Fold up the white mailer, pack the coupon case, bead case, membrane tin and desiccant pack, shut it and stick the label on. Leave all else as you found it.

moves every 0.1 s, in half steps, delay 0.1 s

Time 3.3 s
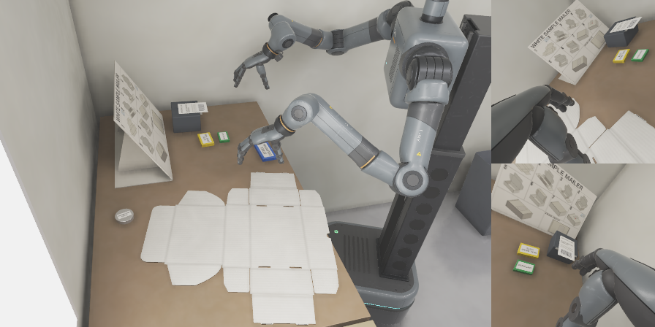C539 R513681598500600500402500519096t517487622i529606624m506607625r482607621e602658652 L519686493499600500598501481096t517513622i529394623m506393625r482393621e618678459

hold
B497500504
B490500515
B481499530
R506496495 L506496495 B471499546
L509496492 B463498557
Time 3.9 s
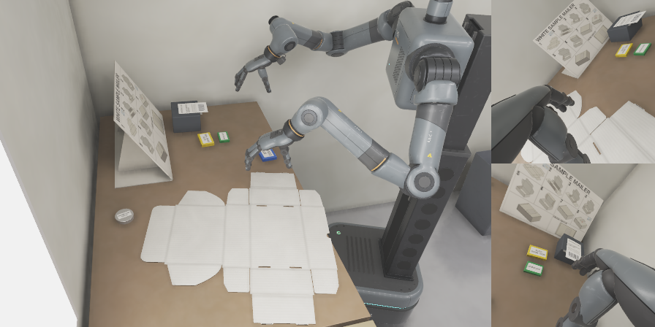C539 R515682590501600500401501513096t517487622i529606623m506607625r482607621e602658649 L527686485500600500599500487096t517513622i529394623m506393625r482393621e626678457

R508494493 B457497565
L506498499 B453497571
R500500500 B451497572
R500500503 B452497572
B454497570
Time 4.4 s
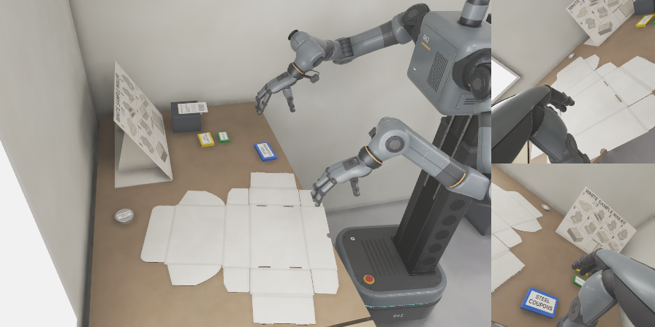C539 R536681550500600500401500488096t517487622i529606623m506607625r482607621e603658630 L574686452499600500599501512096t517513622i529394623m506393625r482393621e674678451

B459497562
B465498551
B473499538
R494504505 B482499523
L492502504 B493499511
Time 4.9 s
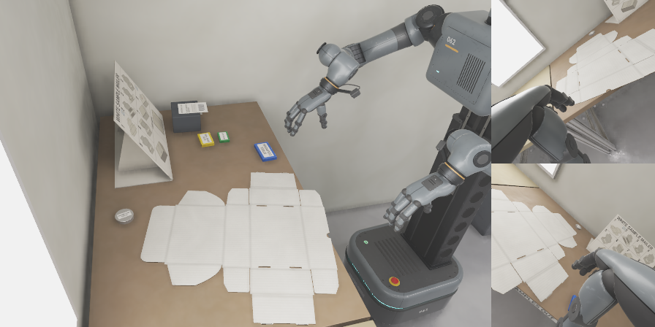C539 R559681524500600500405500468096t517487622i529606623m506607625r482607621e608658615 L616686435499600500595501532096t517513622i529394623m506393625r482393621e716678455

R493504502 L490502503 B499499510
B501499523
L500502497 B500499542
R506496495 B500499558
L509498495 B500499567
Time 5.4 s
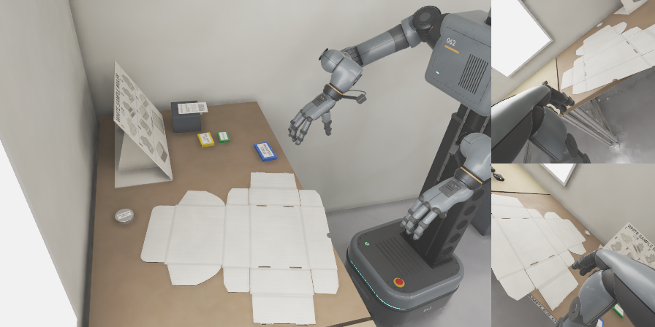C539 R562682512501600500408501460096t517487622i529606623m506607625r482607621e606658608 L626686429500600499592501540096t517513622i529394623m506393625r482393621e725678456

R504498495 B500499569
L500500500 B500499565
B500499556
B501499544
R499498504 B501499528
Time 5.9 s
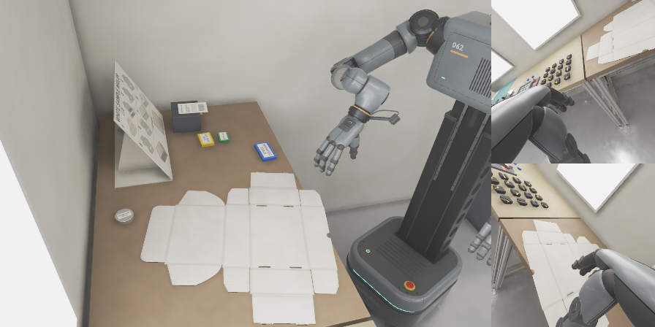C539 R577682479500600500420501440096t517487622i529606623m506607625r482607621e597658582 L660686413499600499580501560096t517513622i529394623m506393625r482393621e749678464

L496500502
R496502505 B508499491
B520499473
R490504503 L490502500 B533498459
B543498452
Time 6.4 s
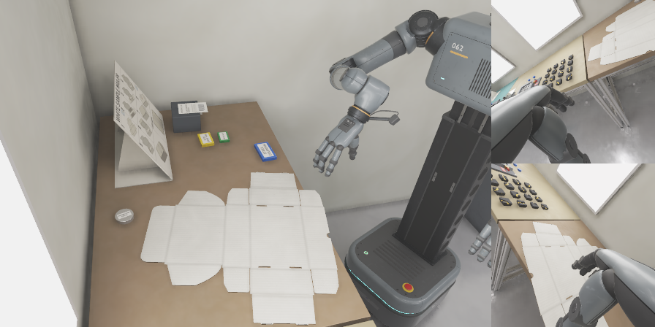C539 R572681480500600500419500442096t517487622i529606623m506607625r482607621e593658579 L652685412499600499581502558096t517513622i529394623m506393625r482393621e747678462

L490504497 B551497444
B556497437
R500498503 B556497433
B553497436
B548497441
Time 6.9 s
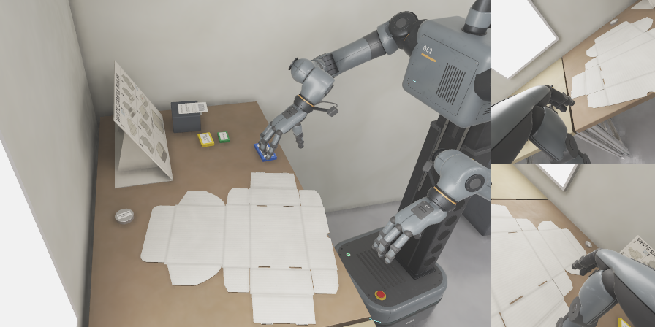C539 R532682499500600500407501462096t517487622i529606623m506607625r482607621e578658590 L594686413499600500593501537096t517513622i529394623m506393625r482393621e701678441

B540498453
B528499468
B515500485
R511494496 L512496497
hold
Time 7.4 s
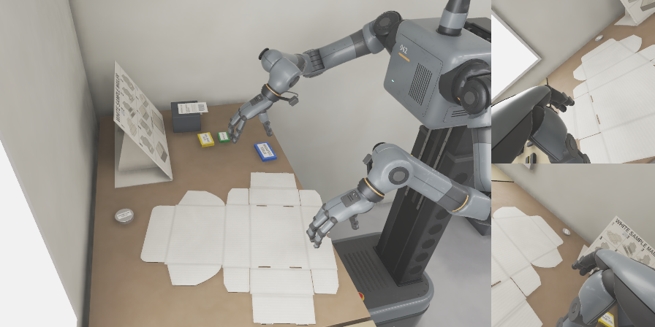C539 R511682514501600500403501475096t517487622i529606623m506607625r482607621e570658600 L562687421500600500597500525096t517513622i529394623m506393625r482393621e667678433

hold
hold
hold
hold
hold
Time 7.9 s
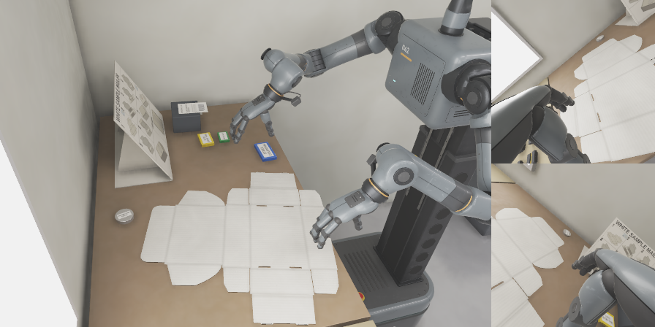C539 R513682513501600500403501475096t517487622i529606623m506607625r482607621e570658599 L563686421499600500597501525096t517513622i529394623m506393625r482393621e668678433

hold
hold
hold
hold
R501502496496500499500
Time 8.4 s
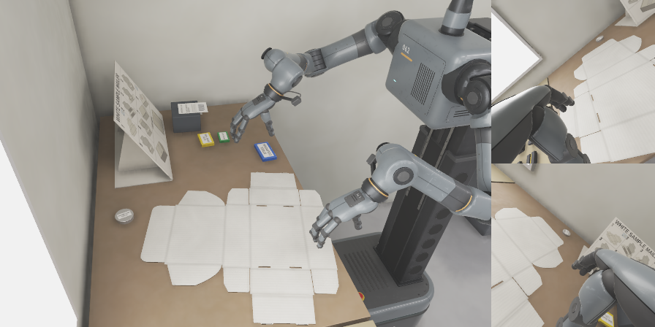C539 R513681513500600500403500475096t517487622i529606623m506607625r482607621e570658600 L563686421499600500597501525096t517513622i529394623m506393625r482393621e667678433

R507504488488500496500
R509506479481500493500e508508503
R512506471473502489500e508508506
R514506465464504487500e512514507
R517504458457506484500e517520508
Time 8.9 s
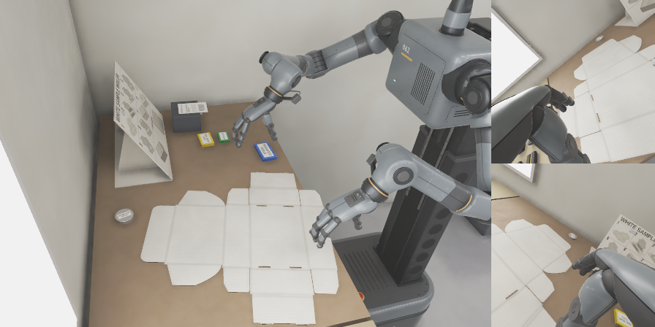C539 R515683508507598483403503476096t517487622i529606623m506607625r482607621e571660600 L563686421499600500597501525096t517513622i529394623m506393625r482393621e667678433

R520496452448508480500e519522507
R522486449440512473500e523524510
R519474449432518467500e527526511
R515462451424522461500e530528510
R511448456417526456500e534530509
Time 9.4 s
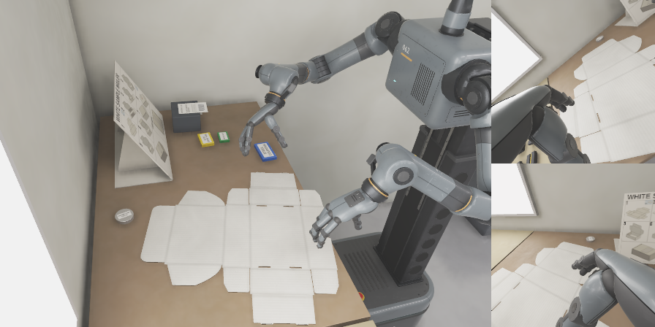C539 R521679494522577440403513482096t517487622i529606623m506607625r482607621e577665603 L563686421499600500597501525096t517513622i529394623m506393625r482393621e667678433

R508432463412530447500e535532507
R505420474405534437500e538532504
R502414484400534427500e540534501
R501412496395532416500e539532495
R498418509393528407500e537532491
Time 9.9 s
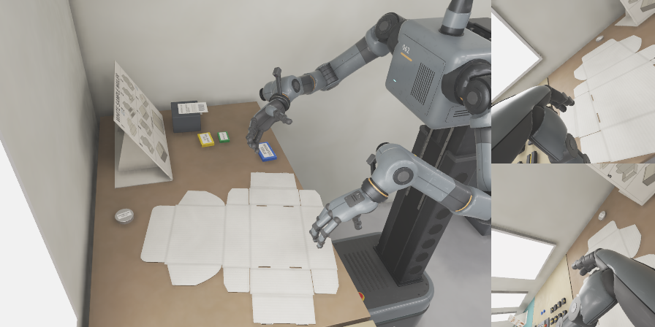C539 R522655484512483402419555480096t517487622i529606623m506607625r482607621e586673604 L563686421499600500597501525096t517513622i529394623m506393625r482393621e667678433

R497432518393522402500e538530487
R496450525394516398500e536530483
R494472531396510396500e535528481
R496494532396506396500e535526481
R496518532400506397500e536522480
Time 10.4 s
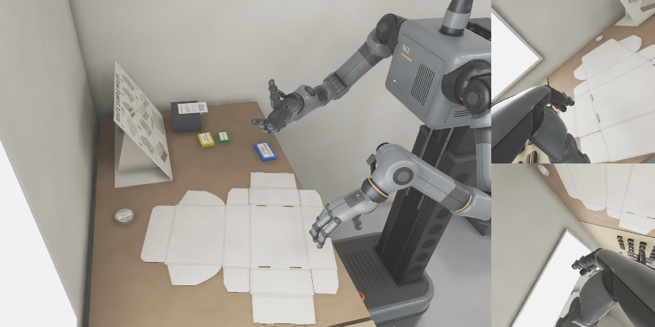C539 R518640492447427457476562425096t517487622i529606623m506607625r482607621e595681601 L563686421499600500597501525096t517513622i529394623m506393625r482393621e667678433

R501536528400506397500e537522478
R506556525403508400500e534520479
R514570518408510403500e533518480
R521578512411512406500e532516482
R532584504416514410500e532514482
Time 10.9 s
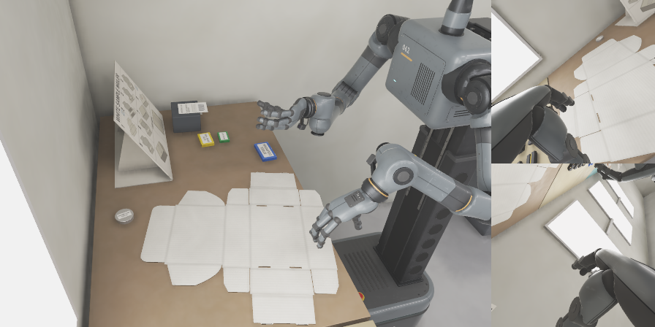C539 R517655501401492507494486401096t517487622i529606623m506607625r482607621e604686596 L563686421499600500597501525096t517513622i529394623m506393625r482393621e667678433

R541584499425518414500e531514483
R549578495433520420500e528512484
R555572492441520426500e527510485
R557564488447522434500e523508487
R555558487455522440500e520506488
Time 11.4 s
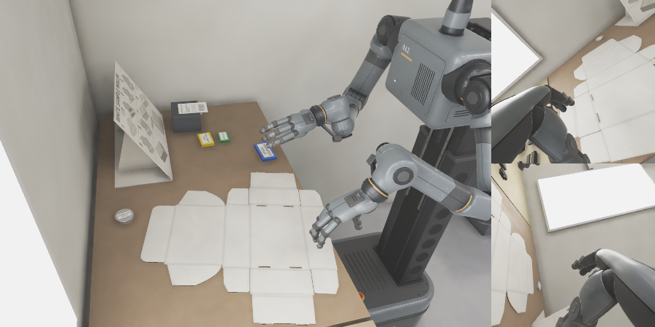C539 R529677500422562504456449426096t517487622i529606623m506607625r482607621e612690592 L563686421499600500597501525096t517513622i529394623m506393625r482393621e667678433

R554548489463520446500e519506489
R550540491470518454500e516504489
R543532490477516462500e515504491
R535524491482514468500e509502492
R528516494487510477500e506502495
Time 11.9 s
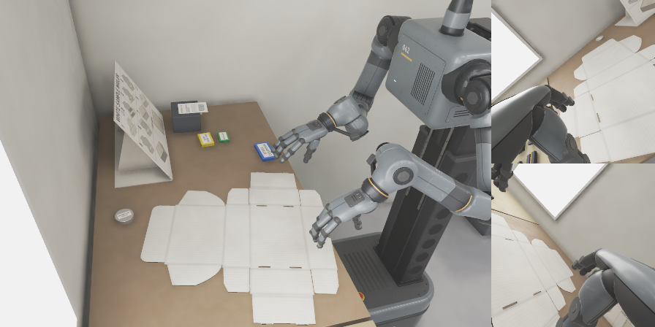C539 R545692497461591489420460456096t517487622i529606623m506607625r482607621e617691589 L563686421499600500597501525096t517513622i529394623m506393625r482393621e667678433

R518510496493506487500e505502496
R508504499498502493500e502500497
hold
R499500502500500500500
hold
hold
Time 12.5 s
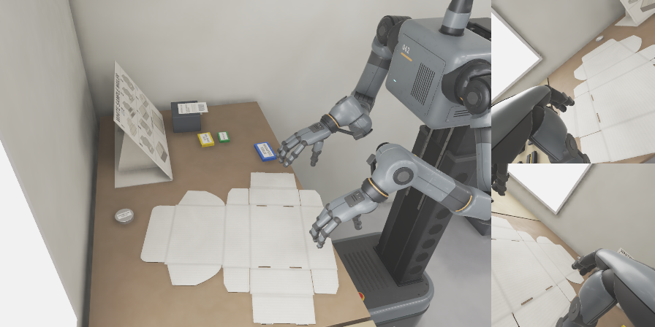C539 R549694496469594486415466461096t517487622i529606623m506607625r482607621e618691588 L563686421499600500597501525096t517513622i529394623m506393625r482393621e667678433

Lt505497501i500498499m500499500
Lt534477502i501491496m500492499r500497499
Lt557447490i503475485m500480496r499488495
Lt554420470i504466476m500463484r498476488
Lt518410454i503472477m500465480r497473484
Lt488432461m500480486r497476482
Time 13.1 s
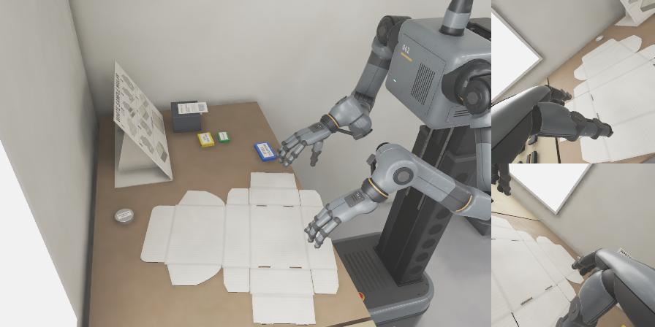C539 R549694496469594486415466461096t517487622i529606623m506607625r482607621e618691588 L563686421499600500597501525078t573467614i531374613m506372620r481381616e667678433

Lm500490491
Li501495494m500495495r499492492
Lt491494497i500497496
Rt505503501i500502499 Li500497496
Rt534523502i501509496m500508499r500503499 Li500497496
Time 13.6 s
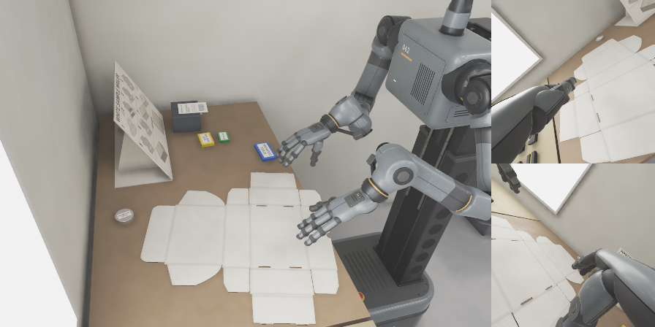C539 R549694496469594486415466461096t517487622i529606623m506607625r482607621e618691588 L563686421499600500597501525029t561399575i533360600m506348602r478356597e667678433

Rt557553490i503525485m500520496r499512495
Rt554580470i504534476m500535486r498524488
Rt518590454i503528477m500532484r497527484
Rt488568461m500520486r497524482
Rm500510491
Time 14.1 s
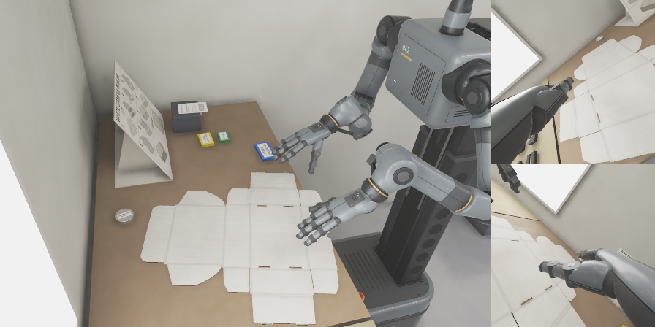C539 R549694496469594486415466461057t583564597i532635605m506640613r480629611e618691588 L563686421499600500597501525027t558397574i533360600m506347602r478356597e667678433

Ri501505494m500507492r499508492
Rt491506497i500503496
R500502500i500503496 L499504504500506503500
R500508500i500503496e490498510 L499514514501520508500
R502512501e487498513 L497522520503528512500
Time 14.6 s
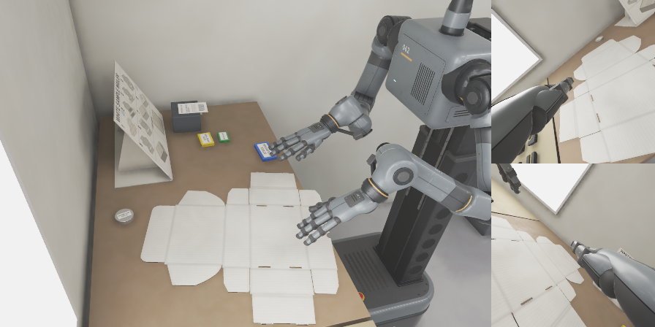C539 R549694496469594486415466461027t559602574i533640600m506652601r478644597e618691588 L563686421498600500597502523027t558397574i533360600m506347602r478356597e668678433

R502514501e494498511 L496524522505530514500
R500514500 L494524521503532512500
R500514500 L493524519503532512500
R500514500 L491524518505530514500
R500512500 L488524519505530514500
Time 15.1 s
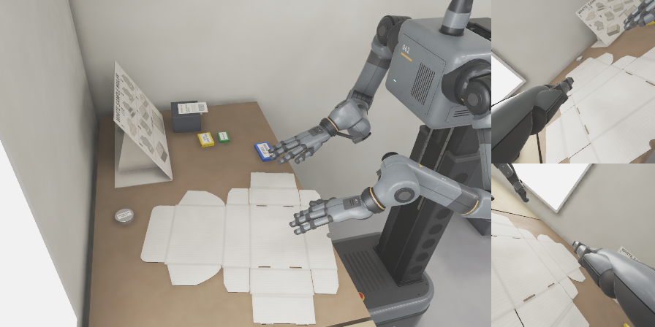C539 R549698496469594486415466461027t558603574i533640600m506653601r478644597e617691591 L561693427488599504599513495027t558397574i533360600m506347602r478355597e674678435

R500512500 L485522519503530512500
R500514500 L485522519503530512500
R500514500 L483524519505532514500
R500514500 L481524521505532514500
R500514500 L477522523503530512500
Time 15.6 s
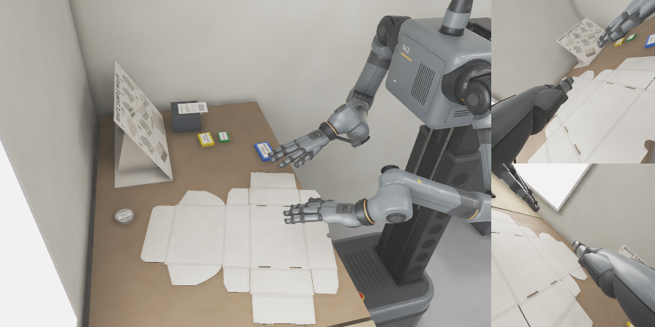C539 R549701496469594486415466461027t558603574i533640600m506653601r478644597e618691591 L557699432478597512591525467027t558397574i533360600m506347602r478355597e673678434

R500514500 L476522524504530511500
R499512502 L475524526504532511500
R499514502 L475524526503532512500
R500510500 L480518520503524510500
L490508510
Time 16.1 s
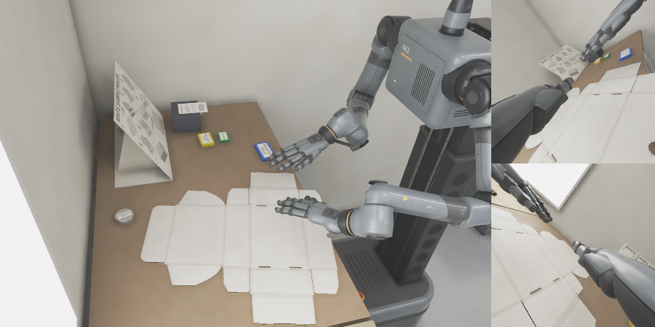C539 R549705496469594486415466461027t558603574i533640600m506653601r478644597e619691592 L550705439472594522574535443027t558397574i533360600m506347602r478355597e665678432

L498500503
R502500501
hold
R500504500 L500504500
R500516500e497516500 L500516500e500518503
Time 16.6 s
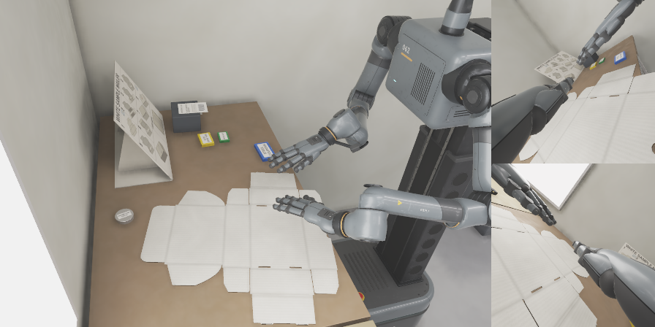C539 R549705496469594486415466461027t558603574i533640600m506653601r478644597e619691592 L549706441472593524571537440027t558397574i533360600m506347602r478355597e663678432

R500532500e497534500 L500534500e500536503
R500546500e500544500 L500546500e500546503
R498552499e502544501 L500552500e500546503
R500550500e502542501 L500550500e502544501
R500542500e500542500 L500542500e500542500
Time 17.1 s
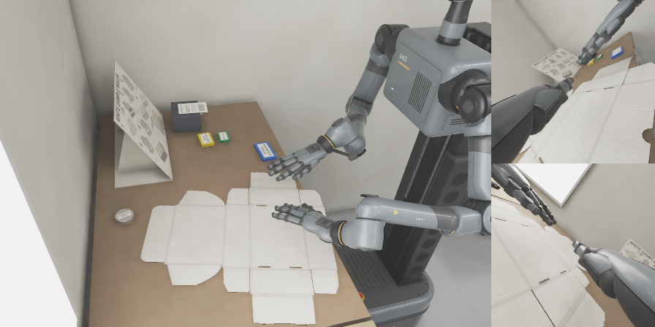C539 R549715496469594486415466461027t558603574i533640600m506653601r478644597e619699593 L549716441472593524571537440027t558397574i533360600m506347602r478355597e663687433

R500540500e500542500 L500540500e500542500
R500540500e500542500 L500538500e500542500
R500530500e498542499 L500530500e501540498
R500514500e497526498 L500514500e501524496
hold
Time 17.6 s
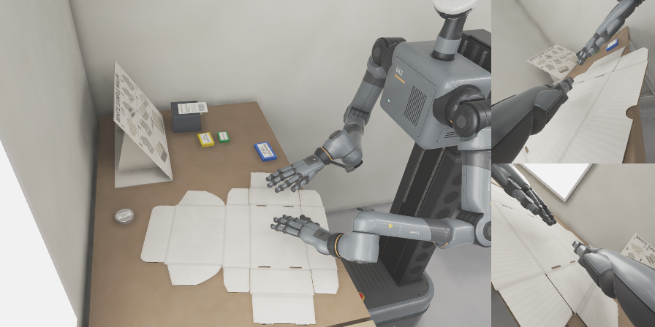C539 R549726496469594486415466461027t558603574i533640600m506653601r478644597e619711593 L549727441472593524571537440027t558397574i533360600m506347602r478355597e663698433

hold
hold
hold
R497534500 L498534499502500501500
R496564499 L497566498
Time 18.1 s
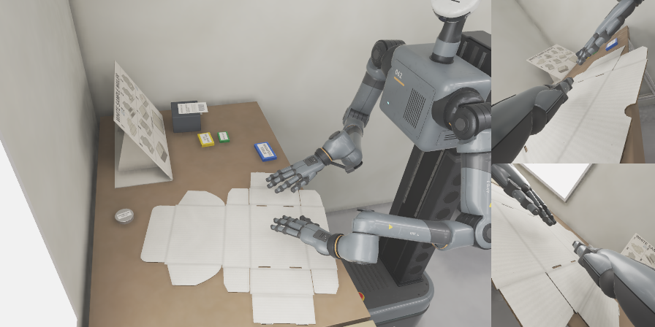C539 R549726496469594486415466461027t558603574i533640600m506653601r478644597e619712592 L549727441472593524571537440027t558397574i533360600m506347602r478355597e663699433

R496566499 L497566498
R498552499498502499500 L498550499
R500542500 L500540500499500502500
R503534502500500500500i500501498 L508540503
R514528518501494498500i500500499m500499502e502498530 L527534518496494495500r500501501
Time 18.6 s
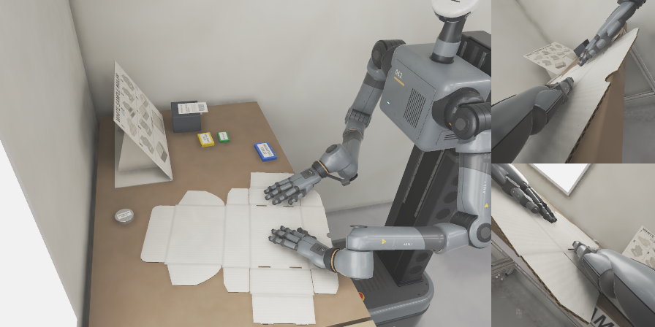C539 R548740495468594485414465462028t558603574i533643597m506653600r478645597e621712593 L548740440469592526570540441030t558397574i533356595m506345599r478354595e662701436

R524522534502488497500i500496504m500499502e508494552 L551530535496490492500m500503504
R533518543504486495500i499496504 L567528547493490492500i500502502m500504505r500503503
R536516545505486494500m500496505r500497504 L572528551492490494500t505502500i500503503r501504505
R534518544503486492500i499495504 L570530549492490494500i500503503m500505506r501505506
R531518542505488491500i500497501m500496505r500497504 L567530547493490492500t506502500i500504503m500506507
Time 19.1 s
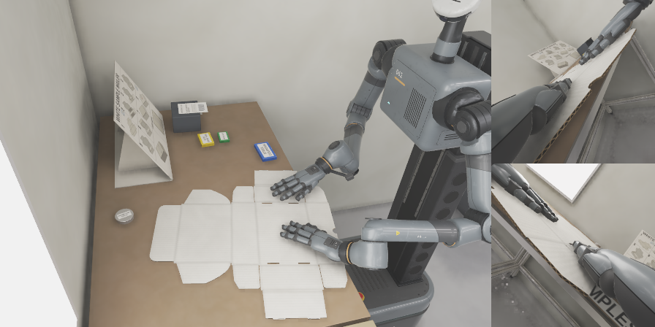C539 R554741503467593481420462454030t558603574i534644595m506656598r478646595e625710605 L559741448466591524575542449030t554395574i534355593m506344597r478353593e677703443

R529516540506488492500i500496503m500495506r501496505 L567530547493492492500t505502501i499504504m500506507r501505506
R529516540505488494500i500498501r501495505 L566530546493492492500t506502501i499505504m500507508r501506507e568492553
R529516538505488494500i499496504r501495506 L561530542492494491500t507503500i500504503m500508509
R526516532506490492500m500494507r501495505 L550530536492496491500i500503501r501507508
R514516521505494491500i499496505m500493508r501494506 L533530523t508503500m500509510
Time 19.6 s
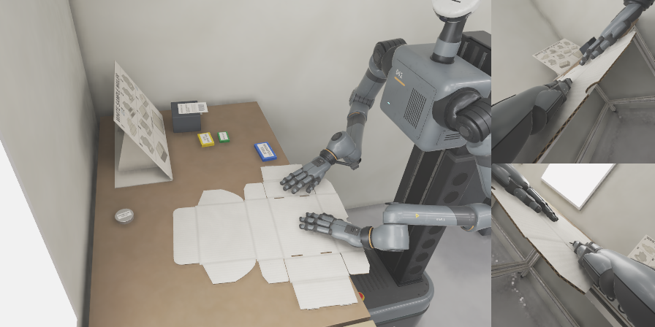C539 R563741513470593478426462444030t558603574i534644593m506656598r478646594e629704619 L573740459462590520581543460030t555396574i534355593m506344598r478353594e695701456

Ri499496506 Li499504504m500510510r501507508
Rm500492509 L510528503493504489500m500510511r501508509
Ri499495506m500491510 Lt509504500i499504505m500511511
Rm500491510r501496505 L511530506t509504500i499504505m500510511r501509510
R498518506506494492500i499495506m500490510 L519530512493498489500t510504500i499504506m500511511
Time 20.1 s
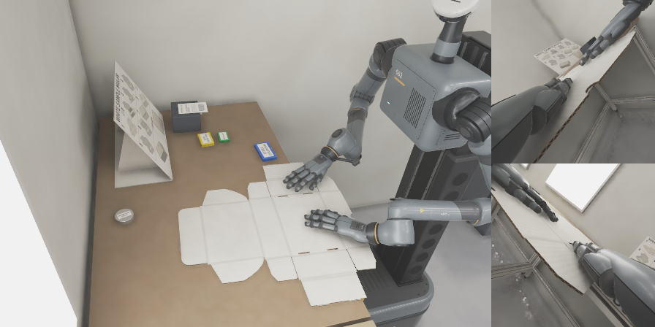C539 R564741515471593476428462442030t558603574i534644594m506655599r478646595e630702623 L577740461461590519582543462029t555396574i534356593m506345598r478354594e699700459

R494518511506490492500m500490511r501495506 L527530518491492488500t509504500m500511511r501510511
R497518510506492492500i499495506r501494507 L523530516t509504500i499505506m500511512
R498518506i499496505m500490511r501494507 L514530508494502488500t509504500i499505506r501510511
Ri499495506 Lt508503500i499503504m500511512r501511511
Ri499495506m500490510 Lt508503500m500512512
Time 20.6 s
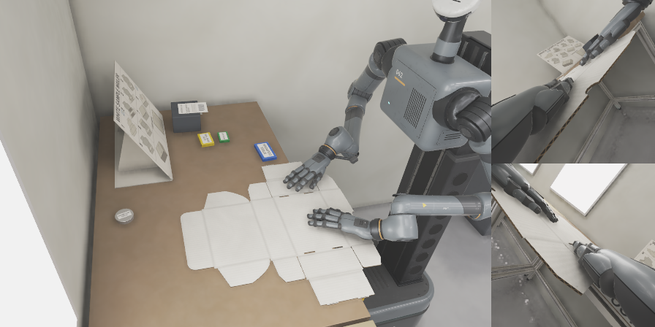C539 R564741516471592475431462438029t558603574i533643595m506654600r478645596e628701625 L579740463460590516583544466030t557397574i533356594m506346599r478354595e703699464

R498514503m500490510 L508528503t508503500i499504505m500512513
R488478509m500490510e459484517 L504512501t506503500i499505506m500513513r501511511
R472440516506498492500 L500496497494506488500t505502500
R437428532504492495500i500499501r500499501 L486492489496510495500t499500500i499505505m500511511r501510510
R410438547501490498500i500503497m500505495r500504496 L475498480500512500500t494497500m500510509
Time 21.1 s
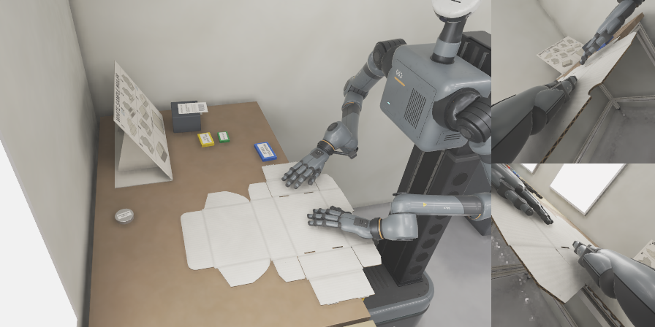C539 R561735518473593476431464437022t558603574i533639601m506645610r479640602e622698628 L579739463461590517583543465030t566400574i533359598m506349604r478358599e702699463

R397448552497488500500i500504496m500508492r500504495 L475512480502510504500t493497500i500499499m500508507r501506506
R394452549497488500500m500508492r500504496 L478524486504506505500t494497500i500496496m500504503r501506505
R389460543499482502500 L488526493502502507500r500504503
R386470530499478502500 L492524497499500507500i500497497m500503502r500503502
R396480513497478500500i500500499 L495522496498500506500t501500500m500502502r500502502
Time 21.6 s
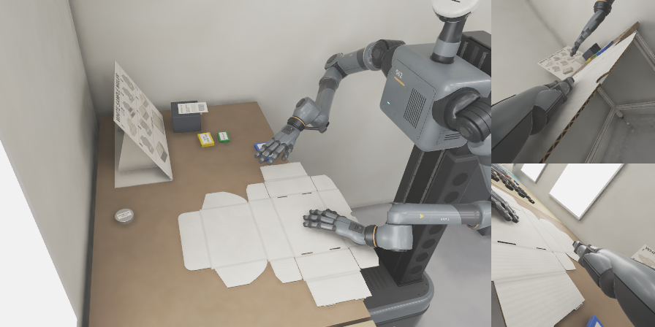C539 R534721530476593472440463429027t558603574i533642597m506652602r478645597e601676640 L573739460454586521576551460025t559397574i533359598m506353608r479362604e698700456

R412488500497478500500 L495518496498500503500m500501501r500501501
R422494493497478500500 L496518495498498503500t499500500m500499500r500501501
R432496493497480500500 L495518496498500503500m500499500r500499500
R444498494497484500500 L495516496498500503500r500499499
R452498493498488499500 L497514498498500503500r500500499
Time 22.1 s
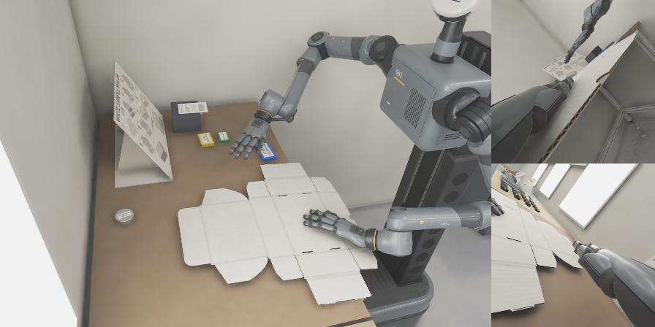C539 R512717530482592465457461419027t558603574i533642596m506653602r478645597e580653635 L572741460446582520571557459027t557396574i533357596m506350605r478359601e698700457

R454496494500488500500e440414443 L497514498498500503500t500500501m500503503r500499499
R451496498499488502500 L497514498498500503500t499500501r500499499
R456502494500484500500 L497516498497500508500t500500501r500499498
R465510490498474499500 L491520495494500518500m500501500r500500499
R471514485497468500500 L486522495493500525500m500501500r500500499
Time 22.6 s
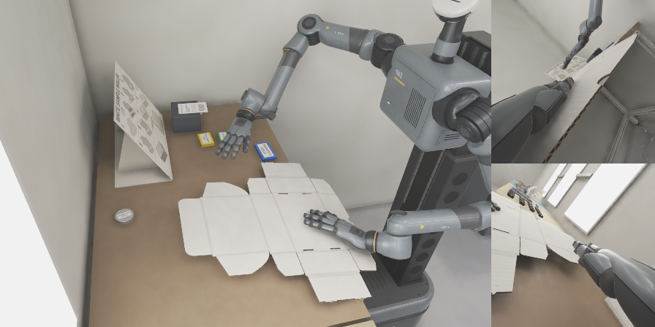C539 R499716529485591462468459415027t558603574i533642596m506653602r478645597e565634620 L571741460441578519567561458028t558397574i533357596m506348603r478356598e698700458

R473516482497466500500 L485522493491500528500t501500500m500501500
R475514480498466499500 L484520495491500528500m500502502
R476514479498466499500e478548430 L484518495491500528500e481514521
R481514483497472500500e488554447 L486516495492500524500i500502502e477514520
L491514495t501501500e483510515
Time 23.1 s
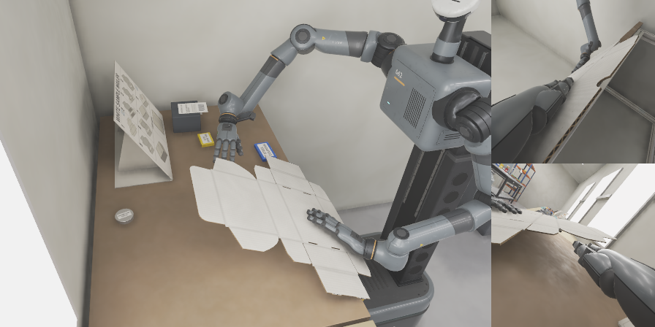C539 R493719525498590457496457410027t558603574i533642596m506653602r478645597e557638600 L567743459421560514548575454029t557396574i533356595m506346599r478354594e694705466

R496502499500498500500 L495514496496498502500i500502503e494504505
Lm500503504e498502499
R497502498 Lt501500500i500503503r500503504
R499504484 Lt503501500i500501501m500504505r501504504
R505504458498498499500e502514491 Lt502501500i500501501m500504505r501504505
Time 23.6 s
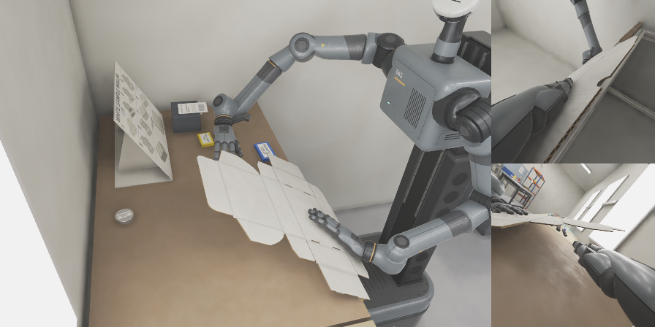C539 R492720524501590456501456410027t558603574i533642596m506653602r478645597e556642596 L566743459417555514543577453029t556396574i533356595m506346599r478354594e692706468

R509504436 Li500503503m500505506r501505505
R509504429498498499500
R511502427497498500500 Lt503501501i500503503m500505506
R511504430497498500500 Lt504501501i500503503
R511504430497498500500 Lt503501501r500503504
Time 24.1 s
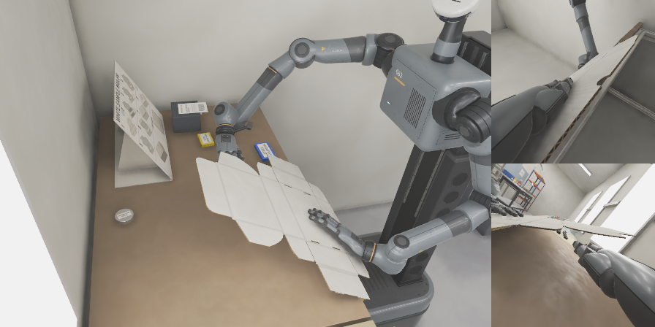C539 R495720508502589455503455411027t558603574i533642596m506653602r478645597e556645590 L566742459417555514543577453028t557397574i533357596m506347601r478355595e692706468

R509504429497498500500
R508506443 L498514496499500489500i500503504
R509506472500498500500 L505514496501500476500t502501500r501505506
R509506492 L510514497501498466500t501500500
R508506499502500501500 L512512497501498460500i500503503m500504504
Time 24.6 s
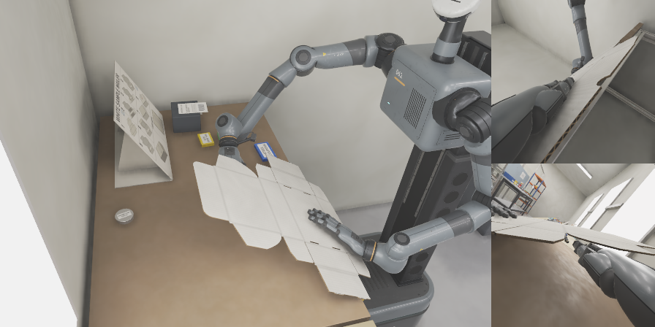C539 R499721494503589454505454412027t558603574i533642596m506653602r478645597e556648582 L567743459421560515548575454029t559397574i533357596m506347601r478355596e694705466

R508508499 L514512495499498459500r501506507
R510506497503500500500t502499500 L514508495496498459500t501501500
R512506497t503499500 L514506495495498458500t499500500m500507507
R511504499 L512504497496498456500i499505505m500508508r501508509
R512504497 L512504497496498454500i499505506r501509510
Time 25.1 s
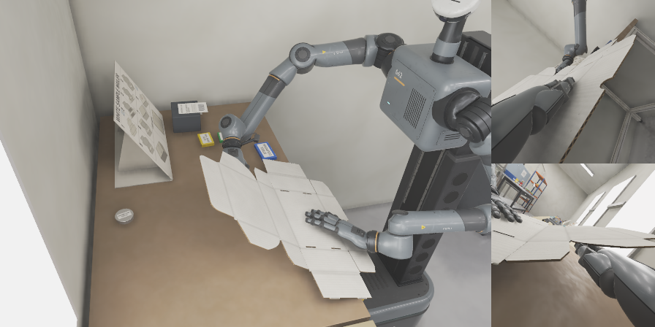C539 R502722494502589455504455411026t554604574i533642596m506653602r478645597e555647585 L572741459442580515568558456031t559398574i533356595m506345598r478353594e700696451

R512504497t506498500 L511504496497498452500t499499500m500507508r501509510
R512504497503498500500t506498500 L509506495495498451500i499505506m500506507r501509510
R510504497 L509510495490498451500m500506507
R522498502507500501500t504499499 L506512495489498459500m500508509r501508509
R547488508522502502500t505499499e496434528 L504520495493498469500t501500500r501508508
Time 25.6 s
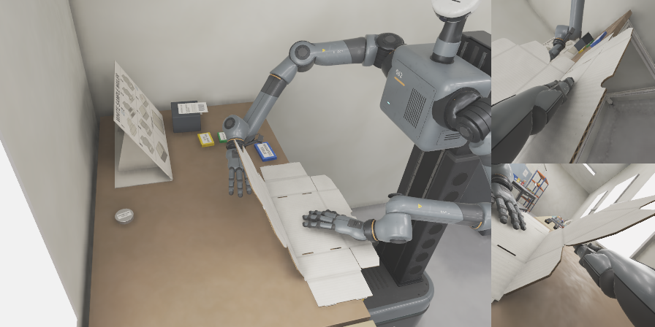C539 R505723494503590456505456410028t558603574i533642596m506653602r478645597e555646586 L576738459468594513583534456030t559397574i533356595m506346599r478356597e697697448

R566480516532502502500e501404528 Li499506507r501507508e478508493
R575482520537502501500 Lm500509510r501508508
R574492522537502501500t504498500 L501528496t498499500i499506507r501507507
R568502523536502500500 Lt499500500m500510511r501509508
R566518526528502499500 Lm500510512r501508508
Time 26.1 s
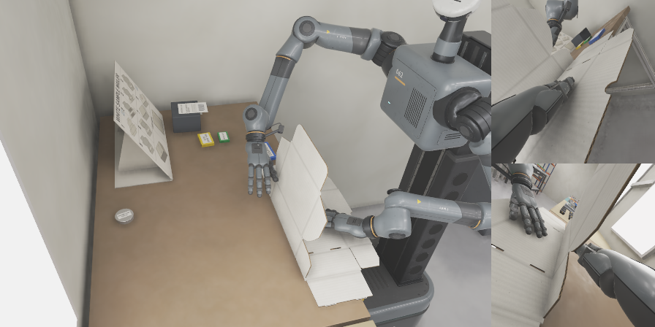C539 R522719500500598481502481402027t558603573i533642596m506653602r478645597e556625592 L576737459473595512585530456030t559397574i533356595m506345599r478355597e696697448

R564536522518500499500t505498500 Lm500511512
R552540515510498500500t506498500 Lm500510511r501508508
R524524506t506498500 Lm500512513
R497506500t507498500 Lm500511511
R468486498 Li499506506m500511511
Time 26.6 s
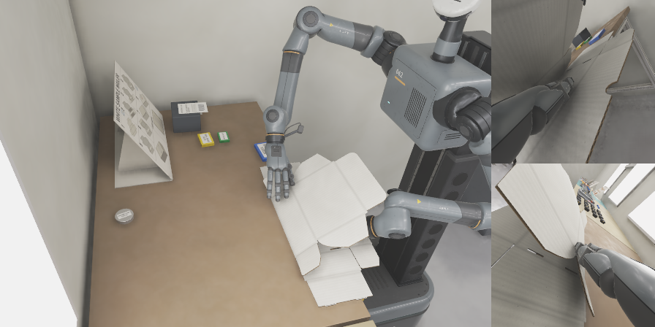C539 R536724505500600495500495400026t553605574i533642596m506653602r478645597e558619592 L576737459473595512584530455030t558397574i533357596m506346600r478356597e696697448

R448470502t510496500 Lm500512512
R437466509t508497500 Lm500511511
R434470517 Li499507507
R432478526t503499500 Lr501507508
R431482530t502499500e499506507 Lm500512512
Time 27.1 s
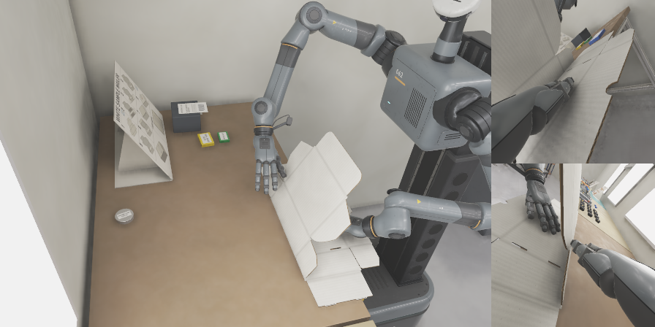C539 R524717507500600496501496400029t563601574i533642596m506653602r478645597e559613588 L576737459472595512584530456029t558397574i533357596m506346600r478357597e696697448

R431484533t500500501e496518515
R442490546t498501501e499524534 Lr501507507
R461500571496502499500e505532569 Lm500512512r501506506
R478508594491504498500t495502500e515538598
R488512607490506500500e526540606 Lm500513512
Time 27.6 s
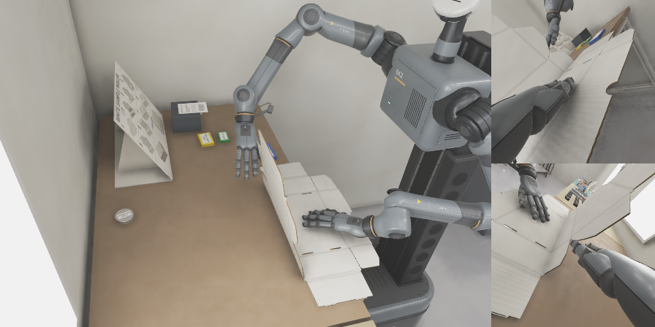C539 R510713520500600495501495400029t562602574i533642596m506653602r478645597e559617596 L576737459472595512584530456029t558397574i533357596m506346600r478356598e696697448

R493512588493504499500e528530582
R494508544e513514535 L504530495
Li499507507m500513513
Lm500514513
R495504496 Lr501505505
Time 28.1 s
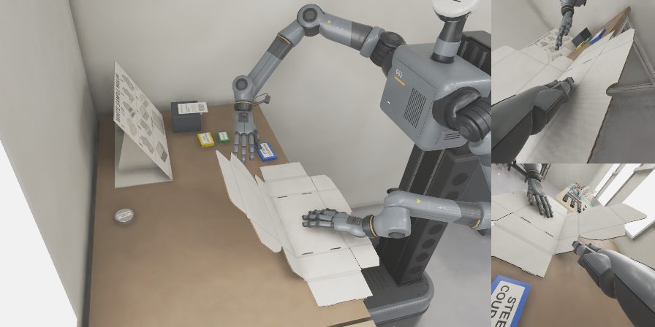C539 R508714538500599490499490401028t558603574i533642596m506653602r478645597e563623613 L576737459473595512585530456029t558397574i533358596m506347600r478357598e696697448

R496504499500502500500 Li499507508m500513513
Lm500514514
R495496496e500492500 L504524495e483504502
R495484496e500480497 L504512495i499507507m500514514e482492501
R495470496e498468499 L502494494r501504505e484476498
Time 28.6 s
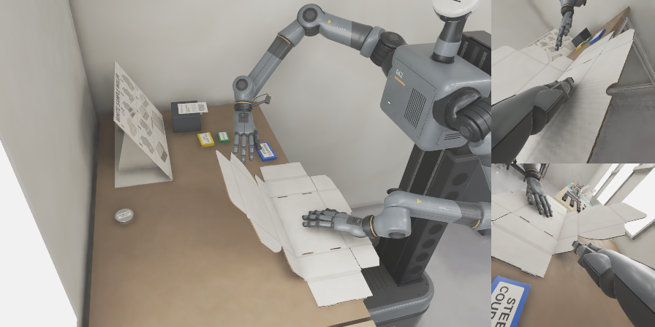C539 R508714537499599490498490401028t558603574i533642596m506653602r478645597e563623613 L576736459473596512585529456029t558397574i533358597m506347601r478357598e696697448

R498458499e500458500 L504478495i499505505e485464493
R498446499e502450501 L504460495r500501501e489460494
R501450498e500454500 L502456497i500497497m500507506r500497496e492460494
R503458500e500460500 L501458498i501495494m500500499r500496495e495460496
R502464501e498462499 L500460500i501494494m500492493r500496496e497460500
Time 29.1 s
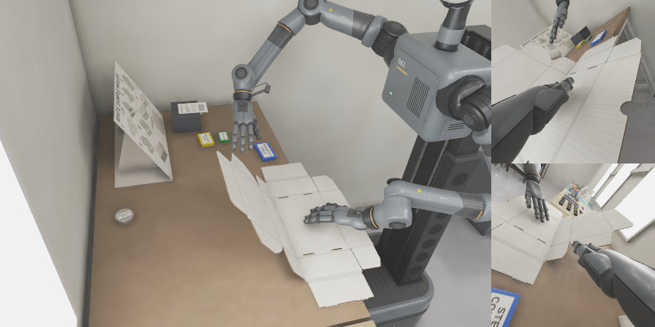C539 R507703537500599490498490401028t558603574i533642596m506653602r478645597e563611613 L577729458480597510587523456020t558397574i533364603m506359613r479360602e694688448

R499460502e498458499 L499456502m500491491r500498498e497458500
R500460500e498458499 L499458502t499499500m500490491e500458500
R501458498e500460500 L500460500m500494494e500458500
R501460498e498460499 L501460498e500458500
R500458500e498460499 L500458500t499500500e500458500
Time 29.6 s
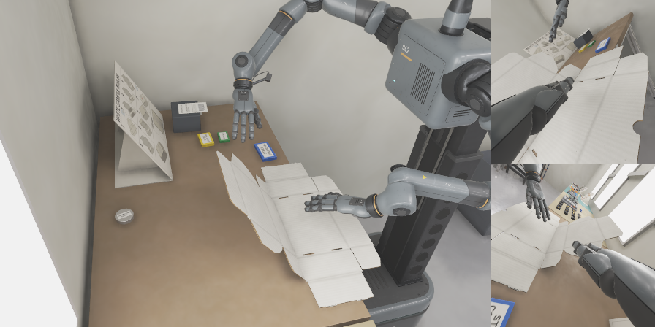C539 R508691537500599490498490401028t558603574i533642596m506653602r478645597e563600613 L577717458481598510587521456028t559397574i533357596m506347602r478356597e694677447

R500460500e498460499 L500460500t501500500m500500499e500458500
R499468502e498464499 L500468500t500501500m500500499e500458503
R500482500e497478498 L500482500t501500500m500500499e500470503
Lt499500500m500501500
Lm500496495
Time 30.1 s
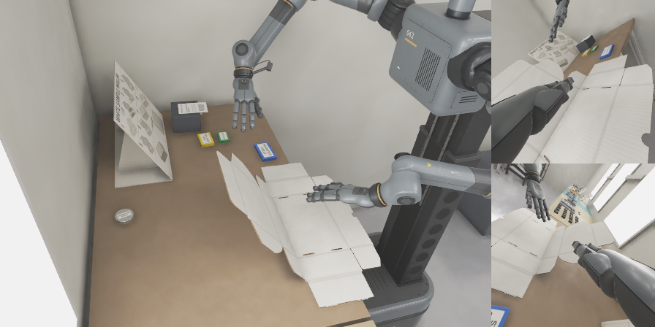C539 R508682537500599490498490401028t558603574i533642596m506653602r478645597e563591613 L577708458481598510587521456027t558397574i533357596m506351606r478356597e694666448

L500500500t499500500
hold
hold
Lt503501500i500501501m500497496
Lt518516510i499508509m500499499r500501502
Lt522544528i498516516m500512510r501509509
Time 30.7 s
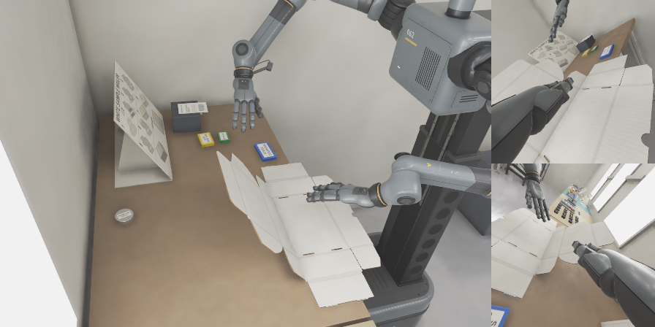C539 R508682537500599490498490401028t558603574i533642596m506653602r478645597e563591613 L577708458481598510587521456027t558397574i533357597m506350606r478356597e694666448

Lt504573543i496531523m500532517r502520517
Lt462590542i497524517m500538517r503525518
Lt440578524m500527508r502521513
Lt450547507i499510505r502515507
Lt474523497m500505500r501511504
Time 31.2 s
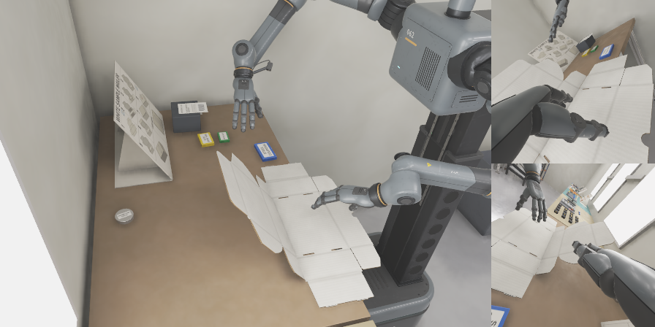C539 R508682537500599490498490401028t558603574i533642596m506653602r478645597e563591613 L577708458481598510587521456086t545490625i530387621m506387625r481381617e694666448

Lt490508497m500504500r501508502
R523508503497502500500 L496498499500504500500
R569526505494506501500 L490498497498512499500
R606540506490510503500 L486496495497516498500
R619540506488512503500 L486496495497518498500t500501500
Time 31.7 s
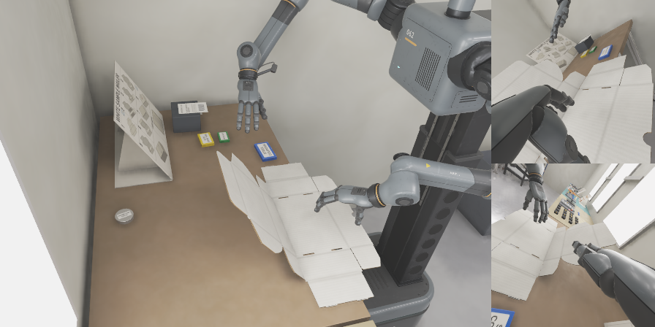C539 R514685538499599488496488401028t558603574i533642596m506653602r478645597e566591618 L576708458482598510585521452096t517512622i529394623m506393625r482393621e692666445

R621540507489512501500 L485496496497518498500
R615542505487512500500 L485496496497518498500
R606540504489510501500 L485496493497518498500
R590534504492508501500 L486498495497516498500
R578528504492508501500 L490498497498512499500
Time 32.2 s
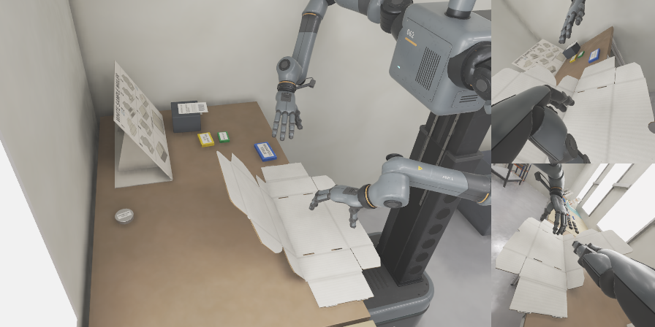C539 R545695539496597478485478404028t558603574i533642596m506653602r478645597e581604638 L572707457486599510576517438096t517513622i529394623m506393625r482393621e684664437

R573528504492508501500 L491498498498510499500
R573528504493508502500 L491496498498510499500
R573528504493508502500 L491498498498512499500
R574528502493508499500 L491498495498512499500
R581532500492508501500 L488498496498512499500
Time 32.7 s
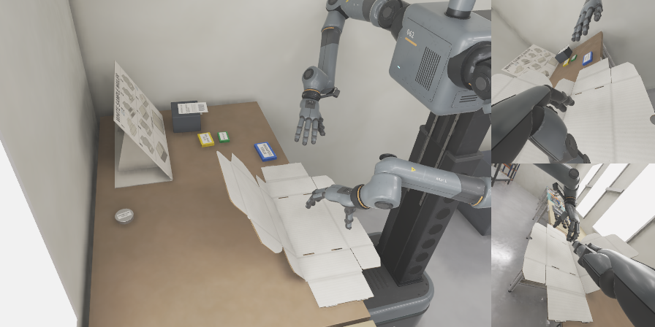C539 R565703540492596472479471407028t558603574i533642596m506653602r478645597e600621648 L569707456488599509569515429096t517513622i529394623m506393625r482393621e678663433

R591536497492508501500 L488498496497514498500
R597542492492510501500 L488496496497516498500
R601548474492510501500 L486496495497518498500
R598556455493508502500 L484496495497518498500
R589560435494506501500 L484498495497518498500
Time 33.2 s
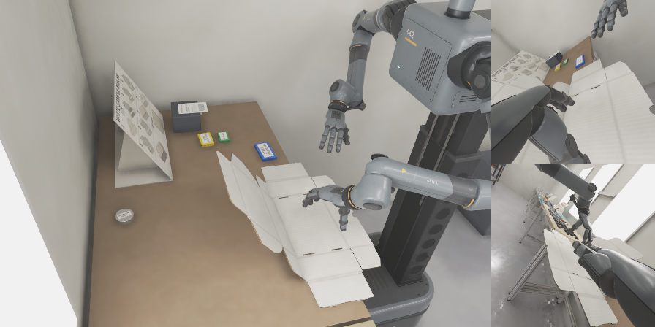C539 R589713537489593465471463412028t558603574i533642596m506653602r478645597e631640649 L566706455492599508559511420096t517513622i529394623m506393625r482393621e670662428

R578560422494506501500 L484498495497518498500
R572560417 L484498495497520498500
R569560417497502500500 L484498495497520498500
R565560416497504500500 L484500495497518498500
R556562414497504500500 L485502496498518496500
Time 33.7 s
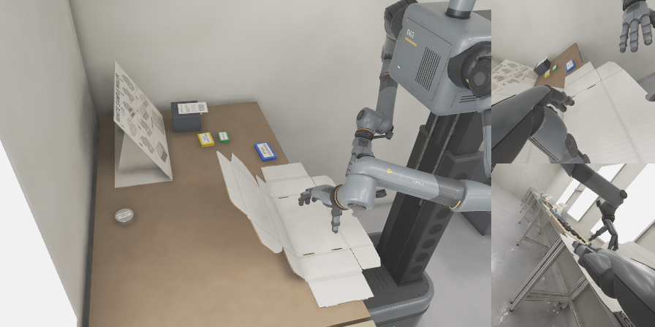C539 R610729517486591462468460414028t558603574i533642596m506653602r478645597e657660629 L562706454495600506543507410096t517513622i529394623m506393625r482393621e660660425

R539564414497502500500 L485506496498518496500
R516564417 L485516496497518498500
R494562419 L487532497497516498500
R468550427 L488544499498510499500
R437524438 L494552501
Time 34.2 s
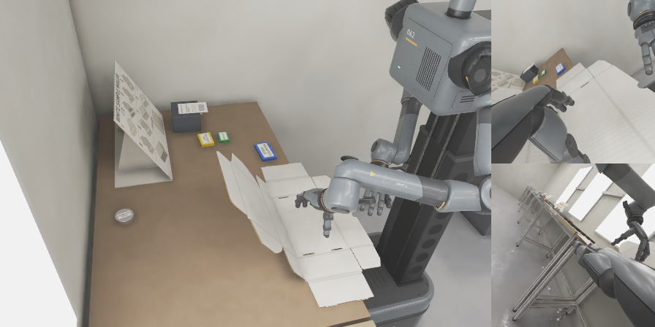C539 R619746494484591461467458416028t558603574i533642596m506653602r478645597e669669600 L558710452499600504528504404096t517513622i529394623m506393625r482393621e650659425

R427504456 L500548500
R455498480 L500526500
hold
hold
hold
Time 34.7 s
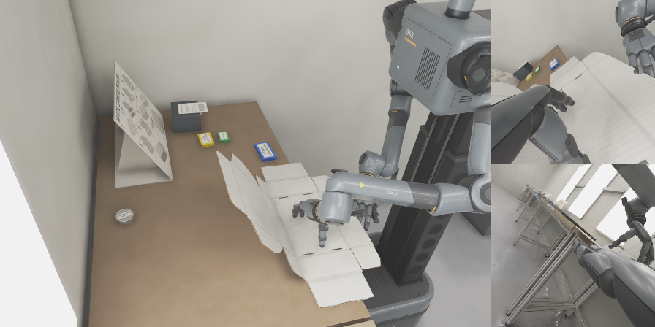C539 R607750484485591461466458416028t558603574i533642596m506653602r478645597e657676592 L557719452499600504526504404096t517513622i529394623m506393625r482393621e648661427

hold
R498496499 L500524500500502500500
R497494498 L501546498
R498494499 L501548498
R498488499 L500536500
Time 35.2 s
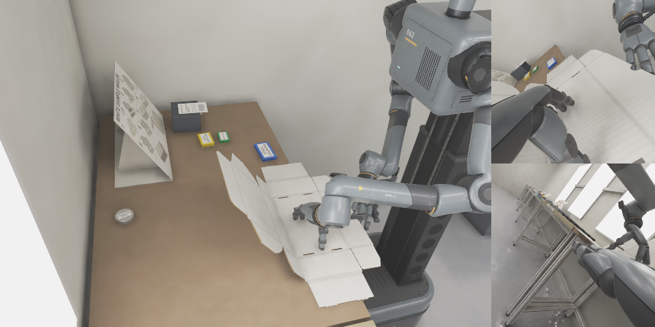C539 R607749484485591461466458416028t558603574i533642596m506653602r478645597e657676592 L558723452499600504526504403096t517513622i529394623m506393625r482393621e648662428

R495466496r500499501 L504536498
R488440493503502500500 L502536497t499497501
R482428494508504496500
R476424492513506493500 Lt499495501
R466428489516506492500r500501498 Lt499495502
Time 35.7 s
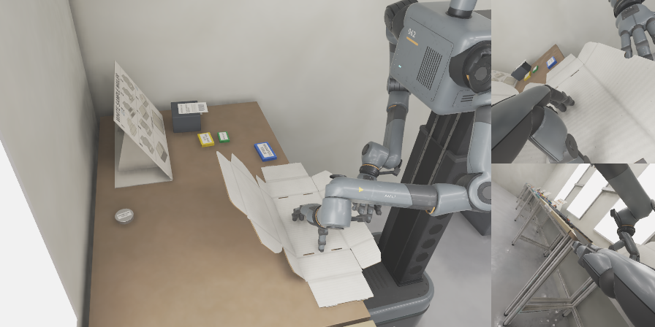C539 R606738484485592464465461415028t558603574i533642596m506653602r478641601e654676598 L557724453497600504526505403096t517516621i529394623m506393624r482393621e647662429

R451436485519508492500r500503496 Lt499494502m500500502
R435450480520510490500r499506493
R424468477519510489500r499507493 Lt499493502
R422496477516510492500r499509490e435510457 Lt499493502
R428518479513508493500r499509490e441506462 Lt500493502m500501502
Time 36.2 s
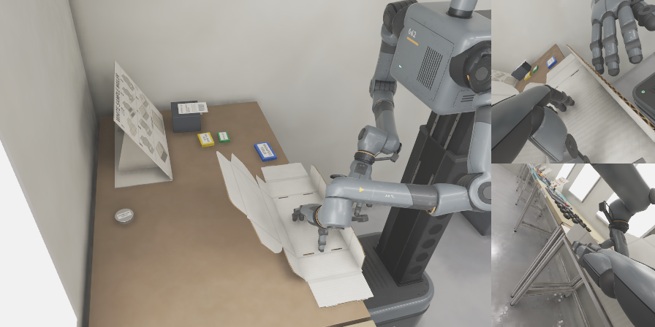C539 R595724481491598481456479413028t558603574i533642596m506653602r479637604e637680596 L557724453497600504526505404096t517515621i529394623m506392624r482393621e647662429

R451520488508506493500r499508491e464504475 Lt500492503
R481510495502504497500r499505494
R515492509497502500500r500504494 Lt499491503
R542470520494500501500r500503495 Lm500501502
R550452534501506498500r500502497 Lt499491503
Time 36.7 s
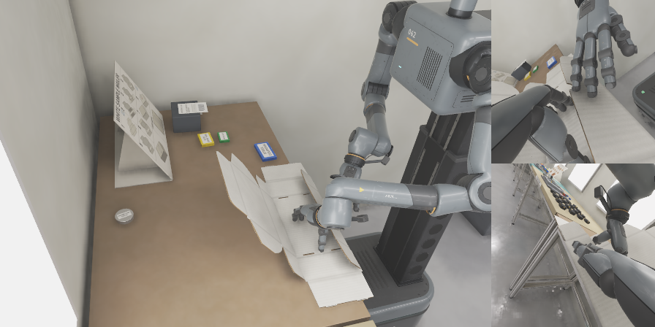C539 R588725480492599485453483413028t558603574i533642596m506653602r478648591e631680592 L557724453497600504526505403096t517515621i529394623m506392624r482393621e647662429

R543442543508516493500r500500501 Lt499491503m500502502
R520442553511518493500r500499503
R493448558511516493500r501496506 Lt499490503m500502502
R455464559508514493500r501494508
R426480556506510495500r501496506
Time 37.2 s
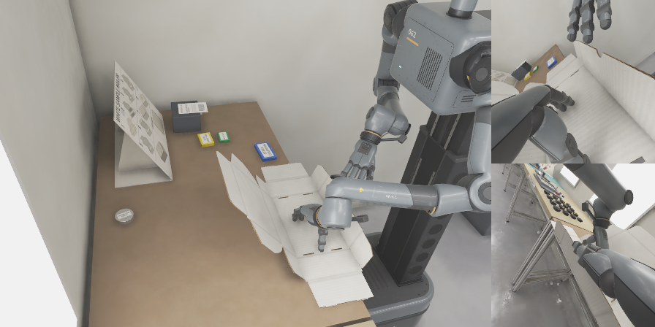C539 R597709493493599490444488418028t558603574i533642596m506653602r478649591e642678601 L557724452497600504526505403096t517514622i529394623m506392624r482393621e647662429

R413486554505508496500r500498503 Lm500503502
R411486553505506496500r500499501
R411486553504506498500r500499500
R411486553502506497500 Lt500490503
R411488553502508497500 Lm500504502
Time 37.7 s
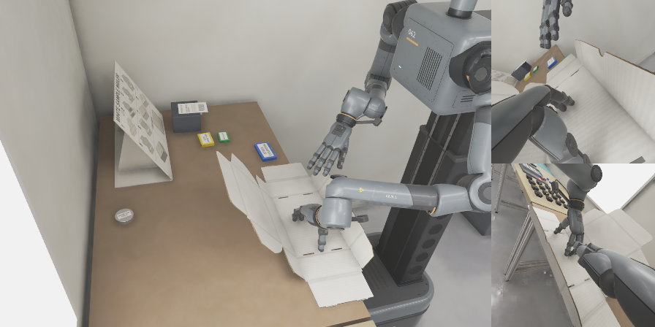C539 R577704508495600494437492422028t558603574i533642596m506653602r478644597e635677607 L557724452497600504526505403096t517514622i529394623m506392625r482393621e647662429

R411488553504508498500 Lt500489503
R411486553504508498500
R418488548504506498500r500500501
R445494528
R477500507501502498500 Lm500505502
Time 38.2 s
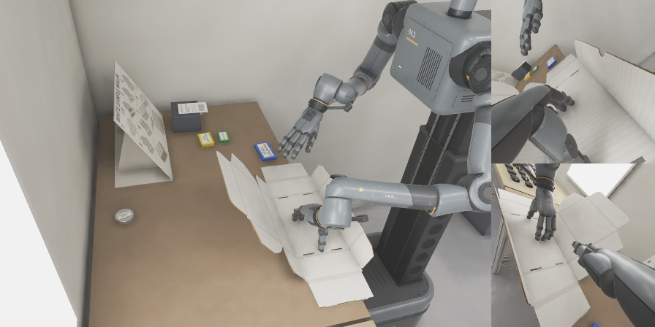C539 R556700523497600496433495426028t558603574i533642596m506653602r478644596e624675611 L557724452497600504526505403096t517514621i529394623m506392625r482393621e647662429

Lt499488503
hold
Lt499487503
Lt499487504
R491506495
R489508494 Lt499486504
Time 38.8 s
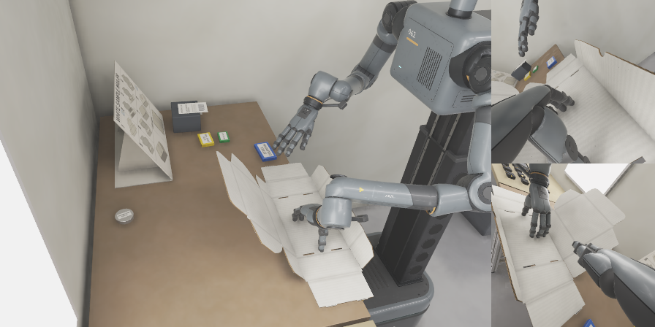C539 R554700525497600497432496427028t558603574i533642596m506653602r478644597e623675612 L557724452497600504526504403096t517514621i529394623m506392624r482393621e647662429

R488506493 Lm500506502
R489504494
hold
hold
Rt501500500i500500501
Rt515486508i499493508m500496504r500499501 Lt499486504
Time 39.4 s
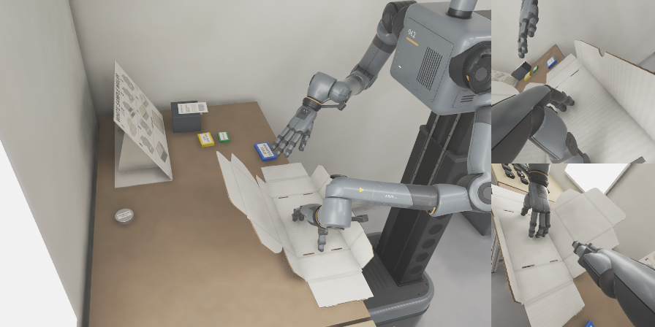C539 R553700524497600497432496427028t558603574i533642596m506653602r478644597e622675611 L557724452497600504526505403096t517513622i529394623m506392624r482393621e647662429

Rt522459526i498482517m500487512r501493507 Lm500507502
Rt506429542i497474521m500473518r502484514
Rt467411543i497474518m500463518r503471519
Rt441420525i498483510m500471511r503471516
Rt452453509i499488506
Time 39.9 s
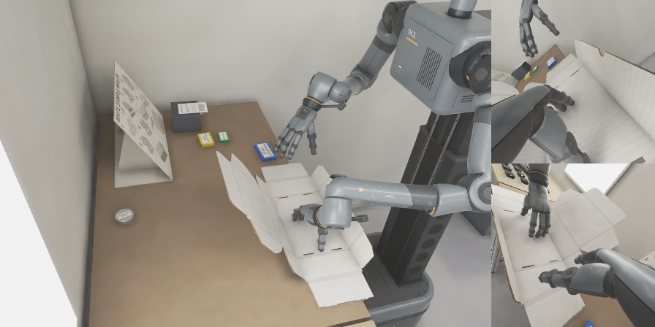C539 R553700524497600497432496427076t560525621i530615619m506620622r481622615e622675611 L557724452497600504526504403096t517513622i529394623m506392624r482393621e647662429

Rt475474497m500492501r501490504 Lm500508502
Rt488490497 Lt500486503
hold
Rt495498499 Lt500486503
Lm500508503
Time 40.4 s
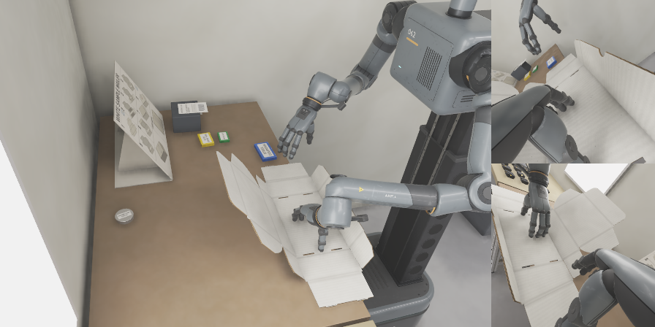C539 R553700524497600497432496427096t518488622i529607623m506608624r482607621e622675611 L557724453497600504526504403096t517514621i529394623m506392624r482393621e647662429

hold
Lt500485504
hold
Lt500485504m500509503
Lt500484504
hold
hold
hold
Lt500484504
hold
Lt500483504m500510502
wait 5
Lt500482504
Lm500511502
hold
hold
Lm500511503
hold
hold
Lm500512503
Lt500483504
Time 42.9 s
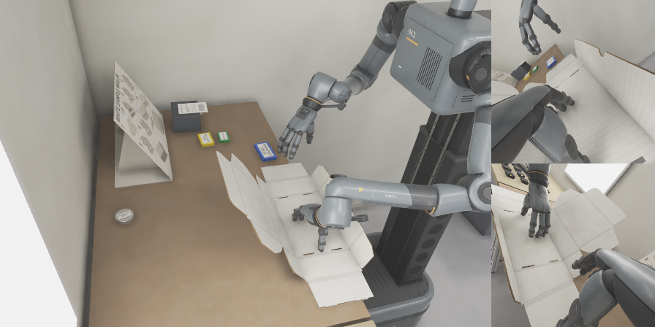C539 R553700524497600497432496427096t517487622i529607623m506608624r482607621e622675611 L557724452497600503526504403096t517514622i529394623m506392624r482393621e647662428

hold
Lt499484504
hold
Lm500513503
hold
Lt499485504
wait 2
Lt499484504
Re485490516
Re462474539
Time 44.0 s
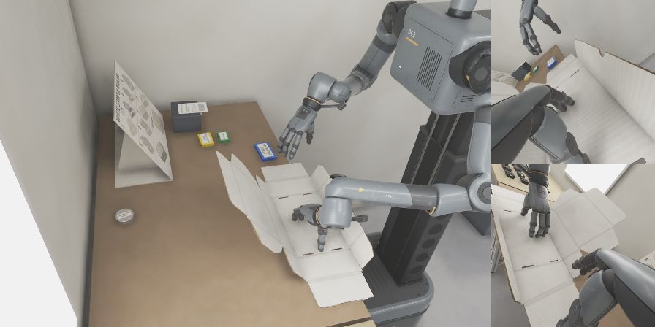C539 R553700524497600497432496427096t517487622i529607623m506608624r482607621e622675611 L557724453497600504526505403096t517514621i529394623m506393624r482393621e647662429

Re445462551 Lt500484504
Re440456552
Re439452549
Re440448542
Re442444536 Lt500483504
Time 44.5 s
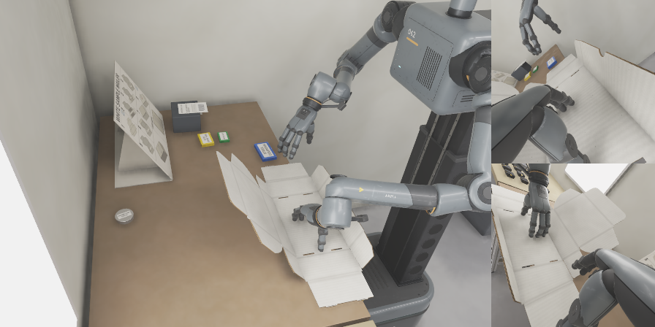C539 R553700524497600497432496427096t517487622i529607623m506608624r482607621e609665623 L557724453497600504526505403096t517514622i529394623m506393624r482393621e647662429

Re459456524
hold
R495504496
hold
Lt500482504m500513503
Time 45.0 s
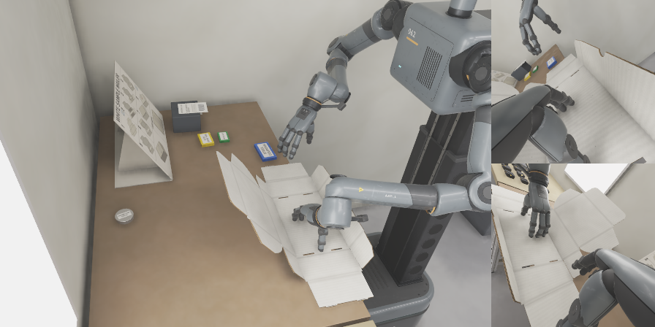C539 R553700524497600497432496427096t517487622i529607623m506608624r482607621e600657628 L557724453497600504526505403096t517514622i529394623m506393624r482393621e647662429

hold
R481504495t500510502i500497501m500496500r500496500
R438506492501498498500t500516502i499491501m500491500r501491500 Lt500483504
R394510486501496498500t500517501i499489501m500488500r501488500
R375518484501496498500t500513500i499488500m500488500r501488500 L502538497499500494500t500484504
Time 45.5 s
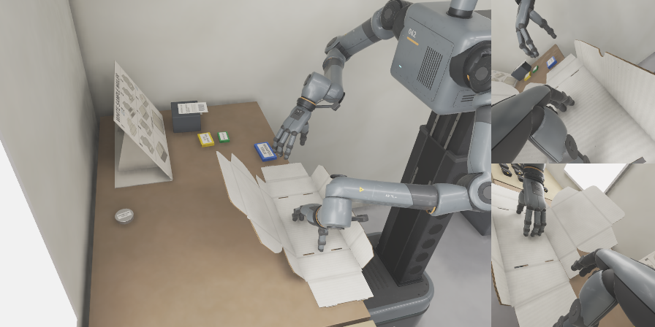C539 R545701523498600497433496426086t517498624i528600625m506601624r483601621e597656627 L557723453497600504526504403096t517514622i529394623m506392625r482393621e647662429

R377530483t500511500i499488500m500488500r501488500
R388550481500498500500t500508500i499488500m500488500r501488500
R403568478t500509500i499487500m500488500r501488500 Lt500485504
R424574464t500503500i500499500m500501500r500495500
R452572450t500511499i500498500m500501500r500497500 Lm500514502
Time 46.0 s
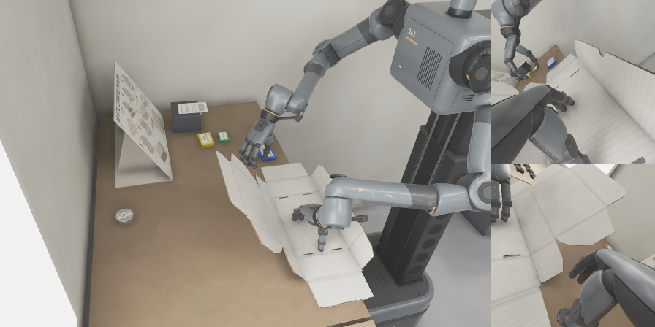C539 R517712519499600498434497425052t517514624i527581625m506583624r484582621e584655613 L557724453497600504526505403096t517513622i529394623m506392625r482393621e647662429

R494554449499502502500t499500500i500497500m500497500r500498500
R532532459498506503500t500501500m500495500r500496500
R559504483496510505500m500495500e543532516
R571478497495514506500i500499500m500499500e554530534
R573468488495518506500t501510499i500494500m500498500r500497500e557532521
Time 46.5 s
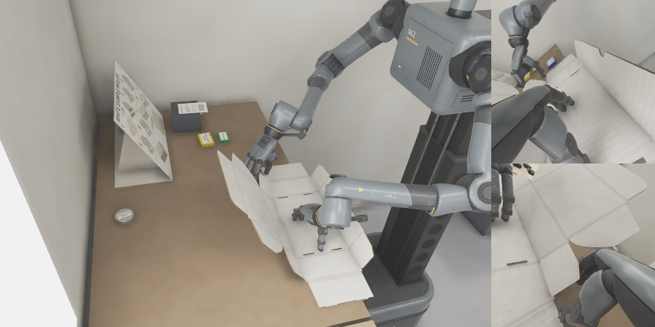C539 R523719511496600495430494429047t517517623i526579625m506581625r485578621e586662605 L557724453497600504526504403096t517514622i529394623m506393624r482393621e647662429

R570468465495520506500t501519497i499490499m500496499 Lt500484504m500513503
R557474443495520506500i499490498m500495499 Lm500513503
R545486429495522506500t499491501i500504500m500498500r500502500
R532498426495528506500t499484502i501509501
R518506428495534506500i501511501
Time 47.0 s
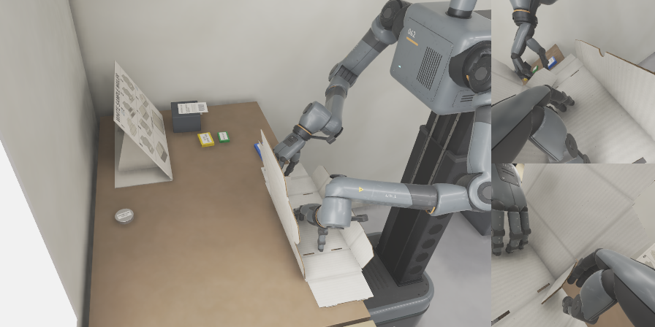C539 R539712500488599492418485445031t517526623i526572624m506577624r485576621e599671601 L557724453497600504526504403096t517514622i529394623m506393624r482393621e647662429

R507514429495536509500t500494500i501507500e521520415
R497524429497534510500e496504421 Lt501484504
R479536428496532512500e480492418 Lm500514503
R466542436496528512500e482488418 Lt501484504
R475530460499516507500i500500501
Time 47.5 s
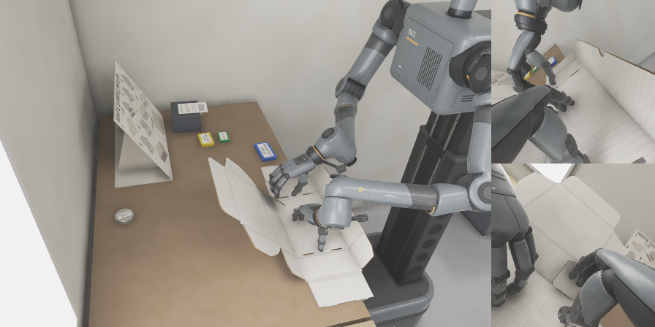C539 R539717482476597493407475474046t517516623i527581624m506577624r485578621e602675579 L557724453497600504526504403096t517513622i529394623m506393624r482393621e647662429

R493506489i500499501 Lt501483504
R507476521501490496500i500498500
R519452540501484488500i500498500e494504566
R535440550502492484500i500498500e498502562
R548444552505502481500i500498500
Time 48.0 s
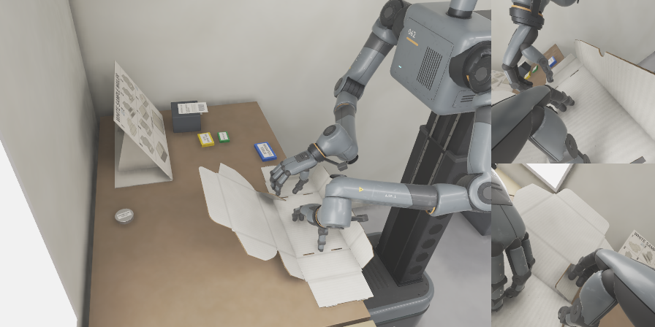C539 R541711485478597493407477472045t517516623i526579625m506577624r485578621e601674580 L557724453497600503525504403096t517513622i529394623m506392624r482393621e647662429

R560456554507508481500 Lm500515503
R571472555507510481500
R582502558506508482500
R589530559505504484500e556510556
R592542558505500486500
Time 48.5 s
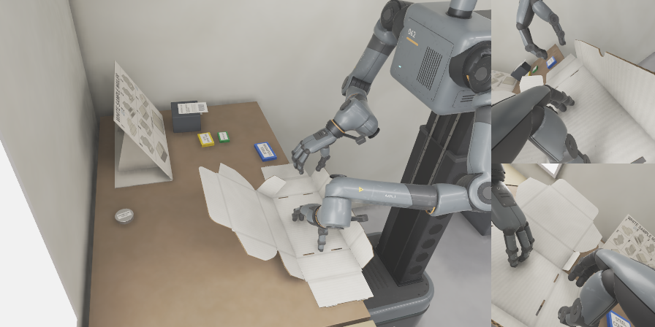C539 R561704501493600497403493478045t517516623i526577625m506577624r485578621e611677591 L557724453497600504525504403096t517513622i529394623m506392624r482393621e647662429

R592544558505500486500
R588546556504500488500
R574552548503500490500e550488559
R533562526503500492500e523490536
R486562505502500494500e497496508 Lt501484504
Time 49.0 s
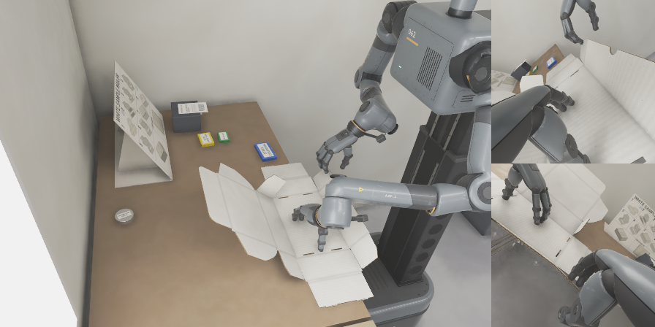C539 R585715517502600500403502478045t517516623i526578625m506577624r485578621e626676609 L557724453497600504525504403096t517513622i529394623m506392624r482393621e647662429

R445538490
R419510483501500496500
R409496480 L502538497m500515503
R408492479502500497500
R410486476501500496500e443498466
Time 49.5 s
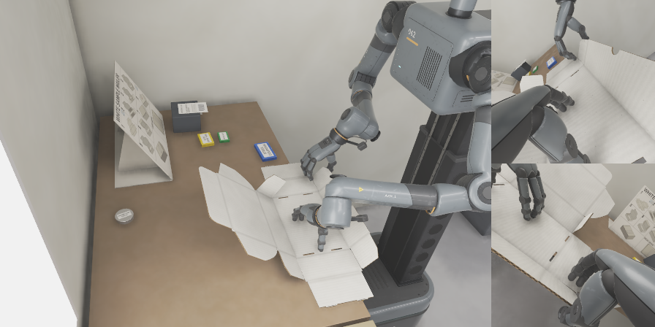C539 R569721514505600501403505478045t517516623i526577625m506577624r485578621e620676606 L557724453497600504525504403096t517513622i529394623m506393625r482393621e647662429

R416482468501500493500
R427480454502500491500
R442480435503500490500t500501501 Lt500484504m500515503
R463488421503500490500e445488424
R486496413504500488500e437478431
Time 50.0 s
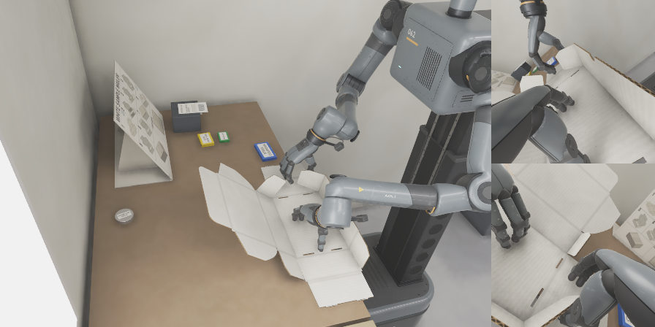C539 R552716502512599502403513478045t516515624i526577625m506577624r485578621e606676591 L557723453497600504525505403096t517513622i529394623m506393625r482393621e647662429

R509506416504500485500e441472439
R528516425502500484500t501501500e458474447
R547526443504500485500e487490457
R555530459503500487500e510502467
R533520477502500491500
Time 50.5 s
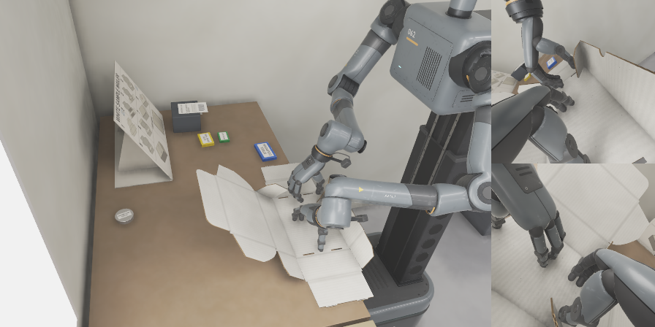C539 R560718484525597506406525478044t516517624i526577625m506577624r485578621e594670575 L557723453497600504525505403096t517514622i529394623m506393625r482393621e647662429

R502504494t501500499
R471480511499500504500
R450460525497500510500t501499499
R447446532497500513500t501498500e471488541
R457440540498500516500t500498500e472486549
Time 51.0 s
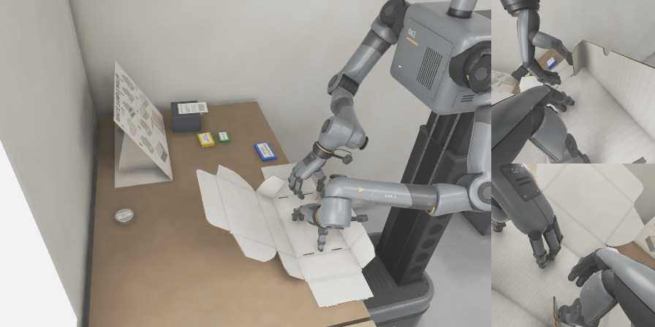C539 R558713487522598505405522478043t517517623i526577625m506577624r485578621e594670576 L557723453497600504525505403096t517513622i529394623m506393625r482393621e647662429

R469434547495500519500t499499501e484492556
R480438545495500519500
R489464527499500512500
R492490507 Lt501485504m500514502
hold
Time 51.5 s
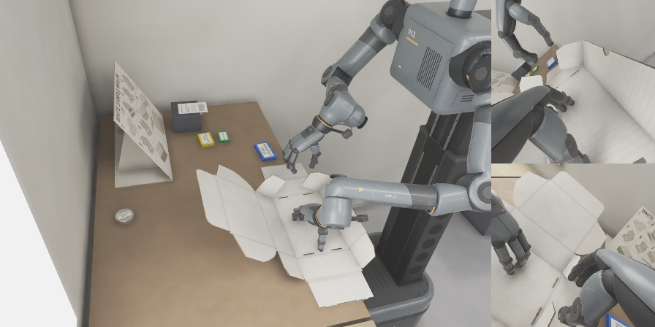C539 R552698497507600501403507478045t517516624i526577625m506577624r485578621e590668589 L557723453497600504526505403096t517513622i529394623m506393625r482393621e647662429

hold
hold
hold
R520512520495490509500t500497500i500504500m500504500r500504500 Lt500484504
R547518547490480520500t500491500i501510500m500510500r499509500
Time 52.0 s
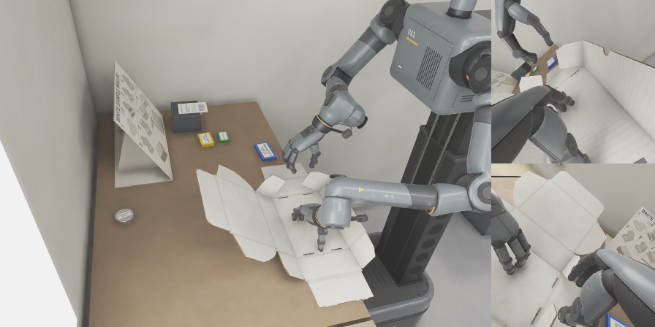C539 R552698497506600501403506477045t517516624i526577625m506577624r485578621e590668589 L557724453497600504525505403096t517514622i529394623m506393624r482393621e647662429

R561520562489476524500t500486500i501514500m500514500r499514500
R559520561490474523500t500482500i502516500m500517500r499515500e545482615
R557522557488474521500t500484499i502517499m500518500r499516500e544468613
R554522554488474521500t500484498i501515499m500515500r499513500
R554520554488474521500m500510500 Lm500513503
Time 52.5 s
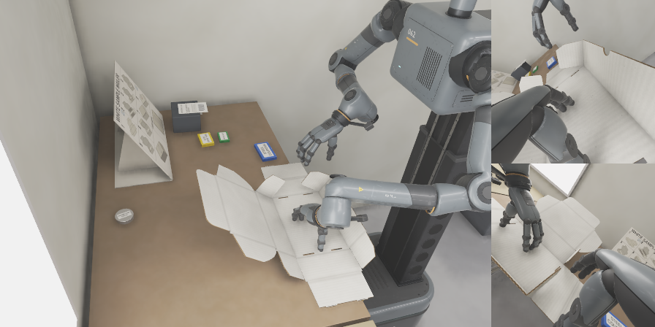C539 R568703513485598489412482456088t517495624i528600625m506600625r483599621e601665617 L557724453497600504525504403096t517513622i529394623m506393624r482393621e647662429

R553520556488474521500r499506500 Lt501484504
R548528552487476523500e549442581
R543536546484478523500e543448561 Lt501484504
R535548537483482525500e537464541
R525562530480486525500e524484518
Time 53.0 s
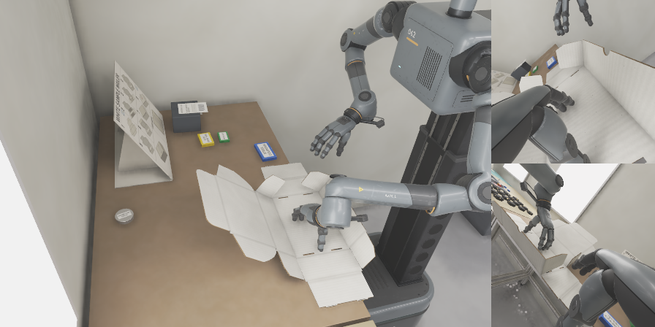C539 R582708527467590472430457443096t516487621i529606623m506607625r482607621e614652639 L557724453497600504525504403096t517513622i529394623m506393624r482393621e647662429

R517574523479490524500e508504499 Lt501484504
R509580517477494523500e495520484
R503582512476496524500
R498582509476496524500
R494586505476494524500
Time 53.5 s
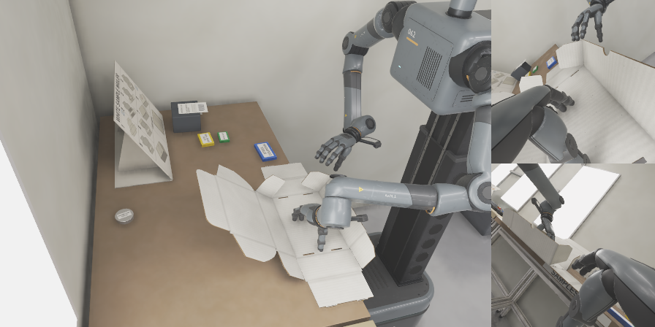C539 R586727533449571452448430451096t517487621i529606623m506607625r482607621e616654638 L557724453497600504525504403096t517513622i529394623m506393624r482393621e647662429

R483590499477496523500
R462590491483498519500
R441582485487498513500 Lm500513503
R422552483495500506500
R417518484
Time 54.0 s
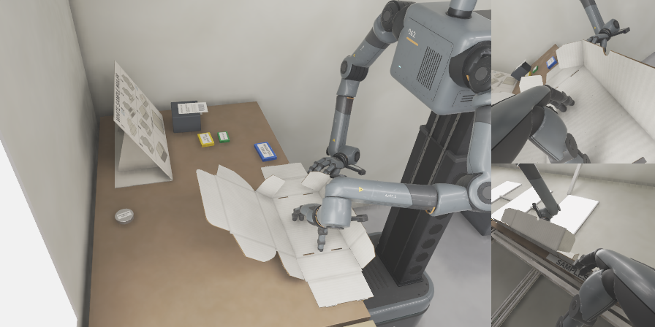C539 R577747531439550438465413465096t517487621i529606623m506607625r482607621e613670616 L557724453497600504525504403096t517513622i529394623m506393624r482393621e647662429

R428482495508502493500
R445452508513500487500 Lt501484504
R458430508516500482500
R463418499517502481500
R459410484519506479500
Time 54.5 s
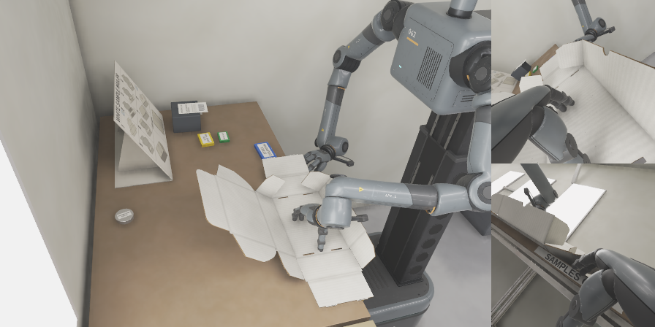C539 R565738531444561444457420457096t517487621i529606623m506607625r483594624e606664623 L557723453497600504526504403096t517513622i529394623m506393625r482393621e647662429

R459410468519508479500
R484422455521510476500r499505498
R494424445520516478500r500501499
R499430436518518476500i500501500e540536481
R501442433516518477500i500502499e519544462
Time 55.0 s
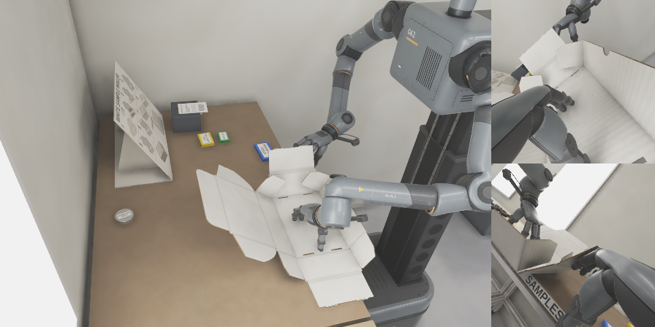C539 R560716522453580462438440450096t517487621i529604624m506607625r482607621e610657633 L557723453497600504525504403096t517513622i529394623m506393625r482393621e647662429

R506468446507520478500i500503499
R508488463496524482500
R510498475487526485500
R507502478483528487500i500504498
R506504479481528488500i500504498
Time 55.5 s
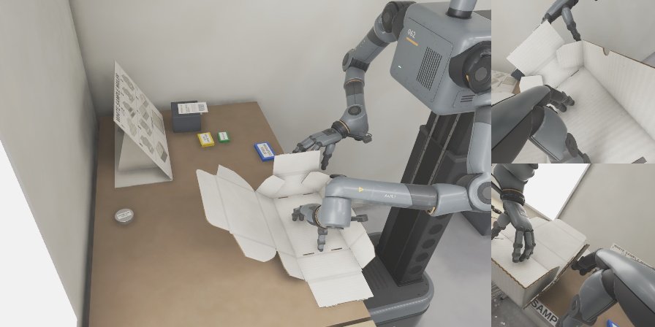C539 R564709512462587469419452466096t517487621i529605624m506607625r482607621e616667623 L557723453497600504525504403096t517513622i529394623m506393625r482393621e647662429

R505504481480528487500
R505504481480526487500i501505498
R503502480480526487500i501506498
R502500478480528487500 Lt501485504
R499500479481526488500e522516462
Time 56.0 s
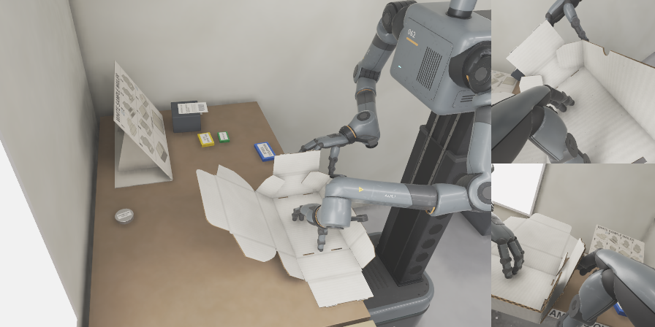C539 R567709508463585462409458494096t517487621i529605624m506607625r482607621e626674614 L557723453497600504525504403096t517513622i529394623m506393625r482393621e647662429

R482500478488518493500
R463502479494510495500
R449504478i500499500
R446504478
R461504485
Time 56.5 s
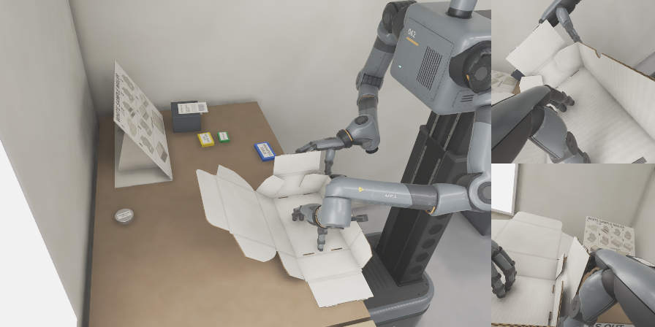C539 R560708503463583459407465512096t516486621i529608623m506607625r482607621e627677605 L557723453497600504525504403096t517512622i529394623m506393625r482393621e647662429

Rt502502501i500502499
Rt502503502
hold
Rt503504502 Lt501486503
R494504485
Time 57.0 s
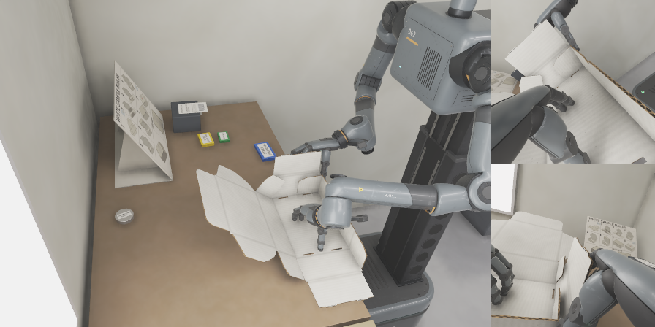C539 R558708502463583459407465511096t516486621i529604624m506607625r482607621e625678603 L557723453497600504525504403096t517512622i529394623m506393625r482393621e647662429

R498504470i500505498
R500502457503500500500
R500500457510496500500e485506463 Lt501485504m500512502
R498500460520492500500e479504466
R497500465529490502500e477504462
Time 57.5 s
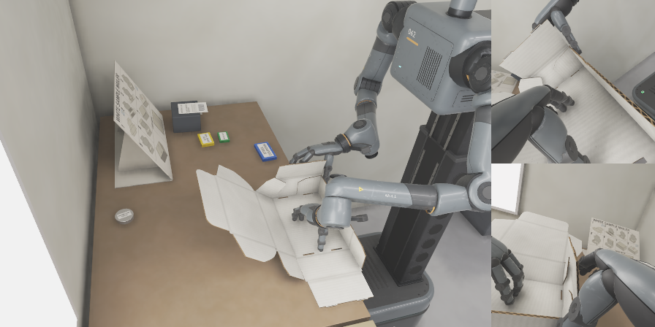C539 R559708495463585463407464509096t517487622i529606623m506607625r482607621e624679598 L557723453497600504525504403096t517513622i529394623m506393625r482393621e647662429

R497502468527490501500t502503501
Lm500511503
Rt502504501
Ri500501500 Lt501484504m500510503
hold
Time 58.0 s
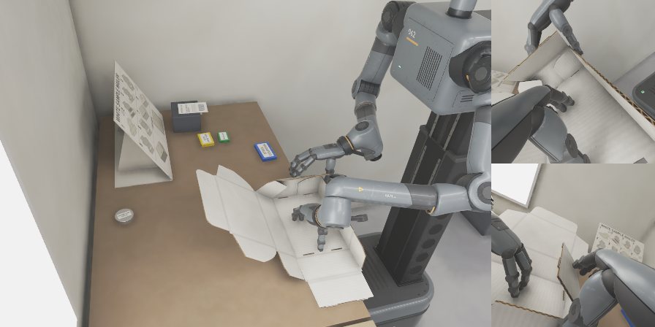C539 R559707492464589473407462500096t517487622i529608623m506607625r482607621e621680592 L557723453497600504525504403096t517513622i529394623m506394624r482393621e647662429

Ri500499500
R493508492
R493512492i500497501 L504530495
R493512492i500496502 L502492497
Ri499495502 L501448498501498496500
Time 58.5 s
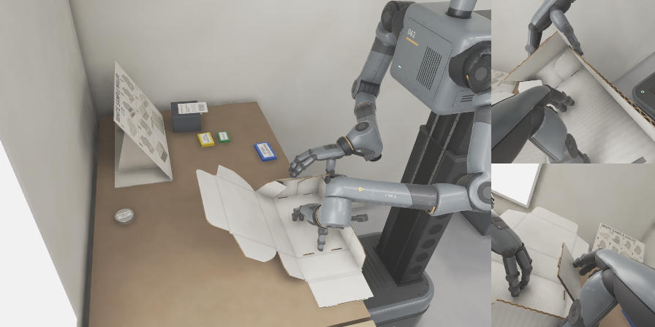C539 R559708492464589473407462499096t517487621i529610622m506607625r482607621e621680592 L557723452497600503526504403096t516511623i529394623m506394625r482393621e647662428

Rt501503501i499493503 L491408498501488498500t501493502m500502500
Ri499492503 L492392501500478500500t500509498m500492498
Rt499502501i499491504 L489394504500470500500t499513497m500490498
L485398503500466500500t499512497m500493498
Ri499491503 L480400500503464500500
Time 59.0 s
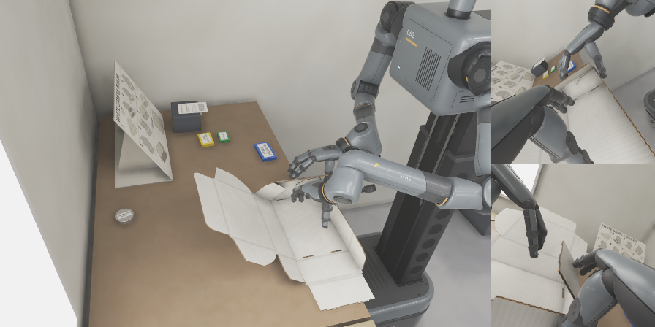C539 R558708491464589473408462499096t518489622i529609622m506607625r482607621e620680591 L556699453498600503543504410096t517508623i529394623m506395625r482393621e651658424

Ri499492503 L480402500503462500500t500503499m500499499
Rt499502500 L476406499502462501500e491492495
R503510502i499493502 L466416499502464501500
Rt500502500 L444438494500464500500
L420462489500464500500
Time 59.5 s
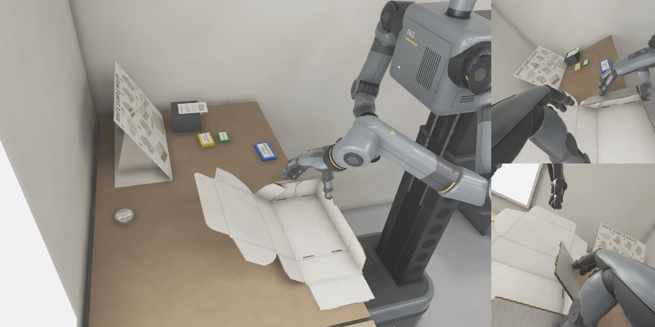C539 R558708491464589473408462499096t517489622i529607623m506607625r482607621e620679591 L550675453496600504568505427096t517512622i529394623m506393624r482393621e650655421

L404484487502466501500
L397500483500470503500
L394506484499470502500
L393506485499470502500
L394506486499472502500
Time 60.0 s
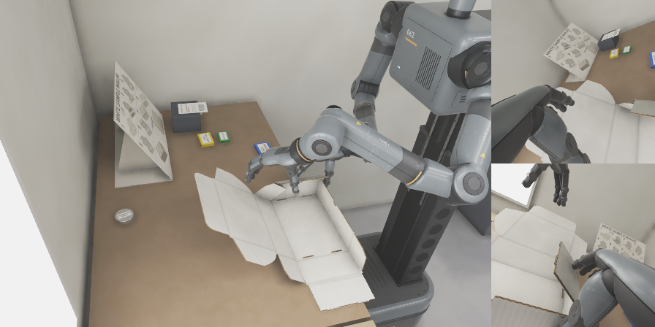C539 R558708491463589473408462499096t517489622i529606623m506607625r482607621e620679591 L522670448495600503589506454096t517512622i529394623m506393624r482393621e631652425

L394508486499472502500
Rt499502500 L393510485499472504500
L394514486499476504500
Rt500503500 L399530490498484503500
L411544494
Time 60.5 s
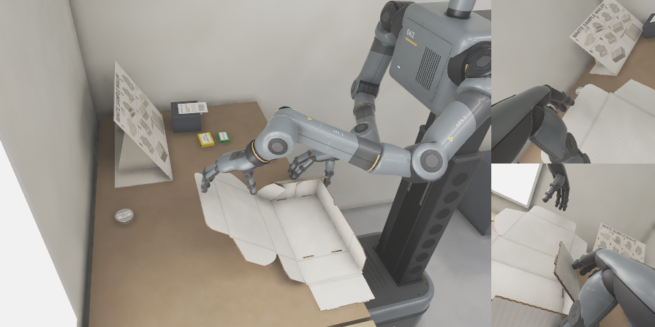C539 R558708491463589473408462499096t517490622i529606623m506607625r482607621e620679591 L493672444494600502597507477096t517512622i529394623m506393624r482393621e609644435

L454556500499498502500
Ri499493502 L505554504
Ri499492502 L544520506
R503506500i499491502 L563472511499500502500
L572454515i499507503
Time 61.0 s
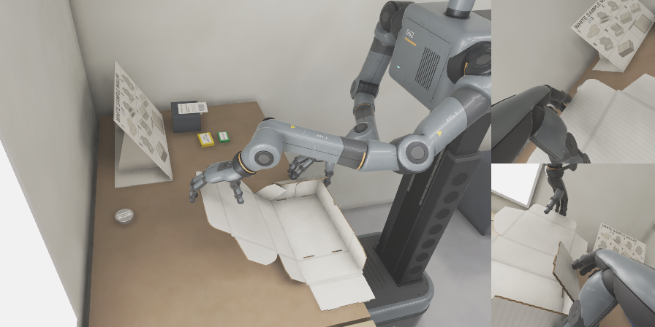C539 R558708491464589473408462499096t517490621i529605623m506607625r482607621e620679592 L489680445492600502598508479096t517512622i530387621m506393624r482393621e603643441

Ri499491503 L571452517i499510504
Ri499490503 L572458518500502497500i499512505
Ri499489503 L577464519500504497500i499514505
Ri499489503 L581470517500504497500i499514505
Ri499489502 L583476516i499514505
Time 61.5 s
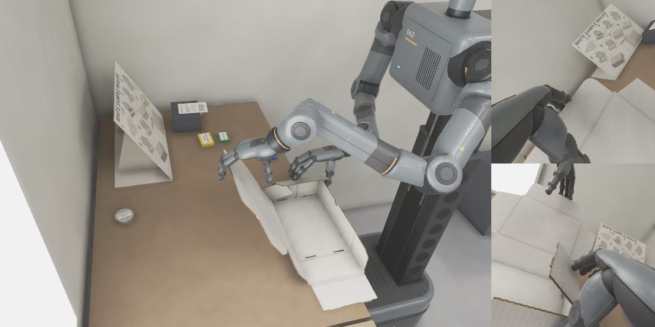C539 R559708491464589472408462499096t517489621i529603624m506607625r482607621e620679592 L506665449489599502597511480096t517513622i530388621m506393624r482393621e618651432

L585482518501502496500i499513505
L586488516i498515505
Ri499489503 L589498516499502494500
Ri499490502 L590506514i499514504
Ri499489503 L586494516498502499500i500502501
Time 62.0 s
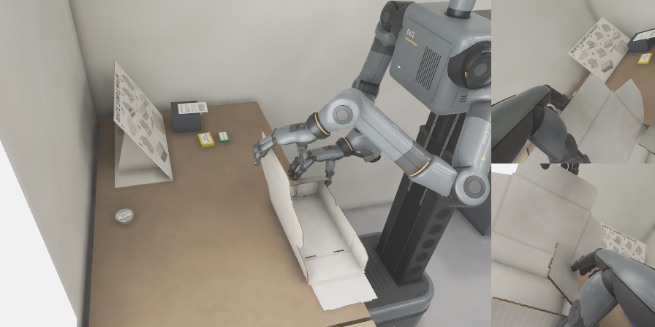C539 R559708491464589472408462499096t517489621i529601625m506607625r482607621e620679592 L531658455487599503597513480096t517513622i528404626m506393624r482393621e634656427

Ri499491502 L581494517i500495499
L551498512i501490497
Ri499493501 L519500505i501490497
Ri499494501 L500502500501502498500i501492497
hold
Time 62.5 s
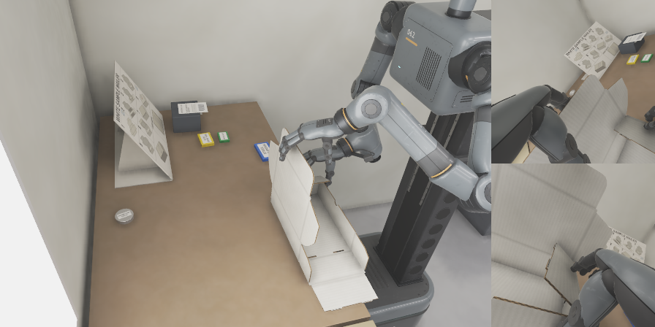C539 R559708491464589473408462499096t517489621i528600625m506607625r482607621e620679591 L545656458487599502597514479096t517513622i529396624m506393624r482393621e646659426

Ri499494501 Li500499500
Ri499494501
hold
Ri499493502
R498506499506498499500i499492502
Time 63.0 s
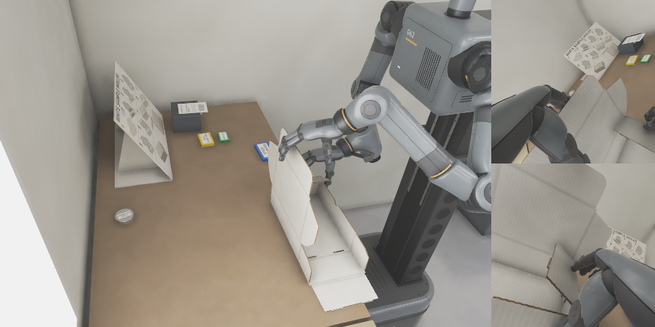C539 R559708491464589473407462499096t517490621i528600625m506607625r482607621e620679591 L545656458487599503597514479096t517513622i529393623m506393624r482393621e646659426

R496504489517492501500
R492504481530486500500i499493501
R495506481536486500500
R497510485538486499500i499494501
R499516489538486499500t499502501i499492502
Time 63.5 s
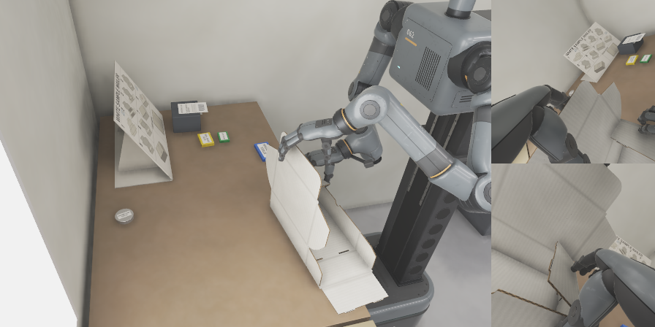C539 R557708488464593488409462484096t518490622i528599625m506607625r482607621e617679586 L545656458487599503597513479096t517513622i529394623m506393624r482393621e646659426

R502518491538486499500i499492502
R503526490538484499500
R503530487536486500500t499501500i499494501e478494473
R503526490522490497500t500498500
Rt500497499
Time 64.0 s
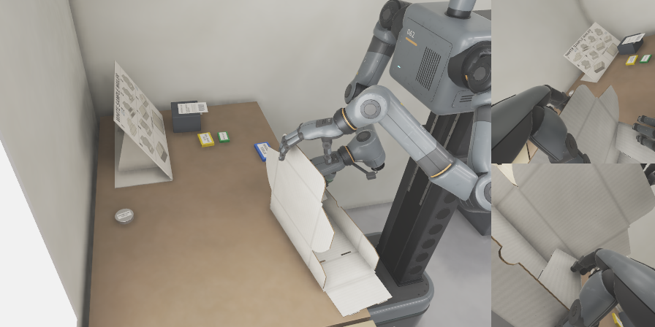C539 R557711486460591513413467463096t517491622i528599625m506609624r482607621e612678578 L545656458487599503597513479096t517513622i529394623m506393624r482393621e646659426

Rt500497500m500497501
Rt500498500m500496501
Ri499494501m500495501
R501514508505490494500i499493501m500494501
R505514516506474492500
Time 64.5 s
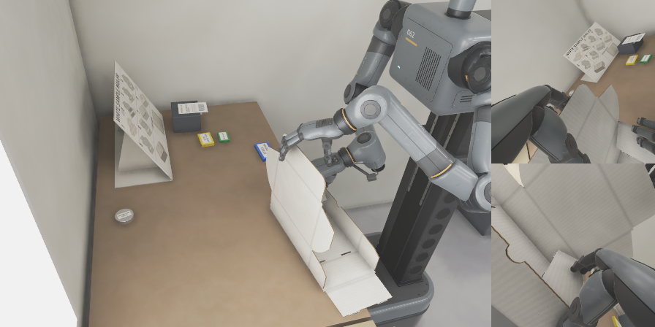C539 R558711485460591513414468461096t517487622i528599625m506610624r482607621e611678578 L545656458487599503597513479096t517513622i529394623m506393624r482393621e646659426

R507512523506464489500i499493502m500493502
R509510527506462489500i499492502
R505510526503462490500m500493502
R497512523501464488500m500493502e473480565
R490512520498464486500e465474561
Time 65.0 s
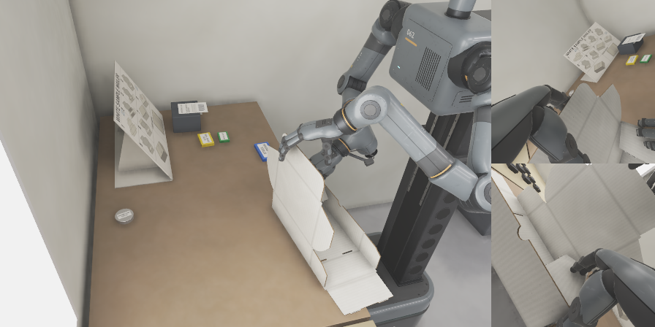C539 R559711489461592503428472437096t517487622i528598626m506608624r482607621e607676592 L545656458487599503597513479096t517513622i529394623m506393624r482393621e646659426

R487512520497464485500
R484514521497464485500i499496501m500495501
R484516518498464483500
R482514517499464484500
R480516512504466485500i500499500
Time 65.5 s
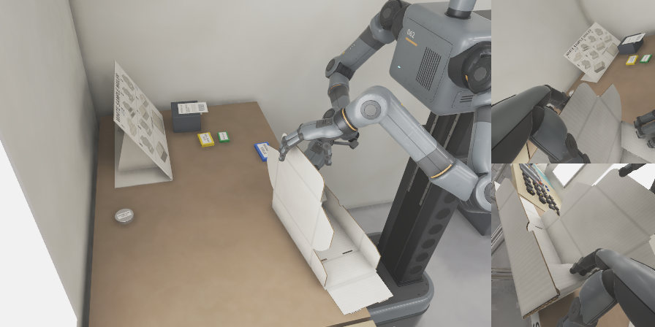C539 R555711492473595486453474415096t517487622i528595626m506606625r482607621e597668607 L545656458487599503597514479096t517513622i529394623m506393624r482393621e646659426

R477518510507464485500i500499500
R475518509508464483500i500500499m500497501r500500501
R477516507508464483500m500499500
R477514507507464485500i500500501
R475512506507466485500m500501500r500497501
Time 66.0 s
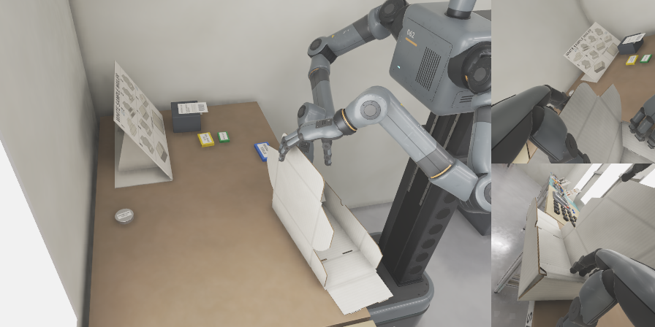C539 R551713493489598481483479404096t517487622i528596625m506604625r482610620e579652611 L545657458487599503597513479096t517513622i529394623m506393624r482393621e646659426

R478510503507466485500r500496501e408372449
R479508504506476489500i500501499e428384446
R484504508504490495500i500502499m500501500r500497501e464434467
R495504506i500503499
Ri500503499m500502499
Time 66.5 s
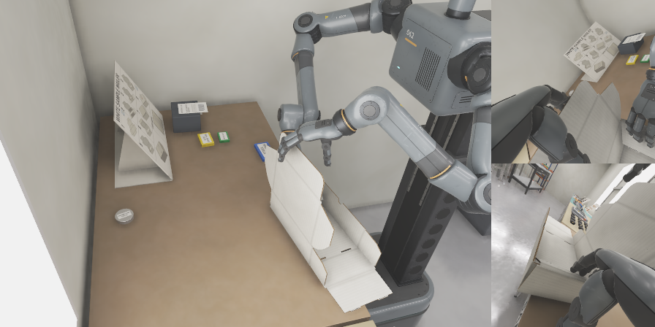C539 R547714493500598482502482402096t517487622i528598625m506606625r482607621e561626602 L545657457487599503597513479096t517513622i529394623m506393624r482393621e646659426

Ri501506499r500497501
Ri501506499
R500506500504500498500t500504501i500496500m500496500r500498501
R498508493506496499500m500494501r500499500
R496510489508492499500i500496500m500494500
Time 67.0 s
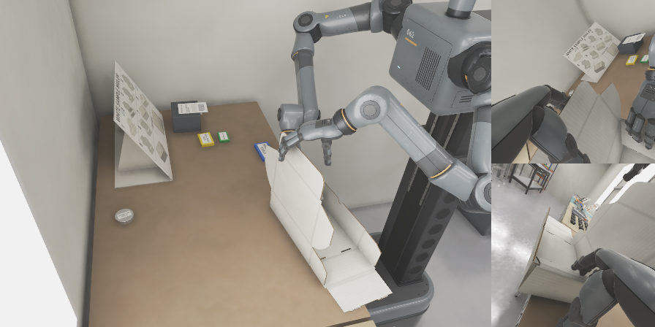C539 R547714493500598483503483402096t517489623i529601625m506605624r482608621e561626601 L545656458487599503597513479096t517513622i529394623m506393624r482393621e646659426

R494510485508490499500t500506501i500496500m500501500e477458442
R492508484509490502500t500508501i500501500m500502500e483466447
R492506484509490502500e490480457
R494504485508490499500t500504500e496490466
R497504485507492501500t500503500
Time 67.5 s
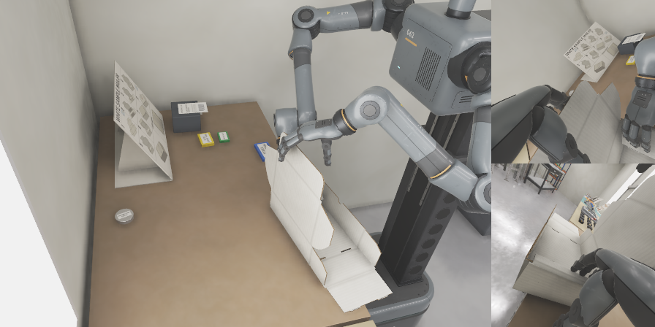C539 R545715489501599489512489401087t517499624i528599625m506605624r482607621e556617589 L545657458487599503597513479096t517513622i529394623m506393624r482393621e646659426

R497506488507496501500t500503499
R500508490507498501500t500503500
R502508491507500501500t500504500
R502510494509500502500t500506500
R502508494507500501500
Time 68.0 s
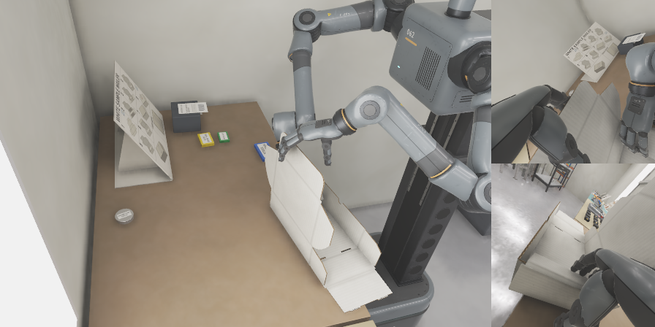C539 R545717486501600496515495401082t517503624i528599625m506605624r482607621e556618583 L545657458487599503597513479096t517513622i529394623m506393624r482393621e646659426

R502508494507500501500t500506500
R502508494506500502500t500508500
Rt500510500
R500502500t500511500
Rt500510500
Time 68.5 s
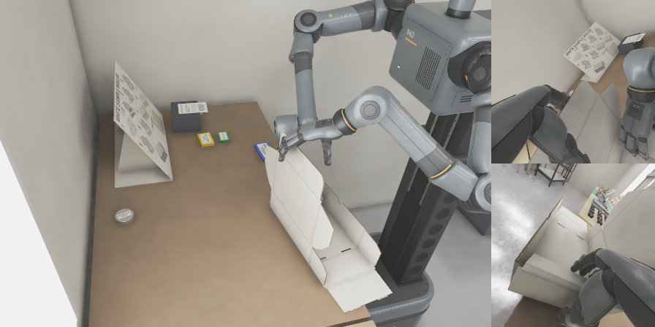C539 R546719485500600500515500401072t517513624i528599625m506605624r482607621e556617578 L545657458487599503597513479096t517513622i529394623m506393624r482393621e646659426

Rt500509500
Rt500507500
R499502502t500502499i500499500m500499500r500499500
R499502504t501512497i499492502m500495501r500497501
Rt502522493i499485502m500491501r500496501
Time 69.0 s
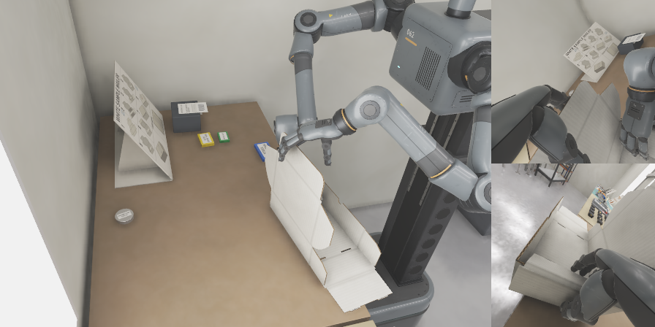C539 R545719485500600500515500401062t517524624i528599625m506605624r482607621e556617579 L545657458487599503597513479096t517513622i529394623m506393624r482393621e646659426

R498500503t502528491i499481502m500489501r500495501
R498498503t502522493i499484501m500493501
Ri499485500m500494500r500497501
R500498503t500507498i499487498m500495499r500497500
Rt500505499i500488498m500495499
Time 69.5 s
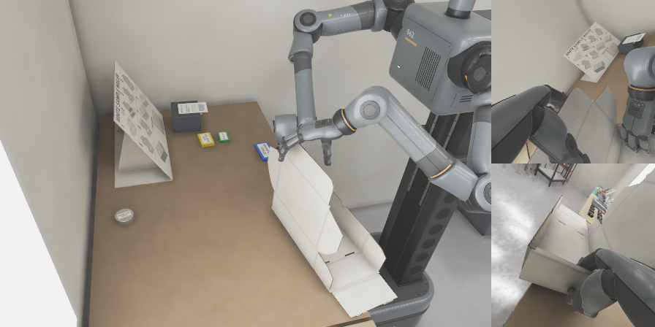C539 R545719486500600500515500401025t519547617i527584627m506593626r483601622e556617579 L545657458487599503597513479096t517513622i529394623m506393624r482393621e646659426

R498500503t500507499i500488498m500496500
R499500504t501511497i499487498m500494500r500498500
R499500504t501512496m500494499r500498500
R499500504t502514495i499486497m500493499r500498500
Ri499485497r500498500
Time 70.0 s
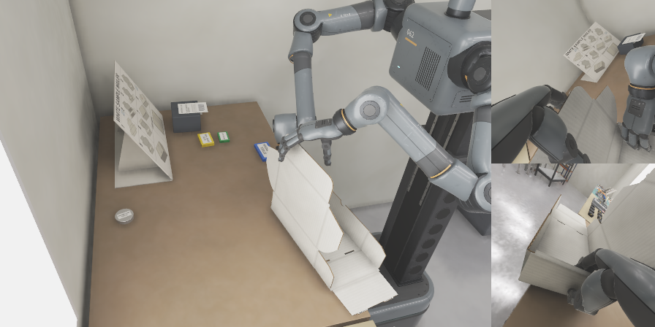C539 R545719487500600500515500401020t517547619i527580625m506587625r483598622e556617580 L545657458487599503597513479096t517513622i529394623m506393624r482393621e646659426

R499500504t502513495i499485497m500494499r500498500
Rt502513495i499485497m500494499r500498500
R499500502m500494499r500498500
R499500502t501512495i499486497m500494499r500498500
R499498504i499486497m500494499r500498500
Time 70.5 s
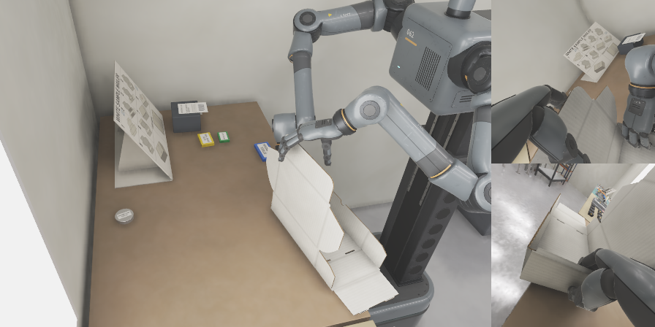C539 R544719488500600500515500401012t518551619i526576624m506583624r483595622e556617581 L545657458487599503597513479096t517513622i529394623m506393624r482393621e646659426

R499498504i499486497r500497500
Rm500495499
R498500503t501510496i500487497m500495499r500497500
R499500504i500487497r500497500
R499500504i500487497
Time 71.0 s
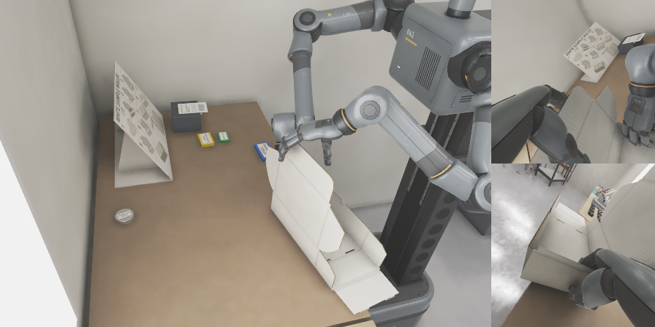C539 R544719489500600500515500401006t517553619i526572624m506580623r483591622e556617582 L545657458487599503597513479096t517513622i529394623m506393624r482393621e646659426

R499498504t501511495i500488497r500497500
R499498504i500488497m500496499r500497500
R499500504i500488497r500497499
Ri500487497m500495500r500497499
R499500502i500487497r500497500
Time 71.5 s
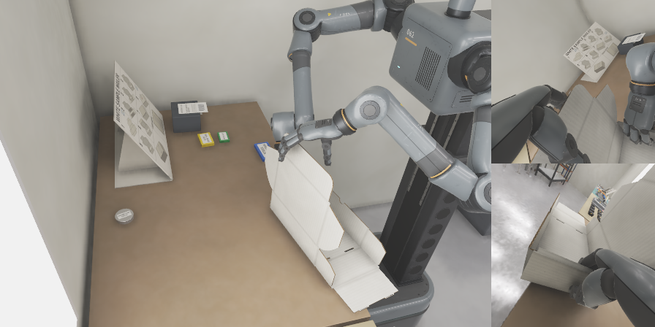C539 R544719490500600500515500401006t516553619i526572624m506579623r484587621e556617582 L545657458487599503597513479096t517513622i529394623m506393624r482393621e646659426

R498500503t503512496i500487497r500496500
R499500504t503512495i500487497
R499498504t503514495i500487497m499495499
Rt503515494i500486496m499494498
Ri500485496r500497500
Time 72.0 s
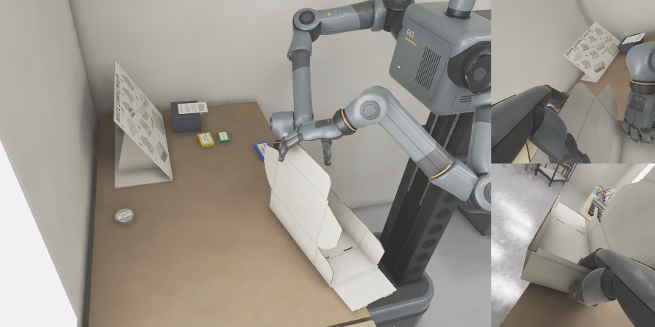C539 R543719491500600500515500401005t516553621i526571624m506579624r484586621e556617583 L545657458487599503597513479096t517513622i529394623m506393624r482393621e646659426

Rt503516493m499493498r500497500
Rt504516493i500485496r500497500
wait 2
R502500501i500484496r499497500
R506498502
R506496502
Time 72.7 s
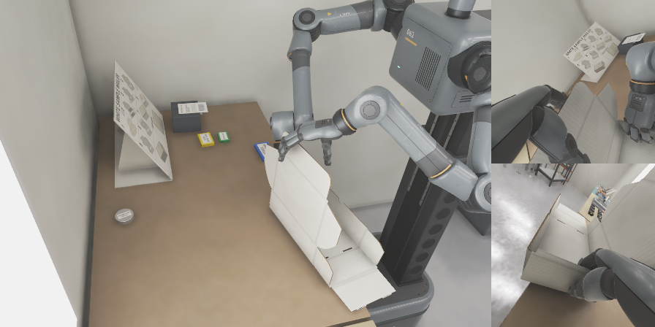C539 R543719491500600500516500401005t516553622i526571624m506578624r484585621e556617583 L545657458487599503597513479096t517513622i529394623m506393624r482393621e646659426

hold
hold
hold
R500504500i500484495m499493498r499498499 L493462492
R502508501i500484495m499493498r499498499 L489428481
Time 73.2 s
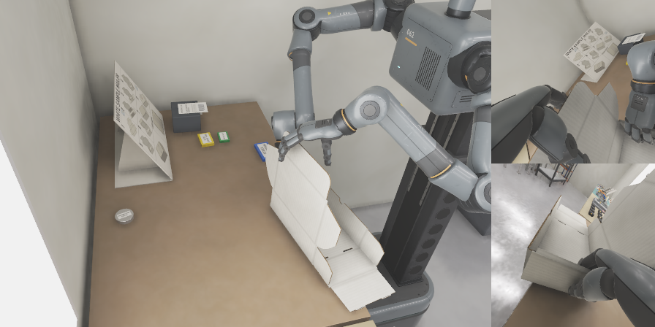C539 R544719491500600500515500401005t516553622i526571624m506578624r484585621e556616584 L545656458487599503597513479096t517513622i529394623m506393624r482393621e646659426

R500510500i500484495m499493498r499498500 L507428465
R500510500i500484495m499493498r499498500 L531452450500498500500
R502510501t505516492i500484495m499493498r499498500e501502493 L551482438e545506491
R502514501i500484496m499494499r499498500 L557508430500498500500
R502518501i500485496m499494499r499498500 L556522427
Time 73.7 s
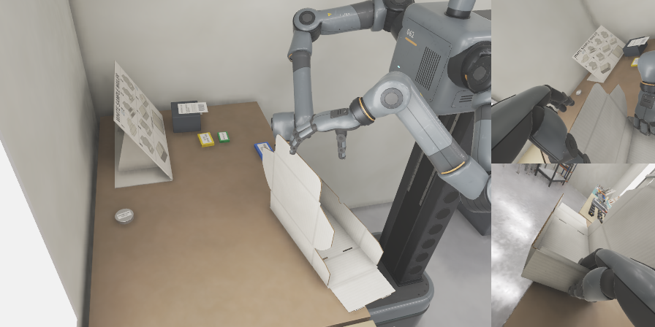C539 R544720491500600499515500401004t516553622i526571624m506577623r484584621e556617583 L551644446486599502597514480096t517513622i529394623m506393624r482393621e646655422

R502522501t505517492i500485496m499494499r498498500 L555526426500496500500
R502526501i500485496m499494499r498498500 L554526428
R500528503504500498500t505524488i499487497r500496500 L554526428501498498500
R502532504 L553526425501498498500
R502534504 L548524428
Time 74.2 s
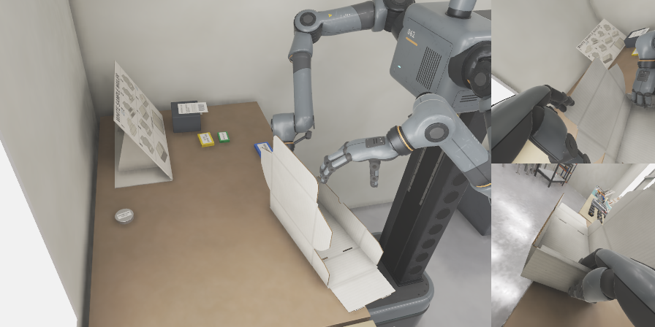C539 R544721491500600499515499401004t515552622i526570623m506576623r484583621e556619583 L567650427486599502597514482096t517513622i529394623m506393624r482393621e666659425

L527516455
L503508482
R500532503 L492504494498498499500
hold
hold
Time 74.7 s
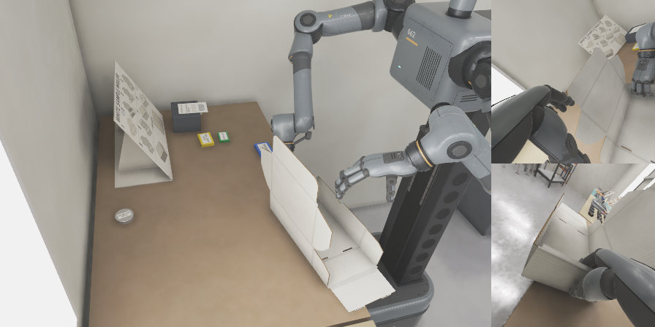C539 R544721491499600498516498401004t514553622i526570623m506576623r484583621e556619583 L573652419486599502597514483096t517513622i529394623m506393624r482393621e673660427

L494504495501500498500
hold
R502524507507502498500
R504512511507506498500 L492502497
R505508516506512499500
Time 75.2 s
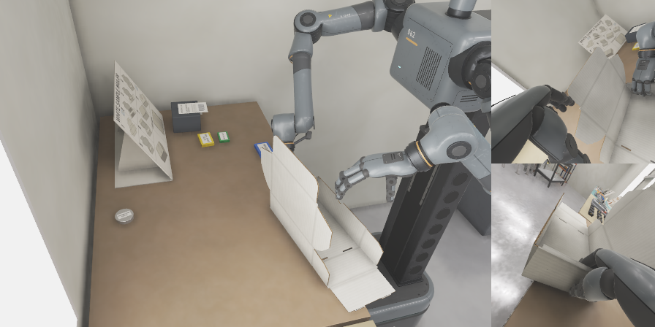C539 R544721491499600498515499401004t514553621i526570624m506577623r484583621e556619583 L573652419486599502598514483096t517513622i529394623m506393624r482393621e673660427

R507506523504514498500e497486510
R513506525504514498500e504506531
R513506525503516500500e510532546
R513506523501516498500
R510506520501516498500
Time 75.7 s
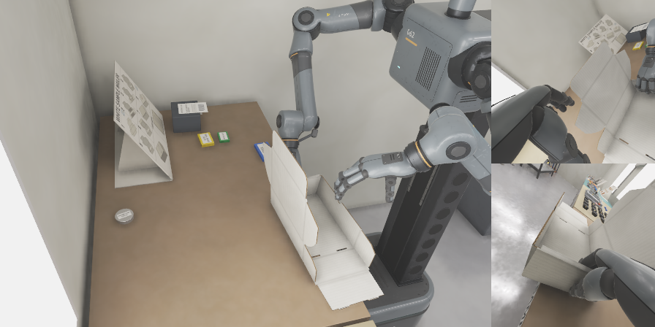C539 R546721496500600500502500400004t514553621i526571624m506577624r484584621e556619589 L573652419486599502598514483096t517513622i529394623m506393624r482393621e673660427

R506506515501512498500
hold
R502506504502502501500
R500506503
hold
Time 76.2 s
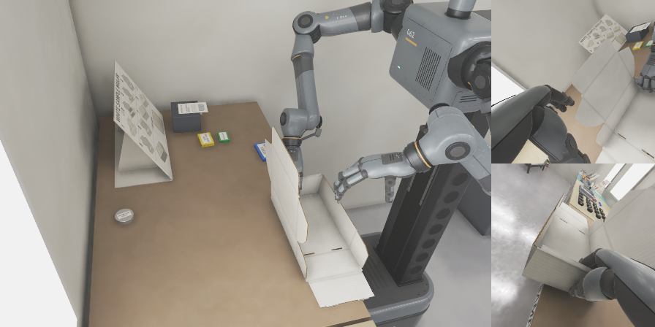C539 R547721498500600500496500400004t514553621i526571624m506577624r484584621e559624596 L573652419486599502598514483096t517513622i529394623m506393624r482393621e673660427

hold
R501504498t503512495i499493499m500497500r500498500
R501504496t500499500i500499500m500499500r500499500
R503502492i500501500m500501500r500501500
R503500490t500499500i500502500m500502500r500502500
R503500490t501499499i500503500m500503500r500503500
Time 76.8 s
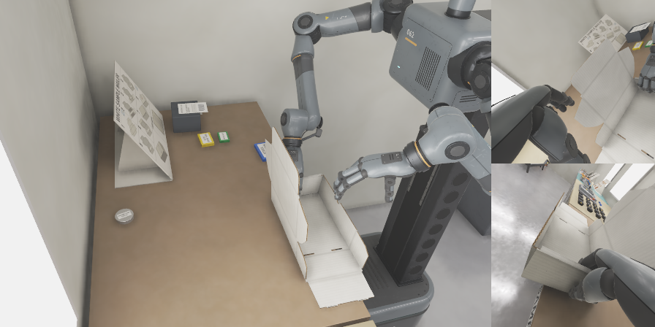C539 R548721497500600500495500400007t513550622i526571624m506578624r484584621e559625596 L572652419486599502598514483096t517513622i529394623m506393624r482393621e673660427

R502498491t501498499i500503500m500503500r500504500
R502498491t502486500i501510500m500509500r499508500
R502492491t502473500
R504474495500498500500t503475501i501506500m500505500r500504500
R506454499500496500500t501482501i500500501m500500501r500499500
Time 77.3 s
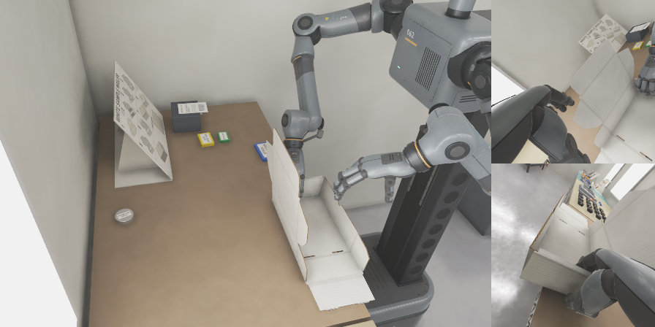C539 R548720494500600500496500400034t515533622i527582624m506587624r483592621e559625594 L572652419486599502598514483096t517513622i529394623m506393624r482393621e673660427

R506446502500494500500i500497501m500498501r500497500
R504442501i500496500m500496500r500496500
R503436500i500496500m500496500r500496500
R501438498t501499501i500496500m500495500r500496500
R501462498501498498500i500496500m500495500r500495500
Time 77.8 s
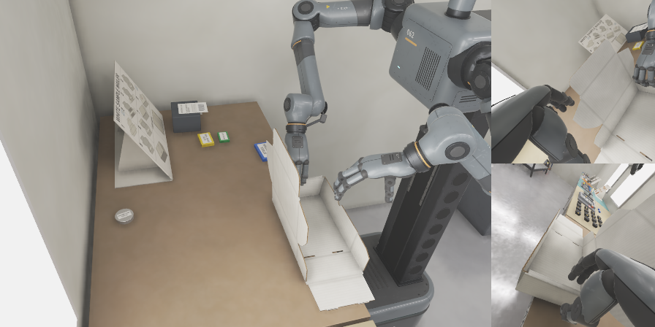C539 R549706494500600500499500400043t516521623i526578625m506584624r484589621e557614597 L573652419486599502598514483096t517513622i529394623m506393624r482393621e673660427

R502486501i500496500m500495500r500495500
Rm500496500r500495500
Rm500496500r500496500
Rm500496500r500496500
Rm500496500r500495500
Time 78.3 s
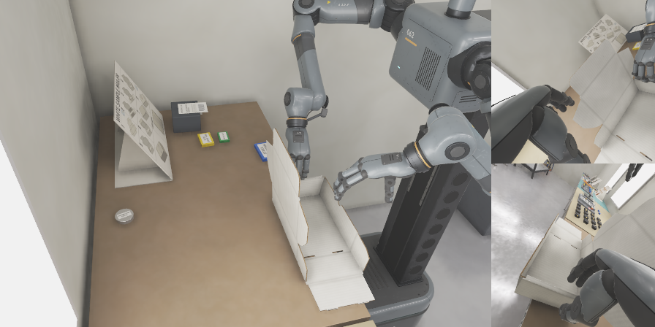C539 R549701494500600501499501400038t517520624i526573625m506576624r484581621e556609597 L572652419486599502598514483096t517513622i529394623m506393624r482393621e673660427

R498498476497494500500t500493500i501507500m500505500r500503500e494488472 L494514495500502500500t500495501i499509501m500506500r501506500
R496496434497482500500t500488500i501512500m500511500r499510500e487472422 L481538483500504497500t500490501i499515501m500512500r501512500
R494506407497474500500t500483500i502517500m500517500r499516500e489480390 L469556471500506497500t500489501i499514500m500513500r501513500e485506503
R492526405497472500500t500485500i501514500m500514500r499513500e499522400 L466564466500506497500t500488500i499512500m500513500r501512500
R497554432496480499500r499506500e507560429 L466564469500506497500t500487500i499512500m500513500r501513500
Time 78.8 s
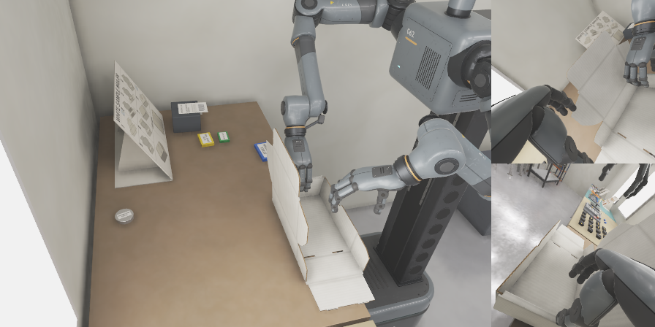C539 R549702480500600499513499401064t517507624i527587625m506587625r483591621e555606583 L568661415488599502597512480079t517502623i528409624m506405624r483405621e671660427

R501582473r500501500e511572456 L467558474500506497500t500486500i499512500m500512500r501512500
R500590500r500498500e514568473 L469558478498506496500t500487500i500505500m500511500r501512500
R499582504499500502500e516560482 L468558476497506498500t500494500i500504500m500505500r500505500
R499566502r500499500 L466558471498506499500t500496500m500504500r500504500
R498550499 L468560470500506497500t500499500m500501500
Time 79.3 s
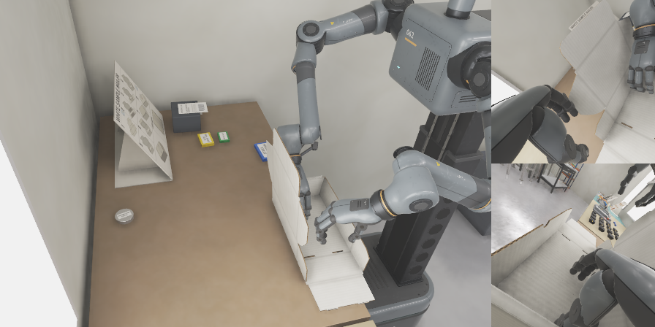C539 R549722474501600497520497402076t517500624i528593625m506593625r483593621e558623570 L559677407492600502596509474049t517486623i526421625m506420624r485421621e664661426

R500532500 L476548476t500490499i499506499m500503499
R501532508t499505500 Lt500499500i500501500m500501500
Rt499505501 L493506499498500499500t500492500i500504500m500503500
Rt499512501i500496500m500498500 Lt500504501i500497501m500500501
Rt500518502i499492501m500495501
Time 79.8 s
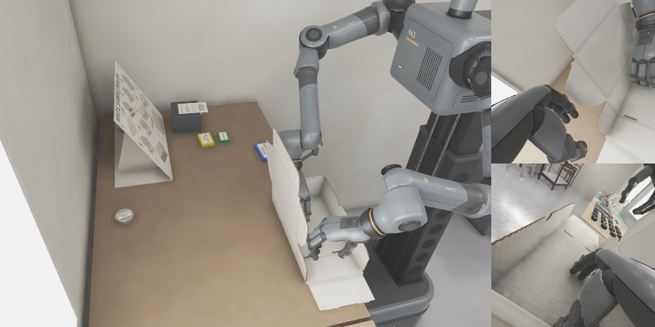C539 R549724473500600498520498402081t518495623i528593625m506593624r483593621e560626568 L556684404493600502596507472039t517480623i526426624m506423624r485422621e660661426

Rt500519502
Rt500517502
Ri500494500m500495500 L491504495
Rt499517501 L488506496
hold
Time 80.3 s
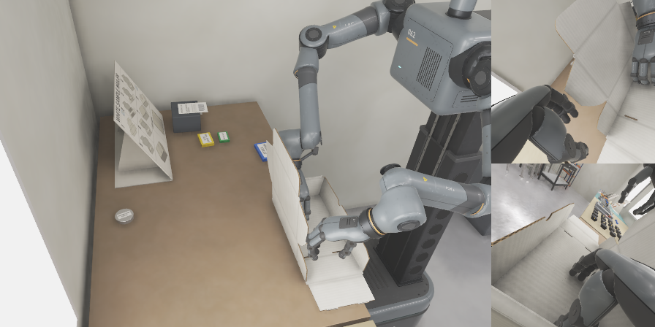C539 R549724473500600498520498402076t518497624i527589625m506591624r483593621e559626568 L555685403493600502596507472045t517484624i526423625m506423625r485422621e659661426

Rt499514501i500497500m500499500 L492504497
Rt499511501i500499500
Rt499509501m500501500
Rt499506501i500501500 L505516494501504498500
L534550486500512497500
Rt499505501i500502500 L540580478499518494500
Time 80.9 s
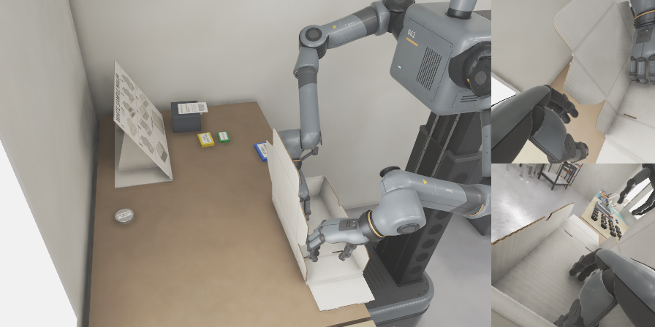C539 R549724473500600499519499402076t518497623i527589625m506591624r483593621e559626568 L556687403493600502595507469045t517484624i526423625m506423625r485422621e659660426

Rt499504501m500502501 L504594475499516494500
L459594478498510496500
Rt499505500 L432588490
Rt499508500i500501500m500501500 L431576510
Rt499512501i500498500m500501500 L452562539500498500500
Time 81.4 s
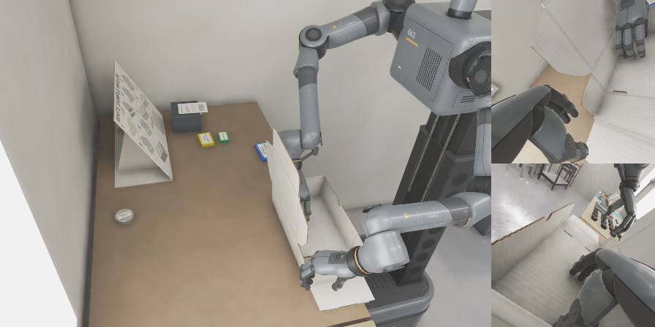C539 R549724473500600498520498402078t518496623i528591625m506590624r483593621e559626568 L552710399497600502592504460045t517484624i526423625m506423625r485422621e653661427

Rt499510501 L486544555500496503500
Rt499508501i500499500m500501501 L530524549501490506500
Rt499507501 L561508542502484507500
Rt499506501 L568504550504480508500
Ri500501500m500502501 L555504563503478510500e592530564
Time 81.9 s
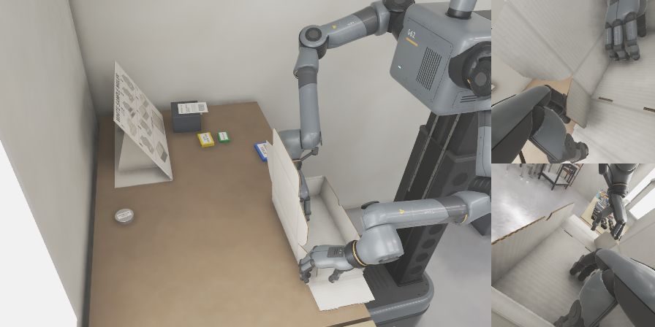C539 R549724473500600498520498402078t518496623i528591625m506591624r483593621e559626568 L557717411492600503595508468045t517484624i526422625m506423625r485422621e660667434

Rt499505501 L536506568503474510500e572530576
Ri500501500 L515506569503472510500e552528583
L500506566501468508500i500501499
L489506560501466508500
Rt499505501 L478508558501466508500e504520589
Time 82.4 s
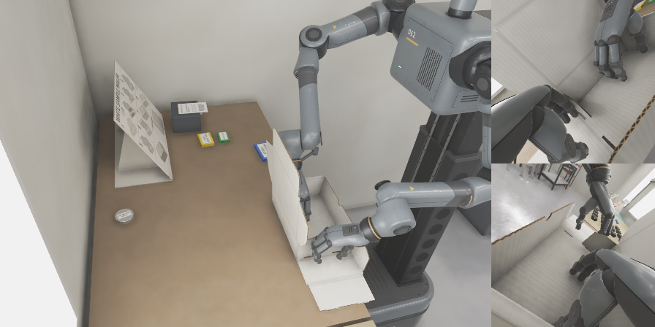C539 R549724473500600498520498402079t518496623i528592625m506590624r483593621e559626568 L564717429482598501598518495045t517484624i526423625m506423625r485422621e678675454

L462510556500468510500e492516572
L441512553497470510500i500499500e476512554
L437512542497476510500e468510538
L457506523498488506500e478506518
L493498499500500500500e506498479
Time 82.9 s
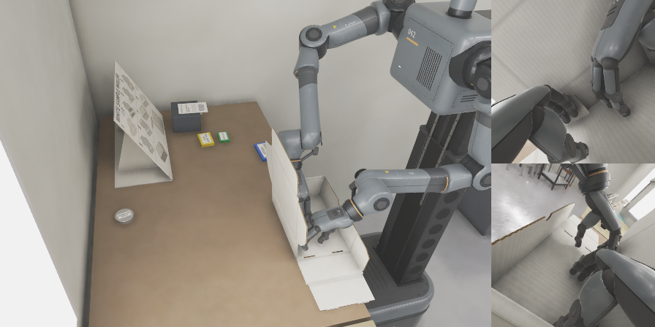C539 R549724473500600498520498402079t518496623i528592625m506590624r483593621e560626568 L554719441473596495594527521045t517484624i526423624m506423625r485422621e674679472

Rt499506501 L529478472501512493500m500499500e537484430
L549456457503514487500e547476413
Rt499506501i500499500 L546432457505504481500i500500501
L545426459506492476500
L560446453505490474500
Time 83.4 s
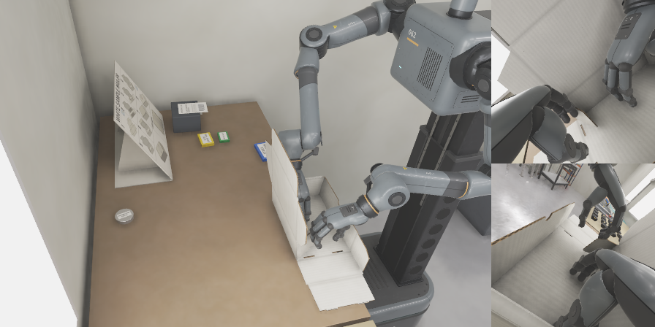C539 R549724473499600498519498402078t518496623i528592625m506590624r483593621e559626568 L564707434482598497597518517045t517484624i526422625m506422625r485422621e681676459

L578478444506492472500
L585514442505496474500
L571544454505500481500
L535572474503500490500
L497578488
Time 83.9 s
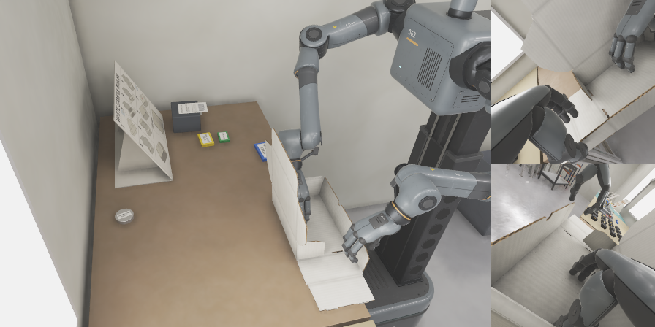C539 R549724473499600498520498402078t518496623i528591625m506591624r483593621e559626568 L584708422502600501598498522045t517484624i526423625m506422625r485422621e690670452

L457560490499500494500
L429534491501500493500
L414516504502500491500
L413506524501500488500
L425502548501500486500
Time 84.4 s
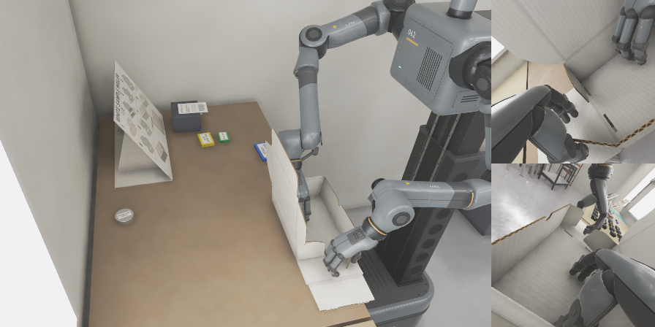C539 R549724473500600498520498402078t518496623i528591625m506591624r483593621e559626568 L571719422508600502597492522046t517485624i526423625m506422625r485422621e678673449

L444504566502500484500
L467506578502500484500
L495508582503500482500t500498499
L523510578505500484500i500500499
L533510561503500487500
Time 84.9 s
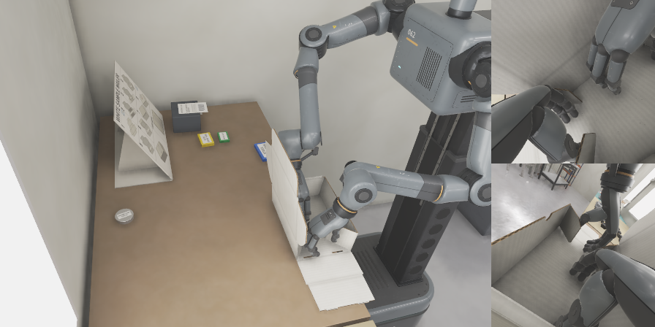C539 R549724473500600498520498402078t518496623i528591625m506591624r483593621e559626568 L562719439521598505595479521045t516484624i526423625m506422625r485422621e663677452

L520508530
L497498498501500498500t500501500
L474482465499500504500
L464464445499500512500t500502501
Rm500501500 L477444439498500516500i500499501
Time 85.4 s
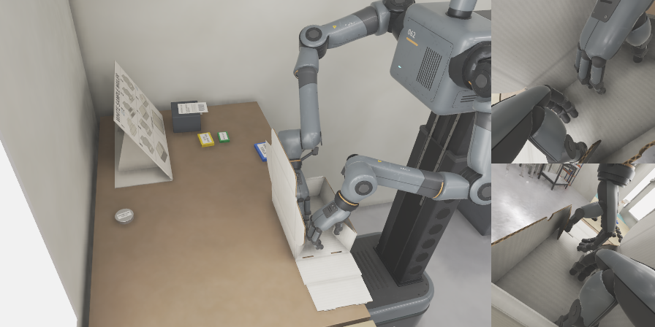C539 R548724473500600498519498402078t518497623i528591625m506592624r483593621e559626568 L565717443523597505595476521043t517483623i526424624m506422625r485422621e664677454

L497430445497500518500
L517422452495500519500
L521432463497500518500
L510464480497500510500
hold
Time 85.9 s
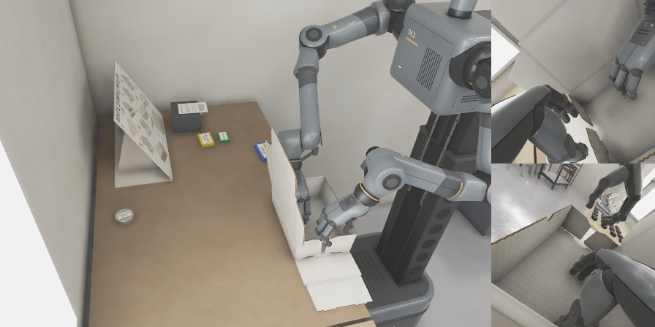C539 R549724473500600499519499402078t518497623i528591625m506591624r483593621e559626568 L567699431507600502597493522045t516484624i526423625m506422625r485422621e670675449

hold
L493504499501500498500
hold
hold
hold
L539512485500508513500t500501500i500499500m500499500r500499500
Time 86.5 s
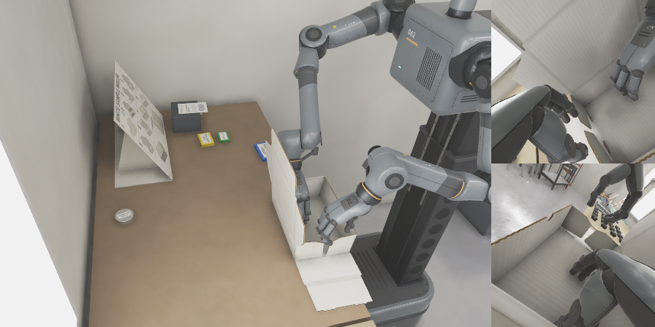C539 R548724473500600499519499402078t518497623i528591625m506591624r483593621e559626568 L567698431506600501597494522045t516484624i526423625m506422625r485422621e671675449

L583522471499516527500t500506500i501493500m500494500r499494500e627478538
L604524467500518533500t500512500i501488500m500488500r499488500
L603522466500520533500t500516500i502484500m500484500r499484500
L595522465498520532500t500518500i502483500m500482500r498483500
L591524464498518532500t501517498i502484499m500482500r499486500
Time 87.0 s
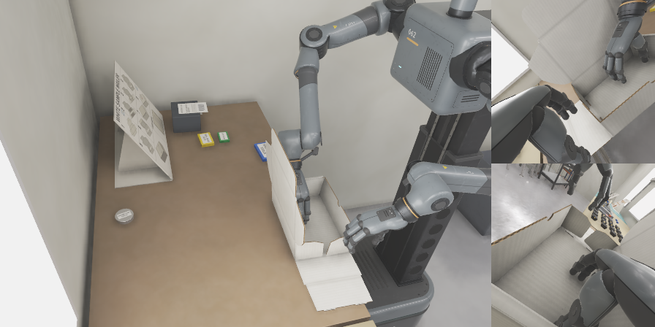C539 R548724473500600499519499402078t518497623i528591625m506592624r483593621e560626568 L587702425484599501598515508067t516495624i527411625m506411625r484411621e699667457

L584528466500516533500t501513498i501489498r499487500e582424505
L577534469501514531500e548458522
L561546474503512532500t500503499e512500537
L542558479503510535500i500497499
L525568484503508538500
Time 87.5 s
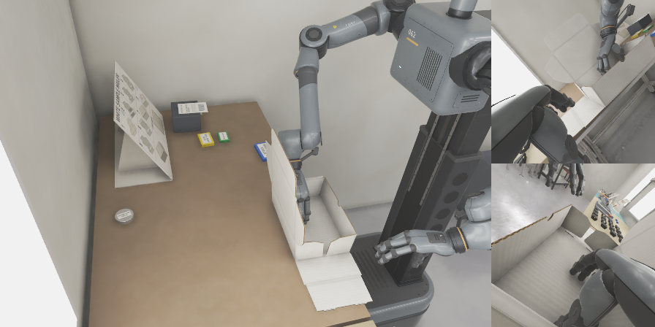C539 R548724473500600499519499402078t518497623i528591625m506592624r483593621e559626568 L608710417456590504589544494096t517513622i529397624m506393625r482393621e717653463

L514576488503506538500
L507580491505506536500
L502580491506504535500
L495578491506504532500e423542463
L487578490505502529500e417534444
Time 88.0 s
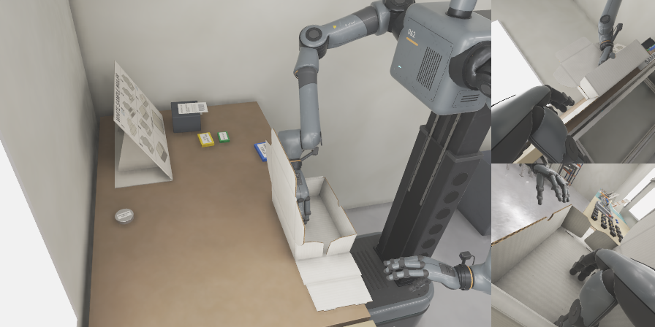C539 R548724473500600499519499402078t518497623i528591625m506592624r483593621e560626568 L613729414428568509568573491096t517513622i529394623m506393625r482393621e700669468

L480572490504502524500
L468558493502500514500
L462548493502500507500
L462546493502500504500
L450526489500502503500
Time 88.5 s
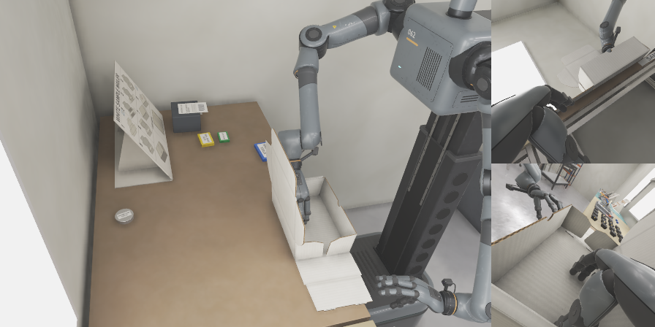C539 R548724473500600499519499402078t518497623i528591625m506592624r483593621e559626568 L607745412415551512551586493096t517513622i529394623m506393625r482393621e677675453

Rt499506501 L433500481501506498500
L437476474499512492500
L458452470497522485500
Rt499507501 L469440471496528482500
L461440472496532482500
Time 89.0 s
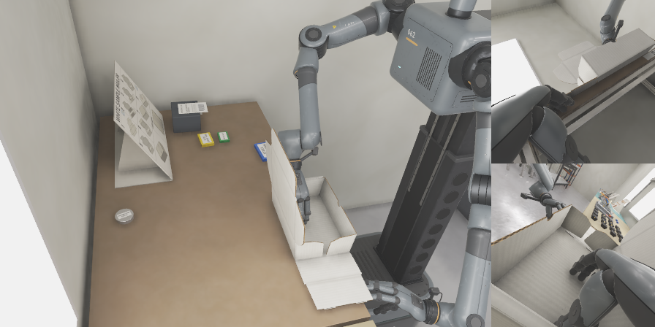C539 R548724473500600499519499402078t518497623i528591625m506592624r483593621e559626568 L594742407418554520552584487096t517513622i529394623m506394625r482396622e668673445

Rm500500501 L448442472493532482500m500499499r499489498e496474454
R499530507t500508501 L438440475492532484500r498478496e486472449
R498530509i500499501 L433438481491532485500m500498499r497466495
Ri500499500 L427436489490534487500r496455493
R497530508 L424442497490536487500r496454493
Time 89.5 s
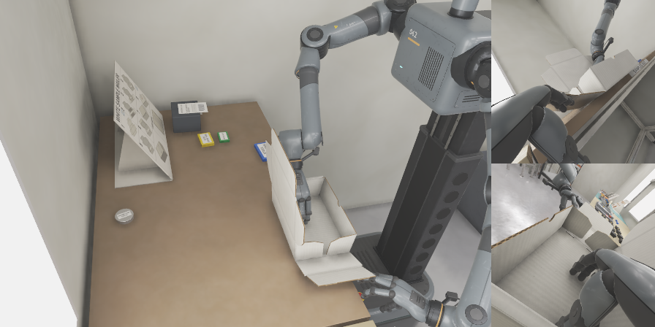C539 R549724473499600498520498402078t516496623i528591625m506592624r483593621e559627568 L592730404435567537559574468096t517513622i529394623m506394625r485429623e671668436

Rt501512501i500497500m500499500 L457464507491536485500r500496498
R500530510t499511501 L472462506490534487500r501508503
R504530508t498508501i500499500 L477464507489534489500
R504530505t498506501i500501500m500498500 L473468509489534489500i500497499
R504530505497498498500t499505500m500499500 L467472513489534491500r500502501
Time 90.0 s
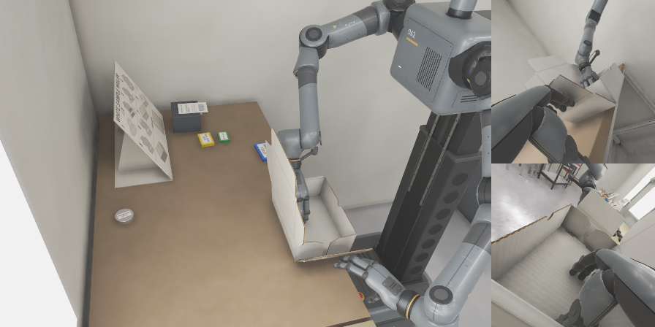C539 R548724473500600499519499402076t518498623i527590625m506593624r483593621e560626568 L579716406459578547550562440096t517513622i529396624m506392624r482391620e659661426

R502530507t499505500 L466474514489534491500i500496498r500501500
Ri500503500 L468476518486534492500
L468480521485534491500i500496498
Rt499505501m500501501 L466486527485534493500
L469490534486528495500i501493497
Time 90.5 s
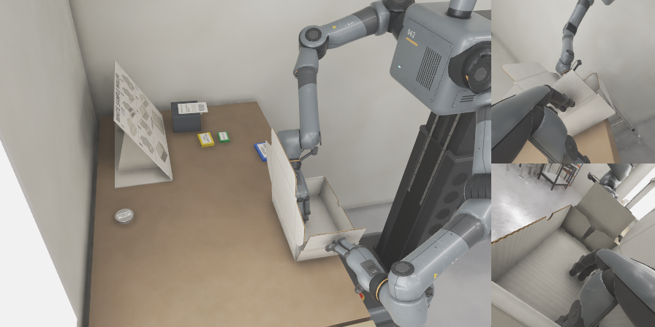C539 R548724473500600498519498402076t518497623i527589625m506592624r483593621e560627568 L572709410481587546532550419096t517513622i529397624m506392624r482393621e647656422

R504530508t499504501 L475494542491516495500i501494498m500500501
R503530510i500503500 L480498545491506495500i500496498
L483498548488502496500
L484506553485500496500i500497499e529512505
L483524558481500495500i500497499m500494499
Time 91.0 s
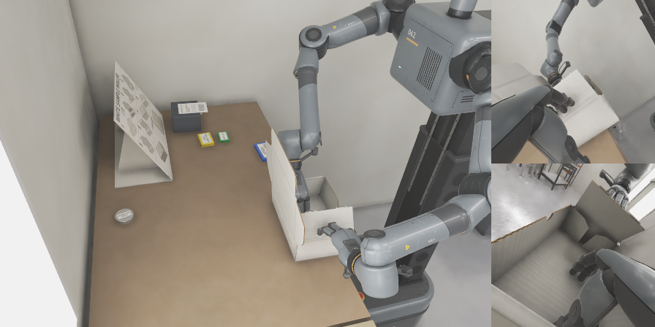C539 R548724473500600498520498402078t518496623i528591625m506590624r483593621e559627568 L568706420490592538522539411096t517513622i529395624m506398625r482393621e647657423

L485538549475500493500i500498499m500490498
R501530511t499507501 L489544524472500491500m500495499
Rt499508501i500499500m500501500 L495536504478500493500i500501500
R502530507t499508501i500498500 L498530496486500495500m500502501
Li500504501m500503501
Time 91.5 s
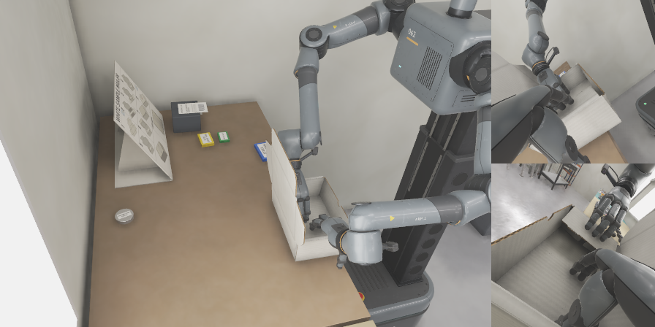C539 R548724473499600498520499402078t518497623i528592625m506592624r483593621e560626568 L565711429494598520523521405096t517513622i529391622m506389623r482392620e651658424

Ri500499500 L498520499495500496500i500504502m500504502r500502501
Rt499507501 Li499505502m500504502
Rt499506501m500501501 L498514496m500504502
Rt499505501i501500500 Lm500504501
Lm500503501
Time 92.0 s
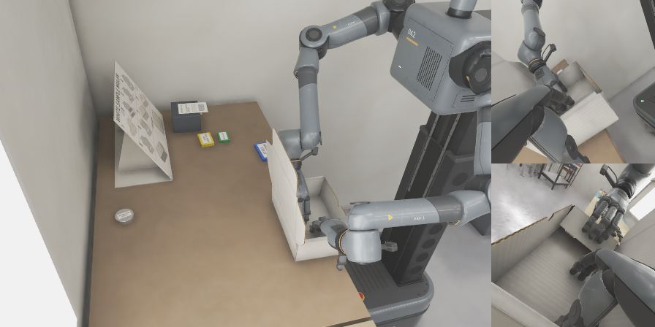C539 R548724473500600499520499402078t518497623i528592625m506592624r483593621e560627568 L566713429495598518523519405096t517513622i529395624m506392625r482393621e651659425

Lr500499500
Li500501500
Rt499507500 Lm500501500
Ri500499500m500501500 Li500501500
Rt499508501 Li500502500m500500499
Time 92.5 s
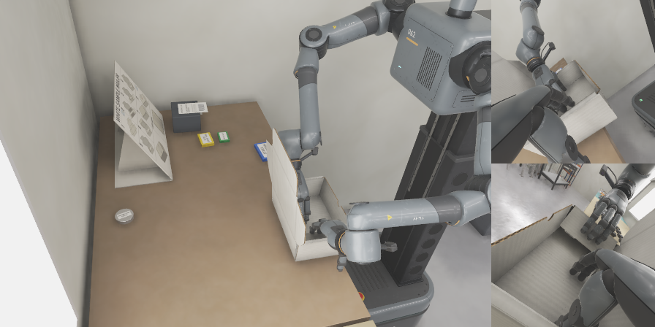C539 R548724473500600499520499402078t518497623i528591625m506591624r483593621e560626568 L566714429495598517523518404096t517513622i529396624m506394625r482393621e651659425

Rt499507501i500499500 Li500503501
Rt499506501 Li500504501
Rt499505501i500500501 Li499505502m500499500
Rm500501501 Li499507502
Ri500501500 Li499507502
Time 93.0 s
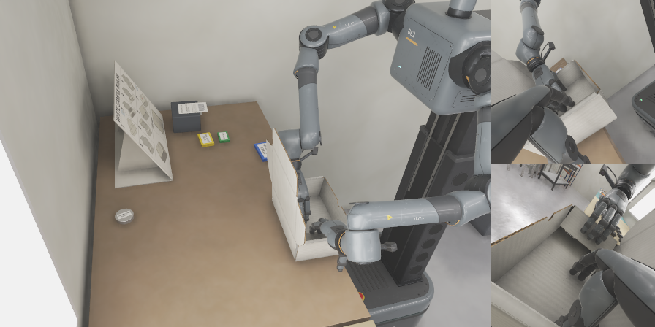C539 R548724473500600499520499402078t518497623i528591625m506592624r483593621e560626568 L566714429496598517523518404096t517513622i529397624m506394624r482393621e651659425

Li499508502
Rt499509501i500499499m500499500 Li499508502
Ri500498500 Li499508502
Rt499509501
Rt499507501i500499500m500500501 Li499506501
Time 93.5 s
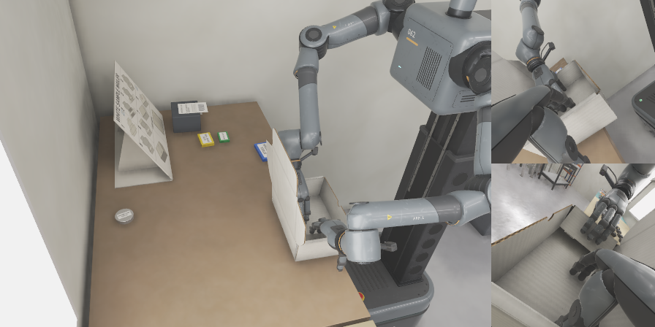C539 R548724473500600499520499402078t518497623i528591625m506592624r483593621e560626568 L566714429496598517523518404096t517513622i528401625m506393625r482393621e651659425

Rt499506501i500500501
Ri500501500
Rt499505501 Li499507501
Rt499506501i500500499 Li499507502
Rt499508501i500499500 Li499508502
Lt500498501i499506502m500501500r500501500
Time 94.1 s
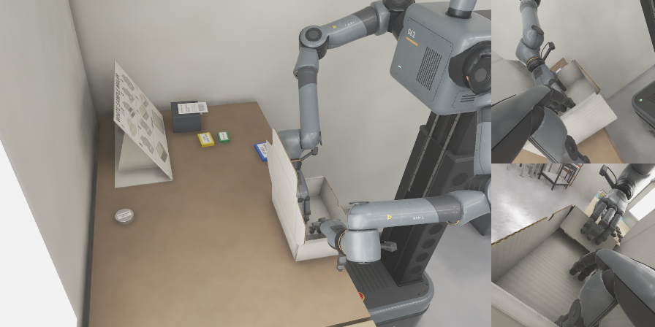C539 R548724473500600498520499402078t518497623i528591625m506592624r483593621e560626568 L566714429496598517523518404096t517513622i528401626m506393625r482393621e651659425

Rt499507500 L493506499496500499500t500488502i500500501m500505500r500505500
L488510506490500497500t500489502i500497499
Rt499506501i500501500 L487512510488502496500i500496499m500505500r500504500
Rt499505501 L489514511488502496500t500496500m500505500r500504500
L491514508490500497500t499497500m500505500r500504500
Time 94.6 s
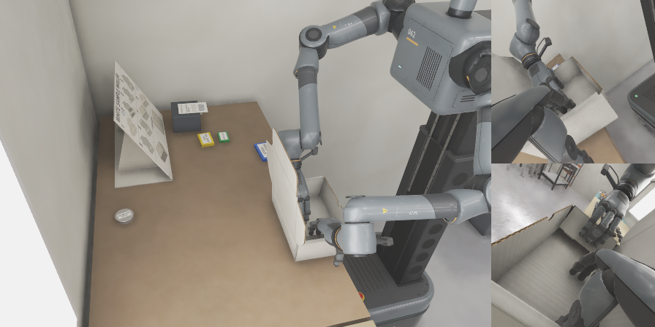C539 R548724473500600498520498402078t518497623i528591625m506592624r483593621e560627568 L565715431497599511523511403086t517502624i528400625m506398624r482398621e651659425

L492512507491500498500t499497499m500500501r500504500
Rt499505501 L494512505491500498500t500496500m500499501r500504500
L494512505492500497500t500496500m500498500r500504500
L494512505494500498500t500494500r500499500
L494512505494500498500
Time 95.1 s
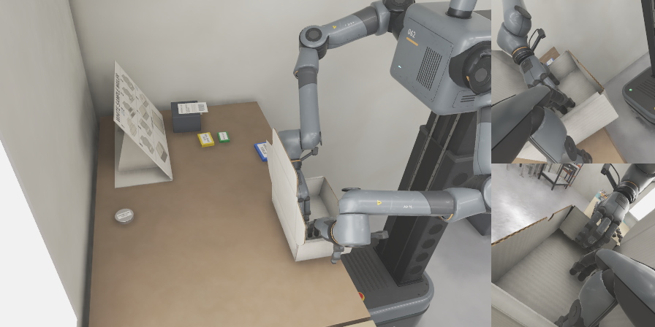C539 R548724473500600498520498402078t518496623i528592625m506591624r483593621e560627568 L564717433499600503523503403081t517496624i529398625m506399625r483403621e651659425

Rt499506501 L496512502t500495500m500499500
Rt499507501 Lt500495500
Ri500499500 L495506496498500499500t500495500
Lt500495500
Lt500495500
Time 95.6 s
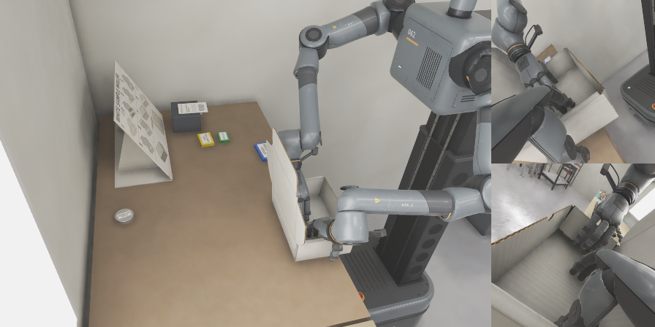C539 R548724473500600498520498402078t518496623i528591625m506591624r483593621e560626568 L564718434500600500523500403074t517489624i529398625m506398625r483401621e651660426

Lt500496500
L495504496t500496500
L496504495t500496500
Ri500501500
Rt499506501 L495504494t500497500
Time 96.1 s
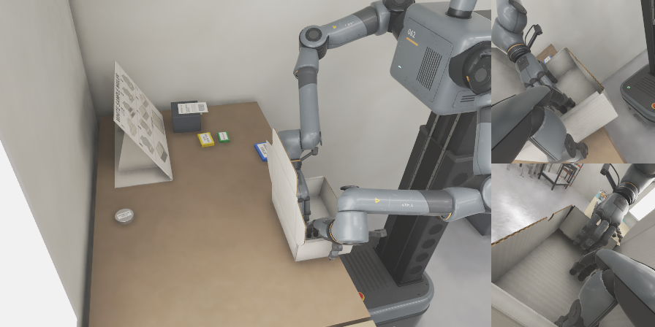C539 R548724473500600498520498402078t518496623i528591625m506591624r483593621e560626568 L564718433500600500523500403069t517483624i529398625m506397625r483400621e651660426

L496504492
Lt500498500
Rt499507501i500499500 L496504495
Rt499508501 L495504494
L496504492t500499500
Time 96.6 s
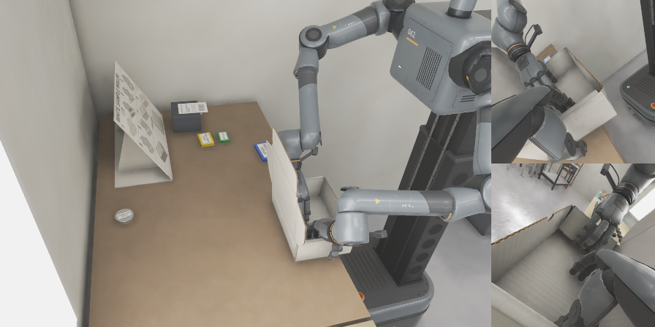C539 R548724473500600498520498402078t518497623i528592625m506592624r483593621e560626568 L564718432500600500523500403066t517480624i529398625m506397625r483400621e651659425

Lr500501500
Rt499507501 L496504495i500502500m500502500
L496504492t500497499i500504501
Lm500503500
L496504495t500497499r500502500
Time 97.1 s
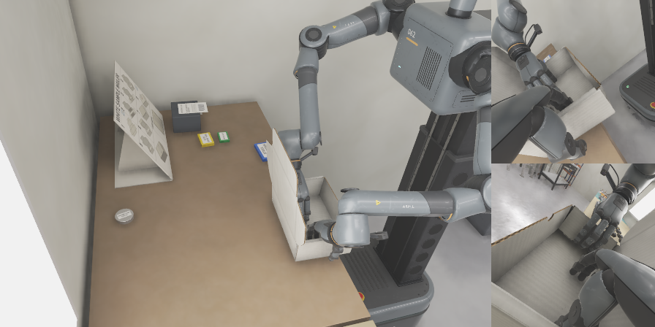C539 R548724473500600498520499402078t518497623i528591625m506592624r483593621e560626568 L564718431500600500523500403063t517478623i529399625m506398624r483400621e651659425

Rt499506501 L496504495i500503501
L495504494t500499500i500503501m500503501
L496504492t500499500m500503500r500502500
Li500503500
L496502495i500503500m500502500
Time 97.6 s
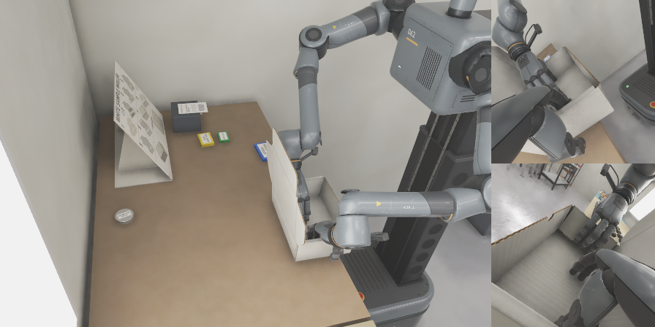C539 R548724473500600498520499402078t518497623i528591625m506592624r483593621e560626568 L565718430500600500523500403059t517475623i528400626m506400625r483401621e650659425

L496502495r500502501
L496504492t500499500i500502500
Lm500502500
Rt499507501 L495504494r500501500
L496504495i500502501
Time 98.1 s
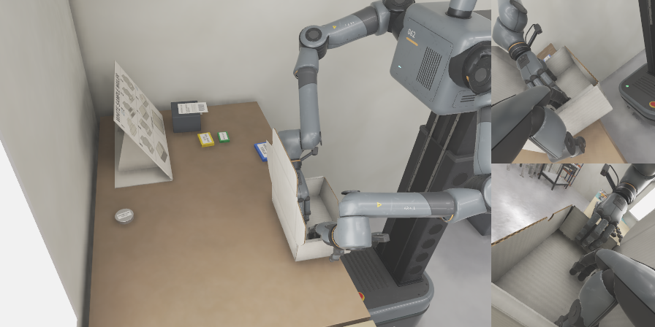C539 R548724473500600498520499402078t518497623i528591625m506592624r483593621e560626568 L565718430500600500523500403057t518474623i528402625m506401625r483402621e650659425

L498504493
L496504492
hold
L496502495
L496502495
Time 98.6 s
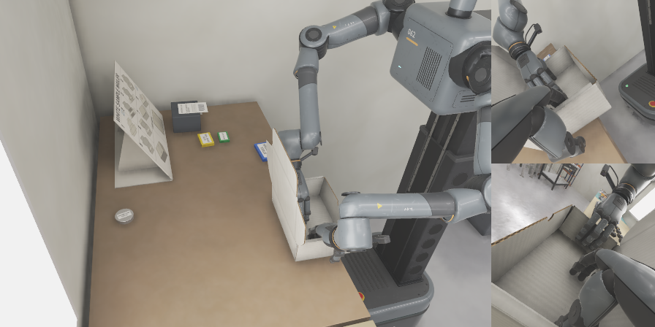C539 R548724473500600498520499402078t518497623i528591625m506592624r483593621e560626568 L565719429500600500523500403056t518474623i528402626m506401624r483402621e650659425

L496504492
hold
hold
Lt500499500i500503500m500502500
Lt500498499
L496502499t500497499i500504500
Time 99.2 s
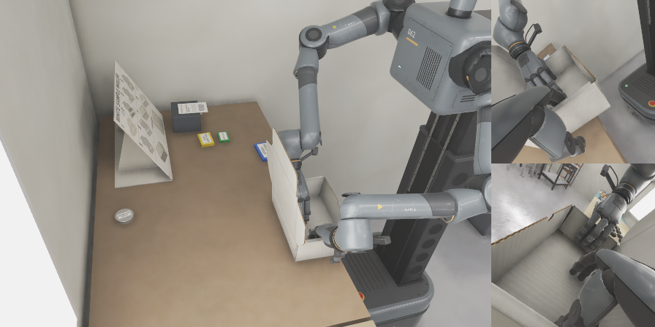C539 R548724473500600498520499402078t518497623i528591625m506592624r483593621e560626568 L565719428500600500523500403055t518474623i528403626m506401624r483402621e650658424

L494502501t500496499m500502500r500502500
L495504504t500496500i500505501m500503501
L495504504t500495500i500505501r500502500
L495504504t500495499i500506501m500503500r500502500
L495504504t500496499m500503499r500502500
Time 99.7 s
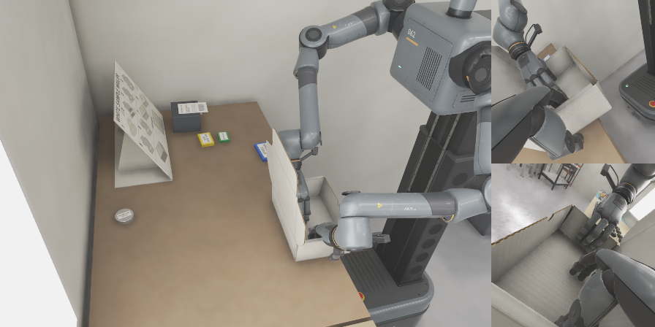C539 R548724473500600498520498402078t518497623i528591625m506592624r483593621e560626568 L565718429500600500523500403047t518468622i528406626m506404625r483404621e651659425

L495504504t500497499i500505500r500502500
Lm500502500r500502500
Lt500498500i500504500m500502500r500502500
L494504498t500498500i500504500r500502500
Li500504500m500502500r500502500
Lt500498500i500505500m500502500r500502500
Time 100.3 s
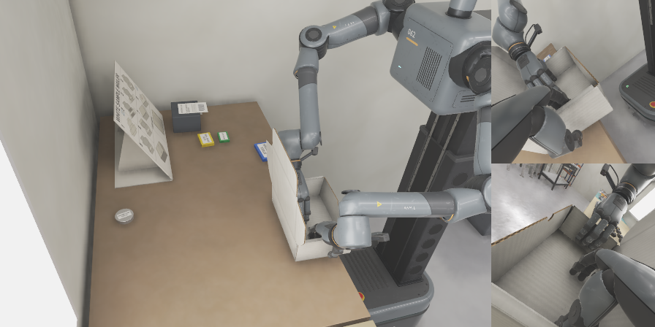C539 R548724473500600498520499402078t518497623i528591625m506592624r483593621e560626568 L565718430500600500523500403039t518464621i528409626m506408624r483407621e651659425

Lm500502500r500502500
L496504499t500498500m500502500r500502500
L494504501i500504500m500502500r500502500
L493504502i500504500m500502500r500502500
L495502504t500499500i500504500m500502500r500502500
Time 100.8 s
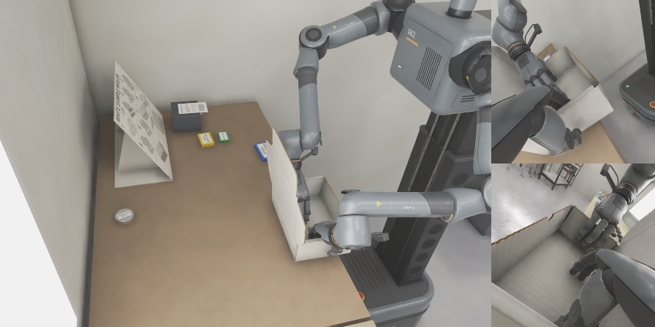C539 R548724473500600498520499402078t518497623i528591625m506592624r483593621e560626568 L565719430500600500523500403034t518461621i527412626m506410624r484410621e651659425

L495502504t500498500i500504500m500502500r500502500
L494504501i500504500m500502500r500502500
L494504501t500498499i500505500m500502500r500502500
L495504504t500496499i500505500m500503500r500502500
Lt500494498i500506500m500503500r500502500
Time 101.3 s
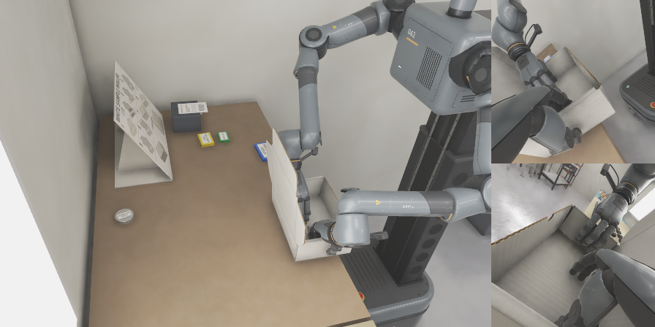C539 R548724473500600498520499402078t518497623i528591625m506592624r483593621e560626568 L564718432500600500523500403031t518460621i527414625m506413624r484413621e651659425

Lt501493498m500503500r500502500
Lt501490497i500505500m500503500r500503500
Lt501489496i500506499m500503499
L494504501t501489496i500506499m500503499r500503500
Lt502488495i500507499m500504499r500503500
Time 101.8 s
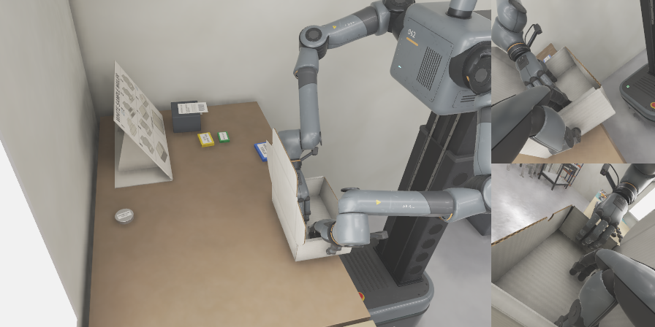C539 R548724473500600498520498402078t518496623i528591625m506591624r483593621e560626568 L564718432500600500523500403025t517459621i527418625m506416624r484417621e651659425

L494504501t502486495i500507499m500504500r500503500
Lt502485494i500507499m500504500r500503500
L494502501t502484494i500507499m500504500r500503500
L494502501t502484493i500507499r500504500
Lt503483493i500507499m500504500
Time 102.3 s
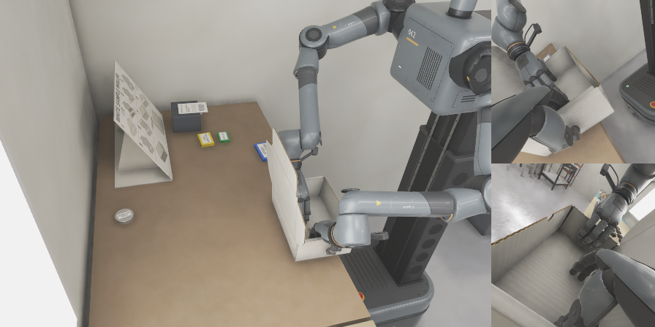C539 R548724473500600498520498402078t518496623i528591625m506591624r483593621e560627568 L565719431500600500523500403017t517455620i526423624m506421624r485421621e651659425

L493502502t503483492i499509499r500504500
L494502501t503482492m500505499
Lt503481491i499510499m500505499r500504499
L494502501t503480491m500505499r500504499
Lt503480490i499510498m500505499r500504499
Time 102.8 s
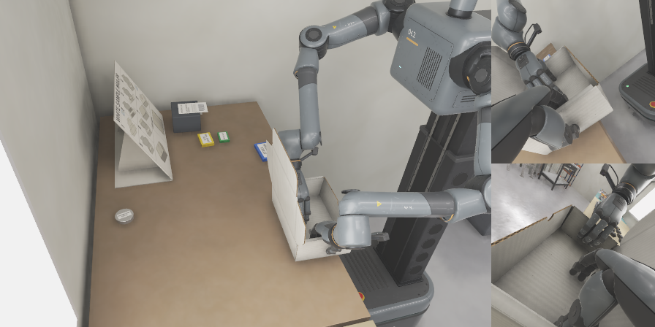C539 R548724473500600498520498402078t518496623i528591625m506591624r483593621e560627568 L565719430500600500523500403012t517453620i526425624m506424624r485423621e651659425

L493502502t504480490i500509498m500504499r500503500
Lt504481491m500504499r500503500
hold
Lr500503500
hold
Lr500504499
hold
L494510505
L494516505
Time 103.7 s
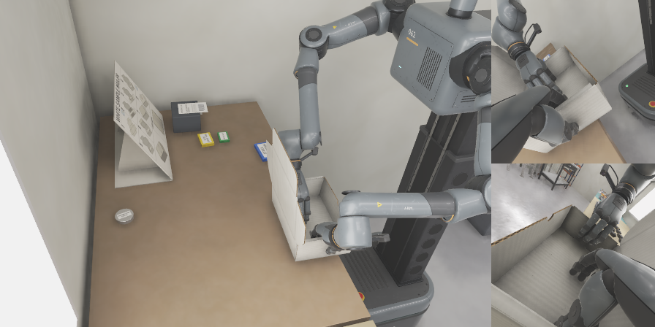C539 R548724473500600498520498402078t518496623i528591625m506591624r483593621e560627568 L565719430500600500523500403004t517449620i526429624m506427623r485427621e651659425

L494522505
L494528505
L494534505t503482490i499511497r500503500
R501530508 L494538505
L494542505i499510498
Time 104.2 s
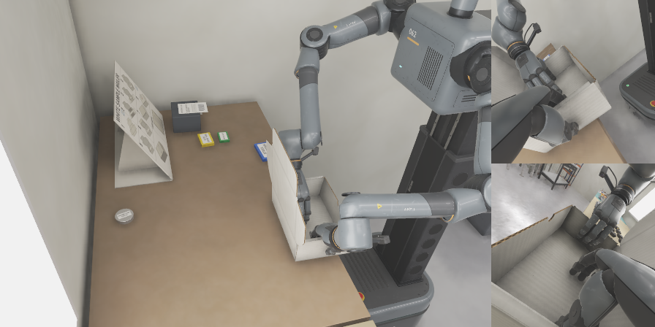C539 R549724473499600498520498402078t517497623i528591625m506592624r483593621e560627568 L565720430499600500523501403004t517449620i526429623m506428623r485427620e650659425

L494542505
L496536505r500504500
hold
hold
L495522509t503487494i499507499m500503500r500503499
L493516512t501496499i500502500m500501500r500501500
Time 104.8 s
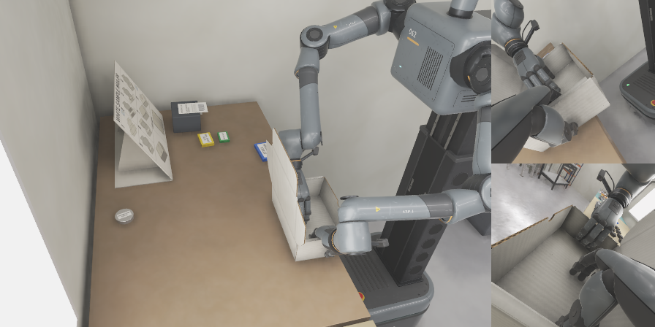C539 R549724473499600498520498402078t517497623i528591625m506592624r483593621e560627568 L565722429498600501523501403004t517449620i526429623m506428623r485427621e650660426

L493512515t500500499i500499500m500499500r500499500
L493506515t500500499i500498500m500498500r500498500
L493498515t500499498i500497500m500497500r500497500
L493488512t501497498i500496500m500496500r500496500
L493462502t501504499i501493500m500493500r499493500
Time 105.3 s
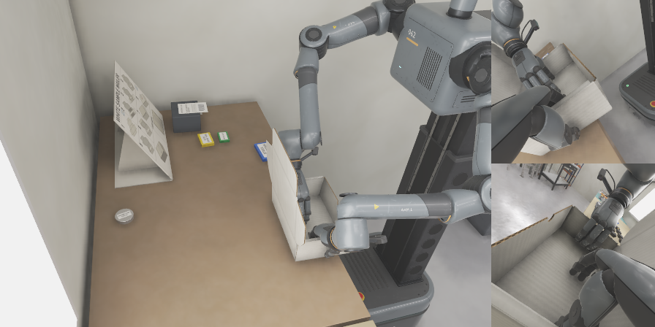C539 R549724473500600498520498402078t517496623i528591625m506591624r483593621e560627568 L564722431500600500523500403014t515458622i526428624m506426623r485426621e650660426

L497436490t502519500i501487501m500487501r499489500
L499424484t502533500i502483501m500483501r499485500
R501530508 L503430477t501535501i502482501m500481501r498483500
L504446462t500525501i501486501m500484501r499485500
L505468451i501492500m500491500r499492500
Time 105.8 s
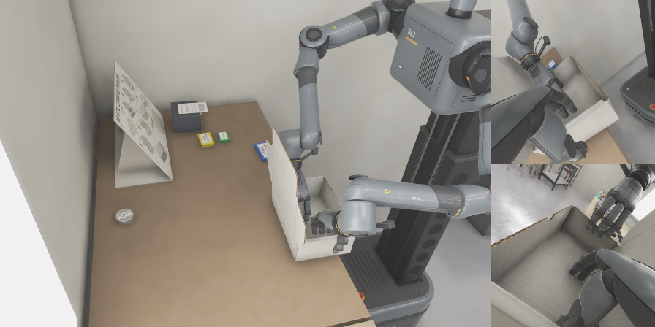C539 R549724473500600498520499402078t517497623i528591625m506592624r483593621e560627568 L565706429499600500523500403063t517487623i528409625m506407624r483409621e653656422

L501498466m500498500r500498500
L498522483i500501500m500502500r500502500
L495530496i500502500m500504500r500504500
L494524498i500504500m500504500r500505500
L494522498m500504500
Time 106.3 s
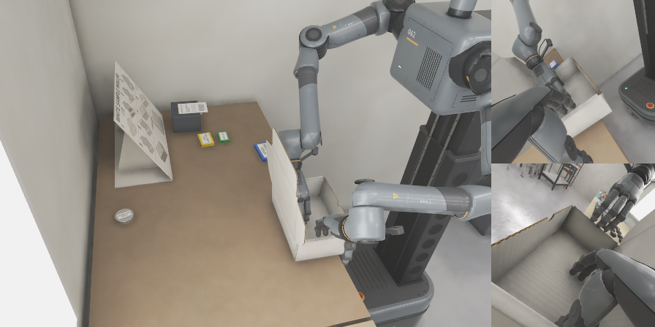C539 R549724473500600498520498402078t517497623i528591625m506592624r483593621e560626568 L567704423500600500523500403082t517500624i528402625m506401625r483403621e653654420

R500530510 L495524496i500505500m500504500r500503500
Lm500505500r500503500
Li500505500r500504500
Li500505500
Lm500505501r500505501
L497512490r501505501
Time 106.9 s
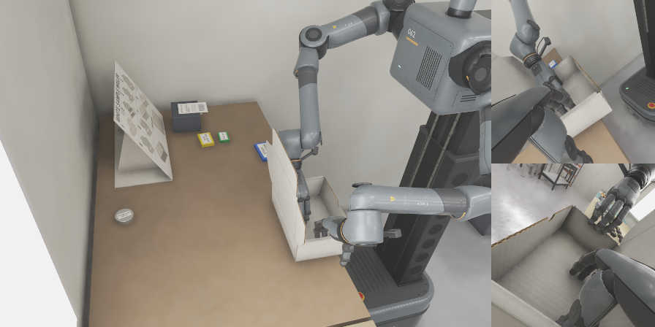C539 R549724473500600498520499402077t517498623i528591625m506593624r483593621e560626568 L566707424499600501522501403079t517500624i528405624m506404624r483405620e652655421

Li500505501r501506501
hold
L497516490m500505500
L497520490i499505501r501506501
L499520489
Lr501507501
hold
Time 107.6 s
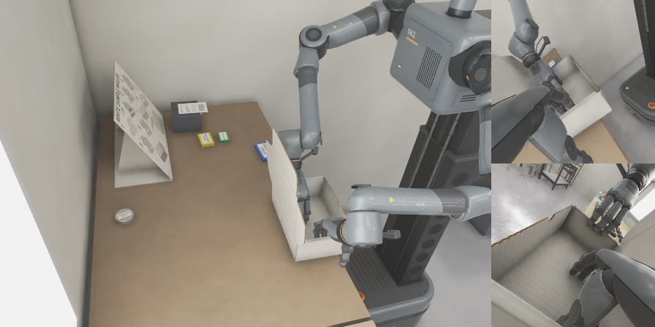C539 R549724473500600499520499402077t517498623i528591625m506593624r483593621e560626568 L566708424499600501522501403078t517500624i528406625m506405624r483405621e652655421

hold
L498492493r501508501
L497476498
L497470490
L500474480m500502500
L499488484i500499500m500499500r500497500
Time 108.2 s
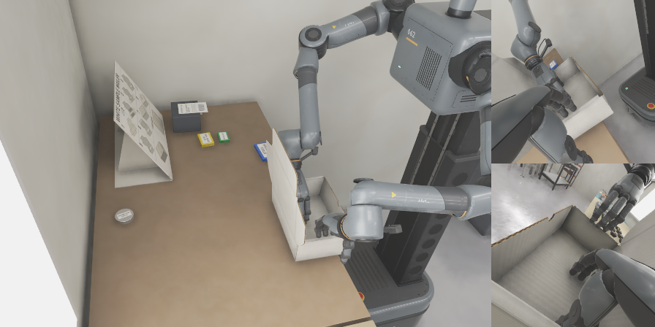C539 R549724473500600499520499402077t517497623i528591625m506592624r483593621e560626568 L567704424500600500523500403075t517500624i528409625m506408625r484412622e653654420

L495498494r499495499
Li500498500r499494499
Lm500499500
hold
hold
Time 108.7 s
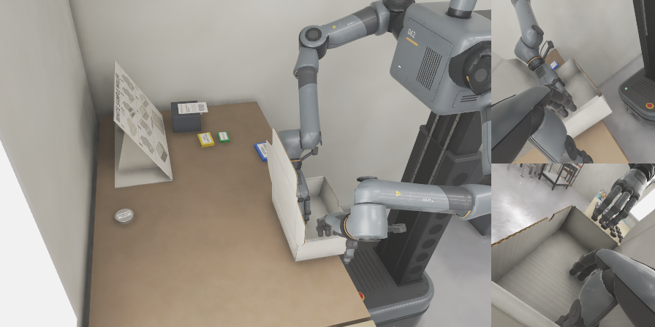C539 R549724473500600498520498402077t517497623i528590625m506592624r483593621e560626568 L567701422500600500523500403076t517500624i528408625m506407625r483407621e653653419

hold
Ri500501500
L496506499
hold
L494504498
hold
L494508498
L496518499
L494524501
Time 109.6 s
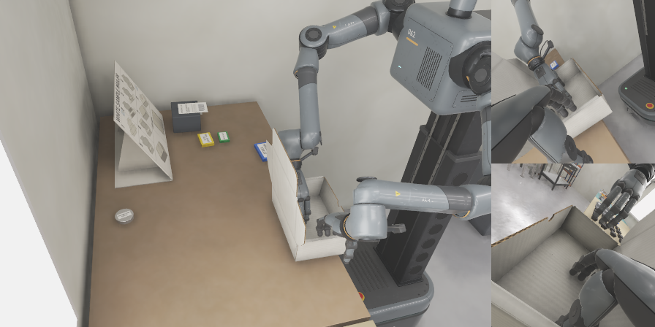C539 R549724473500600498520499402077t517497623i528590625m506592624r483593621e560626568 L567702422500600500523500403076t517500624i528408625m506407625r483407621e653654420

L496522499
L494526498
Rt500507501 L495532496i500499499m500499501
Ri500499500 L495532496
R501530506t500507501m500499500
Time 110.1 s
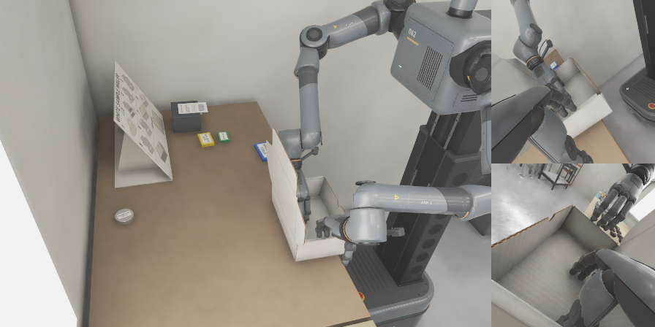C539 R549724473499600498520499402077t517498623i528591625m506593624r483593621e560627568 L567704423498600502523502403075t517500624i528408625m506408623r483407621e653654420

Rt500508501 L496530495m500498503
Lm500497504
Rt500507501 Li500498500
Lm500497504
Li500499500
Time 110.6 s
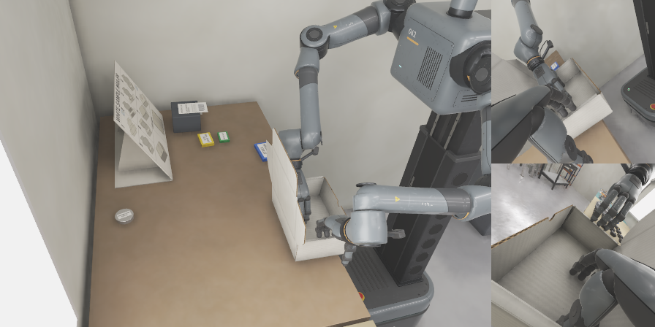C539 R549724473499600499520499402077t517498623i528591625m506593624r483593621e560627568 L567704423497600503523503403076t517500624i528407624m506408623r483407621e653655421

R488528503 L486526492m500496504
R467526497t500506500 L470522490495496494500i500501500
R445524493497496498500i500501500 L453520486m500496504
R433524489 L439522483492494494500
R430522486496496499500t497506501m500500501 L437522484m500497502
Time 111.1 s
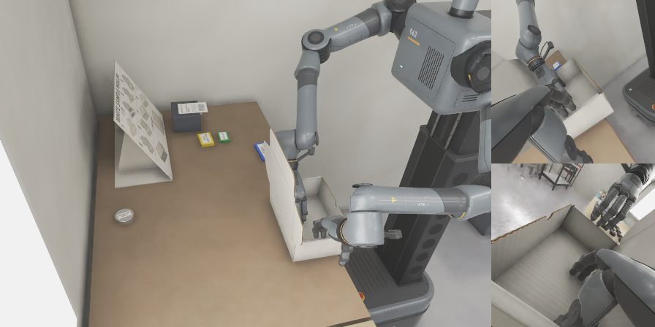C539 R545724472500600498521499402078t520497623i528591625m506592624r483593621e561631566 L564704422498600503523504403077t517500624i528407624m506407626r483407621e648654421

R433522489t495505501 L441518485494496495500m500499501
R454522494496496499500 L457516487495496496500m500499500
R480522500t499504501 L477512490
Li500502501
L493512492i500503501m500504499
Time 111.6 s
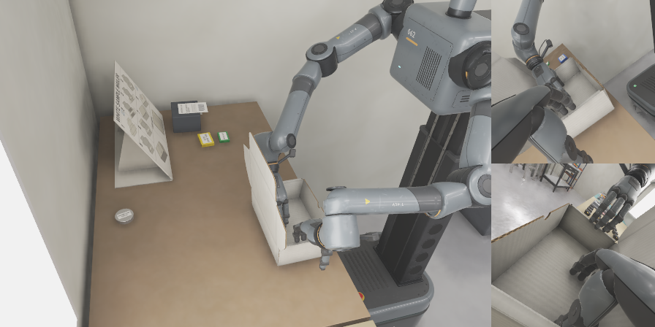C539 R532724469501600498523498403077t519498623i528591625m506592624r483593621e567636557 L552705419500600502526502403080t517500624i528405624m506401626r483407621e636652422

Rt498506500i500499500 Lm500505499
Rt498508501 Li500504501m500507499
Ri500498500 L493494489497494500500t500495500i500503501m500496499r501506500
Rt498507501i500499500 L492462481497488500500t500490500i500502500r501512500
Rt498506501i500501500 L492448471500480500500t500489500r501513500
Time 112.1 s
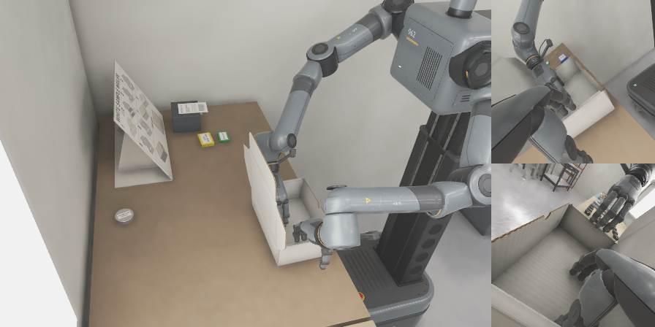C539 R532724469500600498523498403077t519498623i528591625m506592625r483593621e567636557 L552704419499600501527501404078t517499624i528406625m506404625r483408621e637652422

Rt498506500 L495458464503470500500t500489500i500499500m500497500r501512500
R495524506t498505500m500501500 L495476461503464500500t500490500m500499500r500505500
L492482458502462501500t500499500i500504500m500502500r499490500
L495486458502462501500t501492499i499511500m500506500
L495484458503462502500t500499500i500504500m500504500r500505500
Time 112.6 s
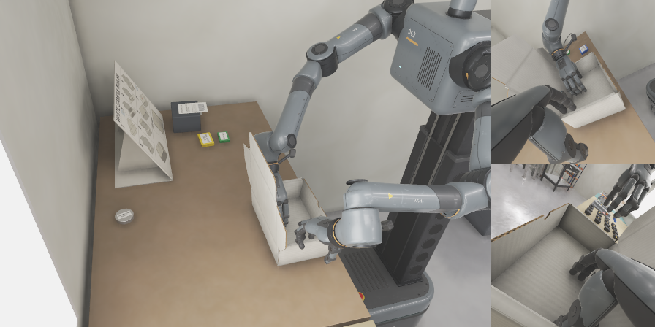C539 R532724469500600498523498403078t519497623i528591625m506592624r483593621e567636557 L552693410498600502553503415065t517484624i528407625m506398625r484420621e643650419

R496526505i500501500 L492484458503462502500i499505500m500508500r501508500
Rt497504501 L488484460503462502500t499500500i499508500m500511500r501511500
L471492460502466501500i499511500m500512500
L443504459503470500500t500499500i500505500m500512500
L417518464503478500500i500504500m500512500
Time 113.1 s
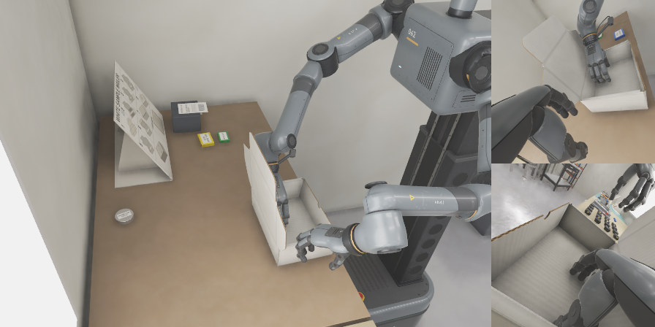C539 R532724469500600499523499403078t519497623i528592625m506592624r483593621e567636557 L550688399495600503578506438049t517482624i526421625m506412625r485424621e647650418

Rt497506501 L396530475t501495499i500504499m500501499
Rt498508501i500499500 L402532505t501483497i499512498m500502499
Rm500501501 L432524549t500501500i500501500m500504500
Rt497509501 L483512565t500496500i500503500m500505500
L534500551t499509501i500495501m500504500
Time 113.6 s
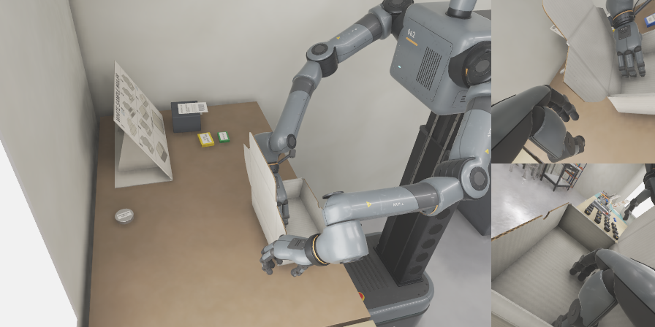C539 R532724469501600499523499403078t520496623i528591625m506591624r483593621e567636557 L529693399494600505584507446030t517472622i526430624m506420624r485425621e627646423

L560500534504504508500m500502500
Rt497507500 L560506531512508517500i500496500
L548510540519510525500
R495528506t497506501i500501500 L534508551522510530500i500498500
L521504564522508527500
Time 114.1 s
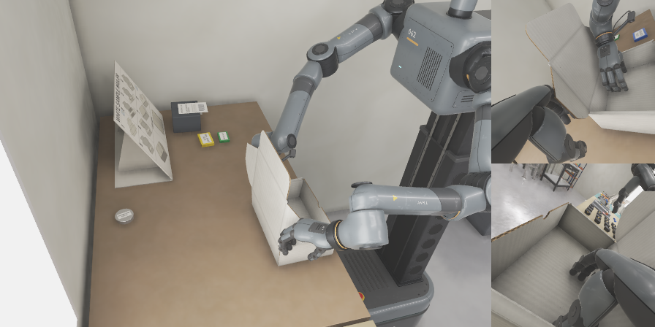C539 R532724469500600498523498403078t519497623i528590625m506592624r483593621e567636557 L541693411483598511580520444039t516481623i526425624m506425624r485425621e647657424

Rt497505501 L506504578520504523500
Ri500501500 L488510584520502523500
L471514584519502525500
Rt497507501 L454516566514502518500i500500501
Rt498508501 L437516535i500501500
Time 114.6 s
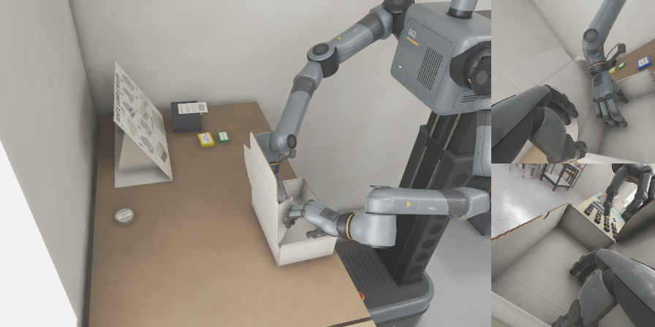C539 R532724469500600498523498403079t519495623i528591625m506591624r483593621e567636556 L543693432460587529570549448039t516481623i526424625m506427624r485425621e657668435

Ri500499500 L441512510
Rt498509501 L466508501501500498500r500498500
L508502499
R498530509 L556492503r500495501
Rt497508501 L581486500497504498500
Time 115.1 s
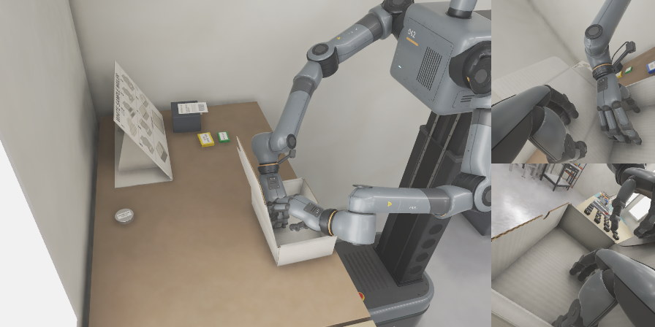C539 R532724469500600498523498403078t520496623i528591625m506591624r483593621e567636556 L535694437457584532568553449039t516481623i526425625m506425624r485427620e652669437

Rt497507501 L585486495495510494500
Ri500501500 L567490486491516488500r500498500
R497530508497498498500t497506501 L543496477487522485500r500499500
Rt497505501 L525500471483526482500r500501500
L516502469483528482500r500502500
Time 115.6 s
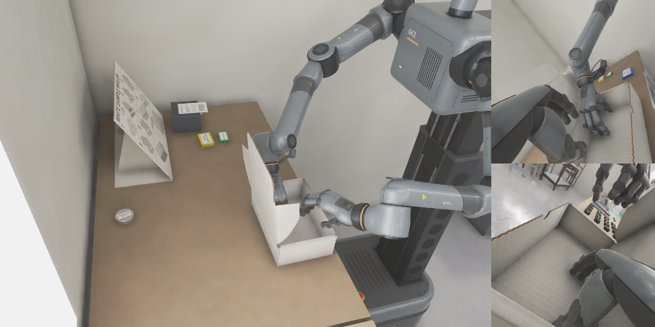C539 R532724469500600498523498403078t520496623i528591625m506592624r483593621e567636556 L555690436466589530565545439039t516481623i526425625m506425624r485423621e666667434

Rt497508501i500499500 L512502469483526482500
Rt497510501i500498500m500500501 L510502470483526482500
Rt497511501i500497500 L506502476485520486500
L498502486493510492500
Ri500499500
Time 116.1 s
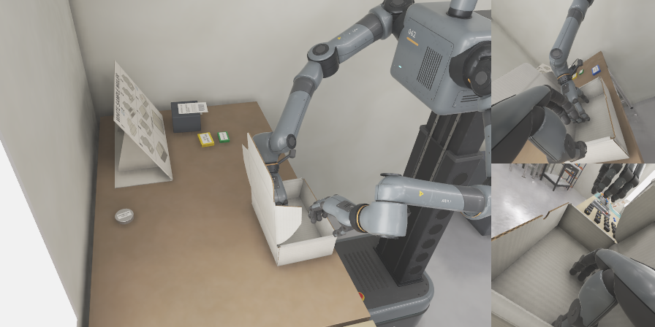C539 R532724469500600498523498403078t520496623i528591625m506591624r483593621e567636556 L561690429485597521554526420040t516481623i526425625m506425624r485424621e660659424

Rt497509500
Rt497507500i500501500m500501500
Rt497507501
Rt497506501
Rt497505501i500501500 L492506497
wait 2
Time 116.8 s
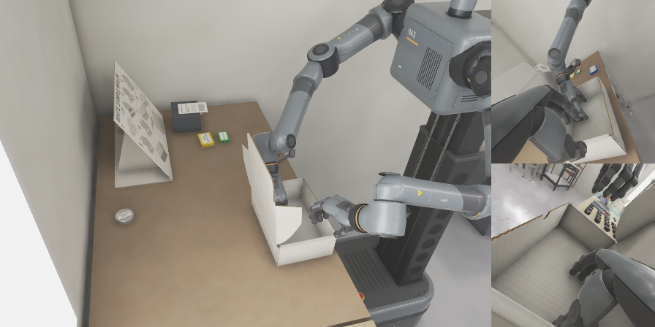C539 R532724469500600499523499403078t520497623i528591625m506592624r483593621e567636556 L561690428487597521553525419040t516481623i526425625m506425624r485424621e660658424

Rm500501501 L492504497
Rt497505501
R497520508t497507501i500498500m500497501r501492500 L492506501498500499500t501504500i500497500m500497500r500497500
R497476508t497517501i500493500m500494500e476478534 L484514523495502496500t501509500i501492500m500491500r499492500
R497424508t498528500i499487500m500491500e456444557 L478522548491502493500t500514500i501486500m500486500r499487500
R498384509496502499500t501532497i499484499m500490499r500497500e453420567 L477522563488502493500t500515500i501485500m500485500r499485500
R506380522496508499500t502527495i499483498m500489499r501494500e459416567 L483520565488502493500
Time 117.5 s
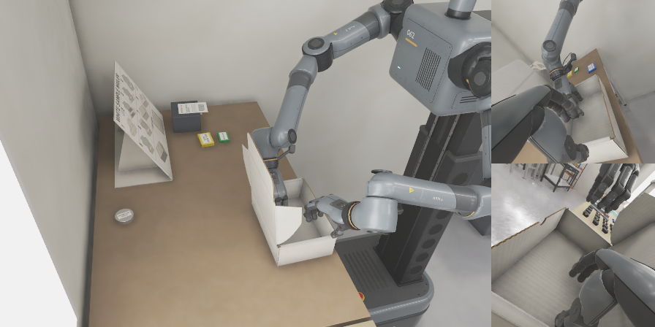C539 R531717469501600498523498403057t517511624i527584625m506587624r484586621e562630562 L558693433490598517553520418055t517489623i527417625m506417624r484417621e658659424

R503528500500498500500t499491500i500499500m500497501r500496500e512522481 L510490487503500502500
Rt498488502i500502501m500496501r500495500e528562451
R508550486t499491502i500501501m500500501r501494500 L507498468
Rt501513497i499491499m500496499
Rt502526493i499485497m500494498 L499500504
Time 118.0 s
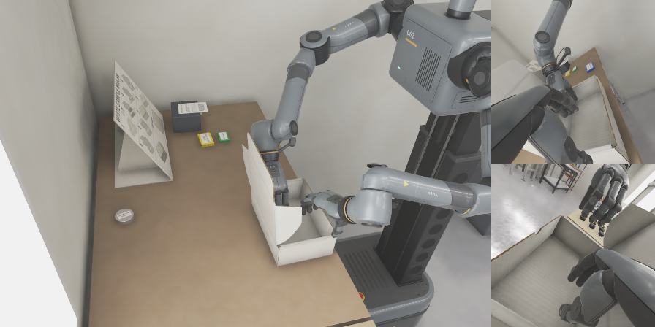C539 R531714469501600498523497403040t517520624i526575625m506578625r485579621e561628563 L558693434490598516553519417075t517499623i528407625m506407624r483407621e658659424

R501490518499504502500t499495500i500503500m500498500 L498502519496500499500
R502462540497516500500 L492518539492500497500
R505436559494526501500 L486534557488502493500
R507426569493530499500t500492501 L482538569486504492500
R508426572493530499500e488394584 L481538574486504492500
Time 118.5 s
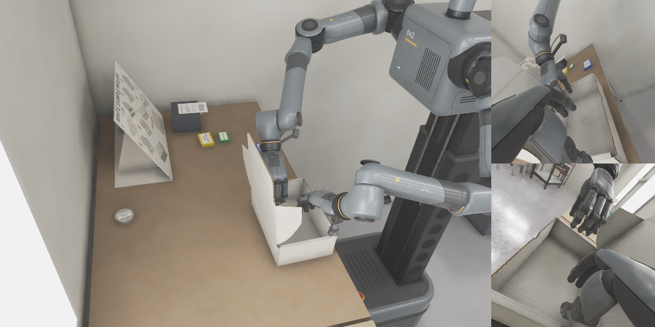C539 R531707476499600496513496401037t516521623i526574625m506575624r485576621e556619575 L556697441493599512553514416076t517499623i528407625m506407624r483407621e656660425

R506428573494530498500e501400577 L483542571485502493500
R502444575495530496500e511450590 L490564545
R496466578497534498500e521506610 L498590516
R475478582498536499500 L500590500500500500500
R458486584501538498500 L501580498
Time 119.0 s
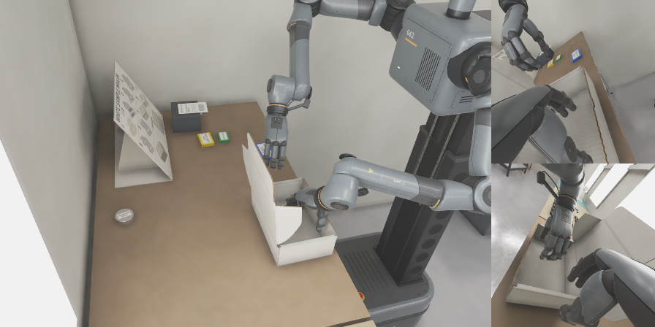C539 R531690496497600491484490402040t517519623i526575625m506575624r485576621e557602601 L553713455498600503552503414076t517499623i528407625m506407624r483407621e651664431

R448488584504538498500 L501562498
R449490579504534498500 L503546500
R466494550504522498500 L507540498
R483502515
R491504493501502498500 Lt499497501m500499501
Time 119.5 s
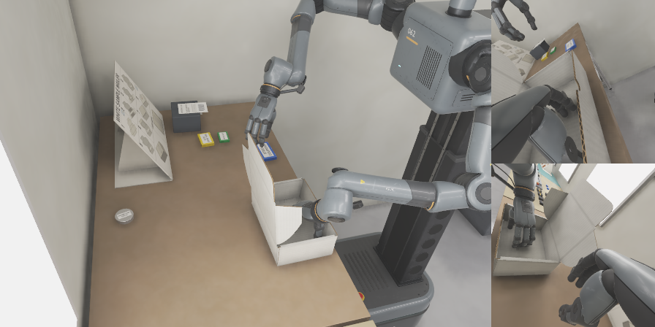C539 R521686517496600493455492411040t517519623i526575625m506575624r485576621e564604617 L552723455497600500552502415078t518502623i528407625m506408624r483407621e650666433

R492504491 Lt499496501
Lt498496501
Lt498495501
Lm500498502
R493504492 Lt498494501
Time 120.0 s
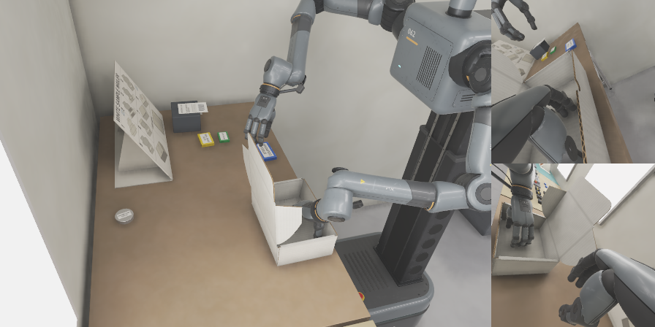C539 R520686517496600494454493412040t517519623i526575625m506575624r485576621e564604617 L552723455498600500552502415078t517502623i528408625m506408624r483407621e650666433

R490506490
R487506490 Lt498493501m500497502
R489506491
Lt498493501
Lt498492500
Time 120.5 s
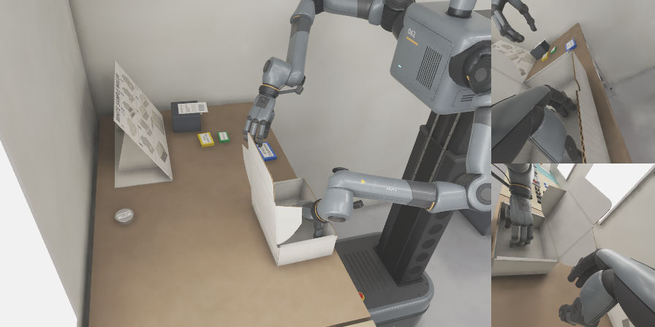C539 R519687516496600494454493411040t517519623i526575625m506575624r485576621e563605616 L552723455497600501552502415078t517502624i528407625m506408624r483407621e650666433

Lm500497501
R489506494
R452516483 Lt497492501m500497501
R410528469 Lt497491501
R393532455501498498500e462490402 Le502508507
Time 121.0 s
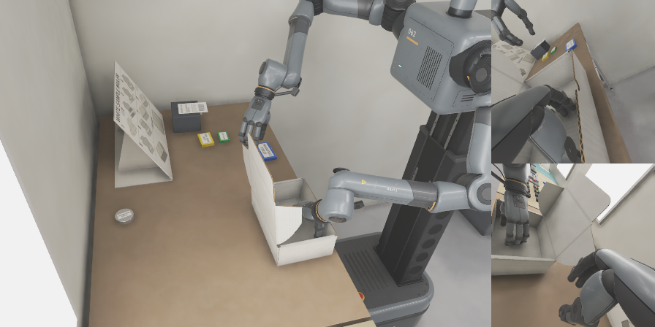C539 R514688515496600494454493411040t517519623i526575625m506575624r485576621e562605614 L552723455497600500553502415077t517501623i528407625m506407624r483407621e650666433

R400532446e466494393
R445522430e480508411 Lm500497502
R496514424 Lt498490501
R537504453
R563498491498500503500
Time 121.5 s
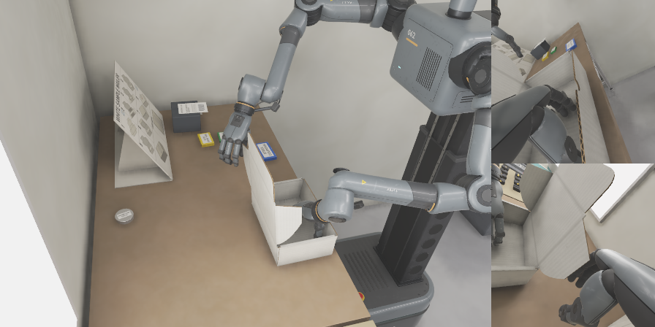C539 R502693499497600494455493411040t517519623i526575625m506575624r485576621e555606590 L552723455497600501553502415077t517500623i528407625m506406625r483407621e650667433

R569500505485494506500 Lt497491501
R564506496474490510500
R560508478469490514500 Lt497491501m500499501
R558506461466490514500
R551502438467494513500 Lt497489501
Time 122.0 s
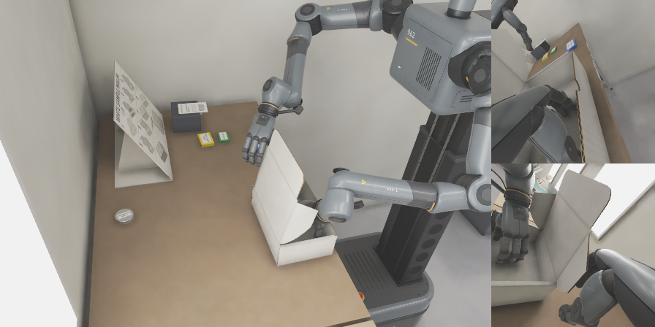C539 R519693497489596476461473412039t517519623i526574624m506575624r485575621e561621607 L552723455497600501553502415077t517501623i528407625m506407625r483407621e650667433

R542502419471496511500 Lm500497501
R529506406471498511500i500505500 Lt497488501
R513514404474498510500i500505500 Lt498487501
R480516424484498508500i500502500 Lt498487501
R456514446i500500501
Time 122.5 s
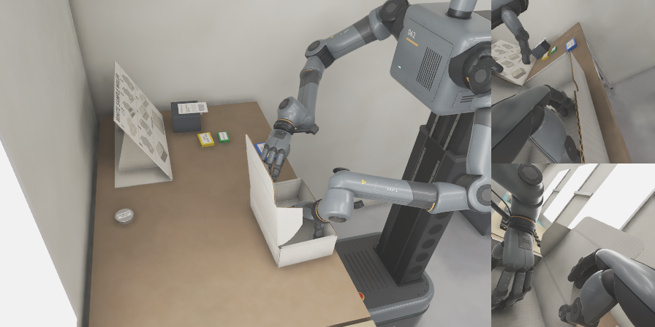C539 R528693477481586452467449421040t517518623i526576624m506574624r485575621e574651603 L552723455497600500553502415077t516501624i528407625m506406624r483407621e650667433

R459510471i500499500
R483506489 Lt498488501
R524500511500502500500r500503500
R559490528r500504500
R572484541501502498500 Lt499488500
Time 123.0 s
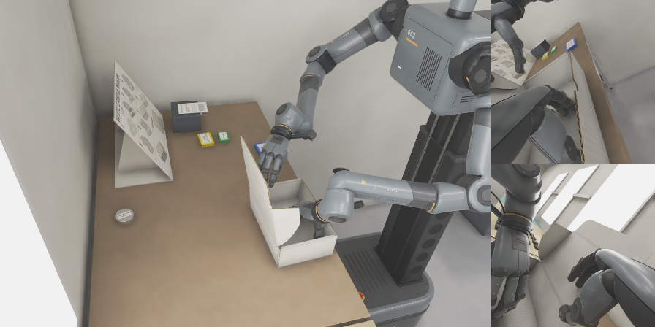C539 R527693474479585451467447422040t517518623i526575624m506575624r485574621e575654597 L552723454497600500553502415077t516500624i528407625m506406624r483407621e650666433

R567482547505502496500
R543482561513508493500 Lm500500502
R517482576519512489500r500499500e493446571
R501484584523516487500 Lt499488501m500501502
R494484584524516486500
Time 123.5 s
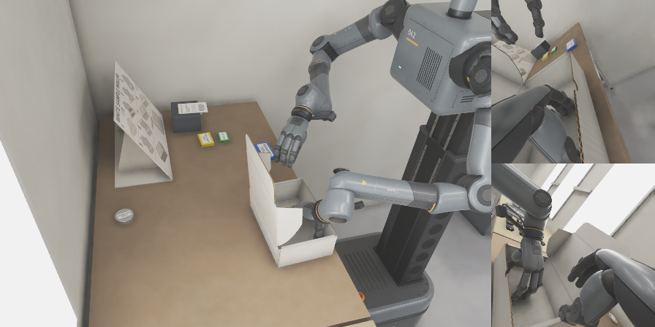C539 R540687492480590461459456420040t517518623i526575624m506575624r485576621e581651615 L552723454497600501553502415077t516500623i528407625m506405625r483407621e650666433

R494490554516510489500
R494500518 Lt499487501m500501501
Lm500501501
hold
R492504497
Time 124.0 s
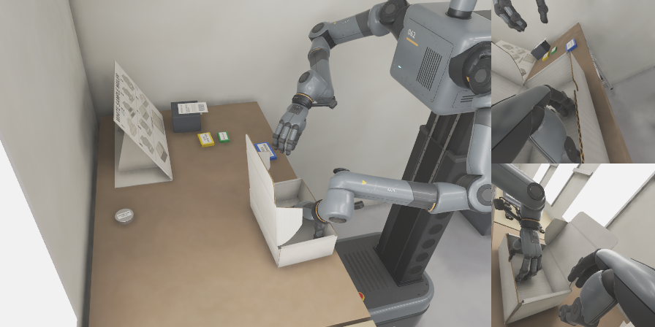C539 R541685502482594470452465419040t517518623i526575624m506575624r485576621e579642623 L552723454497600501553502415077t516500623i528407625m506406625r483407621e650666433

Lt499486501m500502501
R491504498
hold
R491504498
Lt499485502
hold
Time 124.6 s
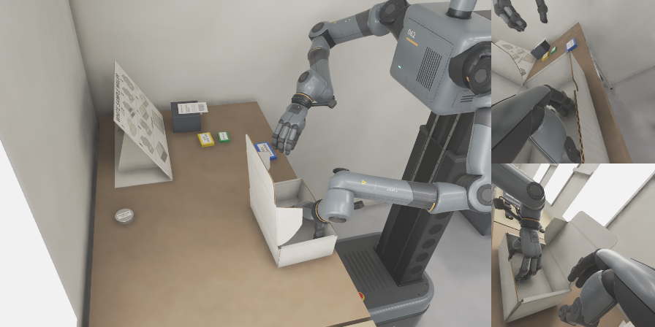C539 R540685503482594470452465419040t517518623i526575624m506575624r485576621e579642624 L552723454497600500553502415077t517500623i528407625m506406624r483407621e650666433

Lm500503501
R491510508502506497500t500495500i501505500m500505500r500505500 L504518498t500485501
R484518533506518492500t500489500i501511500m500511500r499511500 L504470498t500493501i500502501m500502501
R480522555510528487500t500484500i501516500m500516500r499515500 L501420498506498499500t501493500i500505500m500503500
R483520568510532487500t500482500i502517500m500518500r498517500 L497382498503496502500t501508499i500499500m500499499
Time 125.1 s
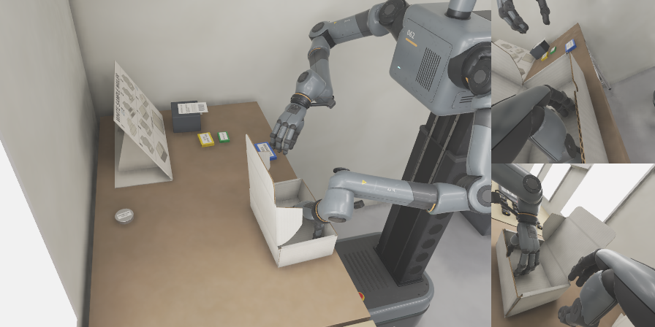C539 R538687506483595473447468422049t517514623i527580624m506580625r484580621e581642625 L553721454499600501552502415068t516492625i528407625m506408625r483407621e651666432

R486518570511532489500t500485500i501514500m500514500r499514500e517490523 L509390482502490501500i500498499
R485520569511532489500t500491500i501508500e514488521 L519416449502478501500i500497500
R481522564510532487500e512488520 L527446420503468500500
R479524562510532487500e512488517 L531464405503464500500
R479524562511530489500 L535472403502462501500e556492496
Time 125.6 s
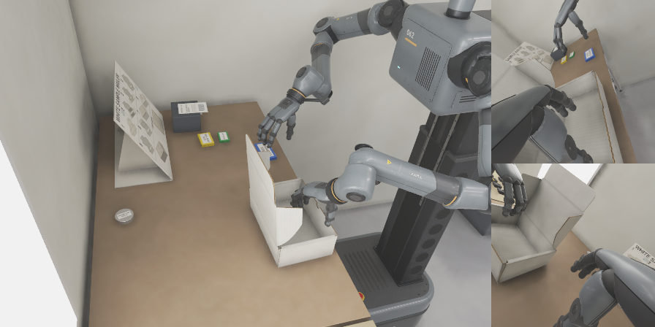C539 R534692525489598486423483439088t517494624i528599625m506599625r483599621e586639632 L556696445497600502565504424076t517499624i528407625m506407624r483407621e658661426

R481524567511530489500 L535474406502462501500
R481524571510532487500 L531474410502462501500
R479524572510532487500 L531472408502462501500
R483520558509526489500 L526480424500470500500
R492510527 L513492460500486500500
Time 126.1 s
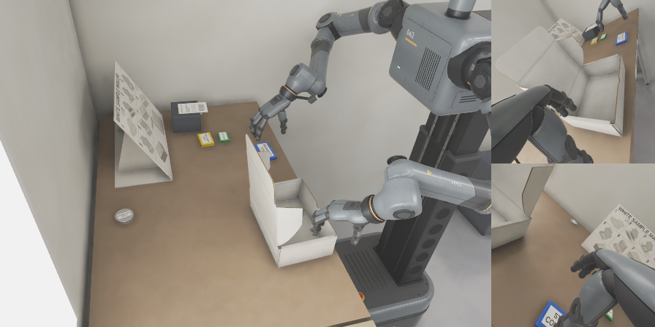C539 R528699543498600498407498464088t517494624i528599625m506599625r483599621e588636636 L565688419494600503587506452076t517499624i528407625m506407624r483407621e671658425

R496502505 L503498490
R498500499502500501500
hold
hold
hold
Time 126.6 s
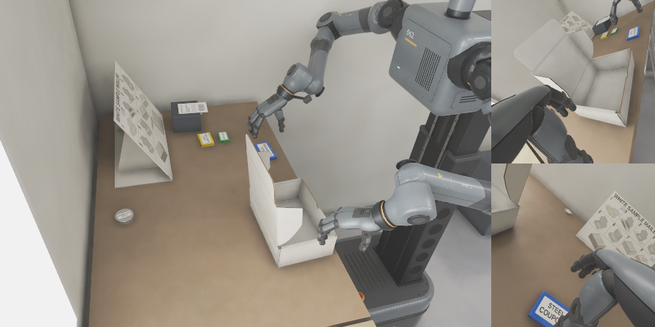C539 R527700547500600500405500469088t517494624i528599625m506599625r483599621e589636636 L567687414494600503590507457076t517499624i528407625m506407624r483407621e673658425

hold
R503498502 L504500501
R506498502 L506498502
R506498502 L506498502
hold
hold
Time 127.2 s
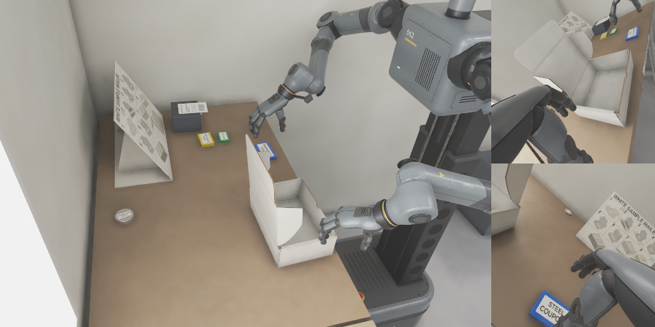C539 R528699547500600500405500469088t517494624i528599625m506599625r483599621e589636637 L567687414494600503590507457076t517499624i528407625m506407624r483407621e674658425

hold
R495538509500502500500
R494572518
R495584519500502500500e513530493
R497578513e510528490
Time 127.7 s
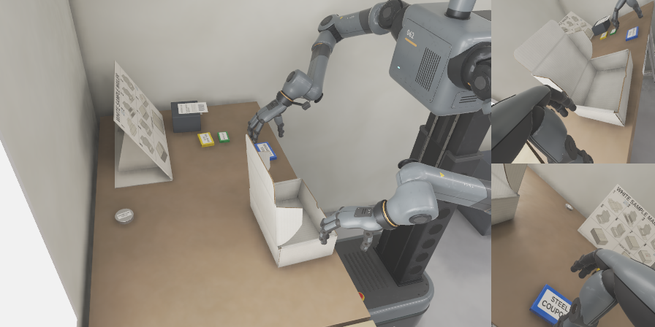C539 R527709549500600500405500470088t517494624i528599625m506599625r483599621e591639636 L568687414494600503590506457076t517499624i528407625m506407624r483407621e674658425

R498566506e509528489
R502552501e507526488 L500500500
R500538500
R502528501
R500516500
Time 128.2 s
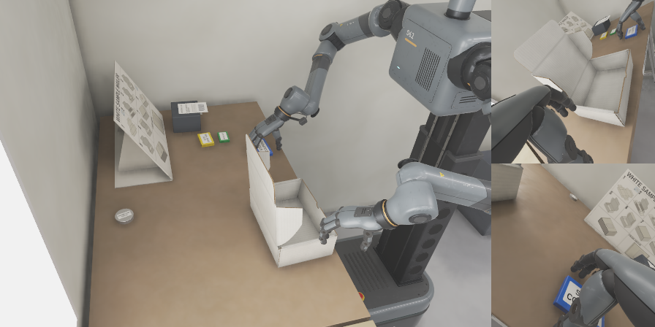C539 R527724551500600500405500470088t517494624i528599625m506599625r483599621e593646633 L568687414494600503590506457076t517499624i528407625m506407624r483407621e674658425

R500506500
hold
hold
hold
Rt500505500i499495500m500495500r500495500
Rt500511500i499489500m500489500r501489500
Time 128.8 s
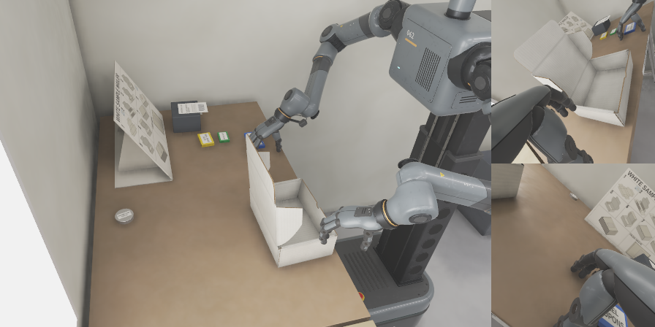C539 R527725551500600500405500470088t517494624i528599625m506599624r483599621e593647633 L568687414494600503590507457076t517499624i528407625m506407624r483407621e674658425

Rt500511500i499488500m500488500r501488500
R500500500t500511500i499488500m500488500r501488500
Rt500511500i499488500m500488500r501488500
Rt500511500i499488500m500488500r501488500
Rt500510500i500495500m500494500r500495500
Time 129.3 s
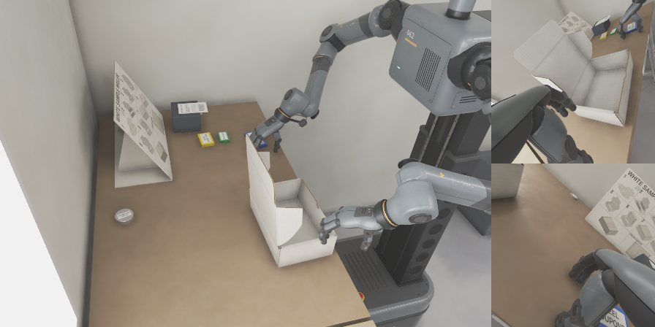C539 R527725551500600500405500470059t517508624i527582625m506584624r484583621e593647633 L568687414494600503590507457076t517499624i528407625m506407624r483407621e674658425

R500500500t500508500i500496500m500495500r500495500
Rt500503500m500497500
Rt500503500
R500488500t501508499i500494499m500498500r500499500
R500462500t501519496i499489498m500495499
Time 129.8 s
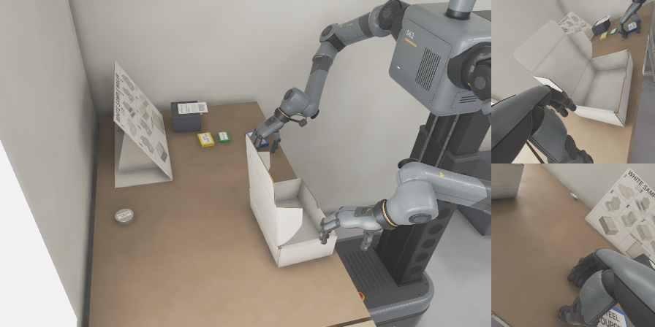C539 R527725551500600500405500470041t517517624i526575625m506575624r485575621e593647633 L568687414494600503590506457076t517499624i528407625m506407624r483407621e674658425

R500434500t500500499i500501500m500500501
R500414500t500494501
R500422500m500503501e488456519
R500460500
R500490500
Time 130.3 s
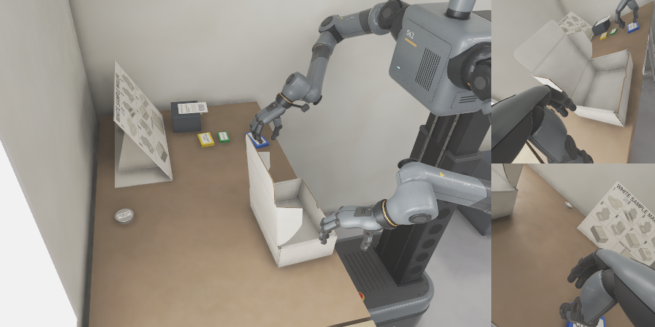C539 R527708551500600500405500470037t517520624i526574625m506574625r485575621e591638637 L568687414494600503590506457076t517499624i528407625m506407624r483407621e674658425

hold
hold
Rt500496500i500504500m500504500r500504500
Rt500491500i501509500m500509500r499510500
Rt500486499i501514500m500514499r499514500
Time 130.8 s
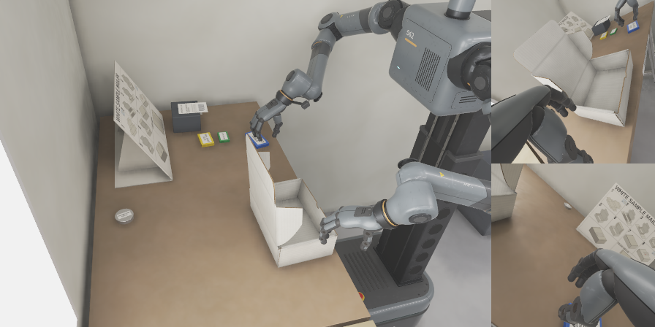C539 R527707551500600500405500470043t517517624i526576625m506577625r485577621e591637637 L568687414494600503590506457076t517499624i528407625m506407624r483407621e674658425

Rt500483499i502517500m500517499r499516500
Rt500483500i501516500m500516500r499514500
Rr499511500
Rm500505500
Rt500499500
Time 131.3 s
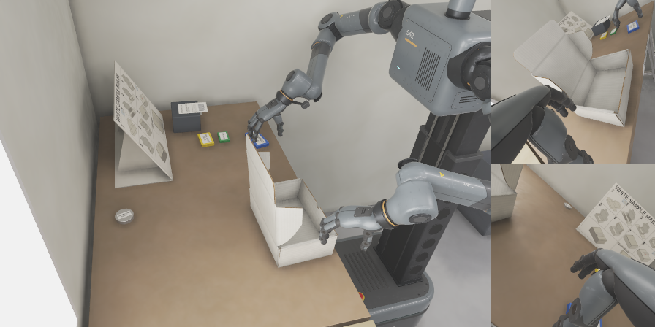C539 R527707551500600500405500470087t517495624i528598625m506598625r483598621e591637637 L568687414494600503590506457076t517499624i528407625m506407624r483407621e674658425

hold
hold
R494506518500496500500
R481518554500488500500
R472528582500482500500
R470536591498478499500
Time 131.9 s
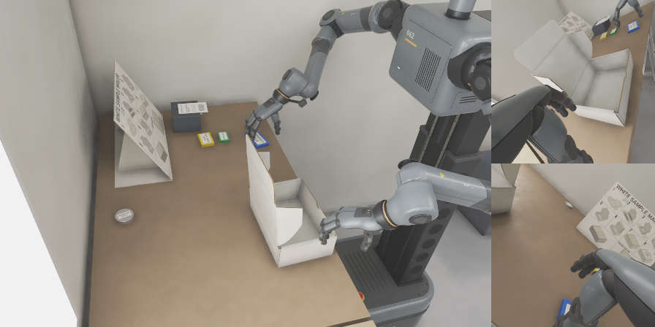C539 R524709558500600501406500465088t517495624i528599625m506599625r483599621e592635640 L568687414494600503590507457076t517499624i528407625m506407624r483407621e674658425

R476544573498482499500
R486556537
R494556511
R500544500
R500528500
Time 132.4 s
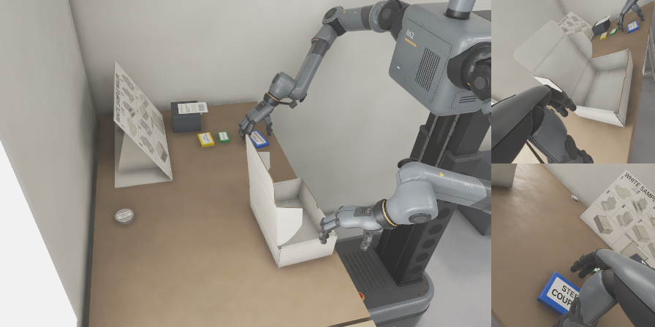C539 R520722570501600500411501455088t517495624i528599625m506599625r483599621e595633642 L567687414494600503590506457076t517499624i528407625m506407624r483407621e674658425

R502512501
hold
hold
hold
Rt500505500i500495500m500495500r500496500
Rt500510500i499489500m500489500r501490500
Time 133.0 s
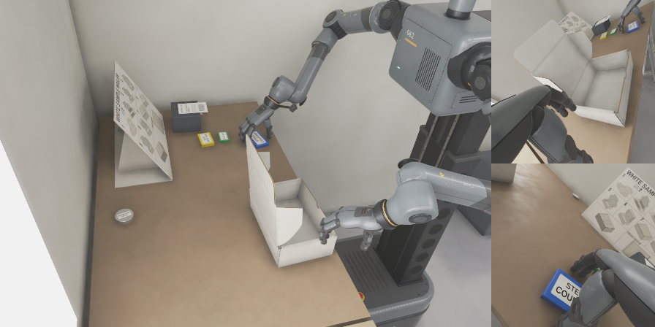C539 R520725570500600500410500456088t517495624i528599625m506599624r483599621e596636641 L568687414494600503590506457076t517499624i528407625m506407624r483407621e674658425

Rt500511500i499488500m500488500r501489500
Rt500510500i499489500m500487501r501489500
Rt500510500i499488500m500488501r501489500
Rt500510500i499488500m500488500r501489500
Rt500509500i500495500m500490500r501490500
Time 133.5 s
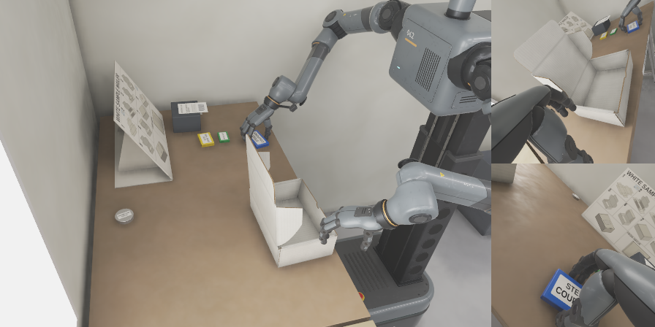C539 R520725570500600500410500456055t517510624i527581625m506583625r484583621e596636641 L568687414494600503590507457076t517499624i528407625m506407624r483407621e674658425

Rt500497500i500501500m500494500r500495500
R499500502t500508499i500495499m500499499r500499499
Rt501521497i499488498m500496498r500498499
Rt502533494i499483497m500494498r500497499
Rt502530494m500493498
R500486500t502532493i498481496m500490498
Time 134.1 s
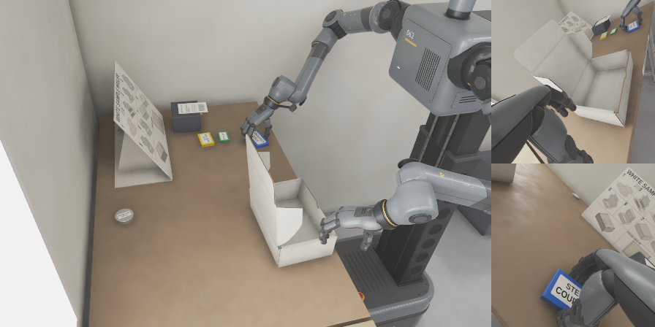C539 R520725570501600500410501456050t517511624i526578625m506579624r485579621e596636641 L568687414494600503590506457076t517499624i528407625m506407624r483407621e674658425

R500462500e494468511
R500434497e492448517
R501412498
R503422500500498500500
R502458501
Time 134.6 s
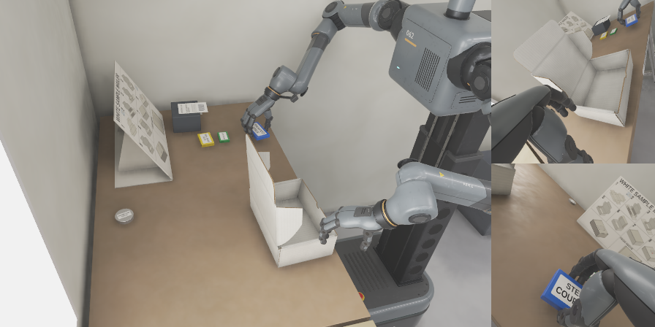C539 R520712570500600500410500456050t517512624i526578624m506579624r485579621e595626644 L567687415494600503590506457076t517499624i528407625m506407624r483407621e674658425

R500488500
hold
hold
R502448491500504500500
R507404475500508500500
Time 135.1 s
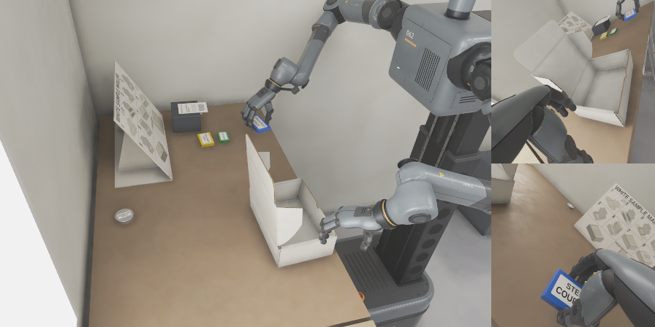C539 R520707570500600500411500455050t517512624i526578624m506579624r485579621e595622645 L567687415494600503590506457076t517499624i528407625m506407624r483407621e674658425

R519420436502508501500
R530462399500508500500
R533486379500508500500e451566452
R533494376501508498500
R533494376500508500500
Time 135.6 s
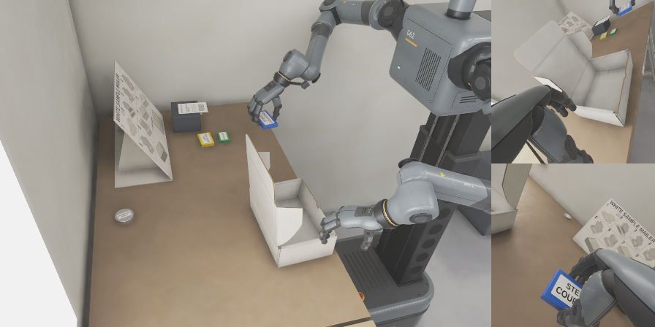C539 R526692551500600500408500462050t517512624i526578624m506579624r485579621e588625641 L568687414494600503590507457076t517499624i528407625m506407624r483407621e674658425

R534494377500506500500
R536494379500506500500e449560402
R536494376500508500500e451548394
R534496377e459542387
R534498377500504500500e468534384
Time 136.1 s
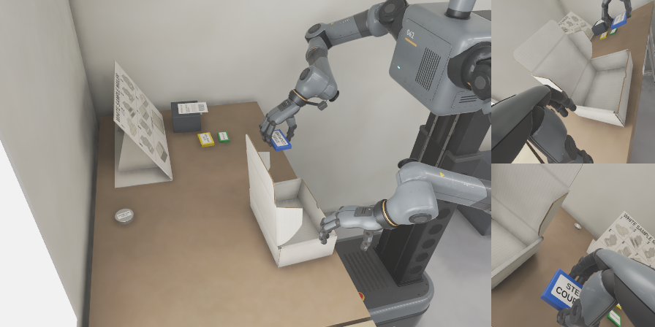C539 R535690518501600500405501469050t517512624i526578624m506579624r485579621e575643616 L568687415494600503590506457076t517499624i528407625m506407624r483407621e674658425

R534500377e475526382
R534500377e483518381
R536502379e493510381
R536502379e502502383
R535504380e511496382
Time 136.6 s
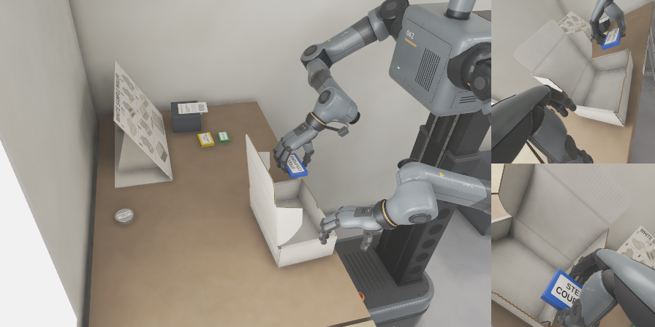C539 R545691485501600501404501471050t517512624i526578624m506579624r485579621e569649583 L568687414494600503590506457076t517499624i528407625m506407624r483407621e674658425

R533506379e519492383
R525512380e528486385
R513520389e532476393
R485544415e519464416
R459566445e509456439
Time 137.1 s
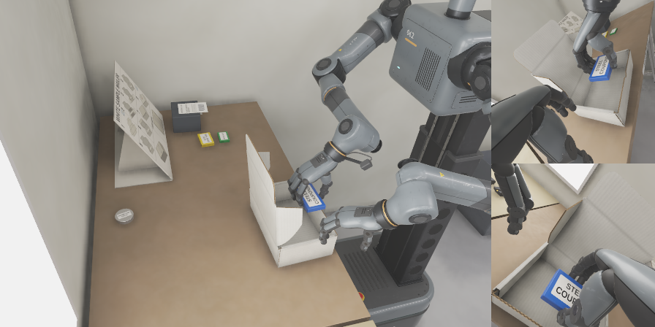C539 R552694453501600501404501471050t517512624i526578624m506579624r485579621e575645551 L568687414494600503590506457076t517499624i528407625m506407624r483407621e674658425

R455582473e507464458
R470586490e511478466
R483584499e519494472
R487576500e531508473
R493558502e532516479
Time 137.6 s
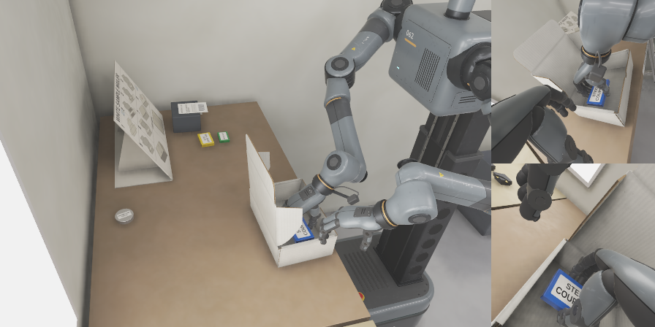C539 R545715444500600501404501470050t517512624i526578624m506579624r485579621e580638538 L567687415494600503590506457076t517499624i528407625m506407624r483407621e674658425

R498536503t504531494
R498518503
hold
hold
hold
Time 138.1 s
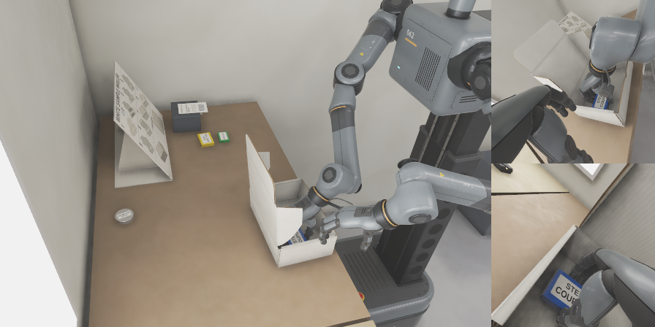C539 R544724444500600500404500470050t518512624i526578624m506578624r485578621e586641534 L567687414494600503590506457076t517499624i528407625m506407624r483407621e674658425

Rt502524496i499486498m500493499r500497500
Rt500508500i500495500m500498500r500499500
Rt500499500i500501500m500501500r500501500
Rt500499500i500501500m500501500r500501500
Rt500499500i500502500m500502500r500502500
Rt500499500i500502500m500502500r500503500
Rt500495500i501506500m500506500r499506500
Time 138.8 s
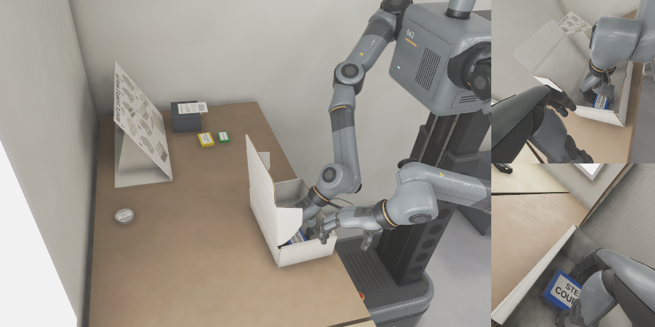C539 R544723444500600500404500470055t518509624i527580625m506580625r484580621e585641535 L568687414494600503590506457076t517499624i528407625m506407624r483407621e674658425

Rt500493500i501508500m500508500r499509500
Rt500495500m500507500
Rt499499500
Rr500501500
hold
R500494500
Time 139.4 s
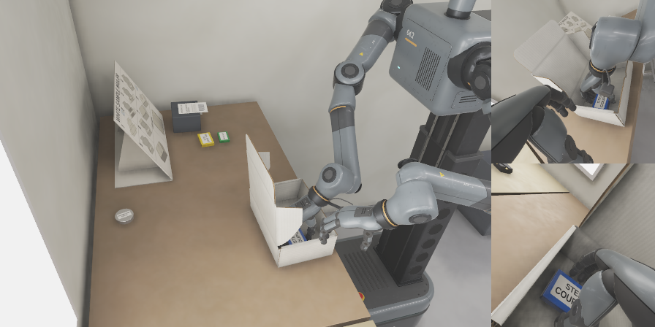C539 R544723444500600500404500470068t517504624i527588625m506589625r484589621e585641535 L568687414494600503590506457076t517499624i528407625m506407624r483407621e674658425

R502466501
R503430500e447456522
R509404505e435434525
R520394513e439434533
R539396528e444446546
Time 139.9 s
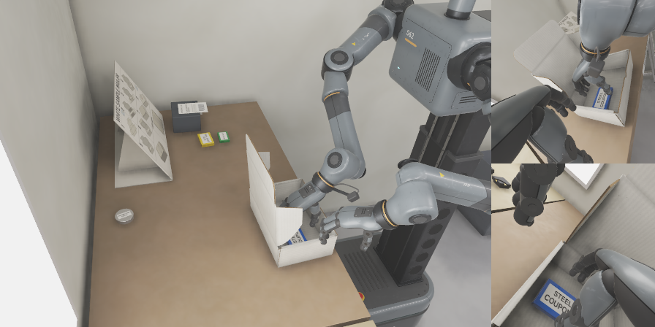C539 R545711444500600500404500471068t517504624i527588625m506589625r484589621e576633539 L568687414494600503590507457076t517499624i528407625m506407624r483407621e674658425

R553410546e450458555
R533440579
R498470607
R474490622
R466496623
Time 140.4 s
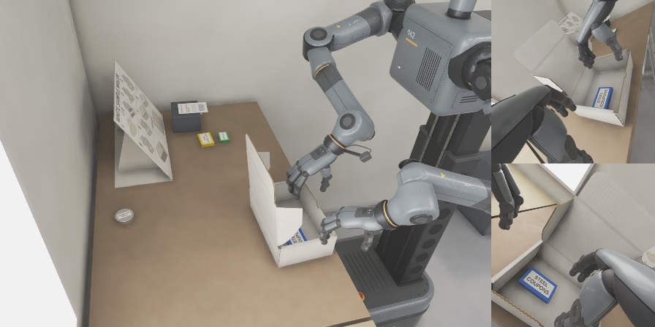C539 R552691460499600499404499470068t517504624i527588625m506589625r484589621e562623557 L568687414494600503590507457076t517499624i528407625m506407624r483407621e674658425

R464498621
R467500621
R467500621501498498500e499478618
R463500620e509472613
R450502613e518474607
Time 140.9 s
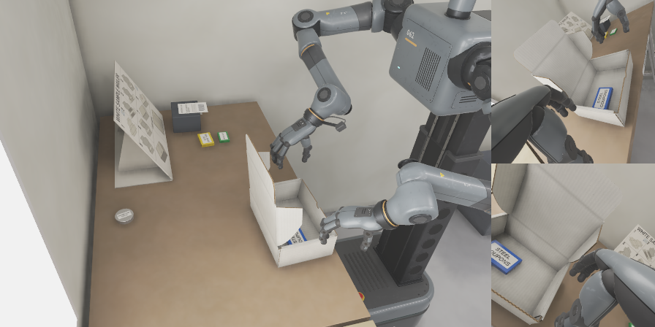C539 R541690496500600499405500470068t517504624i527588625m506589625r484589621e557620590 L568687414494600503590507457076t517499624i528407625m506407624r483407621e674658425

R438506606e523472594
R425510596e524472577
R414512588e523476561
R410512584e524484551
R408510583502498501500e521482542
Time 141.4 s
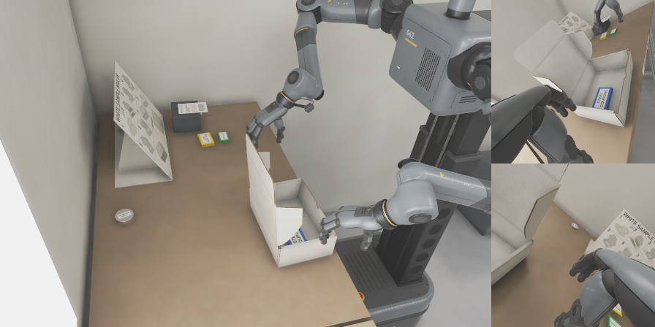C539 R522692523501600500405501469068t517504624i527588625m506589625r484589621e562613613 L568687414494600503590507457076t517499624i528407625m506407624r483407621e674658425

R408512583e515482529
R408512583
R408512580
R406512579
R404512578499500502500
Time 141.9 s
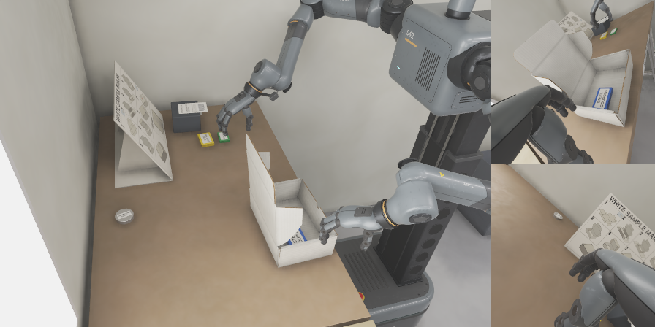C539 R497696544501600500405501468068t517504624i527588625m506589625r484589621e566610621 L568687415494600503590507457076t517499624i528407625m506407624r483407621e674658425

R404514578e489496484
R406512576
R411510570
R446506544
R481500515
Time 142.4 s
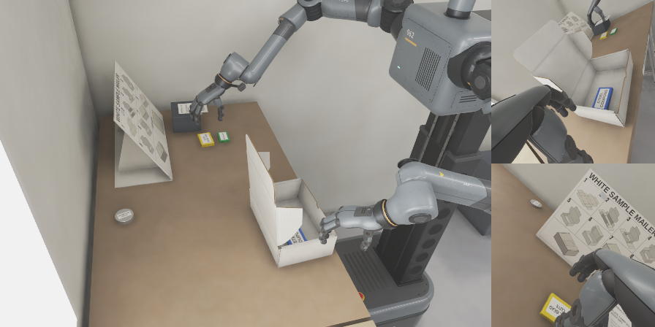C539 R472699564500600500405500468068t517504624i527588625m506589625r484589621e563609616 L567687415494600503590506457076t517499624i528407625m506407624r483407621e674658425

hold
hold
hold
hold
R500502500
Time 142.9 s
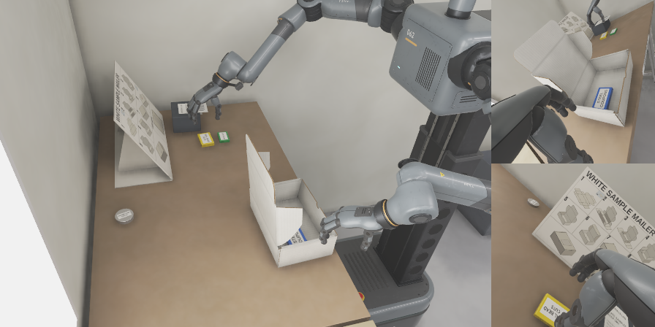C539 R471699565500600500405500468068t517504624i527588625m506589625r484589621e563610615 L568687414494600503590507457076t517499624i528407625m506407624r483407621e674658425

R500502500
hold
hold
R494536508500502500500
R486572515500506500500
R485586513500506500500
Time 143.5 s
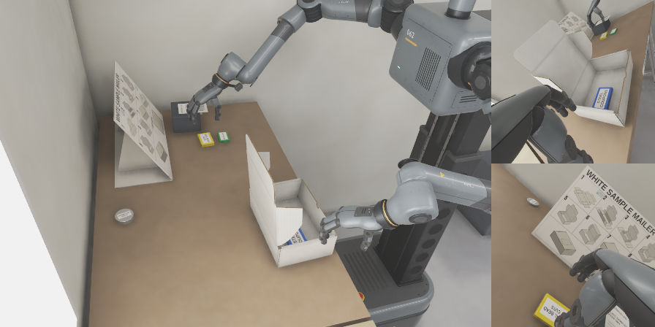C539 R471702565500600500405500469068t517504624i527588625m506589625r484589621e563612614 L568687414494600503590507457076t517499624i528407625m506407624r483407621e674658425

R488578509500506500500
R495564504
R499550502
R500538500
R500528500
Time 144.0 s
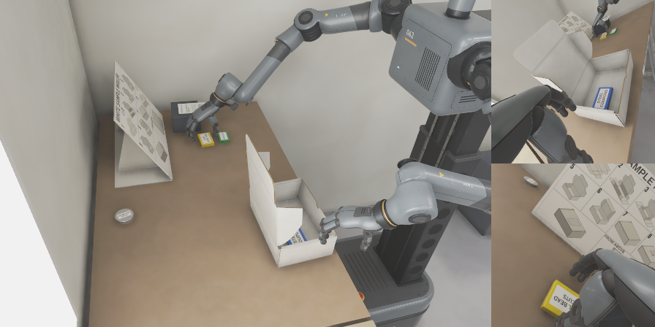C539 R468721567501600500404501473068t517504624i527588625m506589625r484589621e562626605 L567687414494600503590506457076t517499624i528407625m506407624r483407621e674658425

R497516500
hold
R502502501
hold
Rm500502501
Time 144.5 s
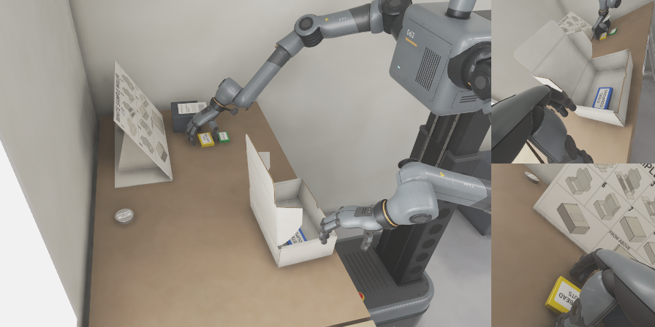C539 R468725567500600500404500473068t517504624i527588625m506588624r484589621e562629603 L568687414494600503590507457076t517499624i528407625m506407624r483407621e674658425

Rt500502500i500497500m500498501r500497500
R502502501t500507500i499492500m500492500r501492500
Rt500511500i499488500m500488500r501488500
R503502502t500510500i499488500m500488500r501488500
Rt500510500i499493500m500489500r501490500
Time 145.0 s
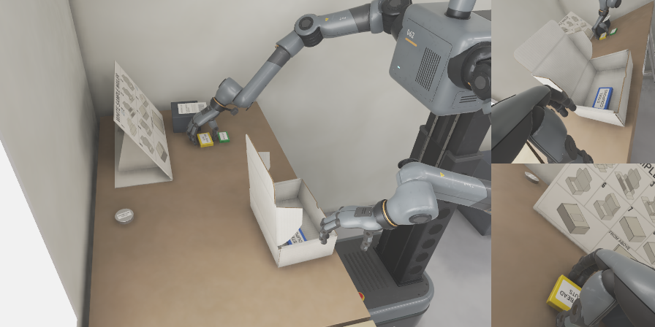C539 R469725567500600500404500473053t516510624i526579625m506580625r484580621e562629603 L568687414494600503590507457076t517499624i528407625m506407624r483407621e674658425

R502502501t500510500i500495500m500495500r500495500
R503500500t500503499m500499499r500499500
R504500501t501515498i499491499m500497499r500498499
R504496501t502526495i499485497m500493498r500496499
R502474501t502530494i499484496m500492498e497472513
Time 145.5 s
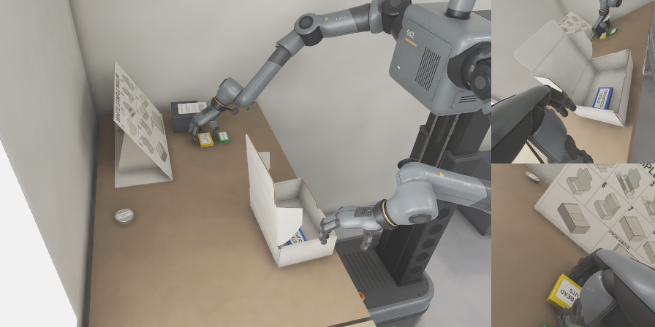C539 R469725568500600500404500473045t517513624i526575625m506575625r485575621e562628605 L568687414494600503590506457076t517499624i528407625m506407624r483407621e674658425

R500446500t502532492i498481495m500489497
R500418500
R503412500t503532493
R502440501
hold
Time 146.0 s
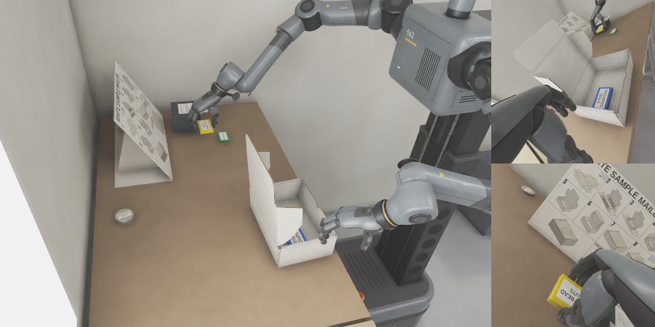C539 R469708568500600500404500473044t516514624i526574625m506574624r485575621e562617612 L568687414494600503590506457076t517499624i528407625m506407624r483407621e674658425

hold
hold
hold
Rt503531493i499482496m500490498
R500496500
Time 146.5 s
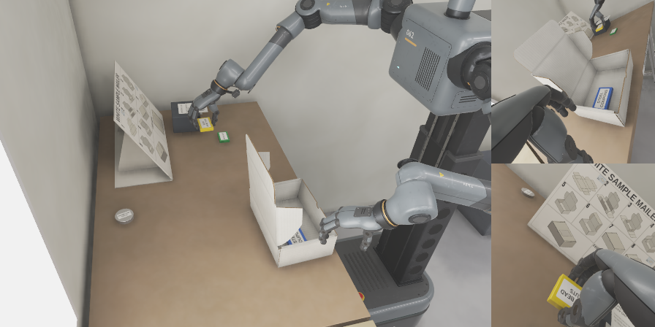C539 R469707568500600500404500473044t516514624i526574625m506574624r485575621e562615613 L567687414494600503590506457076t517499624i528407625m506407624r483407621e674658425

R500496500
hold
Rt503530494i499483496
hold
Rt503529494
R505472496i499484496
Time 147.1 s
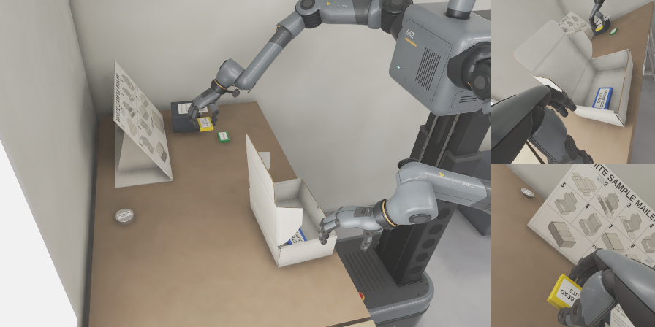C539 R469707568500600500404500473044t516513624i526574625m506574625r485575621e562615613 L568687414494600503590506457076t517499624i528407625m506407624r483407621e674658425

R512424491t503528494
R533410470500498500500e516438535
R567442443
R590478423
R596492415
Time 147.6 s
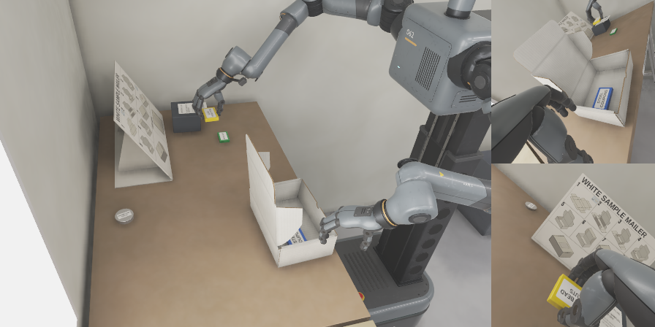C539 R477693561500600500404500472044t516513624i526574625m506574625r485574621e565606619 L568687415494600503590506457076t517499624i528407625m506407624r483407621e674658425

R596498412
R597500413e495504494
R596496415
R596496415
R596496415
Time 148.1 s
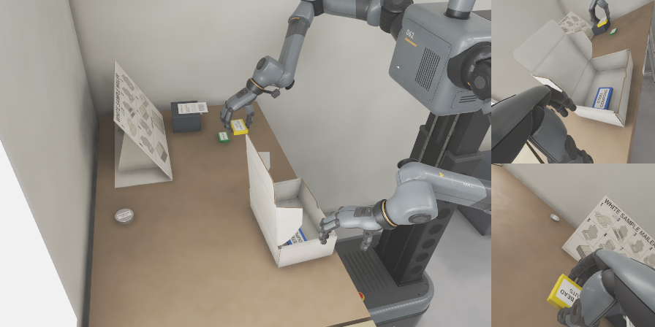C539 R503691539500600500404500472044t517513624i526574625m506574625r485574621e566607620 L567687415494600503590506457076t517499624i528407625m506407624r483407621e674658425

R596498415500498500500e481516465
R596498415e477514454
R595498414501498498500e476522443
R587498408e474524429
R574502398e475530412
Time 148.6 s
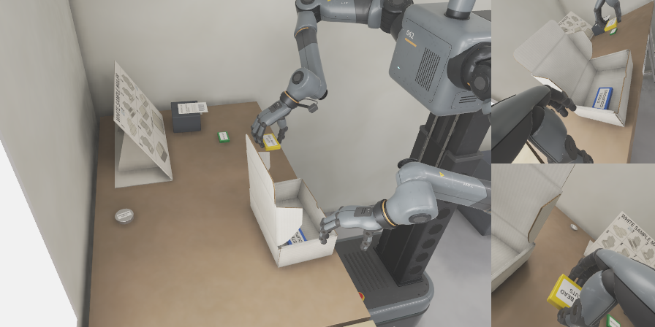C539 R526690518499600500404499471044t517513624i526574625m506574625r485574621e561613610 L568687415494600503590506457076t517499624i528407625m506407624r483407621e674658425

R559504388e478530394
R543504382e485526385
R530510379e495522382
R522516380e507526384
R500532399e516528401
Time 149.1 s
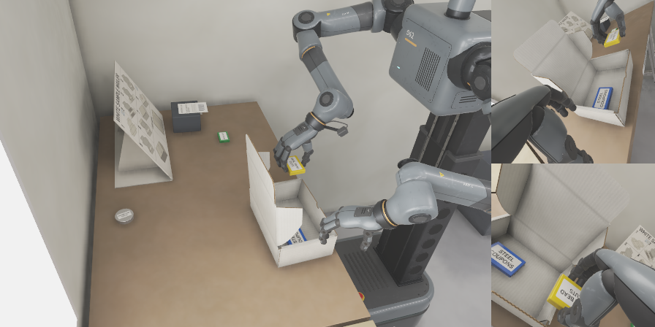C539 R544692486500600501404501471044t517513624i526574625m506574625r485574621e556620581 L568687414494600503590506457076t517499624i528407625m506407624r483407621e674658425

R469556428e521532428
R456576459e522538452
R463586482e522542472
R476588494e523544480
R486584499e523542483
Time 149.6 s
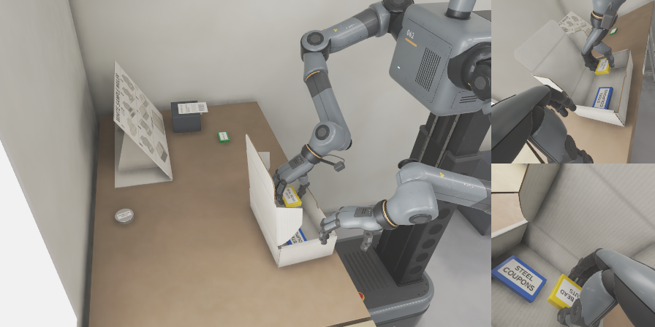C539 R539707468501600501404501471044t517513624i526574625m506574625r485574621e562629562 L568687414494600503590506457076t517499624i528407625m506407624r483407621e674658425

R493570502e520536488
R496548505
R498526503
R498512503
hold
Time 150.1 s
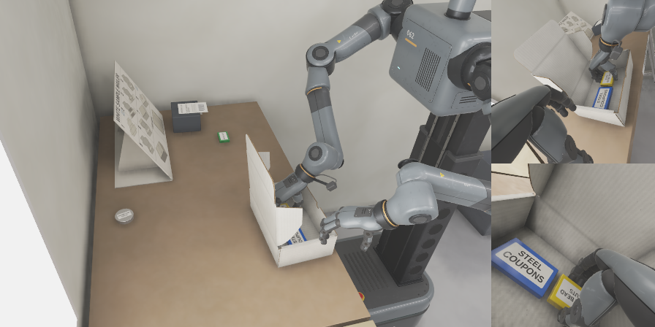C539 R537723467500600501404500471044t517513624i526574625m506574625r485574621e567637558 L568687414494600503590506457076t517499624i528407625m506407624r483407621e674658425

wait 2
Rt501515499i499492499m500495499r500498500
Rt500501500i500499500m500499500r500499500
Rt500499500i500501500m500501500r500501500
Rt500499500i500502500m500502500r500502500
Rt500499500i500502500m500503500r500503500
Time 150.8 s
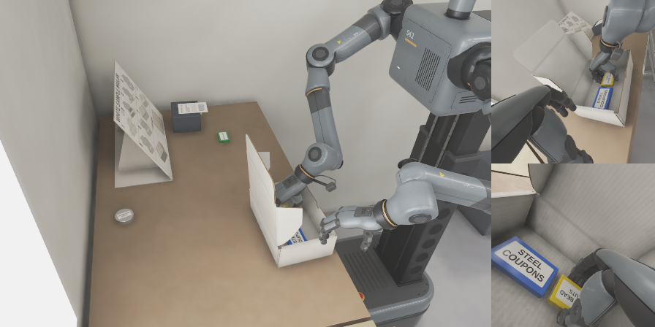C539 R537723468500600500404500471047t516511624i526575625m506575625r485574621e567637558 L568687414494600503590506457076t517499624i528407625m506407624r483407621e674658425

Rt500498500i500503500m500503500r500503500
Rt500494500i501509500m500509500r499509500
Rt500491500i501514500m500513500r499513500
Rt500487500i502517500m500517500r499516500
Rt500488500i501514500m500515500r499514500
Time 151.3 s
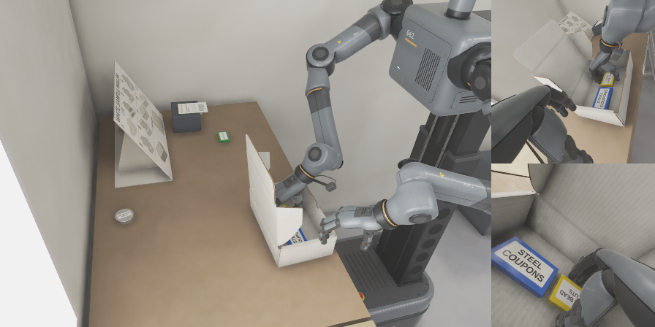C539 R537723468500600500404500471062t516505624i527584625m506584625r484584621e567637558 L568687414494600503590506457076t517499624i528407625m506407624r483407621e674658425

Rt501493499i501509499m500510499r499510500
hold
hold
Ri500501500
R502480501
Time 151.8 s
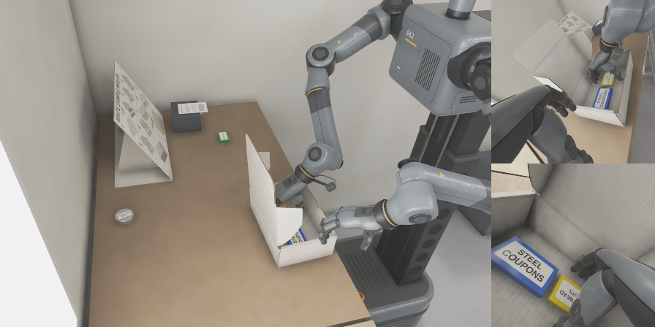C539 R537723468500600500404500471087t517495623i528598624m506599624r483599621e567637558 L568687414494600503590506457076t517499624i528407625m506407624r483407621e674658425

R502446501
R506414502e473454522
R515396507e469444527
R532394520e471446538
R552402538e475454549
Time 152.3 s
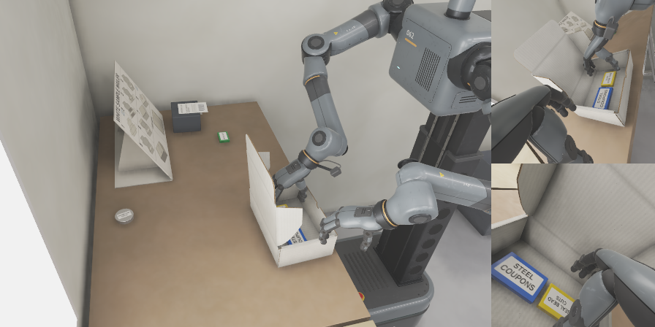C539 R538707468500600500404500471088t517495623i528599624m506599624r483599621e562629563 L568687414494600503590506457076t517499624i528407625m506407624r483407621e674658425

R543426566501502498500e479462567
R510458599501506498500e483472591
R482482618501508498500e491478607
R469494625501510498500e501482612
R454498619501510498500e509476606
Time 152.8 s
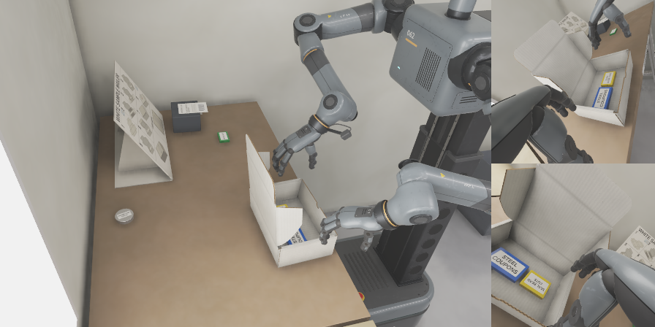C539 R544690488500600500403499474088t517494623i528599624m506599624r483599621e556620583 L568687414494600503590507457076t517499624i528407625m506407624r483407621e674658425

R435498607501510498500e515474592
R417496588501510498500e515472572
R401496570501510498500
R388496560500510500500
R386496556500510500500
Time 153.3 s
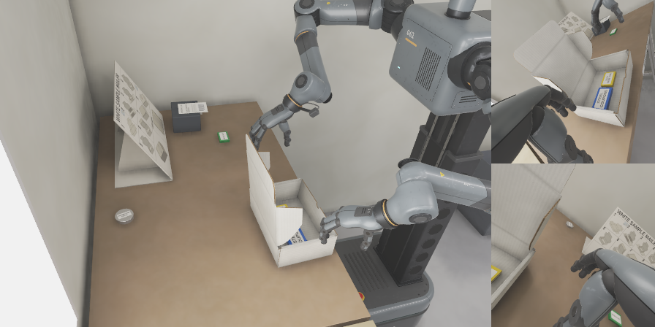C539 R524689514501600500401500483088t517494623i528599624m506599624r483599621e559613606 L568687415494600503590507457076t517499624i528407625m506407624r483407621e674658425

R386494556502508501500e503486510
R386492556502508501500e500486503
R386494556499510502500e498492496
R387494554499510502500e494498485
R387492554500510503500e493500479
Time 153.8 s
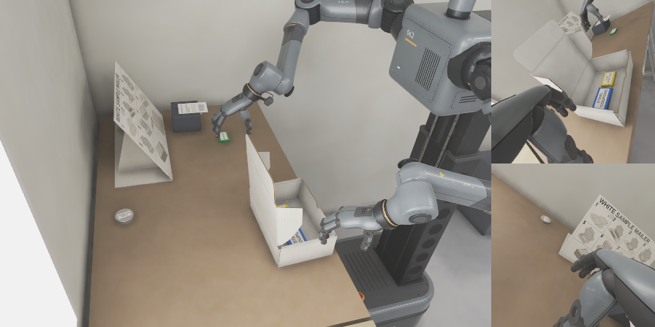C539 R493688529501600500400501491088t517494623i528599624m506599624r483599621e560611608 L568687415494600503590507457076t517499624i528407625m506407624r483407621e674658425

R387494554500510503500e490508470
R413496541500508500500e490508467
R458496518
hold
R503500500500500503500
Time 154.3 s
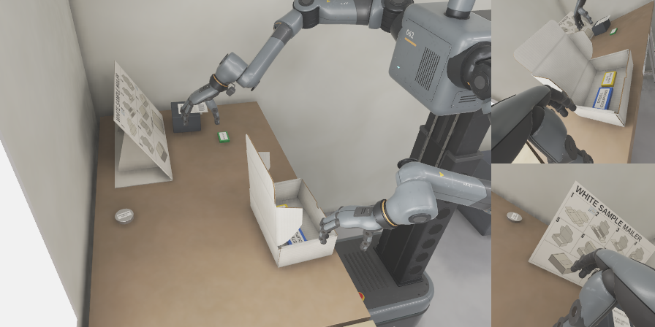C539 R469687541501600500400501499088t517494623i528599624m506599624r483599621e558611601 L567687414494600503590506457076t517499624i528407625m506407624r483407621e674658425

hold
hold
hold
hold
R501502498
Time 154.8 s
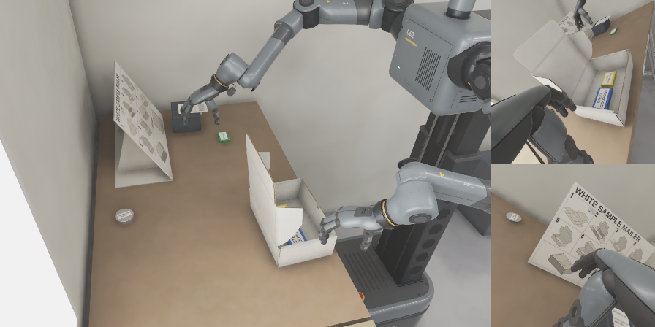C539 R469687541500600500400500499088t517494623i528599624m506599624r483599621e558611601 L568687414494600503590506457076t517499624i528407625m506407624r483407621e674658425

hold
hold
hold
B503500502
B511500507
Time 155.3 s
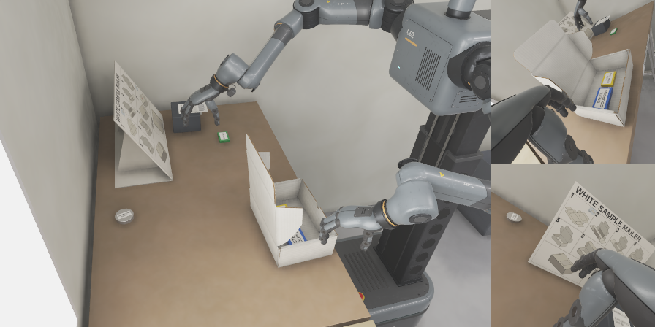C539 R469687540500600500400500499088t517494623i528599624m506599624r483599621e558612601 L568687414494600503590506457076t517499624i528407625m506407624r483407621e674658425

B516500510
B512500507
hold
B502500499
B502500501
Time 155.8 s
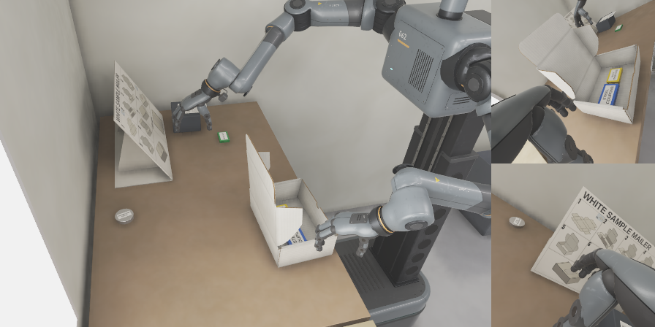C539 R463688534501600500400501496088t517494623i528599624m506599624r483599621e551612597 L564688410495600503591506459076t517499624i528407625m506407624r483407621e672658424

B503500502
B504500504
B505500504
B506500505
R502498501 B507500505
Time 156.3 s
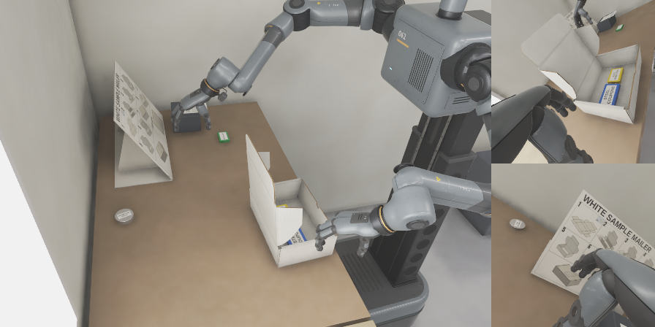C539 R462687532500600500400500495088t517494623i528599624m506599624r483599621e549612596 L564687409494600503591506460076t517499624i528407625m506407624r483407621e671658424

B508500505
B508500505
B509500506
B510500506
B510500506
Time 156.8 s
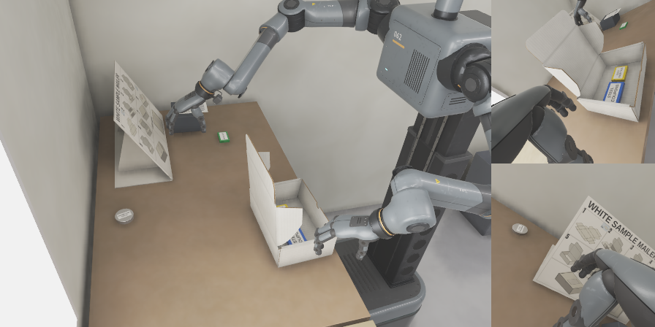C539 R458687527500600500400500493088t517494623i528599624m506599624r483599621e544612593 L563687406494600503592506462076t517499624i528407625m506407624r483407621e669658423

B510500506
B510500507
B511500507
B511500507
B511500507
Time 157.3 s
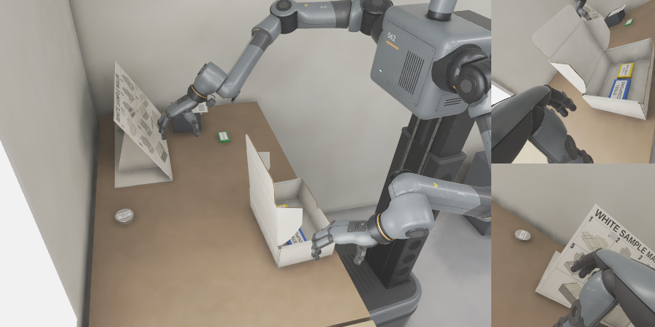C539 R453687521500600500400500491088t517494623i528599624m506599624r483599621e537612588 L561687403494600502593507464076t517499624i528407625m506407624r483407621e666658421

B510500506
B510500506
B510500506
B510500507
B509500506
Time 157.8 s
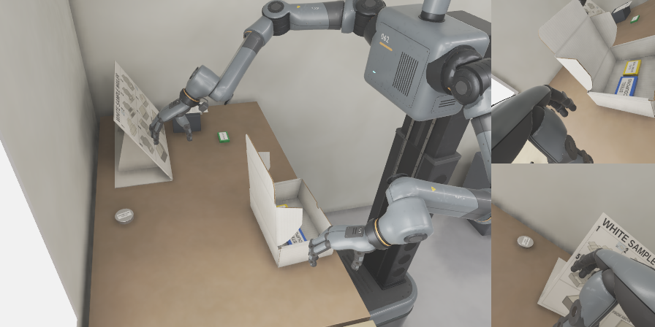C539 R448687514500600500401500488088t517494623i528599624m506599624r483599621e530612584 L558687399494600502594506467076t517499624i528407625m506407624r483407621e663658420

B508500505
B507500505
B507500504
B506500504
B505500503
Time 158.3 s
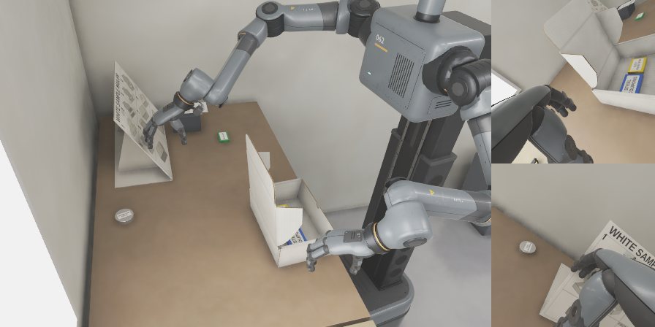C539 R444687509500600500401500487088t517494623i528599624m506599624r483599621e525612580 L557687396494600502595507468076t517499624i528407625m506407624r483407621e661658419

B504500503
B503500502
hold
hold
B501500500
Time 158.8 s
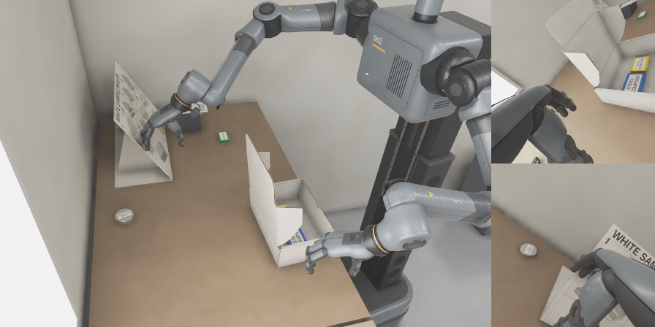C539 R443687507500600500401500486088t517494623i528599624m506599624r483599621e523612578 L556687394494600502595506469076t517499624i528407625m506407624r483407621e661658418

hold
B501500501
hold
B501500501
B502500501
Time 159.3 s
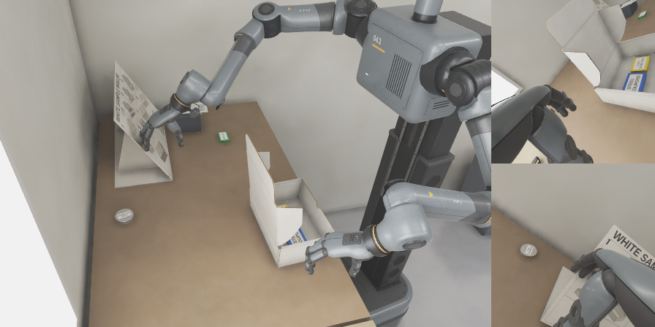C539 R442687506500600500401500486088t517494623i528599624m506599624r483599621e522612578 L556687394494600502595506469076t517499624i528407625m506407624r483407621e660658418

B503500502
B503500502
B503500502
B503500502
B503500502
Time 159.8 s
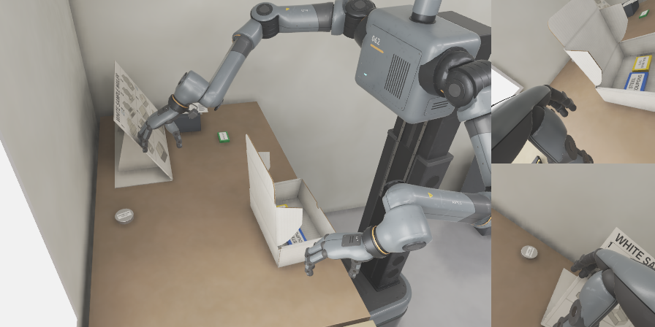C539 R441687505500600500401500485088t517494623i528599624m506599624r483599621e521612577 L555687393494600502595506470076t517499624i528407625m506407624r483407621e660658418

B504500503
B504500503
B504500503
B505500503
B505500503
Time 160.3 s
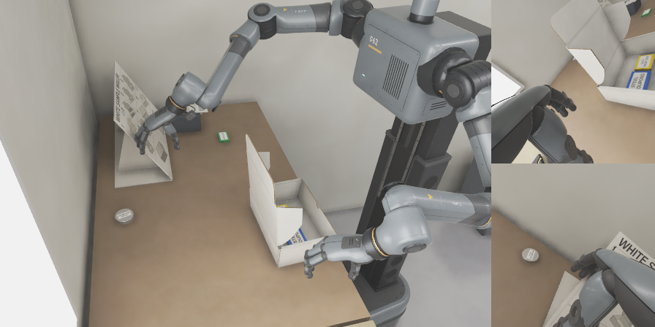C539 R439687502500600500401500484088t517494623i528599624m506599624r483599621e519612575 L555687392494600502595506471076t517499624i528407625m506407624r483407621e659658417

B505500503
B505500503
B505500504
B505500504
B506500503
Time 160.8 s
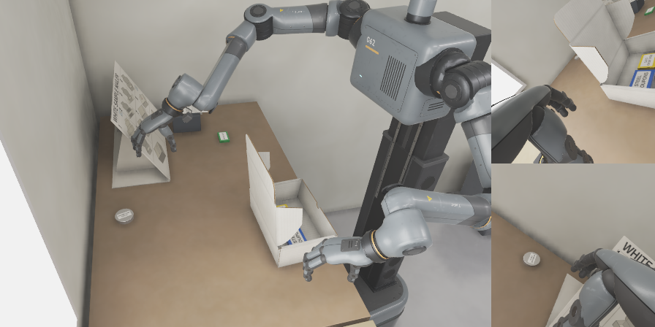C539 R437687499500600500401500483088t517494623i528599624m506599624r483598621e515612573 L554687390494600502596506472076t517499624i528407625m506407624r483407621e658658417

Rr500501499 B506500503
B505500503
B505500504
B506500504
B506500504
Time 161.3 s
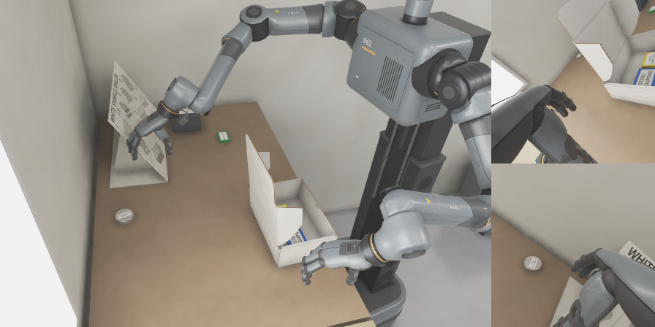C539 R435687495500600500402500482088t517494623i528599624m506599624r483599621e512612570 L553687388494600502596506473076t517499624i528407625m506407624r483407621e656658416

B505500503
B505500503
B505500503
B505500503
B505500503
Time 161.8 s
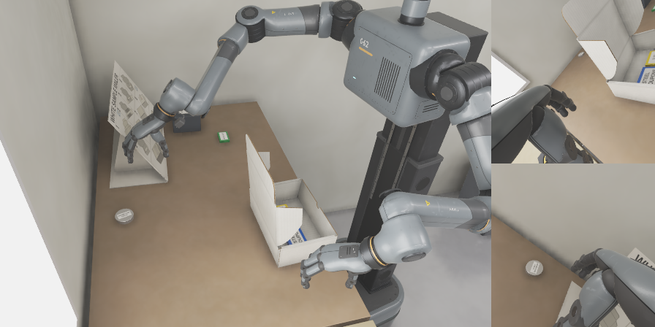C539 R433687491500600500402500481088t517494623i528599624m506599624r483599620e509612567 L552687385494600502596506474076t517499624i528407625m506407624r483407621e655658415

B505500503
B504500503
B504500503
B504500503
B504500503
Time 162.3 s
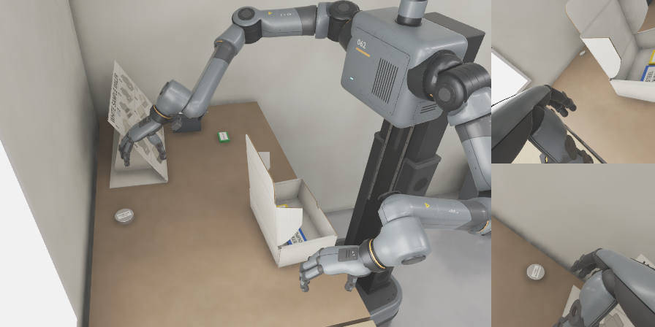C539 R431687488500600500402500479088t517494623i528599624m506599624r483599620e506612565 L551687384494600502597506475076t517499624i528407625m506407624r483407621e654658414

B503500502
B503500502
B503500501
B503500501
B502500501
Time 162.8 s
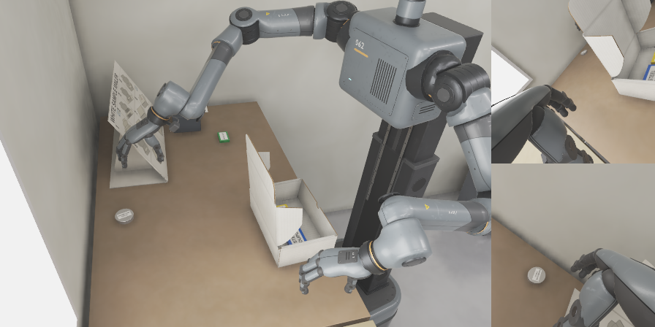C539 R429687486500600500402500479088t517494623i528599624m506599624r483599620e504612563 L551687382494600502597506476076t517499624i528407625m506407624r483407621e653658414

B502500501
hold
B501500501
hold
hold
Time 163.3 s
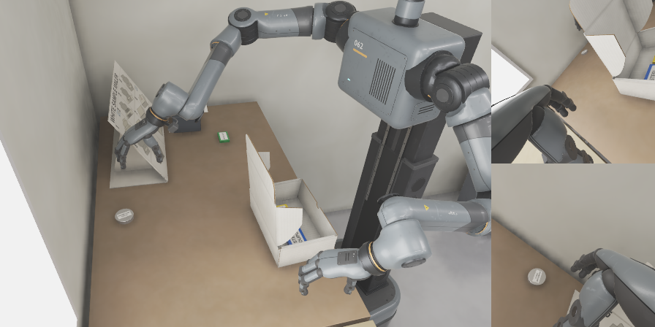C539 R429687485500600500402500478088t517494623i528599624m506599624r483599620e503612562 L550687382494600502597506476076t517499624i528407625m506407624r483407621e653658413

B507500504
B521500513
B534501522
R490510490 B541501526
L492508491 B538501524
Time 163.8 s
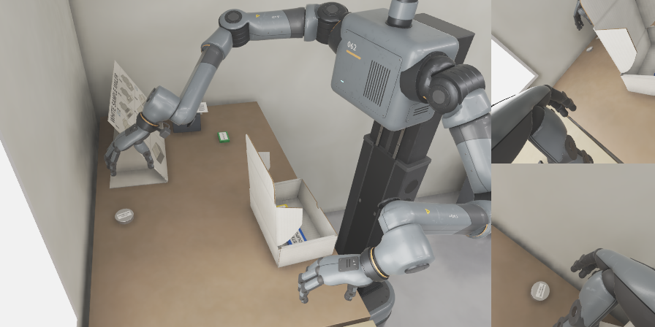C539 R422686472500600499403500474088t517494623i528599624m506599624r483599620e495612555 L549686375493600501598507481076t517499624i528407625m506407624r483407621e649658411

B526500516
R508492509 L508494506
hold
hold
hold
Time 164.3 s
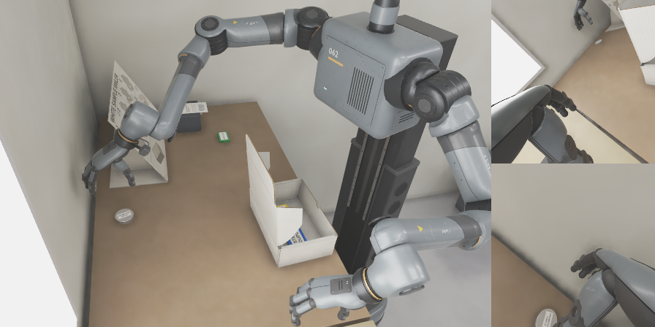C539 R415688459501600500405501470088t517494623i528599624m506599624r483599620e483611544 L545687367494600501599506485076t517499624i528407625m506407624r483407621e646658408

R500500497
hold
hold
hold
hold
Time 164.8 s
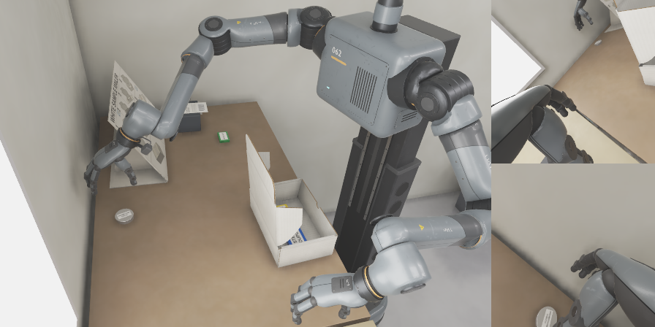C539 R415688459501600500405501470088t517494623i528599624m506599624r483599620e483612543 L544688366494600502599506485076t517499624i528407625m506407624r483407621e645658408

hold
R501536508
R495580514
R494600521
R497592523499502502500
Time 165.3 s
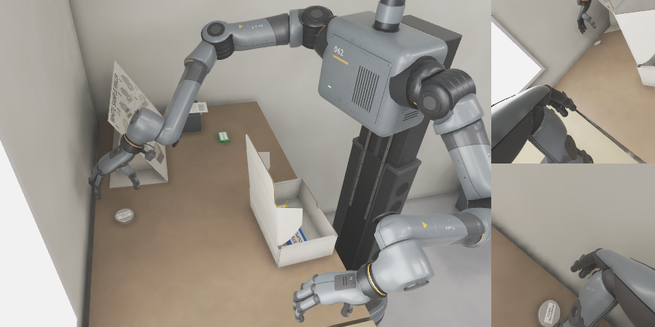C539 R415697462500600500405500470088t517494623i528599624m506599624r483599620e484616543 L546687367494600501599506485076t517499624i528407625m506407624r483407621e645658408

R503586522e512544491
R503578515e512542481
R501568506e513540477
R499558502
R497544500
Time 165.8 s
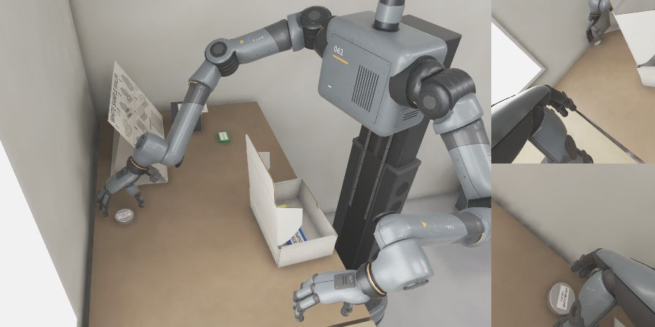C539 R415719466500600500404500471088t517494623i528599624m506599624r483599620e487628539 L546687367494600501599507485076t517499624i528407625m506407624r483407621e645658408

R500530500
R502514501
hold
hold
hold
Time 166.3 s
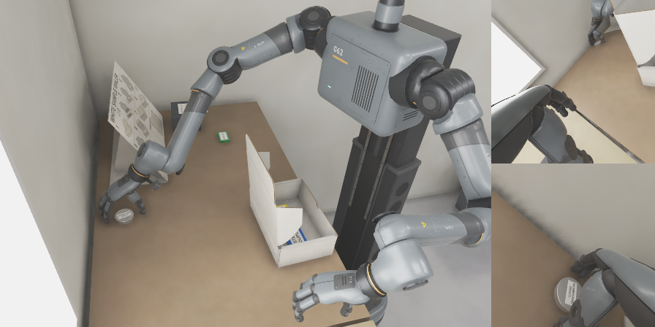C539 R415724466500600500404499471088t517494623i528599624m506599624r483599620e489633536 L546687367494600501599507485076t517499624i528407625m506407624r483407621e645658408

hold
hold
R500498503
hold
R499500502
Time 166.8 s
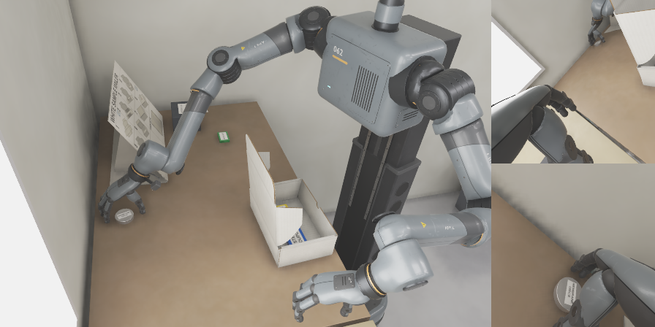C539 R415724467499600500404499471088t517494623i528599624m506599624r483599620e489633537 L546687367494600501599506485076t517499624i528407625m506407624r483407621e645658408

hold
R500500500
hold
Rt500508500i499493500m500494500r501493501
R498500499t500514500i499488500m500488500r501487501
R498502499t500514500i499487500m500487500r501487500
R500502497t500514500i499488500m500488500r501489500
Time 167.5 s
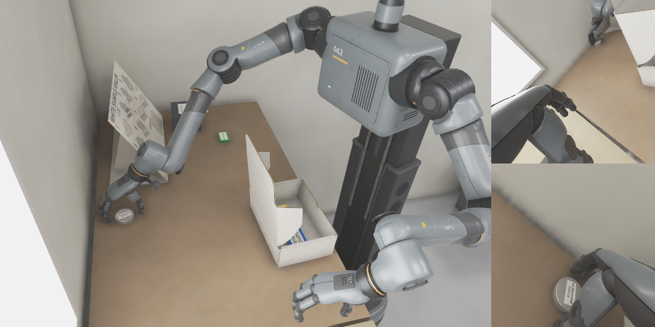C539 R415724467500600500404499471075t517501623i528593625m506594624r483593621e489633536 L546687367494600501599506485076t517499624i528407625m506407624r483407621e645658408

R498502499t500513500i499487500m500488500r501489500
R498502499501500498500t500506500i499489500m500489500r501489500
R500502497t500499500i500500501m500495500r500495500
R500504497t500505500i500498500m500501500r500497500
R500488500t501519498i499493499m500499499
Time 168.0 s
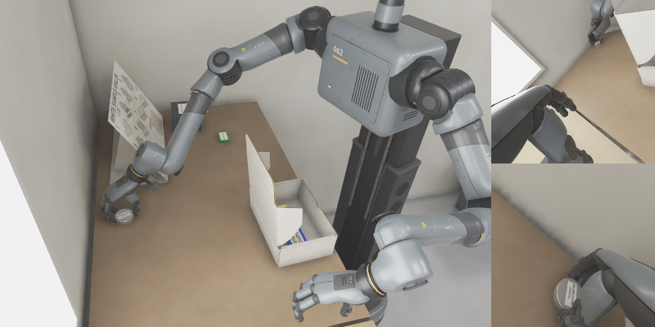C539 R414725466500600500404500471050t517512623i526579625m506578625r485576621e489633535 L546687367494600501599506485076t517499624i528407625m506407624r483407621e645658408

R500460500t502530494i499485497m500495498
R497430500t503530493i499483497m500492498r500499500
R500408500t503529493i498480496m500489498r500498500e477440536
R502422501m500488498e484446528
R502460501r500498500
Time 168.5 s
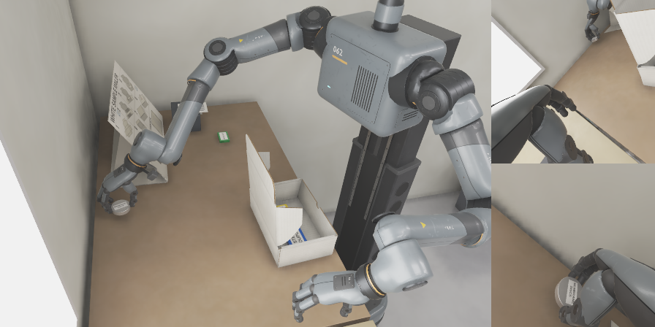C539 R414714466500600500404500471047t516517623i527580625m506581624r485575621e486625541 L545687367494600501599506485076t517499624i528407625m506407624r483407621e645658408

Rt504529493m500489498
hold
R498500499t504527494i498482497m500490498
hold
Rt504526494
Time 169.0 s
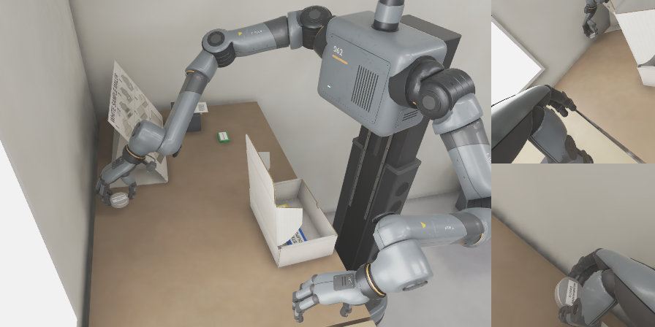C539 R414707466500600500404500471047t516516623i527580625m506580624r485573621e485622542 L545687367494600501599506485076t517499624i528407625m506407624r483407621e645657408

R501498498
R501498498i499483497
Rm500491498
hold
hold
B497500500
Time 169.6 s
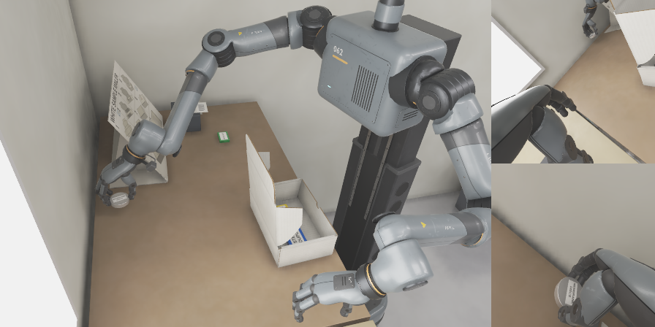C539 R415706466500600500404500471047t517516623i527580625m506580624r485573621e485622542 L545687367494600501599506485076t517499624i528407625m506407624r483407621e645657408

B488500499
B474500498
B461500495
B450501492
B443501492
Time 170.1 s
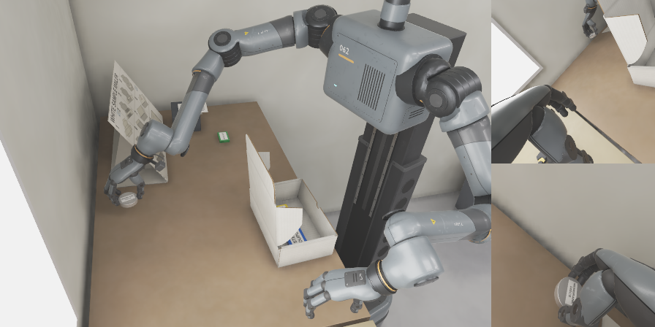C539 R422708469501600501404501470047t517516623i527580625m506580624r485573621e493622547 L554688371494600502599506485076t517499624i528407625m506407624r483407621e654657413

B438501494
B438501495
B441501495
B448501496
B457501498
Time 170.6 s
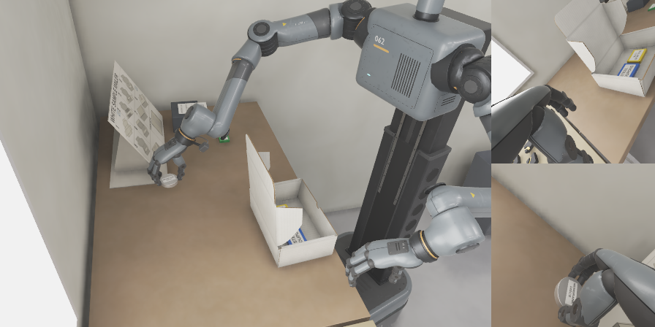C539 R450706490500600500404500472047t517516623i527580625m506580624r485573621e521622565 L580687390494600501598507483076t517499624i528407625m506407624r483407621e679657429

B468501499
B482501500
hold
hold
hold
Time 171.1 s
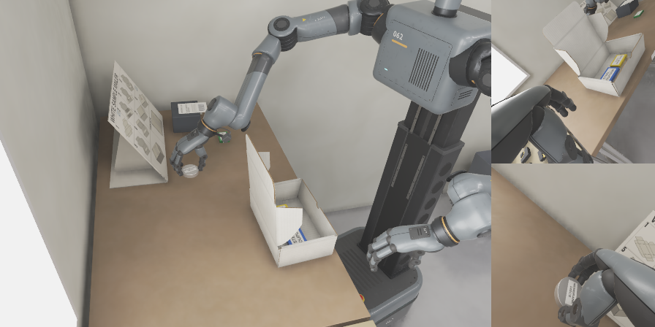C539 R463706499500600500404500473047t517516623i527580625m506580624r485573621e534622574 L592686398493600501598507482076t517499624i528407625m506407624r483407621e691657435

hold
hold
hold
hold
hold
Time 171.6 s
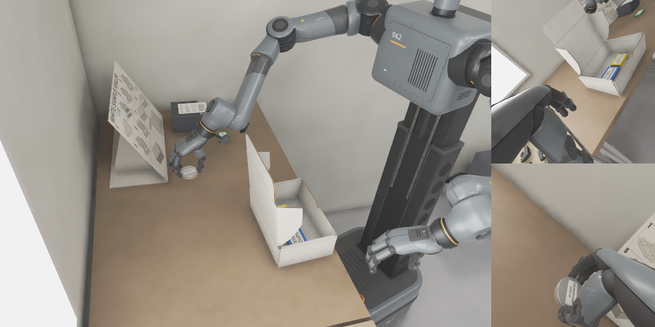C539 R462706498500600500404500473047t517516623i527580625m506580624r485573621e534622573 L591686397494600501598507483076t517499624i528407625m506407624r483407621e691657435

hold
hold
R509448505 B500500500
R524406508
R558418520
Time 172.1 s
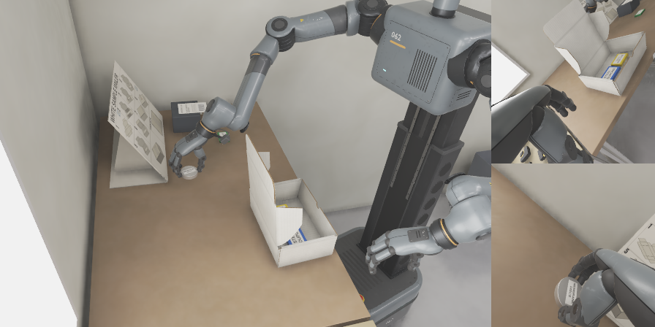C539 R463703498500600500404500473047t517516623i527580625m506580624r485573621e533620575 L591687397494600501598506483076t517499624i528407625m506407624r483407621e691657435

R595462531500498500500e504462576
R615486538e511470577
R619492539e516480571
R619494539e518486562
R619496536e518486555
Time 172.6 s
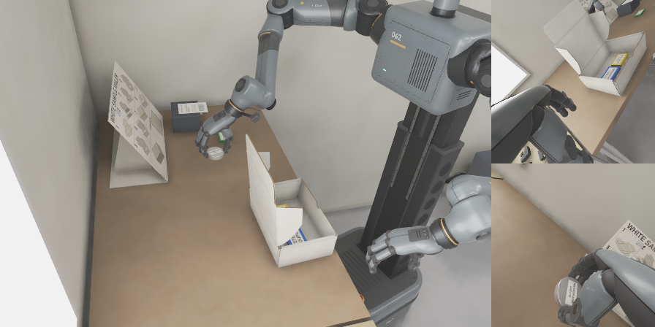C539 R486691506499600500404499472047t517516623i527580625m506580624r485573621e535610595 L591687397494600501598506483076t517499624i528407625m506407624r483407621e691657435

R621498533
R623498524501498498500
R622498506
R621500487e494514485
R615502460
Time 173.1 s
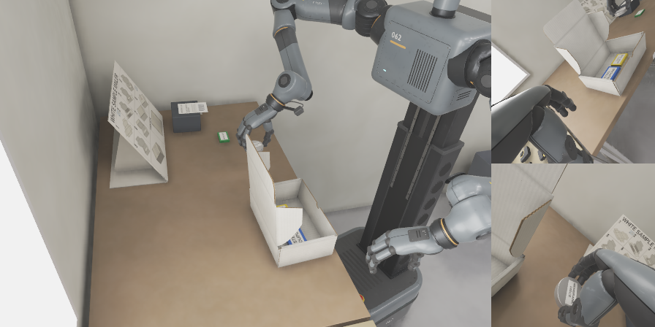C539 R518690513499600499404499472047t517516623i527580625m506580624r485573621e539609606 L591687397494600501598507483076t517499624i528407625m506407624r483407621e691658435

R603502436501498498500
R579504412
R555504393e481540381
R541504385e491532371
R536502381e501528377
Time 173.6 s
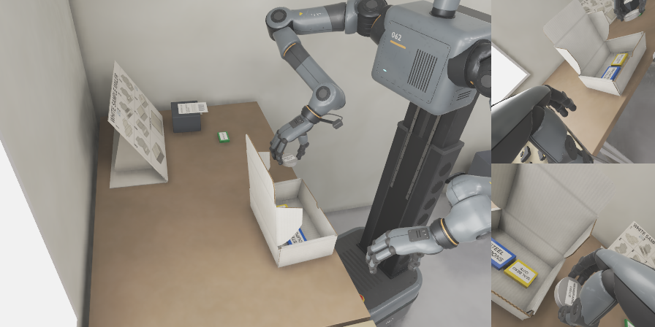C539 R541690497500600500404499471047t517516623i527580625m506580624r485573621e534619584 L591687397494600501598506483076t517499624i528407625m506407624r483407621e691658435

R535502383e513526381
R532504383e524520384
R529506384e533516389
R521512388e540514397
R494534410e537516423
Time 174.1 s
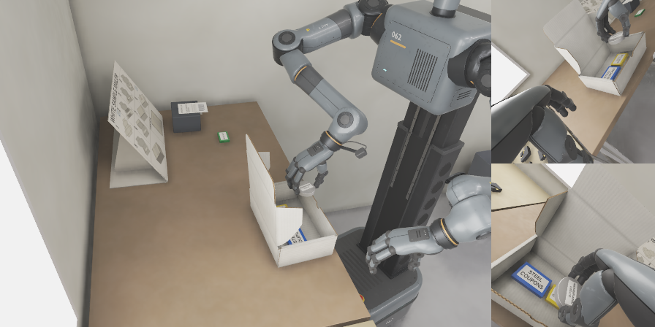C539 R551692462500600501404500471047t517516623i527580625m506580624r485573621e539626552 L591687397494600501598506483076t517499624i528407625m506407624r483407621e691657435

R466556433
R457572461
R463580482
R475580493
R486576499e522530492
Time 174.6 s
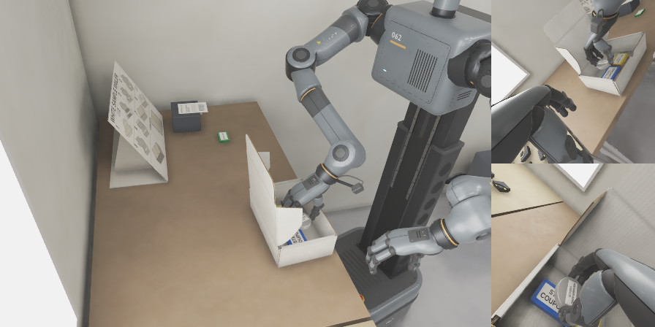C539 R546707446500600501404500471047t517516623i527580625m506580624r485573621e548632538 L591687397494600501598506483076t517499624i528407625m506407624r483407621e691657435

R494556501e515520494
R498536503
R498516503
R498504503
hold
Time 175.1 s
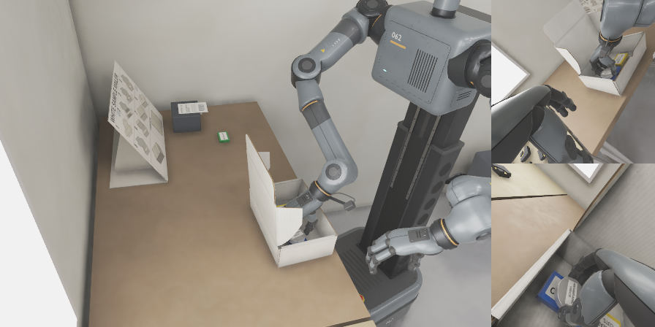C539 R544719445500600500404500471047t517516623i527580625m506580624r485573621e552637536 L591687397494600501598506483076t517499624i528407625m506407624r483407621e691658435

hold
hold
hold
R500502500
hold
hold
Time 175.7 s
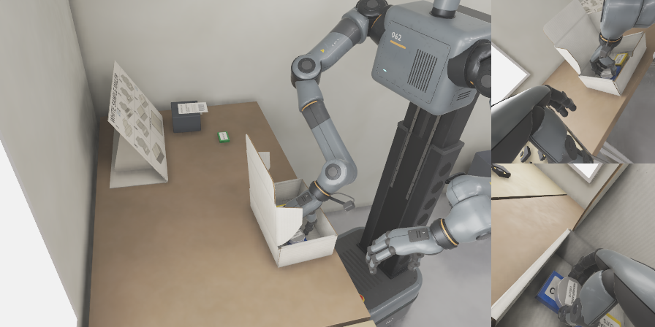C539 R544720445500600500404500471047t517516623i527580625m506580624r485573621e552638537 L591687397494600501598506483076t517499624i528407625m506407624r483407621e691658435

hold
Rt502513498i499491499m500495499
Rt501500500i500499500m500499500
Rt500499500i500501500m500501500r500501500
Rt500499500i500502500m500502500r500502500
Rt500499500i500502500m500503500r500503500
Rt500498500i500503500m500503500r500504500
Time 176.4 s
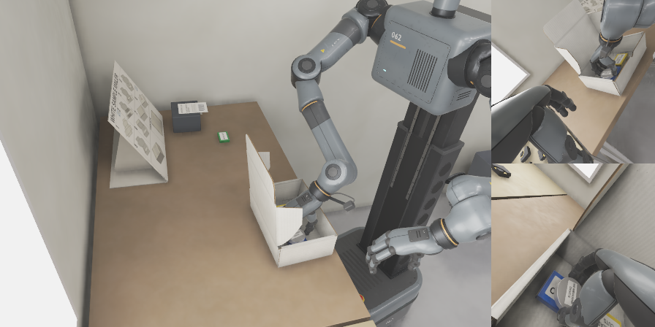C539 R544720445500600500404500471051t517514624i527581625m506581624r485574621e552638536 L591687397494600501598506483076t517499624i528407625m506407624r483407621e691658435

Rt499490500i501508500m500508500r499513500
Rt499488500i501510500m500510500r499514500
Rt500491500i501506500m500507500r499512500
Rt500496500m500502500
hold
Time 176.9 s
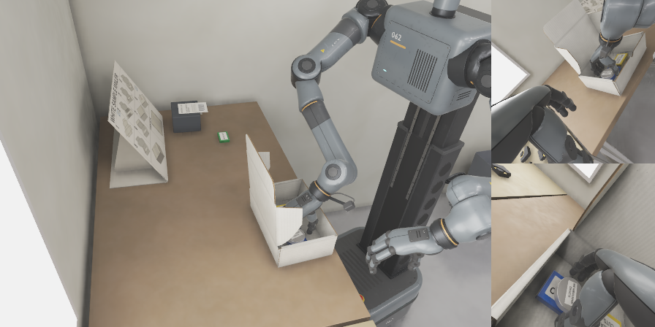C539 R544720445500600500404500471071t517503624i528591625m506591624r484589621e552638537 L591687397494600501598506483076t517499624i528407625m506407624r483407621e691658435

hold
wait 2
R502480501
R502446501
R511416506e472462514
R526400512e469454514
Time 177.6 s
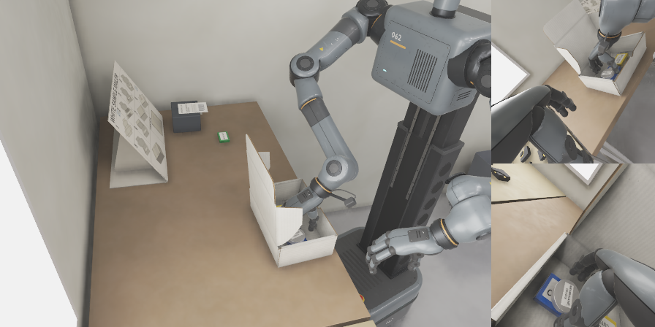C539 R544715445500600500404500471072t517502624i528591625m506591625r483591621e550636538 L591687397494600501598506483076t517499624i528407625m506407624r483407621e691658435

R540402531e469460524
R546416556e467470540
R530442582501502498500e463478560
R498472604e461484586
R474490619e464486606
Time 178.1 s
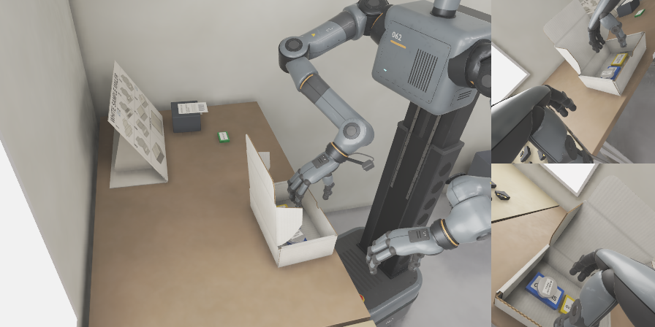C539 R553692457499600499404499471072t517502624i528591625m506591625r483591621e541626547 L591687397494600501598507483076t517499624i528407625m506407624r483407621e691657436

R464498624503502500500e471484616
R464500624e481480619
R466500623501502498500e491472622
R464500621501504498500e502466625
R463502620e514464625
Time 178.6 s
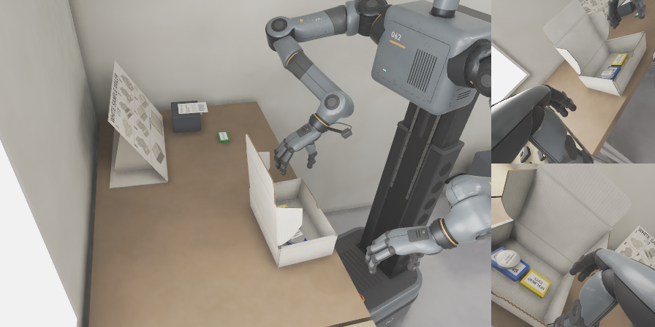C539 R545690486500600499404499472072t517502624i528591625m506591625r483591621e534621579 L591687397494600501598506483076t517499624i528407625m506407624r483407621e691657435

R453504616e527460619
R443508610502502501500e534452610
R434512605
R427512600500502500500
R426514599501504498500
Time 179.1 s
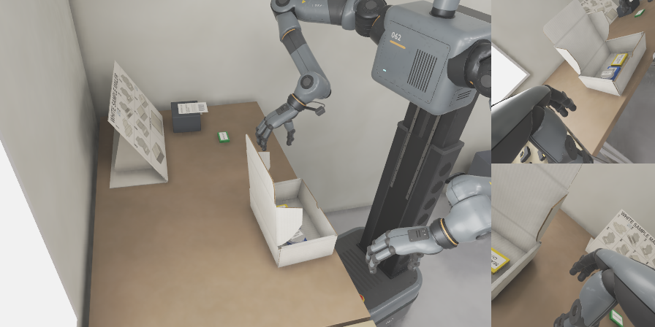C539 R530692519499600500403499474072t517502624i528591625m506591625r483591621e541609610 L591687397494600501598507483076t517499624i528407625m506407624r483407621e691658435

R424514598
R424514598500502500500
R424514598
R423514597500504500500
R421514596e525474520
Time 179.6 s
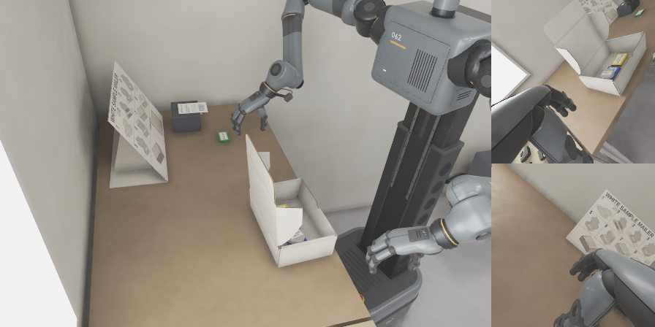C539 R509696546500600500403500476072t517502624i528591625m506591625r483591621e554599627 L591687397494600501598507483076t517499624i528407625m506407624r483407621e691658435

R419514594e519480515
R419514594499502502500e514488511
R440512575
R470504535
R494498508502502501500
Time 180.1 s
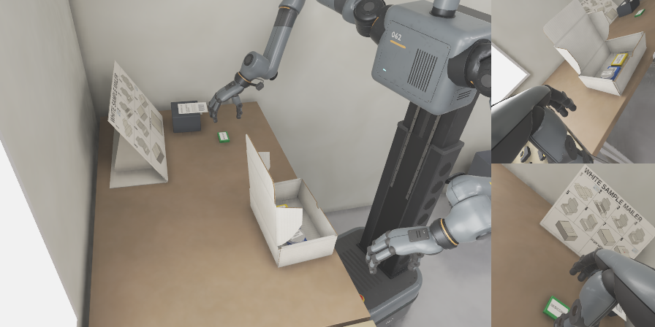C539 R489699570500600499402500478072t517502624i528591625m506591625r483591621e559595630 L591687397494600501598506483076t517499624i528407625m506407624r483407621e691657435

R501498498
hold
R499520504
R495554516
R493578519500502500500
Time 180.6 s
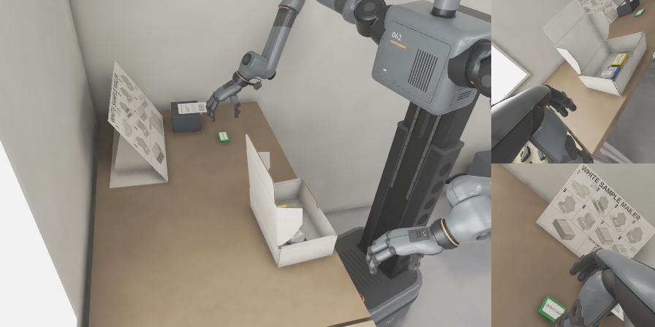C539 R488701571500600500402500479072t517502624i528591625m506591625r483591621e558596630 L591687397494600501598507483076t517499624i528407625m506407624r483407621e691657435

R495582516
R498570509
R499556504
R500544500
R501534498
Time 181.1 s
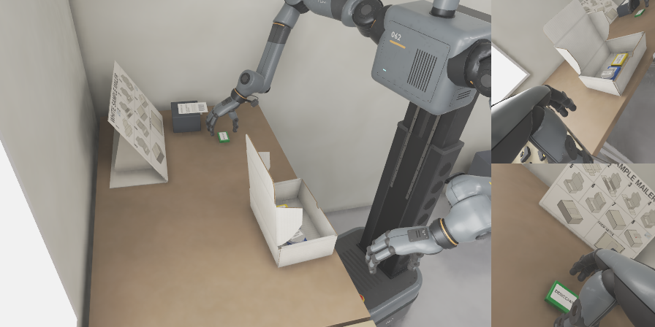C539 R487720575500600500402500480072t517502624i528591625m506591625r483591621e554608627 L591687397494600501598506483076t517499624i528407625m506407624r483407621e691657435

R502522501
hold
R500502500
Rm500501500
hold
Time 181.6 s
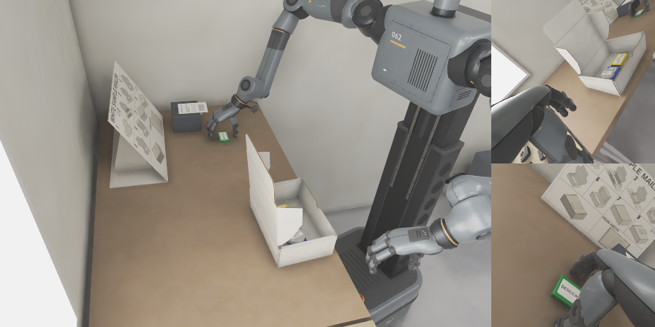C539 R487725575500600500402500480072t517502624i528591625m506591624r483591621e553612626 L591687397494600501598506483076t517499624i528407625m506407624r483407621e691657435

Rt500505500i500495500m500494500r500495500
Rt500511500i499489500m500489500r501490500
R500500500t500511500i499489500m500488500r501489500
Rt500511500i499489500m500488500r501489500
Rt500511500i499488500m500488500r501488500
R499500502t500510500i499488500m500488500r501488500
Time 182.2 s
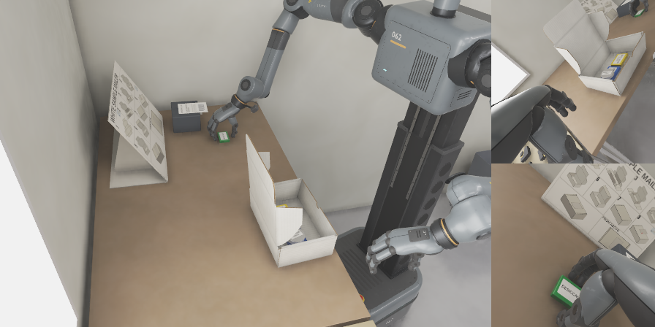C539 R487725575500600500402500480051t516511624i526579625m506579624r485579621e553612626 L591687397494600501598507483076t517499624i528407625m506407624r483407621e691657435

Rt500510500i499494500m500495500r501494500
R500500500t500502500r500495500
R500484500t501510498i500494498m500498499r500496500
R498460499t502521495i499487496m500494498r500496499e502464504 Le498500499
R498432499t503530492i499483495m500492497r500494498
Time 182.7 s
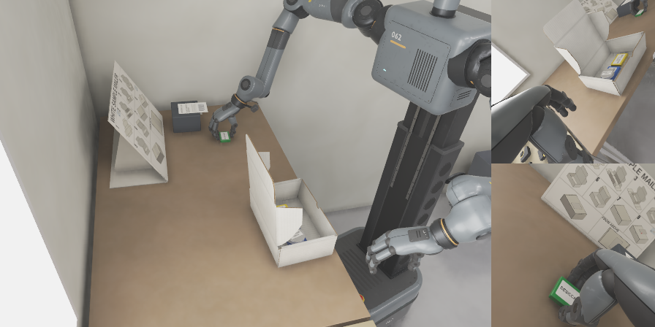C539 R487723575500600500402500480037t516517624i526570625m506570625r486568622e554611626 L591687397494600501598506483076t517499624i528407625m506407624r483407621e691657435

R500412500
R503426500t503531491i499482495m500491497
R503464500m500491498
hold
hold
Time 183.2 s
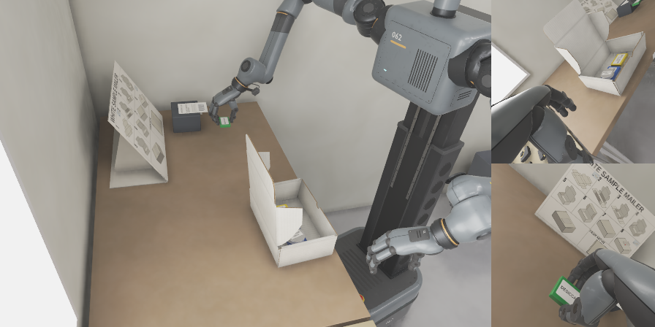C539 R487707575499600500402499480034t517519623i526569624m506569624r486568621e557599629 L591687397494600501598507483076t517499624i528407625m506407624r483407621e691657435

hold
hold
hold
R500496500
R500498500
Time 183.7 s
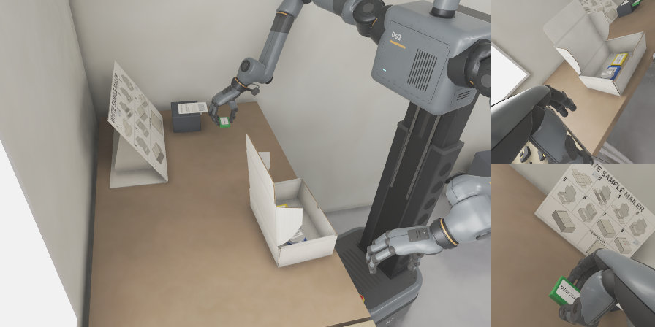C539 R487707575500600500402500480034t517519623i526570625m506569624r486568621e557599629 L591687397494600501598506483076t517499624i528407625m506407624r483407621e691657435

hold
hold
Rt502530492
R501490498
R506448492
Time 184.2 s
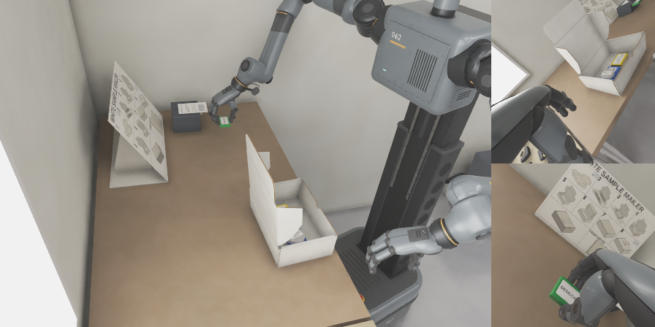C539 R487707575500600500402500480034t517519624i526569625m506569624r486568621e557599629 L591687397494600501598506483076t517499624i528407625m506407624r483407621e691657435

R516410479500498500500
R543424447500496500500
R568462416500494500500
R576488399
R575496396500496497500
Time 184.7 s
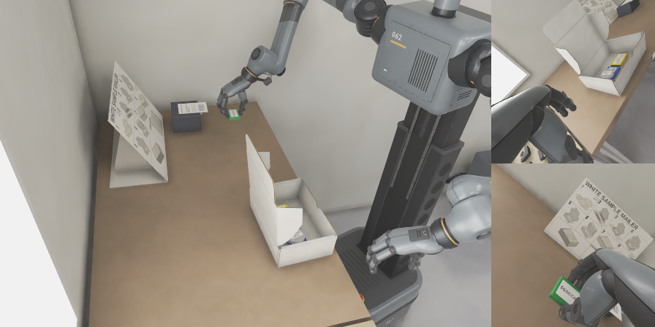C539 R498691562499600500403499477034t517518624i526569625m506569624r486568621e561592632 L591687397494600501598507483076t517499624i528407625m506407624r483407621e691657435

R577500398e461522472
R578498399500496500500e454528462
R580496397e449538455
R580496397500496500500e446542443
R580496397
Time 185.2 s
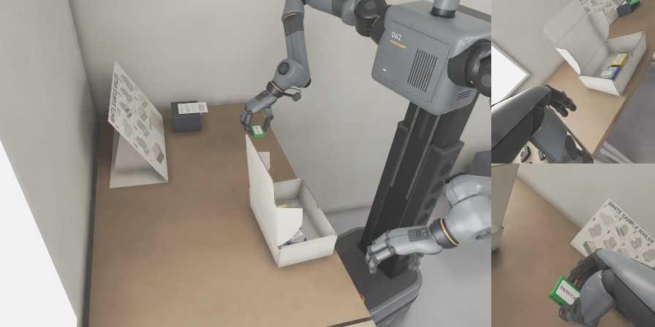C539 R519691534500600500403500474034t517518624i526569625m506569624r486568621e551600623 L591687397494600501598506483076t517499624i528407625m506407624r483407621e691657435

R577496398500496500500
R572498394501496498500
R567500390501496498500e453550388
R555502386e462544379
R545504380e476544375
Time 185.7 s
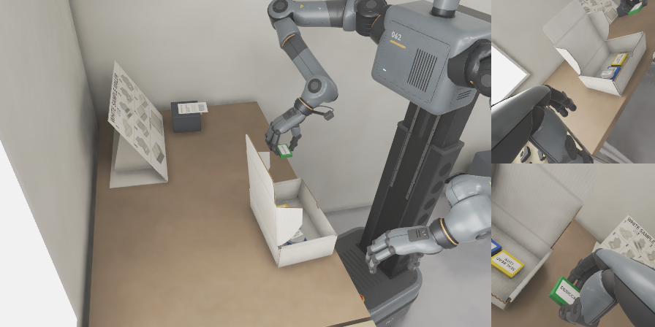C539 R538690505500600500404500471034t517518624i526569625m506569624r486568621e537614599 L591687397494600501598506483076t517499624i528407625m506407624r483407621e691657436

R537506377e488536372
R529512381e501532377
R502530396e510530402
R475552418e515532431
R461572449e515532461
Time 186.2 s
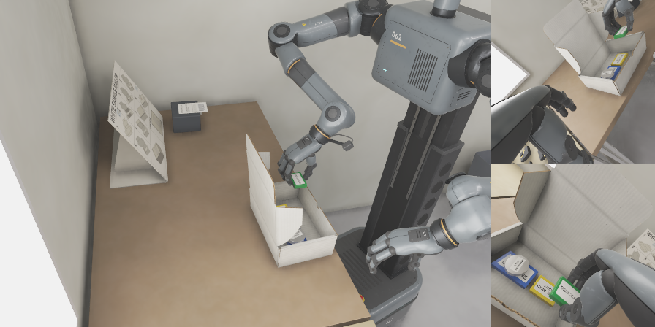C539 R544695475500600501404500471034t517518624i526569624m506569625r486568621e535624566 L591687397494600501598506483076t517499624i528407625m506407624r483407621e691657436

R461584475497498500500e516534477
R472584491e516536489
R484580501e516536492
R493560502
R498538503
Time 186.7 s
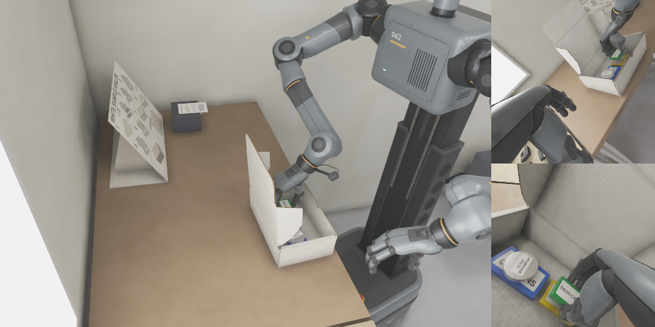C539 R537716469500600501404500471034t517518624i526569624m506569625r486568621e540633558 L591687397494600501598506483076t517499624i528407625m506407624r483407621e691657435

R499518502
hold
Rt501530492m500491497r500496499
hold
hold
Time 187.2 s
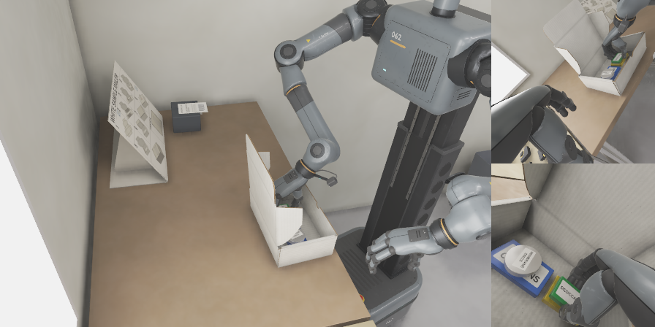C539 R537720469500600500404500470034t516518624i526569624m506569625r486568621e541635558 L591687397494600501598506483076t517499624i528407625m506407624r483407621e691657435

hold
R499500502i499484496
hold
R499500502
Rt503529492
hold
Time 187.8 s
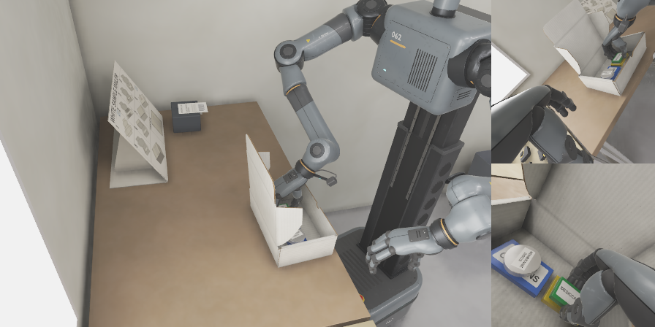C539 R537720469500600500404500470034t515518624i526569625m506569625r486568621e541635558 L591687397494600501598506483076t517499624i528407625m506407624r483407621e691657435

Rt503528493i499485496
R500500500t503527493e504512505
Re515538517
Re524556524
Re530560526
Re536560523
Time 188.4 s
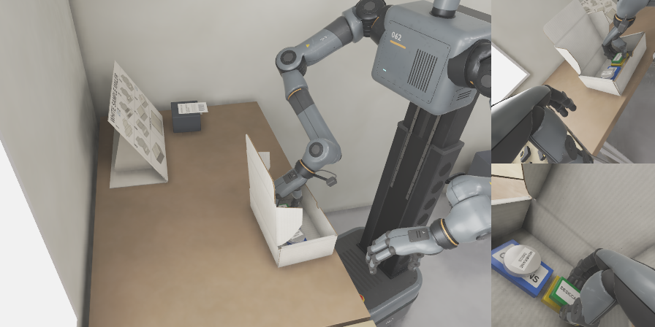C539 R537720469500600500404500471034t516518624i526569625m506569625r486568621e543642561 L591687397494600501598506483076t517499624i528407625m506407624r483407621e691657435

Re540558521
Re535546514
hold
hold
hold
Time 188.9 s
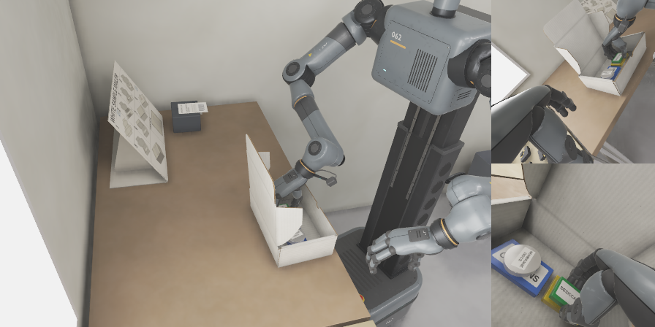C539 R537720469500600500404500471034t516518624i526569625m506569625r486568621e552654566 L591687397494600501598507483076t517499624i528407625m506407624r483407621e691657435

Rt502514497i500492498m500495498r500498499 L476478512500494500500t500496500i500505500m500506500r500505500
Rt499500500i500499500m500499500r500499500 L451456520500488500500t500490500i499510500m500511501r501510500
Rt500499500i500501500m500501500r500501500 L440446525500486500500t500490500i499511500m500512501r501511500
R499494502t500499500i500502500m500502500r500502500 L440446525500486500500t500490500i499511500m500511500r501511500
R500466500t500499500i500503500m500503500r500503500 L442446526499486502500t500492500i500504500m500505500r500505500
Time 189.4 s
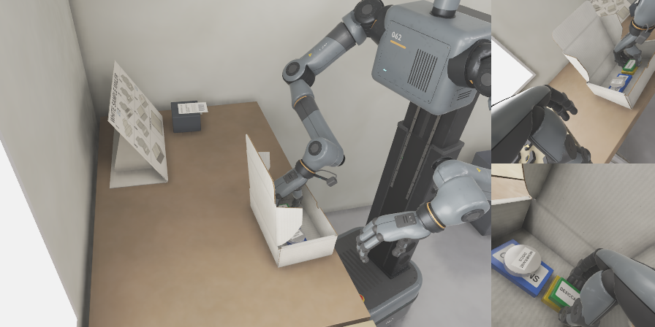C539 R537720469500600500404500471038t516515624i526570625m506570625r485569621e551654566 L581678401494600501599506491056t517490624i527418625m506418625r484417621e686657433

R504432501t500498500i500503500m500503500r500503500 L443448524499486502500t500498500i500504500m500504500r500505500
R517408508t500494500i501509500m500509500r499510500 L443448524500486500500t500498500
R533400516t501491500i501513500m500514500r499512500e485482513 L443446524500486500500m500502499
R551410535t501487500i502517500m500516500r499514500e487486523 L442446526500486500500t500491499i500506499m500503499
R560428557500498500500i501514500m500514500r499515500e492492539 L442448526499486502500t500499500i500501500m500500499
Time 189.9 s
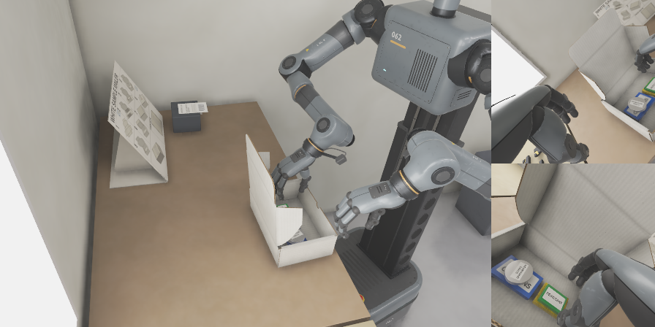C539 R542699471500600499404500470056t516509624i527582625m506582625r484580621e548651569 L566664407494600500600506504046t517485624i526423625m506424625r485423621e673655427

R531454584500492503500e490488578 L442448526499486502500t500499500i500499500m500499500
R494478609500486503500e491474617 L444446527500486500500
R470492621502484501500e498458640 L440448529500486500500t500501500
R459494618500482500500e508440643 L437454532500488500500
R449490595497474500500e514422629 L437460535498490499500
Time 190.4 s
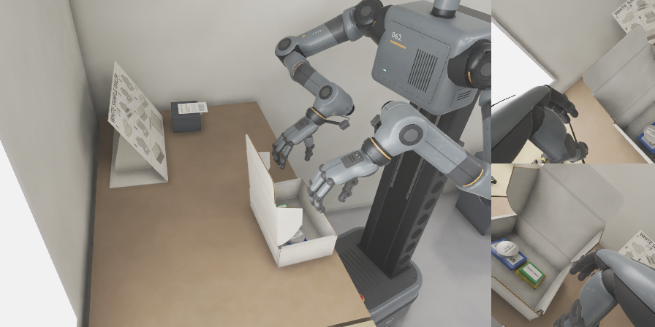C539 R543690497498600499408497461076t516500624i528593625m506593625r483593621e546645593 L550650414494600499598506518044t517483624i526423625m506423624r485423621e655651422

R442486569497468500500e515410608 L439466536498490499500
R439482543497466498500 L437470539501490498500
R438482525498464496500 L436476544501492498500
R437480512498464496500 L438484548500494497500
R438480505495466496500 L438486551500496497500
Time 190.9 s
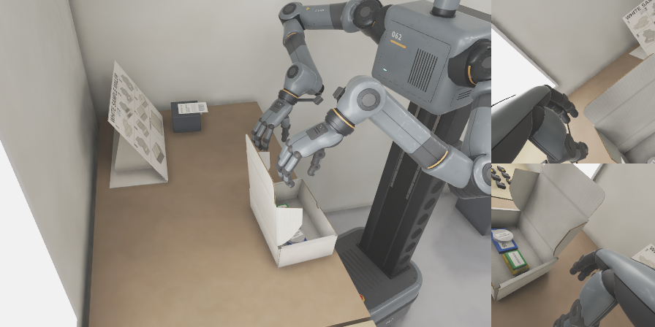C539 R527686511500600496424498435076t516500624i528593625m506593625r483593621e549623618 L533642425496600499596504526044t517483624i526423625m506423624r485423621e635645423

R437480499494466495500 L443490557500496497500
R439482493495466494500 L449494562501496498500
R443482489495466494500 L454498566
R445486483495466494500 L459502567500500500500
R448488475493466492500 L462504569
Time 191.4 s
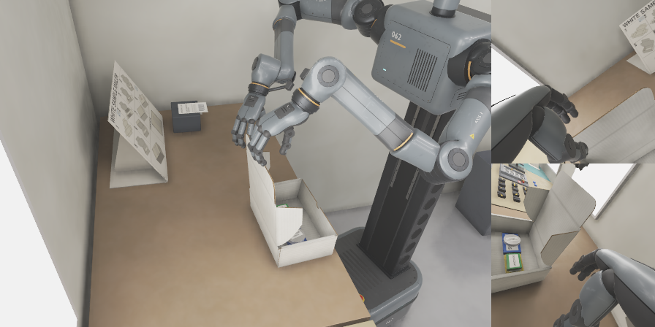C539 R511681509508599492449497414076t516500624i528593625m506593625r483593621e547612618 L519640442498600500596502529044t517483624i526423625m506423624r485423621e619640430

R453492469493466492500 L465508571
R459494465493466489500 L469512570
R462496461493466489500 L472518562
R466496453491468488500 L485530539
R466500449493468487500 L498542516
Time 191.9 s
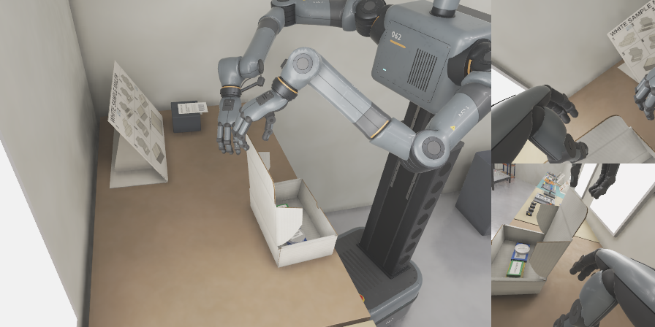C539 R500680500520598490478494403076t516500624i528593625m506593625r483593621e539612605 L510644459499600500596501529044t517483624i526423625m506423624r485423621e609638439

R466500446493466487500 L503548502
R470500451493468489500 L506544499
R482500471495482494500 L504526498
R493502492
L502498504
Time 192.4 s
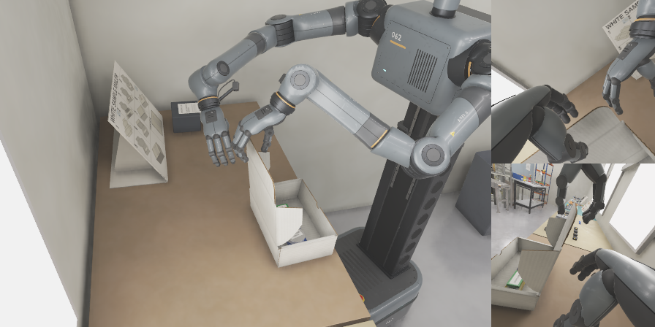C539 R494680488532594491501490401076t516500624i528593625m506593625r483593621e534621582 L510653459498600500596502529044t517483624i526423625m506423624r485423621e612643440

hold
hold
hold
hold
R500500497 L500500497
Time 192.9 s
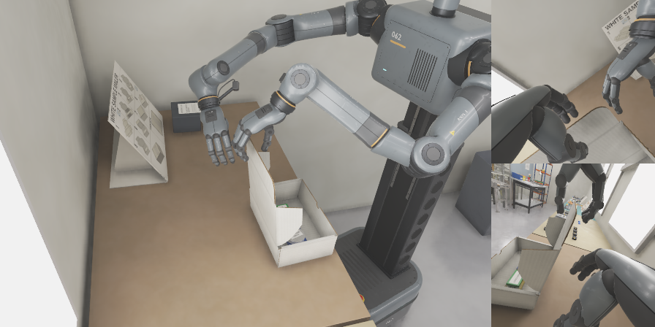C539 R493680489531594490501490401076t516500624i528593625m506593625r483593621e534622582 L510653460498600500596502529044t517483624i526423625m506423624r485423621e612644440

hold
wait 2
R500500500
Lt500495500i499505500m500505500r500506500
hold
Lt500495500i499505500r500506500
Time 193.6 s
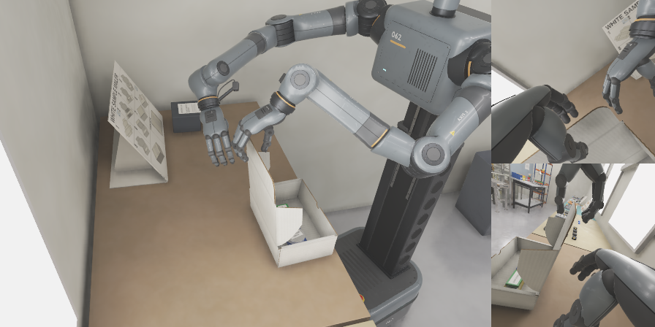C539 R493680489531594490501490401076t516500624i528593625m506593625r483593621e534622581 L510653460498600500596502529043t517483624i526424625m506424624r485424621e612643440

Lt500495500i499506500m500504500r501506500
Lt500496500i499506500m500504500r501506500
Lt500495500i499506500m500504501r501506500
Lt500495500i499506500m500504501r501506500
Lt500495500i499506500m500505500r501506500
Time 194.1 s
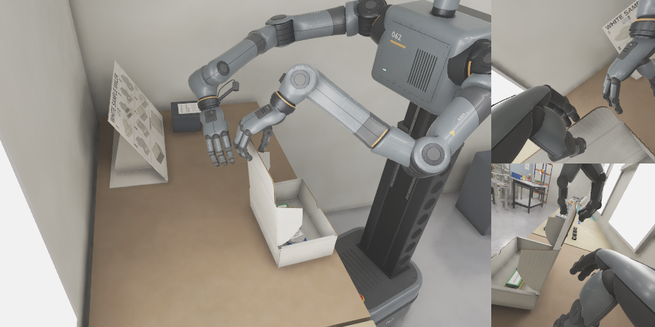C539 R493680489531594490501490401076t516500624i528593625m506593625r483593621e534622581 L510653460498600500596502529027t517475624i525433625m506431625r486434621e612643440

Lt500495500i499506500m500506500r501506500
Lt500495500i499506500m500506500r501506499
Lt500495500i499506500m500506500r501506499
Lt500494500i499506500m500506500r501506500
Lt500494500i499507500m500506500
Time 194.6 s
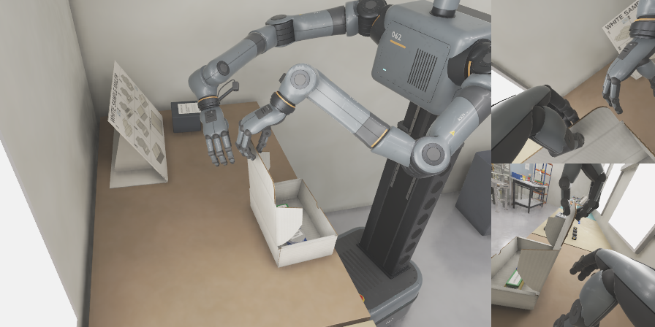C539 R493680489531594490501490401076t516500624i528593625m506593625r483593621e534622581 L510653460498600500596502529011t517468624i524442625m506439625r487443621e612643440

Lt500494499m500506499r500503500
Lt500498499i500503499r500503500
Lt501489496i499508497m500502498r500503499
Lt502478491i499513494m500504497r500504498
Lt504469485i499515492m500506496r500505498
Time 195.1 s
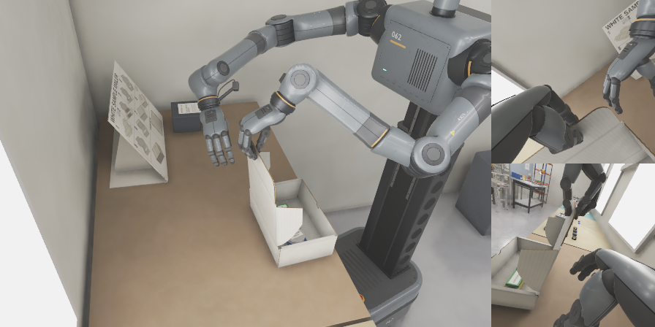C539 R493680489531594490501490401076t516500624i528593625m506593625r483593621e534622581 L510653460498600500596502529000t517465624i524449625m506447624r487448621e612643440

L510500503497500508500t504469486r500503498
L527500508494500521500t505469486i499515492m500505498
L540502511491500531500i499517492m500506498r500504498
L541506512489498534500t504472487
R505498496500498500500e496492495 L540510511490498533500
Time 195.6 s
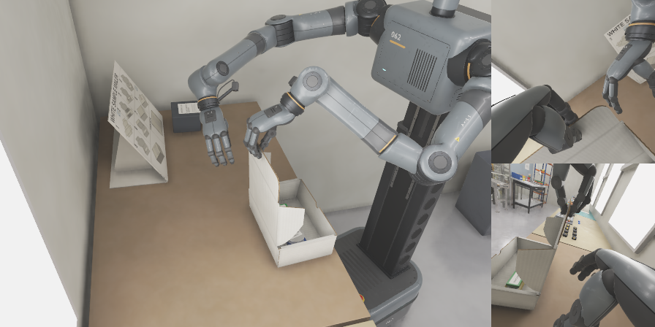C539 R493680489532594490501490401076t516500624i528593625m506593625r483593621e534622581 L514653461485599496595516528000t517461623i524448625m506447623r487447621e619649438

R510498487500494500500 L535514510490500533500
R512500481502492501500 L529520508490500533500e569534490
R514500478500492500500 L527526508490500533500
R514498478500492500500 L525532507491500531500t505473488m500508496
R514498478500492500500 L525536507491500531500
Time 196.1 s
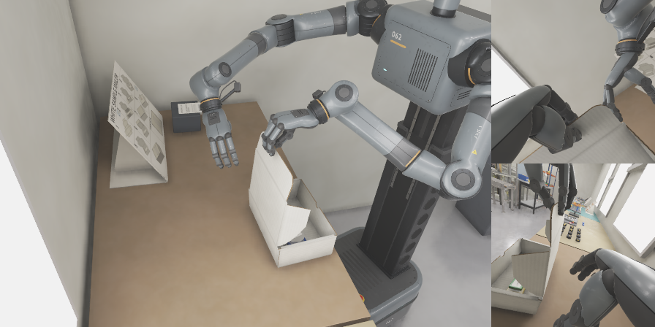C539 R496679486532595492506490401076t516500624i528593625m506593625r483593621e534621579 L523653464455588486584547525000t516461623i524448625m506447624r487447621e637659435

R512498479500492500500 L522542504491500531500t504472488m500507497r500505498
R510500477501492498500 L516548502491500531500
R509502479501494498500 L510552500491500531500
R509502482500494500500 L507554501492500529500
R511500486 L507550501491500531500e547520524
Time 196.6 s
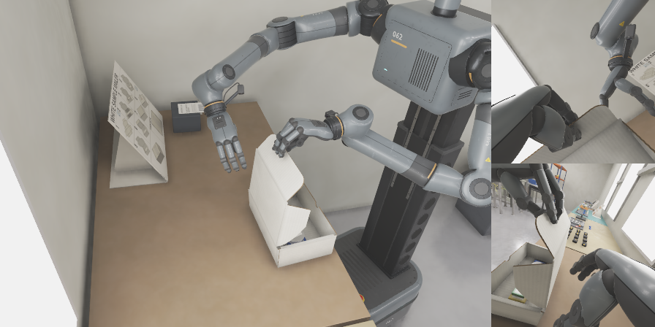C539 R501678481532594495513490401076t516500624i528593625m506593625r483593621e534621573 L529657466430568478565574519000t516460623i524447625m506446624r487446621e654667440

R513500490500498500500 L509544502491500531500
R514500495 L509544502491500531500t505471486r500503499
R512500497 L506544499491500531500
R510502497 L504544498491502531500
R510504497 L500544497491502531500
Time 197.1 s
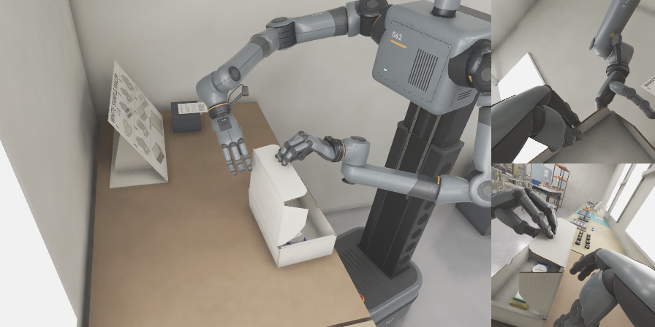C539 R505678478532595495515490402076t516500624i528593625m506593625r483593621e534621574 L531665466413541472539591512000t516461624i524447625m506447624r487448621e662670443

R507502498 L500536497493502522500
hold
R498502499 L497518498
L497516498501500496500
hold
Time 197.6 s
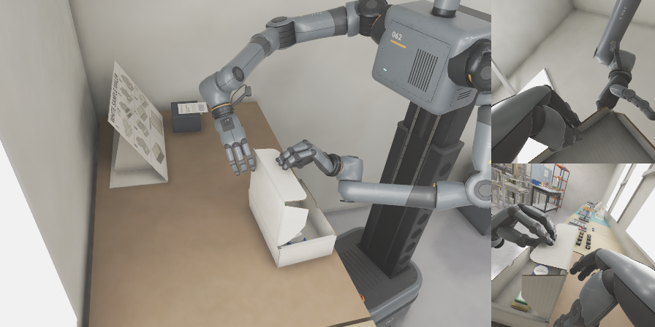C539 R506678478532595495515490402076t516500624i528593625m506593625r483593621e534621575 L531669467407522471521598506000t516461624i524446626m506446624r487447621e658668441

hold
hold
hold
R496502499
hold
hold
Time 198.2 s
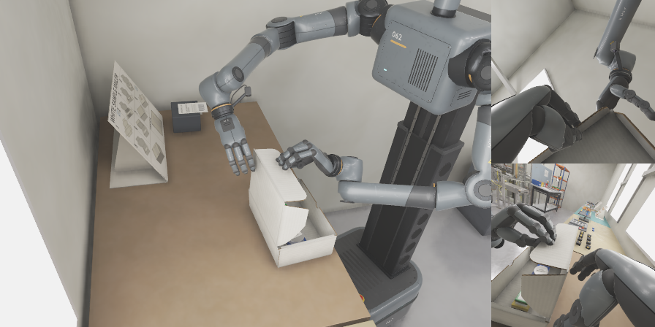C539 R506678478532595495515490402076t516500624i528593625m506593625r483593621e534622575 L532669467407521471520598506000t516461624i524446626m506446624r487447621e658668441

hold
R514502501500498500500 L514522501504500488500t502485494i499510496m500504498r500502499
R529502505 L531532506506500482500t499500500i500501500m500501500r500501500
R535502510499500504500e499490537 L539548508506500476500t500501500i500499500m500499500r500499500
R534502509498500509500 L538558509506500472500t500500499i500500499r500499500
R537510508498500516500 L541562509509500472500t501498499i500501499m500502498r500499499
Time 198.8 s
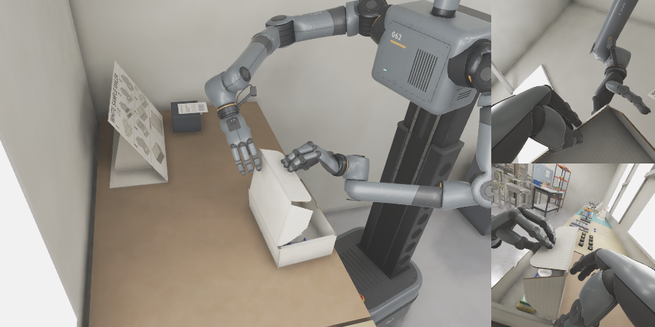C539 R511679480531595495516490402076t516500624i528593625m506593625r483593621e534621580 L537673468409529472528596508009t516467625i524442627m506441626r487445622e665669441

R540522511497500518500 L547564511510500470500t501497499i500502499m500503498r500498499
R539534512497500518500 L555560514509500472500t501504499i501492498m500497498r499493499
R533546510497500518500 L558554517508500473500t500511500i501491497m500488500r499487500
R525550507497500520500 L558552517508498473500t500516500i502482498m500484501r498483500
R519552505497498520500 L552550515508500473500t500518500i502478497m500483501r498482500
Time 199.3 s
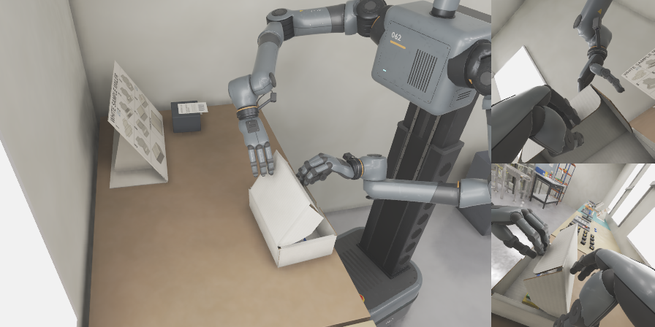C539 R519684482517598492517489402076t516500624i528594625m506593625r483593621e535620591 L549687472417551475548586515013t517468624i525438625m506439624r486441621e679669445

R515546504498498516500i500498500 L543548513507500475500t500515500i503474497m500485500r499487500
R512540504499498512500 L531544509506500476500m500487500r499490500
R506524502i500497500e500498500 L516528505504500485500i500498502m500489500
Ri500497500e498496496 Li499505503m500492500
R497506500502500501500 L498502499i499508504
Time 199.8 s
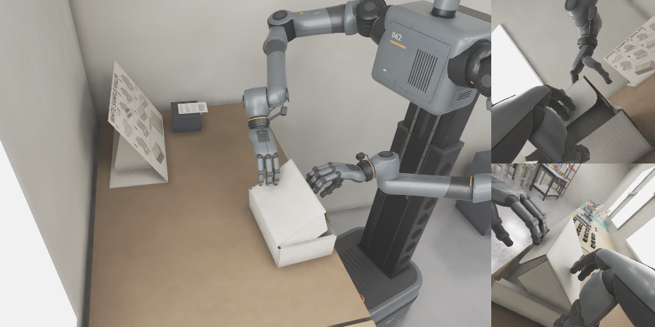C539 R524694483503599489519488403077t517500624i528594625m506593625r483593621e537622593 L562700476431569479566572520061t517489624i528409622m506415624r484418621e688668449

Ri500497500 Li499506502m500501500
Li499505501
Lm500503500
Lm500503500
hold
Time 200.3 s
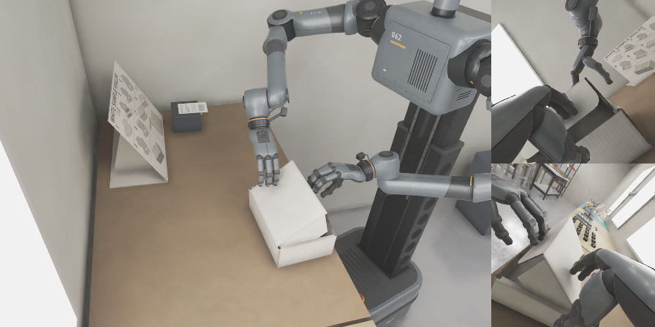C539 R523695483502599489519489402075t516500624i528592624m506593625r483593621e536622593 L562700476431569479567572520058t517490624i527418625m506414624r484417621e688668449

Lm500502500
hold
Lm500501500
Ri500500501 Li500500499
Li500499499
R500504500 L500514500502500494500
R500512500 L501536498505500484500
R500514500 L501538498506500482500i500499500
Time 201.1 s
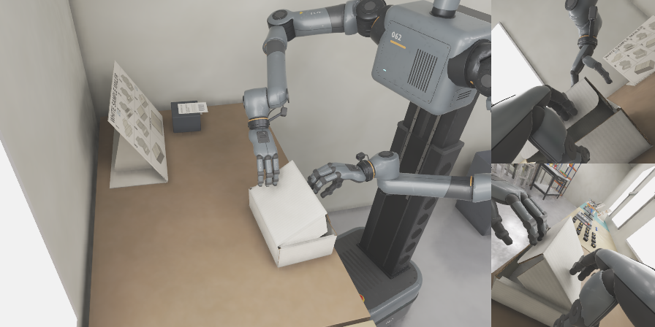C539 R523695483502599489519489402075t517500624i528592625m506593625r483593621e536622593 L562701476432571479568571521056t517490624i527418624m506417624r484417621e688669449

Ri500500499 L500520500503500490500i500499500
L500506500
Li500498501
Ri500501500
hold
L498502499
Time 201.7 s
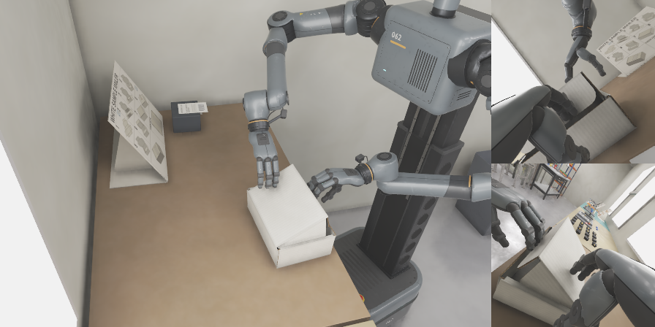C539 R523697483502599489519489402076t517500624i528593624m506593625r483593621e537623593 L562707476438576481573565522056t517490624i527417625m506417624r484417621e688669450

R498506499 L496510499500498500500
R495510496500498500500 L494516498
R500510497 L496512499500498500500i500499499
R503508500 L498506499
R506508502 L500504500
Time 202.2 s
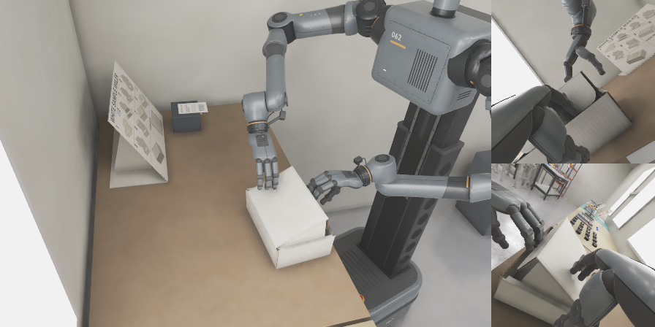C539 R523698483502599489520489403076t517500624i528593625m506593625r483593621e537624592 L562709476438576480573565523056t517490624i527418625m506417624r484417621e687670451

R509510502 Li500497500
R509508502i500499500 L500500500
L500500500
hold
Ri500498501
L504500501
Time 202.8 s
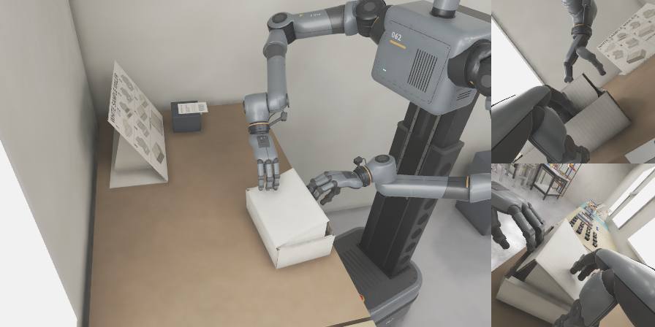C539 R524699483502599489519488403076t517500624i528594624m506593625r483593621e537624593 L562709476438576480573565523056t517490624i527418624m506417624r484417621e687670451

R509506502503498500500 L524498508i500497501
R518508503 L540500513501500498500
R529514508i500498500 L533508510502500494500i500499500
R533520510502498501500 L514514505503500490500i500502500
R530526510 L502518501504500488500
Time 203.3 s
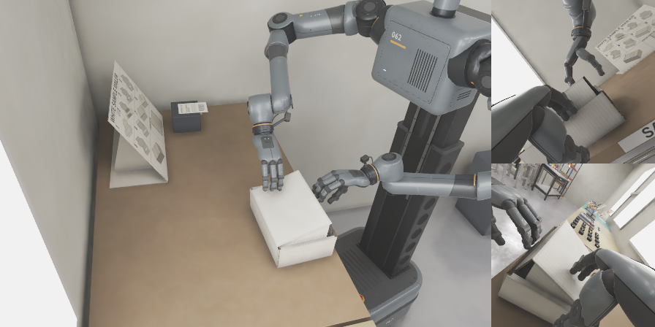C539 R528701484503599489520489403076t517500624i528593625m506593625r483593621e537624594 L568710478440578481574562524058t517490624i527415625m506417624r484417621e692668452

R521528509 L499524502504500488500i500503500
R517530508 L496530499504498485500i499506500
R514530505 L493534499503500482500i499510500
R512520504 L485532496i498516501
R510510503i500501500 L478530493i498521501
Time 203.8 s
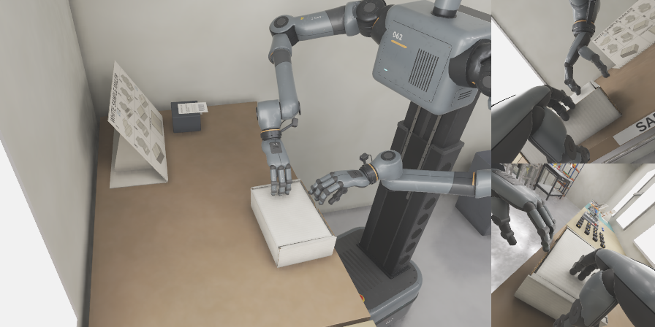C539 R534707486502599489521489403075t516500624i528592625m506593624r483593621e539628595 L568712478446582483578557527064t517490624i528403623m506417624r484417621e692669454

R508508503 L469530491i498524501
R505508504 L467532487i498525500
L476534489i498526500
L486536489i498526500
Li498526500
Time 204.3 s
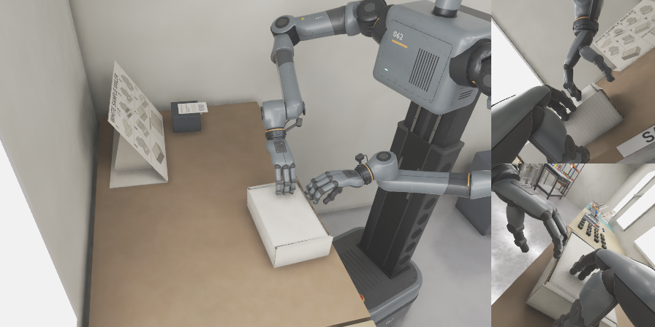C539 R537707487502599489521489403076t517500624i528592625m506594624r483593621e540629597 L564711477444581483577559526060t517490624i528410624m506417624r484417621e688671454

R492506497 Li498527499
L493540489501498483500i497527498
L495540491i497528498
Rm500498500 Li497529498
Li497531497
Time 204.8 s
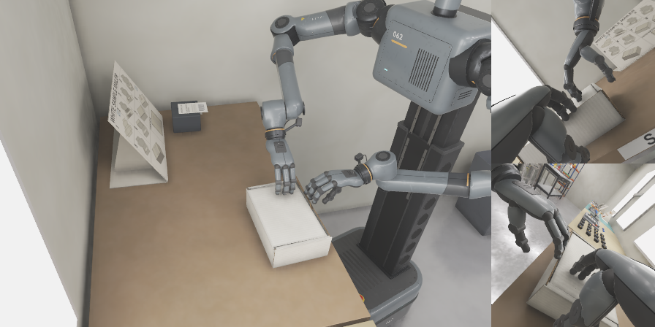C539 R537707487502599489520489403076t517500624i528592625m506594624r483593621e540629597 L563710477444581483577559526060t517490624i527411624m506417624r484417621e688671454

Li497532497
Li497533496
R493502499t500503500i500499500m500496501r500498500 L498538493i497533495
R489476507501504498500t500508500i499493500m500491500r501493500 L499520494i497534495e492500497
R483450515501512498500t500512500i499490500m500488500r501489500 L501498496i497534494
R477448523502524497500t500511500i499490500m500488500r501489500 L507478491i497533494
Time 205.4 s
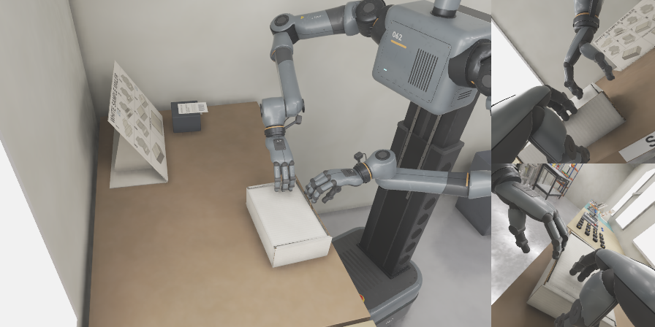C539 R536703489502599489518489402067t517505624i527589625m506588625r484589621e540627599 L563709477445582484578557526056t517490624i527418625m506417624r484417621e688671453

R477462533502532497500t500511500i499490500m500488500r501489500 L517464481i498525494
R477468536501536498500t500510500i499490500m500495500r501494500 L519446466i500494501
R476470537501536498500t500503500i500495500m500495500r500495500 L516442457501502493500i502479505e515470458
R473472538501536498500t500502500i500496500m500497500r500496500 L496452446503504487500i502475505e491468443
R471476541500536500500t500499500m500499500 L475464438503506482500i502482502e469468433
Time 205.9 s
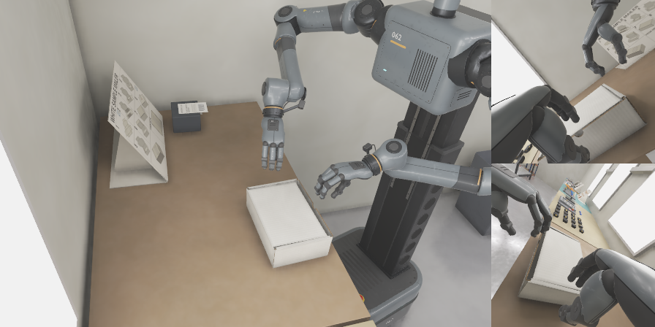C539 R529693498501599490487490401041t517518624i526575625m506575625r485576621e544624610 L567697469451586485582551526050t517490624i526430624m506417624r484417621e692666448

R469478547498536503500t501507499i499494499m500499499 L460472434504508478500
R468480554495534506500t500502500i500499500m500499500 L457476434504510475500
R468484564491532508500t500504500i500497500m500498500 L456476436506510476500
R468490571487530513500t500499500i500502500m500499500 L458476437506510476500
R467496576485528519500 L457476439506510476500
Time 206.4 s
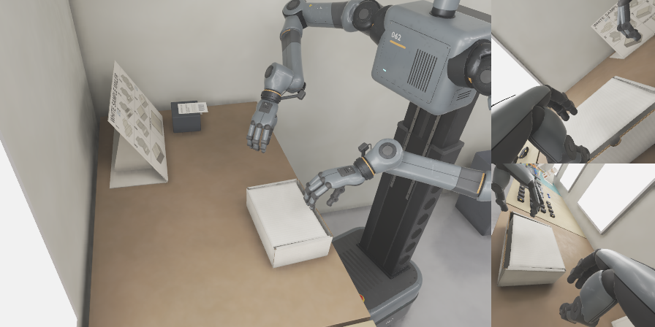C539 R520687512492599486457484411034t517521624i526571625m506573624r485573621e553622624 L557691452469595492593532519056t517490624i527417625m506417624r484417621e680656429

R468502577483524522500 L458476440506510476500
R470504575483522522500e579526551 L460480444504512478500
R470504575483522522500 L464484452502516481500
R468504574483524522500 L468490463501520486500
R467506578483524522500 L474492472500522487500
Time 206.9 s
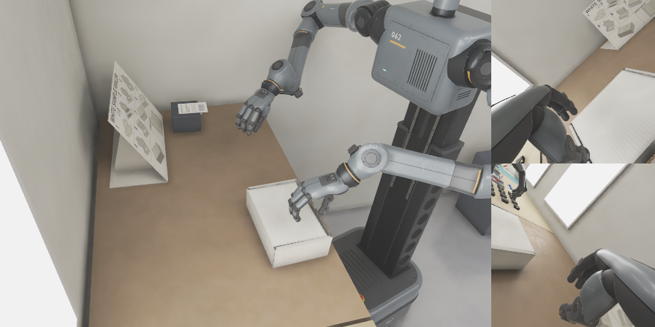C539 R511686532469592475444461427036t517520623i526573625m506573624r485573621e573626638 L547686438488599498599512507056t517490624i527417625m506417624r484417621e665641415

R467504578484524523500 L479494478500522490500
R466504580484526523500 L479498484500522490500
R464506579483526525500 L480500487499524492500
R465508581482524524500 L480500487498526493500e468472493
R465512584483524522500 L483502489499526494500
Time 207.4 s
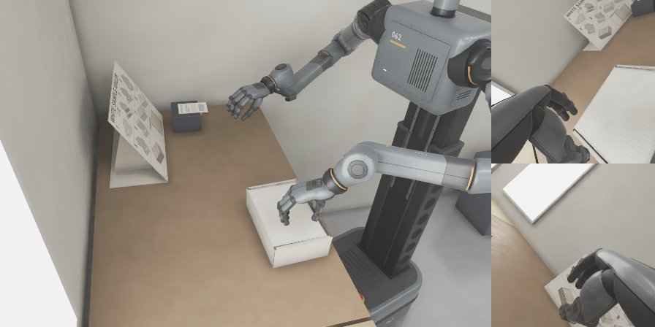C539 R501686552445578471441439448036t517520623i526573625m506573624r485573621e606651636 L541686433497600498599503484056t517490624i527417625m506417624r484417621e655632412

R465516587484524523500 L482500491499524494500
R467524591484524523500 L482502494498524493500
R470534598483524522500 L483502492498524493500
R471544599484524521500 L482504494499526494500
R473550600485522519500 L482502494499526494500
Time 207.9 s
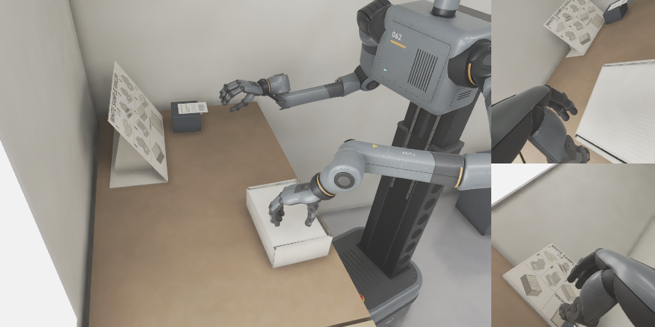C539 R492690575426562473446422468036t517520623i526573625m506573624r485573621e626673606 L537686431502600497593497464056t517490624i527417625m506417624r484417621e646628412

R474552602485522519500 L482502494498526493500
R474552599485520519500 L482502494498524493500
R465554584488518516500 L482502497498524493500
R457550565490516513500 L482502497499524494500
R469532537 L490502497500516497500
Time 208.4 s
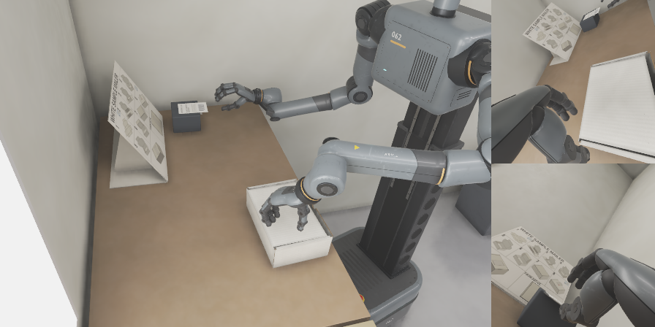C539 R483705602412544482457410491036t517520623i526573625m506573624r485573621e615679591 L532687429507600494580491441056t517490624i527417625m506417624r484417621e636627414

L497500498
hold
hold
hold
hold
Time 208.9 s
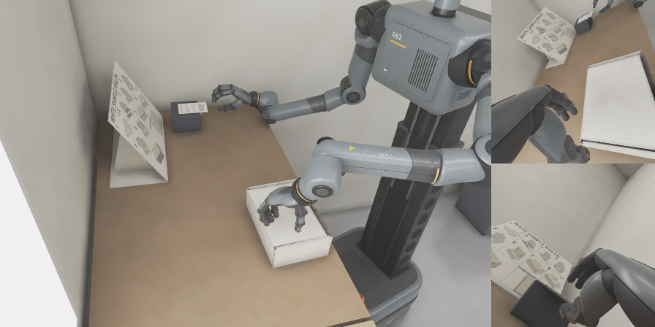C539 R481707605411542483459409493036t517520623i526573625m506573624r485573621e608679590 L532687428508600494577490437056t517490624i527417625m506417624r484417621e633627415

L498502503
hold
hold
hold
R481502495500500497500 Lt500493500i499506500m500505500r501506500
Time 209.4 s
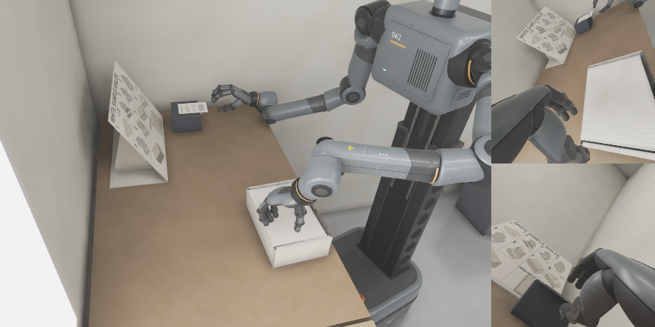C539 R480708605411542483458409493036t517520623i526573625m506573624r485573621e608679590 L531687429508600494577490437056t517490624i527417625m506417624r484417621e633627415

R461506492501502496500 Lt500488500i499511500m500511500r501511500
R455506490501502496500e459500491 Lt500487500i499512500m500512500r501512500
R461504492e463500492 Lt500489500i499512500m500512500r501512500
R468502493e467498497 Lt500499500i500501500m500501500r500505500
R474498495501500498500e473496499 Lt501489497i499507498m500503499r500505500
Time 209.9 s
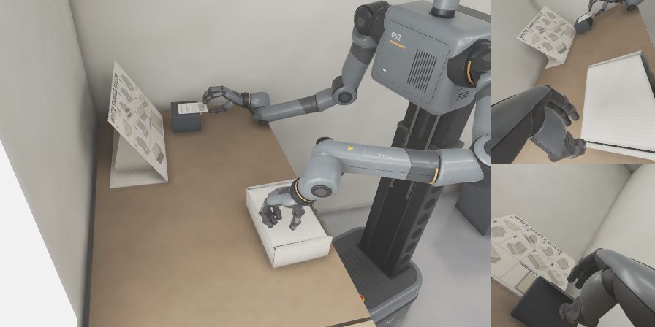C539 R471709603412544484456410493036t517520623i526573625m506573624r485573621e601679589 L531687429508599494577490437029t517476624i526431625m506431624r485431621e633627415

R484498498 Lt500497500i500504500m500504500
Lt500496500m500504500
Li500501501m500503501
L500500500t501491498i500505499m500502500
Lt500499500i500499500m500501500
Lt500501500i500499500
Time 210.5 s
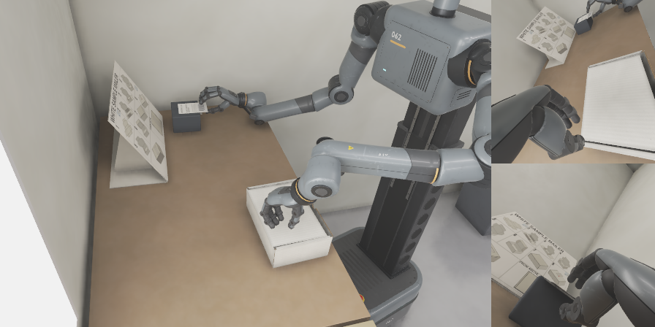C539 R468709603412545484455411492036t517520623i526573625m506573624r485573621e597679589 L531687429508599494577490437019t517470623i525436625m506434625r486435621e633627416

R503500500
L502498501
hold
hold
hold
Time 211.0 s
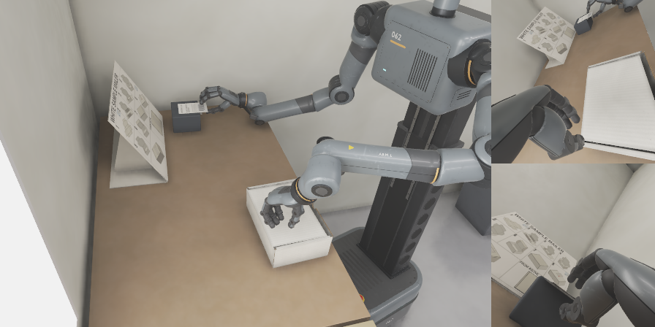C539 R469709602412545484455411492036t517520623i526573625m506573624r485573621e597679589 L531687429508599494577490437020t517471623i525435625m506435624r486435621e633627415

Rt500505500i500495500m500496500r501494500
hold
Ri500495500m500496500r501494500
Rt500503500i500495500m500496500r501494499
Rt500503500i500495500m500496500r501494500
Rt500503500i500495500m500496500r501494500
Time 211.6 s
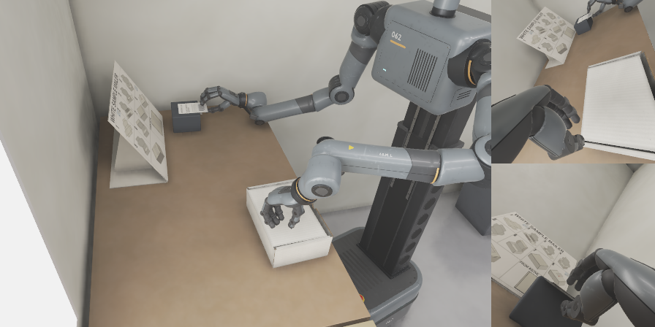C539 R469709602412545484455411492026t517525623i525567625m506568624r486566621e597679589 L531687429508599494577490437020t517471623i525435625m506435624r486435621e633627415

Rt500503500i500495500m500496500r500495500
Rt500504500i500495500m500496500r501494500
Rt500504500i500495500m500496500r501494500
Rt500504500i499495500m500496500r500494500
Rt500504500i499494500m500496500r501494500
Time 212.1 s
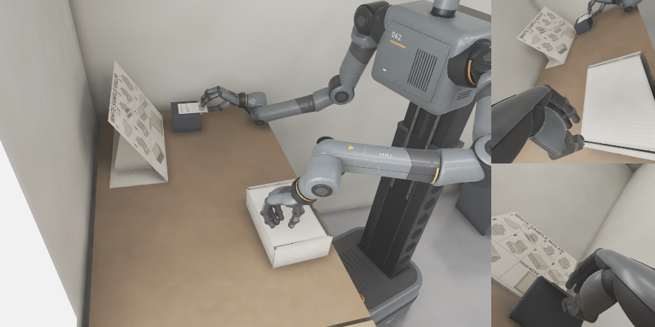C539 R469709602412545484455411492014t517530623i525560625m506562624r487557621e597679589 L531687429508599494577490437020t517471623i525435625m506435624r486435621e633627415

Rt500504500i499494500m500496500
Rt500504500i499495499m500496500
Rt500504500m500496500
Rt500505500i500499500m500496500
Rt499500500m500495500
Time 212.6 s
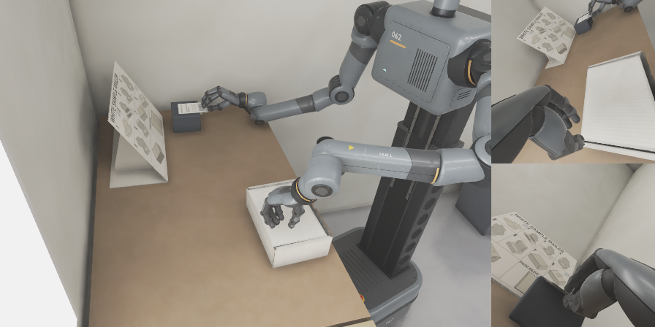C539 R469709602412545484455411492003t517535624i524553625m506556624r487552622e597679589 L531687429508600494577490437020t517471623i525435625m506435624r486435621e633627415

Rt501510497i499494498m500499499r500497499
Rt502520492i499487494m500497497r500496498
R502494501t504529487i499483492m500495496r500495498
R504482501m500494497
R509472502i499483492m500494498
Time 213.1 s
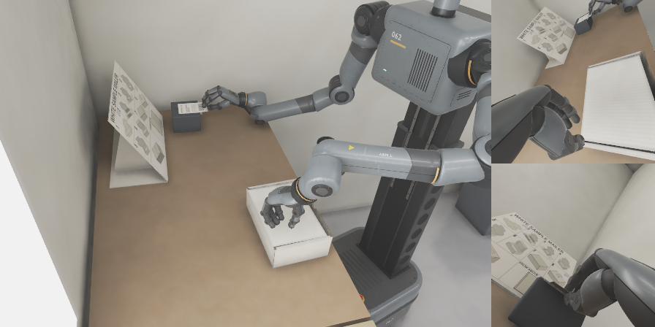C539 R469708602412545484456411492000t517539623i524552624m506553623r487551621e597679589 L531687429508600494577490437020t517471623i525435625m506435624r486435621e633627415

R513456503498500499500i499482491r500494497
R514444501500500497500t504524489m500493497r500496498 L503498500
R510436500501500496500t504523489m500492496
R504428501501500496500
R500420500501500496500
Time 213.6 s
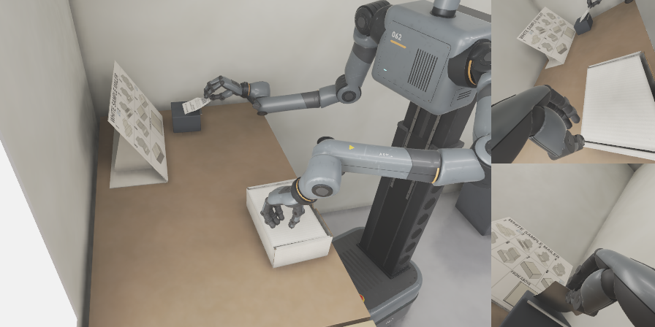C539 R471696603413547485453412492000t516541622i524551624m506554624r488545619e605679592 L531687429508600494577490437020t517471623i525435625m506435624r486435621e633627415

R500434500501500496500
R500466500
hold
hold
hold
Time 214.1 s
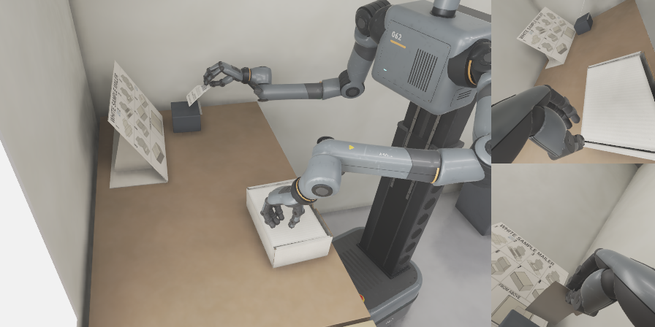C539 R471683603415550485451413492000t516541622i524551624m506554624r488545619e608677599 L531687429508600494577490437020t517471623i525435625m506435624r486435621e633627415

hold
R506494454503490490500
R511490407506480479500
R516488388510478475500t506523490
R516490388510476475500
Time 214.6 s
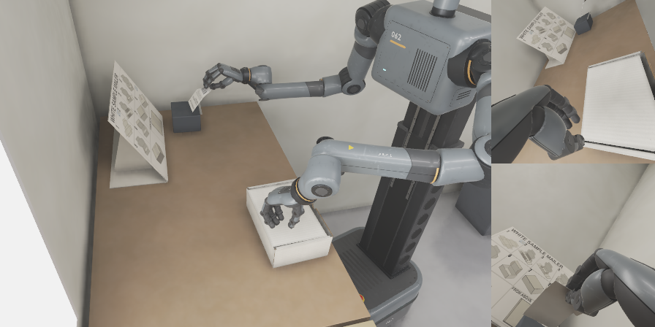C539 R472683593420556480445417486000t516541622i524551624m506554624r488545619e610675605 L531687429508599494577490437020t517471623i525435625m506435624r486435621e633627415

R516490388510476475500
R514492390510476475500
R517492389508478476500
R520492389507480478500
R524492390507482481500e413430537
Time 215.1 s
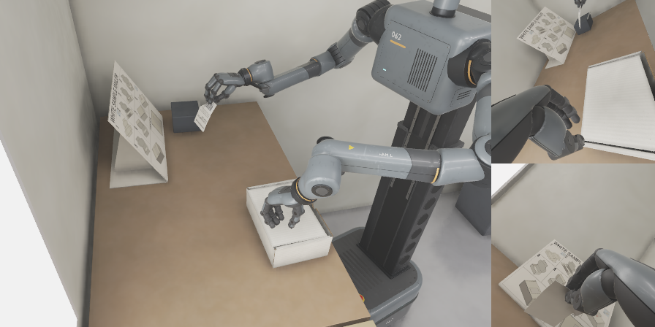C539 R477681563440575472433434466000t517541622i524551624m506554624r488545619e598659629 L531687429508599494577490437020t517471623i525435625m506435624r486435621e633627415

R529492394507486485500e422448516
R537494397505490491500e443480492
R542496396501494496500e460508474
R545496396500496497500
R547496397
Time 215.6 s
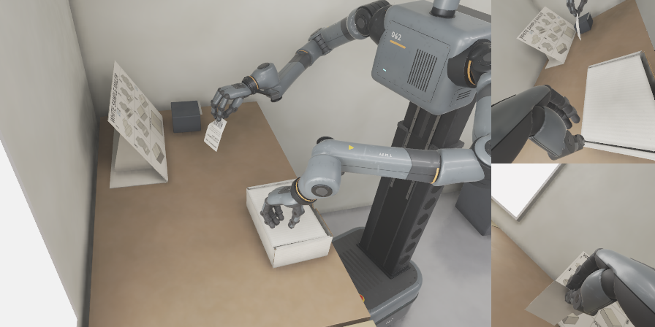C539 R486680534452583470430444456000t517541622i524551624m506554624r488545619e581650630 L531687429508599494577490437020t517471623i525435625m506435624r486435621e633627415

R548496398500496500500
R551498398499498502500
R554498400499502504500e493550431
R559498404497506508500m500491495e505552425
R564498408493508512500e524558420
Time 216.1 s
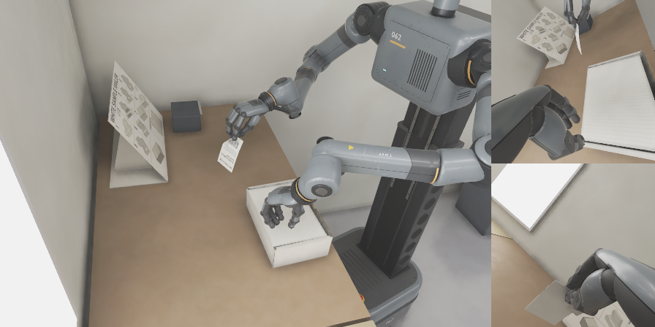C539 R499680509452582469431443455000t517541622i524551624m506554624r488545619e576662614 L531687429508599494577490437020t517471623i525435625m506435624r486435621e633627415

R571498411491512518500e538558415
R577498413490516523500e540550412
R579498414489518524500e537538410
R579498414489520524500e531528408
R578498416489520524500e525518406
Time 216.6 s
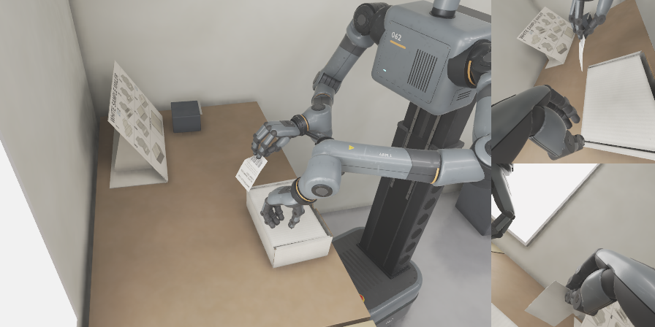C539 R519678483435570471437428469000t517541622i524551624m506553624r488545619e585676591 L531687429508599494577490437020t517471623i525435625m506435624r486435621e633627415

R576498415489518524500e520510402
R572498419490516523500
R546498450495510514500
R516500482
hold
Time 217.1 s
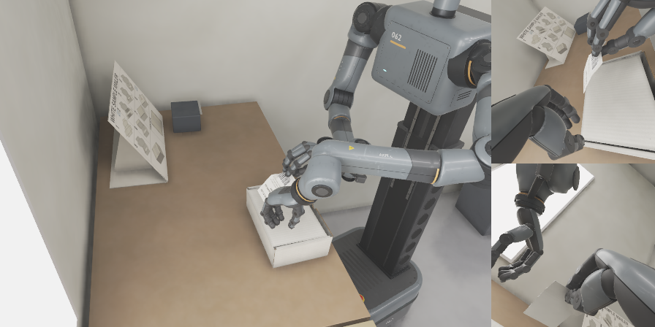C539 R537677463418553477449415486000t517541622i524551624m506553624r488545619e591678567 L531687429508600494577490437020t517471623i525435625m506435624r486435621e633627415

R498500506498498499500
hold
R500500500
R500504497 L499502502
R498524496500504500500 L495506519500502497500
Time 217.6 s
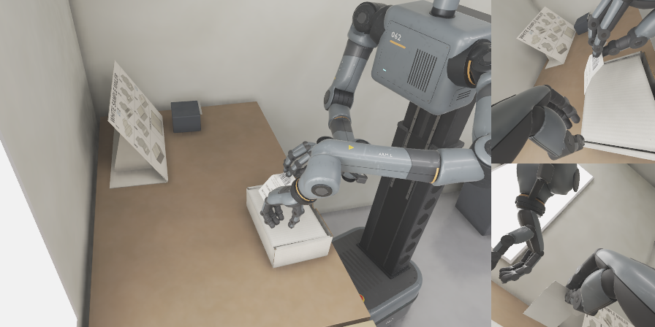C539 R537677463418553476449415486000t517541622i524551624m506553624r488545619e591678568 L531687429508599494577490437020t517471623i525435625m506435624r486435621e633627415

R498546493500506500500 L491510538500504497500
R504550495 L487512546500506497500
R513546500500502500500 L487514546501506496500
R522540504501502498500 L489514544501504496500
R528534506501502496500 L490514545501504498500e477504513
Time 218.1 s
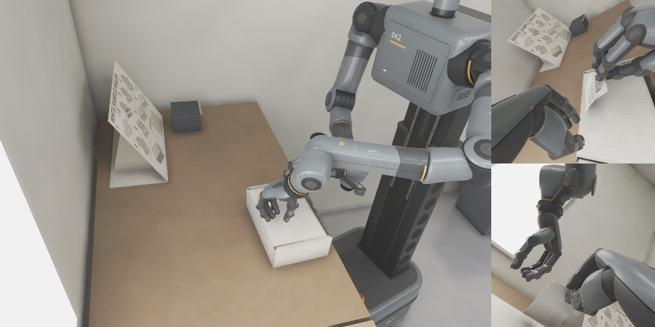C539 R538686462418553478449415487000t517541622i524551624m506553624r488545619e592678565 L529689436510599493575488435020t517471623i525435625m506435624r486435621e628629418

R529530508502500491500 L489512547501506498500e477500513
R525530510503500487500 L487512546501506498500
R518534506505500484500 L487514546501506496500
R510534503505500484500t506522490i499482491 L490516543
R504522501503500490500 L499530527501502498500
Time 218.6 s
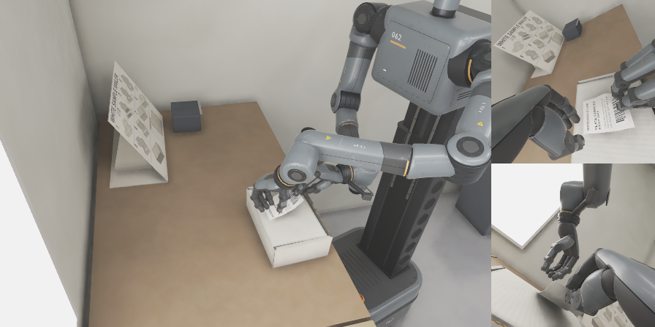C539 R545697464423560480442420486000t517541622i524551624m506553624r488545619e597679566 L526693450513599494571487431020t517471623i525435625m506435624r486435621e622630422

L507544511500502500500
L509544502
L506538502
L504534501
L504530501
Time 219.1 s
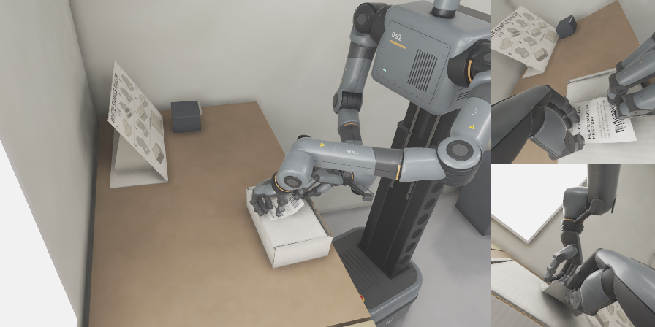C539 R546699464425564481438423485000t517541622i524551624m506553624r488545619e598679566 L527703454514599494570486430020t517471623i525435625m506435624r486435621e621635425

L506528499
Li500496502m500497502
L506526495i500494502m500496502
Lm500495503
Rt504517493i499486494m500494497 Li501492502m500494503
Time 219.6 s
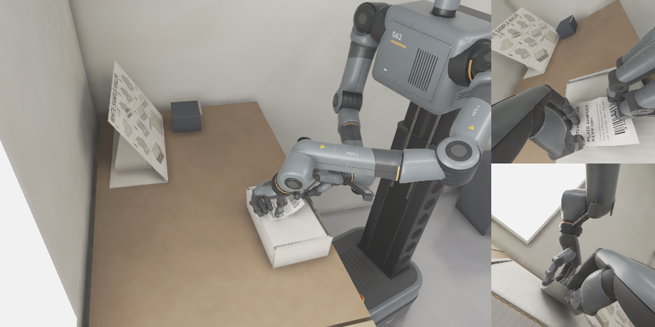C539 R546699464425564481438423485000t517541623i524551624m506553624r488545619e598679566 L526704455511599494570488430016t517471623i525440623m506439623r486436621e621636426

Rt501506498i500495498m500498499 Li501491503m500493503r500499500
Rt500499500i500501500m500501500r500501500 Li501490503
Rt500499500i500501500r500502500 Li501490503m500492504r500499500
Rt500498500i500502500m500502500r500503500 L506526495i501489503m500492504
Rt500498500i500502500m500503500r500503500 Li501489503m500492504
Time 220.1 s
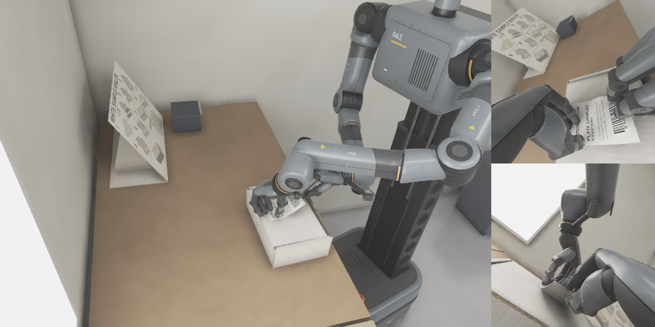C539 R546699464425564481438423485000t517539623i524553625m506554624r487546619e598679566 L526704455511599494570488430017t517471623i525438624m506437623r486435621e621636426

Rt500494500i501507500m500506500r499508501 Li501488503m500491504
Rt500486500i501514500m500511500r499516502 Li501488503
Rt500482500i501514500m500513501r498519502 Li501487503m500491504
Rt500483500i501511500 Lm500491504
Rt500488499r499508500 Li501486503m500490504
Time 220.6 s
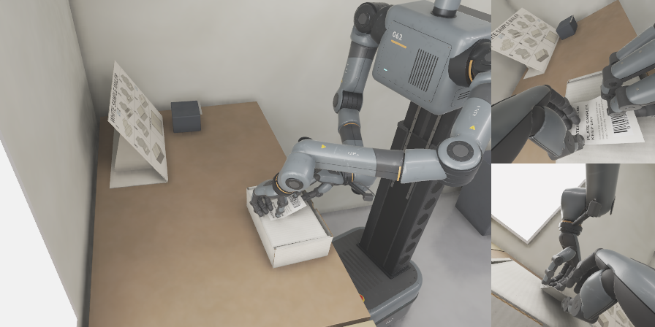C539 R546699464425564481438423485022t517527623i525565624m506565624r486562620e598679566 L526704454511599494570488430018t517471623i525438624m506436624r486434621e621636425

Rt500492499i500502500
R504500498r500502500 Li501485502
R520502503t499497500 Lm500490504
R534506509t499505501 Li501485502m500490504
R538508509t500508501 Li501486502m500490504
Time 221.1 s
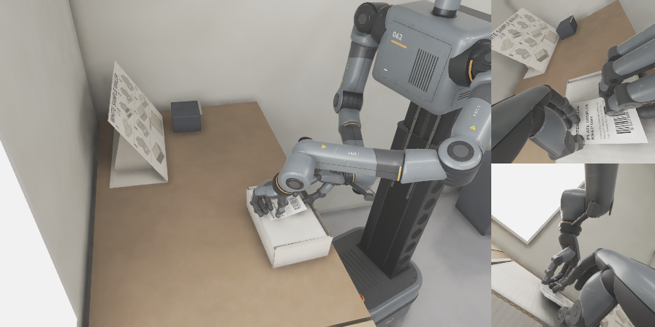C539 R548699465425563481438423485039t517515622i526570625m506570625r485570621e599679566 L526704454511599494570488430019t517471623i525436624m506435624r486434621e621636425

R536506515t500508501 Li501486502
R527498541
R515492569501498498500 L503526500
R501488590501494498500 L503504500
R491486597500492500500 L509484502
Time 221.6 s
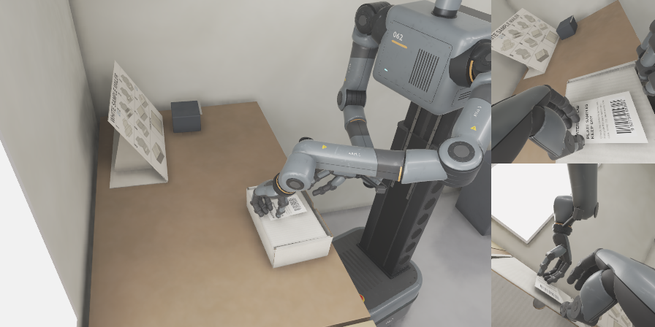C539 R557699474426564481438423484030t517523624i526570625m506570625r485570621e604680577 L527703454511599494570488430020t517471623i525434625m506434624r486434621e622636425

R487484599500492500500 L540482513i501493501
R491484594500492500500 L571492519i499507499m500501499e559494463
R499488557 L562520515i499512498m500507497e543502477
R502496520 L528540506i499511498m500508497
L503534500m500506498
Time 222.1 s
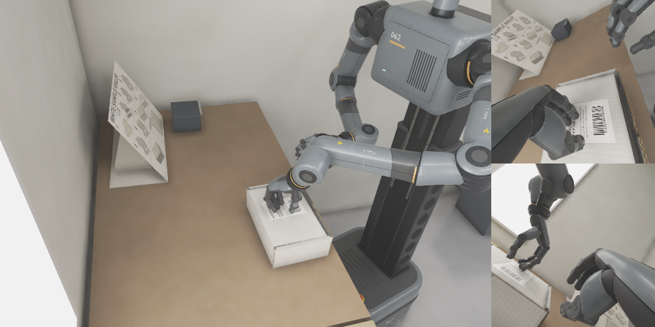C539 R555695497428565475439424480030t517523624i526570625m506570625r485570621e601676604 L537702457513599493570486430026t517471623i526429626m506429627r486434621e630635419

L499522494i500502500
L502500491
L511478493
L541476506m500498501
L569490518m500499500
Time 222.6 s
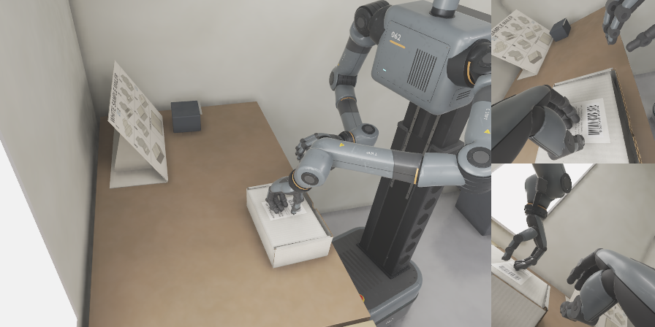C539 R555695498428564476439424480030t517523624i526570625m506570625r485570621e601676604 L538702457513599494570486430020t517471623i525435625m506435625r486434621e632635419

L558520517
L524538508
L502532501
L497520498m500499501
hold
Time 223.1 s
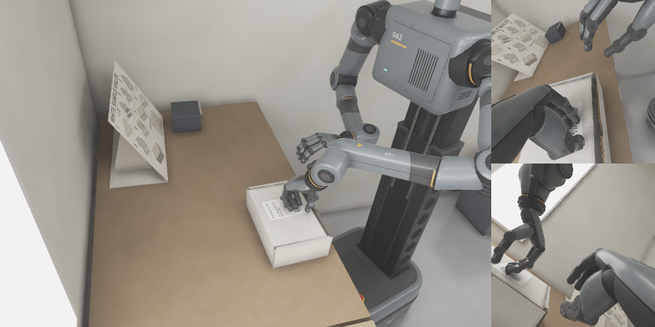C539 R556695498427564476439423480030t517523624i526570625m506570625r485570621e601675604 L548704461512599494570487430017t517471623i525437624m506437623r486434621e640636416

L501518493i500495501m500496502
Li500494502m500495503
Lm500494503
Li501493502m500493503
Lm500493503r500500501
R495502496 Li501492502m500492503
R491504495 Li501491503m500492504
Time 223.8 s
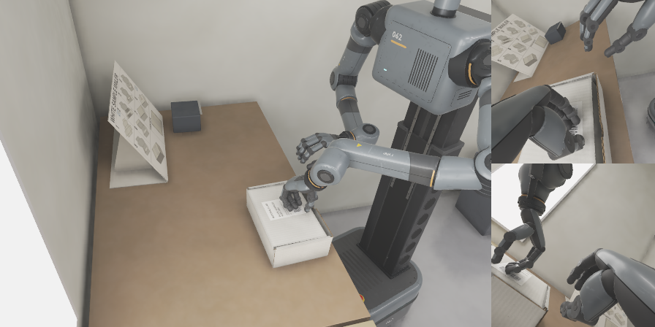C539 R556695498427564476439423480030t517523624i526570625m506570625r485570621e601676604 L548704461512599494570487430017t517471623i525438624m506438623r486435621e640636416

Lm500491504
R494502498500500500500 Li501491502
R497502498 Li501491502m500491503
Li501490502m500491504
L502514497t500504501i501487502m500487504r500497499
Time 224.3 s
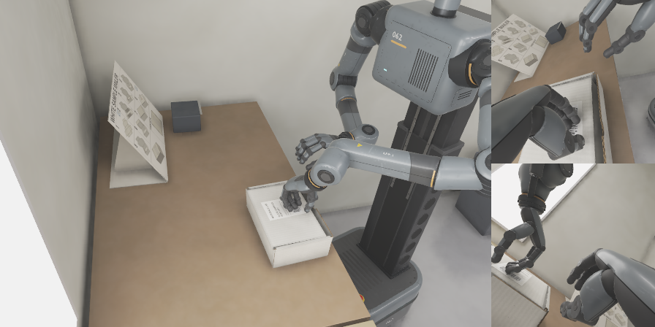C539 R555695497427564476439423480030t517523624i526570625m506570625r485570621e601676603 L548704461512599494570488430018t517471623i525437624m506436624r486435622e640636416

L502486497t500509500i502480501m500481503r499491499
L500458490500498497500t500514500i502474499m500473501r499487500
L499440462502488504500t500512500i501486499m500481499r499489500
L505438428504478508500i500500499m500498498r499493500
L512448406503472510500i499507500m500507499
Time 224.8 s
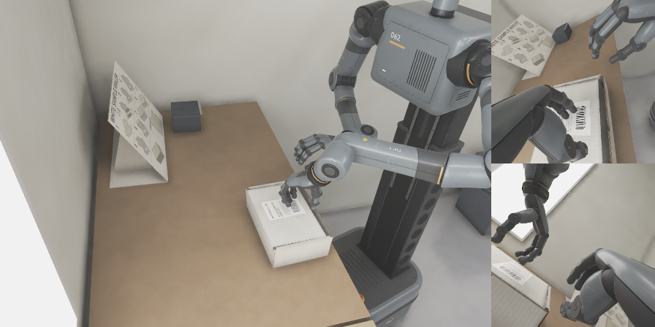C539 R554695497427564476439423480030t517523624i526570625m506570625r485570621e601676603 L548695455511599496574489434056t517484624i527412625m506411626r485422621e643632414

L511456397503470512500m500508499e560462478
L508460395503468512500e556462483
L508460395504468511500m500502500
L508460395503468512500m500501500
L509464406501472511500
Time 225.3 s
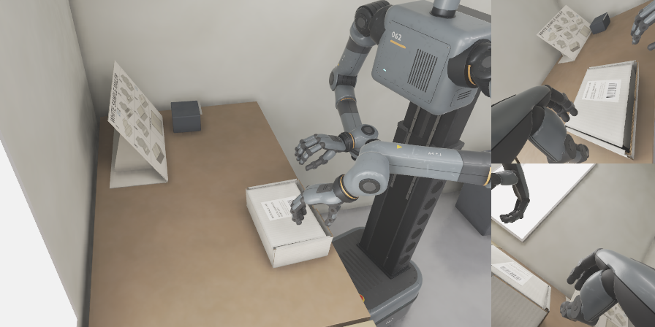C539 R554695497427564476439423480030t517523624i526570625m506570625r485570621e601675603 L551683427501600501591500458051t517486624i527420625m506419625r484420621e658623409

L506478444501484506500
L502494481
L498500499500500500500
hold
hold
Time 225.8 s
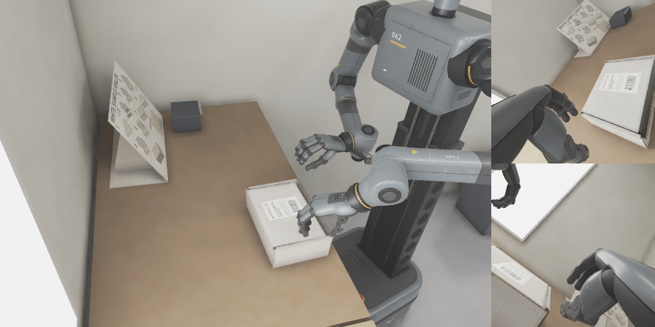C539 R554695497427564476439423480030t517523624i526570625m506570625r485570621e601675603 L552680417497600501594503467050t517486624i527420625m506420625r484420621e664619408

hold
hold
hold
hold
hold
hold
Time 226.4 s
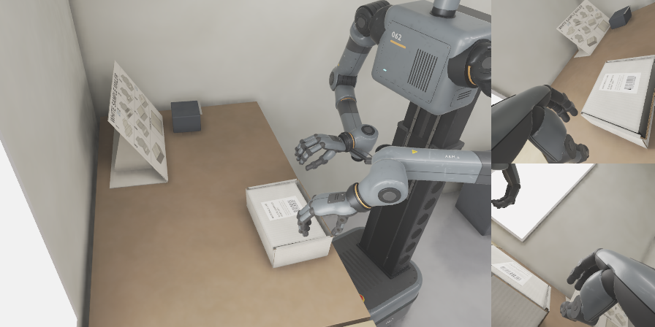C539 R554695497427564476439423480030t517523624i526570625m506570625r485570621e601675603 L552680417497600501594503467050t517486624i527420625m506420625r484420621e664619408

hold
hold
hold
hold
hold
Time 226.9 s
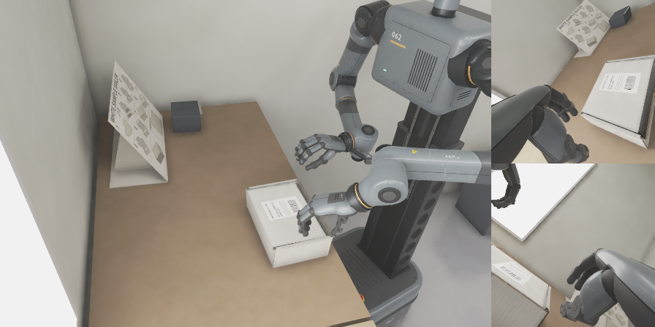C539 R554695497427564476439423480030t517523624i526570625m506570625r485570621e601675603 L552680417497600501594503467050t517486624i527420625m506420625r484420621e664619408

hold
hold
hold
hold
hold
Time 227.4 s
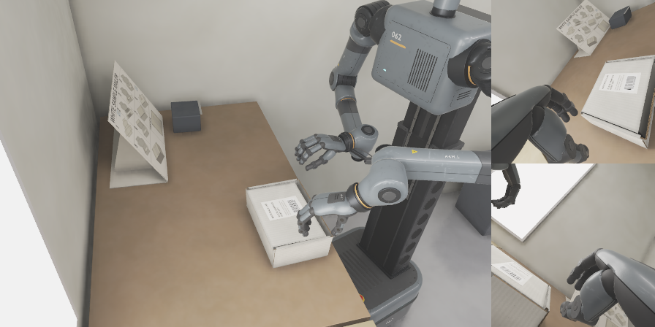C539 R554695497427564476439423480030t517523624i526570625m506570625r485570621e601675603 L552680417497600501594503467050t517486624i527420625m506420625r484420621e664619408

done
